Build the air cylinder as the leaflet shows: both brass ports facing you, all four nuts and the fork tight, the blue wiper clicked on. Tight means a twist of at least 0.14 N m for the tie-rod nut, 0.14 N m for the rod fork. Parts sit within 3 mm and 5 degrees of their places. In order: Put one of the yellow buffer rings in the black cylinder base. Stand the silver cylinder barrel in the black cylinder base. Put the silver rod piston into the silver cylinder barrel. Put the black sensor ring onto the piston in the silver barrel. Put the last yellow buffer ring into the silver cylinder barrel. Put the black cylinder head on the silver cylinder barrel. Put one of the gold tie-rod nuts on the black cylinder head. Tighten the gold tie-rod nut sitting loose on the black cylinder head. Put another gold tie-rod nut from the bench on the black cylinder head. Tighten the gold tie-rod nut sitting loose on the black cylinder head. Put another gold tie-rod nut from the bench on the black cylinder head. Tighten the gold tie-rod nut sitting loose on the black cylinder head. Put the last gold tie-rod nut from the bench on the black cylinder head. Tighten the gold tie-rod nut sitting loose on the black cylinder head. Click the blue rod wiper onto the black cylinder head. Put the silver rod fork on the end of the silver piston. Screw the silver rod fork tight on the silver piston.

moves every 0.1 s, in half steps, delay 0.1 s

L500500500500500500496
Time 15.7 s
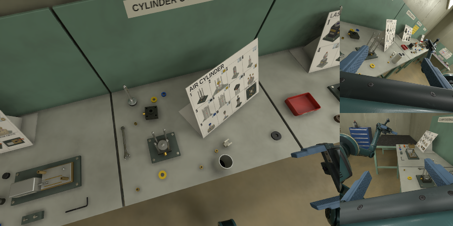C565 R576608251403507479478475594110e641667223 L433608209565507576571459443110e422670141

L504510513499500504500
L513526536499500508489
L522546561496500514500
L528560580495502520493
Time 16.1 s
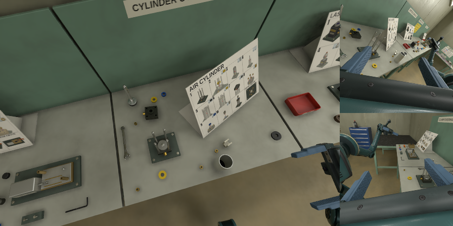C565 R576608251403507479478475594110e641667223 L436614217564512576573462444097e423671142

L532570589495502524500
L538578592495502524493
L543582586495502526500e510510532
L548586577495504526494
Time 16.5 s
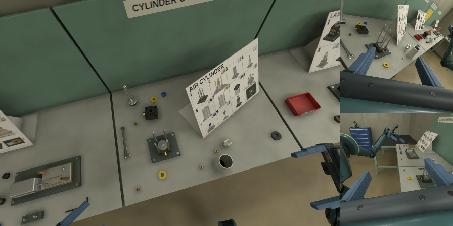C565 R576608251403507479478475594110e641667223 L444630236563527573578474443083e424671148

L557590568495504526500
L563594557495504524495
L569596546495504524500
L574600536495506524495
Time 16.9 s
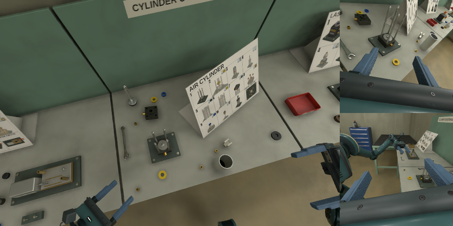C565 R576608251403507479478475594110e641667223 L457650249559541570579486441072e427675153

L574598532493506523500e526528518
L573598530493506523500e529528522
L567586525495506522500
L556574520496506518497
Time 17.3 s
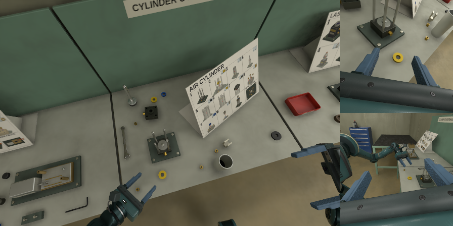C565 R576608251403507479478475594110e641667223 L473670255554553565578496437067e433681157

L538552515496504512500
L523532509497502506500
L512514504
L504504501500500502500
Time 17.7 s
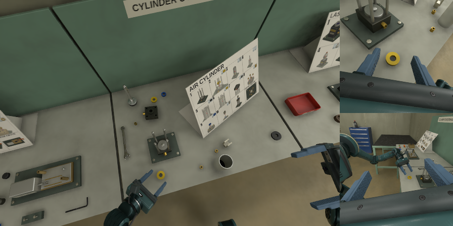C565 R576608251403507479478475594110e641667223 L479678258553558563577500436064e435683159

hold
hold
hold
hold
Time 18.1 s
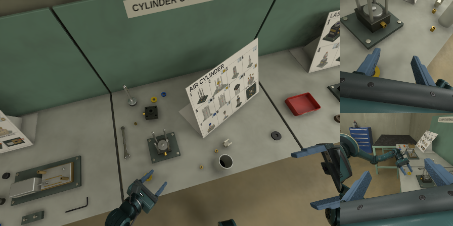C565 R576608251403507479478475594110e641667223 L479678258552558563577500436064e435683159

L478500495500496500500
L459500490500492500500
L453500488500490500500
L457500488500490500500
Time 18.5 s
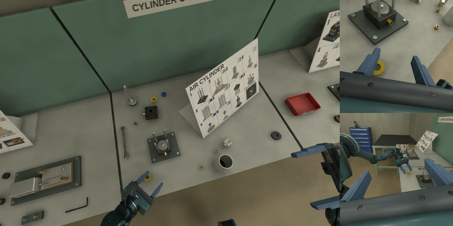C565 R576608251403507479478475594110e641667223 L472678256549558565580500440064e433682155

L471500494
L482500498500496500500
hold
L498500498
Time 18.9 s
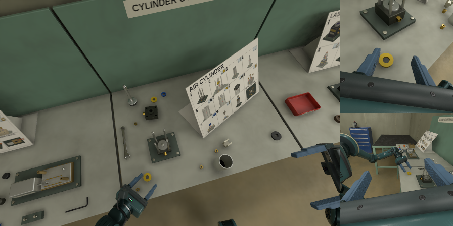C565 R576608251403507479478475594110e641667223 L468678255547558567582500443064e431681152

hold
L500500500
L498504502500500500497
L487520510
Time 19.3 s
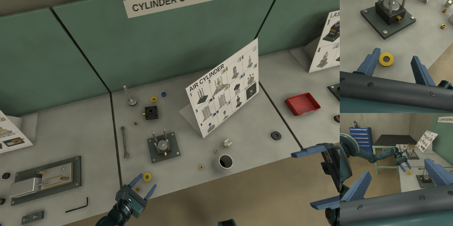C565 R576608251403507479478475594110e641667223 L467679255547558567582500443061e431681152

L479536519500500500497
L487538522
L500532518500500500497
L504522513
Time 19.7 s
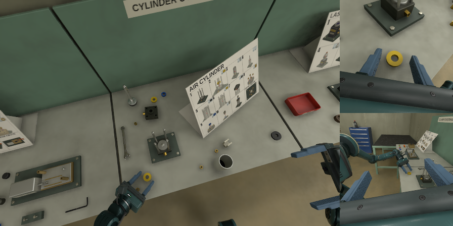C565 R576608251403507479478475594110e641667223 L465686259547558567582500442055e433683153

L503514506500500500497
L502506502
L500504502500498500497
hold
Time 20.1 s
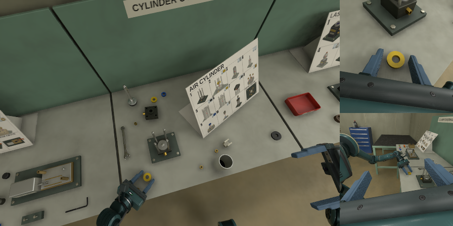C565 R576608251403507479478475594110e641667223 L465687260547558567582500443050e434683153

L500504502500500500497
hold
L500504502500500502497
hold
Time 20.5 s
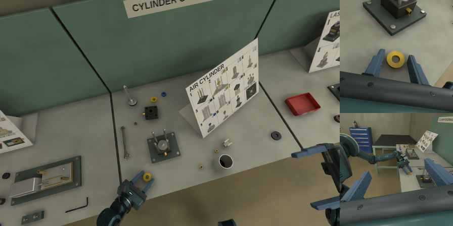C565 R576608251403507479478475594110e641667223 L466687260547558567582500442044e434683153

L500504502498500500497
Le506506503
L500504502500498500497
hold
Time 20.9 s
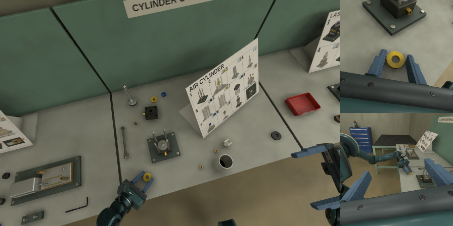C565 R576608251403507479478475594110e641667223 L465687260547558567582500443038e434684154

L500504500500500500497
hold
L500504502498500502497
hold
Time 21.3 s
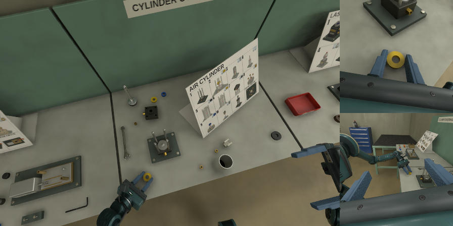C565 R576608251403507479478475594110e641667223 L465687260547558567582500443035e434684154

L500504502500500500500
L498500500
L495482493
L488460484
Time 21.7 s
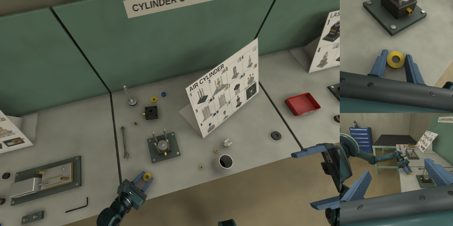C565 R576608251403507479478475594110e641667223 L465686259547558567582500443035e434683154

L483452476
L483462474
L488480482
hold
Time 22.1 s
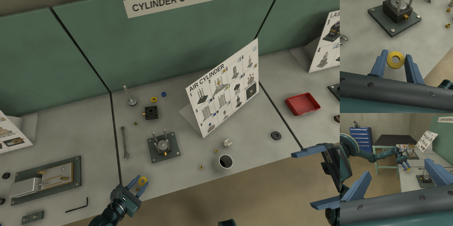C565 R576608251403507479478475594110e641667223 L462678255547558567582500443035e430680151

hold
hold
R500496500 L500496500
R500484500e500486500 L500484500e502488502
R500470500e500470500 L500468500e502470502
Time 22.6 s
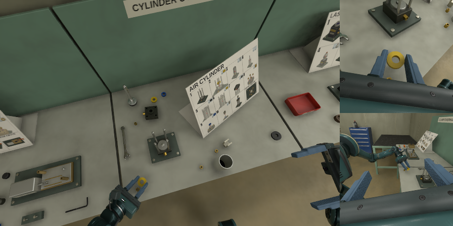C565 R576607251403507479478475594110e641666223 L462677255547558567582500443035e430679151

R500456500e500456500 L500456500e500458502
R500448500e499450504 L500448500e497454504
R500452500e500454502 L500452500e499456504
R500458500e500458500 L500458500e500458502
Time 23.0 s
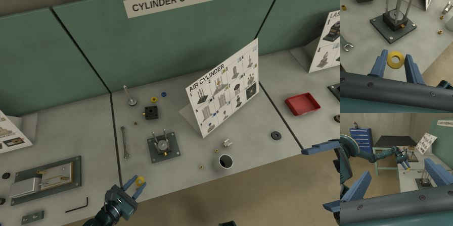C565 R576596251403507479478475594110e641656224 L462666255547558567582500443035e430669152

R500460500e500460500 L500462500e500460500
R500460500e500460500 L500462500e500460500
R500462500e500462498 L500462500e500460500
R500466500e500464498 L500464500e500460498
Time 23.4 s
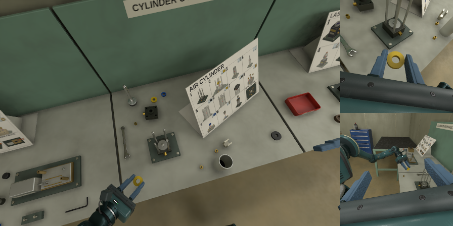C565 R576588251403507479478475594110e641647224 L462658255547558567582500443035e430661152

R500474500e501470494 L500474500e503466496
hold
hold
hold
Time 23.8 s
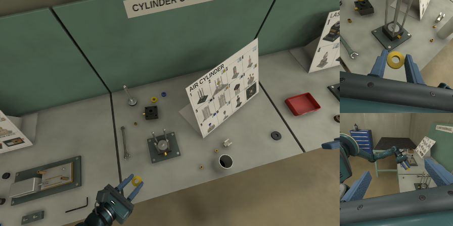C565 R576585251403507479478475594110e641643223 L462655255547558567582500443035e430656151

hold
hold
R480510513499502494500 L507490511
R457524533496504487495 L513480524500498500500
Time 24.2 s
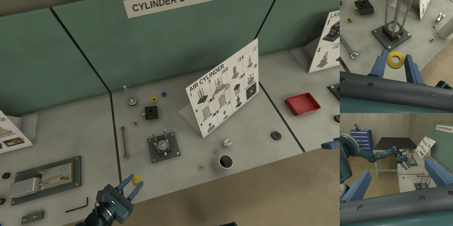C565 R574585252403509479478476594110e641643224 L462654255547558567582500443035e430656152

R435536550492506483500 L519474537
R422544558492508481497 L524468544500496500500
R415546563493512477500 L529460552
R410548567491512477497 L532454559500496500500
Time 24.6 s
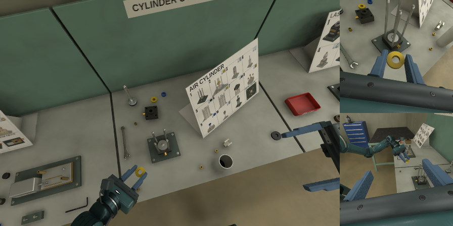C565 R558594264404522484480484597102e634639230 L467647265545558568583500444035e433654164

R410550571491514477500 L534452559500496500500
R410550571493516477497 L534454559500496500500
R410550569493516477500 L534456561500496500500
R410550569493516479497 L536462563500496500500
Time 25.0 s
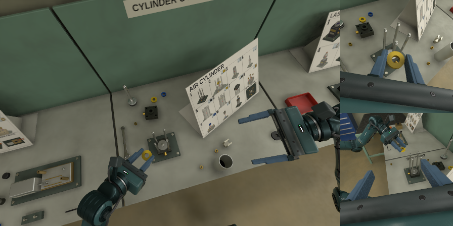C565 R539605278408538491487493599096e622633237 L475637278543558569585500447035e438648180

R412548569495518479500 L536474563502496500500
R415546565495518479500 L534486563502494500500
R426540557496516483500 L529498554
R441534547498514486497 L523508541
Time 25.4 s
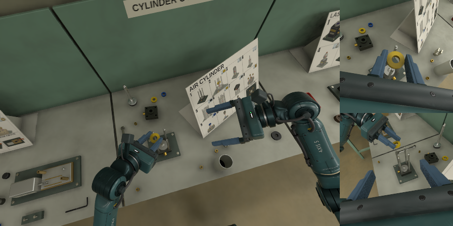C565 R521615292414550499498499600093e607627242 L482633292541558570586500449035e445643192

R462520531497510492500 L513516524500498500500
R479510517499506496500 L505518509
R493504509
L500504500
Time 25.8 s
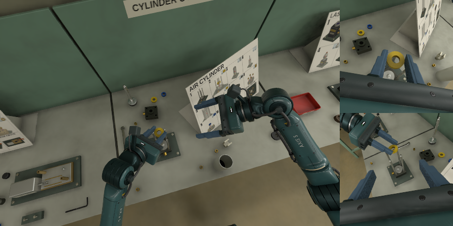C565 R515618296416554502502500600090e601624243 L484636295541558570587500450035e448643193

hold
R500500500
L500502498
L495514489502500500500
L492526483e497526479
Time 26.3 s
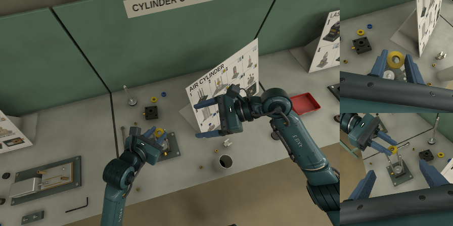C565 R515618296416554502503500600090e601624243 L484638294541558571587500450035e447644192

L494534487
L499540496
L500556500
L500572500
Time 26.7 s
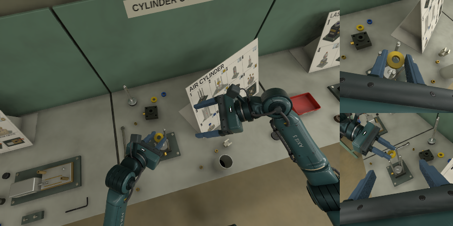C565 R515618296416554502503500600090e602624243 L483647292540558571587501450035e447650188

L498586500
L498590500
L502582502
L503570506
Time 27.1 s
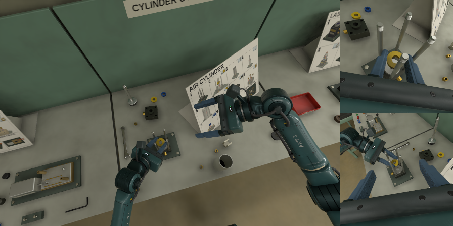C565 R515618296416554502503500600090e602624243 L483665292541558571587500450035e449657183

L503546506
L500526502
L500508500
hold
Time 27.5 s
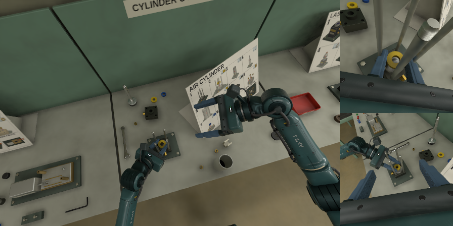C565 R515618296416554502503500600090e602624243 L483672293541558571587500450035e450658182

hold
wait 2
L502510502
L502518502500500502500
L502518500
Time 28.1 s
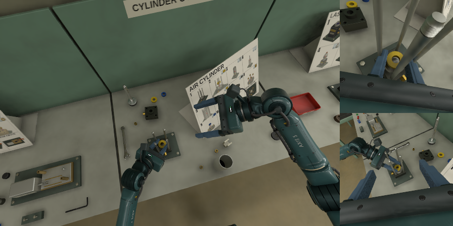C565 R515618296416554502503500600090e602624243 L483674293540558571587501450035e451659182

L502512500
hold
L500512500
hold
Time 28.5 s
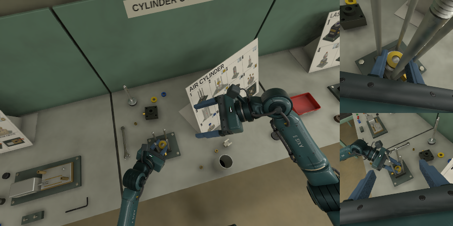C565 R515618296416554502503500600090e602624243 L484675294540558571587501450035e451659182

hold
L500502500500500500503
hold
hold
hold
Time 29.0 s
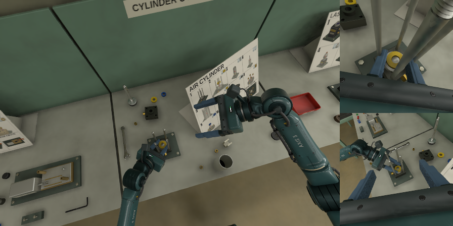C565 R515618296416554502503500600090e602624243 L484675293540558571587501450037e451659182

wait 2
L490488483
L479474463e477504473
L470458450e468502465
L471450444500500502505e464496465
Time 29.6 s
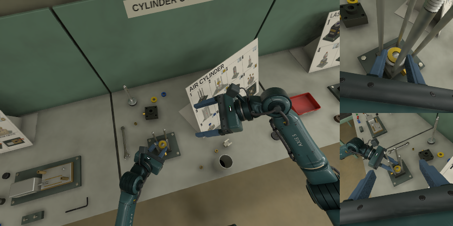C565 R515618296416554502503500600090e602624243 L480670287540558571587501450038e447660177

L484456441495504507500
L499456433492508513509
L515448415487514522500
L533446402482518532509
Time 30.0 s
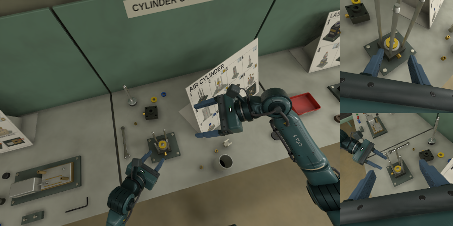C565 R515618296416554502503500600090e602624243 L479660272537566565583507445050e439656171

L564456412479522538500
L592470430477526537507
L613486455475526535500
R500500500 L623496472476526531508e573472601
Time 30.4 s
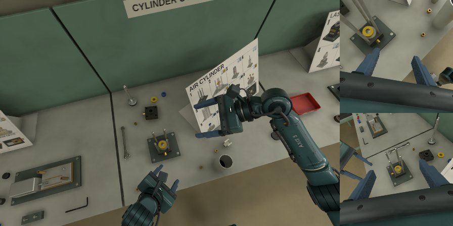C565 R515618296416554502503500600090e602624243 L497654257527584548569517430066e441648183

L628502481476526529500e583462600
L627502485476526527506e576428597
L623502498474528527500e576400593
L617502516472530525500e596396583
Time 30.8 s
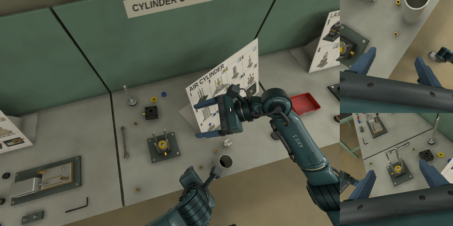C565 R515618296416554502503500600090e601624243 L524654254515595527550516415080e458634204

L598500535475528521500
L582500549477526519500
L565502553478522515500
L552500551483518510505e605440514
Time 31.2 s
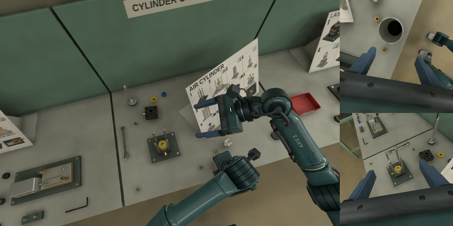C565 R515618296416554502503500600090e602624243 L542655264503600506531505405080e484619215

L533498541489514505500
L517498526496508501500
L506500513498502500497
hold
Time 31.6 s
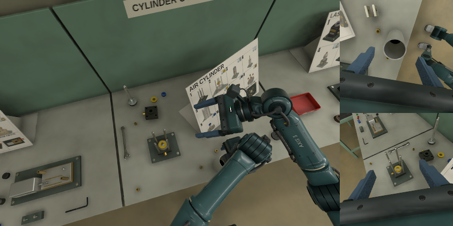C565 R515618296416554502503500600090e602624243 L547655269500600500525500403084e496612215

L502500502
hold
hold
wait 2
L498520500500500500493
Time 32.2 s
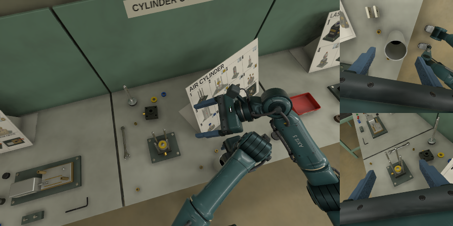C565 R515618296416554502503500600090e602624243 L547655270500600500525500403082e496612215

L496538501
L496542501500500500493
L498536500500500500492
L500536500
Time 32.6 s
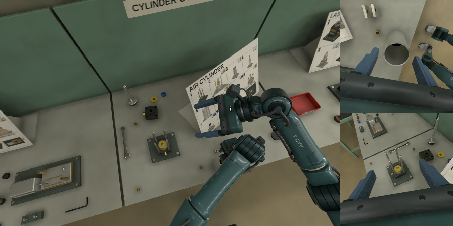C565 R515618296416554502503500600090e602624243 L547663270500600500525500403067e495616215

L498532500
L500524500
L500516500
L500508500
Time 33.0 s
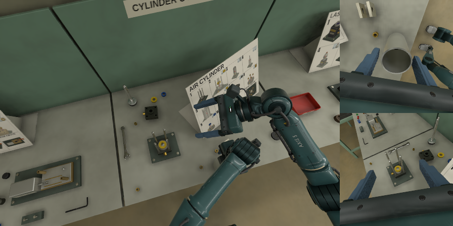C565 R515618296416554502503500600090e602624243 L547668270500600500525500403067e495619215

hold
hold
L500500500500500500493
hold
L500500500500500500493
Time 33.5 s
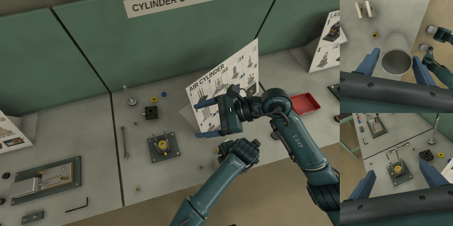C565 R515618296416554502503500600090e602624243 L547668270500600500525500403060e495619215

hold
L500498500500500500493
hold
L500500500500500500493
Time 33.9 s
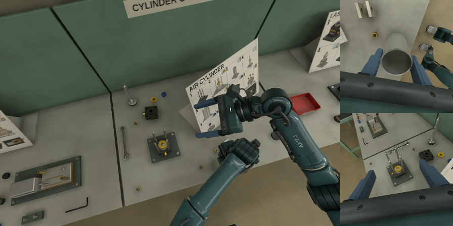C565 R515618296416554502503500600090e602624243 L547668270500600500525500403054e495619215

L500500500500500500504
L500486500
L500462500
L500446500
L500446500
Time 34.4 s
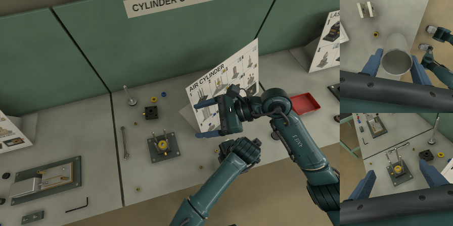C565 R515618296416554502503500600090e602624243 L546663270500600500525500403054e495615215

L500462500
L502482500
hold
hold
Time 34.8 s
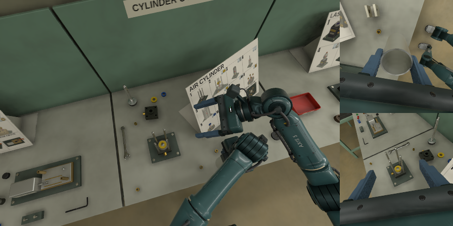C565 R515618296416554502503500600090e602624243 L547657270500600500525500403054e496613215

hold
R500474500e490488503 L505486474
R500452500 L513472447e465488503
R498454498 L517464432e461478503
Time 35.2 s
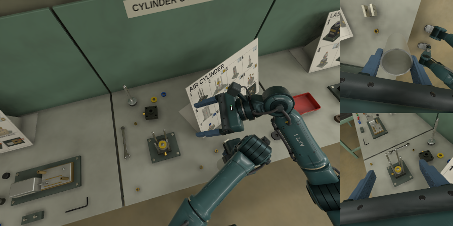C565 R515613296416554502503500600090e600621244 L548654265500600500525500403054e492612216

R500474498 L518464430e466470501
R500488500 L513472447e478476501
L506482469e488482498
Le494490499
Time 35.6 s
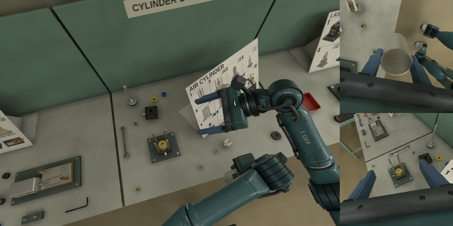C565 R515609296416554502503500600090e599619244 L551648253500600500525500403054e487607216

hold
hold
hold
L502500498
B506498500
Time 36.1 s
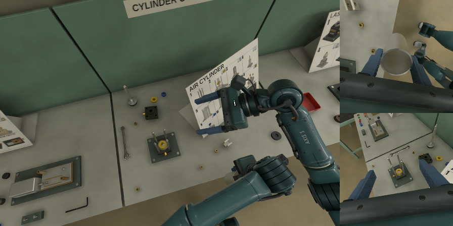C565 R515609296416554502503500600090e599619244 L551648253500600500525500403054e487606216

B517494501
B530489501
L499502506 B540485501
B549482502
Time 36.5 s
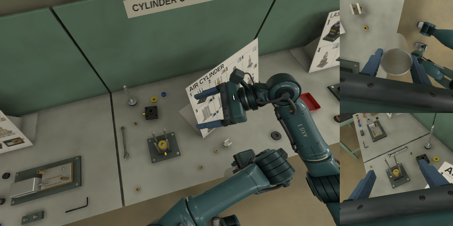C565 R515609305416554502503500600090e600619256 L552648262500600500525500403054e488606227

B555479502
B559478502
B560478502
B558478502
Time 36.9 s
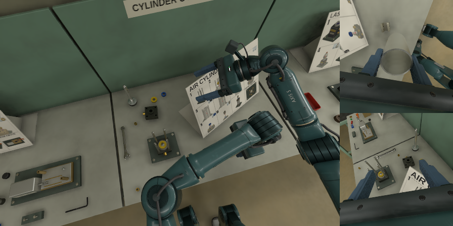C565 R517610331416554502502500600090e602619283 L553648288500600500526500403054e490606254

B554479502
B548482502
R500498498 B539486502
B528490501
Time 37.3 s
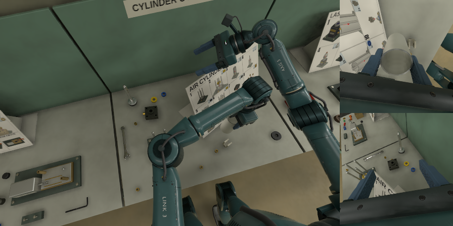C565 R518610355416554501501500600090e603619306 L555648312500600500526500403054e491606276

B517494501
hold
hold
hold
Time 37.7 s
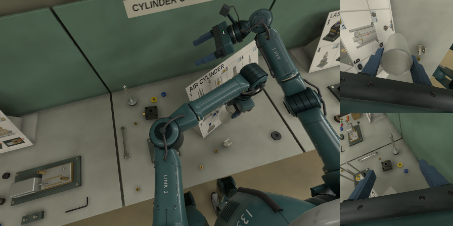C565 R518610362416554501501500600090e603619311 L555648319500600500526500404054e492606280

hold
hold
hold
hold
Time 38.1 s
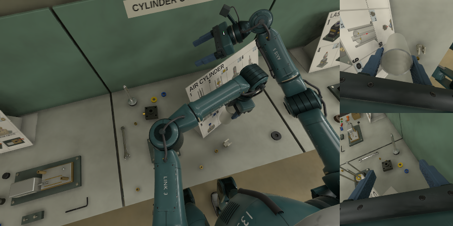C565 R518609361416554501501500600090e603619310 L555648319500600500526500404054e491606280

hold
E507512
E521537
E536566
E545582
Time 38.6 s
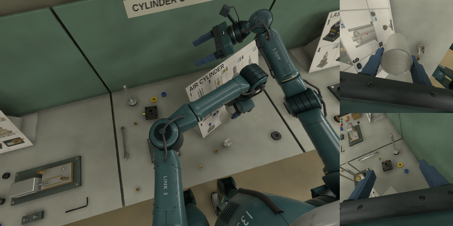C565 R518609361416554501501500600090e603619311 L555648319500600500526500404054e491606280

E541575
E527549
hold
hold
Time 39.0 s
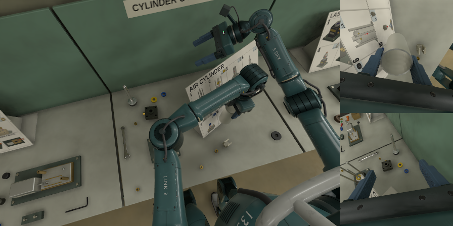C565 R518609361416554501501500600090e603619311 L555648319500600500526500404054e491606280

hold
hold
hold
hold
L478486491
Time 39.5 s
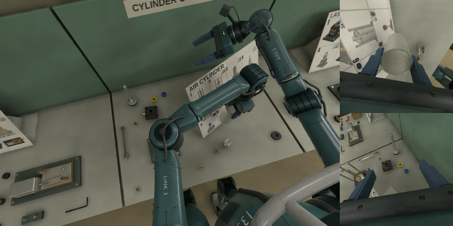C565 R518609361416554501501500600090e603619311 L555648319500600500526500404054e491606280

L453470482e448476495
L428454475e425462488
L414444467e411444476
L405440463e404440465
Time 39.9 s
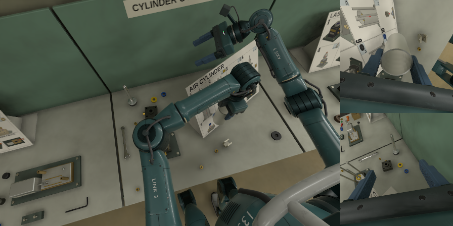C565 R518610361416554501501500600090e604619311 L541640313500600501526501404054e476599277

L401436462498502499500e406438455
L402436460e412444449
L401436462e417448443
L399438461e422452436
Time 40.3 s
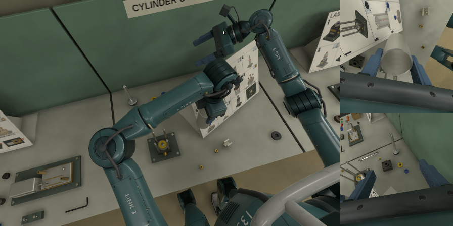C565 R518609361416554501501500600090e603619311 L520626305500600500525500403054e457587266

L397444461e425458428
L394458459500502500500e425478426
L392472458e428488421
L395486460e435492419
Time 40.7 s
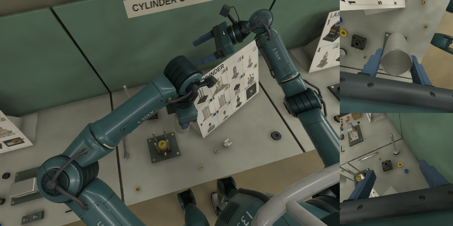C565 R518609361416554501501500600090e604619311 L497617296501600501525501403054e440581250

L407496464e447504431
L438512476e464516454
L468524490
L488518498
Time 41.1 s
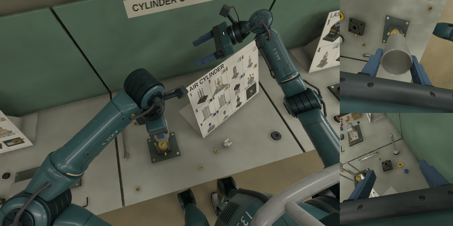C565 R518609361416554501501500600090e603619311 L483619291500600500525500403054e432584239

hold
hold
L497510503499500502500
L495524509
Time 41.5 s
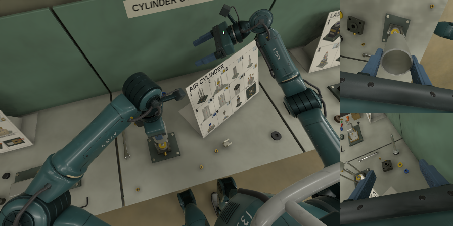C565 R518609361416554501501500600090e603619311 L483621291500600500525500403054e431584239

L495532507
L497538501
L500554500
L500572500
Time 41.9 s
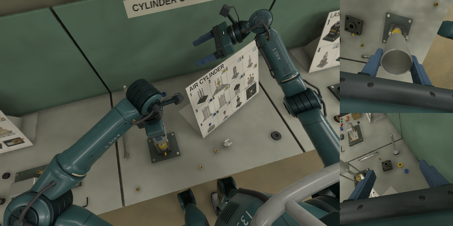C565 R518609361416554501501500600090e603619311 L482630292500600500525500403054e430589239

L497582501
L498584499e491528496
L500578500
L500566500
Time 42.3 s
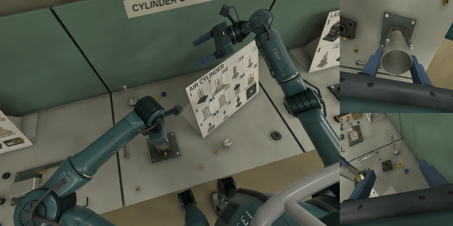C565 R518609361416554501501500600090e603619311 L482648292500600500525500403054e428595239

L500546500
L498524499
L500508500
hold
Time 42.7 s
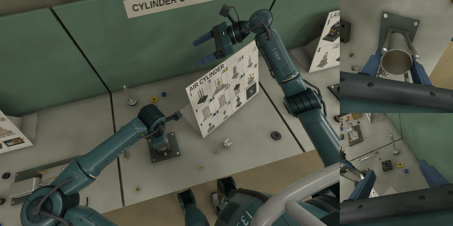C565 R518609361416554501501500600090e603619311 L482654292500600500525500403054e428598239

L500500500499500502500
hold
hold
L502508501
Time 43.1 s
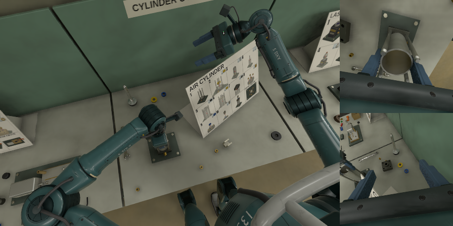C565 R518609361416554501501500600090e603619311 L482655292499600500525500403054e428598239

L502518501
L503518499
L500512500
L500506500
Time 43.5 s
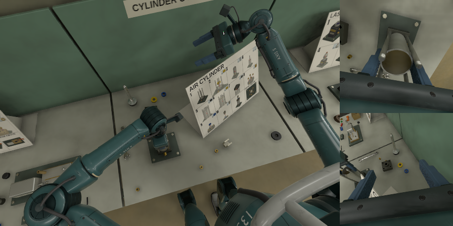C565 R518609361416554501501500600090e603619311 L482658292499600500525500403054e428600240

hold
hold
L500502500500500500517
hold
hold
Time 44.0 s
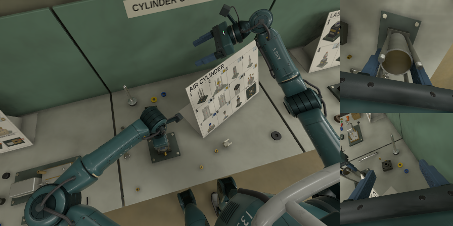C565 R518609361416554501501500600090e603619311 L482658292499600500525500403062e428600240

hold
hold
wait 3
R499502480 L500474500
R498504461 L500446500
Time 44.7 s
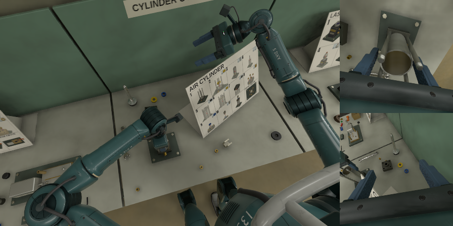C565 R518609361416554501501500600090e604620310 L482658292499600500525500403071e428599240

R499506442 L500428500
R498510426 L500420500503498499503
R498512416 L500412506515486495500e496462477
R498510409 L494414515525472490495
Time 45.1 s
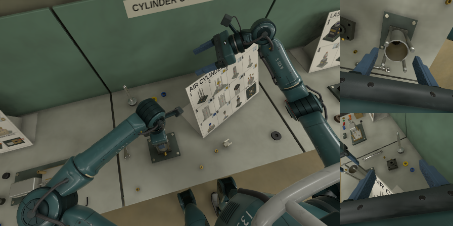C565 R518611347416554501502500600090e611628309 L482642292500600502526502404074e428592237

R497510407500502500500 L473446537532464484500
R495510406 L449488562535460481493
R495512408 L431516580535460477500
R497512407e512524490 L423528588535460475497
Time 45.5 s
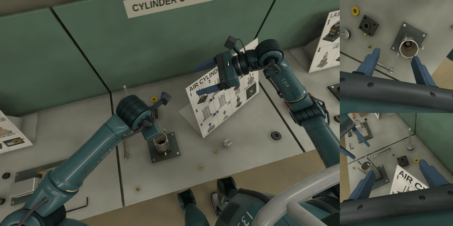C565 R517613327416555503503499600090e617633306 L474633302508596527553519417065e423595228

R497510407e505524491 L421532588536460473500
R498510409497500501500 L420532587535462471500
R496510415 L420532587534464468500
R498508422500500500500 L419530589533466463496
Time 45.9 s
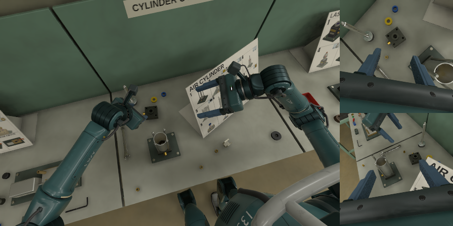C565 R517616307416554503504500600090e618637305 L458639321515583553578523442062e421604222

R498508437 L420530587531470463500e499530497
R499506452 L421528583531472463500
R498504471 L434524571528476466500
R499502485 L447520555522482472500
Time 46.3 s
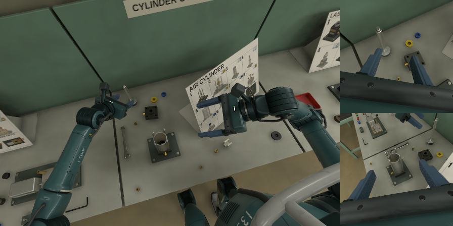C565 R517617295416554504504500600090e616638305 L441645339522563574593509465058e421611223

L465514536513488482500
R501500498 L481508521508494490503
L492504510
L497502503501498498495
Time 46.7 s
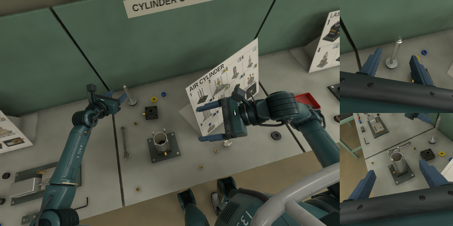C565 R517617294416554503504500600090e616638305 L435648346524554581596500472061e422614226

L500502500500498500500
hold
L500500500500500500505
hold
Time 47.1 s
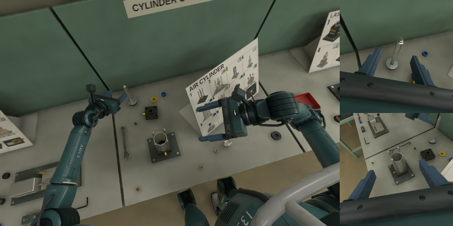C565 R517617294416554503504500600090e616638305 L434648346523553581596500473056e422614226

hold
hold
L511510517500500500485
L519522535500500500476
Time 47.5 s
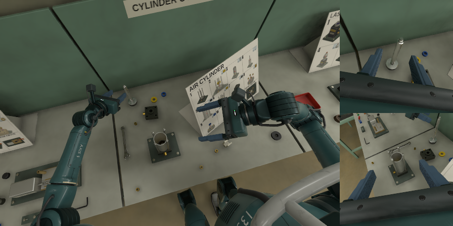C565 R517617294416554503504500600090e616638305 L435648347523553581596500473047e422614227

L519526539
L514522535500500500491
L511518534
L509516531
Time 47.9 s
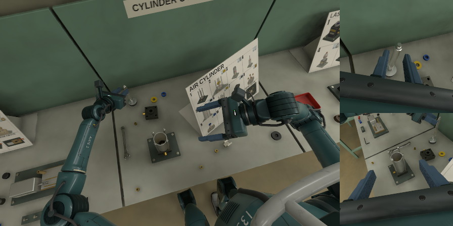C565 R517617294416554503504500600090e616638305 L439653355524553581596500472029e426617235

L508512524
L505508515
hold
L499502502499500502503
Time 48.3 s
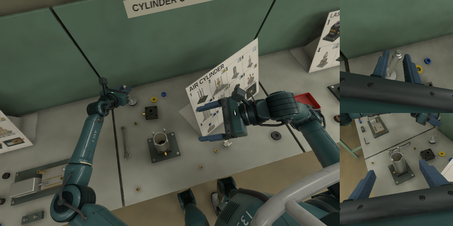C565 R517617294416554503504500600090e616638305 L440655359524553581596500472029e428619239

L498500499499500502471
hold
hold
hold
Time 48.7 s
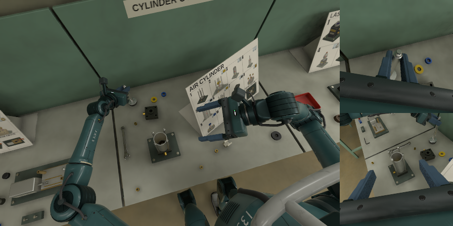C565 R517617294416554503504500600090e616638305 L440655359523554581596500472015e428618239

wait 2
L500496500
L500476500
L500454500
L500444500503500499500
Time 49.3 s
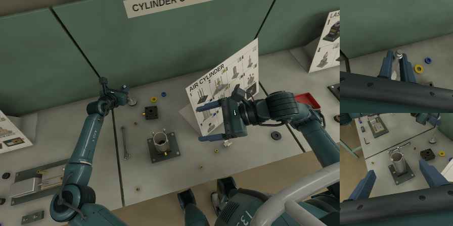C565 R516617294416554503504500600090e616638305 L440653359523554581596500472015e427616239

L500452500
L500472500
L502490501
hold
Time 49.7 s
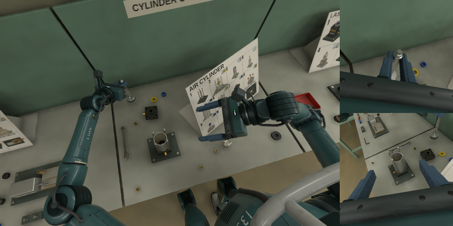C565 R517617294416554503504500600090e616638305 L440645359523554581596500472015e427614239

hold
L514480480499506502500
L529460458497514501500
L541440437495520502500
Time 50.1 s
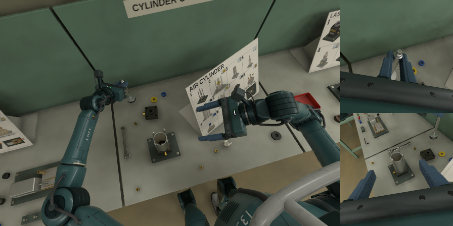C565 R516617294416554503504500600090e616638305 L443641355527555579595500468015e425612235

L551430423495524502500e476468450
L557420417497528501500e480468445
L561420414497530501500
L560420411497530501500
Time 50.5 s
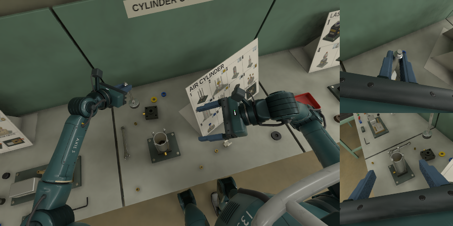C565 R517617294416554503504500600090e616638305 L454626337540558571587501450015e421606225

L560418411498530499500
L560418411501530498500
L562422410503530497500
L565438403503530497500
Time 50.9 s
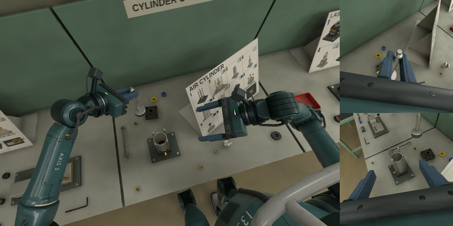C565 R517617294416554503504500600090e616638305 L467609318555558561574500433015e419603216

L567456397504530495500
L567476397504528495500
L561492408504524495500
L541510437503518497500
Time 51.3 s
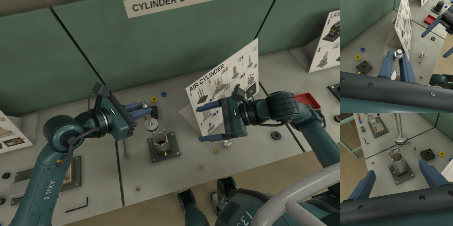C565 R517617294416554503504500600090e616638305 L481603297567554550560500420015e418604206

L522522466501510498500
L509516488
L503504497501502498500
hold
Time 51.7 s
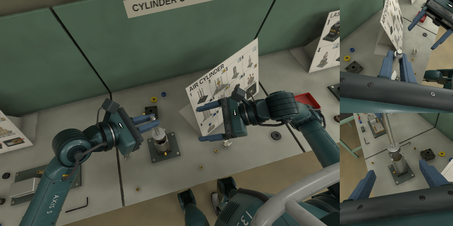C565 R517617294416554503504500600090e616638305 L484606293570553547556500417015e418605202

hold
L498516499
L497532501497500501500
L497538501
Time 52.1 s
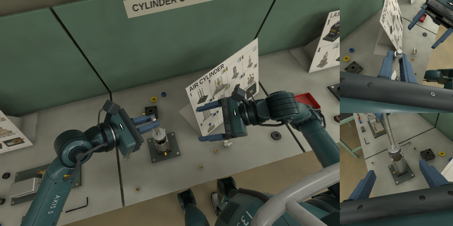C565 R517617294416554503504500600090e616638305 L484610293570554547556500417015e418606201

L500534500
L501526498
L501514498
hold
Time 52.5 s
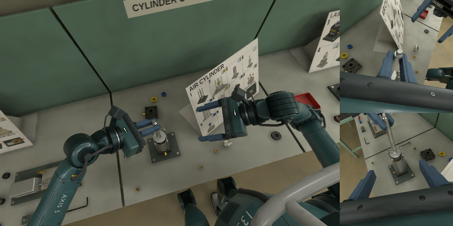C565 R517617294416554503504500600090e616638305 L484616293570554547556500417015e418607200

L500500500
hold
hold
L500506500501500498500
L501514498503500499500
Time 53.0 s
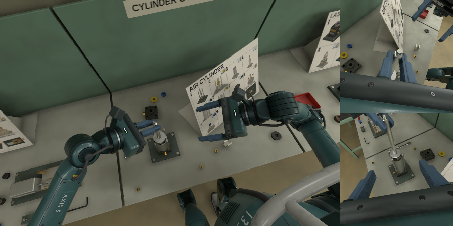C565 R517617294416554503504500600090e616638305 L484616293570554547556500417015e418607200

L501514498
L500510500
hold
hold
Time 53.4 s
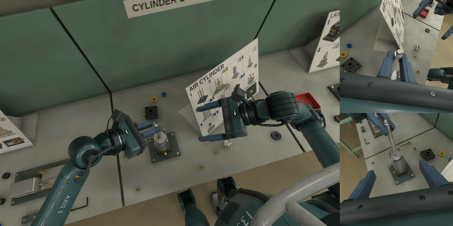C565 R517617294416554503504500600090e616638305 L484619293570553547556500417015e418608199

hold
hold
L500526500
L500554500
L498570499
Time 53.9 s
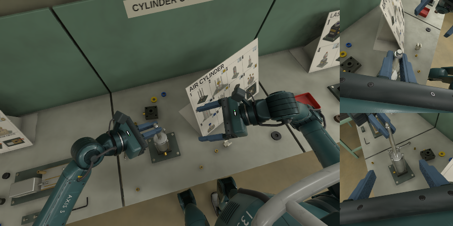C565 R517617294416554503504500600090e616638305 L484625293570553547556500417015e418608198

L498572499
L498564499
L498552499
L500536500
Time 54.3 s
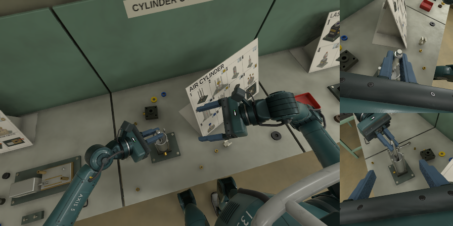C565 R517617294416554503504500600090e616638305 L484639293571553547556500417015e418611196

L500522500
L498508499
hold
hold
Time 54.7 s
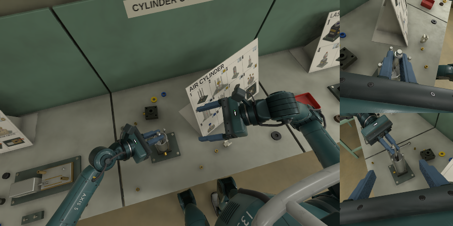C565 R517617294416554503504500600090e616638305 L484641293571553547556500417015e418611196

L500504500499500502525
hold
hold
hold
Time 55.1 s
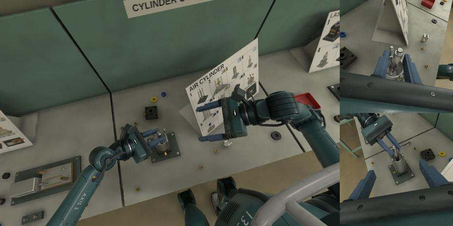C565 R517617294416554503504500600090e616638305 L484642293570553547556500417037e418611197

hold
hold
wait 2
R523514507499504497503 L488492493
R549530517497508497496 L476482484
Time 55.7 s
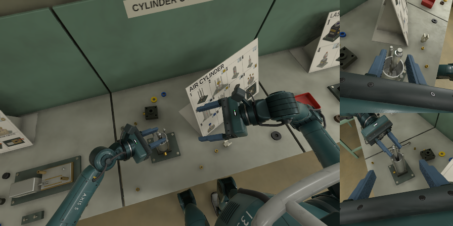C565 R518618294417555504505500600093e618638304 L483641293570553547556500417040e418611196

R574544524498514495500 L472476478
R592554529498516493491 L469476480500500500505
R599558532498518493500 L465474480
R602560535498518495500 L460470481500502500513
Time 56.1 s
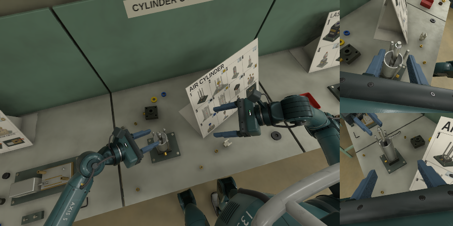C565 R537629301420558513516501599084e640643294 L476636288570553547556500417045e419609189

R605562534498518495500 L451462481
R602560530498518495495e611484401 L443458480500504500518
R590554522498518495500e597468404 L446460479
R582550516498516495500 L449462483499504502500
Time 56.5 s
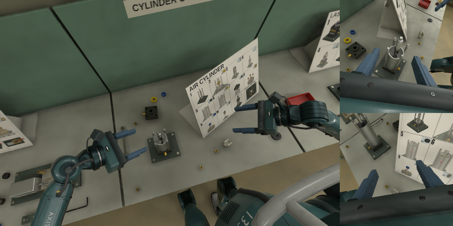C565 R559642307424561522530502595079e665640273 L465627284571553546554500416072e421607184

R573544511499514497500 L456468485497504501511
R555532506499510497500e559404441 L469478490
R538522502499508497500e541376466 L481488493
R530518499498506499503 L485490494
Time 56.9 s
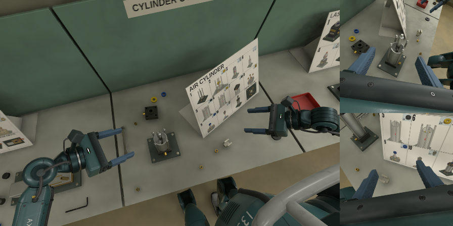C565 R571649308428563528537501593079e678619260 L458622281572554544552500415083e421607183

R529518498500506500500 L485490494
R530518499501506498500 L484490496500502500500
R532518501501506498500 L486490497
R537520499500506500497 L487488495500500500506
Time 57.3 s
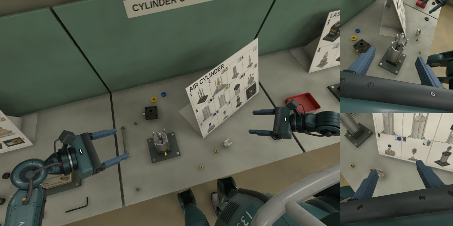C565 R577653308429564531541501591082e678591258 L454620280572554543552500414083e421607183

R554530493500510500500 L483488494500500500500
R571538489501514498500 L481486493500502500500
R574542486501514498500e507490447 L485488494
R571540487501514498500e518520436 L491492496
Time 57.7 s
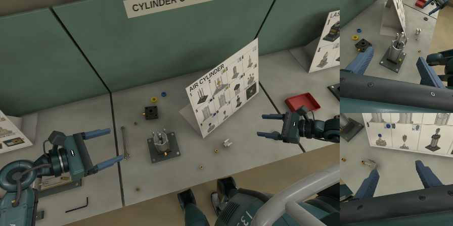C565 R591660306432564537549501587076e678582249 L451617279572554543551500414089e421607183

R570540486501512498500e519530432 L494496498
R569540482499512497497e516530429 L496498499500500500504
R572542480500514500500e511532427
R576546480500514500500e507534426 L500500500
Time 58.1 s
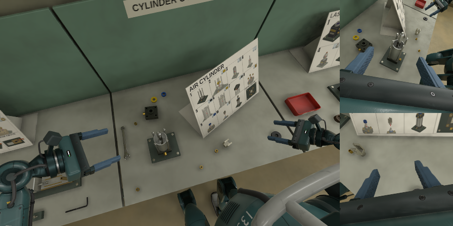C565 R606669303437563544557500582073e681589233 L450617278572554543551500414089e421606183

R576546482501512498500e502538428
R569542482500512500500e499536431 L500500500499500502504
R555534485500510500500
R534520489500506500500 L500500500500500500497
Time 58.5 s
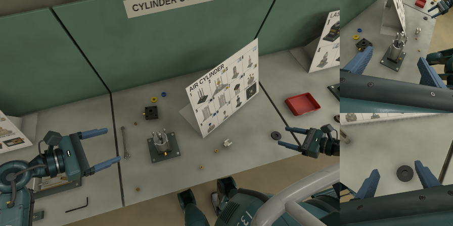C565 R621677299441563550565500576073e681597219 L450616278572555543551500414093e421607183

R517510494
R505504498
hold
hold
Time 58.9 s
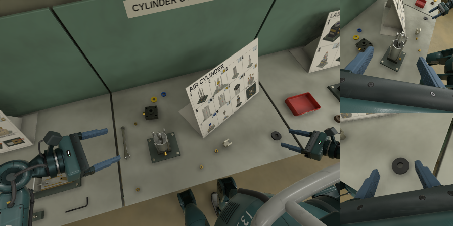C565 R623678298441563551565500576073e681598217 L450617278572555543551500414090e421607183

R500500500
R495510509500502500497
R487526523
R480536529500500500497
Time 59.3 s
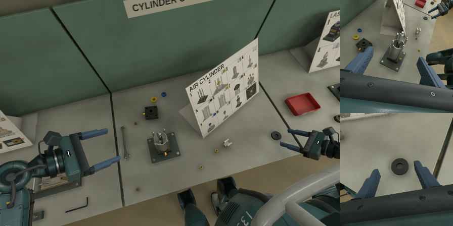C565 R621681301442563551566500575070e682600221 L450617278572555543551500414090e421607183

R480538524
R485530516500500500497
R493518508
R497508503501500498497
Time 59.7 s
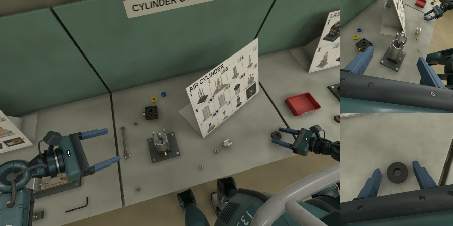C565 R618687304441563551566500576065e683605229 L450617278572555543551500414090e421607183

hold
R499506502500500500497
hold
R500506504501502498497
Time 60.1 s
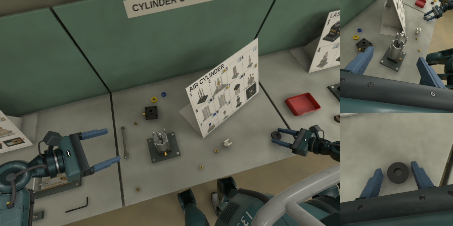C565 R618687304441562551565500576059e683606229 L450617278572554543551500414090e421607183

hold
R500506504501500498497
hold
R502506505501502498497
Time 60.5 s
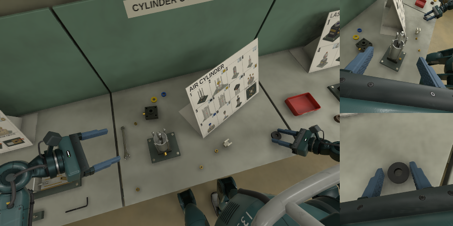C565 R618687304441563551565500576053e683605229 L450617278572555543551500414090e421607183

hold
R502506505501502498497
hold
R500506504501502498497
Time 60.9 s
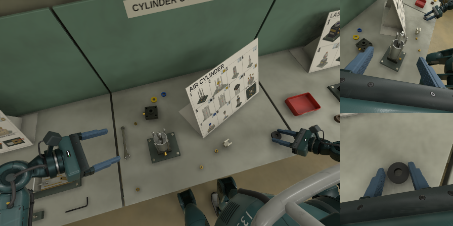C565 R618687304441563551565500576048e683605229 L450617278572555543551500414090e421607183

hold
R500506504501500498497
hold
R502506505501502498497
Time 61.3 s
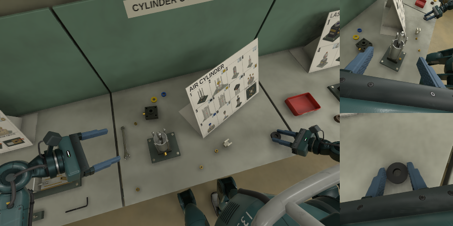C565 R618687304441563551565500576044e683605229 L450617278572555543551500414090e421607183

hold
hold
R504502501
R508482495
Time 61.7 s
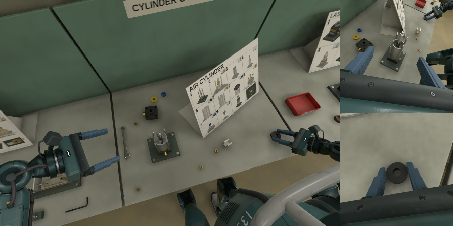C565 R618687305441563551566500575043e683605229 L450617278572555543551500414090e421607183

R515462489
R521456480
R521464478
R516480487
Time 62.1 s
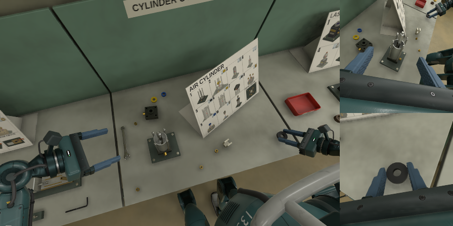C565 R622679301442563552566499575043e682599221 L450617278572555543551500414090e421607183

hold
hold
R500500500
R497496501
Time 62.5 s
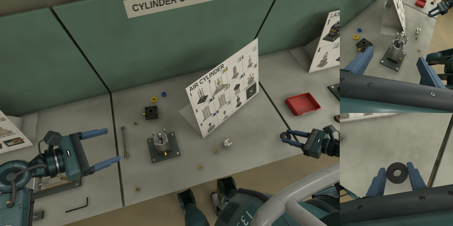C565 R623678300442563551566499575043e682598219 L450617278572555543551500414090e421607183

R479486509498496499500
R457472518499490497500
R439462524497488497500e500464568
R430456527497486497500e497460576 L500500500
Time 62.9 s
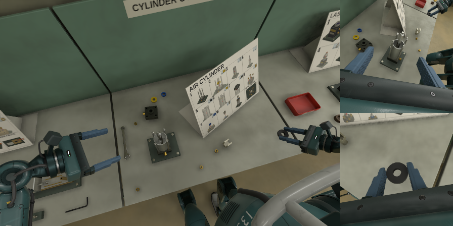C565 R615673304440565547561499579043e682592229 L450617278572555543551500414090e421607183

R425452529499484497500e494464577
R420450529499484497500e494484571
R418448531499484497500e499514559
R414444535499484497500e502552561
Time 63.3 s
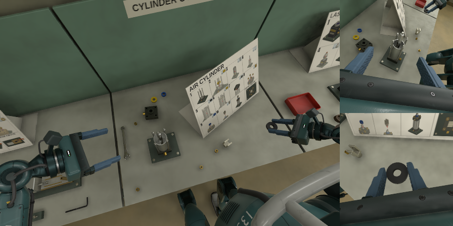C565 R598663310437567538551499586043e681589244 L450617278572555543551500414090e421607183

R408438538497482497500
R405436541500480496500
R403436540499480497500
R403436540499480497500
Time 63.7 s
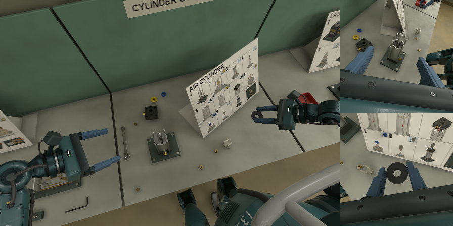C565 R577649318434570528538499592043e678614263 L450616278572555543551500414090e421607183

R401438535499480497500e411604626
R396440526500478500500e396560621
R392446514500478500500e390530608
R387454499500478500500e390516593
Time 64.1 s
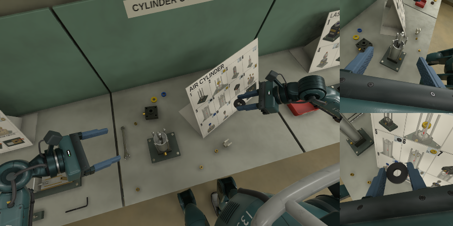C565 R555636324431570517523500597043e656630289 L450617278572555543551500414090e421607183

R384462483499478502500e392502576
R386472467499478502500e397496561
R387478454501478503500e406488550
R390484447500480504500e410488538
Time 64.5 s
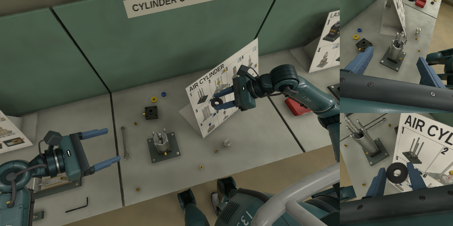C565 R530630318429570504507501600043e633629304 L450617278572555543551500414090e421607183

R390486445500480506500
R391488443500480506500
R391488443500480506500
R391488443500480506500
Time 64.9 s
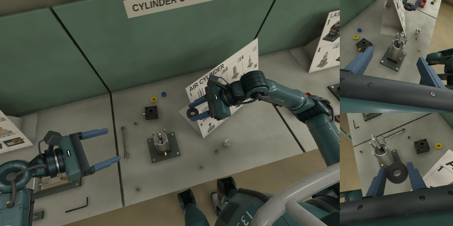C565 R506627306426567493492501600043e612628309 L450617278572555543551500414090e421607183

R391488443502482507500
R398488448502482507500
R413492454500484506500
R441506469500490506500
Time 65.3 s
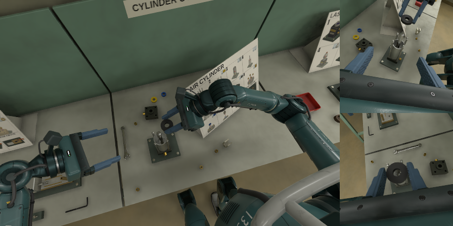C565 R484625294425564483478500598043e591625308 L450617278572555543551500414090e421607183

R469518486500496504500
R491516496
hold
hold
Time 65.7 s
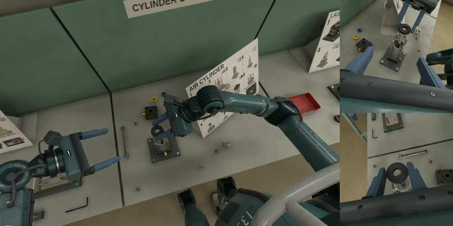C565 R480628292425563482476499597043e588627307 L450617278572555543551500414090e421607183

hold
R501512503497500501500
R501522503
R501526503498500499500
R502524501
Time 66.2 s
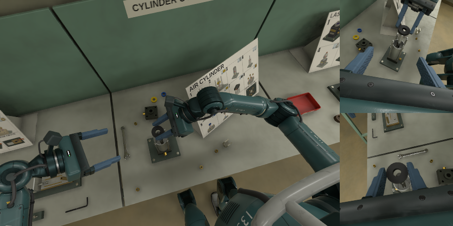C565 R481631292424562481476501597043e589630307 L450617278572555543551500414090e421607183

R502520501
R500514500
R499506502
hold
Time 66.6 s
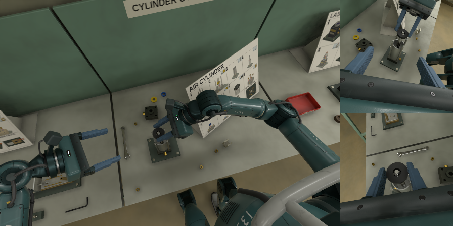C565 R481634293424563481476501597043e590631306 L450617278572555543551500414090e421607183

R500500500
hold
R500504500
R500518500
R500534500
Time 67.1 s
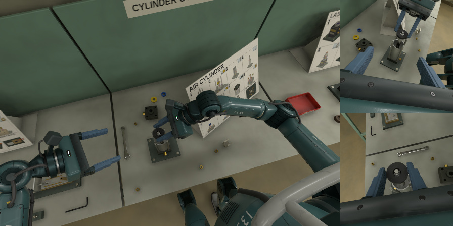C565 R481636293424563481476501597043e590632306 L450617278572555543551500414090e421607183

R501538498
R501534498
R500524500
R500514500
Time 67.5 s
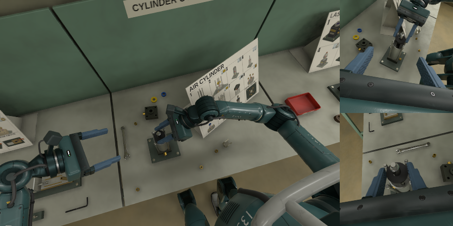C565 R481643293424563481476501597043e592636305 L450617278572555543551500414090e421607183

hold
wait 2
R500500500500500500513
hold
hold
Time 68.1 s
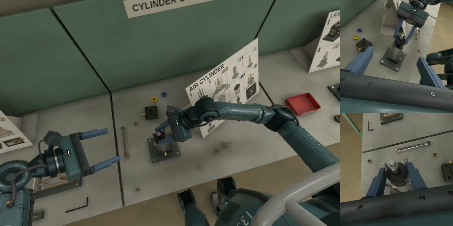C565 R481644293425563481476501597047e592636305 L450617278572555543551500414090e421607183

hold
hold
hold
hold
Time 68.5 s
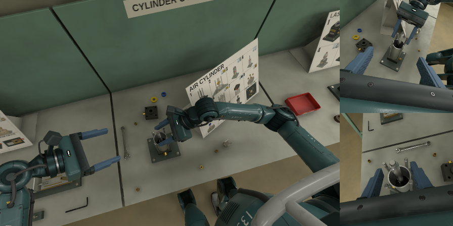C565 R481644293425563481476501597056e592636305 L450617278572555543551500414090e421607183

R514490503 L506518524497494503503
R526480506 L511538549492488505495
R533474508 L519558574484482509500
R535472509500500500504 L522570588481478510490
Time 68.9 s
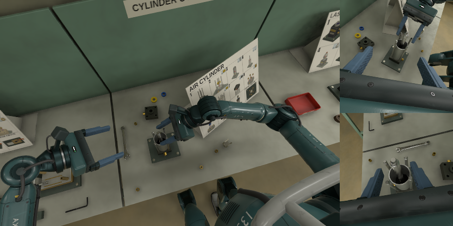C565 R484641293424563481476501597056e596635306 L452622285568558544556497417087e419608190

R538468508499504502500 L523576597483474511500
R543466506499508502512 L522578598484472513496
R552460503499512502500 L522576598484472513500
R561454502500516504510 L523576601485470511497
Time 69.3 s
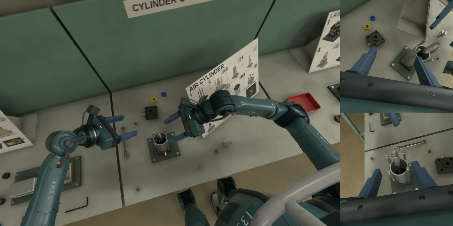C565 R493634295423562484481501598069e604633307 L457639306554570547571492430077e418612209

R568450502500520506500 L523578601488468510500e515510594
R568450501499520508507 L521578600489468511496e522510592
R564454501500518506500 L521574600491468512500
R555460502500516506504 L521576600491466512496
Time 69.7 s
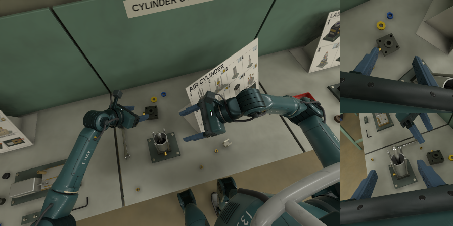C565 R508623295418558496495500600085e617630307 L461655328537578550585492448070e423615230

R542468501500512506500 L521576600494466510500
R532476501500508504500 L520574598496468511500
R521486502499504502500 L517566584496472509500
R511494500 L513552567497476507500
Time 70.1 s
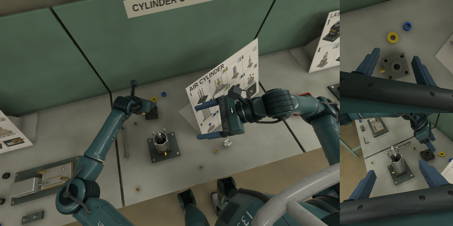C565 R517617296416555503504500600089e624628307 L466671349519583552595497470066e435620250

R503496499500502500500 L508534546500482506500
R500498500500502500504 L503518527501490503503
L500508511
L499502504500498500500
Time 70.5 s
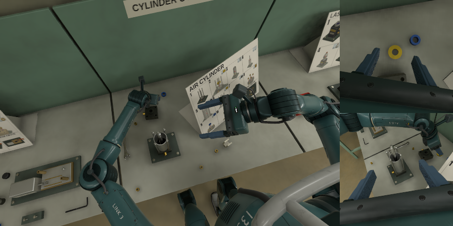C565 R517616296416555504505500600093e624628307 L468678357511584553598499480069e441622256

R500500500500498500497 L499500502499498502495
hold
hold
hold
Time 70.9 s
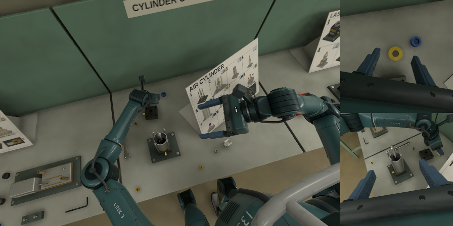C565 R517616296416555503504500600090e624628307 L468678358510584553598500481064e441622257

hold
L502520505500500500497
L502540511
L505546515500500500497
L503536514
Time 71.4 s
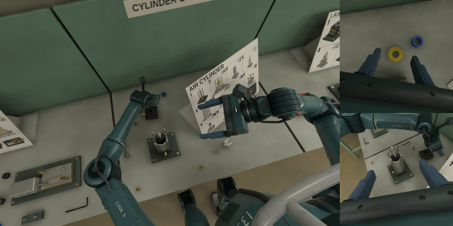C565 R517616296416555503504500600090e624628307 L468683359510584553598500481058e444625259

L503524510502500501497
L500514504
L499506502500500500497
hold
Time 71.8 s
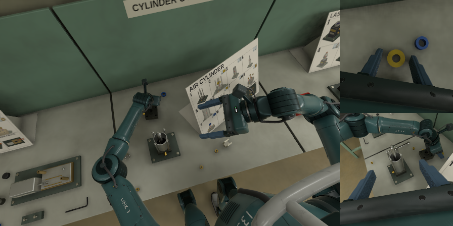C565 R517616296416555503504500600090e624628307 L469688361510584554598500481052e446627260

L500500500500500500497
hold
L500500500500500500497
hold
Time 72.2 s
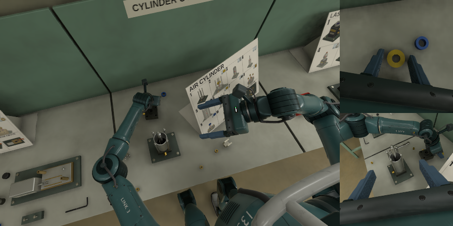C565 R517616296416555503504500600090e624628307 L469688361510584553598500481046e446627260

L500500500500500500497
hold
L500500500500500500497
hold
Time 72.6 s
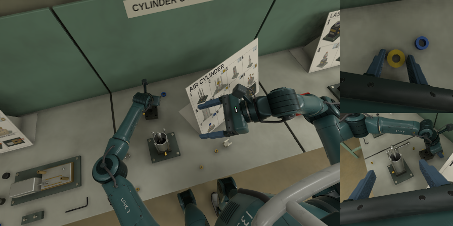C565 R517616296416555503504500600090e624628307 L469688361510584553598500481040e446627260

L500500500500500500497
hold
L500500500500500500497
hold
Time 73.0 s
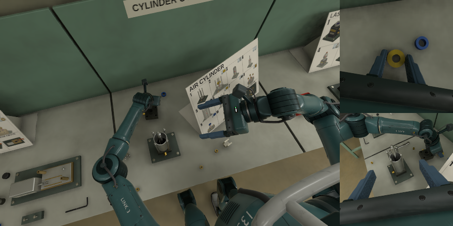C565 R517616296416555503504500600090e624628307 L469688361510584553598500481035e446627260

L500500500500500500497
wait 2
L500496500
L498476493
L497456486
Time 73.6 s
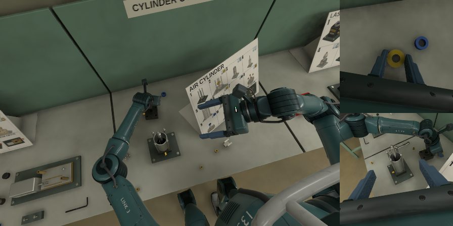C565 R517616296416555503504500600090e624628307 L469686360510584553598500481035e445626259

L495450479
L496460477
L497478486
L500494496
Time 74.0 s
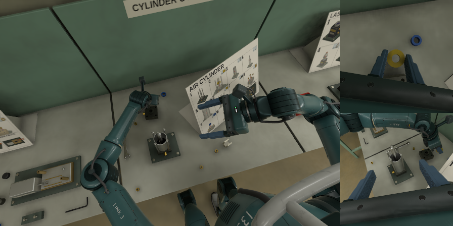C565 R517616296416555503504500600090e624628307 L468678356510584554598500481035e440622255

L500500500
hold
L501496496500502500500
L505476482497510501500
L507452464495520502500e476472480
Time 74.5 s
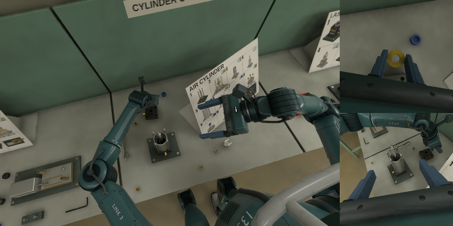C565 R517616296416555503504500600090e624628307 L468677356511584553598500479035e439621254

L513426445494532504500e467458470
L518408430492540505500
L521398422492544503500
L520398420493546502500
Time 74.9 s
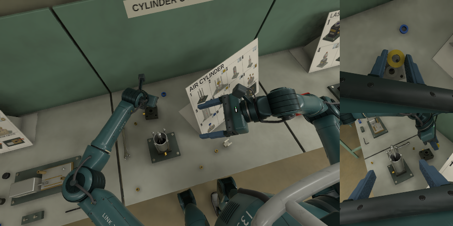C565 R517616296416555503504500600090e624628307 L471660343520587545590502456035e432612247

L519396422494546500500
L519396422496546499500
L522396421497546497500
L521398416499548497500
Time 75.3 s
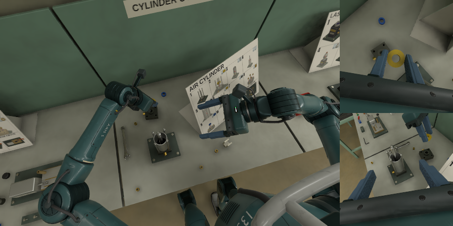C565 R517616296416555503504500600090e624628307 L475637326534588534570500429035e427605239

L524418404500550496500
L526446392501552492500
L524488392504548491500e475508441
L523524402504540491500e476516435
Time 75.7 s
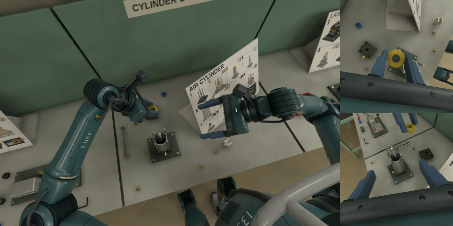C565 R517616296416555503504500600090e624628307 L481622305547586520540500408035e423603229

L515540433503526493500
L507538466501514496500
L502524488
L501510496498502499500
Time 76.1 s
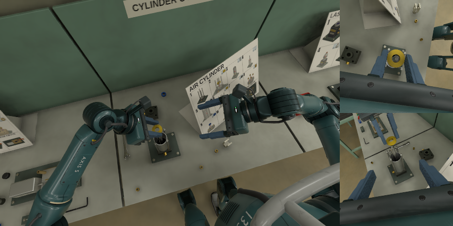C565 R517616296416555503504500600090e624628307 L483630293553584514524501403035e420606221

hold
hold
L500514500499500502500
L503524499
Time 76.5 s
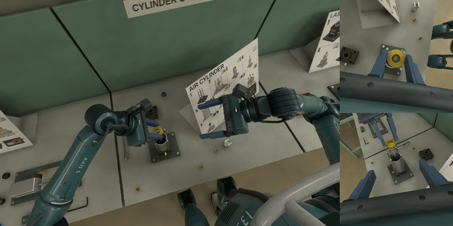C565 R517616296416555503504500600090e624628307 L483630292553584513524500403035e420607221

L503524499
L500518500
L498510499
hold
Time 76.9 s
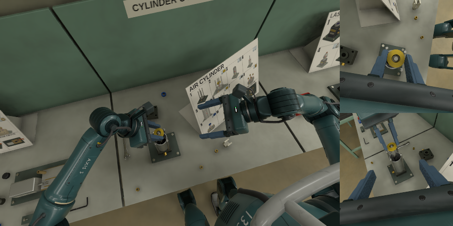C565 R517616296416555503504500600090e624628307 L484635292552584513524500403035e420608221

hold
hold
L500522500
L500542500
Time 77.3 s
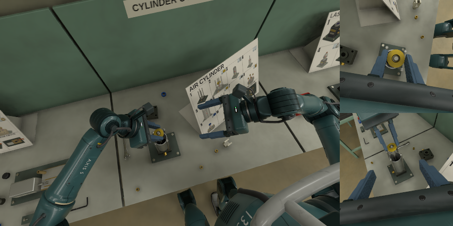C565 R517616296416555503504500600090e624628307 L484637292552584513524500403035e420609220

L500546500
L499540502
L500530500
L500520500
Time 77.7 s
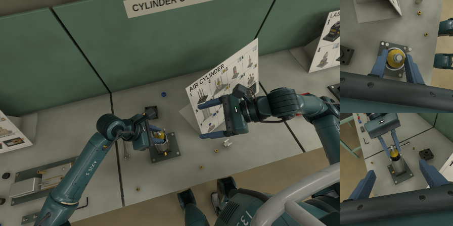C565 R517616296416555503504500600090e624628307 L484646292553584513524500403035e420611219

hold
hold
hold
L498500499499500502513
hold
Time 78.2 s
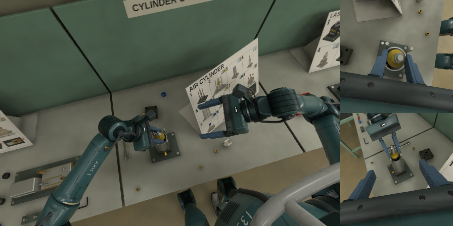C565 R517616296416555503504500600090e624628307 L483647292552584513524500403035e420612219

L500500500500500500500
hold
hold
hold
L488478498
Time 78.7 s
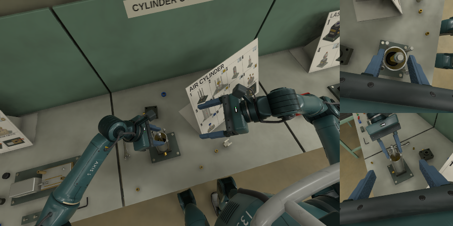C565 R517616296416555503504500600090e624628307 L483647292552584513524500403048e420612219

L474458496500500500504
L459454506500500504500
L451460522499502508510
L436474555498504516500
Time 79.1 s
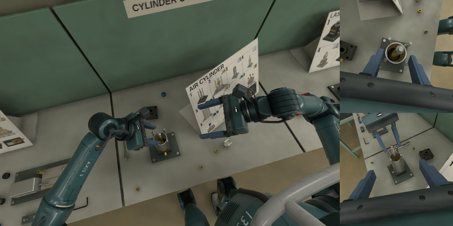C565 R517616296416555503504500600090e624628307 L477639293550586513524500403056e420609220

L425492583497506525513e523480575
Re498504499 L432518598497508531500e534480590
L448542602496508533511
L476570596496508533500
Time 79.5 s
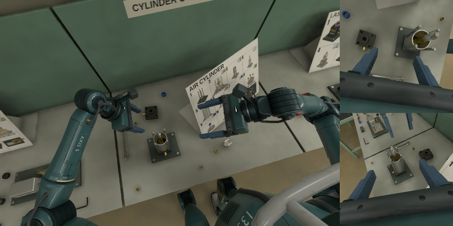C565 R517616296416555503504500600090e624629307 L462639311535593508518502402078e427606238

L504592585496508533506
L518604576497508531500
L521602572496506528505
L521592564496506526500
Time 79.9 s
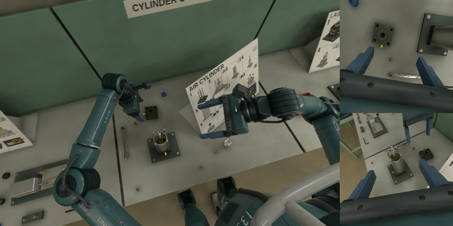C565 R517616296416555503504500600090e624628307 L463658328514599502512501401092e439610256

L519576550498506521500
L513550533499504515500
L506530517
L503514508501500503500
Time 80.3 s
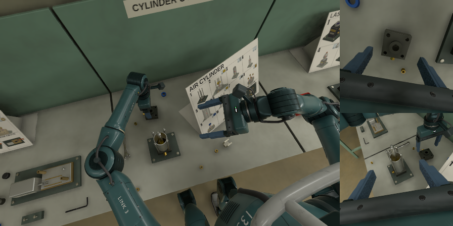C565 R517616296416555503504500600090e624628307 L466671338501600499509499400093e449614265

L501504503501500503504
hold
hold
L499500502500500500497
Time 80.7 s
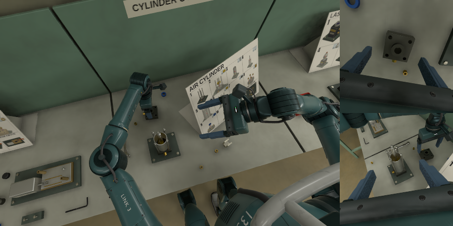C565 R517616296416555503504500600090e624628307 L466673338500600500509500400097e450614265

hold
hold
hold
L501520496500500500493
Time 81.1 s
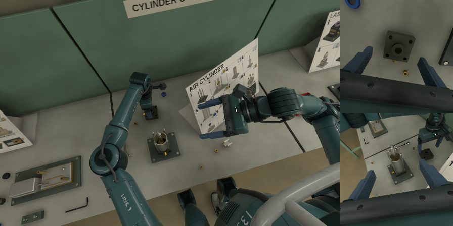C565 R517616296416555503504500600090e624628307 L466673339500600500509500400094e450614265

L502540494
L500546494500500500496
L501542496500500500492
L501538498
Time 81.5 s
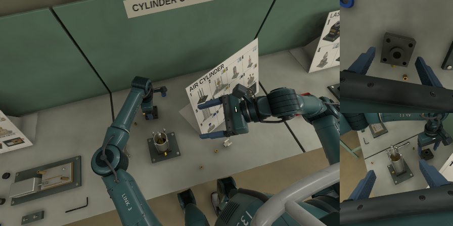C565 R517616296416555503504500600090e624628307 L466680338500600500509500400079e450618265

L500534500
L500524500
L500516500
hold
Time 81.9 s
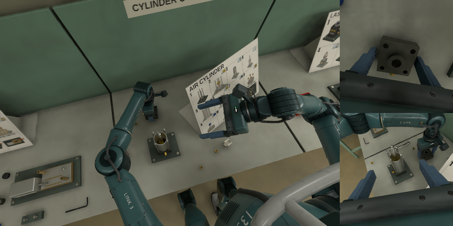C565 R517616296416555503504500600090e624628307 L467687337500600499509499400079e451620265

hold
L500500500501502498492
hold
L500500500500500500492
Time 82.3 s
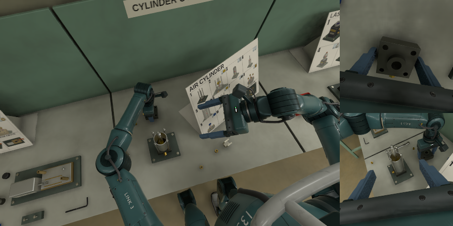C565 R517616296416555503504500600090e624628307 L466687337500600500508500400073e450621265

L500500500500500500492
hold
L500500500500500500492
hold
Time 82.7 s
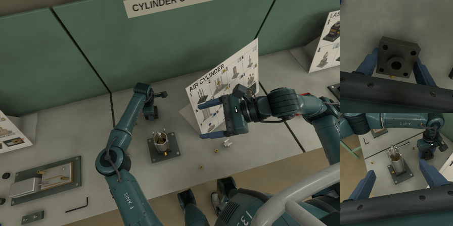C565 R517616296416555503504500600090e624628307 L467687337501600500508500400066e450621265

L500500500500500500492
L500496500
L500474500
L500450500
L500442500
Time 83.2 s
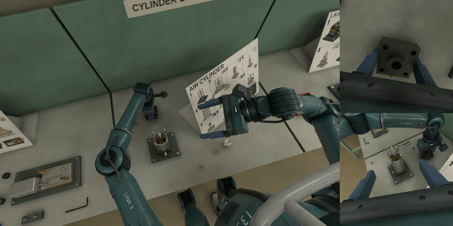C565 R517616296416555503504500600090e624628307 L466684338500600500508500400065e450618264

L501450498
L500468500
hold
hold
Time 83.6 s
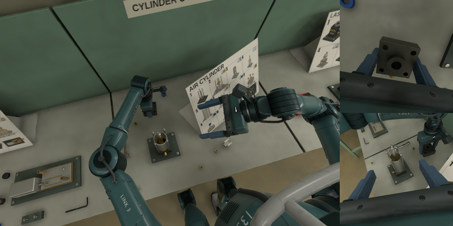C565 R517616296416555503504500600090e624628307 L466675337500600500508500400065e449615264

hold
L506474485500482500500
L511444470500462500500
L514418458500448500500
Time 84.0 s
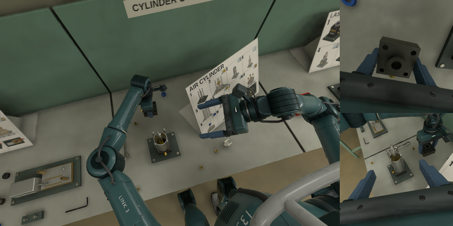C565 R517616296416555503504500600090e624628307 L468670334500600500522500402065e446613262

L517404449500438500500
L519398445500432500500e466450466
L520396443498430499500
L520396443498430499500
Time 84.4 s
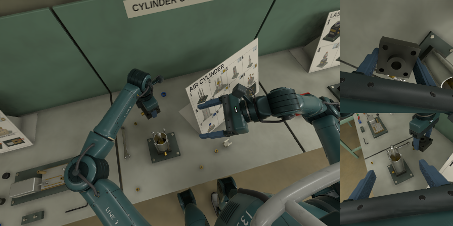C565 R517616296416555503504500600090e624628307 L471649323500600501565501424065e439603255

L519396445498430499500
L519394445499430497500
L520400443499432497500e492436471
L522420438498432499500e490436464
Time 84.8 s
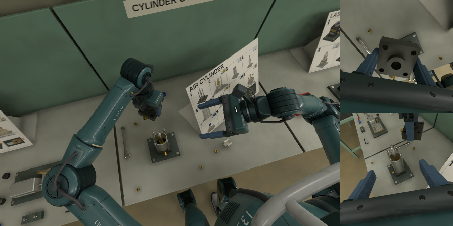C565 R517616296416555503504500600090e624628307 L475627311500600501594500466065e436592249

L524446432498430499500e487444456
L526490426498434499500e479468453
L525526424498440499500e475494458
L517540444498458499500e479510471
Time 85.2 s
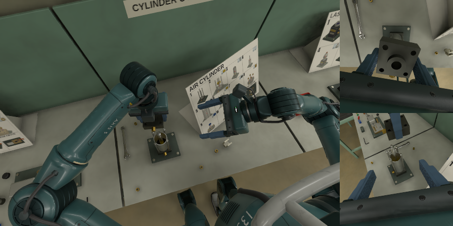C565 R517616296416555503504500600090e624628307 L481624296499600501599500515065e432585240

L510536474498480499500e488512487
L505522491
L501508498500498500500
hold
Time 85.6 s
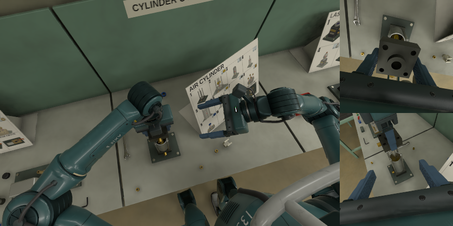C565 R517616296416555503504500600090e624628307 L482629292500600500597500524065e430587238

L500498500
L502500501
L503510499
L501522496499500502500
L499522497
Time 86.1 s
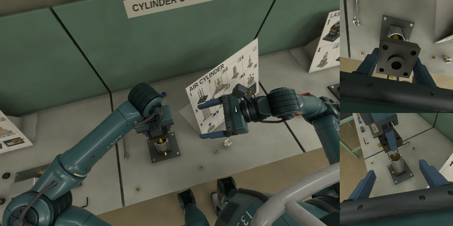C565 R517616296416555503504500600090e624628307 L482631292500600500597500524065e430588239

L501516498
L500508500
L500502500
hold
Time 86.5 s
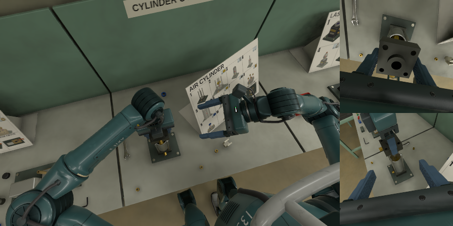C565 R517616296416555503504500600090e624628307 L482635292499600500597501524065e430589239

hold
L500512500
L500526500
L501532498
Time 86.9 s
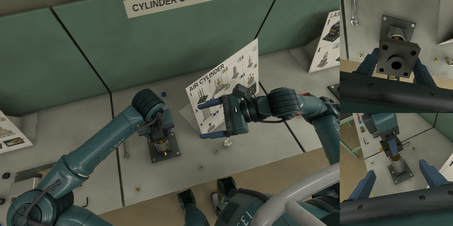C565 R517616296416555503504500600090e624628307 L482638292499600500597501524065e429590239

L501528498
L500520500
L500514500
hold
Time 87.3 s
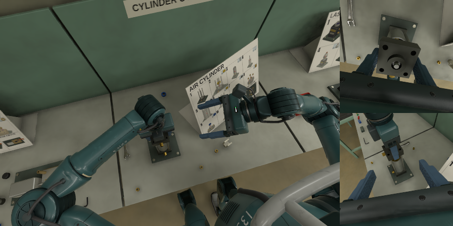C565 R517616296416555503504500600090e624628307 L482643292499600500597501524065e429592239

hold
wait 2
L501506498
L501512498
L498510499
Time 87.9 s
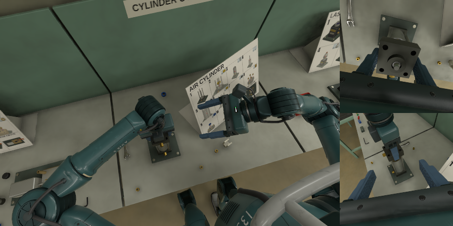C565 R517616296416555503504500600090e624628307 L482644292499600500597501524065e429593239

hold
hold
L501498498
L501500498
L500510500
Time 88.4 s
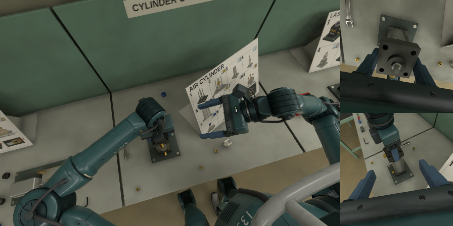C565 R517616296416555503504500600090e624628307 L482645292499600500597501524065e429594239

L500522500
L500522500
L501516498
L499512497
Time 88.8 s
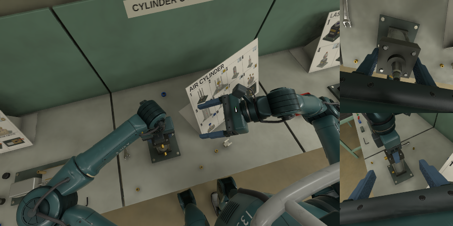C565 R517616296416555503504500600090e624628307 L482650292499600500597501524065e428595239

L498508499
L498504499497498501500
hold
hold
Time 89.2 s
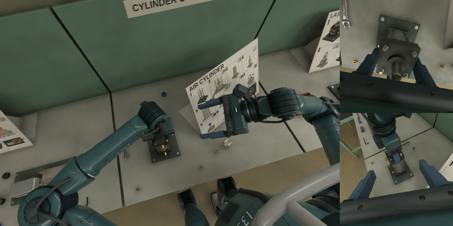C565 R517616296416555503504500600090e624628307 L482650292499600500597501524065e428596239

L499504497500500500516
hold
L500502500
hold
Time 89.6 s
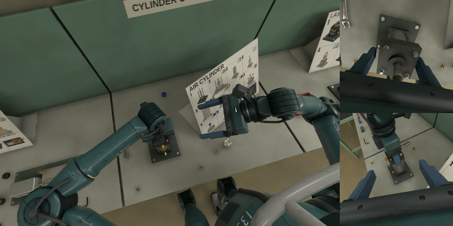C565 R517616296416555503504500600090e624628307 L482651291499600500597501524081e428596239

hold
hold
R503500514500492500500 L500476500
R506502530501482498500 L500452500e505472498
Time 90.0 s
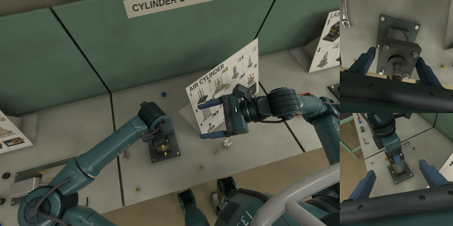C565 R518616297416555501502500600090e624629306 L482649291499600500597501524081e428595239

R509504544501474496500 L499438497500506500503
R510502553501468496500 L499438491500514500492
R511500556500464500500 L508448473500526500500
R510500553499466502500 L522466453498538499492
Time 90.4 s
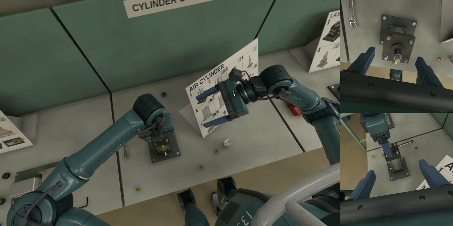C565 R520617307419556482478500598090e624630306 L483636289499600500599501514075e429590237

R509500544499472502500 L545506438498536499494
R505500532499480502500 L564546433500526500500
R503500520501488503500 L571566431500520500492
R502500511502494501500 L572566429498520499493
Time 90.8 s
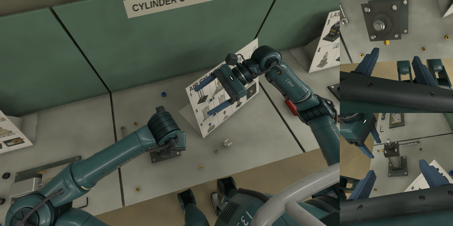C565 R521617315422554469463500593090e620630307 L495643275499600500600501492068e429591239

L573566432498522499500e525508546
R502502501500500500500 L576566437499522497497
L582568454499520497500
R500500500 L588568478500518500500
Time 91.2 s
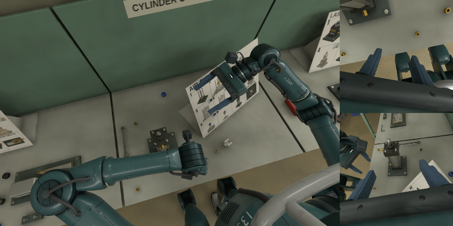C565 R521617315422554468462500592090e620630307 L511658262499600500597501476059e437594252

L593566510500516500500
L592558540501512498500
L585552563501510498500
L579546573501508498497e578526547
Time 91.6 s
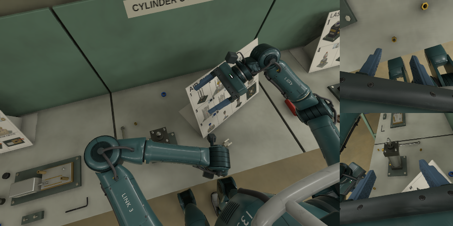C565 R521617315422554468462500592090e620630307 L531671269499600500594501466059e457602270

L570540574501512498507
L559534570501518498500
L538526553503522499500
L518516537503522499500
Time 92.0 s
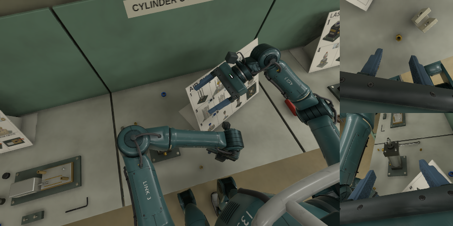C565 R521617315422554468462500592090e620630307 L544679282500600499589500454056e470607276

R500500500 L505508519501514498500
L502502507500506500500
hold
L499498502
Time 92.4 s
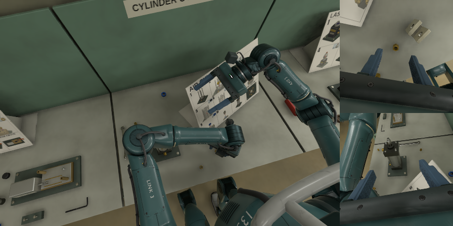C565 R521617315422554468462500592090e620630307 L545680284500600500586500448056e472608277

hold
hold
L499516502500484500494
L500534504500470500500
L500540504500470500494
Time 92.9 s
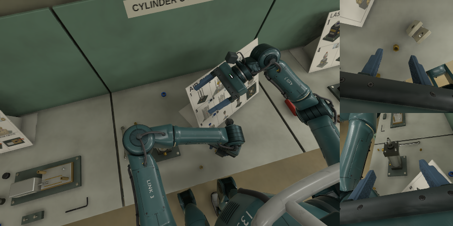C565 R521617315422554468462500592090e620630307 L544682285500600500589500455050e472610277

L499538504500480500500
L499528502500490500494
L500516500
L500506500500500500494
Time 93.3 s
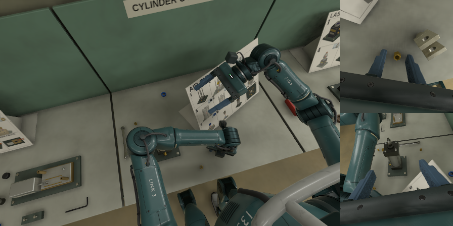C565 R521617315422554468462500592090e620630307 L544689285500600500594500467038e472613277

L500502500
L500502500500500500494
hold
L501502498500500500494
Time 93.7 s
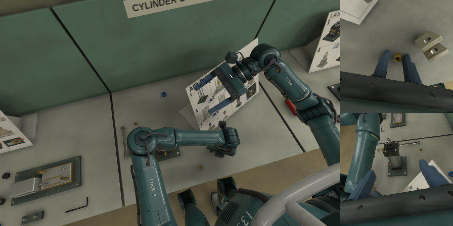C565 R521617315422554468462500592090e620630307 L544689286500600500594500467026e472613277

hold
L501502498500500500494
hold
L500502500500500500495
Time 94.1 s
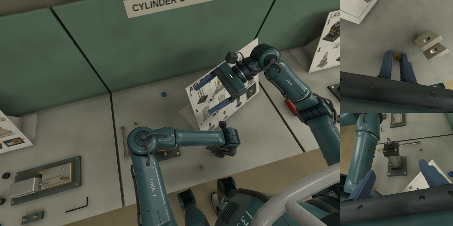C565 R521617315422554468462500592090e620630307 L544689285500600500595501467014e473613277

hold
hold
L500488500
L500464500500500500496
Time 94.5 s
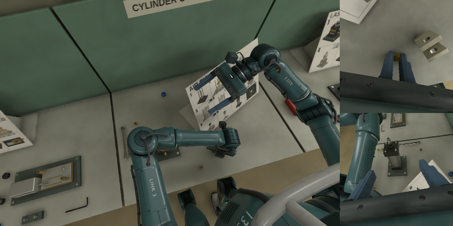C565 R521617315422554468462500592090e620630307 L544688285499600500595500467012e472613277

L500448500
L500448500
L500462500
L500484500
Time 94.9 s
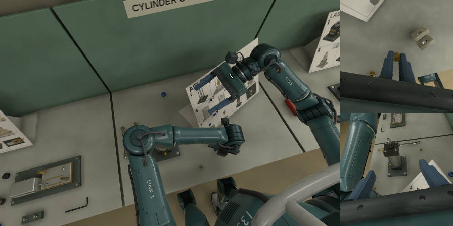C565 R521617315422554468462500592090e620630307 L544678285500600500595500467012e471607276

hold
hold
L484488481501488498500
L466472459501474498500
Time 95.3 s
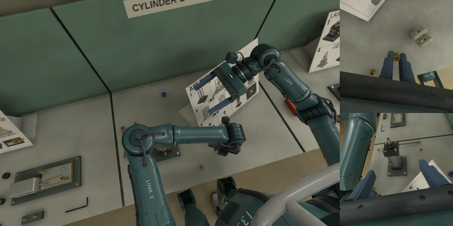C565 R521617315422554468462500592090e620630307 L543677284500600500596500471012e470607276

L449458438500462500500
L438452423497454501500e438460467
L426446418497446501500e425458456
L422440425497442501500e418460445
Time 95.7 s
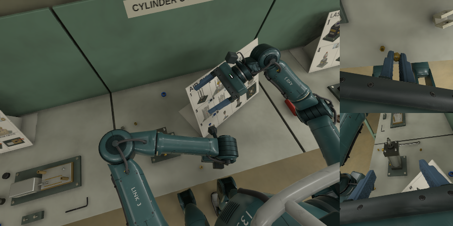C565 R521617315422554468462500592090e620630307 L530667269500600501600500504012e455599268

L416436451497438501500
L413432482497434501500
L413432520497434501500
L415434553497436501500
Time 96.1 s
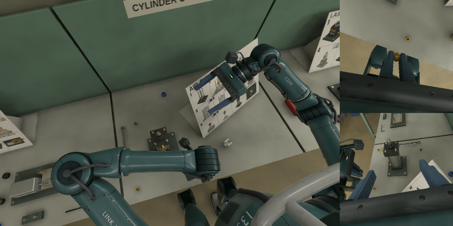C565 R521617315422554468462500592090e620630307 L512652264500600500587500549012e438592251

L421438577500440500500
L428444586500446500500
L435456580499454502500
L444468568499462502500
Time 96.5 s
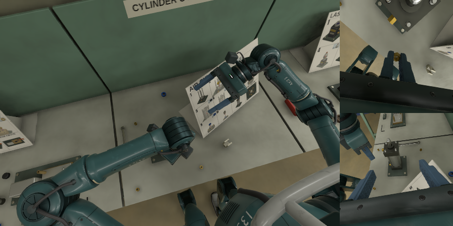C565 R521617315422554468462500592090e620630307 L496641280500600500560500580012e431590242

L457492546502478501500e495496490
L470510527502490501500
L484510513
hold
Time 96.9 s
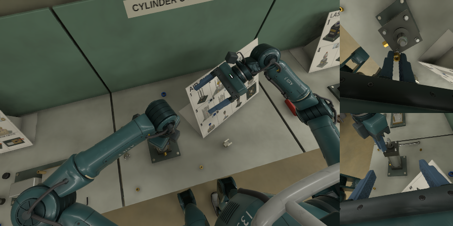C565 R521617315422554468462500592090e620630307 L489640287500600500551500586012e430590240

hold
hold
hold
L499506502
L499512502499500502500
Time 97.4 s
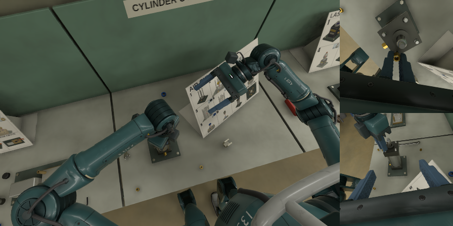C565 R521617315422554468462500592090e620630307 L489641287500600500551500586012e430590240

L502514501
L504510500
L502510501
L498510499
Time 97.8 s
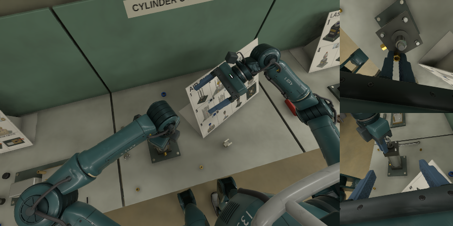C565 R521617315422554468462500592090e620630307 L490643288499600500551501586012e431591241

hold
L500506500
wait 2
L499506502500500500514
L499506502500500500508
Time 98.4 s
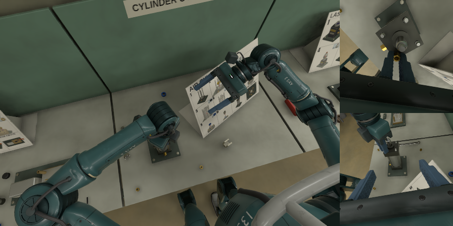C565 R521617315422554468462500592090e620630307 L490644287499600500551501586012e431591241

hold
hold
L500494500
L500484500501502498500
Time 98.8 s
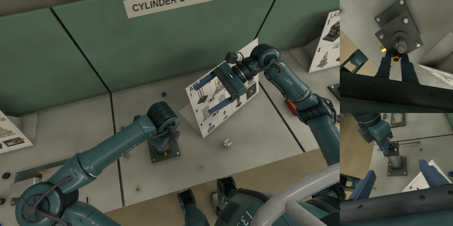C565 R521617315422554468462500592090e620630307 L490644288499600500551501586020e431591241

L498482499
hold
L499498502500502500500
hold
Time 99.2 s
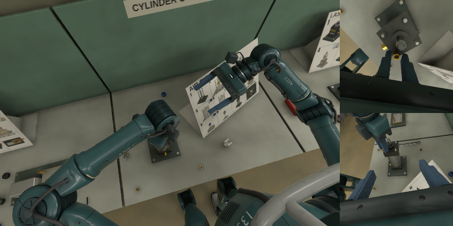C565 R521617315422554468462500592090e620630307 L489642288500600500552500585020e430591241

L500500500500502500495
hold
L500500500500500500495
hold
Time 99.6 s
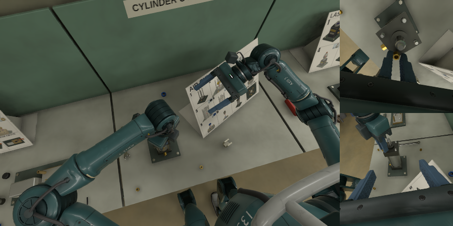C565 R521617315422554468462500592090e620630307 L489642288500600500553500585013e430591241

L500502500500500500496
hold
hold
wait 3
L500502500500544500500
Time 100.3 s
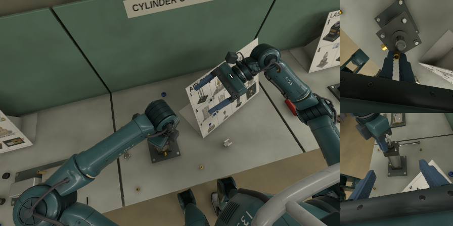C565 R521617315422554468462500592090e620630307 L489642288500600500553500585012e430591241

L500502500500590500500
L500502500500608500500
L500502500502610501500e501506503
L500502500502608501500
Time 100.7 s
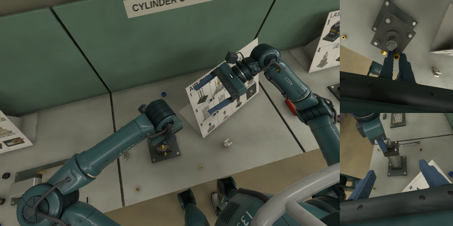C565 R521617315422554468462500592090e620630307 L489642288500600500593500537012e430593241

L500502500500608500500
L500502500500610500500
L500502500500610500500
L502502501500608500500e499506502
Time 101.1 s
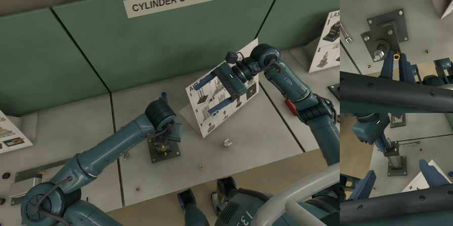C565 R521617315422554468462500592090e620630307 L489642288500600500591500458012e430596242

L502502501500608500500
L502502501501610498500
L500502500501610498500
L500502500503610499500
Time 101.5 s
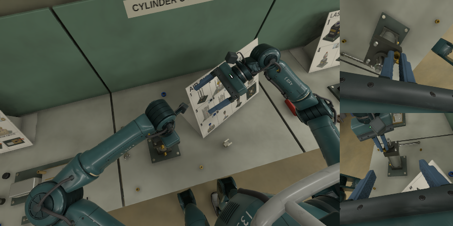C565 R521617315422554468462500592090e620630307 L489642288500600500532500405012e430598242

L502502501502610501500e501506503
L502502501500610500500
L502502501500608500500
L500502500500608500500
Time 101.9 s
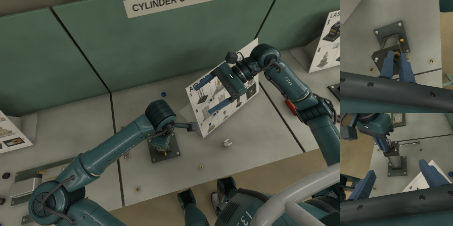C565 R521617315422554468462500592090e620630307 L489642288500600500452500412012e430600243

L500502500500610500500e501506503
L500502500500610500500
L500502500500608500500
L500502500500608500500
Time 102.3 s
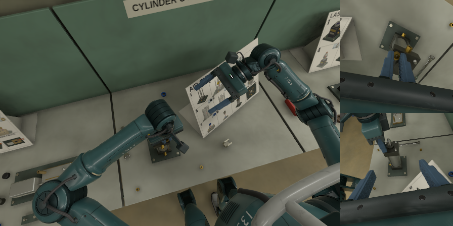C565 R521617315422554468462500592090e620630307 L489642288500600500403500475012e430602244

L500502500500610500500e498504499
L500502500502610501500
L500502500502602501500
L500502500500564500500
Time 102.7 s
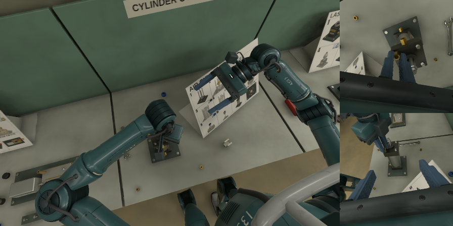C565 R521617315422554468462500592090e620630307 L489642288500600500415500553012e430603244

hold
hold
L500502500500500500500
L500502500500500500514
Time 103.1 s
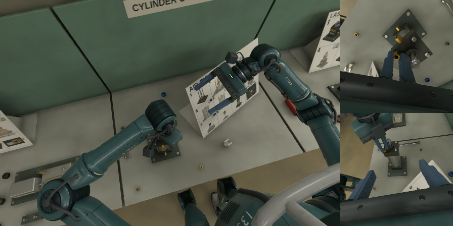C565 R521617315422554468462500592090e620630307 L489642288500600500426500568012e430603244

L500502500500500500508
hold
hold
L500498500500492500500
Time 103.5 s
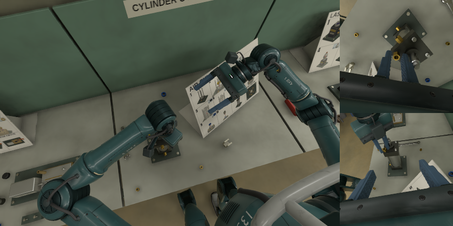C565 R521617315422554468462500592090e620630307 L489642288500600500426500568020e430604244

L500498500500452500500
L500498500500408500500
L500500500498386499500e501488498
L500500500499382497500
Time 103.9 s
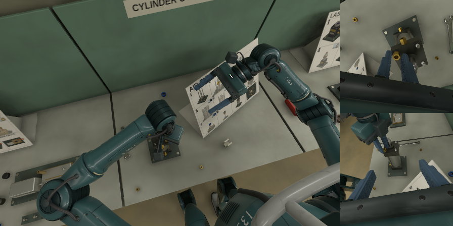C565 R521617315422554468462500592090e620630307 L489642288500600500402500517020e430602244

L500500500500384500500
L500500500500384500500
L500500500500384500500e501488498
L500500500500384500500
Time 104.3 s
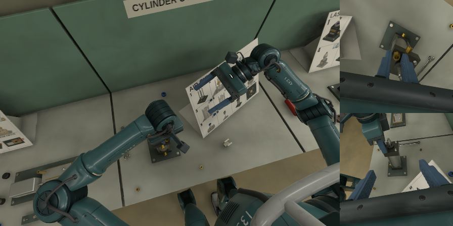C565 R521617315422554468462500592090e620630307 L489642288500600500424500436020e430600243

L500500500498384499500
L500500500498384499500
L500500500500382500500e500486496
L500500500500382500500
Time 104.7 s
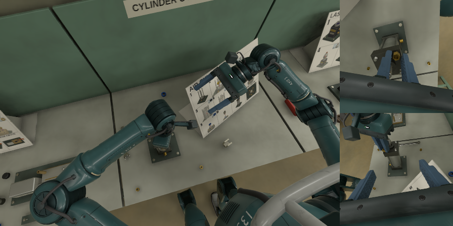C565 R521617315422554468462500592090e620630307 L489642288500600500500500400020e430598243

L500498500500384500500
L500500500500384500500
L500500500500384500500e500486496
L500500500500382500500
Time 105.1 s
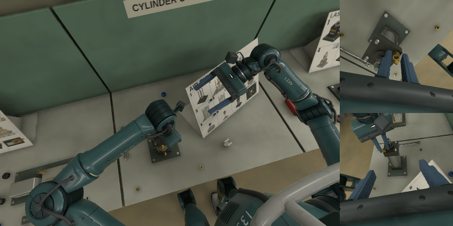C565 R521617315422554468462500592090e620630307 L489642288500600500576500435020e430596242

L500500500500382500500
L500500500498384499500
L500500500501384498500e498486493
L500500500500384500500
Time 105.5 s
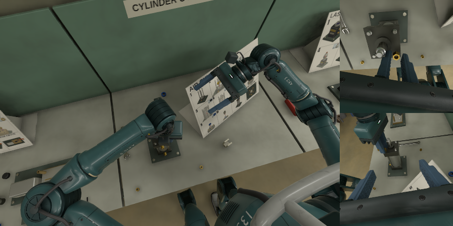C565 R521617315422554468462500592090e620630307 L489642288500600500598500517020e430594241

L500500500498384499500
L502500501498382499500
L500500500500382500500e501486496
L500500500500392500495
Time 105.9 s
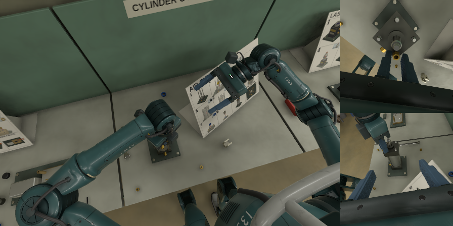C565 R521617315422554468462500592090e620630307 L489642288500600500550500587020e430591241

L500500500500432500500
L500500500500476500495
L500500500500496500500
L500500500500500500496
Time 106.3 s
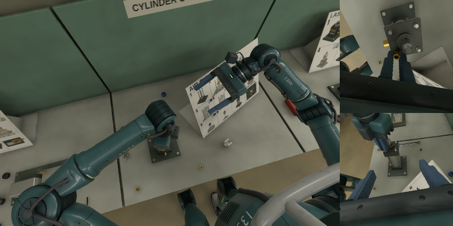C565 R521617315422554468462500592090e620630307 L489642288500600500521500598013e430590240

hold
hold
hold
L500500500500548500500
L500500500500598500500
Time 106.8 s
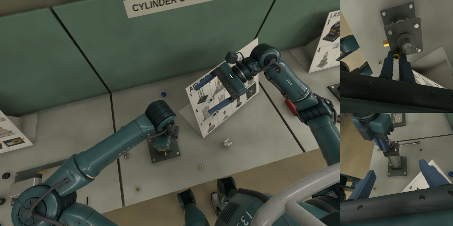C565 R521617315422554468462500592090e620630307 L489642288500600500535500594012e430591241

L500500500500616500500e499508502
L500500500500616500500
L500500500502616501500
L500500500502616501500
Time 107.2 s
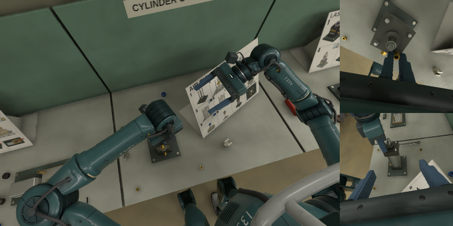C565 R521617315422554468462500592090e620630307 L489642288500600500594500534012e430593241

L500500500502618501500e499508502
L500500500500618500500
L502500501500616500500
L502500501500616500500
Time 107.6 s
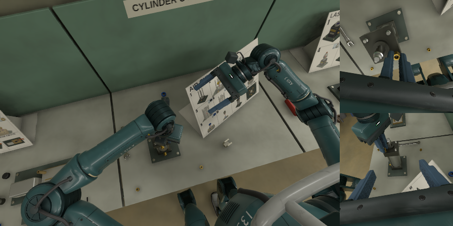C565 R521617315422554468462500592090e620630307 L489642288500600500587500450012e430596242

L502500501501616498500e499510502
L502500501503616499500
L502500501503618499500
L502500501500618500500e499508502
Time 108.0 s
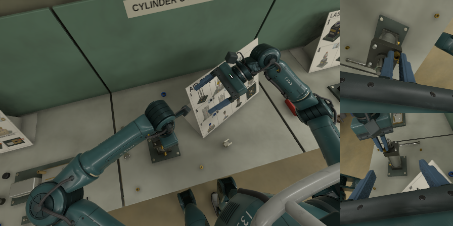C565 R521617315422554468462500592090e620630307 L489642288500600500517500401012e430598242

L502500501500616500500
L502500501500616500500
L502500501502618501500
L502500501502616501500e501506503
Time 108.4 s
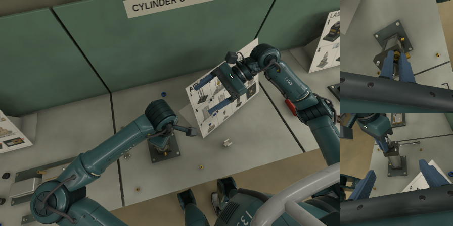C565 R521617315422554468462500592090e620630307 L489642288500600500436500423012e430600243

L501500498500616500500
L501500498500616500500
L501500498500618500500
L501500498500618500500e498504499
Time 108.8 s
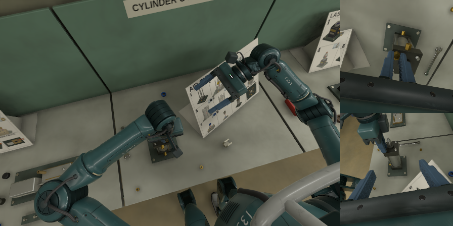C565 R521617315422554468462500592090e620630307 L489642288500600500400500500012e430603244

L501500498500616500500
L500500500500608500500
L500500500500568500500
L500500500500526500500
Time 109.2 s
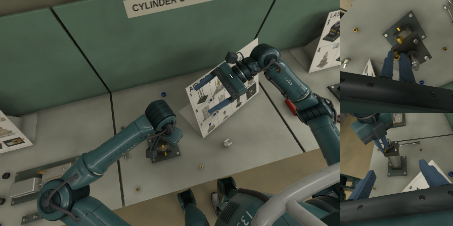C565 R521617315422554468462500592090e620630307 L489642288500600500425500566012e430604244

hold
hold
L500500500500498500514
L500500500500498500508
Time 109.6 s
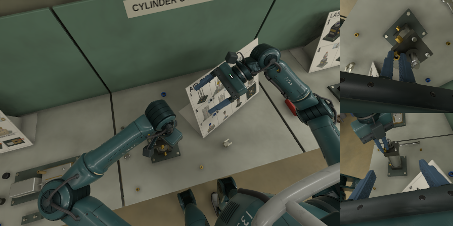C565 R521617315422554468462500592090e620630307 L489642288500600500426500568013e430604244

L500500500500500500500
hold
L500500500500492500500
L500498500500452500500
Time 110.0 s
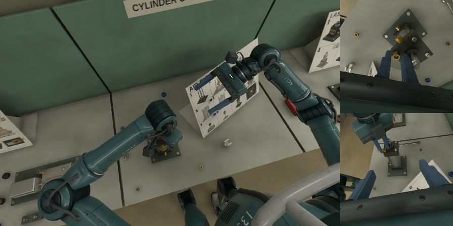C565 R521617315422554468462500592090e620630307 L489642288500600500425500566020e430604244

L500498500500408500500
L500498500500386500500e498484495
L500500500498384499500
L500500500498384499500
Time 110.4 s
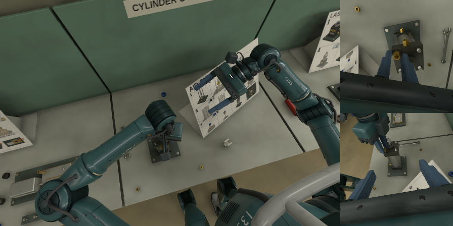C565 R521617315422554468462500592090e620630307 L489642288500600500400500496020e430601243

L500500500500384500500
L500500500500384500500
L500500500500382500500e498488495
L500500500498384499500
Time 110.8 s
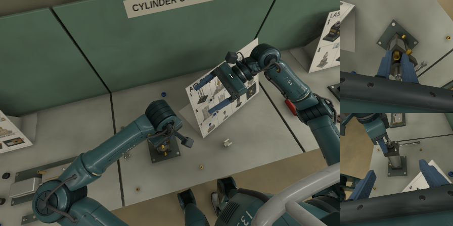C565 R521617315422554468462500592090e620630307 L489642288500600500439500420020e430600243

L500498500498384499500
L500500500500382500500
L500500500500384500500e500486496
L500500500500384500500
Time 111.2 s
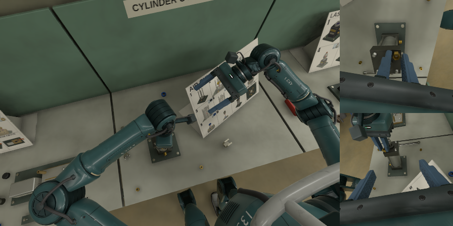C565 R521617315422554468462500592090e620630307 L489642288500600500522500402020e430598242

L500500500500384500500
L500500500500382500500
L500500500500382500500e500486496
L500500500500384500500
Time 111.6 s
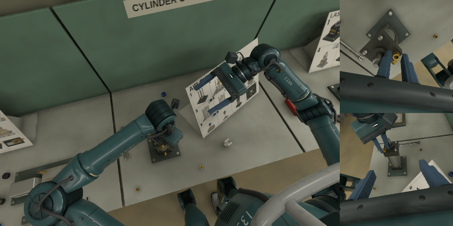C565 R521617315422554468462500592090e620630307 L489642288500600500589500454020e430595242

L500500500498384499500
L500500500498384499500
L500500500500384500500e498484493
L500500500500384500500
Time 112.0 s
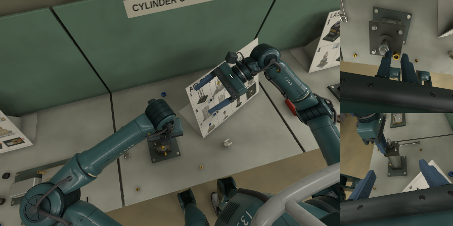C565 R521617315422554468462500592090e620630307 L489642288500600500592500538020e430593241

L500498500500382500500
L500500500500384500500
L500500500498392499495
L500500500498432499500
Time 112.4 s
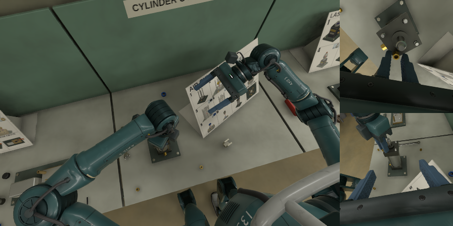C565 R521617315422554468462500592090e620630307 L489642288500600500532500595016e430591241

L500500500500476500495
hold
L500500500500500500496
hold
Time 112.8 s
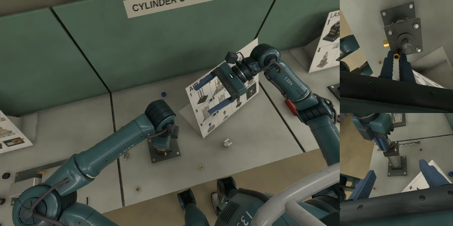C565 R521617315422554468462500592090e620630307 L489642288500600500522500598012e430591240

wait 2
L500500500500546500500e500498500
L500500500500592500500
L500500500502608501500
L500500500502608501500
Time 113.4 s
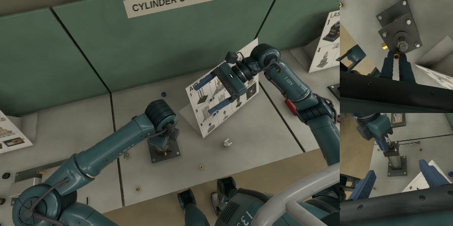C565 R521617315422554468462500592090e620630307 L489642288500600500561500579012e430592241

L500500500502608501500
L500500500500610500500e499508502
L500500500500610500500
L500500500500610500500
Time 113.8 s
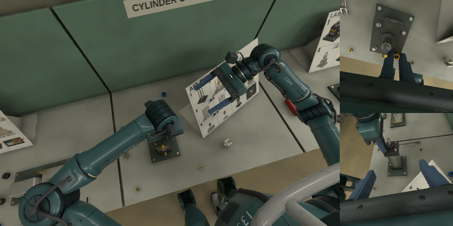C565 R521617315422554468462500592090e620630307 L489642288500600500599500510012e430594242

L500500500501610498500
L500500500503610499500e500506500
L500500500502608501500
L500500500500608500500
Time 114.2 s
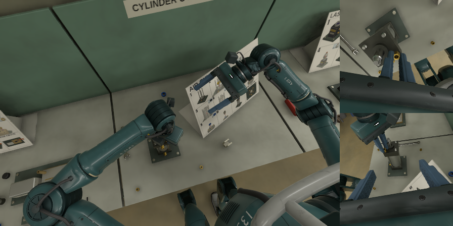C565 R521617315422554468462500592090e620630307 L489642288500600500575500434012e430596242

L500500500500610500500
L500500500500610500500
L500500500502610501500e503504503
L500500500502610501500
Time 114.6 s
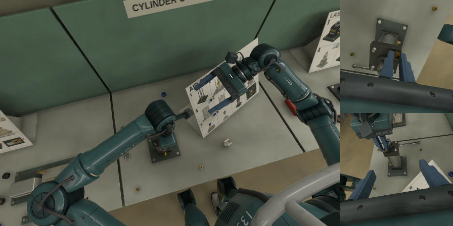C565 R521617315422554468462500592090e620630307 L489642288500600500503500400012e430598242

L500500500500610500500
L500500500500608500500
L500500500500608500500
L500500500500610500500e501504503
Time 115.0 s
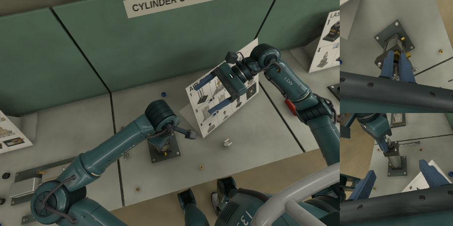C565 R521617315422554468462500592090e620630307 L489642288500600500430500429012e430601243

L500500500500610500500
L500500500502602501500
L500500500500564500500
L500500500500524500500
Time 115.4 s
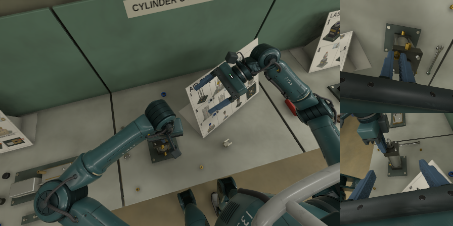C565 R521617315422554468462500592090e620630307 L489642288500600500400500497012e430602243

hold
hold
L500500500500500500515
L500500500500500500506
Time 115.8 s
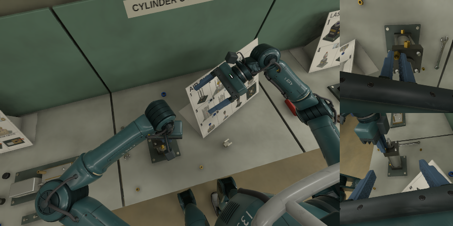C565 R521617315422554468462500592090e620630307 L489642288500600500400500502013e430602244

hold
hold
L500500500500492500500
L500498500500452500500
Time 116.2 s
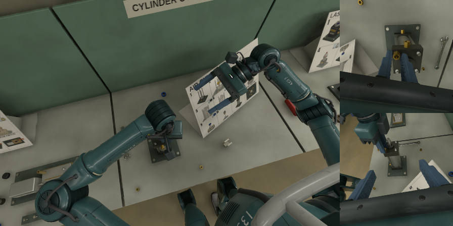C565 R521617315422554468462500592090e620630307 L489642288500600500400500501018e430602244

L500496500500410500500e501488498
L500496500500392500500
L500498500498390499500
L500500500498388499500e498486495
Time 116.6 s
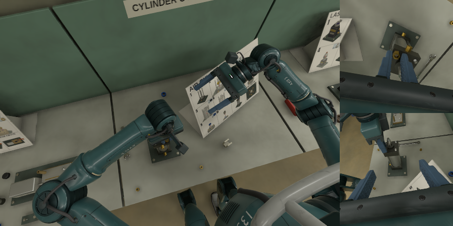C565 R521617315422554468462500592090e620630307 L489641288500600500420500441018e430600243

L502500501500388500500
L506500502500388500500
L511500504500388500500
L509500505500388500500
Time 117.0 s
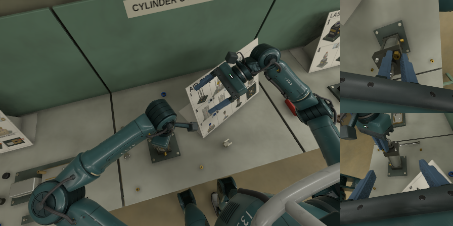C565 R521617315422554468462500592090e620630307 L490641288500600500490500400018e431598244

L503502503500396500500
L500508500500434500500
L500514500501476498495e498496495
L500512500e499500497
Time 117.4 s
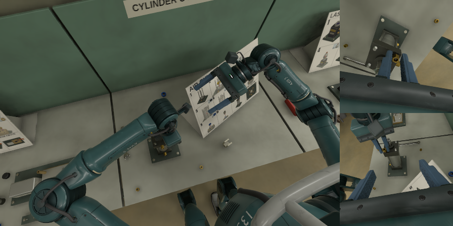C565 R521617315422554468462500592090e620630307 L491643289500600500549500413017e431597243

L500504500500500500496
hold
L500502500500508500500
L501502496500548500500
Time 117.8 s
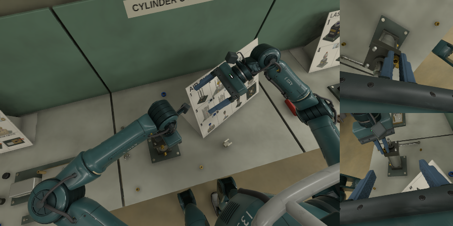C565 R521617315422554468462500592090e620630307 L491643289500600500549500413012e431597244

L500502494500590500497
L500502494500608500497
L498502493502612501497e499504497
L498502495502612501497
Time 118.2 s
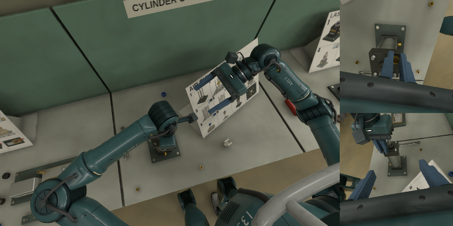C565 R521617315422554468462500592090e620630307 L491643287500600500487500401012e430599243

L496502494500612500505
L495502496500612500500
L494502498500612500500
L494502498502612501500e499506497
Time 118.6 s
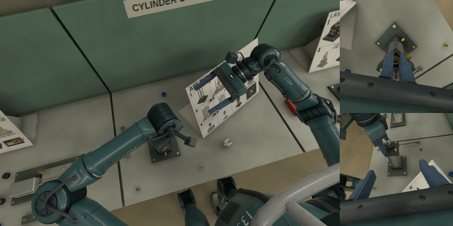C565 R521617315422554468462500592090e620630307 L490643286500600500417500444012e430602243

L494502500502604501500
L496502500500566500500
L499502502500524500500
hold
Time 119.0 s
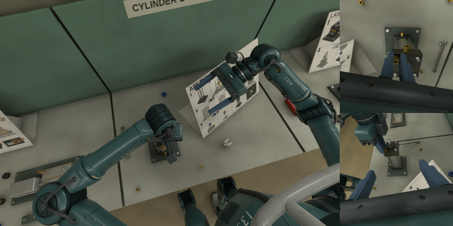C565 R521617315422554468462500592090e620630307 L489643286500600500400500501012e429602242

hold
L500502500500500500514
L500502500500500500506
hold
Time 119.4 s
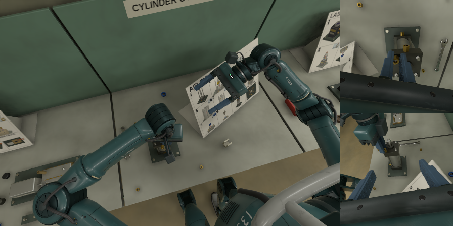C565 R521617315422554468462500592090e620630307 L489644286500600500400500502021e429603242

hold
hold
hold
L502498501500474500500
L504498501500430500500
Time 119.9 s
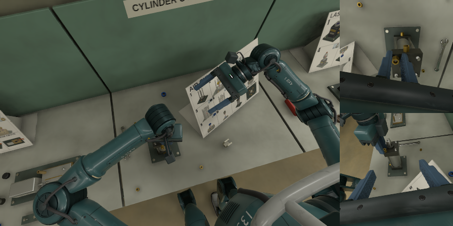C565 R521617315422554468462500592090e620630307 L489644286500600500400500499018e429602242

L506500502500400500500
L507500503498390499500e503486503
L505500504498388499500e505484504
L504500506500388500500
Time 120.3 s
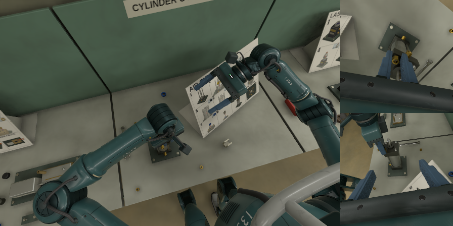C565 R521617315422554468462500592090e620629307 L490643286500600500426500433018e430600243

L502502505500388500500
L502500507500388500500
L500498506500386500500e504486501
L500500506498388499500
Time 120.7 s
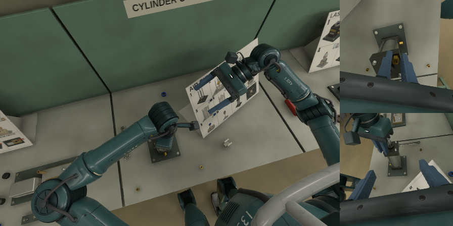C565 R521617315422554468462500592090e620630307 L491644288500600500501500400018e431598244

L499500504500414500495
L499500502500458500500
L500500500500488500495
L500500500500498500496
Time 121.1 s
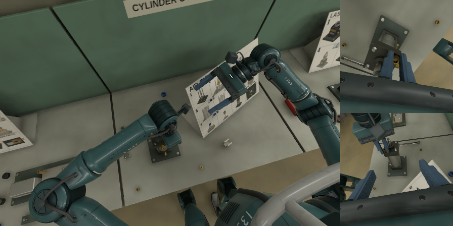C565 R521617315422554468462500592090e620630307 L491644289500600500549500413013e431597244

hold
L500500500500502500497
L501500498500526500497
L501500496500570500497
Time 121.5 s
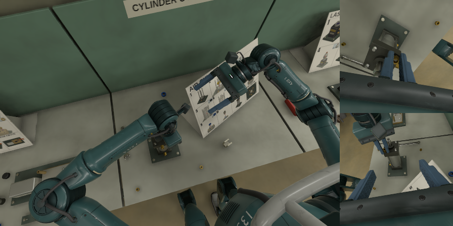C565 R521617315422554468462500592090e620630307 L491644288500600500543500410012e431598244

L500500494500600500505e497502497
L500500494500610500500
L498500493500612500500
L498500495502612501500
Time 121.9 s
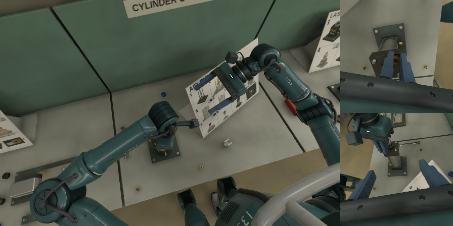C565 R521617315422554468462500592090e620630307 L491644287500600500466500406012e430599244

L496500494502612501500
L495500496501612498500
L494500498500612500500e496502494
L494500498500612500500
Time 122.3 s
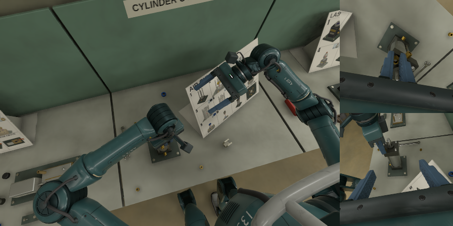C565 R521617315422554468462500592090e620630307 L490644286500600500407500462012e429601243

L496500500500588500500
L498500499500542500500
hold
hold
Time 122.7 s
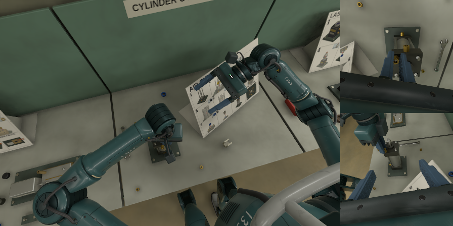C565 R521617315422554468462500592090e620630307 L489644286500600500400500501012e429602242

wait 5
L501500498500500500514
L501500498500500500506
hold
hold
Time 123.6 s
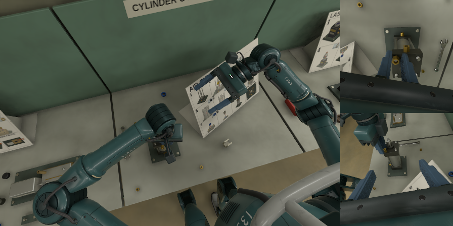C565 R521617315422554468462500592090e620630307 L489644286500600500400500501018e429602242

L502500501500476500500
L504500501500432500500
L506500502500400500500
L506500502500388500500
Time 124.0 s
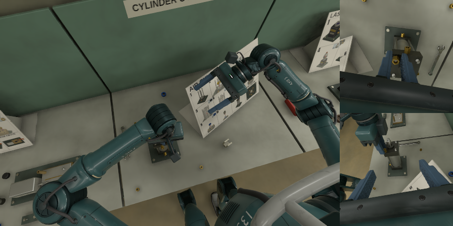C565 R521617315422554468462500592090e620630307 L490644286500600500405500468018e430602243

L505500504500388500500e505486504
L504500506500388500500
L504498506500388500500
L502500507498388499500
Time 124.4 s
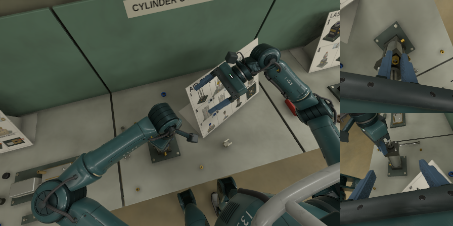C565 R521617315422554468462500592090e620630307 L491644287500600500460500408018e430599244

L500500506499388497500e501488498
L498500506500388500500
L499498504500414500495
L499500502500458500500
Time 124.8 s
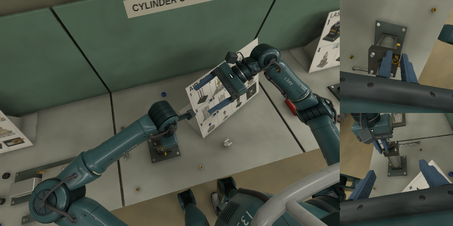C565 R521617315422554468462500592090e620630307 L491644288500600500540500408018e431597244

hold
L501500498500500500496
hold
L501500498500500500497
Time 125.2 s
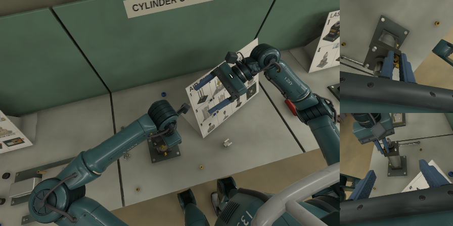C565 R521617315422554468462500592090e620630307 L491644289500600500549500413012e431597244

L501500496500526500497
L502500494500570500497
L503500493500602500497
L501500492500612500497e497504497
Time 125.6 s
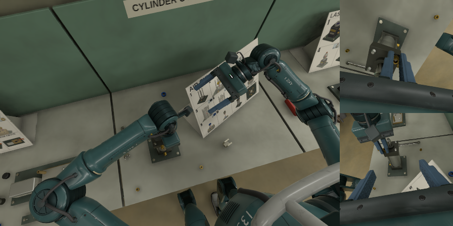C565 R521617315422554468462500592090e620630307 L491644288500600500518500402012e430599244

L499500491500612500497
L498500493500614500497
L497500492500612500497
L496500494500612500497
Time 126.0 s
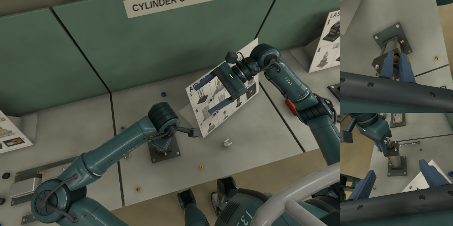C565 R521617315422554468462500592090e620630307 L491644287500600500438500421012e430601243

L495500496500612500505e494506493
L495500496500612500500
L496500499500586500500
L498500499500542500500
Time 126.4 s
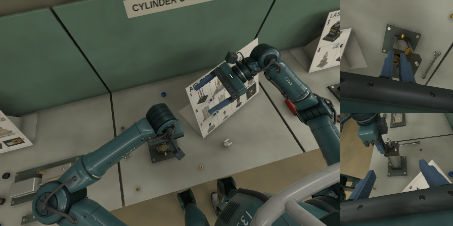C565 R521617315422554468462500592090e620630307 L489644286500600500400500491012e429602242

L501500498500512500500
hold
hold
L501500498500500500514
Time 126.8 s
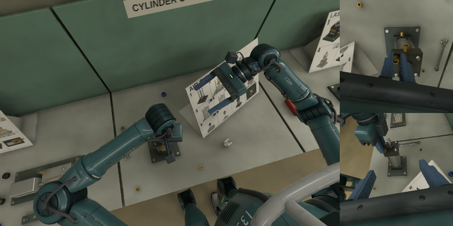C565 R521617315422554468462500592090e620630307 L489644286500600500400500502012e429603242

L501500498500500500506
hold
hold
L502500501500474500500
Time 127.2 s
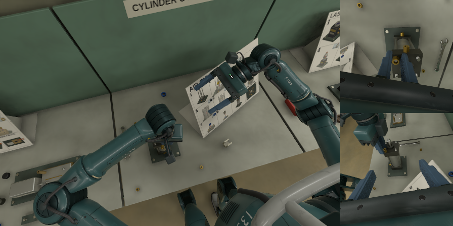C565 R521617315422554468462500592090e620630307 L489644286500600500400500502018e429603242

L504498501500430500500
L506498502500400500500e505486504
L507500505500390500500
L505500504500386500500
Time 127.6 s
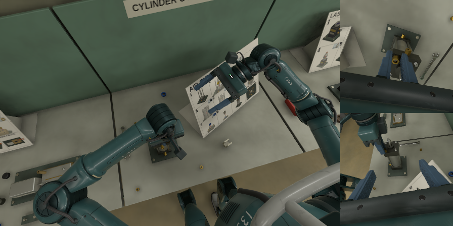C565 R521617315422554468462500592090e620630307 L490643286500600500414500450018e430601243

L503500503498386499500
L502500505498388499500e502486501
L502500507500388500500
L502500507500388500500
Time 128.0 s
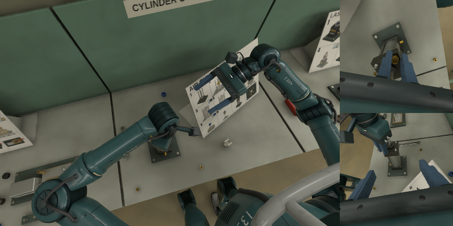C565 R521617315422554468462500592090e620630307 L491643287500600500480500402018e430598244

L500500506500388500500
L499500504500414500495
L499500502500458500500
L500500500500490500496
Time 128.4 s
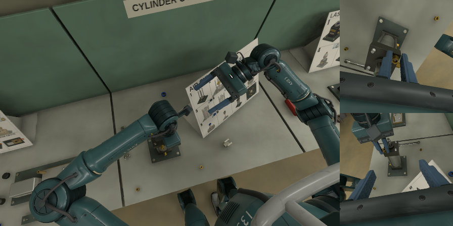C565 R521617315422554468462500592090e620630307 L491643289500600500548500412013e431598244

hold
L501500498500502500497
L501500498500500500497
L501500496500524500497
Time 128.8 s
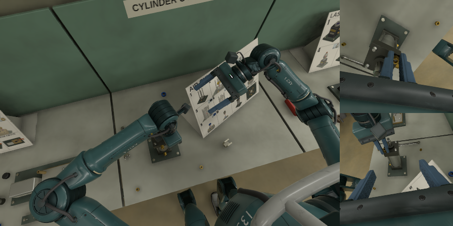C565 R521617315422554468462500592090e620630307 L491644289500600500549500413012e431598244

L502500494500570500497e497500497
L501500492500602500497
L501500492500612500497
L498500493500614500497
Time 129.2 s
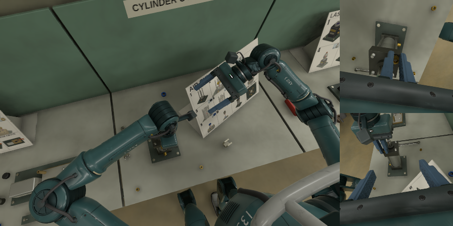C565 R521617315422554468462500592090e620630307 L491644288500600500497500400012e430599244

L497500492500612500497
L496500494500612500497e494506493
L496500494500612500497
L495500496502612501497
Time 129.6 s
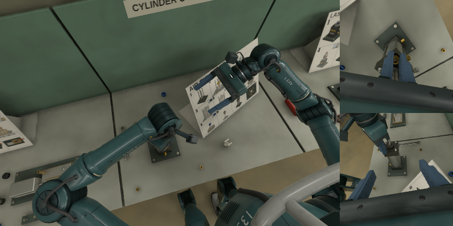C565 R521617315422554468462500592090e620630307 L490644286500600500423500436012e430601243

L494500498500612500505
L496500499500586500500
L498500499500542500500
L500500500500512500500
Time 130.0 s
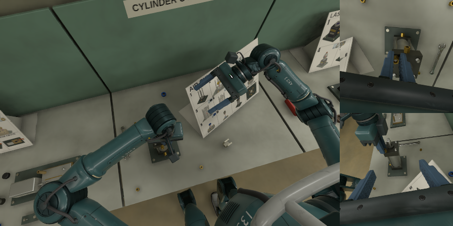C565 R521617315422554468462500592090e620630307 L489644286500600500400500499012e429603242

hold
hold
L500500500500500500515
L500500500500500500506
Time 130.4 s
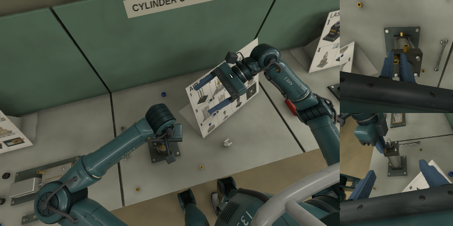C565 R521617315422554468462500592090e620630307 L489644286500600500400500502012e429603242

hold
hold
L502500501500474500500
L504500500500430500500e502488501
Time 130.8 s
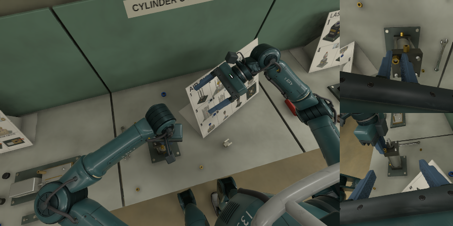C565 R521617315422554468462500592090e620630307 L489644286500600500400500494018e429603243

L506500500500400500500
L506498502500390500500
L505500504500388500500
L504500506500388500500e503490503
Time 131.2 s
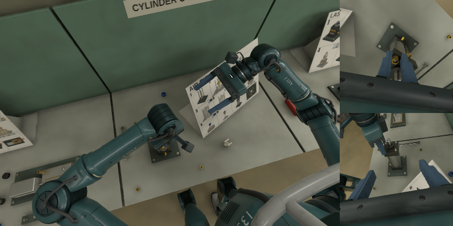C565 R521617315422554468462500592090e620630307 L491644286500600500434500425018e430601243

L503500508498388499500
L502500507499388497500
L500500506501388498500e503486499
L498500506500388500500
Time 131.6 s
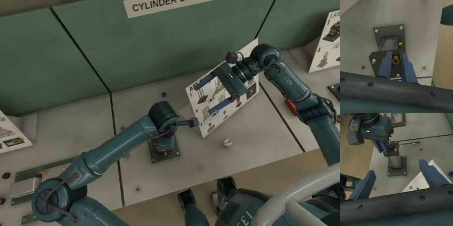C565 R521617315422554468462500592090e620630307 L491644288500600500511500401018e430598244

L499500504500412500495
L499500502500458500500
L500500500500490500495
L501500498500500500496
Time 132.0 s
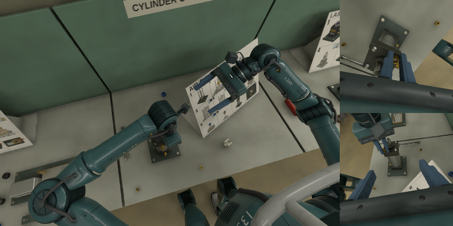C565 R521617315422554468462500592090e620630307 L491644289500600500549500413013e431597243

hold
L501500498500500500497
L501500496500526500497
L502500494500574500497
L501500492500608500505
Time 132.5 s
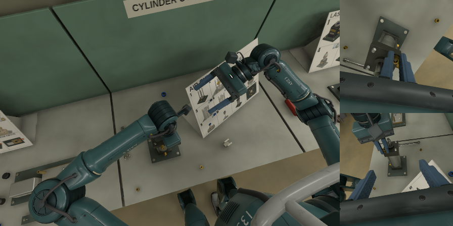C565 R521617315422554468462500592090e620630307 L491644288500600500527500404012e430598244

L501500492500616500500e500506500
L499500491502616501500e499504497
L498500493502616501500e497508497
L498498495500590500500
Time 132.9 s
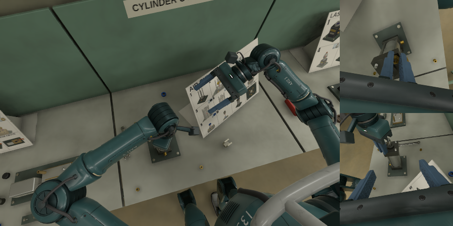C565 R521617315422554468462500592090e620630307 L491644287500600500443500418012e430600243

L499498497500544500500
hold
hold
L501498498500500500514
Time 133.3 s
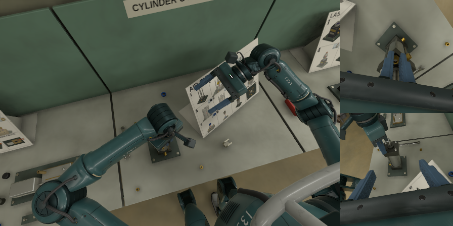C565 R521617315422554468462500592090e620630307 L490644287500600500428500430012e430601243

L501498498500500500506
hold
hold
L499502502500494500500
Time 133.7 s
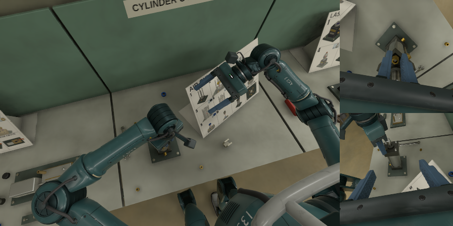C565 R521617315422554468462500592090e620630307 L491643286500600500428500430018e430601243

L501500503500462500500
L500500504498426499500
L500500506498410499500e502490501
L498500506500408500500
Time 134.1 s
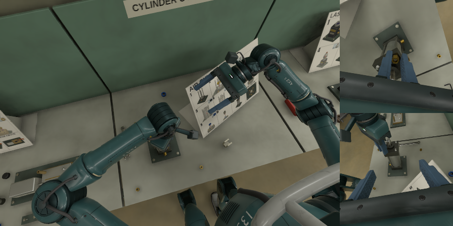C565 R521617315422554468462500592090e620630307 L491644287500600500466500406018e430600243

L497500503500406500500
L497500501500412500482
L497500501500446500500
L500500500
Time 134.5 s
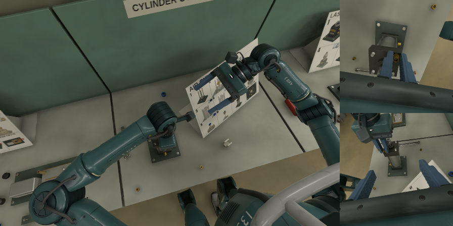C565 R521617315422554468462500592090e620630307 L490644288500600500524500403012e430599243

hold
L501500498498504499500
L501500498500530500500
L501500496500558500500e500500500
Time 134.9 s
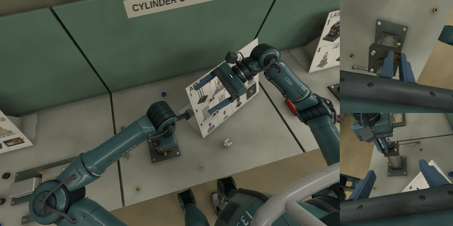C565 R521617315422554468462500592090e620630307 L490644288500600500516500401012e430599243

L500500496500570500500
L500500496500570500500
L499500497500570500500
L499500497500572500500
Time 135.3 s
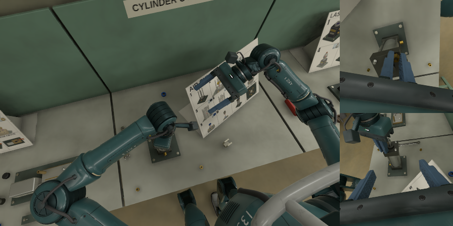C565 R521617315422554468462500592090e620630307 L490644287500600500464500407012e430600243

L499500497502572501500
L499500497502570501500e499500497
L499500497500570500500
L499500497500566500500
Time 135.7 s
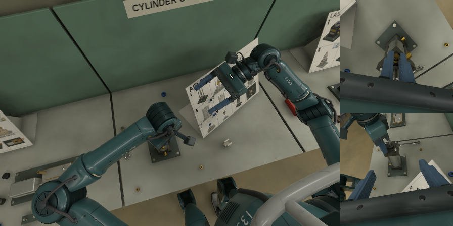C565 R521617315422554468462500592090e620630307 L490644287500600500422500437012e430601243

L499500497500544500500
L500500500
L500500500
hold
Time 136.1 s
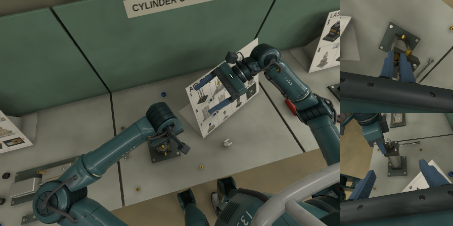C565 R521617315422554468462500592090e620630307 L490644287500600500412500452012e430601243

L500500500500502500515
L500500500500502500507
hold
hold
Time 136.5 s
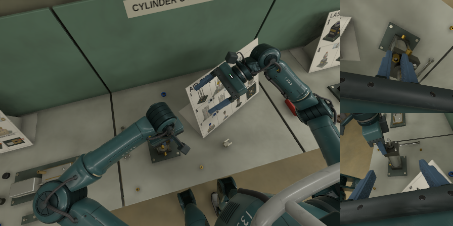C565 R521617315422554468462500592090e620630307 L490644287500600500412500453019e430601243

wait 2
R497500486501508498500 L501476496500496500500
R494500470501518498500 L502450488500490500504
R492500454501528498500 L496426471500472500500
R488500446501534498500 L484416458500450500505e489458468
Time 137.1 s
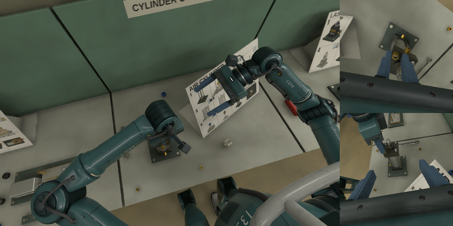C565 R520617311420555476471500596090e623630306 L490636285500600500415500448023e430597242

R487500444500534500500 L469418463500438500500e486448454
R489498444499532502500 L458426475498434499505e486448447
R491498456499526504500 L445448505498432499500e490464458
R493500467499520504500 L431470534500430500505e494476470
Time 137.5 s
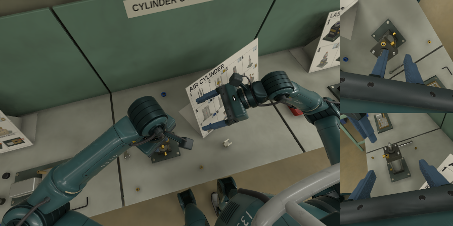C565 R518617299417555496495499600090e626628306 L483619279500600500447500415033e427587232

R496500481497512501500 L423494556500432500500e498488484
R497500490498506499500 L420512568500432500504
R500500496500502500500 L431534568500432500500
L441556565499432502500
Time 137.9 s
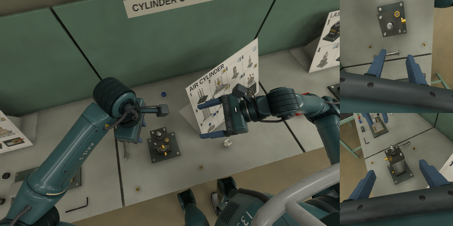C565 R517617296416554503504500600090e625627307 L466619291501600500497500400042e426587231

R500500500 L454578559499432502500
L466594555500432500505
L471602553502434501500e504526523
L471606553501432503503
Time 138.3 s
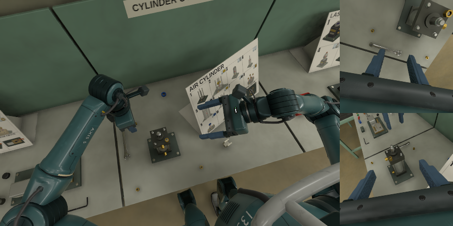C565 R517617296416554503504500600090e625627307 L457636303501600499547499412047e427593235

L472604551502432501500
L474606552500432500503
L474604552500434500500
L474604552502434501500
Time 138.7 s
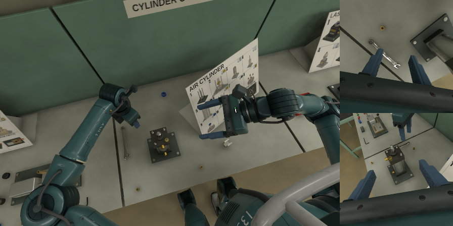C565 R517617295416554503504500600090e625627307 L450658314500600499584499446053e430601243

L476594546502440501500
L481580540502450501503
L489554528502466501500
L496532516502482501500
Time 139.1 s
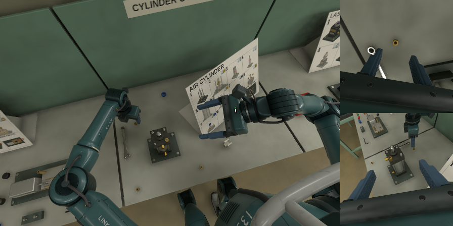C565 R517617296416554503504500600090e625627307 L445676323500600500599500485056e434608250

R500500500 L498514506
hold
L502502501500500500500
hold
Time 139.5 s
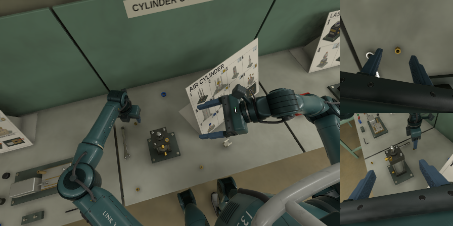C565 R517617296416554503504500600090e625627307 L445679324500600500599500490056e435609251

L502502501500498500494
L503508499500484500500
L503514497500468500500
L503522497500454500500
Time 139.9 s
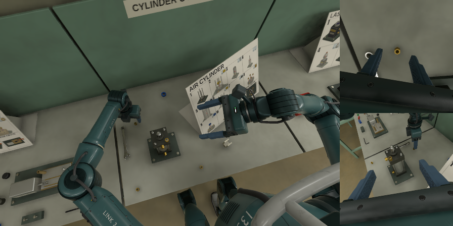C565 R517617296416554503504500600090e625627307 L445680324500600500600500499056e435610251

L503526497500448500494e502500501
L503528497500458500494e502504501
L503526499500474500494
L501524498500488500494
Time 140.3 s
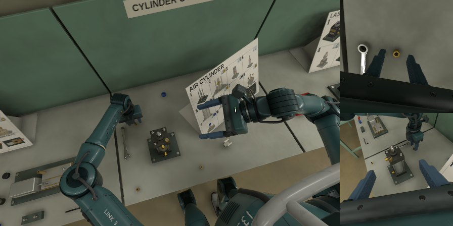C565 R517617296416554503504500600090e625627307 L446686324500600500595500531042e435612252

L500516500500496500494
L500508500500500500494
L500502500500500500494
L500500500500500500494
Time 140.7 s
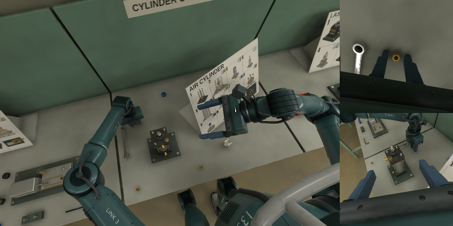C565 R517617296416554503504500600090e625627307 L446689324500600500594500534030e436613252

L500500500500500500494
L500500500500500500494
L500500500500500500494
L500500500500500500494
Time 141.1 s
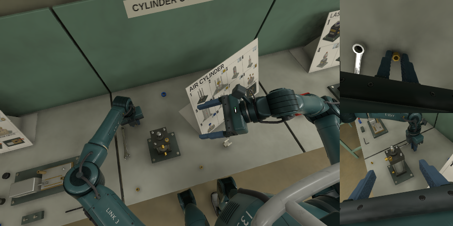C565 R517617296416554503504500600090e625627307 L446689323500600500594500534018e436613252

L500498500500500500494
L500498500500500500495
hold
hold
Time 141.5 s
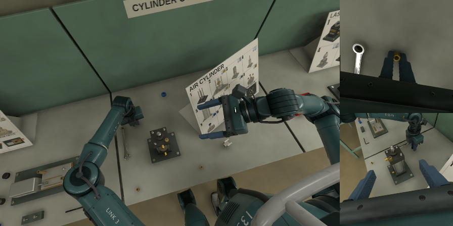C565 R517617296416554503504500600090e625627307 L446689323500600500594500534012e436613252

L500496500
L500476500500500500496
L500454500
L500446500
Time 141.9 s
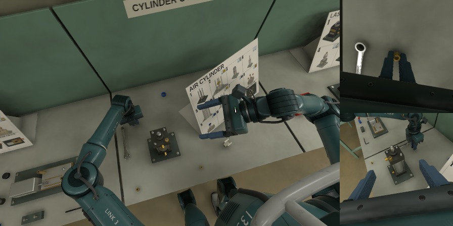C565 R517617296416554503504500600090e625627307 L446684323500600500594500534012e435610251

L500454500
L500474500
hold
L500500500
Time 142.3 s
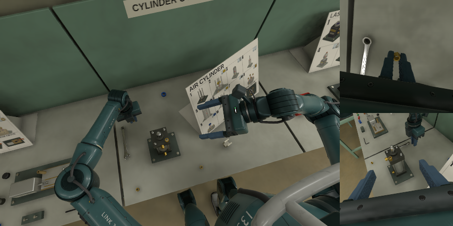C565 R517617296416554503504500600090e625627307 L446677323500600500594500534012e434608250

hold
L503496499
L510478491500492500500
L518452481500484500500
L528426472500476500500
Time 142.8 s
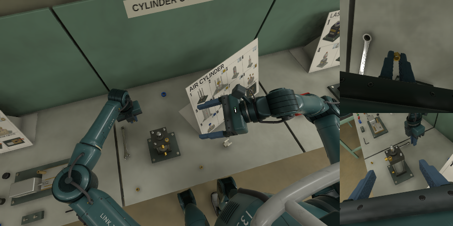C565 R517617296416554503504500600090e625627307 L448672322500600500592500539012e433605248

L537408465500470500500
L540398462498466499500
L541396460499466497500e493446474
L544396459499466497500e496450477
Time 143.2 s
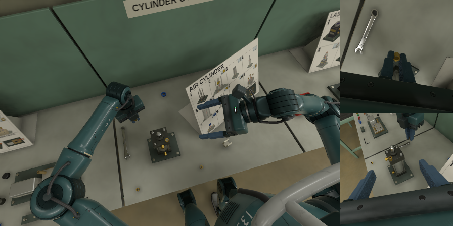C565 R517617296416554503504500600090e625627307 L456651314500600501580500560012e430595242

L544398457498464499500e499456480
L552420449498462499500e499462480
L558450443498462499500
L557492447498468499500
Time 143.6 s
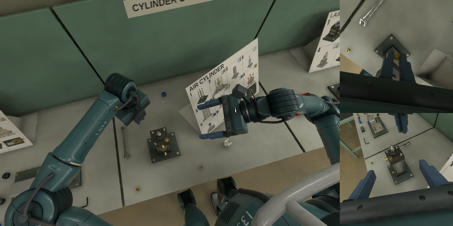C565 R517617296416554503504500600090e625627307 L467634303499600501560500580012e430587237

L549526457499478497500
L536536469497488497500
L524528481498494499500
L514516492
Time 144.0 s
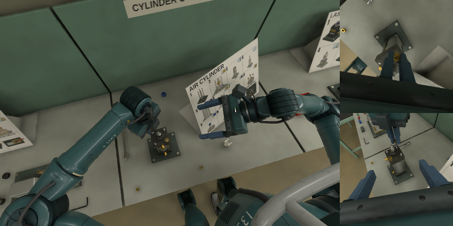C565 R517617296416554503504500600090e625627307 L475640296500600500551500586012e429588236

L505506498
hold
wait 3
L499500502
hold
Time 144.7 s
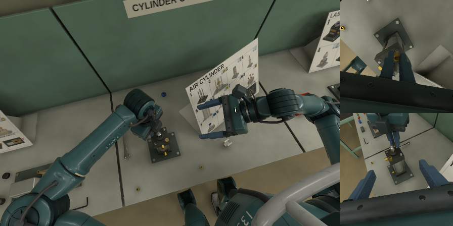C565 R517617296416554503504500600090e625627307 L476640296500600500551500586012e429588237

hold
hold
L497506501
L497510501499500502500
L500512500
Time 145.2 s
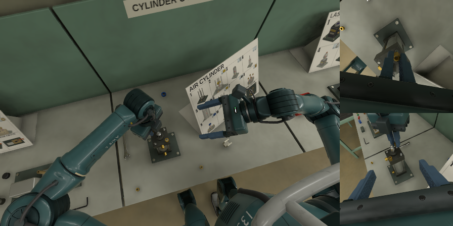C565 R517617296416554503504500600090e625627307 L475641296500600500551500586012e429589237

L503510499
L501510498
L500508500
L500506500
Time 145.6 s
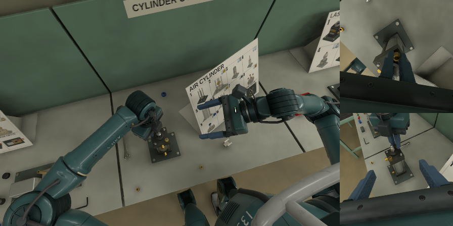C565 R517617296416554503504500600090e625627307 L475643296499600500551501586012e429589237

hold
L500506500500500500500
hold
L500506500500500500514
L500506500500500500508
L500504500
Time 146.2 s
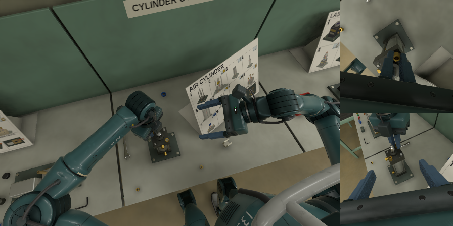C565 R517617296416554503504500600090e625627307 L476644296499600500551501586022e429590237

hold
L500498500500494500500
L500490500501462498500
L500484500501428498500
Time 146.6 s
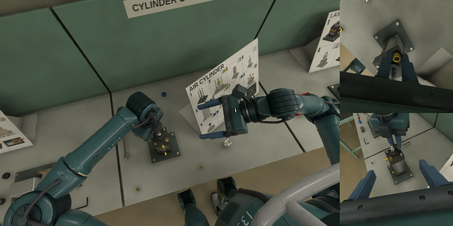C565 R517617296416554503504500600090e625627307 L476644296499600500546501589020e429589237

L500488500499412497500e502484494
L500496500499410497500
L499498502500410500500
L500500500500414500495
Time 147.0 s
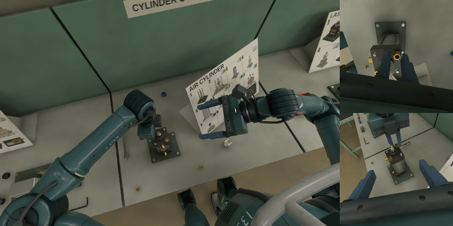C565 R517617296416554503504500600090e625627307 L475642296500600500484500599020e429587236

L500500500500446500500
hold
L500500500498498499495
hold
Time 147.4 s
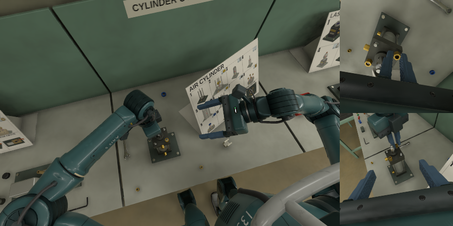C565 R517617296416554503504500600090e625627307 L475642296500600501453499588013e429586236

L501500498500500500496
hold
hold
hold
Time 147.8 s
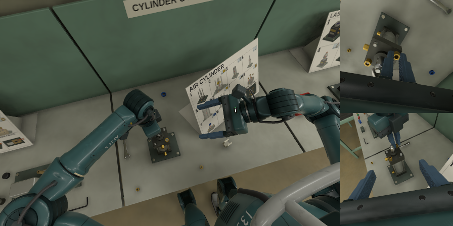C565 R517617296416554503504500600090e625627307 L475642296500600500453500588012e429586236

hold
L501500498500550500500
L500500500500598500500e499506502
L500500500500618500500
L500500500502618501500
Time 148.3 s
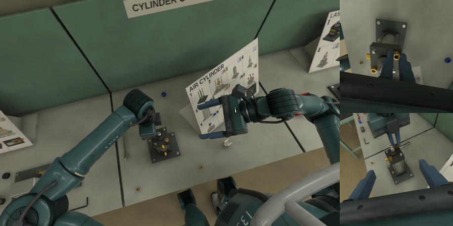C565 R517617296416554503504500600090e625627307 L475642296500600500509500600012e429588236

L500500500502616501500
L500500500502618501500e497510501
L500500500502618501500
L500500500502618501500
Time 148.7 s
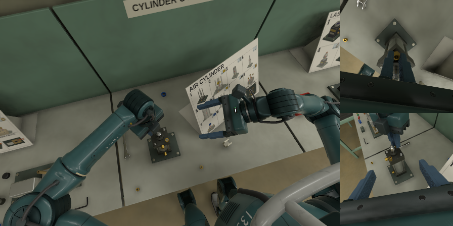C565 R517617296416554503504500600090e625627307 L475642296500600500582500557012e428590237

L500500500500618500500e499506502
L500500500500618500500
L500500500502618501500
L500500500502618501500
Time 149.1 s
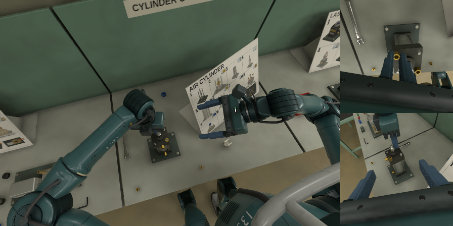C565 R517617296416554503504500600090e625627307 L475642296500600500596500473012e428592237

L502500501500618500500e499506502
L502500501500618500500
L502500501500616500500
L502500501500618500500
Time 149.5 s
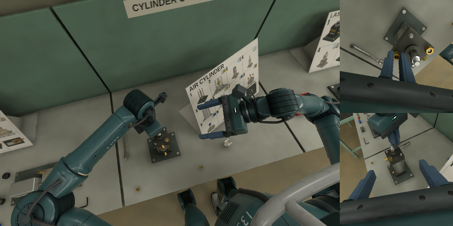C565 R517617296416554503504500600090e625627307 L475642296500600500541500409012e428594238

L502500501501618498500e498506499
L502500501501618498500
L503500499502616501500
L503500499502618501500
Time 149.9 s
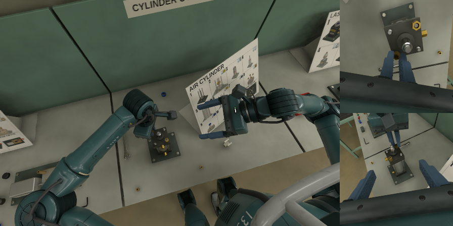C565 R517617296416554503504500600090e625627307 L475642296500600500456500410012e428596238

L503500499500618500500e501504503
L501500498500618500500
L501500498500618500500
L501500498500618500500
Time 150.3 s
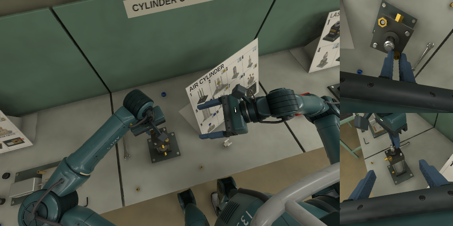C565 R517617296416554503504500600090e625627307 L475642296500600500403500477012e427598238

L501500498500618500500e501502503
L501500498500610500500
L501500498500568500500
hold
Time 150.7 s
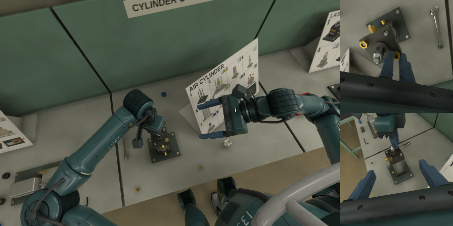C565 R517617296416554503504500600090e625627307 L475642296501600500412500548012e427599238

L501500498499504502500
hold
L499500497500500500514
L499500497500500500508
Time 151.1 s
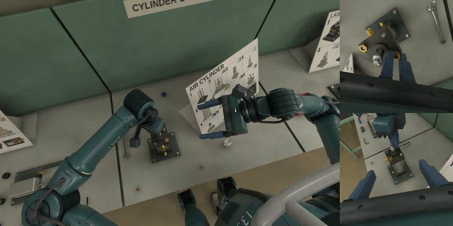C565 R517617296416554503504500600090e625627307 L475642296500600500413500549012e428599239

hold
hold
hold
hold
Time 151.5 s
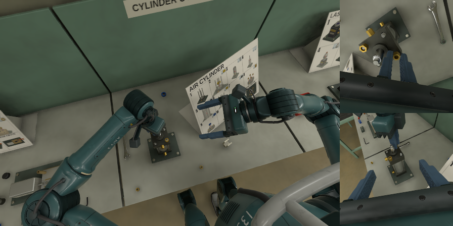C565 R517617296416554503504500600090e625627307 L475642296500600500413500550020e427599238

L500500500500490500500
L499500502500450500500
L499500502500408500500
L500500500498388499500e501490498
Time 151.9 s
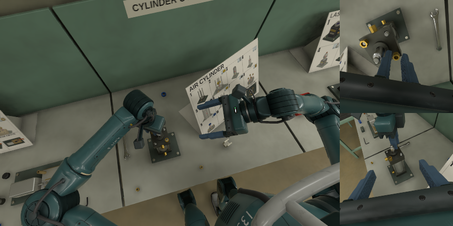C565 R517617296416554503504500600090e625627307 L475642296500600500401500516020e427599238

L500500500498384499500
L500498500500384500500
L500500500500384500500
L500500500500384500500e501490498
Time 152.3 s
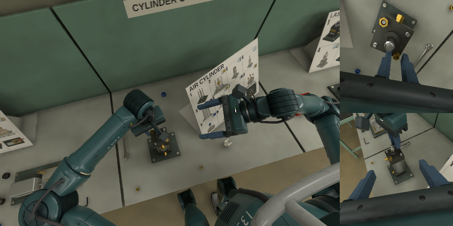C565 R517617296416554503504500600090e625627307 L475642296500600500424500435020e428597238

L500500500501384498500
L502500501501382498500
L500500500498382499500e501490498
L500500500498384499500
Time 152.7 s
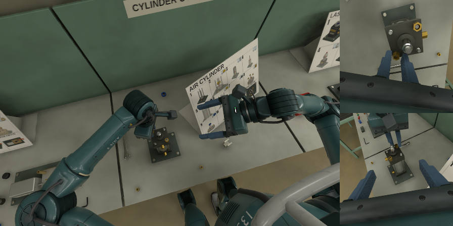C565 R517617296416554503504500600090e625627307 L475642296500600500501500400020e428595238

L500500500500384500500
L500500500500384500500
L500500500500384500500e500490496
L500500500500382500500
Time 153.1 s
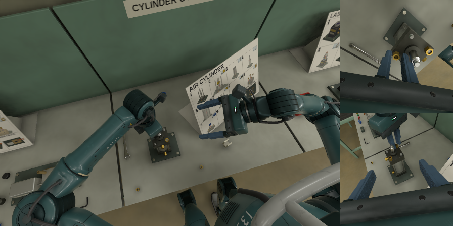C565 R517617296416554503504500600090e625627307 L475642296500600500577500437020e428593237

L500498500498384499500
L500500500498384499500e503488499
L500500500500384500500
L500500500500382500500
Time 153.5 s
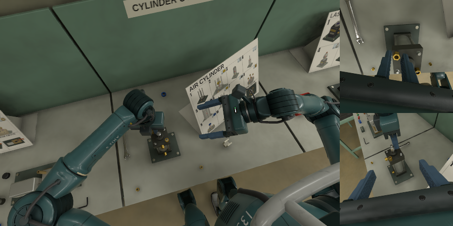C565 R517617296416554503504500600090e625627307 L475642296500600500598500518020e428591237

L500500500500384500500
L500500500498384499500e501486496
L500500500498382499500
L500498500500384500500
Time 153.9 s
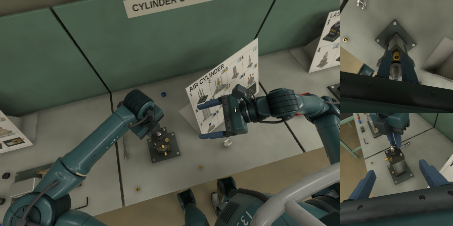C565 R517617296416554503504500600090e625627307 L475642296500600500549500587020e429589237

L500500500500392500495
L500500500500432500500
L500500500500476500500
L500500500500496500495
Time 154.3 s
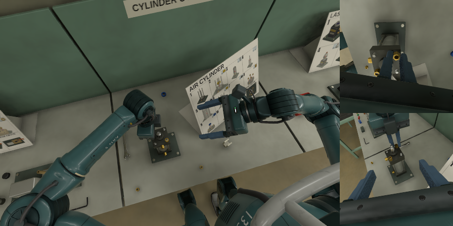C565 R517617296416554503504500600090e625627307 L475642296500600500499500600015e429588236

hold
L500500500500500500496
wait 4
L500500500500548500500e500498500
L500500500500598500500
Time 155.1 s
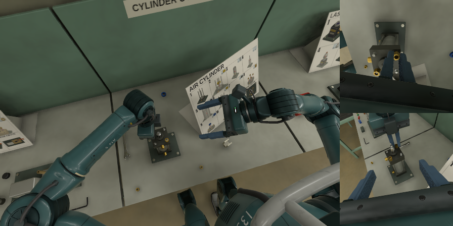C565 R517617296416554503504500600090e625627307 L475642296500600500512500599012e429588236

L500500500500616500500
L500500500502616501500
L500500500502616501500e498508499
L500500500500616500500
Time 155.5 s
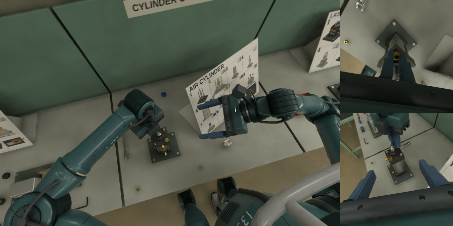C565 R517617296416554503504500600090e625627307 L475642296500600500584500555012e428590237

L500500500500616500500
L500500500502618501500
L500500500502618501500e498504499
L500500500500616500500
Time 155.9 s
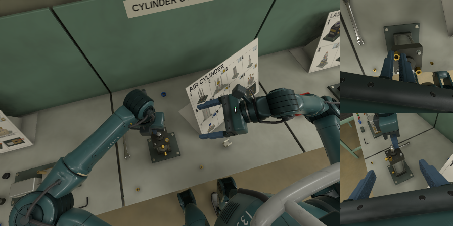C565 R517617296416554503504500600090e625627307 L475642296500600500596500471012e428592237

L500500500500616500500
L500500500500616500500
L500500500500616500500
L500500500502618501500e497504497
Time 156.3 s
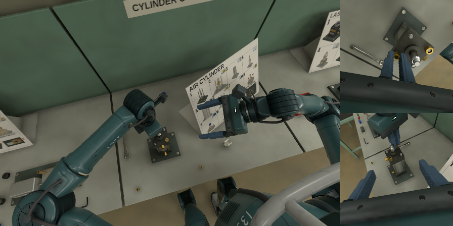C565 R517617296416554503504500600090e625627307 L475642296500600500540500408012e428595238

L500500500502618501500
L500500500500616500500
L500500500500616500500
L500500500500618500500e498506499
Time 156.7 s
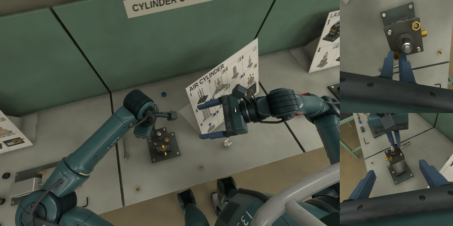C565 R517617296416554503504500600090e625627307 L475642296500600500455500411012e428597238

L500500500500616500500
L500500500502616501500
L500500500502616501500
L500500500500616500500e501502503
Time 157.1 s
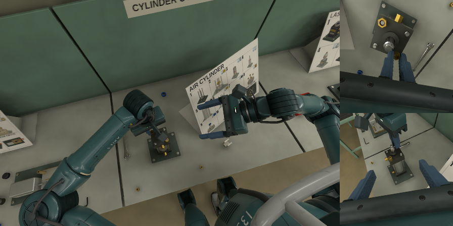C565 R517617296416554503504500600090e625627307 L475642296500600500403500477012e427598238

L500500500500616500500
L500500500502608501500
L500500500502568501500
L500500500500526500500
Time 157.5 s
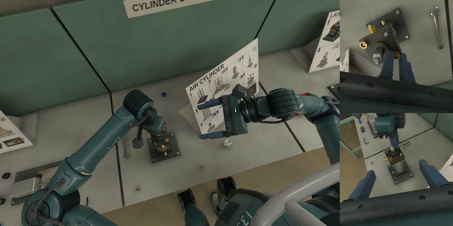C565 R517617296416554503504500600090e625627307 L475642296500600500412500547012e427599239

hold
hold
L500500500500500500514
L500500500500500500508
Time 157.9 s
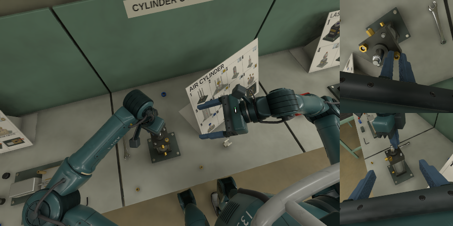C565 R517617296416554503504500600090e625627307 L475642296500600500413500549013e427599239

hold
hold
L500500500500492500500
L500500500500450500500
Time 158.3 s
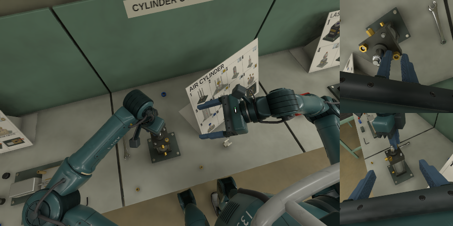C565 R517617296416554503504500600090e625627307 L475642296500600500412500547020e427599239

L500500500500408500500e501488498
L500500500498388499500
L500498500498384499500
L500500500498382499500
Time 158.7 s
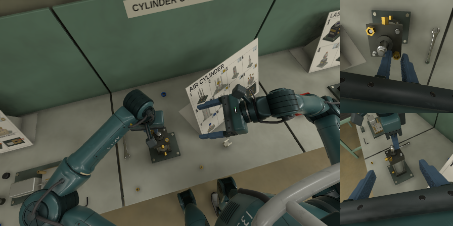C565 R517617296416554503504500600090e625627307 L475642296500600500404500473020e428598238

L500500500500384500500e501492498
L500500500500384500500
L500500500500382500500
L500500500498382499500e501490498
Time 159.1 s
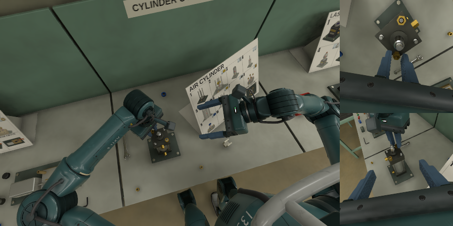C565 R517617296416554503504500600090e625627307 L475642296500600500459500409020e428596238

L500500500498384499500
L500500500500384500500
L500500500500384500500e500490496
L500500500500384500500
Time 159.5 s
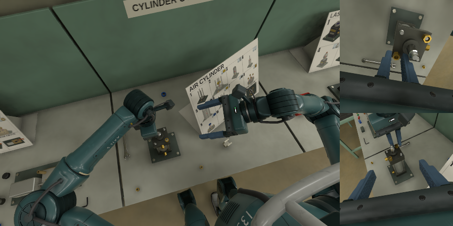C565 R517617296416554503504500600090e625627307 L475642296500600500543500410020e428594238

L500500500500382500500
L500500500500382500500
L500500500500384500500e500488496
L500500500498384499500
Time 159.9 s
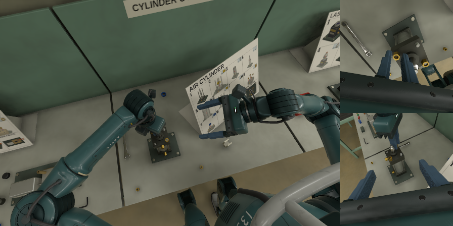C565 R517617296416554503504500600090e625627307 L475642296500600500597500475020e428592237

L500498500499384497500
L500500500500382500500
L500500500500382500500e501488496
L500500500500384500500
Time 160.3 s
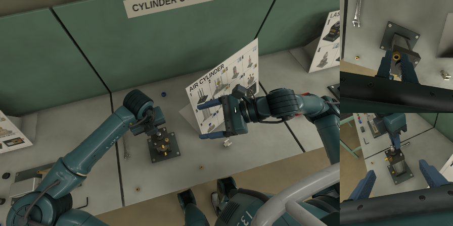C565 R517617296416554503504500600090e625627307 L475642296500600500581500558020e428591237

L500500500498384499500
L500500500498384499500e503488499
L500500500500392500495
L500500500500432500500
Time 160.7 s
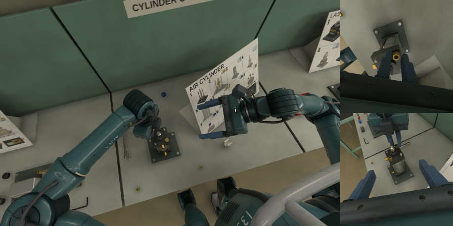C565 R517617296416554503504500600090e625627307 L475642296500600500510500600018e429588236

L500500500500476500495
L500500500500496500495
L500500500500500500496
hold
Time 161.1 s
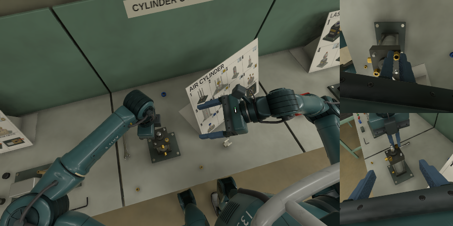C565 R517617296416554503504500600090e625627307 L475642296500600500499500600012e429588236

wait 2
L500500500500548500500
L500500500500596500500e499506502
L500500500500614500500
L500500500502616501500
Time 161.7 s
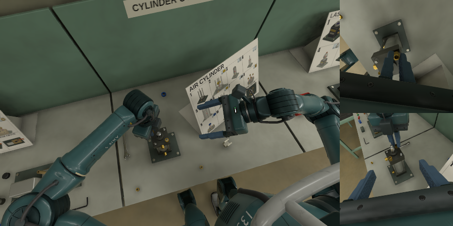C565 R517617296416554503504500600090e625627307 L475642296500600500552500585012e429589237

L500500500502616501500
L500500500502616501500e498506499
L500500500502614501500
L500500500502616501500
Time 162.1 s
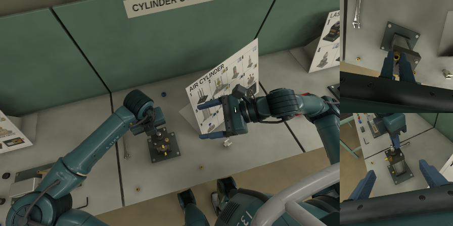C565 R517617296416554503504500600090e625627307 L475642296500600500599500516012e428592237

L500500500500616500500
L500500500500614500500e498504499
L500500500500616500500
L500500500500616500500
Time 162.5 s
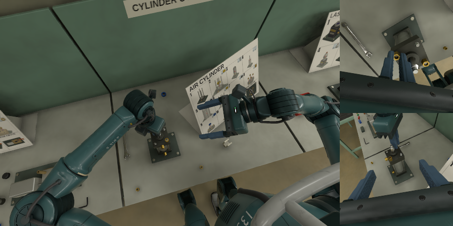C565 R517617296416554503504500600090e625627307 L475642296500600500576500435012e428593237

L500500500502614501500
L500500500502614501500
L500500500500616500500e498504499
L500500500500616500500
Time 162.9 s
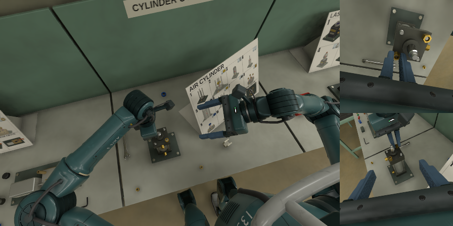C565 R517617296416554503504500600090e625627307 L475642296500600500500500400012e428595238

L500500500502616501500
L500500500502616501500
L500500500502616501500e500502500
L500500500500616500500
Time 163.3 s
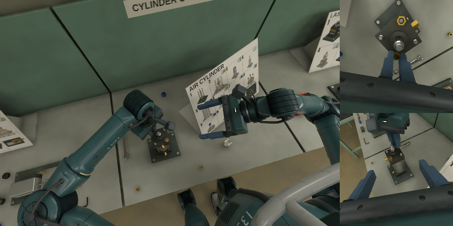C565 R517617296416554503504500600090e625627307 L475642296500600500424500435012e428597238

L500500500500614500500
L500500500502608501500
L500500500502568501500
hold
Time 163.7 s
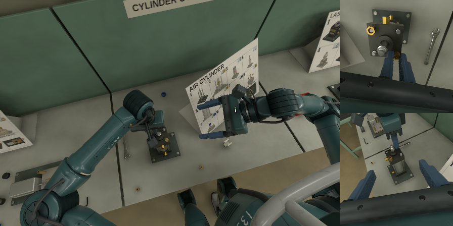C565 R517617296416554503504500600090e625627307 L475642296500600500400500501012e427599238

hold
hold
L500500500499500502514
L500500500500500500506
hold
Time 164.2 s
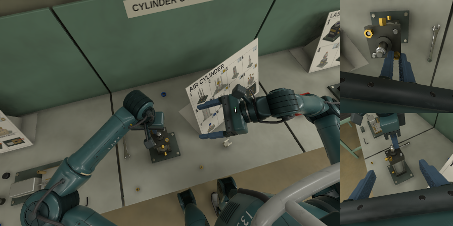C565 R517617296416554503504500600090e625627307 L475642296500600500400500502018e427599238

L500500500500500500500
L500500500500480500500
L500496500498436499500e501490498
L500496500498402499500
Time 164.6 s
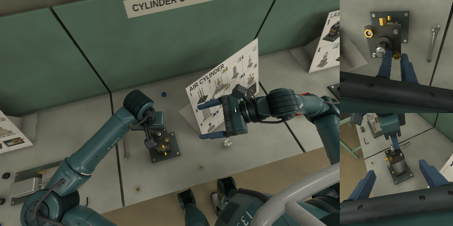C565 R517617296416554503504500600090e625627307 L475642296500600500401500490018e428598238

L500498500500390500500
L500500500500386500500
L500500500498388499500e501488498
L498500499498388499500
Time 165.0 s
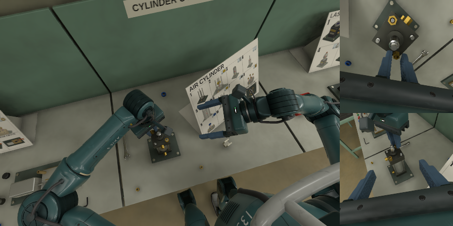C565 R517617296416554503504500600090e625627307 L475642296500600500440500420018e428596238

L491500496500388500500
L490500494500388500500
L495500496500388500500
L499504497498410499500e500492496
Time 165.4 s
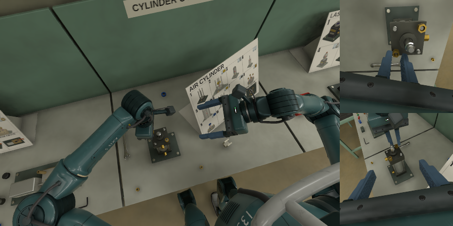C565 R517617296416554503504500600090e625627307 L474642295500600500519500402018e427595236

L500512500500454500500
L500512500500486500495
L500508500
L500502500500500500495
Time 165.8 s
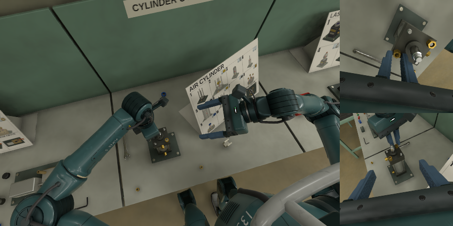C565 R517617296416554503504500600090e625627307 L474644295500600500548500413013e427595236

L500502500500500500496
hold
L500500500500502500497
L499500502500522500497
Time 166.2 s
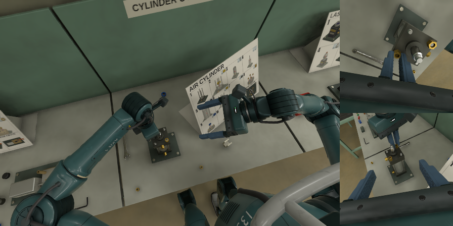C565 R517617296416554503504500600090e625627307 L474644295500600500548500412012e427595236

L499500504500566500497
L498500506502598501497
L500500506502610501497e502502505
L502500507500612500505
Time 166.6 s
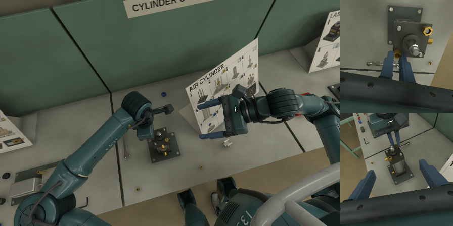C565 R517617296416554503504500600090e625627307 L473644296500600500488500401012e427596237

L502500505500612500500
L502500505502612501500
L505500504502612501500
L506500502502612501500e502502505
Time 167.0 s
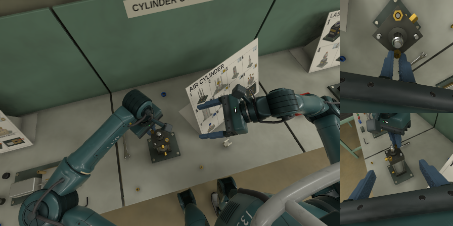C565 R517617296416554503504500600090e625627307 L474644297500600500418500443012e428598239

L506500502500612500500
L504500500500590500500
L503500499500548500500
hold
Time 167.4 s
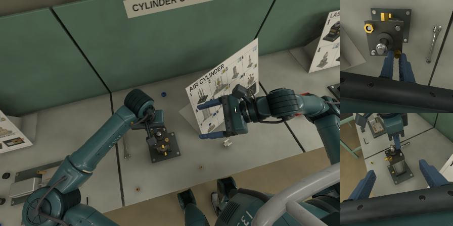C565 R517617296416554503504500600090e625627307 L475644298500600500400500502012e428599239

hold
L500500500500500500515
L500500500500500500506
L500500500500494500500
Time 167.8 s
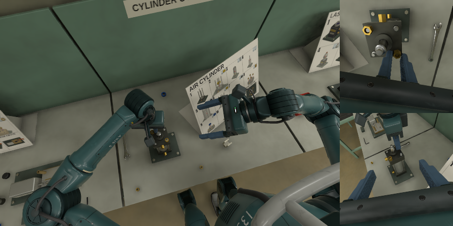C565 R517617296416554503504500600090e625627307 L475644298500600500400500503019e428599239

L498500499500458500500
L494500498500414500500e500490496
L493500497500392500500
L494500498500390500500
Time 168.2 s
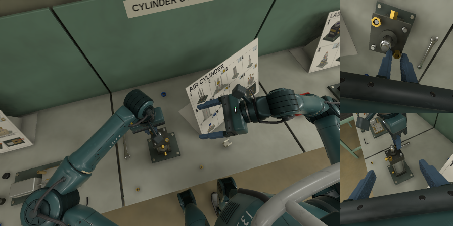C565 R517617296416554503504500600090e625627307 L474644297500600500412500452018e428597238

L495500496498388499500
L496500494498388499500e500492496
L498500495500388500500
L500500496500388500500
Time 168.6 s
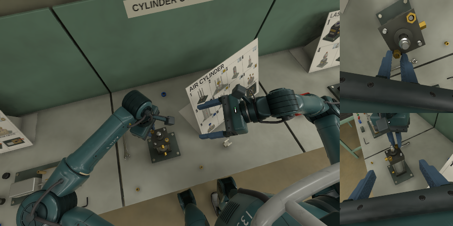C565 R517617296416554503504500600090e625627307 L473644296500600500477500403018e427596237

L500500494501388498500
L500500494501394498495e500486494
L501500496500430500500
L501498498500472500500
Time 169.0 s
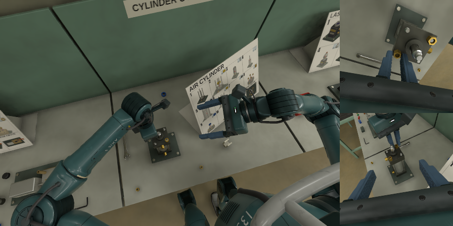C565 R517617296416554503504500600090e625627307 L474644295500600500546500411013e427595236

L500500500500496500496
L500500500
L500500500500500500497
L500500500500506500497
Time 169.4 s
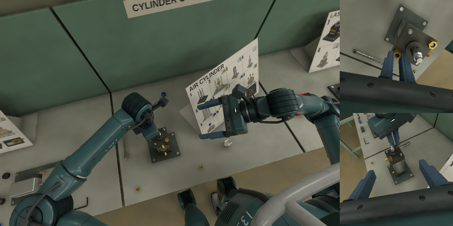C565 R517617296416554503504500600090e625627307 L474644295500600500548500412012e427595236

L499500502500542500497
L499500504500584500505
L500500506500608500500
L500500506500612500500
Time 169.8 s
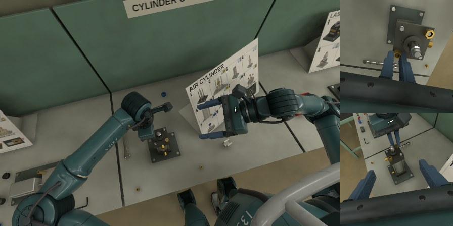C565 R517617296416554503504500600090e625627307 L473644296500600500498500400012e427596237

L502500505502612501500
L502500505502612501500e502502505
L505500504502612501500
L505500504502612501500
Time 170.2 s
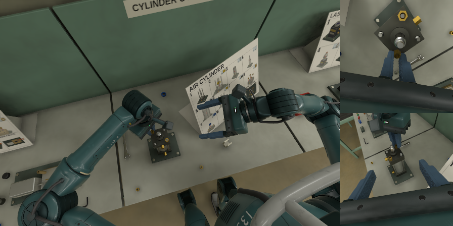C565 R517617296416554503504500600090e625627307 L474644297500600500424500435012e428597238

L506500502502612501500
L506500500502608501500e504498506
L504500500500570500500
L501500498500526500500
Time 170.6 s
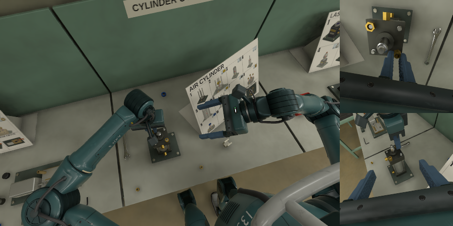C565 R517617296416554503504500600090e625627307 L475644298500600500400500500012e428598239

hold
hold
L500500500500500500515
L500500500500500500506
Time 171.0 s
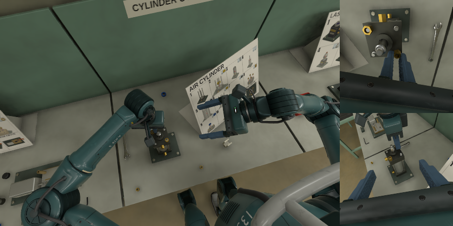C565 R517617296416554503504500600090e625627307 L475644298500600500400500502017e428598239

hold
L500500500500500500495
hold
hold
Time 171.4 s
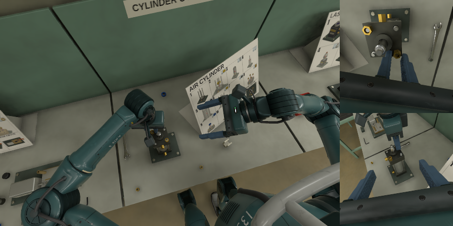C565 R517617296416554503504500600090e625627307 L475644298500600500400500503020e428598239

L498500499500478500500
L496500499500434500500
L494500498498402499500
L494500498498390499503
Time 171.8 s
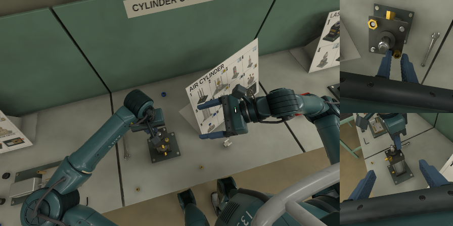C565 R517617296416554503504500600090e625627307 L474644297500600500408500462020e428598239

L495500496500388500500
L496500494500388500495e498490493
L498500495500388500500
L498498495500388500500
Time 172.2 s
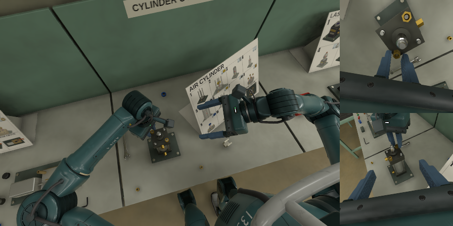C565 R517617296416554503504500600090e625627307 L474644297500600500467500406018e427597237

L500500494498388499500
L500500494499388497500e498490493
L501500496500410500495
L501498498500452500500
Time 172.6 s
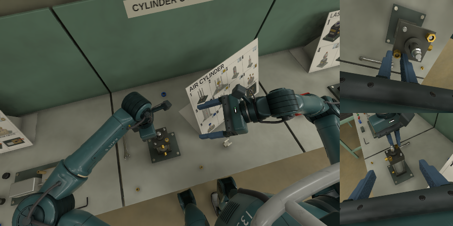C565 R517617296416554503504500600090e625627307 L474644295500600500543500410013e427595236

L500500500500486500496
L500500500
L500500500500502500497
L500500500500502500497
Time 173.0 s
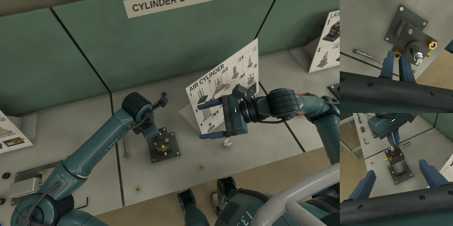C565 R517617296416554503504500600090e625627307 L474644295500600500548500412012e427595236

L499500502500522500497
L499500504500564500497
L500500506502598501497
L500500506502610501497e502504505
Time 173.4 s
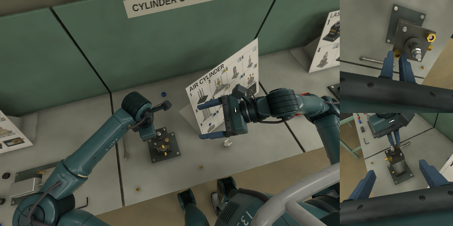C565 R517617296416554503504500600090e625627307 L473644296500600500508500400012e427596237

L502500507500612500505
L502500505500612500500
L504500506502612501500
L505500504502612501500e502502505
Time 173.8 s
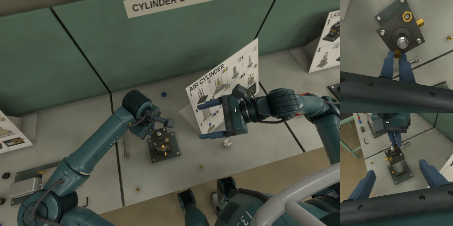C565 R517617296416554503504500600090e625627307 L474644297500600500432500427012e428598238

L506500502502612501500
L506500502500612500500
L504500500500592500500
L503500499500548500500
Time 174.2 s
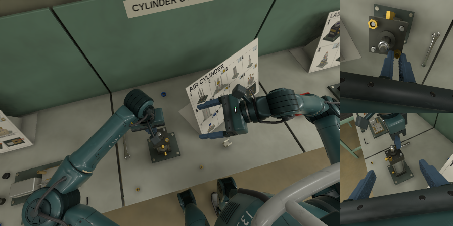C565 R517617296416554503504500600090e625627307 L475644298500600500400500496012e428599239

hold
hold
L500500500500500500514
L500500500500500500506
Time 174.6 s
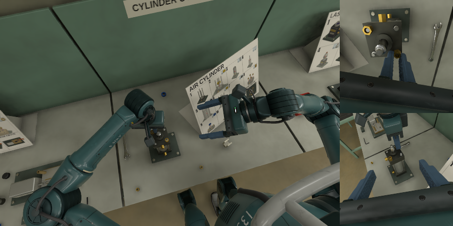C565 R517617296416554503504500600090e625627307 L475644298500600500400500503012e428599239

hold
hold
L500500500500494500500
L496500499500458500500e501492498
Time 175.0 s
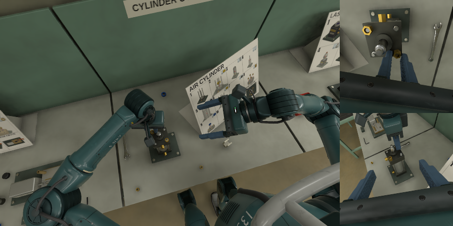C565 R517617296416554503504500600090e625627307 L475644298500600500400500501018e428599239

L494500498500414500500
L494498498500392500500
L494500498498390499500
L495500496498390499500e500490496
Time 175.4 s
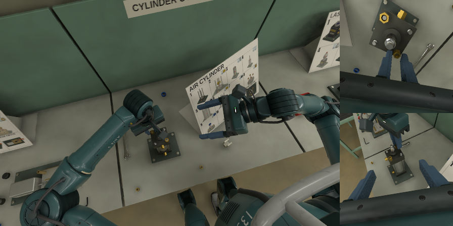C565 R517617296416554503504500600090e625627307 L474644297500600500424500435018e428598238

L496500494500388500500
L498498493500388500500
L498500493500388500500
L500500496500388500500e498490493
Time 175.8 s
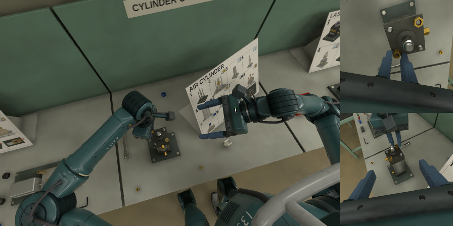C565 R517617296416554503504500600090e625627307 L473644296500600500498500400018e427596237

L502500494501392498495
L501500496501430498500
L501500498498472499500
L500500500498496499496
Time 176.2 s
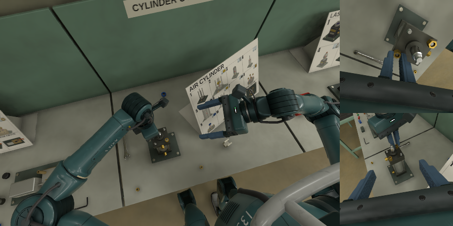C565 R517617296416554503504500600090e625627307 L474644295500600500548500413013e427595236

hold
L500500500500500500497
L500500500500504500497
L499500502502542501497
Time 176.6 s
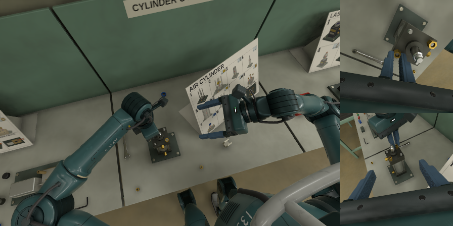C565 R517617296416554503504500600090e625627307 L474644295500600500547500412012e427595236

L499500504502586501505
L500500506500608500500e503502508
L502500507500612500500
L502500505502612501500
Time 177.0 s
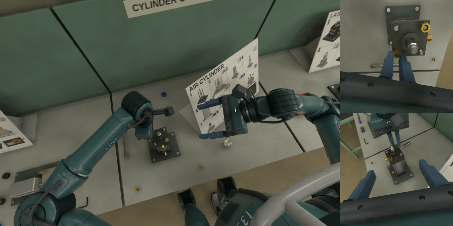C565 R517617296416554503504500600090e625627307 L473644296500600500477500403012e427596237

L502500505502612501500
L505500504502612501500e502502505
L505500504502612501500
L506500502500612500500
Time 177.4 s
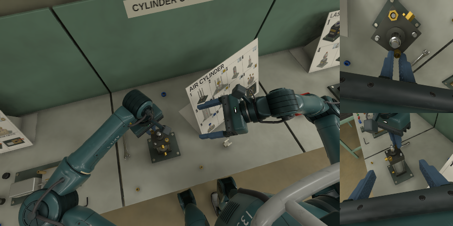C565 R517617296416554503504500600090e625627307 L474644298500600500412500452012e428598239

L506500500500606500500
L504500500500570500500
hold
hold
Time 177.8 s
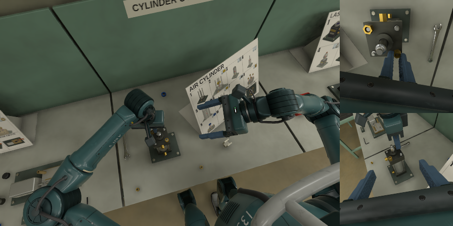C565 R517617296416554503504500600090e625627307 L475644298500600500400500502012e428599240

L500500500500500500500
hold
L500500500500500500514
L500500500500500500506
L498500499500496500500
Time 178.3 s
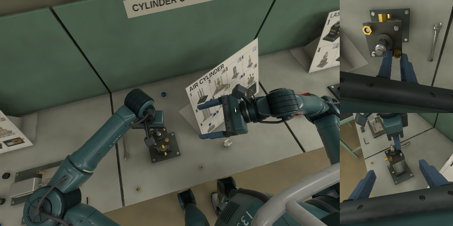C565 R517617296416554503504500600090e625627307 L475644298500600500400500502018e428599240

L499500497500466500500
L497500497500430500500e500490496
L497500497500410500500
L497498497500406500500
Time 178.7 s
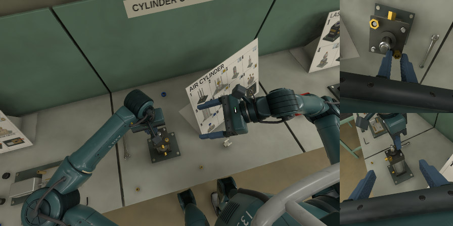C565 R517617296416554503504500600090e625627307 L475644297500600500408500460018e428598239

L498500495500406500500
L500500496500412500482
L501500498500442500500
hold
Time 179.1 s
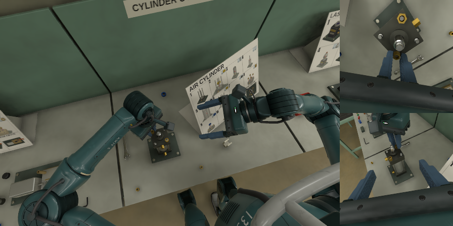C565 R517617296416554503504500600090e625627307 L475644296500600500447500415013e427598238

L500500500500496500500
L500500500500504500500
L500500500500540500500e502494501
L502500501500582500500
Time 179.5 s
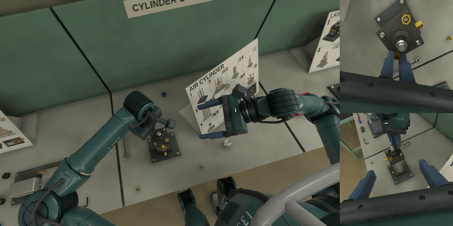C565 R517617296416554503504500600090e625627307 L475644297500600500438500421012e427597238

L502500501500602500500
L502500501500602500500
L502500501500570500500
hold
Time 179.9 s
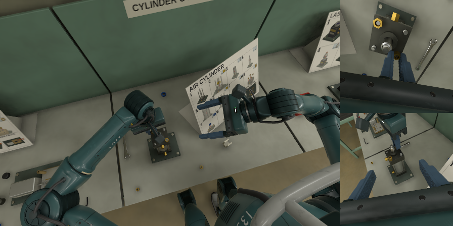C565 R517617296416554503504500600090e625627307 L475644297500600500403500476012e428599239

hold
hold
L500500500500502500515
L500500500500502500506
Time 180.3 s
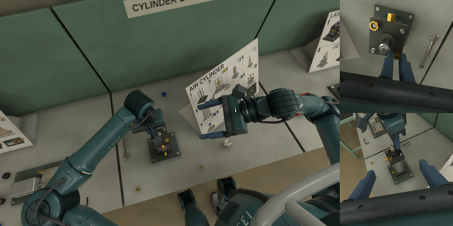C565 R517617296416554503504500600090e625627307 L475644297500600500402500478018e428599239

hold
hold
L500500500500482500500
L498500499500446500500
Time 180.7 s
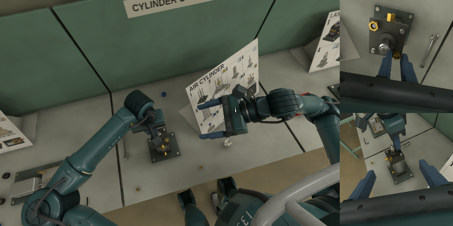C565 R517617296416554503504500600090e625627307 L475644297500600500404500473018e428599239

L498500499500418500500e500488496
L498500499500406500500
L499500497500406500500
L499500497500408500500
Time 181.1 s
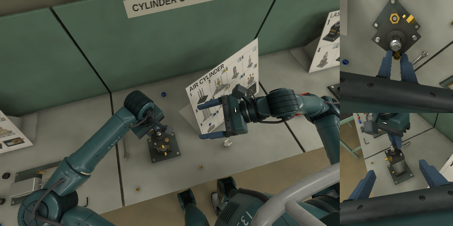C565 R517617296416554503504500600090e625627307 L475644296500600500440500420018e428597238

L498500499500426500482
L498500499501460498500
hold
hold
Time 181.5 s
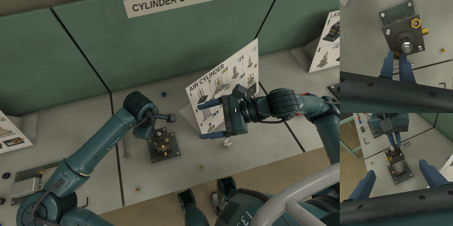C565 R517617296416554503504500600090e625627307 L474644296500600501471501404012e427597237

L500500500500514500500
L500500500500540500500
L500500500500562500500e503496503
L502500501499570502500
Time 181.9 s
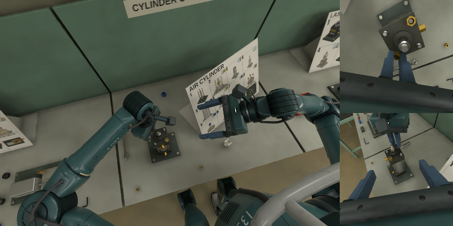C565 R517617296416554503504500600090e625627307 L475644296500600500447500415012e427597238

L502500501499572502500
L502500501500572500500
L500500500500558500500
L500500500500532500500
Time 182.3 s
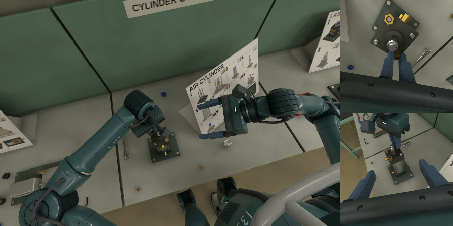C565 R517617296416554503504500600090e625627307 L475644297500600500414500449012e428598238

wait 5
L501500498
hold
hold
L501500498500502500515
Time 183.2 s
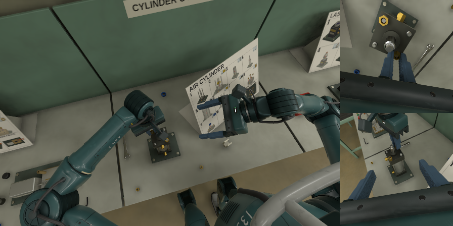C565 R517617296416554503504500600090e625627307 L475644297500600500412500453012e428598239

L501500498500502500506
hold
hold
hold
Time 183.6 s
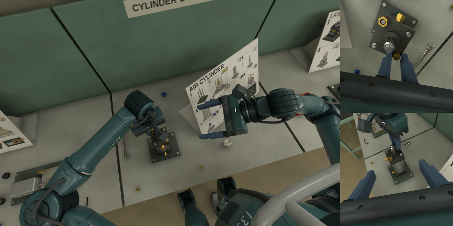C565 R517617296416554503504500600090e625627307 L475644296500600500412500453018e428598238

hold
R508500512500494500500 L496478500
R519500524501488498500 L495454502501498498506
R528502534501482498500 L508434497500496500500
R531502537500480500500 L529432485500494500508
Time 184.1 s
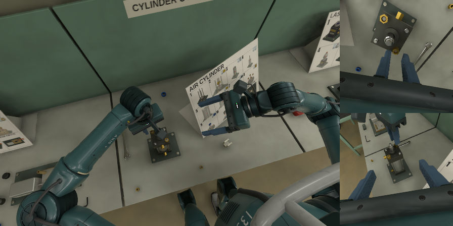C565 R521617300417555496495500600090e629628305 L475635296500600500412500452024e428595239

R526500532499482502500 L560454465500492500500e515468512
R519498524499486502500 L589484446500490500506e517472517
R511500515500492500500 L601502438500490500500e522478526
R507502509500496500500 L603510439498490499506e528480534
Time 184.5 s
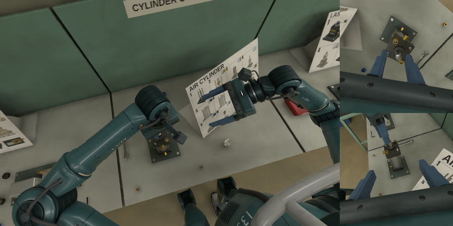C565 R525617305417554487485500599090e632630304 L492630286500600501416500446037e432589242

L599524442498490499500
L594542446498490499504
R500500500 L581568452499490497500
L567588459499490497504
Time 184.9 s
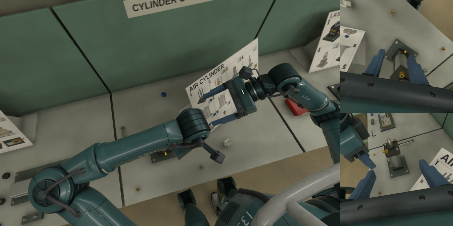C565 R525617306417554486484500599090e632630304 L511638275499600500420500440047e440588252

L551602468499490497500e529532541
L539610476500490500503
L531612482500490500500
L528610483501492498500
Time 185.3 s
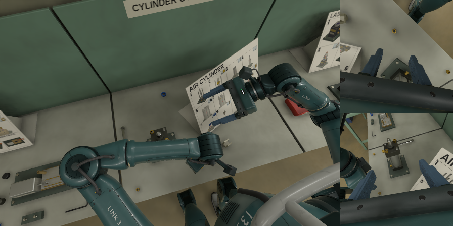C565 R525617306417554486484500599090e632630304 L521662269499600500425499434054e447597262

L523594485501494498500
L520572488500496500500
L514546492500496500500
L508526497500498500505
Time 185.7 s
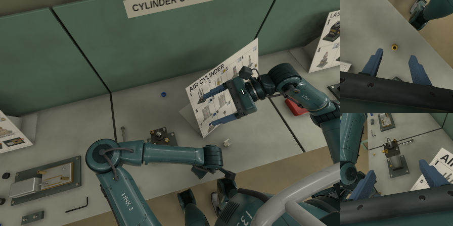C565 R525617306417554487484500599090e632630304 L525678267500600500427500431054e451607266

hold
L500502500501500498497
hold
L498500499500500500500
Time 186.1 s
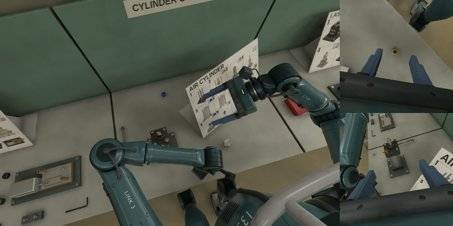C565 R525617306417554486484500599090e632630304 L525679267500600500428500431056e451608266

L500500500
hold
hold
hold
L499518504500498500494
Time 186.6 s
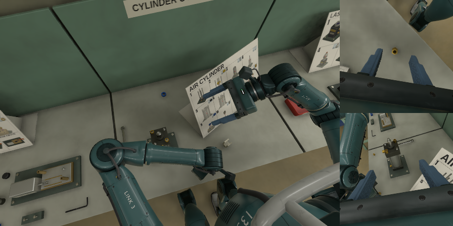C565 R525617306417554486484500599090e632630304 L525679267500600500428500431056e452608267

L497536507500496500500
L497540507500496500494e506518502
L500534504
L501524503500498500494
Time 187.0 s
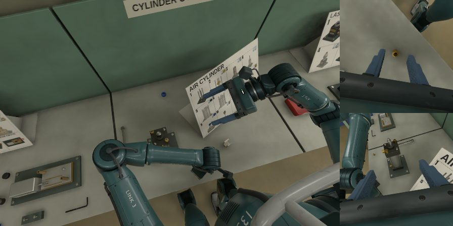C565 R525617306417554486484500599090e632630304 L525686268500600500429500429045e452612267

L500514500
L500506500500500500494
L500502500
L500500500500500500494
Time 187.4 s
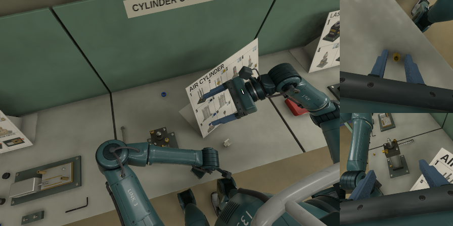C565 R525617306417554486484500599090e632630304 L525689268500600500430500429033e452613267

hold
L500500500500500500494
hold
L500500500500500500494
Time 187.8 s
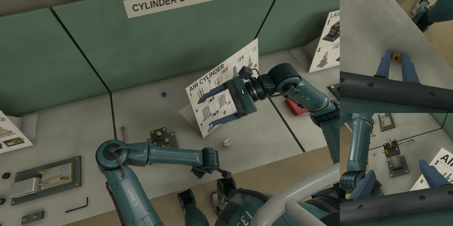C565 R525617306417554486484500599090e632630304 L525689268500600500430500429021e452613267

hold
L500500500500500500495
hold
L500500500500500500496
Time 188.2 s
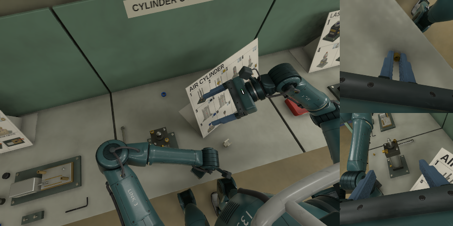C565 R525617306417554486484500599090e632630304 L525689268500600500430500429012e452613267

L500496500
L500474500500500500496
L500452500
L500448500
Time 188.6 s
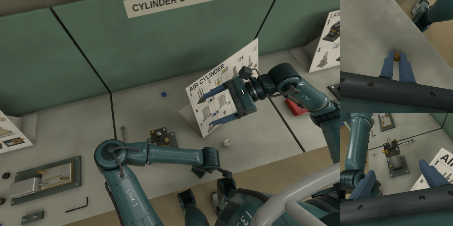C565 R525617306417554486484500599090e632630304 L525684268500600500430500429012e452610267

L500454500
L500472500
hold
hold
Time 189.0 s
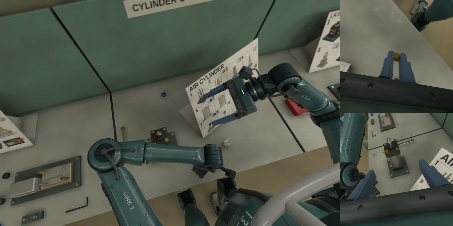C565 R525617306417554486484500599090e632630304 L525677268500600500430500429012e451606266

hold
hold
L499474491500486500500
L496442481500470500500
L495412474500454500500
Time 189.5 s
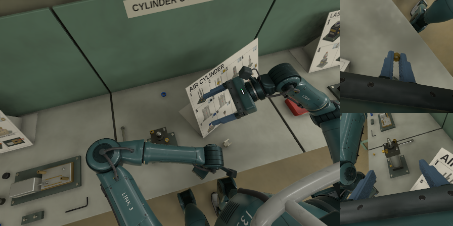C565 R525617306417554486484500599090e632630304 L525671266500600500438500422012e450603265

L493394467500444500500e486430480
L490386464500438500500e487420472
L489384466498436499500e486422465
L477398483497434501500
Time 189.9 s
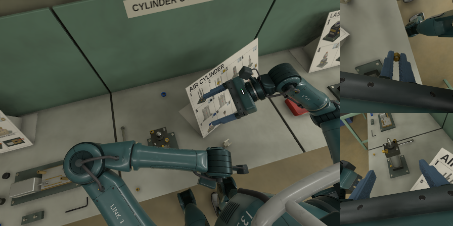C565 R525617306417554486484500599090e632630304 L523648259500600501478501402012e447587259

L462420505497434501500
L440450539498432499500
L424476569498434499500
L420494587500434500500
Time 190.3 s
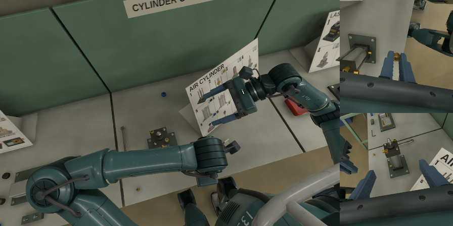C565 R525617306417554487484500599090e632630304 L511635266501600500527499404012e437584247

L423500599501436503500e475512471
L431500608501436503500e491506490
L438500611501436503500e500504504
L446504601502442501500e508504514
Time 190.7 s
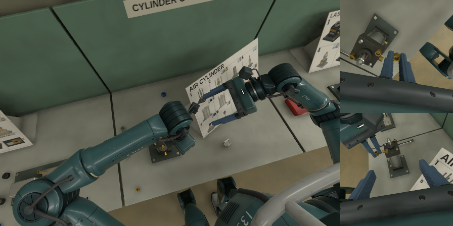C565 R525617306417554487484500599090e632630304 L495635288500600499569499428012e434586244

L453508585502452501500e509502514
L464516548502468501500e502508507
L475524514502484501500
L487518499
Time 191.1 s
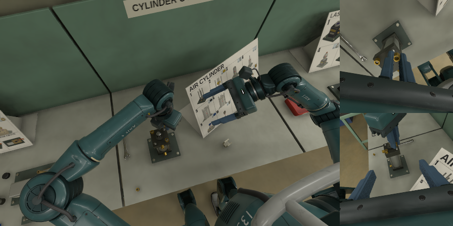C565 R525617306417554487484500599090e632630304 L487638299500600500585500448012e434588245

hold
hold
hold
hold
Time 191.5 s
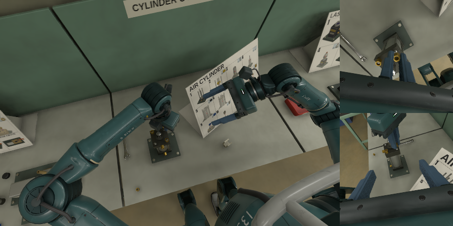C565 R525617306417554486484500599090e632630304 L487639299500600500586500448012e434588245

hold
L498508499
L496516499499500502500
L496516499
L498512499
L499510497
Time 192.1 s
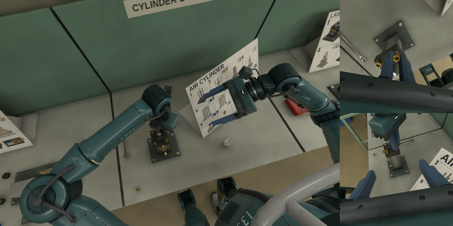C565 R525617306417554486484500599090e632630304 L486642299499600500586501448012e433589245

L499508497
L499508497
L500510500
L501508498
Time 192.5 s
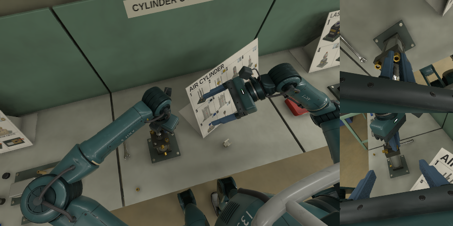C565 R525617306417554486484500599090e632630304 L486643299499600500586501448012e433590245

hold
hold
L501508498499500502514
L501508498499500502508
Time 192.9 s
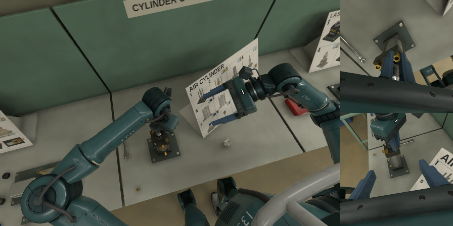C565 R525617306417554486484500599090e632630304 L486643299499600500586501448013e433590245

L500502500500500500500
hold
L500498500500492500500
L499490502501454498500
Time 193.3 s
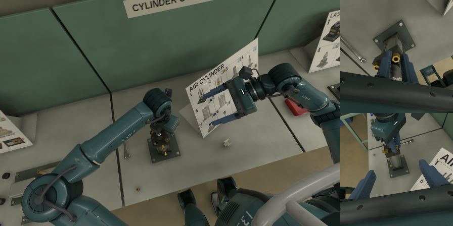C565 R525617306417554486484500599090e632630304 L486644298499600500586501449020e433590245

L499484502499414497500
L500488500499392497500e504480495
L502496501500388500500
L502498501500390500500
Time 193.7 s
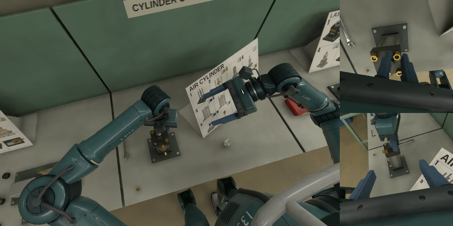C565 R525617306417554486484500599090e632630304 L486642299500600500599500511020e434587244

L501500498498390499500
L500500500498388499500
L500500500500388500500e504482495
L500500500500388500500
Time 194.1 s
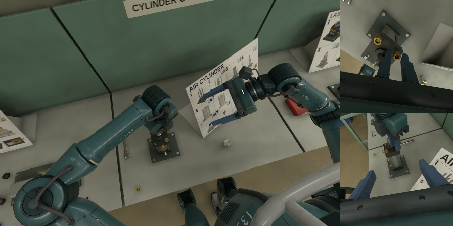C565 R525617306417554486484500599090e632630304 L486642299500600500559500581020e434584244

L500500500498398499495
L500500500500436500500
L500500500500476500495
hold
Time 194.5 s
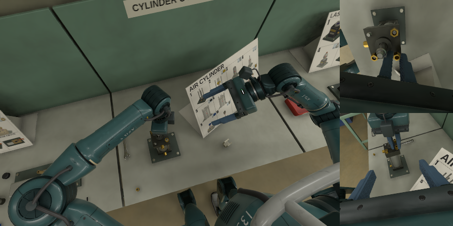C565 R525617306417554486484500599090e632630304 L486642299500600501504499600013e435583243

L499500497500500500496
hold
hold
hold
L499500497499546502500
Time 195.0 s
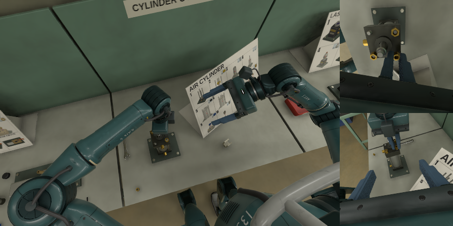C565 R525617306417554486484500599090e632630304 L486642299500600501503499600012e435583243

L501500498499592502500e499508504
L501500498500610500500
L501500498500610500500
L501500498500610500500
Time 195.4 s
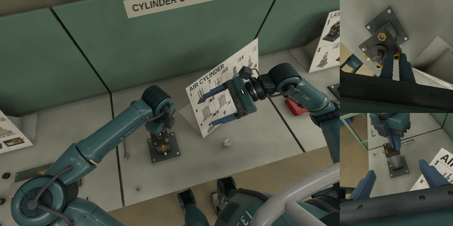C565 R525617306417554486484500599090e632630304 L486642299500600500569500572012e434585244

L501500498500610500500e497508501
L500500500502610501500
L500500500502610501500
L501500498500610500500
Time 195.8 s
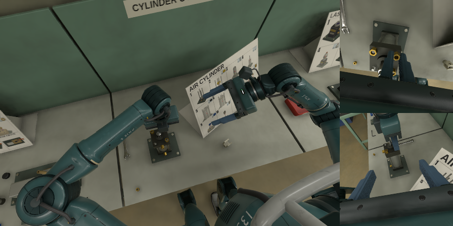C565 R525617306417554486484500599090e632630304 L486642299500600500600500499012e434588245

L501500498500608500500
L501500498500608500500e497510501
L501500498500610500500
L501500498500610500500
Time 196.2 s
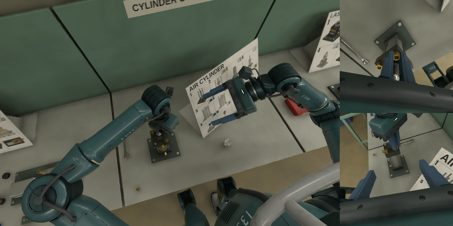C565 R525617306417554486484500599090e632630304 L486642299500600500567500426012e433591245

L501500498500608500500e499508502
L501500498500608500500
L501500498500608500500
L501500498500608500500
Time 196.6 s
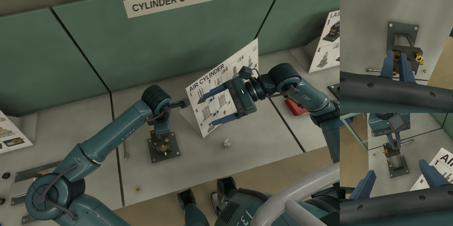C565 R525617306417554486484500599090e632630304 L486642299500600500493500400012e433593246

L501500498500608500500e498504499
L501500498500610500500
L501500498500610500500
L501500498500608500500
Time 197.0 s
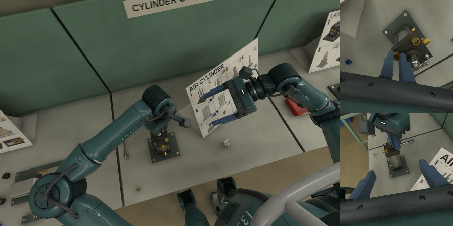C565 R525617306417554486484500599090e632630304 L486642299500600500422500437012e433595246

L501500498500608500500
L501500498500610500500e498506499
L501500498500610500500
L501500498500608500500
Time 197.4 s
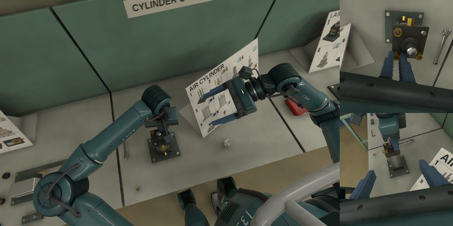C565 R525617306417554486484500599090e632630304 L486642299500600500401500513012e433597247

L499500497500602500500
L499500497500564500500
hold
hold
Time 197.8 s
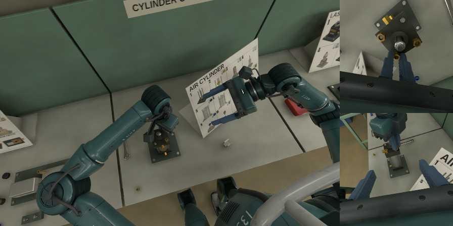C565 R525617306417554486484500599090e632630304 L486642299500600500419500558012e433598247

L499500497500500500500
hold
hold
L499500497500498500515
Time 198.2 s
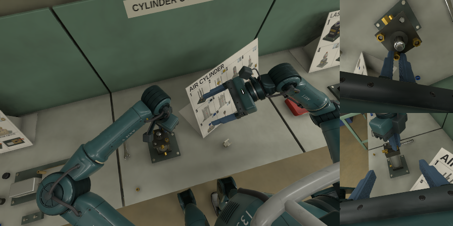C565 R525617306417554486484500599090e632630304 L486642299500600500419500559012e433598247

L499500497500498500508
hold
hold
L500500500500492500500
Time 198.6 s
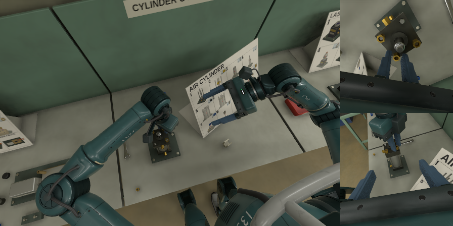C565 R525617306417554486484500599090e632630304 L486642299500600500419500558020e432598246

L500500500500452500500e504488501
L500498500498408499500
L500498500498388499500
L500500500498384499500
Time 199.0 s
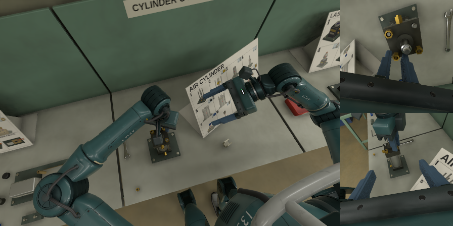C565 R525617306417554486484500599090e632630304 L486642299500600500400500505020e433597246

L502500501500384500500e501488498
L502500501500382500500
L500500500500382500500
L498502499498384499500e500488496
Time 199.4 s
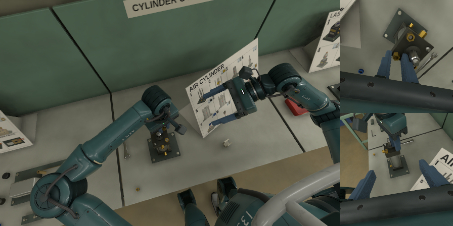C565 R525617306417554487484500599090e632630304 L486642299500600500432500426020e433595246

L500500500498384499500
L500500500500384500500
L500500500500384500500
L500500500500382500500e500488496
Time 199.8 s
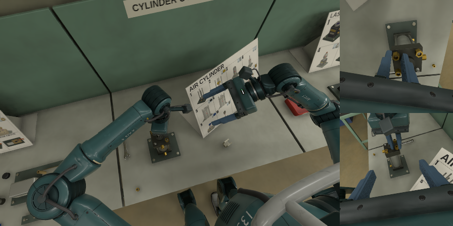C565 R525617306417554486484500599090e632630304 L486642299500600500512500401020e433593246

L500500500500382500500
L500498500500384500500
L500500500501384498500e501488496
L500500500501384498500
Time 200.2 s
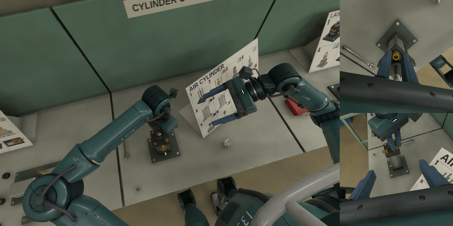C565 R525617306417554486484500599090e632630304 L486642299500600500584500446020e433590245

L500500500498384499500
L500498500498384499500e503484497
L500500500500382500500
L500500500500384500500
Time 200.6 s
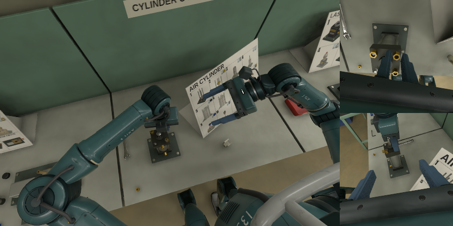C565 R525617306417554486484500599090e632630304 L486642299500600500596500530020e434587244

L500500500498384499500
L500500500498384499500e505482498
L500500500500382500500
L502500501500392500495
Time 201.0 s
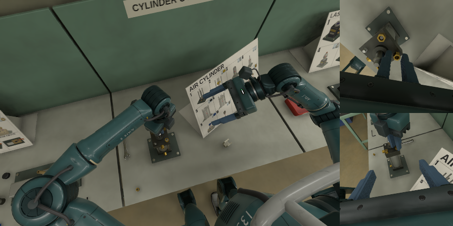C565 R525617306417554486484500599090e632630304 L486642299500600500539500592020e435584244

L502500501498432499500
L500500500500476500495
L500500500500496500500
L499500497500500500496
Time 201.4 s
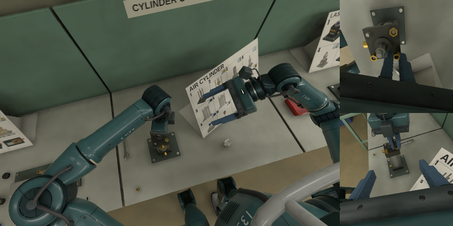C565 R525617306417554486484500599090e632630304 L486642299500600500509500600013e435583244

hold
hold
hold
L498500499500550500500
L498500499500598500500e497508501
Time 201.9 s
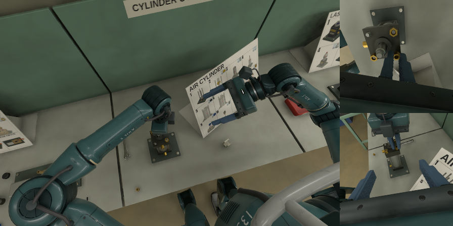C565 R525617306417554486484500599090e632630304 L486642299500600500523500597012e435584244

L498500499500616500500
L498500499502616501500
L500500500502616501500
L500500500502616501500
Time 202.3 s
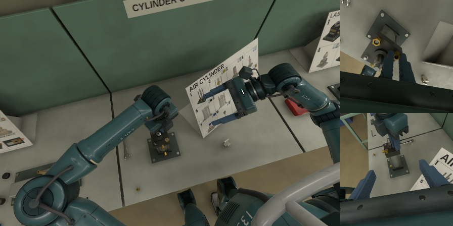C565 R525617306417554486484500599090e632630304 L486642299500600500589500545012e434587244

L500500500502616501500e497510501
L500500500502616501500
L500500500502618501500
L500500500500618500500
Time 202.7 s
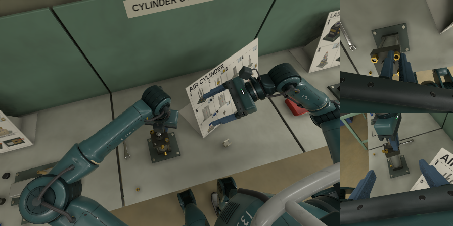C565 R525617306417554486484500599090e632630304 L486642299500600500592500461012e433590245

L500500500500616500500e499508502
L500500500500616500500
L501500498502616501500
L501500498502616501500
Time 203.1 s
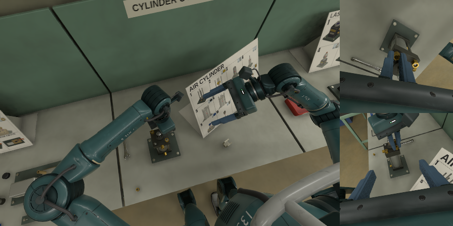C565 R525617306417554486484500599090e632630304 L486642299500600500529500404012e433592245

L501500498500616500500e499508502
L501500498500616500500
L501500498500618500500
L501500498500618500500
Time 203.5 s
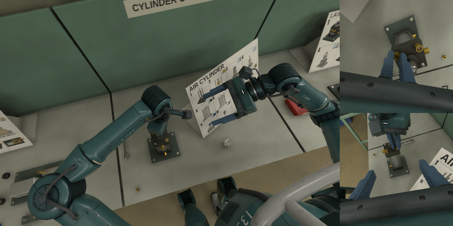C565 R525617306417554486484500599090e632630304 L486642299500600500446500416012e433594246

L501500498500618500500e499508502
L501502498500616500500
L501502498499616502500
L501502498499618502500e499508502
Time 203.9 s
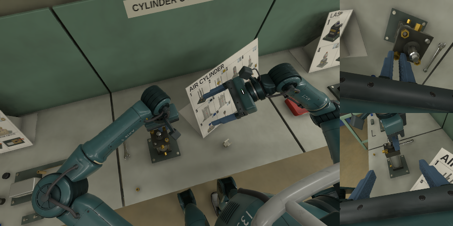C565 R525617306417554486484500599090e632630304 L486642299500600500401500487012e433597246

L501502498500618500500
L501502498500608500500
L501502498500568500500
L501502498500526500500
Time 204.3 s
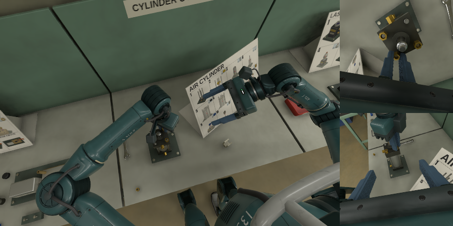C565 R525617306417554486484500599090e632630304 L486642299500600500418500557012e433598247

hold
hold
L501502498500498500514
L501502498500498500508
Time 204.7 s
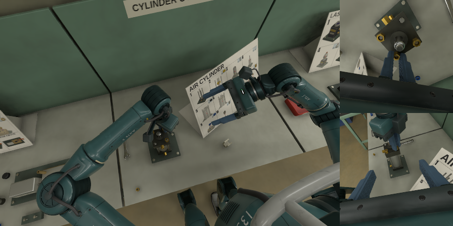C565 R525617306417554486484500599090e632630304 L486642299500600500419500558016e433599247

hold
hold
hold
hold
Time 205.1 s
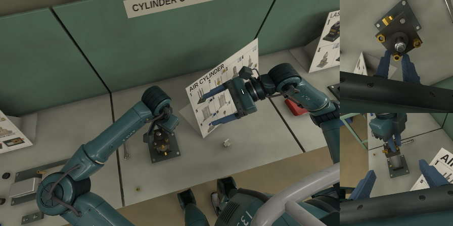C565 R525617306417554486484500599090e632630304 L487642299500600500418500558020e433599247

L500498500500492500500
L500498500500452500500e501488498
L500498500500408500500
L498500499498388499500
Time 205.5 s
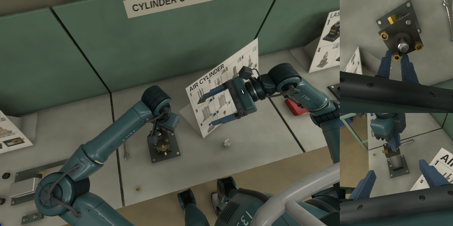C565 R525617306417554486484500599090e632630304 L486642299500600500404500526020e433597246

L500500500498384499500
L500500500500384500500e501490498
L500500500500384500500
L500500500498384499500
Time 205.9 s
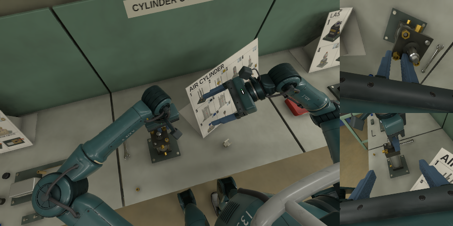C565 R525617306417554486484500599090e632630304 L486642299500600500418500443020e433595246

L500500500498384499500e500486496
L500500500500384500500
L500500500500382500500
L500500500500382500500
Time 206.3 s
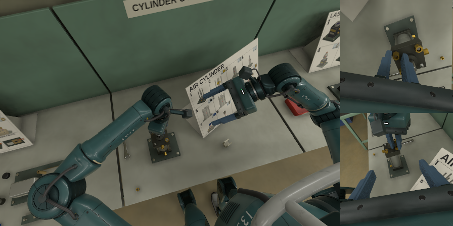C565 R525617306417554486484500599090e632630304 L486642299500600500491500400020e433593246

L500500500500384500500e501486496
L500500500500384500500
L502500501501384498500
L500500500501384498500
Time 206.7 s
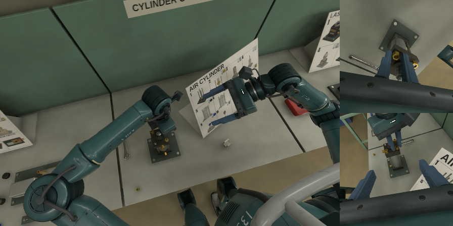C565 R525617306417554486484500599090e632630304 L486642299500600500570500429020e433591245

L500500500498384499500e501484496
L500500500498384499500
L500498500500384500500
L500500500500384500500
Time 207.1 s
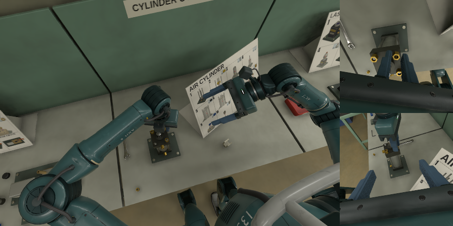C565 R525617306417554486484500599090e632630304 L486642299500600500600500508020e434588244

L500500500498382499500e505482498
L500500500498384499500
L500500500500384500500
L500500500500384500500
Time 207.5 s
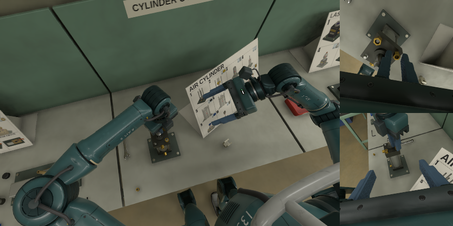C565 R525617306417554486484500599090e632630304 L486642299500600500558500582020e434585244

L500500500498392499495
L502500501498432499500
L502500501500476500495
L500500500500496500500
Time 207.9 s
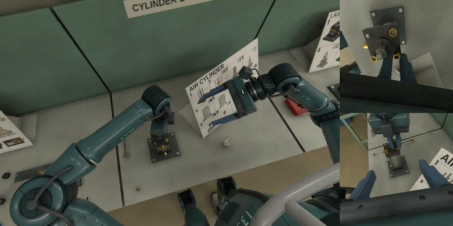C565 R525617306417554486484500599090e632630304 L486642299500600500510500600013e435583244

L499500497500500500496
hold
hold
hold
L500500500500548500500e500500500
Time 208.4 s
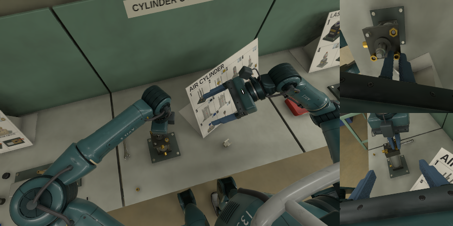C565 R525617306417554486484500599090e632630304 L486642299500600500509500600012e435583244

L500500500500596500500
L500500500500614500500
L500500500502614501500
L500500500502614501500e496510500
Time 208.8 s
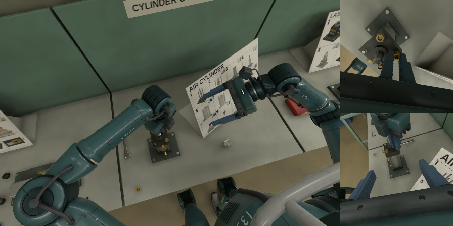C565 R525617306417554486484500599090e632630304 L486642299500600500576500565012e434586244

L500500500502616501500
L500500500502616501500
L500500500500614500500
L500500500500616500500e497510501
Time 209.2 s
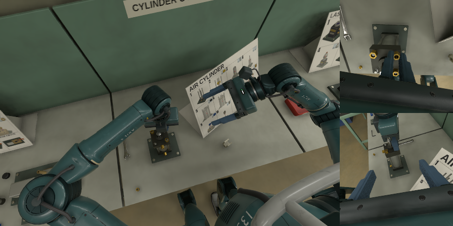C565 R525617306417554486484500599090e632630304 L486642299500600500599500484012e434589245

L500500500502614501500
L500500500502614501500
L500500500500616500500
L500500500500616500500e499508502
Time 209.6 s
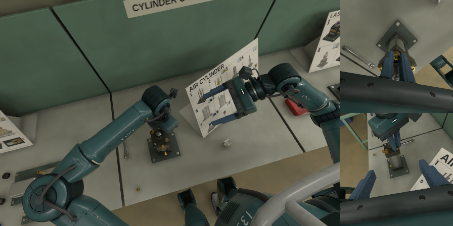C565 R525617306417554486484500599090e632630304 L486642299500600500552500415012e433592245

L501500498500614500500
L501500498500614500500
L501502498500616500500
L501502498500616500500e499508502
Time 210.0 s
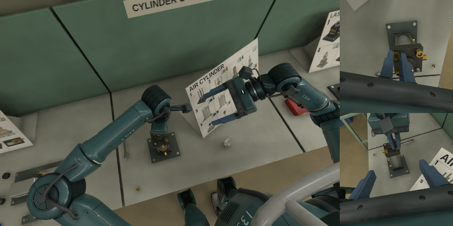C565 R525617306417554486484500599090e632630304 L486642299500600500470500405012e433594246

L501502498500616500500
L501502498500616500500
L501502498500614500500
L500502500502614501500e498506499
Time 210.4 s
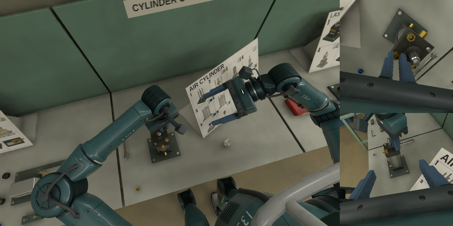C565 R525617306417554486484500599090e632630304 L486642299500600500408500461012e433596246

L500502500502616501500
L500502500500616500500
L500502500500608500500
L500502500500568500500
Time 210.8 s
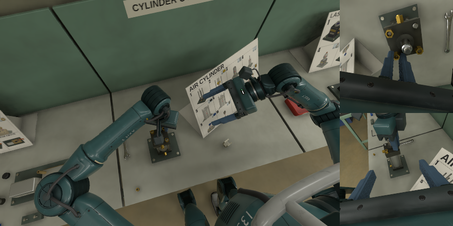C565 R525617306417554486484500599090e632630304 L486642299500600500409500542012e433598247

hold
hold
hold
L500502500500500500514
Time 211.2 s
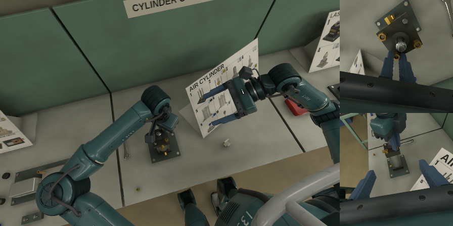C565 R525617306417554487484500599090e632630304 L486642299500600500414500552012e433598247

L500502500500500500506
hold
hold
L500498500500474500500
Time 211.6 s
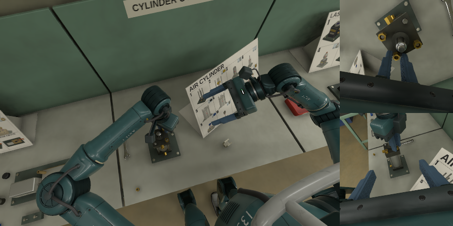C565 R525617306417554486484500599090e632630304 L486643299500600500415500552018e433598247

L500496500500430500500e503484499
L500496500500400500500
L500496500500390500500
L501500498498388499500
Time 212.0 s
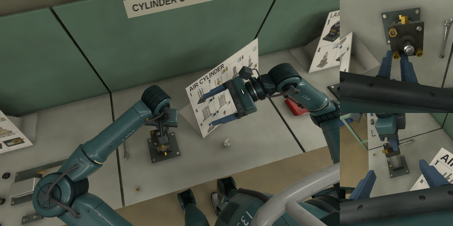C565 R525617306417554486484500599090e632630304 L486642299500600500401500489018e433596246

L500500500498388499500
L500500500500388500500e503486499
L500500500500388500500
L500500500500388500500
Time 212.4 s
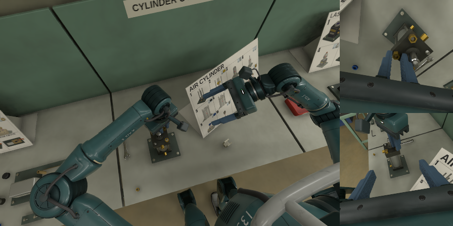C565 R525617306417554486484500599090e632630304 L486642299500600500441500419018e433594246

L500500500501388498500
L500500500501388498500e501488496
L500500500498388499500
L502498501498390499500
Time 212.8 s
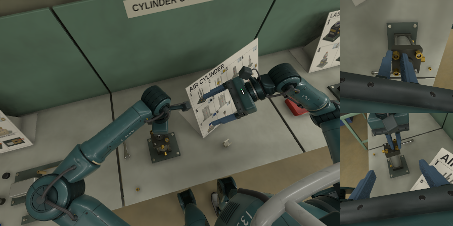C565 R525617306417554486484500599090e632630304 L486642299500600500521500402018e433592245

L500500500500390500500
L500500500500388500500e501486496
L500500500500388500500
L499500504500388500500
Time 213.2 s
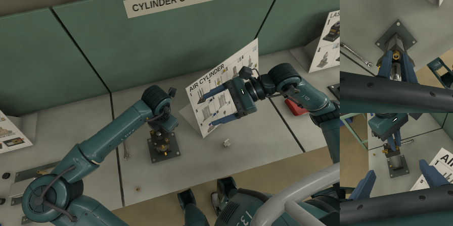C565 R525617306417554486484500599090e632630304 L486642299500600500586500450018e433589245

L495500509498388499500e503486499
L495500509498388499500e504484500
L498500506500388500500e504486500
L499504504500412500500
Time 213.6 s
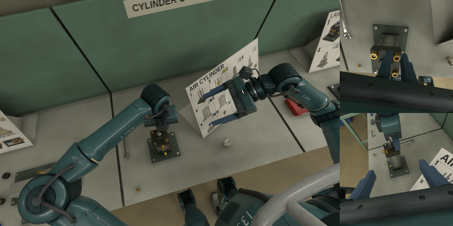C565 R525617306417554487484500599090e632630304 L486642300500600500595500530018e434587245

L500512500500456500500
L501514498500490500495
L500508500500500500500
L500502500500500500495
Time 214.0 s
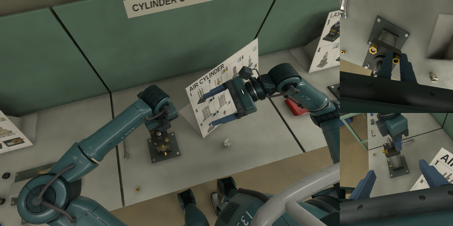C565 R525617306417554486484500599090e632630304 L486644300500600500588500548014e434587245

hold
L500502500500500500496
hold
L502502501500526500505
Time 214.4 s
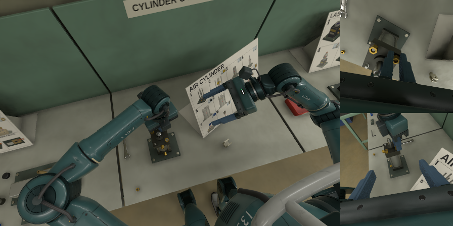C565 R525617306417554486484500599090e632630304 L486644300500600500587500548012e434587245

L504502501500570500500
L506502502502602501500
L506502500502612501500e500508504
L506502500502614501500
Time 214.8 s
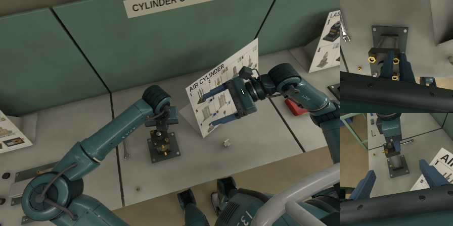C565 R525617306417554487484500599090e632630304 L487644300500600500599500486012e434589246

L507500498500614500500
L506500496500612500500
L506500496501612498500
L504500495501612498500e498506499
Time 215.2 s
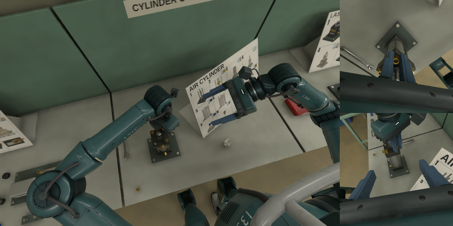C565 R525617306417554486484500599090e632630304 L488644300500600500555500417012e434592247

L505500493502612501500
L504500495502586501500
L503500497500542500500
hold
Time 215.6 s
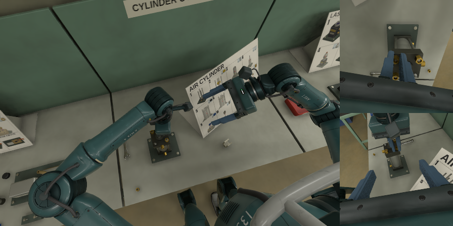C565 R525617306417554486484500599090e632630304 L488644299499600500498500400012e434593247

hold
L503500499499500497515
L503500499499500497506
hold
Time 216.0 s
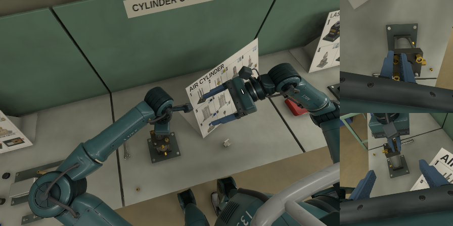C565 R525617306417554487484500599090e632630304 L488644299500600500497500400018e434593247

hold
L500500500500492500500
L499500502500454500500
L498500506500412500500
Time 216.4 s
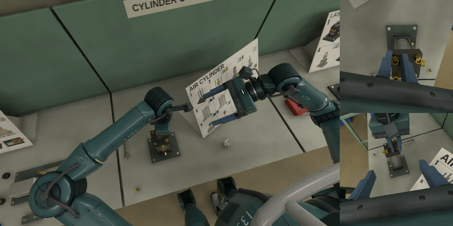C565 R525617306417554486484500599090e632630304 L488644299500600500512500401018e434593247

L497500507500392500500e503486499
L498500506498388499500e504484500
L497500503498388499500
L494500504500388500500
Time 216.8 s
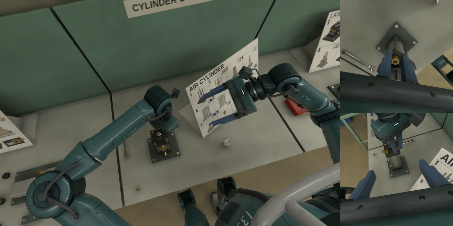C565 R525617306417554486484500599090e632630304 L487644300500600500581500441018e434591246

L492500503500388500500
L493500502500388500500e501486496
L494500500498388499500
L496498499498396499495
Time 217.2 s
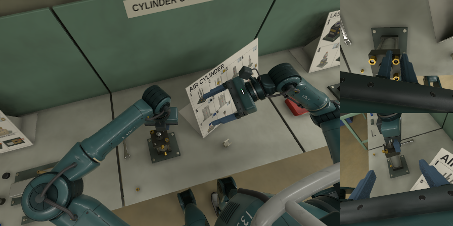C565 R525617306417554486484500599090e632630304 L486644300500600500598500520018e434588245

L496500499500434500500
L498500499500476500496
hold
L500500500500508500496
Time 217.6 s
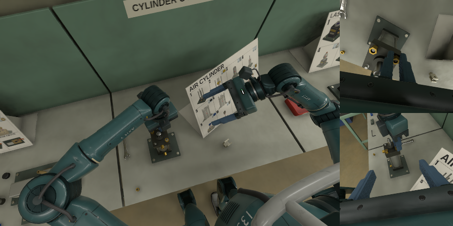C565 R525617306417554486484500599090e632630304 L486644300500600500587500549013e434588245

L502500501500548500500
L506500502502590501500e502504505
L506500500502608501500
L507500498502610501500
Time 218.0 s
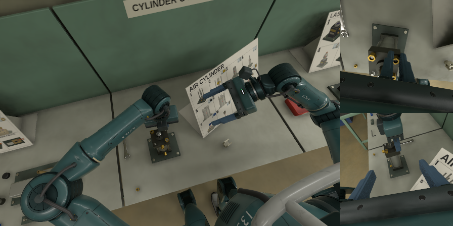C565 R525617306417554486484500599090e632630304 L486644300500600500600500495012e434589246

L507500498500612500500
L506500496500612500500e499508502
L506500496500612500500
L505500493500612500500
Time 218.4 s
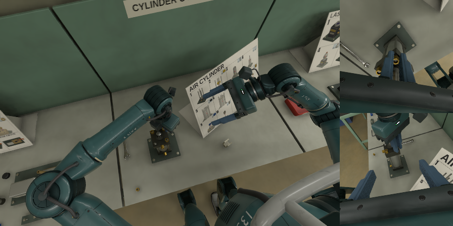C565 R525617306417554486484500599090e632630304 L488644300500600500563500423012e434591247

L503500493502610501500
L503500493500604500500e496508499
L502500494500566500500e497500497
L501500498500524500500
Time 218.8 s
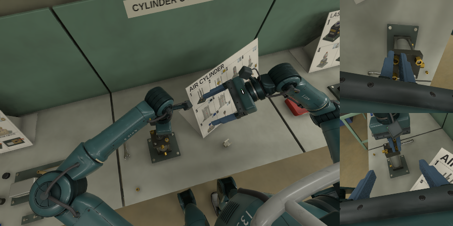C565 R525617306417554486484500599090e632630304 L488644299500600500499500400012e434593247

hold
hold
L501500498500498500514
L501500498500498500506
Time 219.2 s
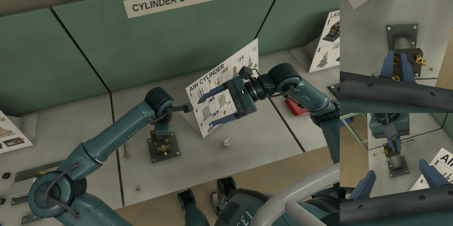C565 R525617306417554486484500599090e632630304 L488644299500600500498500400016e434593247

hold
hold
L499500502500492500500
L500500504500454500500
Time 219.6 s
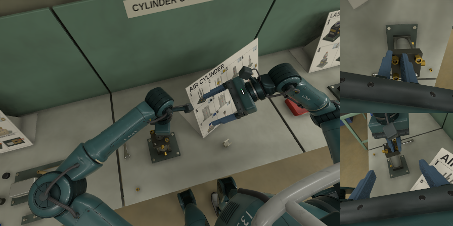C565 R525617306417554486484500599090e632630304 L488644299500600500500500400018e434593246

L500500506498412499500
L498500506498392499500
L496500505500388500500e501486496
L496500505500388500500
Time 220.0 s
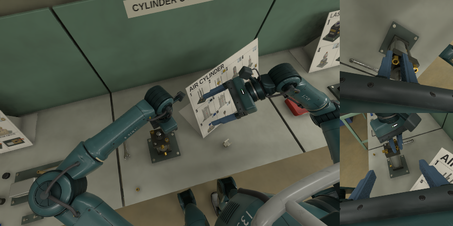C565 R525617306417554487484500599090e632630304 L488644300500600500567500426018e434591247

L497498503500388500500
L495498502500388500500
L493500502500388500500e498486493
L494502500500388500500
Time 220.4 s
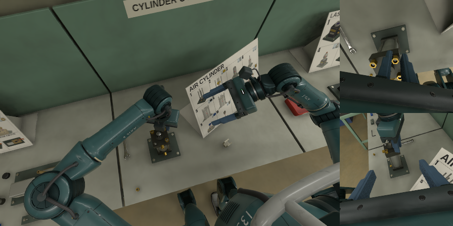C565 R525617306417554486484500599090e632630304 L486644300500600500600500500018e434589246

L494500498500396500495
L496500499498434499500
L498500499501476498496
L500500500
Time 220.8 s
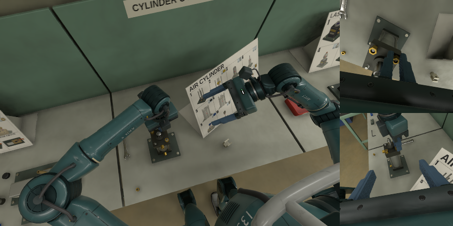C565 R525617306417554486484500599090e632630304 L486644300500600500588500548013e434588245

L500500500500508500496
L502500501500546500500
L506500502500588500500e502504505
L506500500502608501500
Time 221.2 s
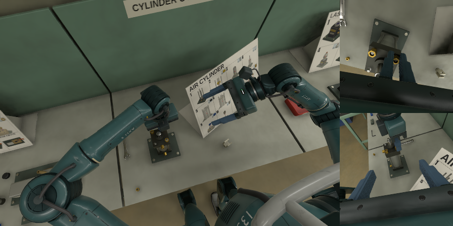C565 R525617306417554486484500599090e632630304 L486644300500600500599500517012e434588245

L506500500502612501500
L507500498500612500500
L508500497500612500500
L506500496502612501500e499508502
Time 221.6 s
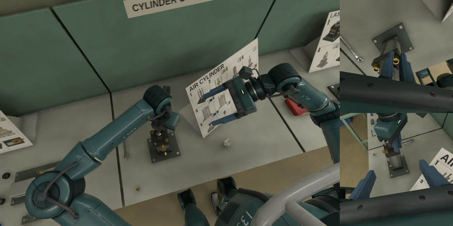C565 R525617306417554486484500599090e632630304 L487644300500600500578500438012e434591247

L504500495502612501500
L505500493500612500500
L503500493500604500500
L502500494500566500500e499498497
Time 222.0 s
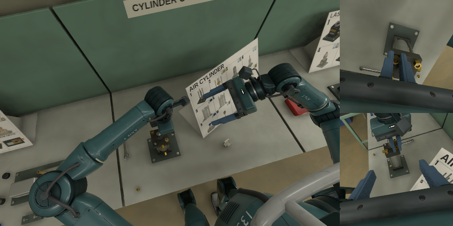C565 R525617306417554486484500599090e632630304 L488644299500600500508500400012e434594247

L501500498500524500500
L503500499
hold
L503500499500500500515
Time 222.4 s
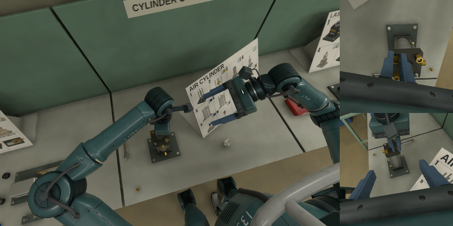C565 R525617306417554486484500599090e632630304 L488644299500600500497500400012e434593247

L503500499500500500506
hold
hold
L497500501500490500500
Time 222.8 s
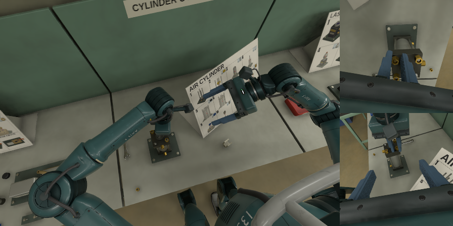C565 R525617306417554486484500599090e632630304 L488644299500600500497500400018e434593247

L499498504500452500500
L499498504500412500500
L498500506498392499500
L498502506498388499500
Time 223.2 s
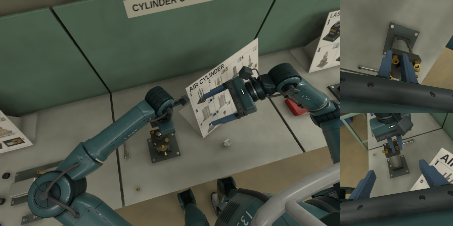C565 R525617306417554486484500599090e632630304 L488644300500600500550500413018e434592247

L496500505500388500500e501486496
L494500504500388500500
L493500502500388500500
L494500500500388500500
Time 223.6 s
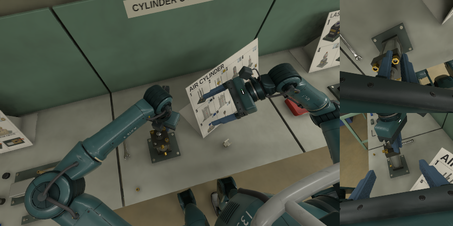C565 R525617306417554486484500599090e632630304 L487644300500600500598500479018e434590246

L494500500500388500500e498486493
L496500500500396500495
L496500499500436500500
L498500499500476500500
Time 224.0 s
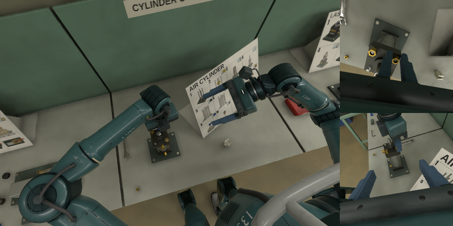C565 R525617306417554487484500599090e632630304 L486644300500600500588500547013e434587245

L500500500500496500496
hold
L500500500500502500496
L500500500500508500500
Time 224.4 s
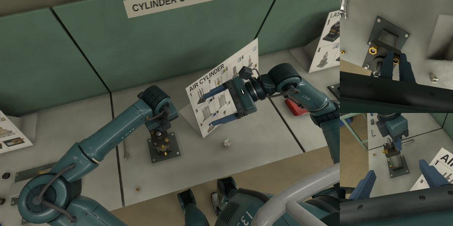C565 R525617306417554486484500599090e632630304 L486644300500600500588500548012e434587245

L502500501500546500500
L506500502500588500500
L506500500500608500500e500508504
L506500500500612500500
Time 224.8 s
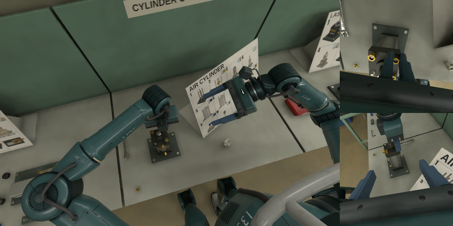C565 R525617306417554486484500599090e632630304 L486644300500600500600500496012e434589246

L507500498500612500500
L505498498503612499500
L506498496503612499500e498506499
L506498496500612500500
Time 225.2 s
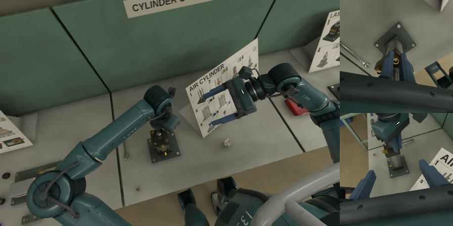C565 R525617306417554486484500599090e632630304 L487644300500600500564500423012e434591246

L505498493500612500500
L503498493500604500500
L502498494500566500500
L503498499500524500500
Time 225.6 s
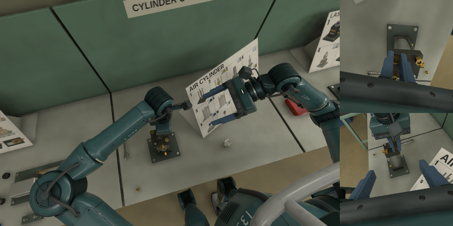C565 R525617306417554486484500599090e632630304 L488644299500600500499500400012e434594247

L503498499
hold
L503498499500498500514
L503498499500498500506
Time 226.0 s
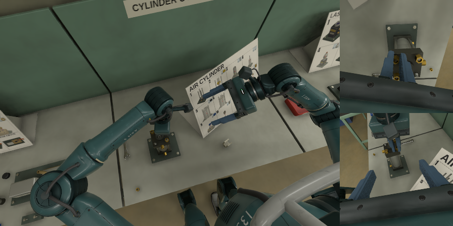C565 R525617306417554486484500599090e632630304 L488644299500600500497500400014e434594247

hold
hold
L498502499500494500500
L497502501500462500500
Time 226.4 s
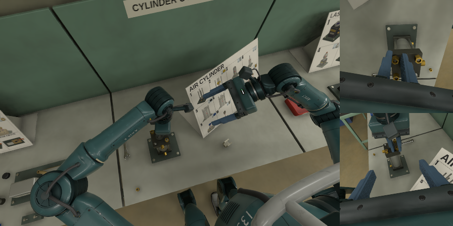C565 R525617306417554486484500599090e632630304 L488644299500600500499500400018e434594247

L497500503500426500500e500488496
L496500505500410500500
L497500503500408500500
L496500500500406500500
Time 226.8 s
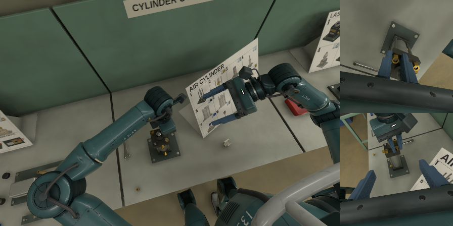C565 R525617306417554486484500599090e632630304 L487644299500600500557500418018e434592246

L496500500500412500482
L498500499500446500500
Le501492498
L501500498500498500500
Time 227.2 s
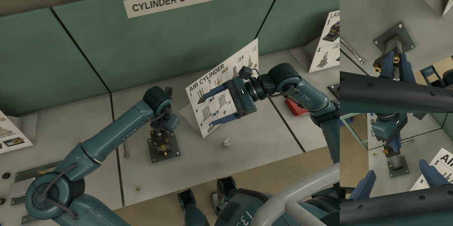C565 R525617306417554486484500599090e632630304 L487644300500600500585500448012e434591246

L501500498500508500500
L501500498500544500500
L501500496500584500500
L501500496500604500500
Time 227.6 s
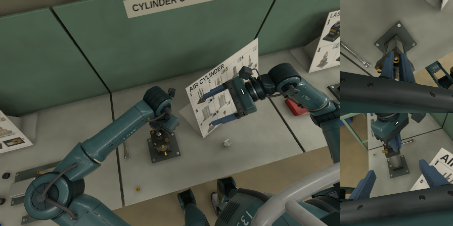C565 R525617306417554486484500599090e632630304 L487644299500600500565500424012e433592246

L501500496500602500500
L501500498500562500500e500500500
L501500498500522500500
hold
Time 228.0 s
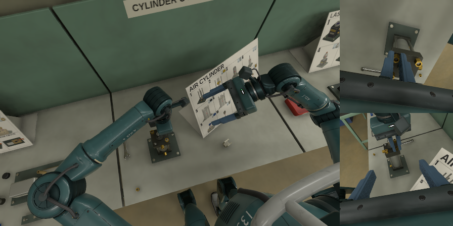C565 R525617306417554486484500599090e632630304 L487644299500600500522500402012e433592246

hold
L501500498500500500515
L501500498500500500506
hold
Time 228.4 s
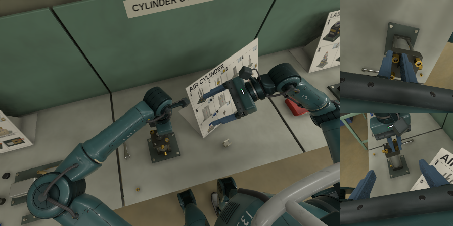C565 R525617306417554486484500599090e632630304 L487644299500600500521500402026e433592246

hold
L499498502500492500500
L499498502500460500500
L499500502500426500500
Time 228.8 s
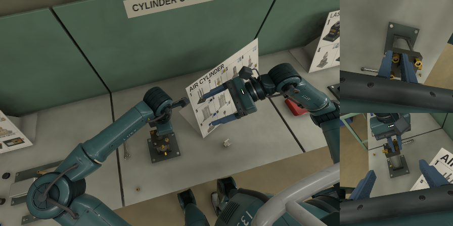C565 R525617306417554486484500599090e632630304 L487644299500600500533500406018e433592246

L499500502500410500500
L499500502500406500500
L499500502500408500500e501486496
L497500501500414500482
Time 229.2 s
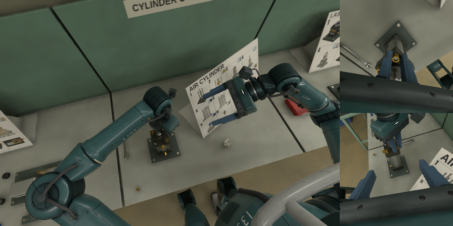C565 R525617306417554486484500599090e632630304 L487644299500600500585500448018e434590246

L497500501500446500500
L500500500500480500500
hold
L500500500500506500500
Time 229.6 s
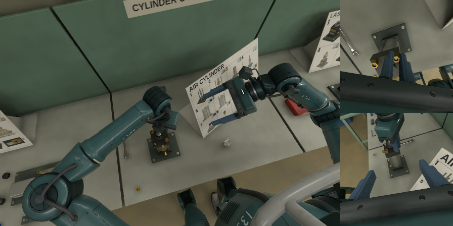C565 R525617306417554486484500599090e632630304 L487644300499600500596501471012e434590246

L503500499500530500500
L503500499500554500500
L503500499500568500500
L503500499500570500500
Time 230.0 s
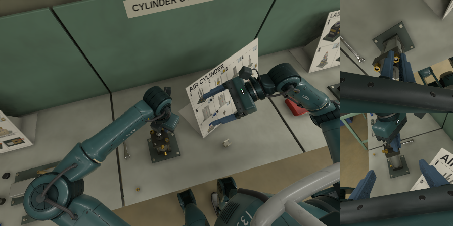C565 R525617306417554486484500599090e632630304 L487644299500600500580500441012e434591246

L503500499500570500500
L503500499500566500500e500500500
L501500498500542500500
L501500498500518500500
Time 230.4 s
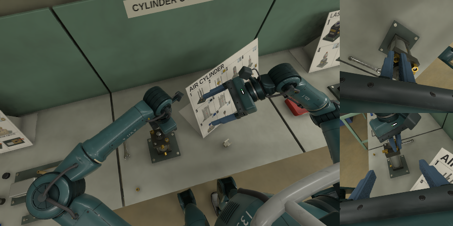C565 R525617306417554486484500599090e632630304 L487644299500600500549500413012e434591246

hold
hold
L501500498500502500514
L501500498500502500507
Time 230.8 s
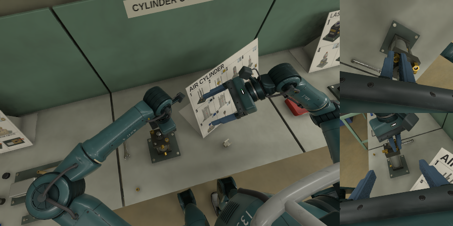C565 R525617306417554486484500599090e632630304 L487644299500600500547500412016e433592246

L500500500
hold
hold
hold
L503476503500498500500
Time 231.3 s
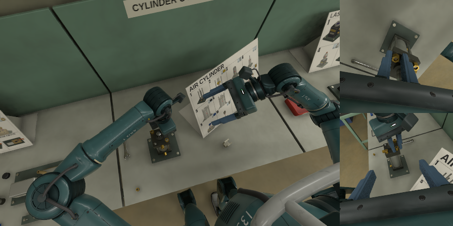C565 R525617306417554486484500599090e632630304 L487644299500600500547500412019e433592246

L504448506500496500504
L502418505500492500500
L499398502500488500510
L497382497500482500500
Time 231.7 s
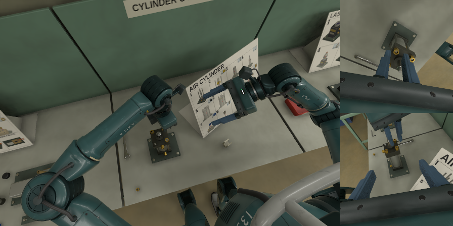C565 R525617306417554486484500599090e632630304 L487628300500600500552500414030e436585246

L492388486500476500506
L475448458498472499500e483476459
L456516432498470499504
L448566422500472500500
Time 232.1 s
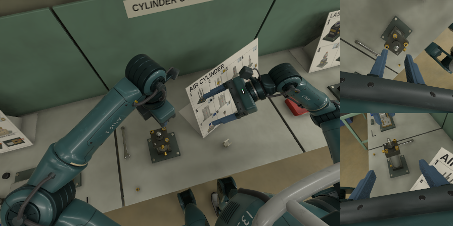C565 R526617306417554486484500599090e632630304 L482616292500600500568500427040e433580238

L453590428500478500503
L457600432498480499500
L456600430498480499504
L456598430500480500500
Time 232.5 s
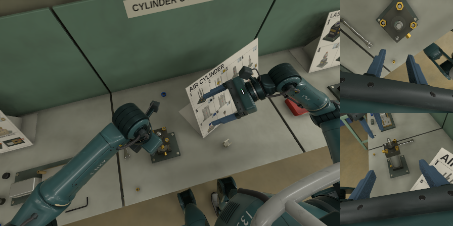C565 R525617306417554486484500599090e632630304 L472636276500600500579500439047e422593221

L456598432500482500503
L456598432497482501500
L456598430497480501503
L456596430500480500500
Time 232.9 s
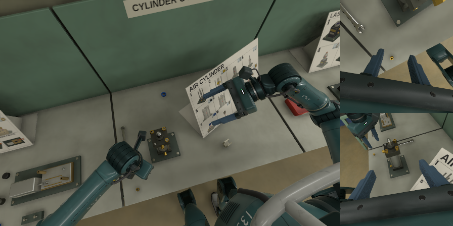C565 R525617306417554486484500599090e632630304 L463658261500600500587500451053e418605200

L457594432500482500500
L461584440500484500500
L469568452500488500503
L480546469500492500500
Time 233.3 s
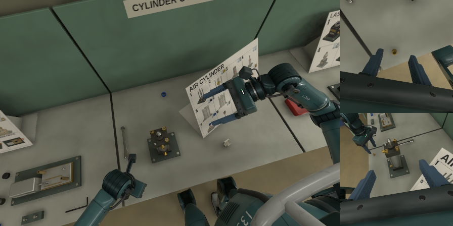C565 R525617306417554486484500599090e632630304 L455676248501600500592499462056e421610181

L487526482499494502500
L494510493
L499502497500500500500
hold
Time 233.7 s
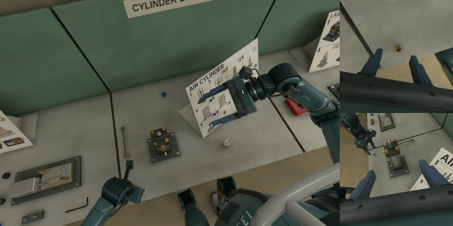C565 R525617306417554486484500599090e632630304 L453680246500600500593500464056e422610178

hold
hold
hold
L502508501500516500494
L502516501500534500500
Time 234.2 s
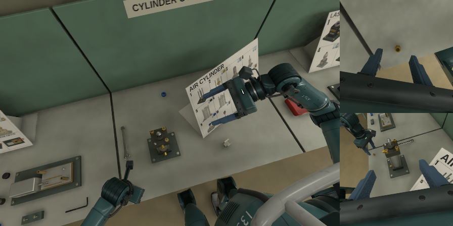C565 R525617306417554486484500599090e632630304 L453680246500600500591500460054e422610179

L504522500500548500500
L504526500502554501494
L503528499502544501500
L502528501500528500494
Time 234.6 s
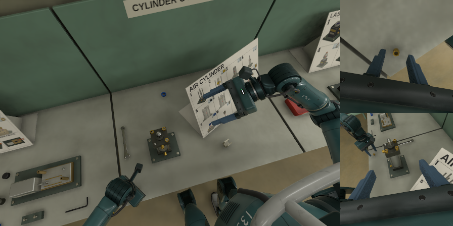C565 R525617306417554486484500599090e632630304 L454686246500600500572500430044e421610180

L500522500500514500500
L500516500500504500494
hold
L500502500500500500494
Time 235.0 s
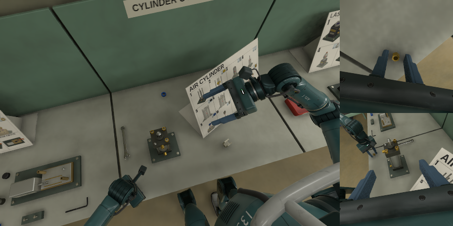C565 R525617306417554487484500599090e632630304 L454689246500600500567500426032e421611182

hold
L500502500500498500494
hold
L500502500500500500494
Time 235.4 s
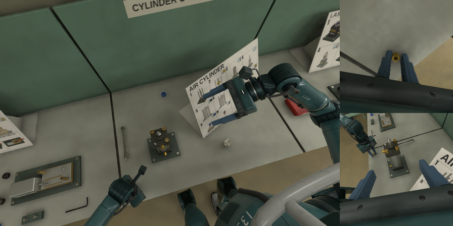C565 R525617306417554486484500599090e632630304 L454689246500600500568500426020e421611182

hold
L500502500500500500495
hold
L500498500
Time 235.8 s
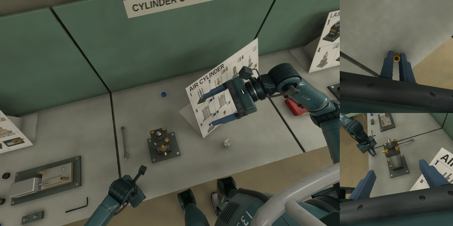C565 R525617306417554486484500599090e632630304 L454689246500600500568500426012e421611182

L500476500
L500452500500500500496
L500446500
L500454500500500500500e506506485
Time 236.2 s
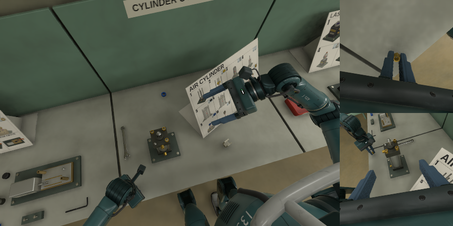C565 R525617306417554486484500599090e632630304 L454681246500600500568500426012e422610179

L500474500
hold
hold
hold
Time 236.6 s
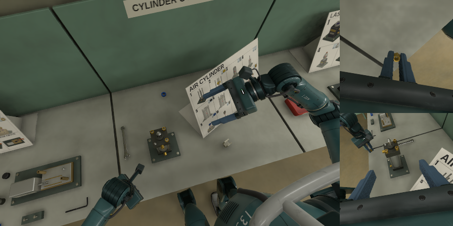C565 R525617306417554486484500599090e631630304 L454678245500600500567500426012e422611178

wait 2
L511478517500496500500
L521454534500494500500
L531432553500490500500
L538416564500488500500
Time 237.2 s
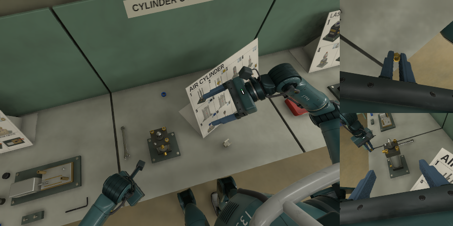C565 R525617306417554487484500599090e631630304 L457671250500600500570500428012e420610187

L543408568498486499500
L544406570499486497500
L545404573501486498500e507452604
L544406570500486500500
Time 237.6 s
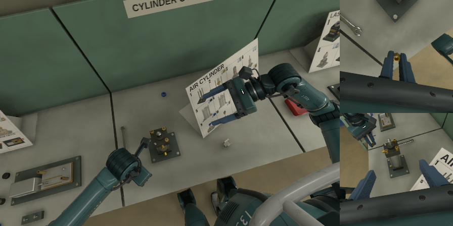C565 R525617306417554487484500599090e631630304 L466651265500600500577500436012e419602210

L544406570500484500500
L541420567500486500500
L530474550500488500500
L518530531500490500500
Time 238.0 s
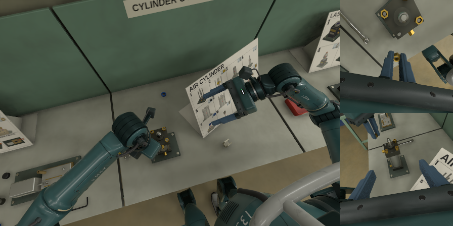C565 R525617306417554487484500599090e631630304 L475633280500600500583500445012e424594228

L510546519
L508532514502498501500
L505516508
hold
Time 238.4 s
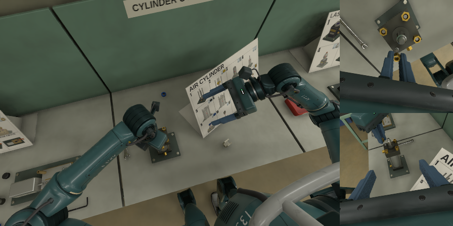C565 R525617306417554486484500599090e631630304 L478641284500600500585500448012e425596231

L500500500
hold
L500500500
L501506503
L501510503
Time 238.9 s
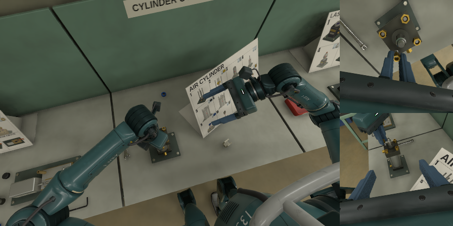C565 R525617306417554486484500599090e632630304 L478641284500600500585500448012e425596231

L500510500
L499510497
L498510499
L500510500
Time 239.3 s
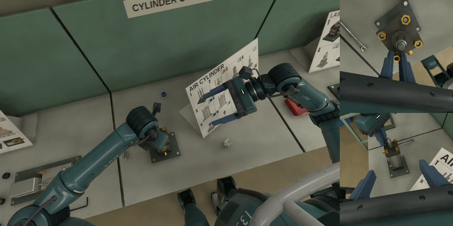C565 R525617306417554486484500599090e632630304 L478643285500600500585500448012e425597231

hold
L501506498
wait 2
L501506498498500499514
L501506498498500499508
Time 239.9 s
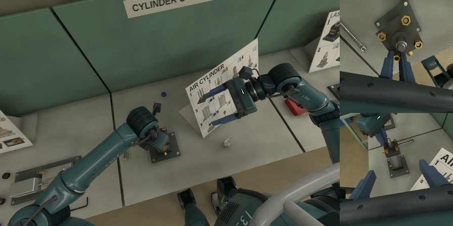C565 R525617306417554486484500599090e632630304 L478644284500600500585500448016e425597231

L500504500
hold
L500494500500476500500
L501484503500432500500e503484499
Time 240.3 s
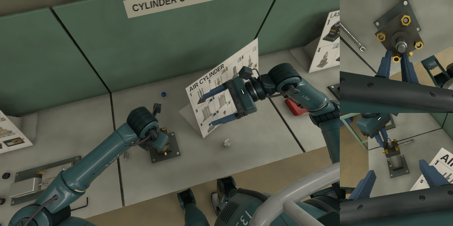C565 R525617306417554486484500599090e632630304 L478644284500600500589500454020e425597231

L501482503500400500500e501480496
L500490500500390500500e503486499
L500498500500388500500e501490498
L500500500500388500500
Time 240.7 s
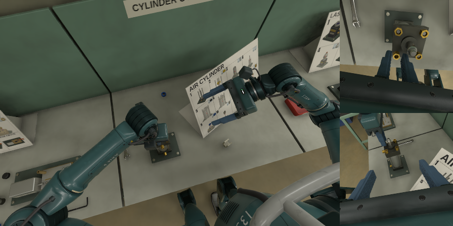C565 R525617306417554486484500599090e632630304 L478642285500600500595500531020e425594231

L502500501498390499500
L500500500498390499500
L500500500500388500500e501488496
L500500500500390500500
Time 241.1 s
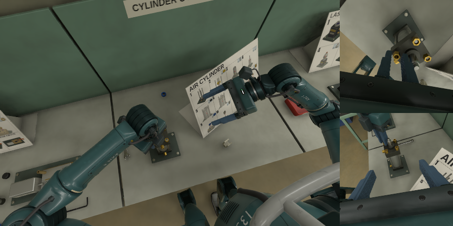C565 R525617306417554486484500599090e632630304 L478642285500600500542500591020e425592231

L500500500500414500495
L500500500498458499500
L500500500500490500495
L500500500500500500500
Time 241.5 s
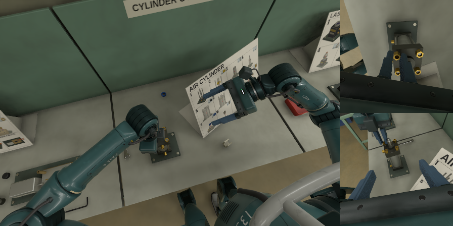C565 R525617306417554486484500599090e632630304 L478642285500600500504500600013e426591231

L500500500500500500496
hold
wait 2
L500500500500546500500
L500500500500592500500
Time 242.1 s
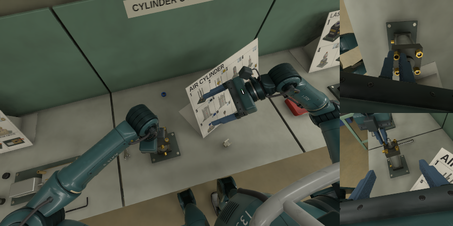C565 R525617306417554486484500599090e632630304 L478642285500600500507500600012e426592231

L500500500500608500500e498504499
L500500500502608501500
L500500500502608501500
L500500500502608501500
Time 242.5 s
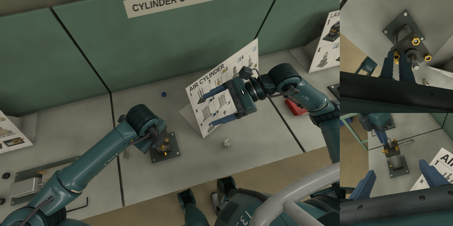C565 R525617306417554486484500599090e631630304 L478642285500600500577500564012e425594231

L500500500500608500500
L500500500500610500500e498504499
L500500500500608500500
L500500500502608501500
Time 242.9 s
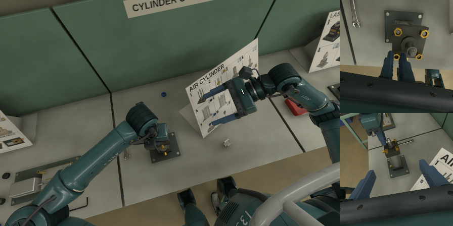C565 R525617306417554486484500599090e631630304 L478642285500600500599500488012e425595232

L500500500503608499500
L500500500500608500500e498504499
L500500500500610500500
L500500500500610500500
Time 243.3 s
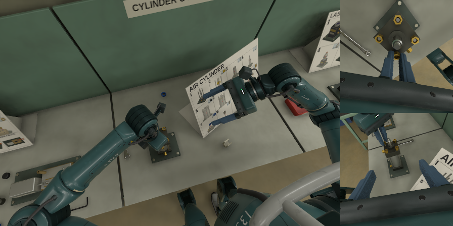C565 R525617306417554486484500599090e631630304 L478642285500600500559500420012e425597232

L500500500500608500500
L501500498500608500500
L501500498500608500500e498504499
L501500498502610501500
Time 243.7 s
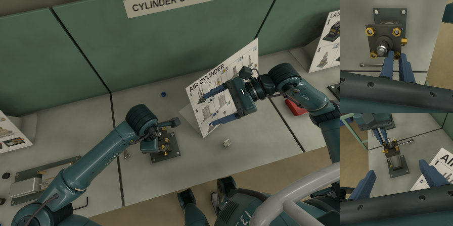C565 R525617306417554486484500599090e631630304 L478642285500600500482500402012e425599232

L501500498502610501500
L501500498500608500500
L501500498500608500500e501506503
L501500498500608500500
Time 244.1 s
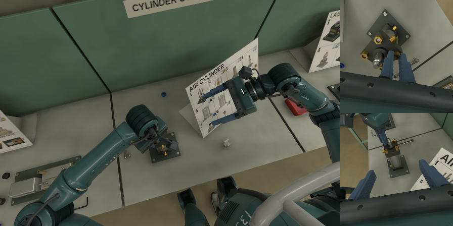C565 R525617306417554486484500599090e632630304 L478642285500600500416500445012e425601233

L501500498500610500500
L501500498500610500500e501504503
L501500498499608502500
L501500498499600502500
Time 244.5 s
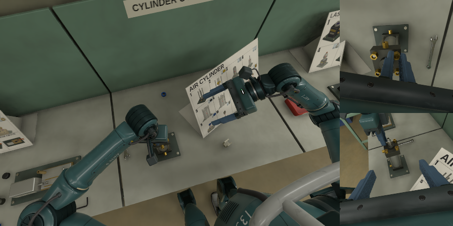C565 R525617306417554486484500599090e631630304 L478642285500600500403500523012e425602233

L501500498500564500500
L501500498500524500500
hold
hold
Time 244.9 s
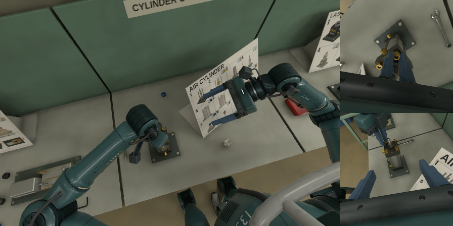C565 R525617306417554486484500599090e631630304 L478642285500600500419500559012e425603234

L501500498500500500515
L501500498500500500508
L500500500500498500500
hold
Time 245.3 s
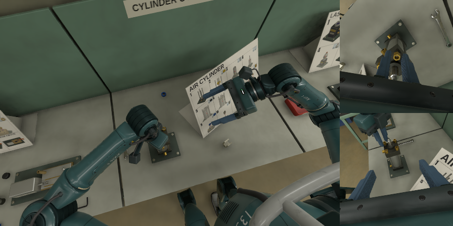C565 R525617306417554486484500599090e631630304 L478642285500600500419500559021e425603234

L500500500500492500500
L500500500500452500500e499494497
L500500500500408500500
L500500500498386499500
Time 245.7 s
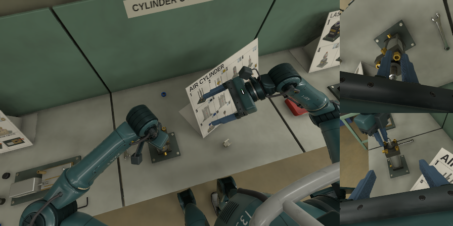C565 R525617306417554486484500599090e632630304 L478642285500600500407500537020e425602233

L500500500498384499500e500486496
L500498500500384500500
L500498500500384500500
L500500500500384500500
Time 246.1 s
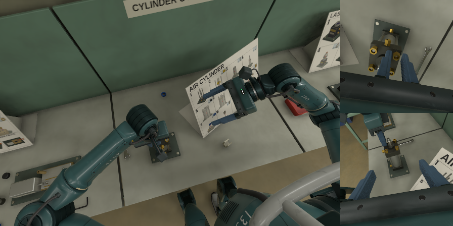C565 R525617306417554486484500599090e631630304 L478642285500600500412500453020e425600233

L499502502500384500500
L500500500501382498500e500492496
L500500500499384497500
L500500500498384499500
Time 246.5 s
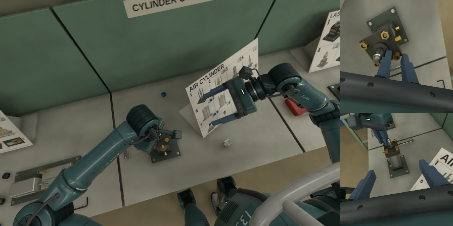C565 R525617306417554486484500599090e631630304 L478642285500600500479500402020e425599232

L500500500498384499500e500488496
L500500500500382500500
L500500500500382500500
L500500500500384500500
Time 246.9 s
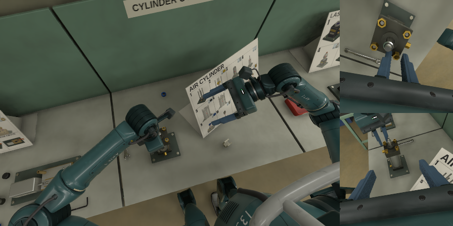C565 R525617306417554486484500599090e631630304 L478642285500600500562500421020e425597232

L500500500500384500500e501486496
L500500500498384499500
L500498500498384499500
L500500500500382500500
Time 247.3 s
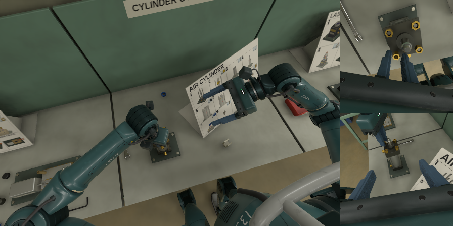C565 R525617306417554486484500599090e632630304 L478642285500600500600500496020e425595231

L500500500500382500500
L500500500498384499500e503488499
L500500500498384499500
L500500500500384500500
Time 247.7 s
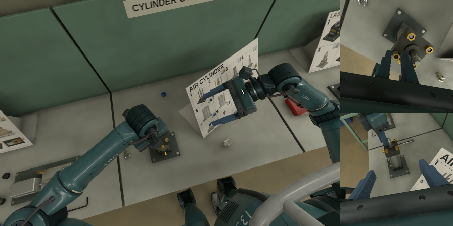C565 R525617306417554486484500599090e631630304 L478642285500600500567500574020e425593231

L500500500500392500495
L500500500500432500500
L500500500500474500495
hold
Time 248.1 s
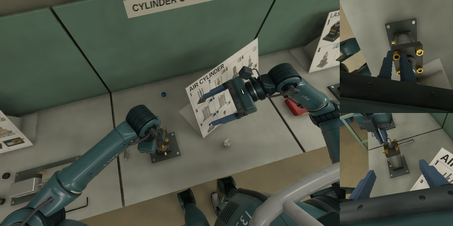C565 R525617306417554486484500599090e631630304 L478642285500600500510500599013e425592231

L500500500500500500497
hold
L500500500500500500497
L500500500500500500497
L500500500500500500497
L500500500500502500497
L500500500500502500497
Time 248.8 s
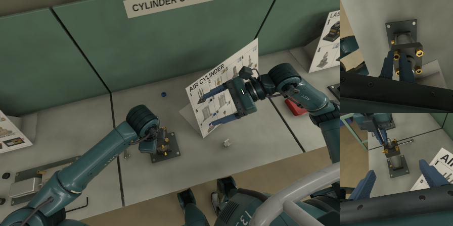C565 R525617306417554486484500599090e631630304 L478642285500600500510500599012e425592231

L500500500500500500497
L500500500500508500497e501494498
L500500500500548500497e502496501
L500500500500592500497
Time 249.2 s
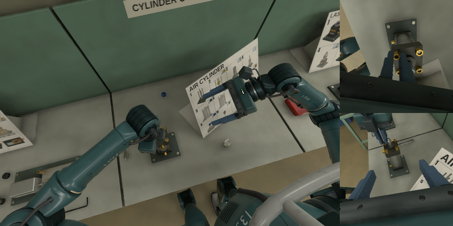C565 R525617306417554486484500599090e631630304 L478642285500600500525500597012e426592231

L500500500500612500497
L500500500500616500505
L500500500502618501500e498506499
L500500500502616501500
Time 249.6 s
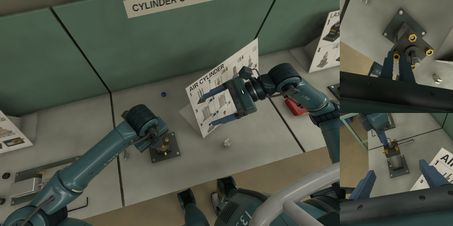C565 R525617306417554486484500599090e631630304 L478642285500600500589500545012e425594231

L500500500502616501500
L500500500500616500500
L500500500500616500500
L500500500500616500500e498504499
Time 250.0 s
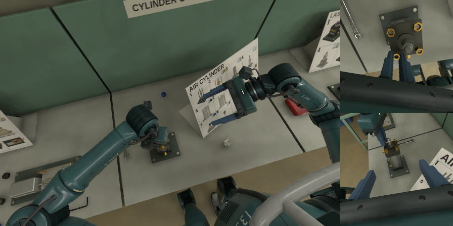C565 R525617306417554486484500599090e631630304 L478642285500600500592500461012e425596232

L500500500502618501500
L502500501502618501500
L502500501500616500500
L502500501500616500500e499506502
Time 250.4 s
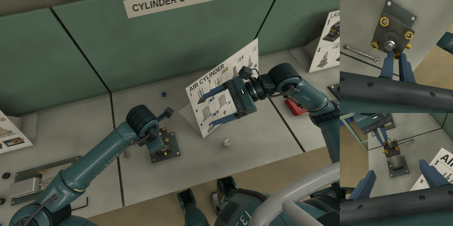C565 R525617306417554486484500599090e631630304 L478642285500600500529500404012e425598232

L501500498500618500500
L501500498500616500500
L501500498500616500500
L501500498500618500500e501504503
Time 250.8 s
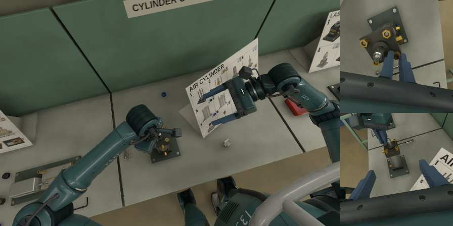C565 R525617306417554486484500599090e632630304 L478642285500600500445500416012e425600233

L501500498500618500500
L501500498500616500500
L501500498500616500500
L501500498500618500500e500500500
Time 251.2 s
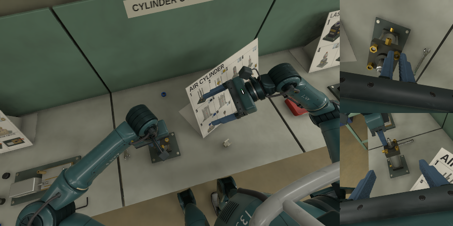C565 R525617306417554486484500599090e632630304 L478642285500600500401500488012e425602233

L501500498500618500500
L501500498500608500500
L501500498500568500500
L499500497500524500500
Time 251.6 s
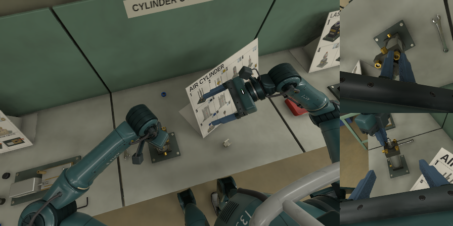C565 R525617306417554486484500599090e631630304 L478642285500600500418500557012e425602233

hold
hold
L499500497500500500514
L501500498500500500508
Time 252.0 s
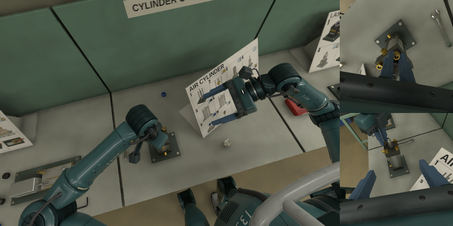C565 R525617306417554486484500599090e631630304 L478642285500600500419500559017e425602233

L500500500
R500500500
L500500500499492502500
L500500500499450502500
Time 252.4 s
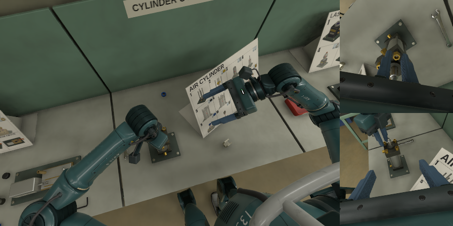C565 R525617306417554486484500599090e631630304 L478642285500600500418500557020e425602233

L500498500500408500500
L500498500501388498500e500490496
L500500500498384499500
L500500500498384499500
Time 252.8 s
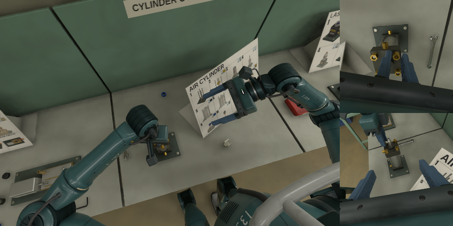C565 R525617306417554486484500599090e631630304 L478642285500600500401500484020e425601233

L500500500500384500500e500488496
L500500500500384500500
L500498500500382500500
L500500500501384498500
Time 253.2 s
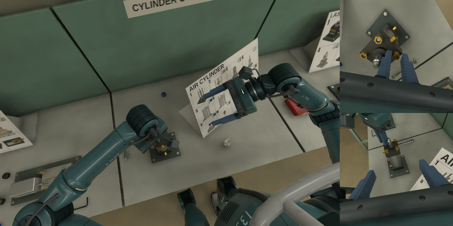C565 R525617306417554486484500599090e631630304 L478642285500600500449500414020e425599233

L500500500501384498500
L500500500498384499500e500486496
L500500500498382499500
L500500500500382500500
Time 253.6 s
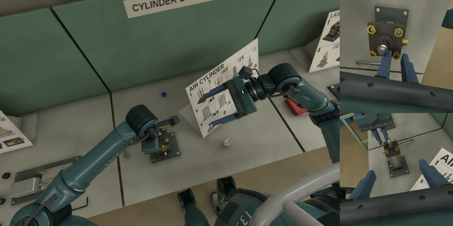C565 R525617306417554486484500599090e631630304 L478642285500600500533500406020e425597232

L500500500500384500500
L500500500498384499500
L500500500498384499500e500488496
L500500500500384500500
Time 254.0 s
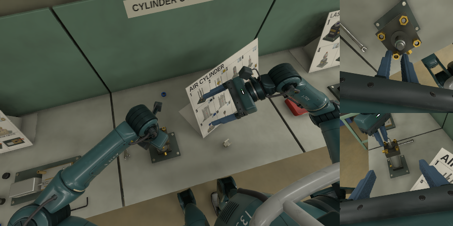C565 R525617306417554486484500599090e631630304 L478642285500600500594500465020e425596232

L500498500500384500500
L500500500500384500500
L500500500498382499500e501486496
L500500500498382499500
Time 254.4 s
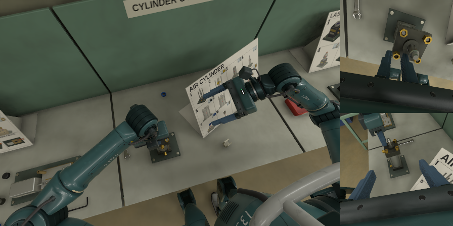C565 R525617306417554486484500599090e631630304 L478642285500600500587500549020e425594231

L500500500500384500500
L500500500500384500500
L500500500498392499495
L500500500498432499500
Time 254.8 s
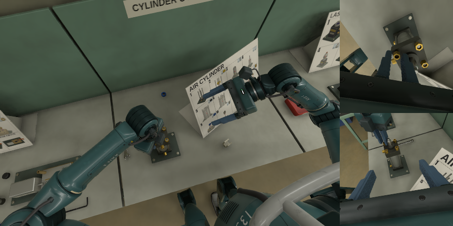C565 R525617306417554486484500599090e631630304 L478642285500600500521500598020e425592231

L500500500500476500500
L500500500500496500495
hold
L500500500500500500496
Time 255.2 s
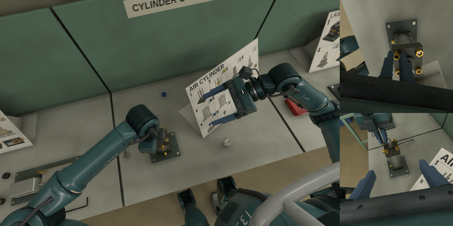C565 R525617306417554486484500599090e631630304 L478642285500600500510500600012e425592231

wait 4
L500500500500548500500e502496501
L500500500502596501500
L500500500502614501500
L500500500502614501500
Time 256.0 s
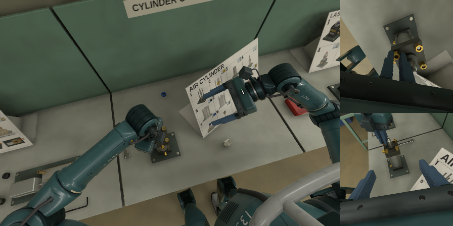C565 R525617306417554486484500599090e631630304 L478642285500600500552500585012e425593231

L500500500502616501500
L500500500502614501500e501504503
L500500500500614500500
L500500500500614500500
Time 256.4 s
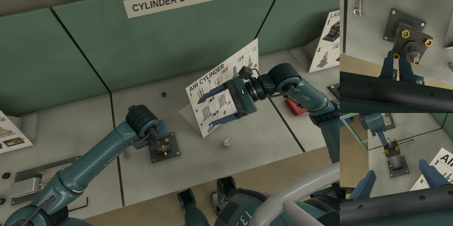C565 R525617306417554486484500599090e631630304 L478642285500600500599500516012e425595231

L500500500502616501500
L500500500502616501500e498506499
L500500500500614500500
L500500500500614500500
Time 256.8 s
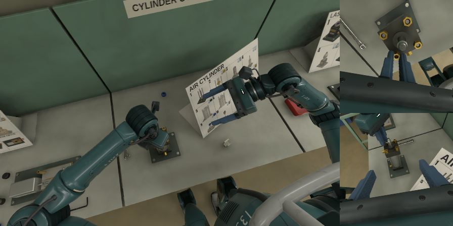C565 R525617306417554486484500599090e631630304 L478642285500600500576500435012e425597232

L500500500502614501500
L500500500502614501500e500502500
L500500500500614500500
L501500498500616500500
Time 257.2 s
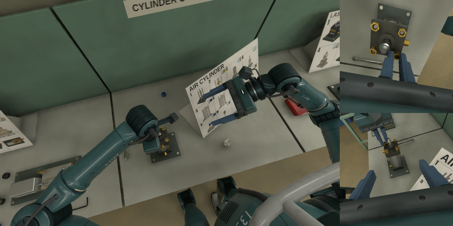C565 R525617306417554486484500599090e631630304 L478642285500600500502500400012e425598232

L501500498500616500500
L501500498500616500500
L501500498500616500500e498504499
L501500498500616500500
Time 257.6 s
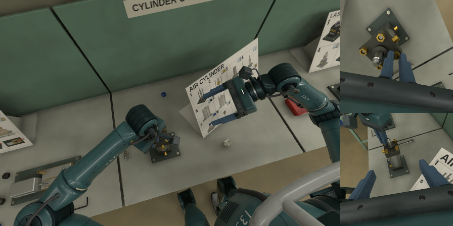C565 R525617306417554486484500599090e631630304 L478642285500600500425500434012e425600233

L501500498502614501500
L501500498502614501500
L501500498500616500500e501504503
L501500498499608502500
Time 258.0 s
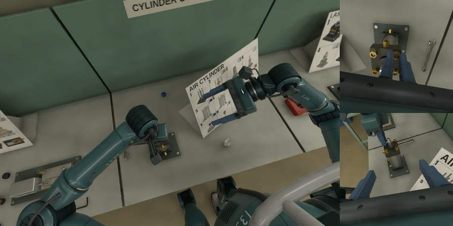C565 R525617306417554486484500599090e631630304 L478642285500600501401500513012e425602233

L501500498499568502500
L501500498500524500500
hold
hold
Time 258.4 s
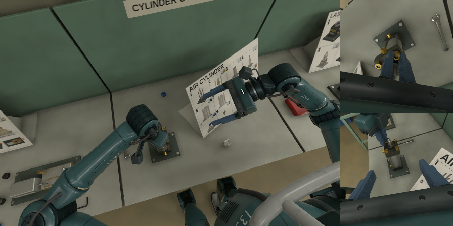C565 R525617306417554486484500599090e631630304 L478642285500600500415500552012e425602233

L501500498500500500514
L501500498500500500506
hold
hold
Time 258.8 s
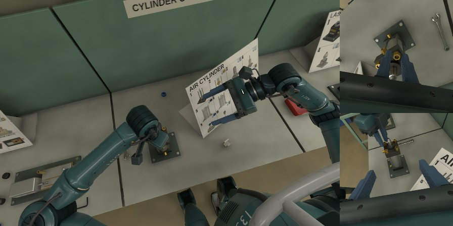C565 R525617306417554486484500599090e631630304 L478642285500600500415500552018e425602233

L499500502498492499500
L500498500498452499500
L500496500500410500500
L500496500500392500500e500486496
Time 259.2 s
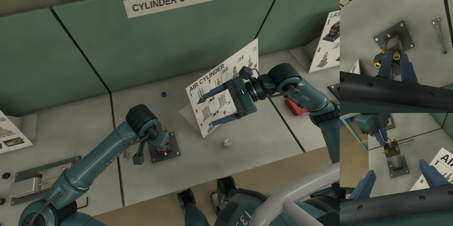C565 R525617306417554486484500599090e631630304 L478642285500600500405500530018e425602233

L500498500500388500500
L500500500500388500500
L500500500498390499500
L499500502498388499500
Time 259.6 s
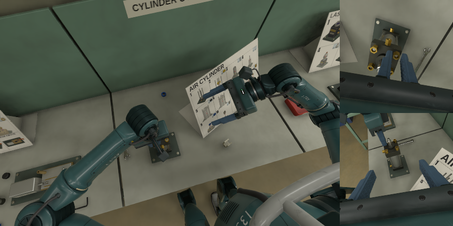C565 R525617306417554486484500599090e631630304 L478642285500600500414500450018e425600233

L500500500500388500500e500488496
L500500500500388500500
L500498500500388500500
L500500500501388498500
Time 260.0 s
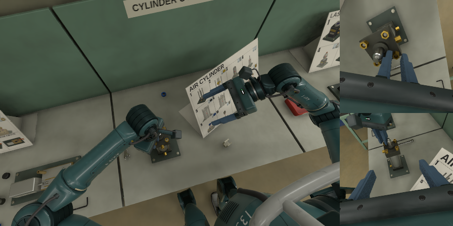C565 R525617306417554486484500599090e631630304 L478641285500600500480500402018e425598233

L500500500501388498500e498490493
L500500500498388499500
L500500500498388499500
L500500500500388500500
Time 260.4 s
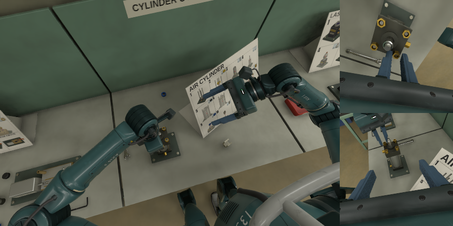C565 R525617306417554487484500599090e631630304 L478641285500600500559500419018e425597232

L501500498500388500500e501488496
L502500494498388499500
L505500491498388499500
L505500493500388500500
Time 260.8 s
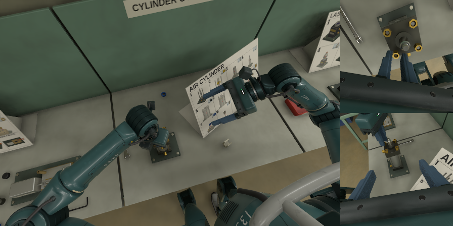C565 R525617306417554486484500599090e631630304 L478641284500600500599500490018e425595231

L503500497500396500500e501486496
L501508498500434500500
L500514500500476500495
L498512499
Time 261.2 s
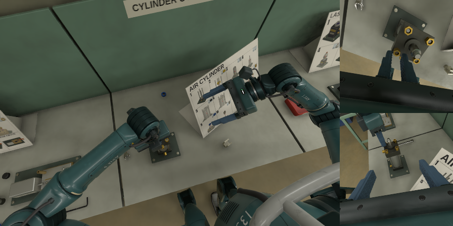C565 R525617306417554486484500599090e631630304 L479643283500600500588500548018e425594230

L500504500500500500495
L500500500500500500496
hold
L500500500500500500497
L500500500500508500497
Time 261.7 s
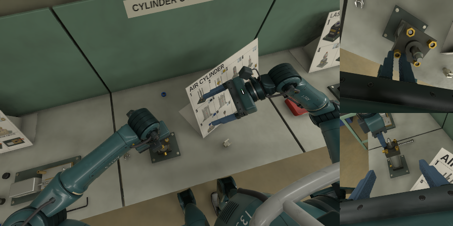C565 R525617306417554486484500599090e631630304 L479643283500600500587500548012e425594230

L498500499500548500497
L494500498500588500497
L494500500500608500497
L494500500500612500497e497506497
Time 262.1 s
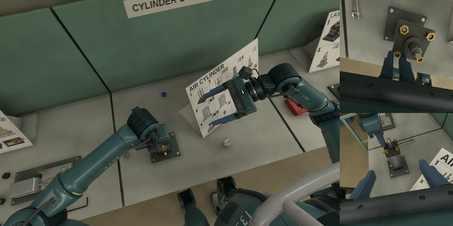C565 R525617306417554486484500599090e631630304 L478643283500600500600500507012e424596230

L495500502502612501497
L495500502502612501497
L496500505500612500505
L496500505500612500500e498504499
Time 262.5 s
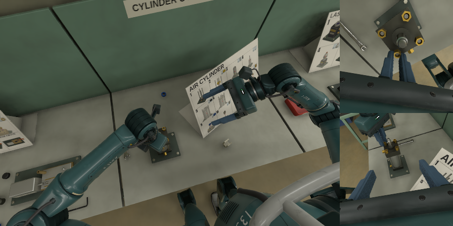C565 R525617306417554486484500599090e631630304 L477644284500600500572500430012e424598230

L498500506502612501500
L500500506502606501500
L501500503500566500500
L502500501500524500500
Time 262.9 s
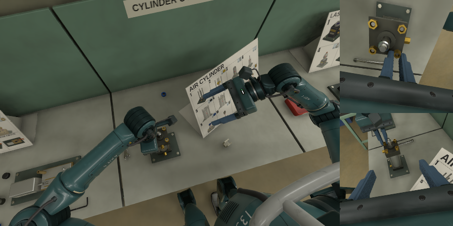C565 R525617306417554486484500599090e631630304 L476644285500600500502500400012e424599231

hold
hold
L501500498500500500515
L501500498500500500506
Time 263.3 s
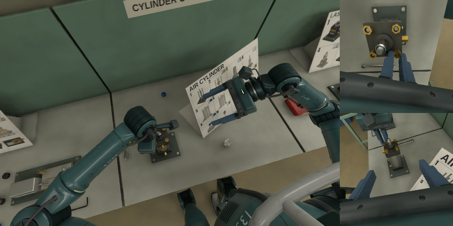C565 R525617306417554486484500599090e631630304 L476644285500600500498500400012e424599231

L500500500
hold
L500500500500492500500
L501500498500452500500
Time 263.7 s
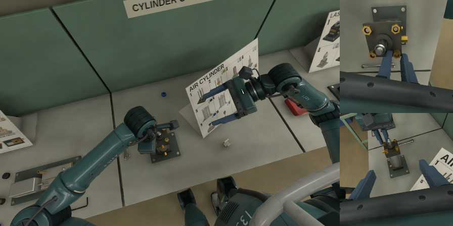C565 R525617306417554486484500599090e631630304 L476644285500600500498500400018e424599231

L502500494498410499500
L502500494498392499500e500490496
L502500494500390500500
L504500495500388500500
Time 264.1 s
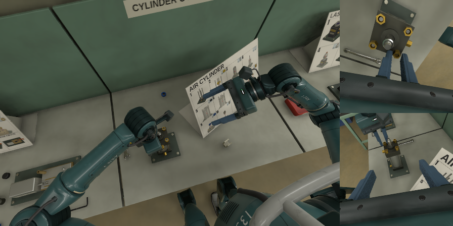C565 R525617306417554486484500599090e631630304 L477644284500600500559500419018e424597230

L506500496500388500500e501490498
L507500498500390500500
L507500498500388500500
L506500500498388499500e502488501
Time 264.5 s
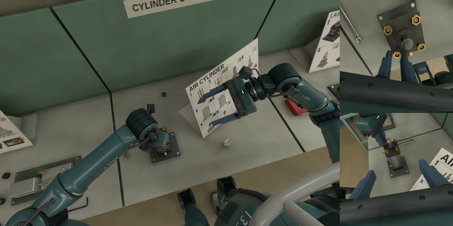C565 R525617306417554486484500599090e631630304 L478644283500600500599500490018e424596230

L506500502498396499495
L504498501500434500500
L500500500500476500495
L500500500500496500496
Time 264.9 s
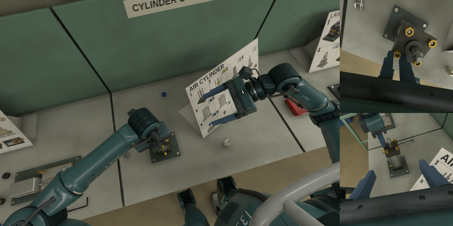C565 R525617306417554486484500599090e631630304 L479644283500600500588500548013e425594231

hold
L500500500500500500497
L500500500500508500497
L498500499500548500497
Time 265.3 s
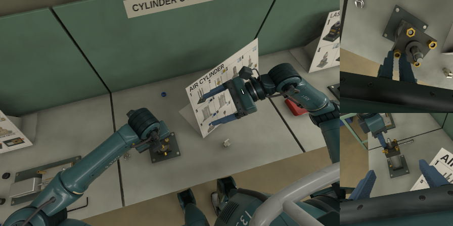C565 R525617306417554486484500599090e631630304 L479644283500600500588500547012e425594231

L494500498500590500497
L494500500502608501497
L494500500502610501497e498504495
L495500502500612500505
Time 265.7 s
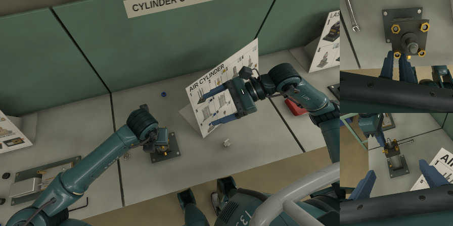C565 R525617306417554486484500599090e631630304 L478644283500600500597500475012e424596230

L495500502500612500500
L496500505500612500500
L496500505500612500500e499504502
L498500506502612501500
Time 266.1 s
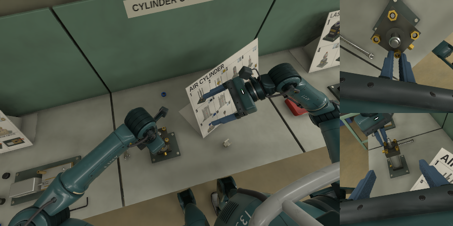C565 R525617306417554486484500599090e631630304 L476644284500600500547500412012e424598230

L500500506502606501500
L501500503500566500500
hold
hold
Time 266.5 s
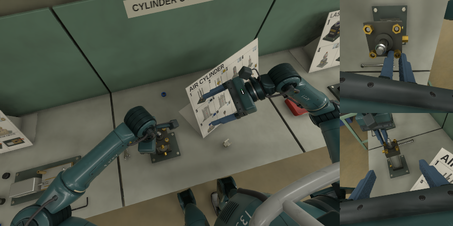C565 R525617306417554486484500599090e631630304 L476644285500600500498500400012e424599231

hold
L501500498500500500514
L501500498500500500506
hold
hold
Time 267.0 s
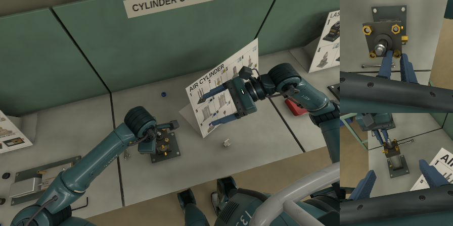C565 R525617306417554486484500599090e632630304 L476644285500600500498500400018e424599231

L500500500500474500500
L501500498500430500500
L502500494498400499500e500490496
L502500494499390497500
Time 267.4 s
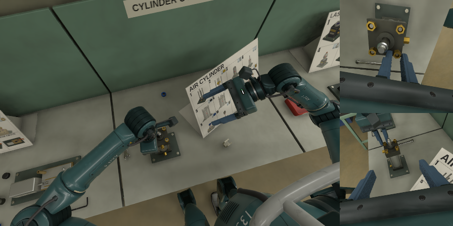C565 R525617306417554486484500599090e632630304 L476644284500600500531500405018e424598231

L504498495501388498500
L504500495500388500500
L506500496498390499500e503486499
L507500498498388499500
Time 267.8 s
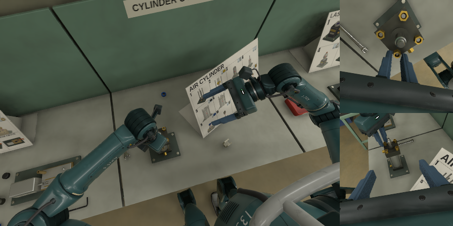C565 R525617306417554486484500599090e631630304 L477644283500600500591500459018e424596230

L506498500500388500500
L506500500500388500500
L506500502498412499495
L502500501498458499500
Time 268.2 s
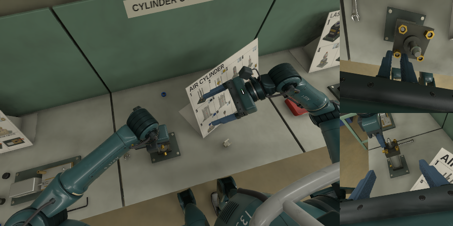C565 R525617306417554486484500599090e631630304 L479644283500600500592500539018e425595231

L500500500500488500495
L500500500500500500496
hold
L500500500500500500497
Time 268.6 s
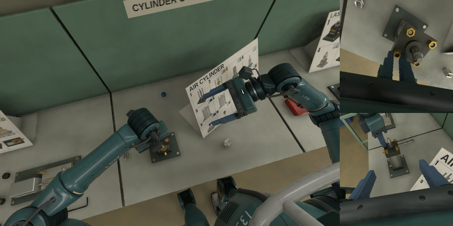C565 R525617306417554486484500599090e631630304 L479644283500600500588500548012e425595231

L498500499500524500497e498496495
L496500499500570500497
L494500498502602501505
L494500500502610501500
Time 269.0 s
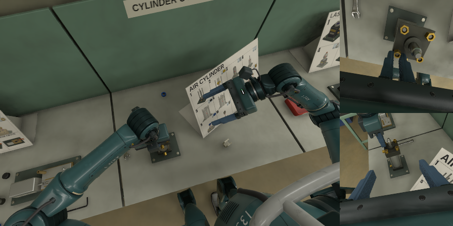C565 R525617306417554486484500599090e631630304 L478644283500600500600500506012e424596230

L493500502502612501500e499504497
L495500502500612500500
L496500505502612501500
L496500505502612501500
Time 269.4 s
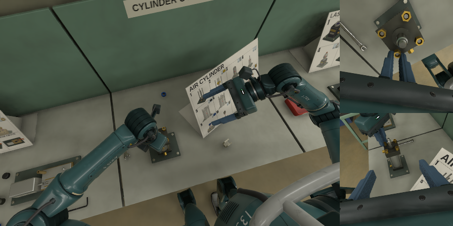C565 R525617306417554486484500599090e631630304 L477644284500600500572500430012e424597230

L498500506502612501500
L498500506500612500500e502502505
L500500504500588500500
L501500503500542500500
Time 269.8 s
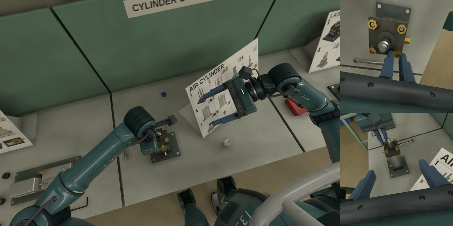C565 R525617306417554486484500599090e631630304 L476644285500600500503500400012e424598231

L500500500500510500500
hold
hold
L501500498500500500515
L501500498500500500506
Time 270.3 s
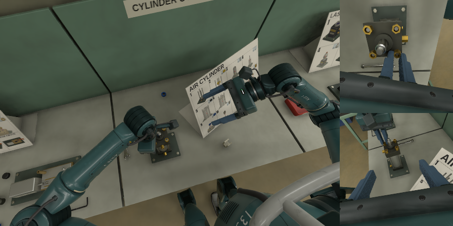C565 R525617306417554486484500599090e631630304 L476644285500600500498500400012e424599231

hold
hold
L500500500500476500500
L501500498500430500500
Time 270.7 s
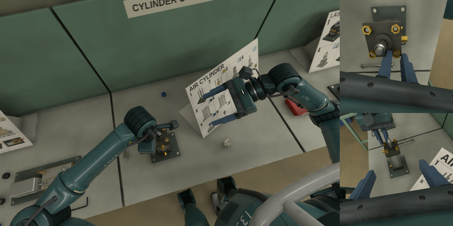C565 R525617306417554486484500599090e631630304 L476644285500600500500500400018e424599231

L502500494500398500500
L502500494500390500500e500492496
L504500495500388500500
L506500496498388499500
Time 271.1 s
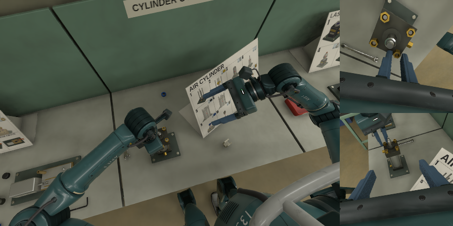C565 R525617306417554486484500599090e631630304 L477644284500600500567500426018e424597230

L506500496498388499500e501488498
L505500498500388500500
L506498500500388500500
L507500503500388500500
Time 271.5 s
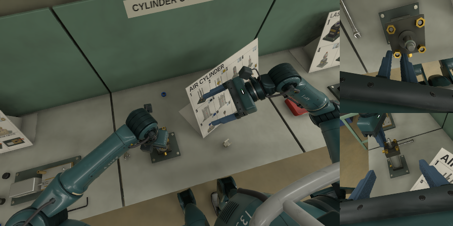C565 R525617306417554486484500599090e631630304 L478644283500600500600500500018e425595230

L506500502500412500495
L502500501500458500500
hold
L500500500500500500496
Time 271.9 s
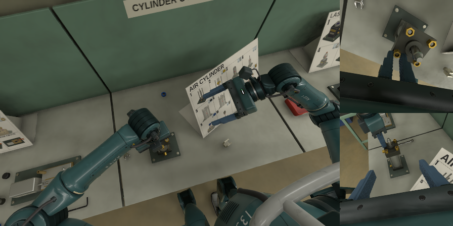C565 R525617306417554486484500599090e631630304 L479644283500600500587500549013e425595231

Le501492498
L500500500500500500497
L498500499500526500497
L496500499500570500497
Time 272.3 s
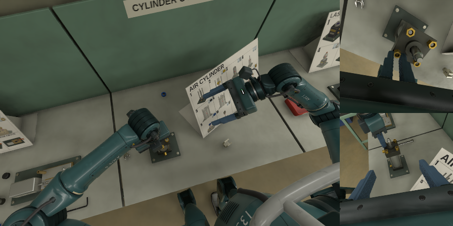C565 R525617306417554486484500599090e632630304 L479644283500600500589500547012e425594231

L494500498500600500497
L494500500500610500497
L493500502500612500497e497506497
L495500502502612501497
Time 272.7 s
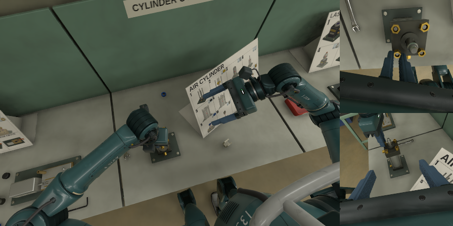C565 R525617306417554486484500599090e632630304 L478644283500600500597500475012e424597230

L497500503502612501497
L496500505500612500505
L498500506500612500500e501502503
L498500506500612500500
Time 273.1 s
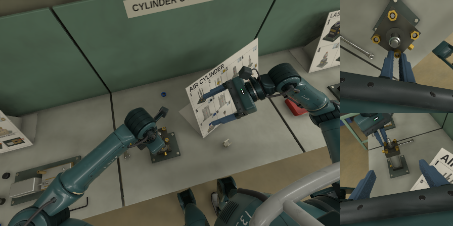C565 R525617306417554486484500599090e632630304 L476644284500600500547500411012e424598230

L500500504500588500500
L501500503500542500500
hold
L501500498500502500500
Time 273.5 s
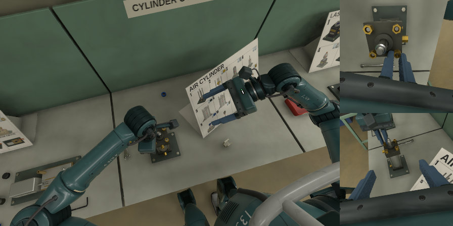C565 R525617306417554486484500599090e631630304 L476644285500600500498500400012e424599231

hold
hold
L501500498500500500514
L501500498500500500506
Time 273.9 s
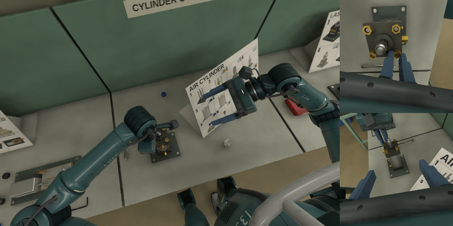C565 R525617306417554486484500599090e631630304 L476644285500600500498500400012e424599231

hold
hold
L500500500500478500500
L503498499500440500500
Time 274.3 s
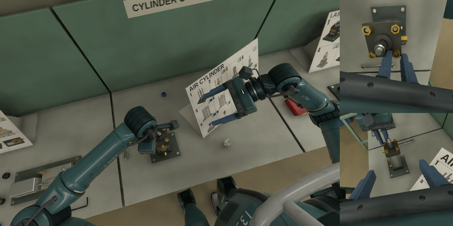C565 R525617306417554486484500599090e631630304 L476644285500600500499500400018e424599231

L503498497500416500500
L505500498500408500500e501490498
L505500498500408500500
L504500500500408500500
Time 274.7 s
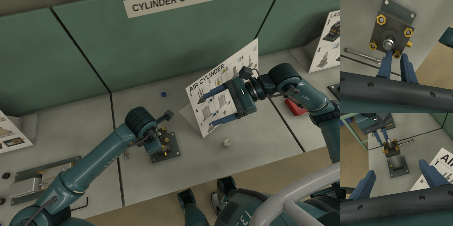C565 R525617306417554486484500599090e631630304 L477644284500600500557500418018e424597231

L502500501498428499482
L502500501500464500500
hold
hold
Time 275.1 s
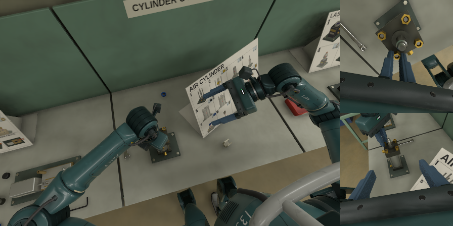C565 R525617306417554486484500599090e631630304 L478644284500600500586500449012e425597231

L500500500501524498500
L500500500500568500500e497500497
L499500502500598500500
L499500502500606500500
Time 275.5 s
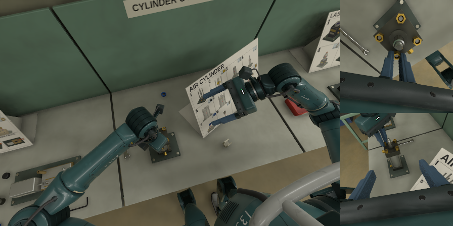C565 R525617306417554486484500599090e631630304 L477644284500600500565500424012e424597231

L499500502500584500500
L500500500500540500500
L500500500500510500500
hold
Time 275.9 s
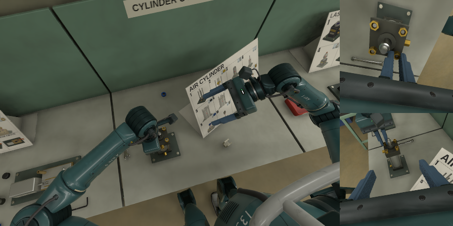C565 R525617306417554486484500599090e631630304 L477644285500600500522500403012e424599232

hold
L500500500500500500514
L500500500500500500506
hold
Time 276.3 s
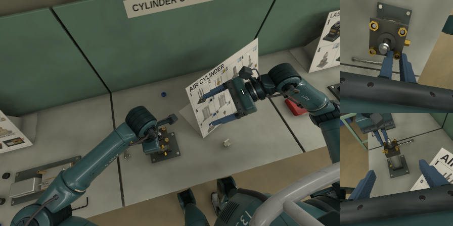C565 R525617306417554486484500599090e632630304 L477644285500600500522500402018e424599232

hold
L501500498500478500500
L501500498500442500500
L501500498500416500500e500490496
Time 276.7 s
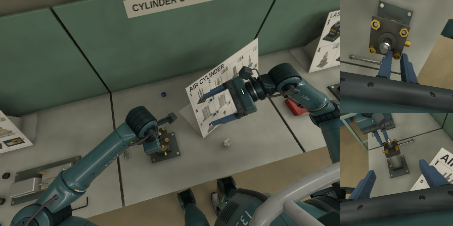C565 R525617306417554486484500599090e632630304 L477644284500600500541500409018e424598231

L501500498500408500500
L503500499500408500500
L503500499498408499500
L503500499500428500482
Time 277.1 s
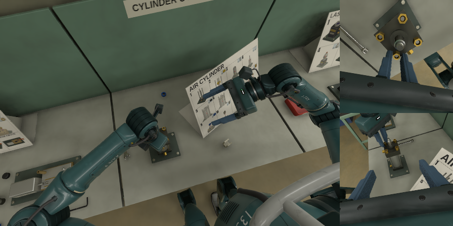C565 R525617306417554486484500599090e631630304 L478644284500600500590500456018e425597231

L500500500500464500500
hold
hold
L500500500500516500500e501494498
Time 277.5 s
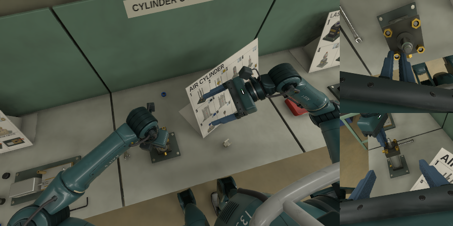C565 R525617306417554486484500599090e631630304 L478644284500600500596500471012e425597231

L500500500500544500500
L500500500500564500500
L500500500500570500500
L500500500502570501500
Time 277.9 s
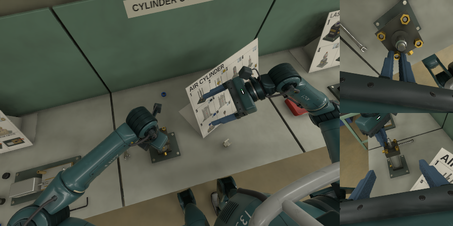C565 R525617306417554486484500599090e631630304 L478644284500600500576500435012e425597231

L500500500502570501500
L500500500500556500500
L500500500500530500500
hold
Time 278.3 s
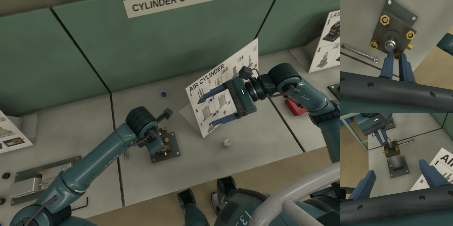C565 R525617306417554486484500599090e631630304 L477644284500600500548500412012e424598231

hold
L500500500500502500514
L500500500500502500507
hold
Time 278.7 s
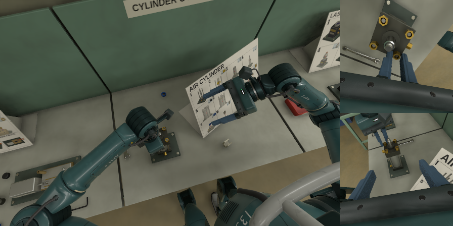C565 R525617306417554486484500599090e631630304 L477644284500600500547500412019e424598231

hold
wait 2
L496478500501500498500e500484494
L486458508503498497504
L466456534510492495500
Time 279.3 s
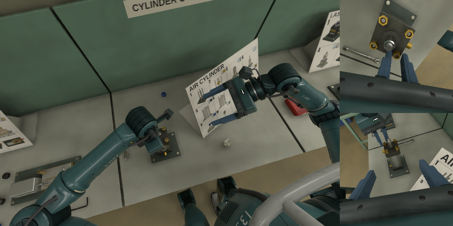C565 R525617306417554486484500599090e631630304 L477640285501600501547500411019e424596230

L447464565516486491510
L433466586522484487500
L427468594525484486505
L429470597525482484500
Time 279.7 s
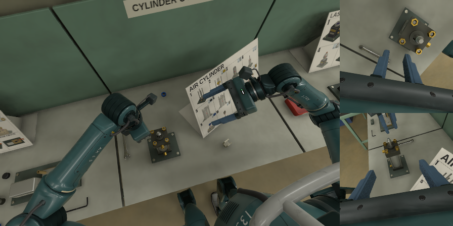C565 R525617306417554486484500599090e631630304 L465632299508599514555507417033e424597228

L435478603528480483506
L453502611530478477500e504514517
L478530614533476476504
L510558602531478475500
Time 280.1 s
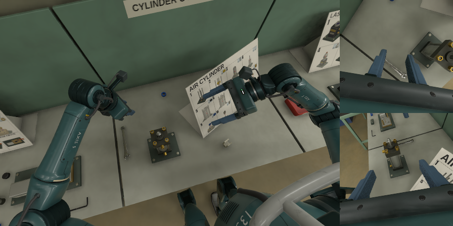C565 R525617306417554487484500599090e631630304 L453630322519592535569513429044e425600232

L535574588528482477503
L550584575524484477500
L556588566522484476503
L559590565522486476500
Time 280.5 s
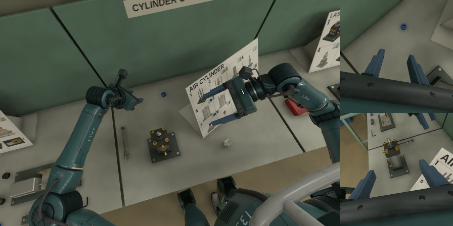C565 R525617306417554487484500599090e631630304 L460646340527579555580513442050e427611238

L559588563522486476503
L559588563522488476500
L558586561520488476500e534558539
L551574552517490479500
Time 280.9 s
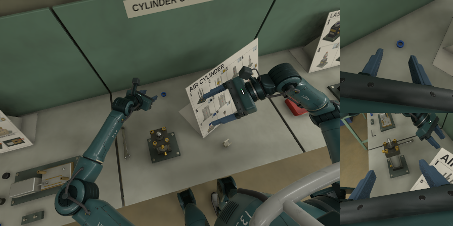C565 R525617306417554487484500599090e631630304 L472665354534564569587506451053e432623246

L542558542515494484500
L529540526511496489500
L518524515505498491505
hold
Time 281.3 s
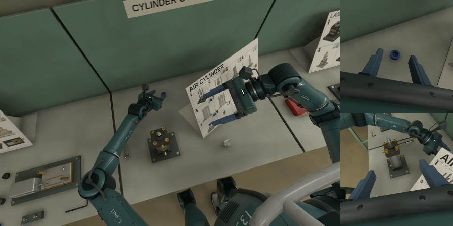C565 R525617306417554487484500599090e631630304 L479676362537554576590501456054e438631250

L504504501500500500497
hold
hold
hold
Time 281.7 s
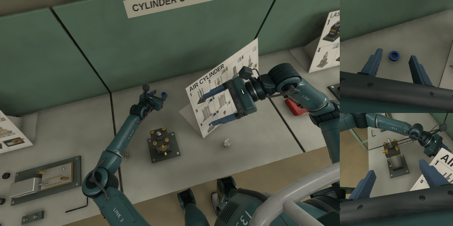C565 R525617306417554486484500599090e631630304 L480677363537553576590500456055e438631250

hold
L505516508500500500497
L510532519
L512540524500500500497
L510536523
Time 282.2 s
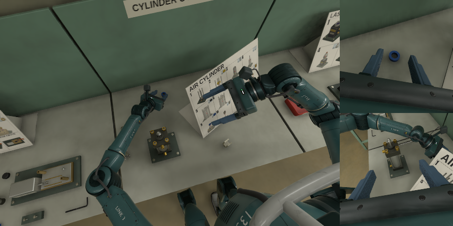C565 R525617306417554486484500599090e631630304 L482681365538554576590500456049e443635253

L508528518500498500497
L506522513
L505512510500500500497
L502508505
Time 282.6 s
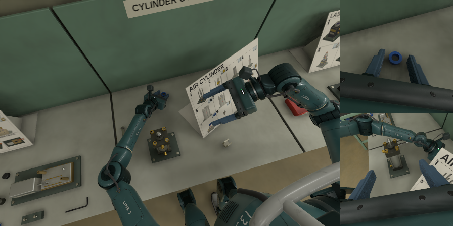C565 R525617306417554487484500599090e631630304 L483687369537554576590500456043e447639256

L501504503500500500497
hold
hold
L499504502500500500497
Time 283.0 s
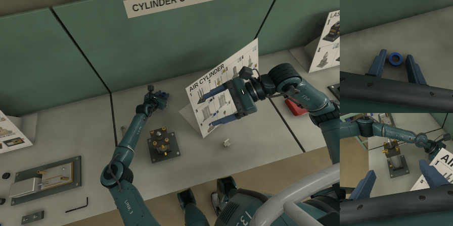C565 R525617306417554487484500599090e631630304 L484687369538553576590500456040e448639256

hold
L500504500500500500497
hold
L500504500500500500497
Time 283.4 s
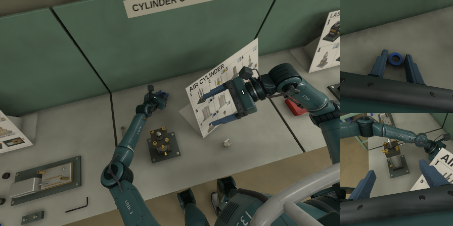C565 R525617306417554487484500599090e631630304 L484687369538553576590500456035e448639256

hold
L499504502499500502497
hold
L499504502500498500497
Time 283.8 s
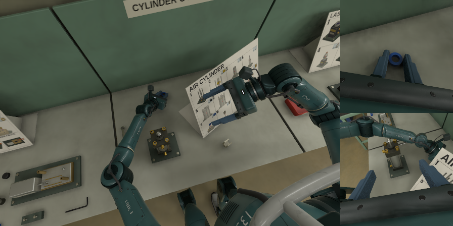C565 R525617306417554487484500599090e631630304 L484687369538553576590500455029e448639256

hold
L499504502499500502497
hold
L498502499500500500497
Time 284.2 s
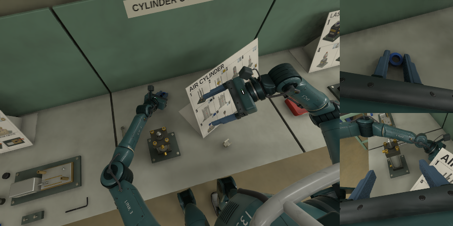C565 R525617306417554487484500599090e631630304 L484687369537553576590500456027e448639256

L495482492500500500497
L490460481500500500497
L487452473500500500500
L485464471500500500497
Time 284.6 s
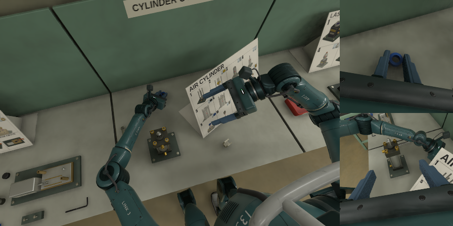C565 R525617306417554486484500599090e631630304 L482682367537553576590500456027e442634253

L492480482
L498494493
hold
hold
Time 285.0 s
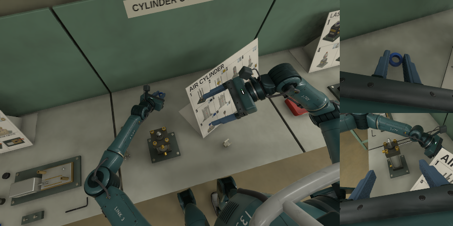C565 R525617306417554486484500599090e631630304 L481678363537553576590500456027e439632251

hold
hold
hold
L501500503
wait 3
L500480483497504501500
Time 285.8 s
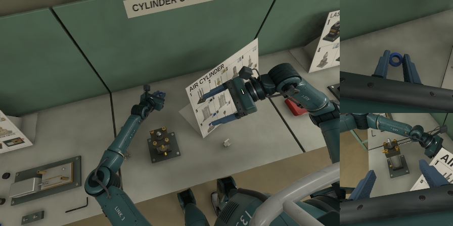C565 R525617306417554486484500599090e631630304 L481678364537553576590500456027e439632251

L501456464497508501500
L502430445497512501500
L503416430497516501500
L505406427497518501500
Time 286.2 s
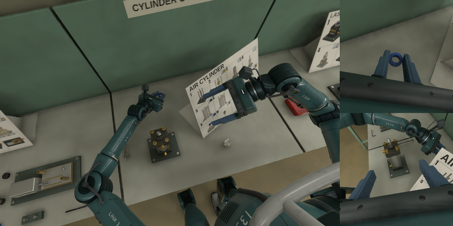C565 R525617306417554486484500599090e631630304 L481667355542555573587500450027e431625243

L506404423497520501500e461452446
L506404423498520499500
L504404422498520499500
L504402422500520500500
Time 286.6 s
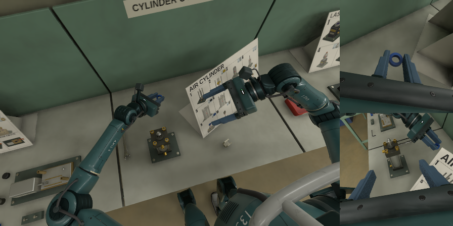C565 R525617306417554486484500599090e631630304 L482647338551556566579500439027e424616231

L505402420500520500500
L506404419500520500500
L504410416501520498500
L503440403501522496500
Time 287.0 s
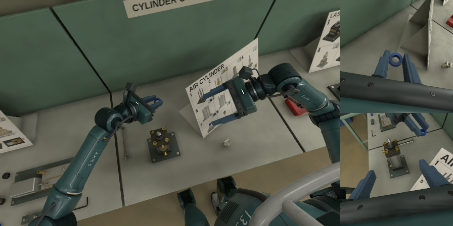C565 R525617306417554486484500599090e631630304 L483626321559556558570501428027e420611219

L504474390501522496500
L505508391501520496500
L503530407501516498500
L501536441501512498500
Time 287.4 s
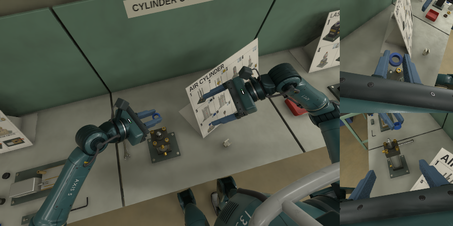C565 R525617306417554486484500599090e631630304 L483623298568554550559500419027e418611201

L501534470
L502522490
hold
L500502500
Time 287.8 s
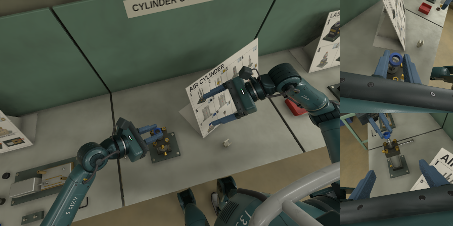C565 R525617306417554486484500599090e631630304 L484629292570553548556500417027e418611196

hold
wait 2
L501508503
L501518503
L499522502
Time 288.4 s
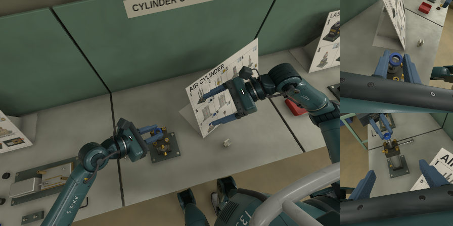C565 R525617306417554486484500599090e631630304 L484631293570553547556500417027e418612197

L500520500
L500516500
L500512500
hold
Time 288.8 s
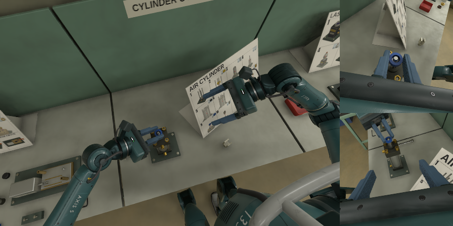C565 R525617306417554486484500599090e631630304 L484634293570553547556500417027e418612196

L500502500
hold
hold
L500516500500500500492
L500530500
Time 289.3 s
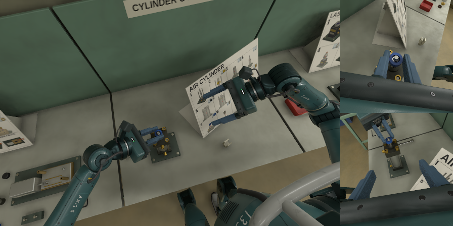C565 R525617306417554486484500599090e631630304 L484636293570553547556500417027e418612196

L500530500
L500522500
L500516500
L498510499499500502500
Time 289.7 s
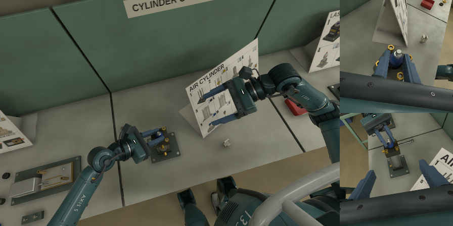C565 R525617306417554487484500599090e631630304 L484640293571553548556500417026e418613196

L500510500
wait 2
L500504500
L500500500
L500498500
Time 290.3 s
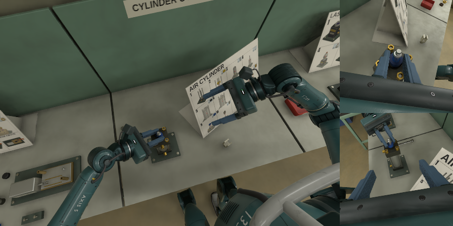C565 R525617306417554486484500599090e631631304 L484640293570553548556500417026e418613196

hold
hold
L500498500500500500518
hold
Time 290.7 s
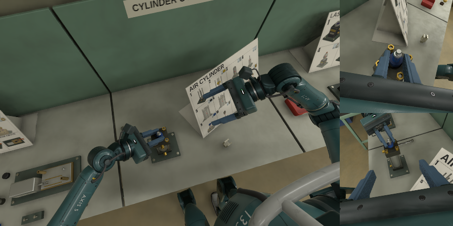C565 R525617306417554486484500599090e631630304 L484640293570554547556500417026e418613196

hold
hold
hold
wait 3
R494500517501488498500
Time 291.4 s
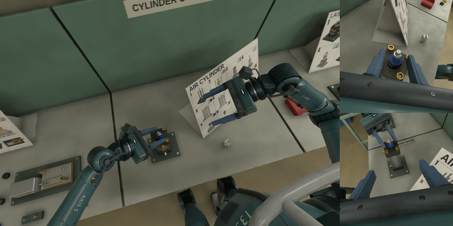C565 R525617306417554486484500599090e631630304 L484640293570554547556500417044e418613196

R485500533501478498500
R481500538501474498500
R484500537500474500500
R490500526500480500500
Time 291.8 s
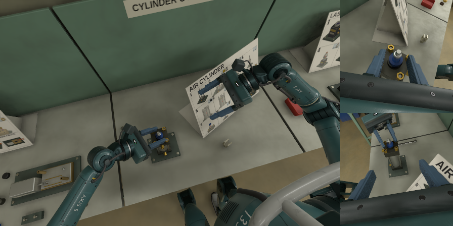C565 R522617312421555474468500595090e623630307 L484640293570554547556500417044e418613196

R494500515500490500500
hold
hold
R500500500500500500500
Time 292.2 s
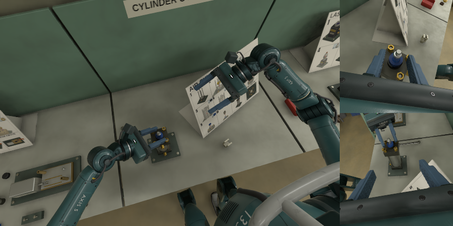C565 R521617315423555468462500592090e620629308 L484640293570554547556500417044e418613196

hold
L496498499
L483486489
L468474477
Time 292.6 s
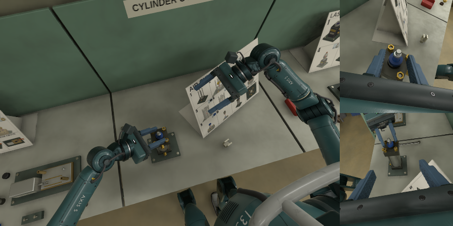C565 R521617315423555468462500592090e620629308 L482639292570554547556500417044e419612195

L466464466501500503500
L474458456500502506504
L495444440498506512500
L515432427497506520500
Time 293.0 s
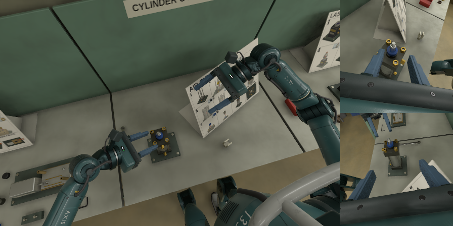C565 R521617315423555468462500592090e620629308 L477629282568557546554502416048e420609185

L538430423495508524500
L558436428494510528500
L583456451492512527500
L606476476492512527505e483486633
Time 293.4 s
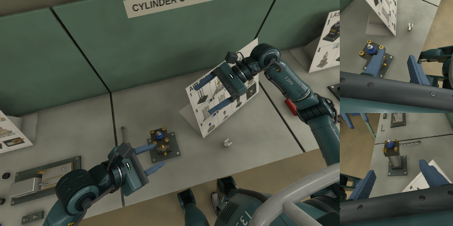C565 R521617315423555468462500592090e620629308 L489616267558572539548509413048e420607188

L620492495493510525500
L621500503493510523500
L620504505492510521500
L619504507491510522500e578428678
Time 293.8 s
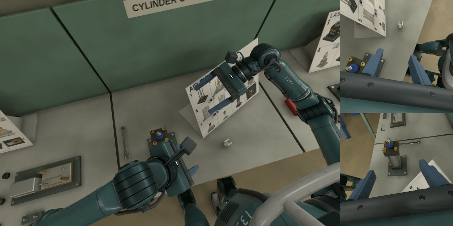C565 R521617315423555468462500592090e620629307 L514616268546583531539512409053e423599228

L618512511491512522500e600422652
L616522515491512522500
L604542520491514524500
L592564529491514524504
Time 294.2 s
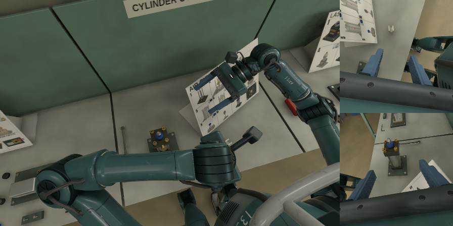C565 R521617315423555468462500592090e620629308 L539621271532592522529512405053e447585258

L571584538490514522500
L551598541490514522500
L537608544490512520497
L530610544490512520500
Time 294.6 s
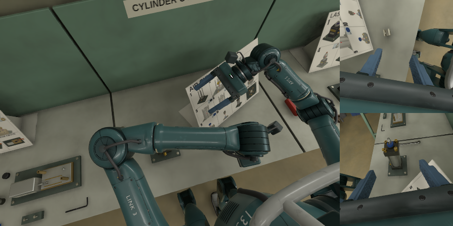C565 R521617315423555468462500592090e620629308 L551641280517598512518509402054e466590272

L526610544488512519500
L524608543489512517500
L522594538491510514500
L518576531491510512500
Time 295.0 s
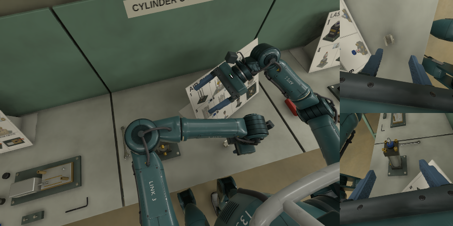C565 R521617315423555468462500592090e620629308 L557663288504600503509503400054e480600278

L511550521495506507504
L506528511497502503500
L500512504499502502497
L500502500500502500500
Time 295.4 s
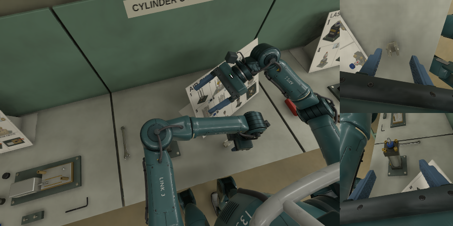C565 R521617315423555468462500592090e620629308 L558670291500600500505500400055e485604279

hold
hold
hold
hold
L503500503500478500500
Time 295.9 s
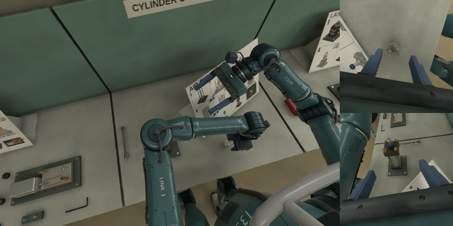C565 R521617315423555468462500592090e620629308 L558670291500600500505500400055e484604279

L505502504500456500500
L507502503500444500500
L507500503500436500500e506492500
L507498505500434500500e506492500
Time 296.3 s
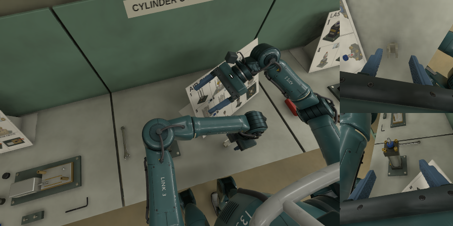C565 R521617315423555468462500592090e620629307 L560670292500600500543500410055e486604280

L507500505500434500500e506494500
L507500503498434499500e506496500
L507500503500434500500e511492500
L507500505500436500500e506496500
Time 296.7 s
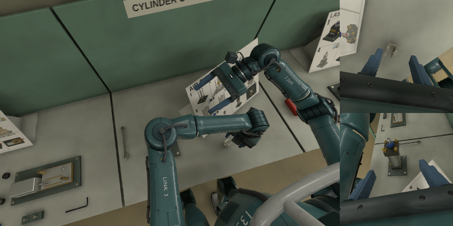C565 R521617315423555468462500592090e620629308 L561670293500600500581500441055e488602280

L507500505500444500500
L506500502500460500500
L502502501500476500500
hold
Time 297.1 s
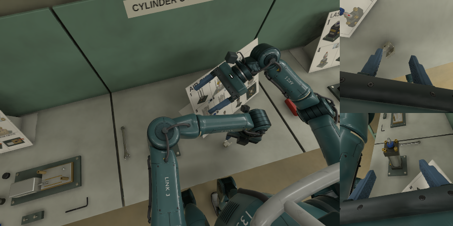C565 R521617315423555468462500592090e620629307 L562670294500600500595500470055e489602280

hold
hold
L494508498500522500497
L488516498500546500493
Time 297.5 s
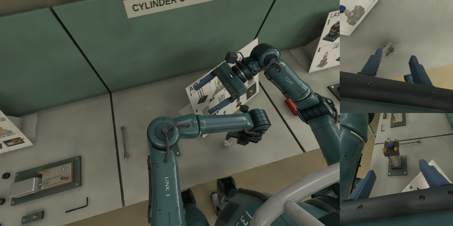C565 R521617315423555468462500592090e620629307 L562671293500600500593500464052e488602280

L482522497500564500495
L479526498500572500495
L482528497500564500500
L486530497500550500496
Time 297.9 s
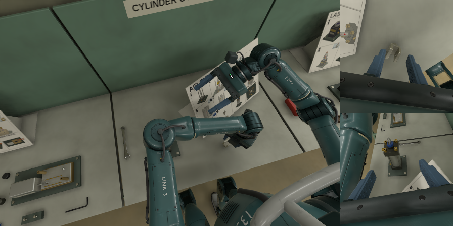C565 R521617315423555468462500592090e620629307 L558676293500600500566500425043e485606280

L492534499500528500500
L496538499500510500500
L500532500
L500520500500500500493
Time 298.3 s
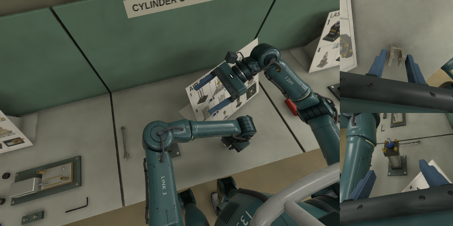C565 R521617315423555468462500592090e620629307 L557684293500600500556500417039e485610280

L500510500
L500502500500500500493
hold
L500500500500500500493
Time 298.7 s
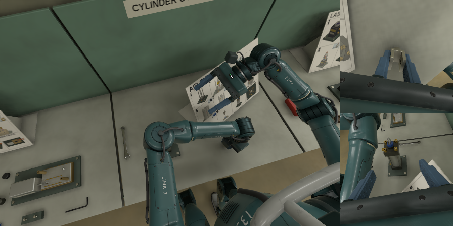C565 R521617315423555468462500592090e620629307 L557685293500600500556500417026e485611280

hold
L500496500
L500474500500500500504
L500452500
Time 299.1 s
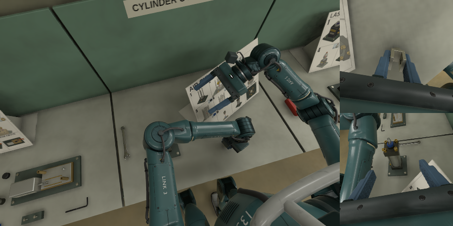C565 R521617315423555468462500592090e620629307 L557683293500600500556500417026e484609280

L500446500
L502452501
L500472500
L500490500
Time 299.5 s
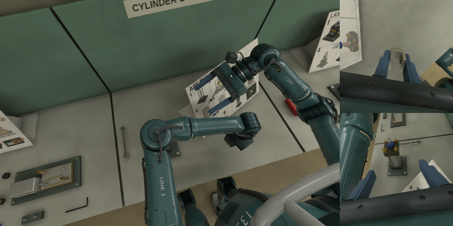C565 R521617315423555468462500592090e620629307 L557674293500600500556500417026e484604279

hold
hold
L498476484500488500500
L495448468500476500500
L494422453500466500500
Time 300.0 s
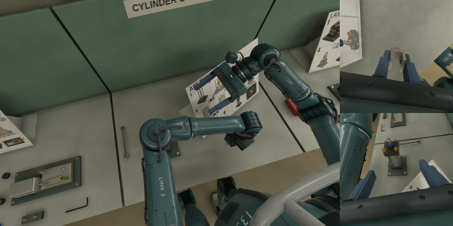C565 R521617315423555468462500592090e620629307 L556670290500600500561500421026e482601279

L494406442500458500500
L493396435500452500500
L491392434498450499500e487428478
L486392435497450501500e483424472
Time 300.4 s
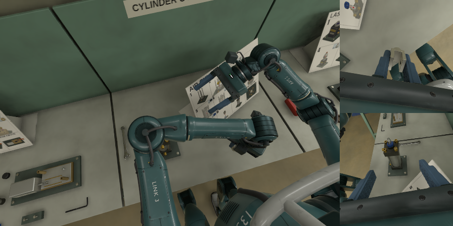C565 R521617315423555468462500592090e620629307 L555650278501600501583500444026e479587275

L478394440497446501500
L461404455497440501500
L442418473498434499500
L418440496498432499500
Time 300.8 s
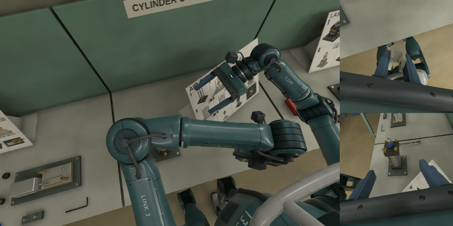C565 R522617315423555468462500592090e620629308 L548628267500600500599500483026e471573267

L404460517497432501500
L391476533497432501500
L385488544500434500500
L381494549500436500500
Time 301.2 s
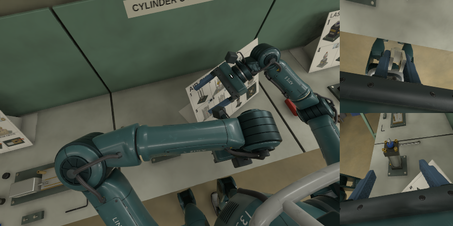C565 R521617315423555468462500592090e620629307 L527620271500600500594500533026e450573254

L383494549499436502500
L383492549499434502500
L383492549499434502500
L385494548499436502500
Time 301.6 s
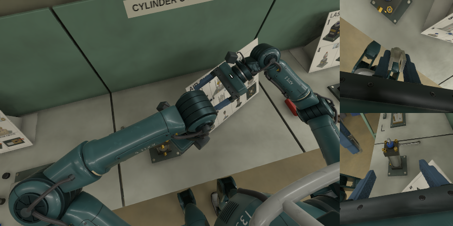C565 R521617315423555468462500592090e620629307 L502619281500600500568500573026e436578242

L395498545500436500500e469512458
L427512539500436500500
L461526530501438503500
L486536520501456503500
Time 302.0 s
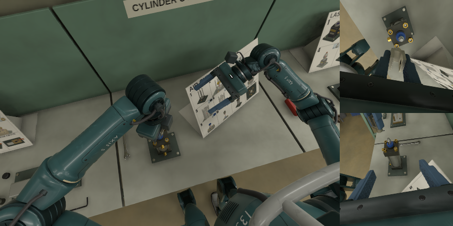C565 R521617315423555468462500592090e620629308 L483620290501600500527500596026e432580236

L498536512500476500500
L500524504500490500500
hold
hold
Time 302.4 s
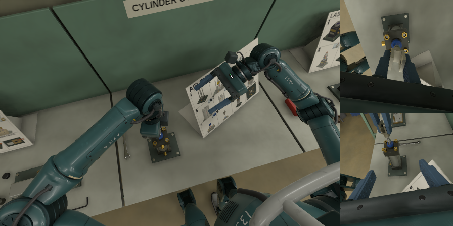C565 R521617315423555468462500592090e620629308 L482626292500600500510500599026e432582237

hold
L503508499
L504518500
L502518501
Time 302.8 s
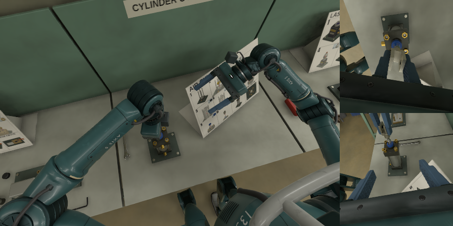C565 R521617315423555468462500592090e620629308 L483628292500600500511500599026e431583237

L500512500
hold
hold
L499506502
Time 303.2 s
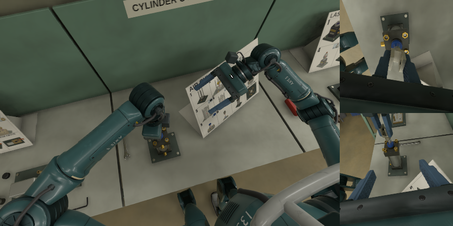C565 R521617315423555468462500592090e620629308 L483629292500600501511499599026e431583237

L499502504
L497502503
L497500501
L499498497500500500500
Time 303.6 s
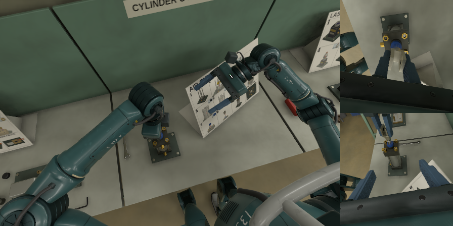C565 R521617315423555468462500592090e620629308 L482629292500600500510500599026e431583237

L500498496
L501498496
L503498499
L504498500
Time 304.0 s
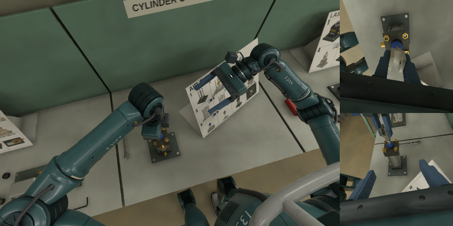C565 R521617315423555468462500592090e620629308 L483629291500600500511500599026e431583237

hold
L504500501
L501500503
hold
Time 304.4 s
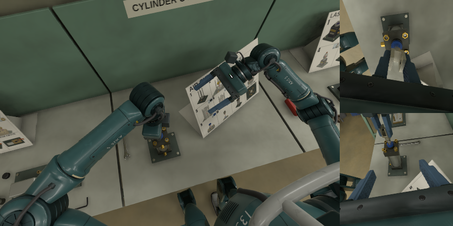C565 R521617315423555468462500592090e620629308 L483629292499600500510500599026e432583237

L499500502
L500502500
L501506498
hold
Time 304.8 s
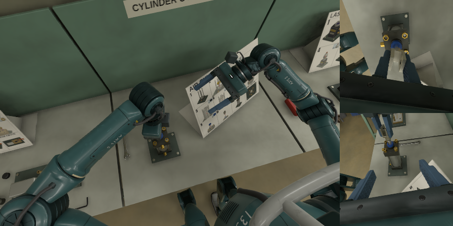C565 R521617315423555468462500592090e620629308 L483630292499600500510500599026e431583237

hold
hold
L498502499500548500500
L498502499501596498500e496512500
L497502501501614498500
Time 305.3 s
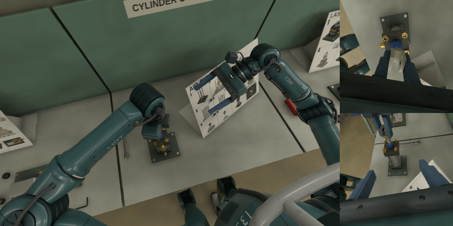C565 R521617315423555468462500592090e620629308 L483630292499600500534500594026e431585237

L500502500500614500500
L500502500502616501500
L499502502503616499500e497512501
L499502502501616498500
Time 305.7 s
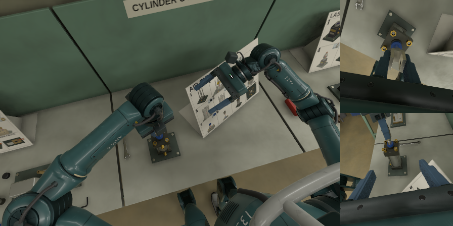C565 R521617315423555468462500592090e620629308 L482630291500600500594501535026e430588238

L501502503503616499500
L501502503503616499500
L502502501503616499500
L504502501501616498500e499510504
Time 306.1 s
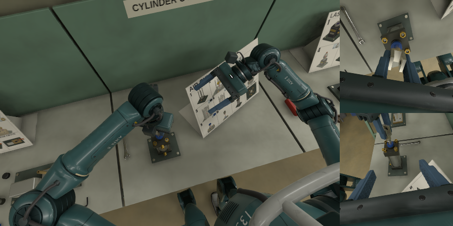C565 R521617315423555468462500592090e620629308 L482630292499600500588500452026e430591240

L504502501501616498500
L504502501501616498500
L504502501501616498500
L504502500501618498500e500512504
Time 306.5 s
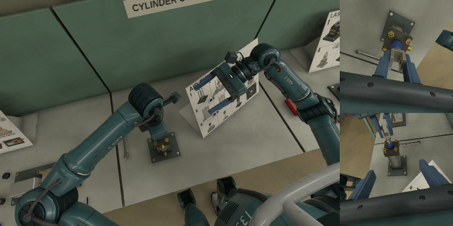C565 R521617315423555468462500592090e620629307 L482630292499600500520500402026e430594241

L504502500501616498500
L504502500499616497500
L504502500499616497500e499496497
L503502497501616498500
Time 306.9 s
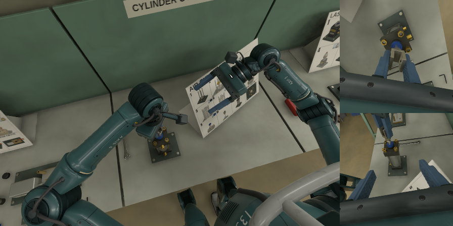C565 R521617315423555468462500592090e620629308 L482630292499600500438500421026e430595241

L503502497500616500500e499498497
L503502497498618499500
L503502497498616499500
L501502496498616499500
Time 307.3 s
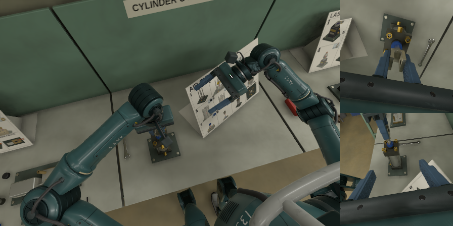C565 R521617315423555468462500592090e620629307 L482630292499600501400499496026e430596242

L501502498498608499500
L501502498498568499500
L501502498498526499500
hold
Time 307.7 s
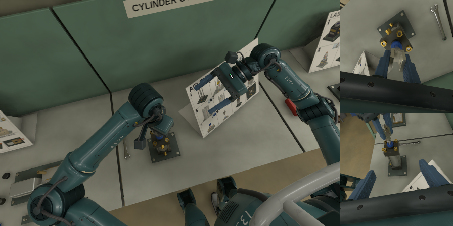C565 R521617315423555468462500592090e620629307 L482630292500600501417499555026e430598242

hold
L499502497498500499517
hold
hold
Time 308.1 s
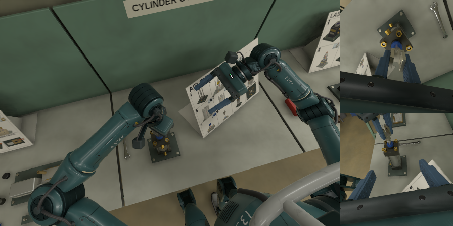C565 R521617315423555468462500592090e620629307 L482630292500600500417500556033e430598242

hold
L502500501500490500500e498492495
L502498501500452500500
L500496500500410500500
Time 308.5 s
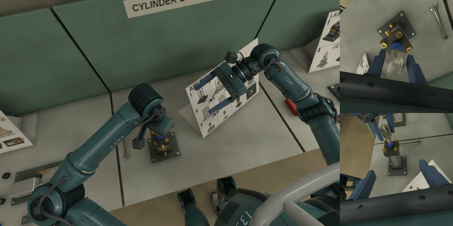C565 R521617315423555468462500592090e620629308 L482630292500600500413500550043e430597242

L500498500498390499500
L500500500498386499500e498486493
L500500500500386500500
L500500500500384500500
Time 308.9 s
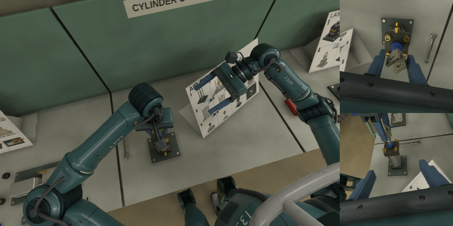C565 R521617315423555468462500592090e620629308 L482630292500600500404500472043e430594241

L500500500500386500500
L500500500500386500500e501486496
L500500500501386498500
L500500500499386497500
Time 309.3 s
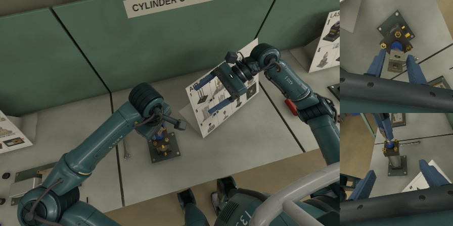C565 R521617315423555468462500592090e620629308 L482630292500600500459500409043e430592240

L500500500498386499500e500484494
L500500500500386500500
L500500500500386500500
L500500500498386499500
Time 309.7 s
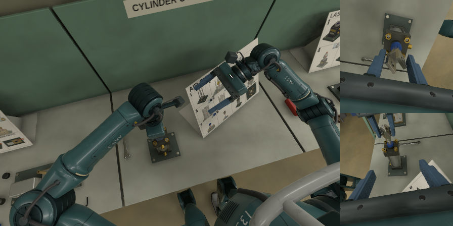C565 R521617315423555468462500592090e620629307 L482630292500600500541500409043e430589239

L500498500498386499500e502484494
L500500500500386500500
L500500500500386500500
L500500500500384500500e504482495
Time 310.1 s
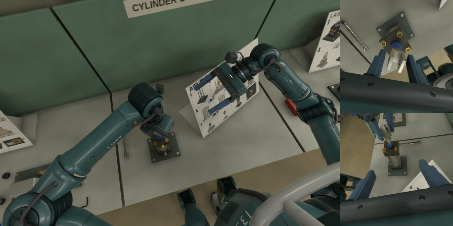C565 R521617315423555468462500592090e620629307 L482630292500600500596500472043e430587238

L500500500498386499500
L502500501498386499500
L500500500500386500500
L500500500500394500493e503482493
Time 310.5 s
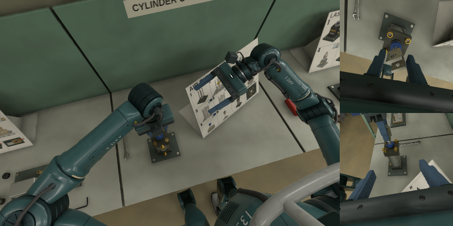C565 R521617315423555468462500592090e620629307 L482630292500600500584500554043e431583237

L500500500500432500500
hold
L500500500500496500493
hold
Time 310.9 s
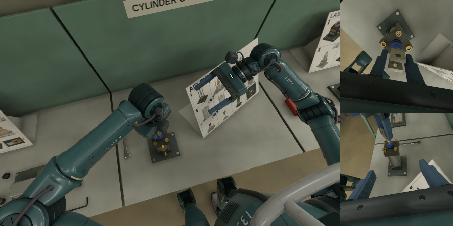C565 R521617315423555468462500592090e620629307 L482630292500600500556500583031e432581236

L500498500500500500493
hold
L500500500500502500493
hold
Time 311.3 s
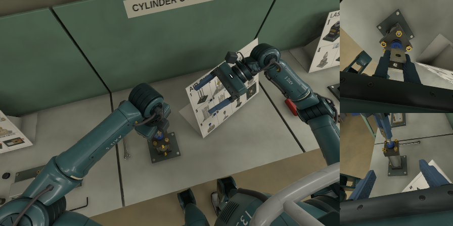C565 R521617315423555468462500592090e620629307 L482630292500600500555500583026e432581236

hold
L500502500500546500504
L500502500500594500500
L500502500500614500500
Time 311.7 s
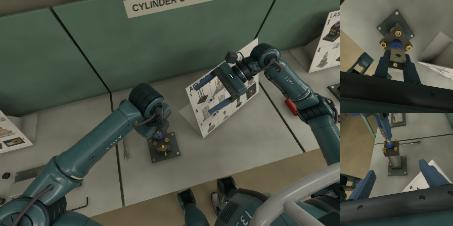C565 R521617315423555468462500592090e620629307 L482630292499600500574501567026e431583237

L500502500501614498500e497514503
L499502502501614498500
L502502501503614499500
L502502501503614499500
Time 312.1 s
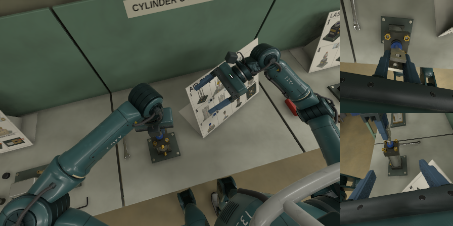C565 R521617315423555468462500592090e620629307 L482630292500600500599500488026e430587238

L502502501501614498500e499512504
L502502501501614498500
L502502501501616498500
R500500500 L502502501501616498500
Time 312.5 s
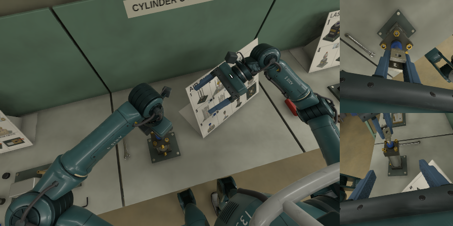C565 R521617315423555468462500592090e620629308 L482630292499600500557500418026e430590239

L502502501501614498500e500510504
L503502499501614498500
L503502499501614498500
L503502499501614498500
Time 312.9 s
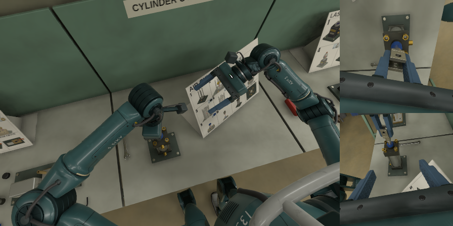C565 R521617315423555468462500592090e620629308 L482630292499600500475500403026e430592240

L503502499498616499500e500508504
L503502499498616499500
L503502499498614499500
L503502499498614499500
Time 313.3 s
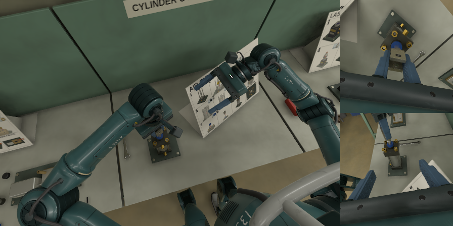C565 R521617315423555468462500592090e620629308 L482630292499600501410500456026e430595241

L501504498498616499500
L501504498498616499500e497512501
L501502498500606500500
L501502498498566499500
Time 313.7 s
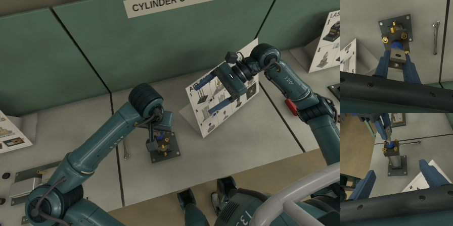C565 R521617315423555468462500592090e620629307 L482630292500600501408499538026e430597242

L501502498498524499500
hold
hold
L501502498498500499517
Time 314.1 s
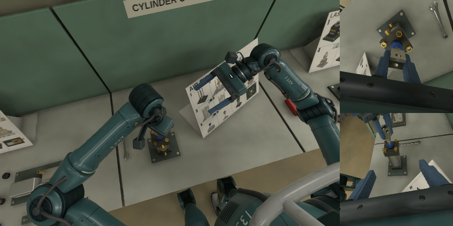C565 R521617315423555468462500592090e620629307 L482630292500600501417499556026e430598242

hold
hold
hold
L500500500500492500500
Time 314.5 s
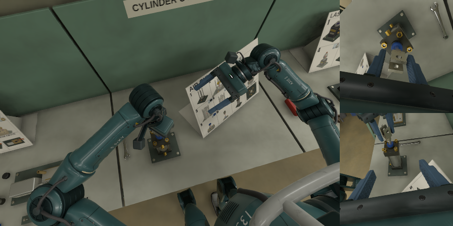C565 R521617315423555468462500592090e620629307 L482630292500600500417500556043e430598242

L500500500500452500500
L500498500500410500500e500488496
L500498500500390500500
L500498500500386500500
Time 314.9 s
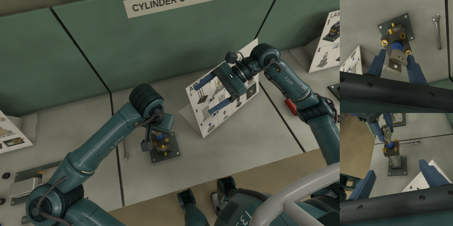C565 R521617315423555468462500592090e620629307 L482630292500600500401500514043e430596242

L500500500499386497500e498488493
L499500502499386497500
L500498500500386500500
L500500500500386500500e500484494
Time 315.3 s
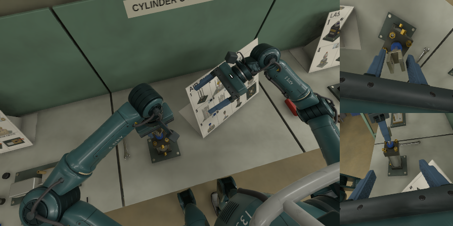C565 R521617315423555468462500592090e620629307 L482630292500600500425500434043e430594241

L500500500498386499500
L500500500498386499500
L500500500500386500500
L500500500500386500500e501482492
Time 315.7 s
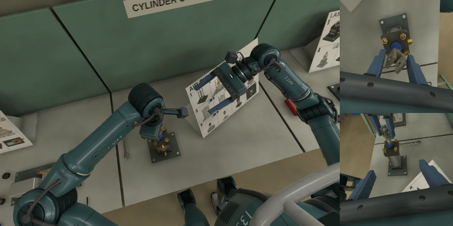C565 R521617315423555468462500592090e620629307 L482630292500600500500500400043e430591240

L500500500500386500500
L500498500500384500500
L500500500498386499500
L500500500498386499500
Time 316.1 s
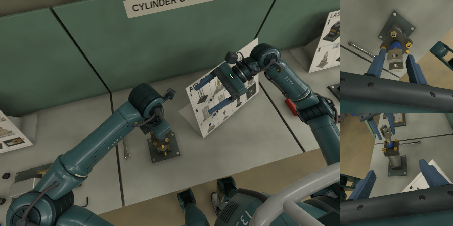C565 R521617315423555468462500592090e620629308 L482630292500600500576500435043e430588238

L500500500500386500500e503482493
L502500501500386500500
L500500500500384500500
L500500500500386500500
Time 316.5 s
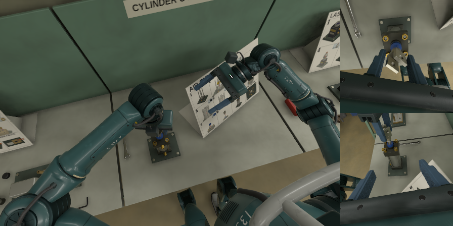C565 R521617315423555468462500592090e620629308 L482630292500600500599500514043e431585237

L500500500500386500500e503482493
L500500500498394499493
L500498500498434499500
L500500500500476500493
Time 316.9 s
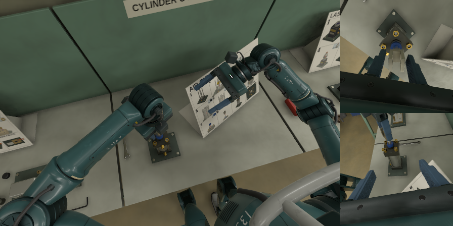C565 R521617315423555468462500592090e620629308 L482630292500600500560500580036e432582236

hold
L500500500500500500493
hold
L500500500500500500493
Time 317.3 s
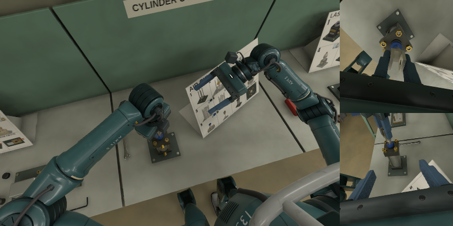C565 R521617315423555468462500592090e620629308 L482630292500600500556500583026e432582236

hold
hold
L500500500500500500504
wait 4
L500502500500548500500
L500502500500596500500
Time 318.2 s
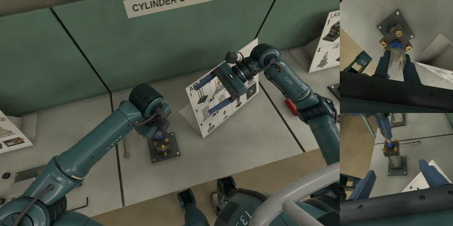C565 R521617315423555468462500592090e620629308 L482630292500600500559500581026e431582237

L500504500502614501500e495514502
L500504500503614499500
L499504502501614498500
L499504502501616498500
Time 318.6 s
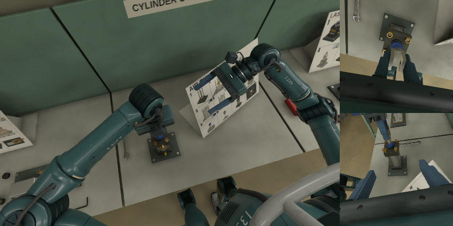C565 R521617315423555468462500592090e620629307 L482630291500600500599500510026e431586238

L502504501503616499500e499512504
L502504501503614499500
L502504501501614498500
L502504501501616498500
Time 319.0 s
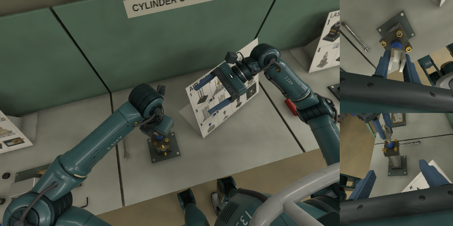C565 R521617315423555468462500592090e620629307 L482630292499600500573500432026e430589239

L504504501501616498500e499512504
L504504501501616498500
L504504500501616498500
L504504500501614498500
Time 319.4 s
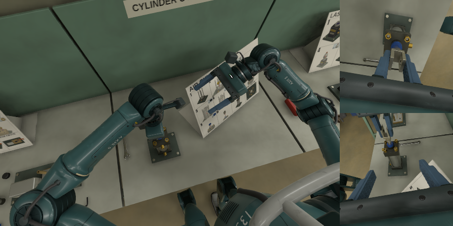C565 R521617315423555468462500592090e620629307 L482630292499600500496500400026e430591240

L503504499499614497500e499514504
L503504499499616497500
L503504497501616498500
L503504497500614500500e499508502
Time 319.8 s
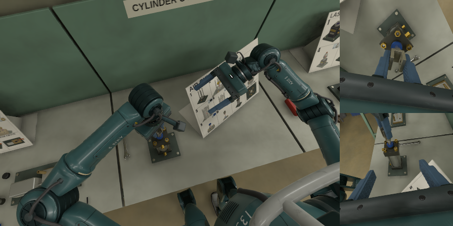C565 R521617315423555468462500592090e620629308 L482630292499600501422500438026e430595241

L503504499498616499500
L503504499498616499500
L501504498498616499500
L501504498498606499500
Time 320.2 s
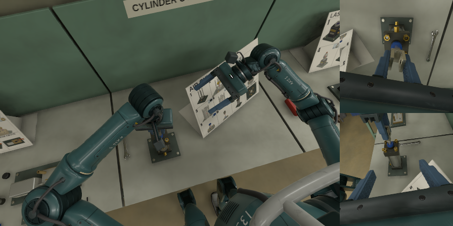C565 R521617315423555468462500592090e620629308 L482630292500600501402500518026e430597242

L501504498498568499500
hold
hold
hold
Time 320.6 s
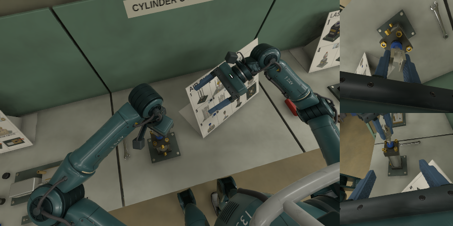C565 R521617315423555468462500592090e620629307 L482630292500600501417500556026e430598242

L501504498498500499517
hold
hold
hold
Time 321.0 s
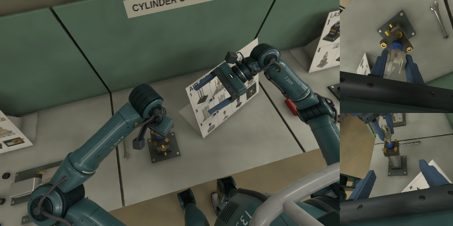C565 R521617315423555468462500592090e620629307 L482631292500600500417500556043e430598242

L500498500500474500500e500488496
L500496500500428500500
L500496500500398500500
L500500500498388499500
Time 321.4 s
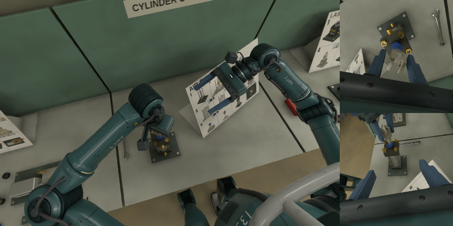C565 R521617315423555468462500592090e620629307 L482630292500600500403500524043e430596241

L500500500498386499500
L500500500500384500500e500484494
L500500500500384500500
L500500500500386500500
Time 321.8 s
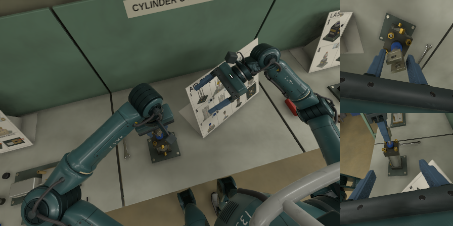C565 R521617315423555468462500592090e620629308 L482630292500600500418500443043e430594240

L500500500498386499500
L500500500499386497500e500484494
L500500500500386500500
L500500500500386500500
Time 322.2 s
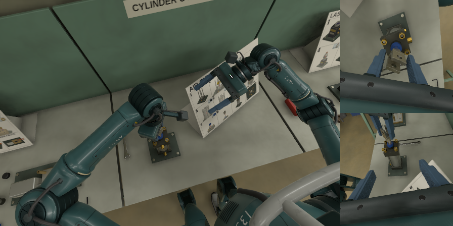C565 R521617315423555468462500592090e620629307 L482630292500600500490500401043e430591239

L502500501500386500500
L500500500500384500500e502484494
L501500498500386500500
L500500500498386499500
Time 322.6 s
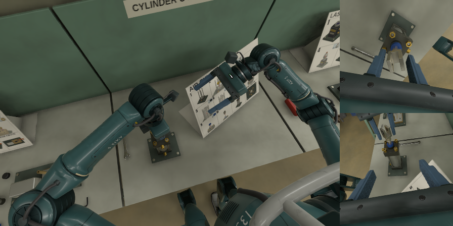C565 R521617315423555468462500592090e620629307 L482630292500600500569500427043e430588238

L500500500499386497500
L500500500500386500500e503482493
L500500500500386500500
L502498501500386500500
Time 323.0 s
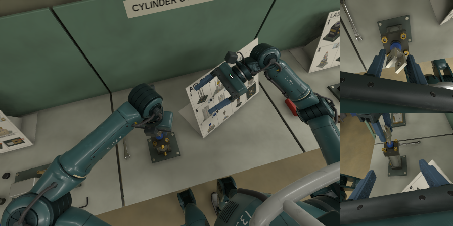C565 R521617315423555468462500592090e620629308 L482630292500600500600500504043e431585237

L500498500498386499500
L500500500498386499500e505480493
L500500500500410500493
L500500500500456500500
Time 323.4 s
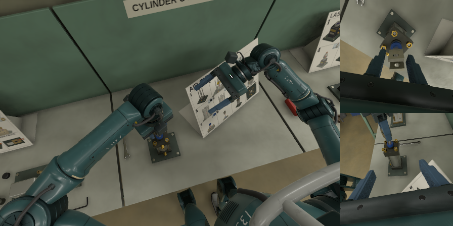C565 R521617315423555468462500592090e620629308 L482630292500600500564500577042e431582236

L500500500500490500493
hold
L500500500500500500493
hold
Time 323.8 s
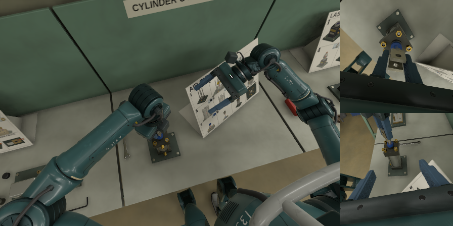C565 R521617315423555468462500592090e620629308 L482630292500600500556500583026e432582236

L500500500500500500493
hold
hold
L500500500500500500504
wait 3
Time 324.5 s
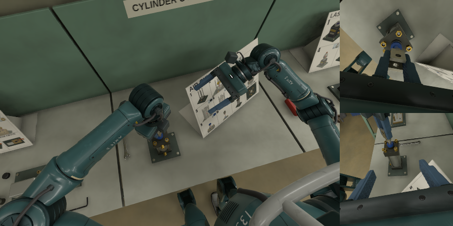C565 R521617315423555468462500592090e620629308 L482630292500600500556500583026e432582236

hold
L500502500500548500500
L500504500500596500500
L500504500500614500500
L500504500500614500500e495514502
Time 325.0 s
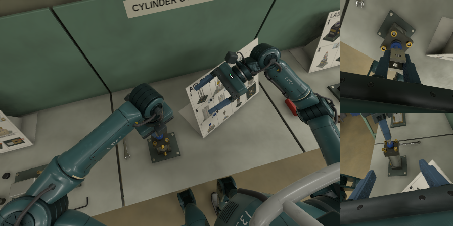C565 R521617315423555468462500592090e620629308 L482630292500600500591501541026e431584237

L500504500501616498500
L500504500503616499500
L502504501503616499500
L502504501501614498500e499512504
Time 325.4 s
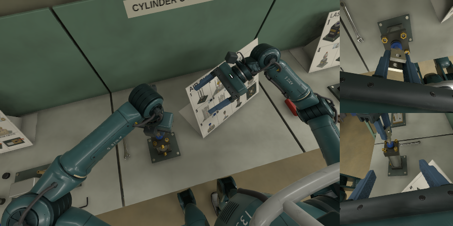C565 R521617315423555468462500592090e620629308 L482630291499600500591500458026e430588238

L502504501501616498500
L502504501501616498500
L502504501501616498500
L502504501501616498500e499512504
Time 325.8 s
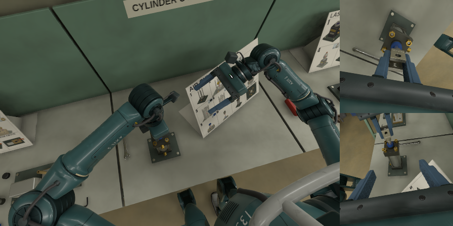C565 R521617315423555468462500592090e620629308 L482630292499600500528500404026e430591239

L503504499501616498500
L503504499501616498500
L503504499501616498500
L503504499500614500500e497510501
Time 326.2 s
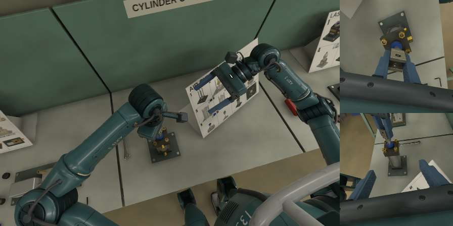C565 R521617315423555468462500592090e620629308 L482630292499600501446500416026e430593240

L503504499498616499500
L503504499498616499500
L503504499500616500500
L501504498500616500500e500512504
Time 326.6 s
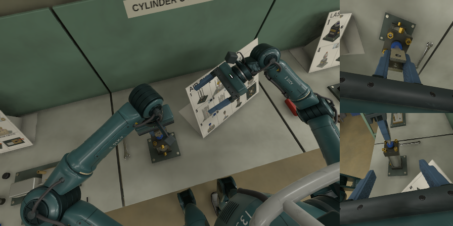C565 R521617315423555468462500592090e620629307 L482630292499600501401500486026e430596241

L501504498498616499500
L501504498498608499500
L501504498498568499500
L501504498498526499500
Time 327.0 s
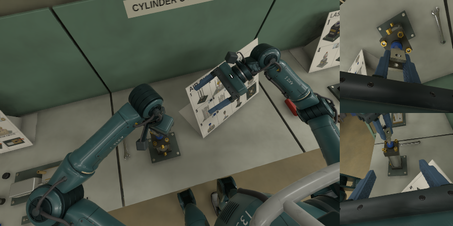C565 R521617315423555468462500592090e620629307 L482630292500600500416500554026e430598242

hold
hold
L501504498498500499517
hold
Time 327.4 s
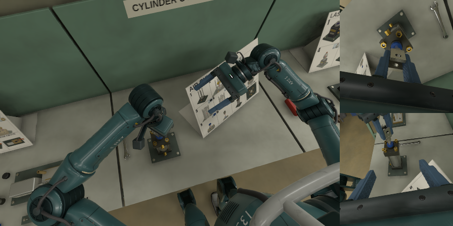C565 R521617315423555468462500592090e620629307 L482631292500600500417500556032e430598242

hold
hold
L500500500500492500500
L500498500500452500500e500488496
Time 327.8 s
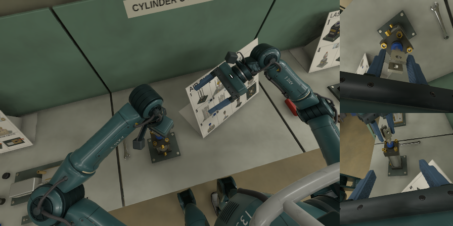C565 R521617315423555468462500592090e620629307 L482631292500600500416500554043e430598242

L500496500500410500500
L500496500500390500500
L500500500498386499500
L500500500498386499500e498486493
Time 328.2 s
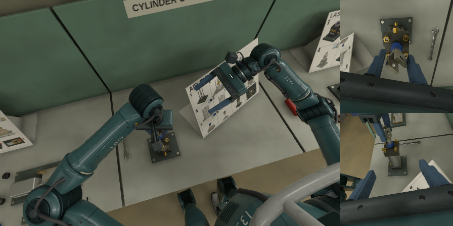C565 R521617315423555468462500592090e620629308 L482631292500600500402500482043e430596241

L500500500500386500500
L500500500500384500500
L500500500498386499500
L500500500500386500500e500484494
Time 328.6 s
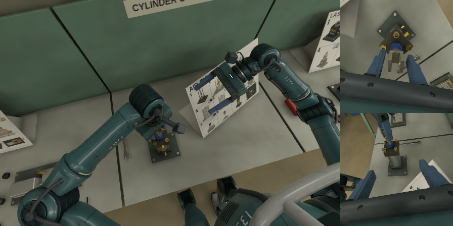C565 R521617315423555468462500592090e620629307 L482631292500600500449500414043e430593240

L500500500500384500500
L500500500501386498500
L500500500501386498500
L500500500498386499500e502482494
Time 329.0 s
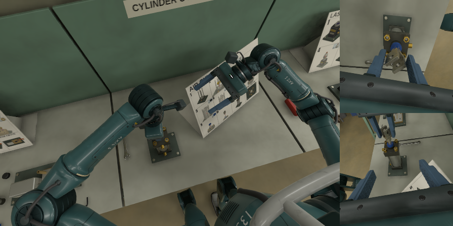C565 R521617315423555468462500592090e620629307 L482631292500600500531500405043e430591239

L500500500498384499500
L500500500500386500500
L500500500500386500500
L500500500498386499500e504484495
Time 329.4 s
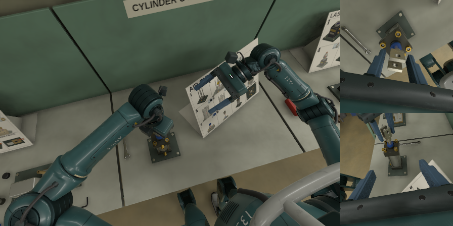C565 R521617315423555468462500592090e620629307 L482631292500600500592500462043e430587238

L500500500498386499500
L500500500500386500500
L500500500500384500500
L500500500498386499500e504480495
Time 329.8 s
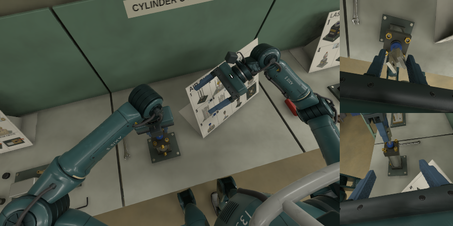C565 R521617315423555468462500592090e620629308 L482631292500600500589500545043e431585237

L502500501498394499493
L502498501500434500500
L500500500500476500500
L498500499500496500493
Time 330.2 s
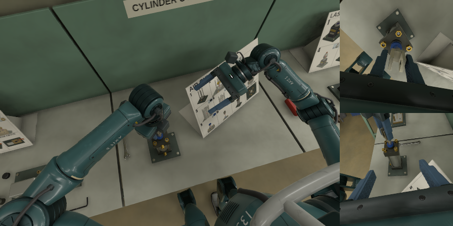C565 R521617315423555468462500592090e620629307 L482631292500600500556500583036e431582236

hold
L500500500500500500493
hold
L500500500500500500493
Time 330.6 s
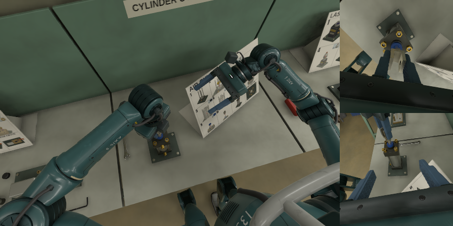C565 R521617315423555468462500592090e620629307 L482631292500600500556500583026e431582236

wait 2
R493504495499500504503 L500502500500548500504
R486508491500502506497 L500502500502596501500
R482512487499504508497 L500504500502614501500
R480514486496504509500 L500504500502614501500e499512504
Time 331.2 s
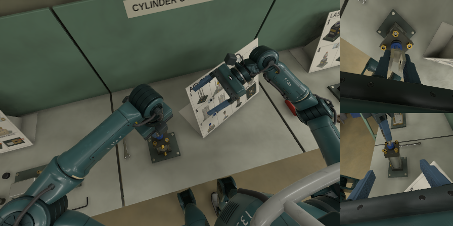C565 R519618314421552468463499593089e620631307 L482631292500600500586500550026e431585237

R475518482496504511497 L499504502500614500500
R471520480495504513500 L499504502501614498500
R468522477496506516500 L500504500501614498500
R465522474495506518497 L502504501503616499500e497510501
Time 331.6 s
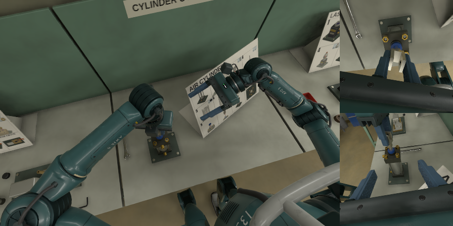C565 R514622310415544470466499594086e620639304 L482631292500600500595500468026e430588238

R463524473495506518500 L502504501503614499500
R462524475494506517497 L502504501501614498500
R464524476493504519500 L502504501501614498500
R467522474493504519497 L502504501501614498500
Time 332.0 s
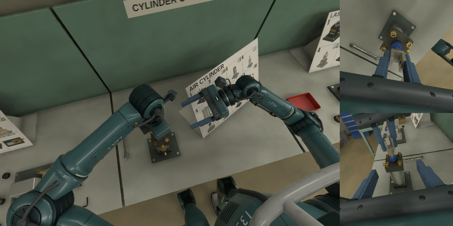C565 R506627304409531472470499595080e618648300 L482631292499600500538500408026e430590239

R467522474494504517500 L503504499501616498500e499514504
R470520478496504516497 L503504499501616498500
R474518479497504514500 L503504499501616498500
R477516483496504511497 L503504499500614500500e499514504
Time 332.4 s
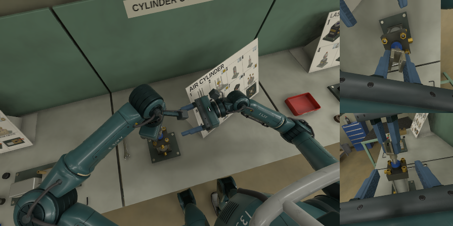C565 R499632299405519474473499596074e615656295 L482631292499600501455500411026e430593240

R480514486496502509500 L503504499498614499500
R485510490497502507497 L503504499498614499500
R490506492 L501504498500616500500e499510502
R494504493499500504497 L501504498500616500500
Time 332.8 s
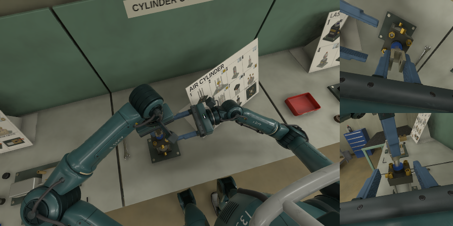C565 R495635296404512475475500597068e613660292 L482631292499600501403500476026e430596241

R495504496 L501504498498614499500
R496502499499500502497 L501504498498606499500
L501504498500568500500
R500500500500500500497 L501504498500526500500
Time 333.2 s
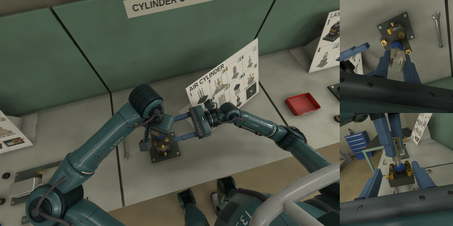C565 R494635295404510475475500597062e612661291 L482631292500600501414500552026e430598242

hold
R500502500500500500497
L501504498498498499517
R500500500500500500497
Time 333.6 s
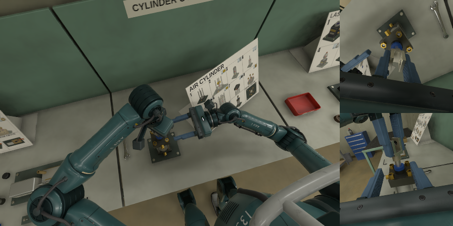C565 R494635295404510475475500597056e613661291 L482631292500600501417500556026e430598242

hold
R500500500500500500497 L500500500
R500500500 L500498500500494500500
R500500500500500500497 L500498500500458500500e500488496
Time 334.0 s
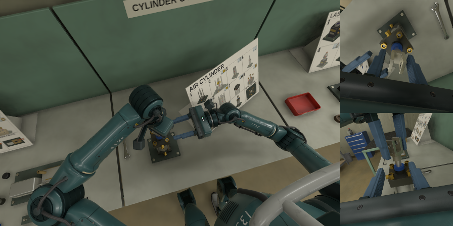C565 R494635295404510475475500597050e613661291 L482631292500600500417500555043e430598242

L500498500500414500500
L500498500500390500500
L500498500498386499500
L500500500498386499500e501484496
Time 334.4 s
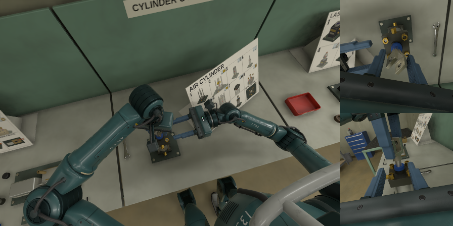C565 R494635295404510475475500597047e613661291 L482631292500600500400500495043e430596241

L500500500498386499500
R500500500500500500503 L500500500500386500500
L500500500500386500500
R500500500500500500497 L500500500500386500500e500484494
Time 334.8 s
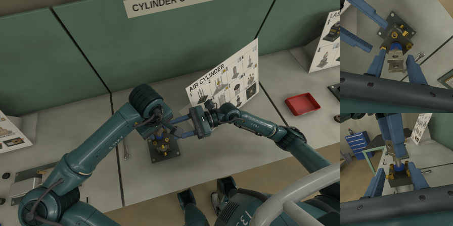C565 R494635295404510475475500597050e613661291 L482631292500600500438500421043e430593240

R500500500 L500500500500384500500
R500500500500500500497 L500500500501384498500
L500500500501386498500
L500500500498386499500e502484494
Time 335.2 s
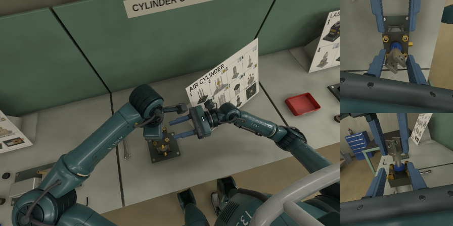C565 R494635295404510475475500597044e613661291 L482631292500600500520500402043e430591239

L502500501498386499500
L500500500500386500500
L500500500500386500500
L500500500498386499500e502482494
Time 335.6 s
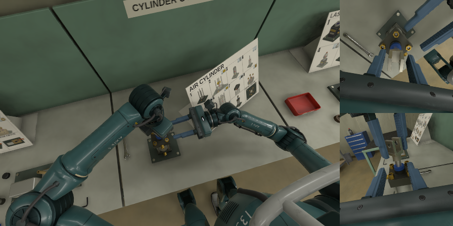C565 R494635295404510475475500597044e612661291 L482631292500600500587500450043e430588238

L500498500498386499500
L500500500500386500500
L500500500500384500500
L500500500500384500500e505482493
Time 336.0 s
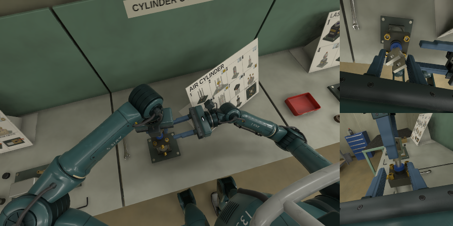C565 R494635295404510475475500597044e613661291 L482631292500600500594500533043e431585237

L500500500498392499493
L500500500498430499500
L499500502500472500493
L500500500500496500493
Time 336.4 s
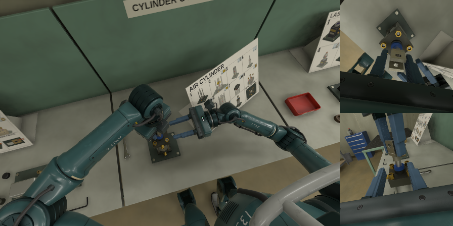C565 R494635295404510475475500597044e612661291 L482631292500600500556500583032e431582236

L500500500500500500493
L500500500500500500493
L500500500500500500493
hold
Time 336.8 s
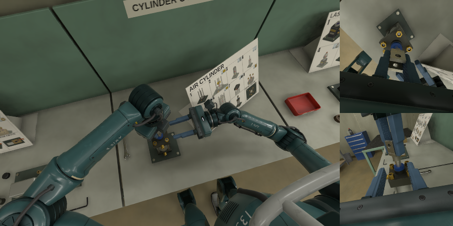C565 R494635295404510475475500597044e612661291 L482631292500600500555500583026e431582236

hold
L500494500500500500504
L500486500
L500478500
L500476500
L500480500
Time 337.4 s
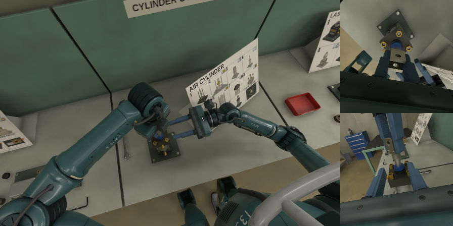C565 R494635295404510475475500597044e612661292 L482628292500600500555500583026e432581236

hold
hold
hold
R478502496500500500503
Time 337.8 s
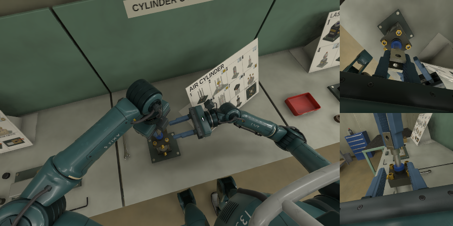C565 R494635295404510475475500597044e612661292 L482627292500600500555500583026e432581236

R454504491500500500489
R442506489 L500498500
R445506487500502500485
R459504489
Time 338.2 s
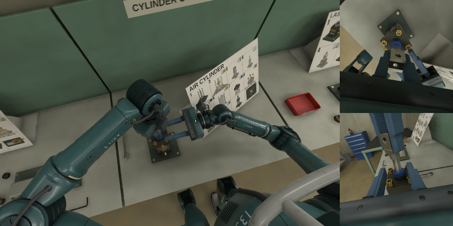C565 R484636293404510475475500597032e603661292 L482627292500600500555500583026e432581236

R477502493
R490502498
hold
hold
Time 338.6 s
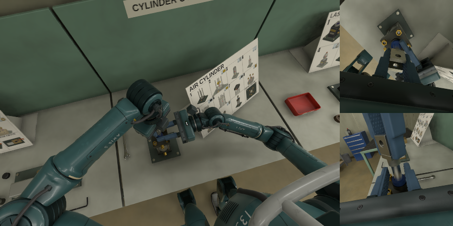C565 R480637292403510476476500597031e600661292 L482627292500600500555500583026e432581236

R501498498500500500470
hold
hold
hold
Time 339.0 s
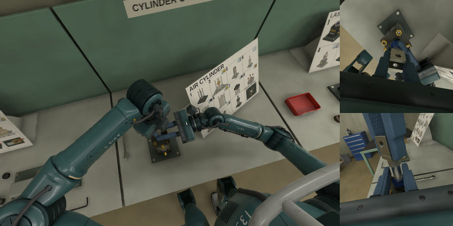C565 R480637292403510476476500597016e600661292 L482627292500600500556500583026e432581236

R501500498
L500496500
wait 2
L500496500502532501500
L500496500502562501500
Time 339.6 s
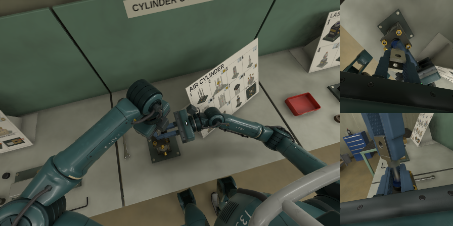C565 R480637292403510476476500597015e600661292 L482627292500600500558500582026e432581236

L500496500502574501500e497506501
L500496500502574501500
L500496500502574501500
L500498500502574501500
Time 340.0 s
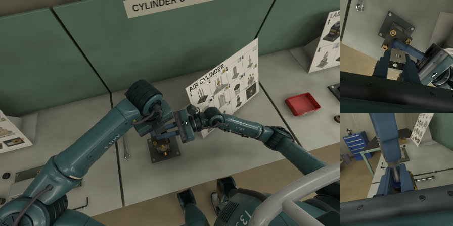C565 R480637292403510476476500597015e600661292 L482627291500600500592500540026e431583237

L499496502502574501500
L502496501501574498500e499504502
L502496501501574498500
L502496501502574501500
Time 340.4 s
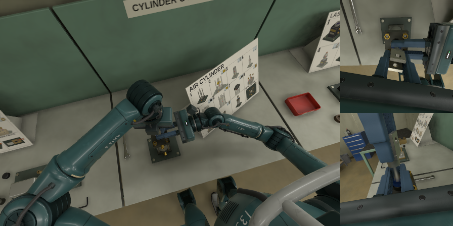C565 R479637292403510477476500597015e600661292 L482627292500600500599500486026e431585238

L502496501503574499500
L502496501501576498500
L502496501501576498500
L502496501501576498500
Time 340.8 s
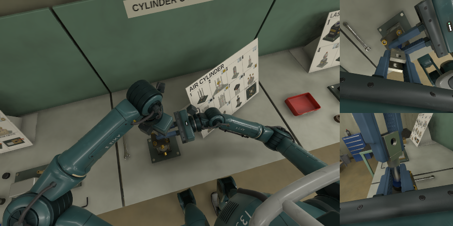C565 R480637292403510477477501597016e600661292 L482627292500600500577500436026e431588239

L503496499501576498500e499504502
L504496500501572498500
L503496499501546498500
hold
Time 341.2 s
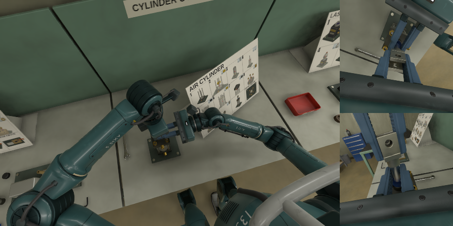C565 R480637292403510476476500597016e600661292 L482627292499600500536501407026e430589239

L502496501
hold
L504496500501506498500
L503496499501524498500
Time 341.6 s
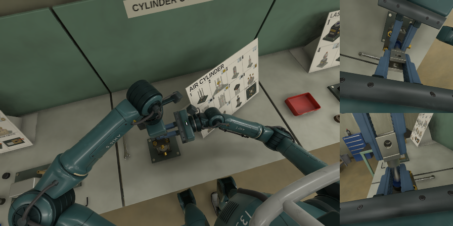C565 R480637292403510477476500597015e600661292 L482627292499600500532501405026e430589239

L503496499501544498500
L502496501499554497500
L502498501499556497500
L503496499501556498500
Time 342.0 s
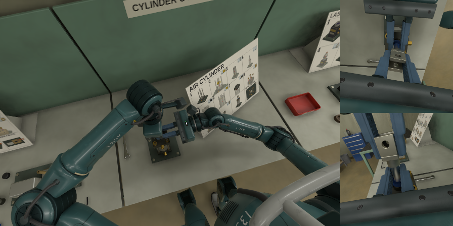C565 R480637292403510476476500597016e600660292 L482627292499600500497500400026e430591240

L503496499501552498500e500502500
L503496499501534498500
hold
hold
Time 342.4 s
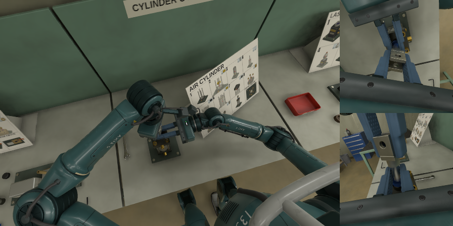C565 R480637292403510476476500597015e600661292 L482627292499600501473500404026e430591240

R501500498500498500525 L503496499498502499500
hold
hold
hold
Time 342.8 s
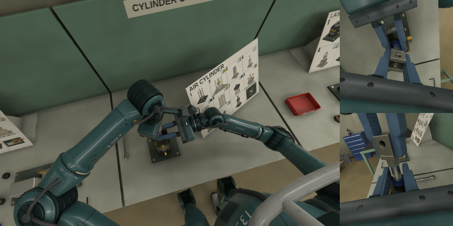C565 R480637292404510476476500597034e600661292 L482627292499600500472500404026e430591240

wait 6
R503498499
hold
hold
hold
R526496506
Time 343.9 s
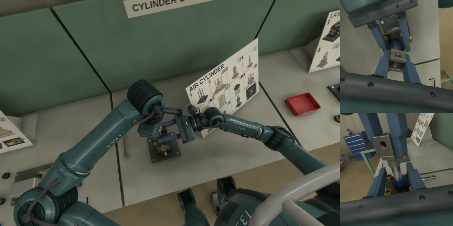C565 R480637292404510476476500597040e600660292 L482627292499600500472500404026e430591240

R553492512501500498507
R572486513501504492500
R584476511500508483516 L503498499501504498500
R593460508502512473500 L503498499501520498500
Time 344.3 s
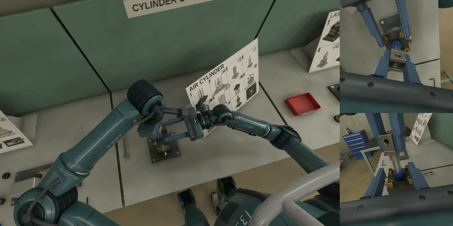C565 R492634294404515478478501597052e613657294 L482627292499600500472500404026e430591240

R599452504503516465522 L503496499501540498500
R604448503504522461500 L503496499498554499500
R601450504504524461516 L501496498498562499500
R587456503504522467500 L501500498501566498500e501506503
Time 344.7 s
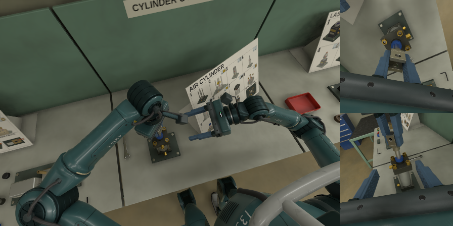C565 R513624296408539492492502600083e628640301 L482627292499600500444500417026e430593241

R570464503503518475503 L501502498501566498500
R544476502502510484500 L501504498498566499500
R525486501502506490500 L502504501498564499500e500498500
R511494500 L503506499498552499500e498488493
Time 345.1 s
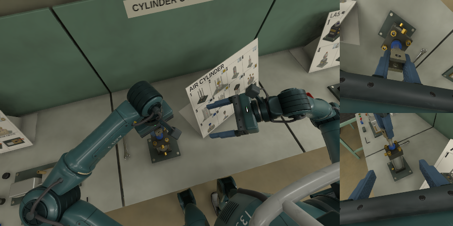C565 R526617296415553503504500600090e633631303 L482628292499600500411500454026e430594241

L501506498501538498500
L501510498501520498500
L501512498498506499500
hold
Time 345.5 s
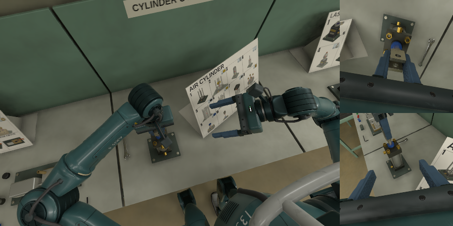C565 R527617296416554504505500600090e633630303 L482631292500600501403500476026e430594240

L501500498
hold
hold
L501504498498500499520
hold
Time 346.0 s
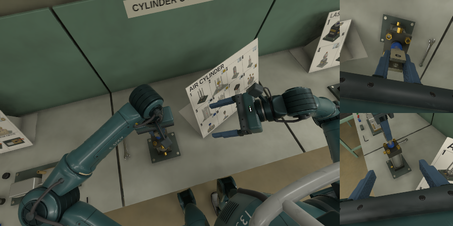C565 R527617296416554504504500600090e633630303 L482631292499600500403500477029e430594241

L500502500
hold
hold
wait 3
L500478500
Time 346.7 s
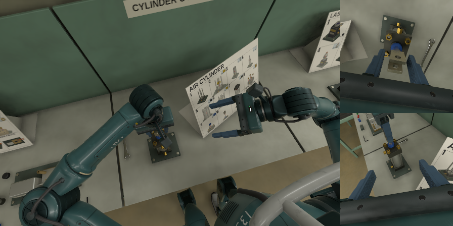C565 R527617296416554504504500600090e633630303 L482631292500600500403500477046e430594241

L498456499
L491446495e501468487
L477450487e496460473
L448458474e482468446
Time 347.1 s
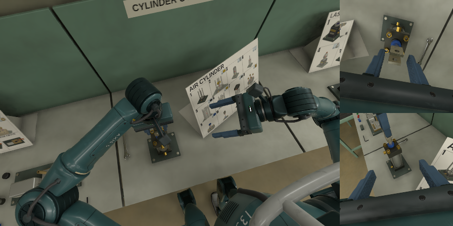C565 R527617296416554504504500600090e633630303 L481622291500600500403500476046e430588238

L423466462e470486427
L408470454e468502421
L410470455500500500500e473504425
L423474460e482500435
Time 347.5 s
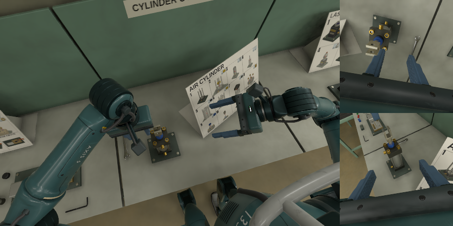C565 R527617296416554504504500600090e633630303 L464615282500600500403500476046e424587222

L439480468
L460488481
L480494490
L493498497
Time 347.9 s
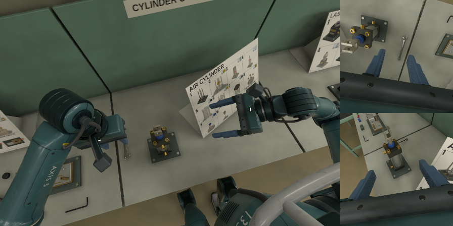C565 R527617296416554504504500600090e633630303 L453611276500600500403500476046e422588215

hold
hold
L500500500
hold
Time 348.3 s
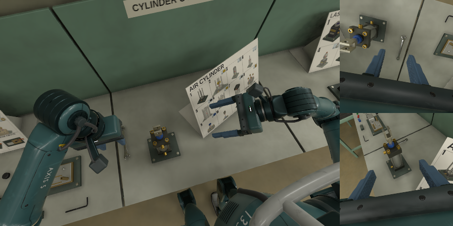C565 R527617296416554504504500600090e633630303 L452611276500600500403500476046e422588215

hold
hold
hold
hold
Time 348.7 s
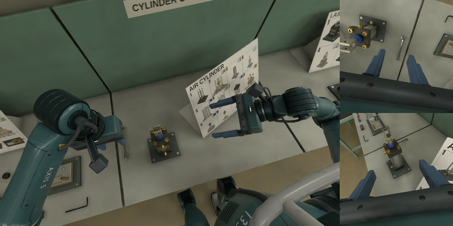C565 R527617296416554504504500600090e633630303 L452611276500600500403500476046e422588215

hold
hold
hold
hold
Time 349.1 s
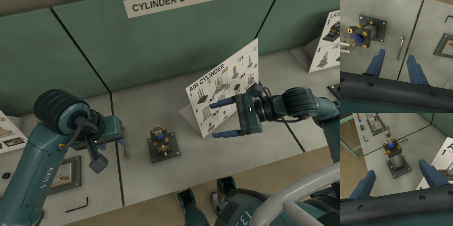C565 R527617296416554504504500600090e633630303 L452611276500600500403500476046e422588215

done
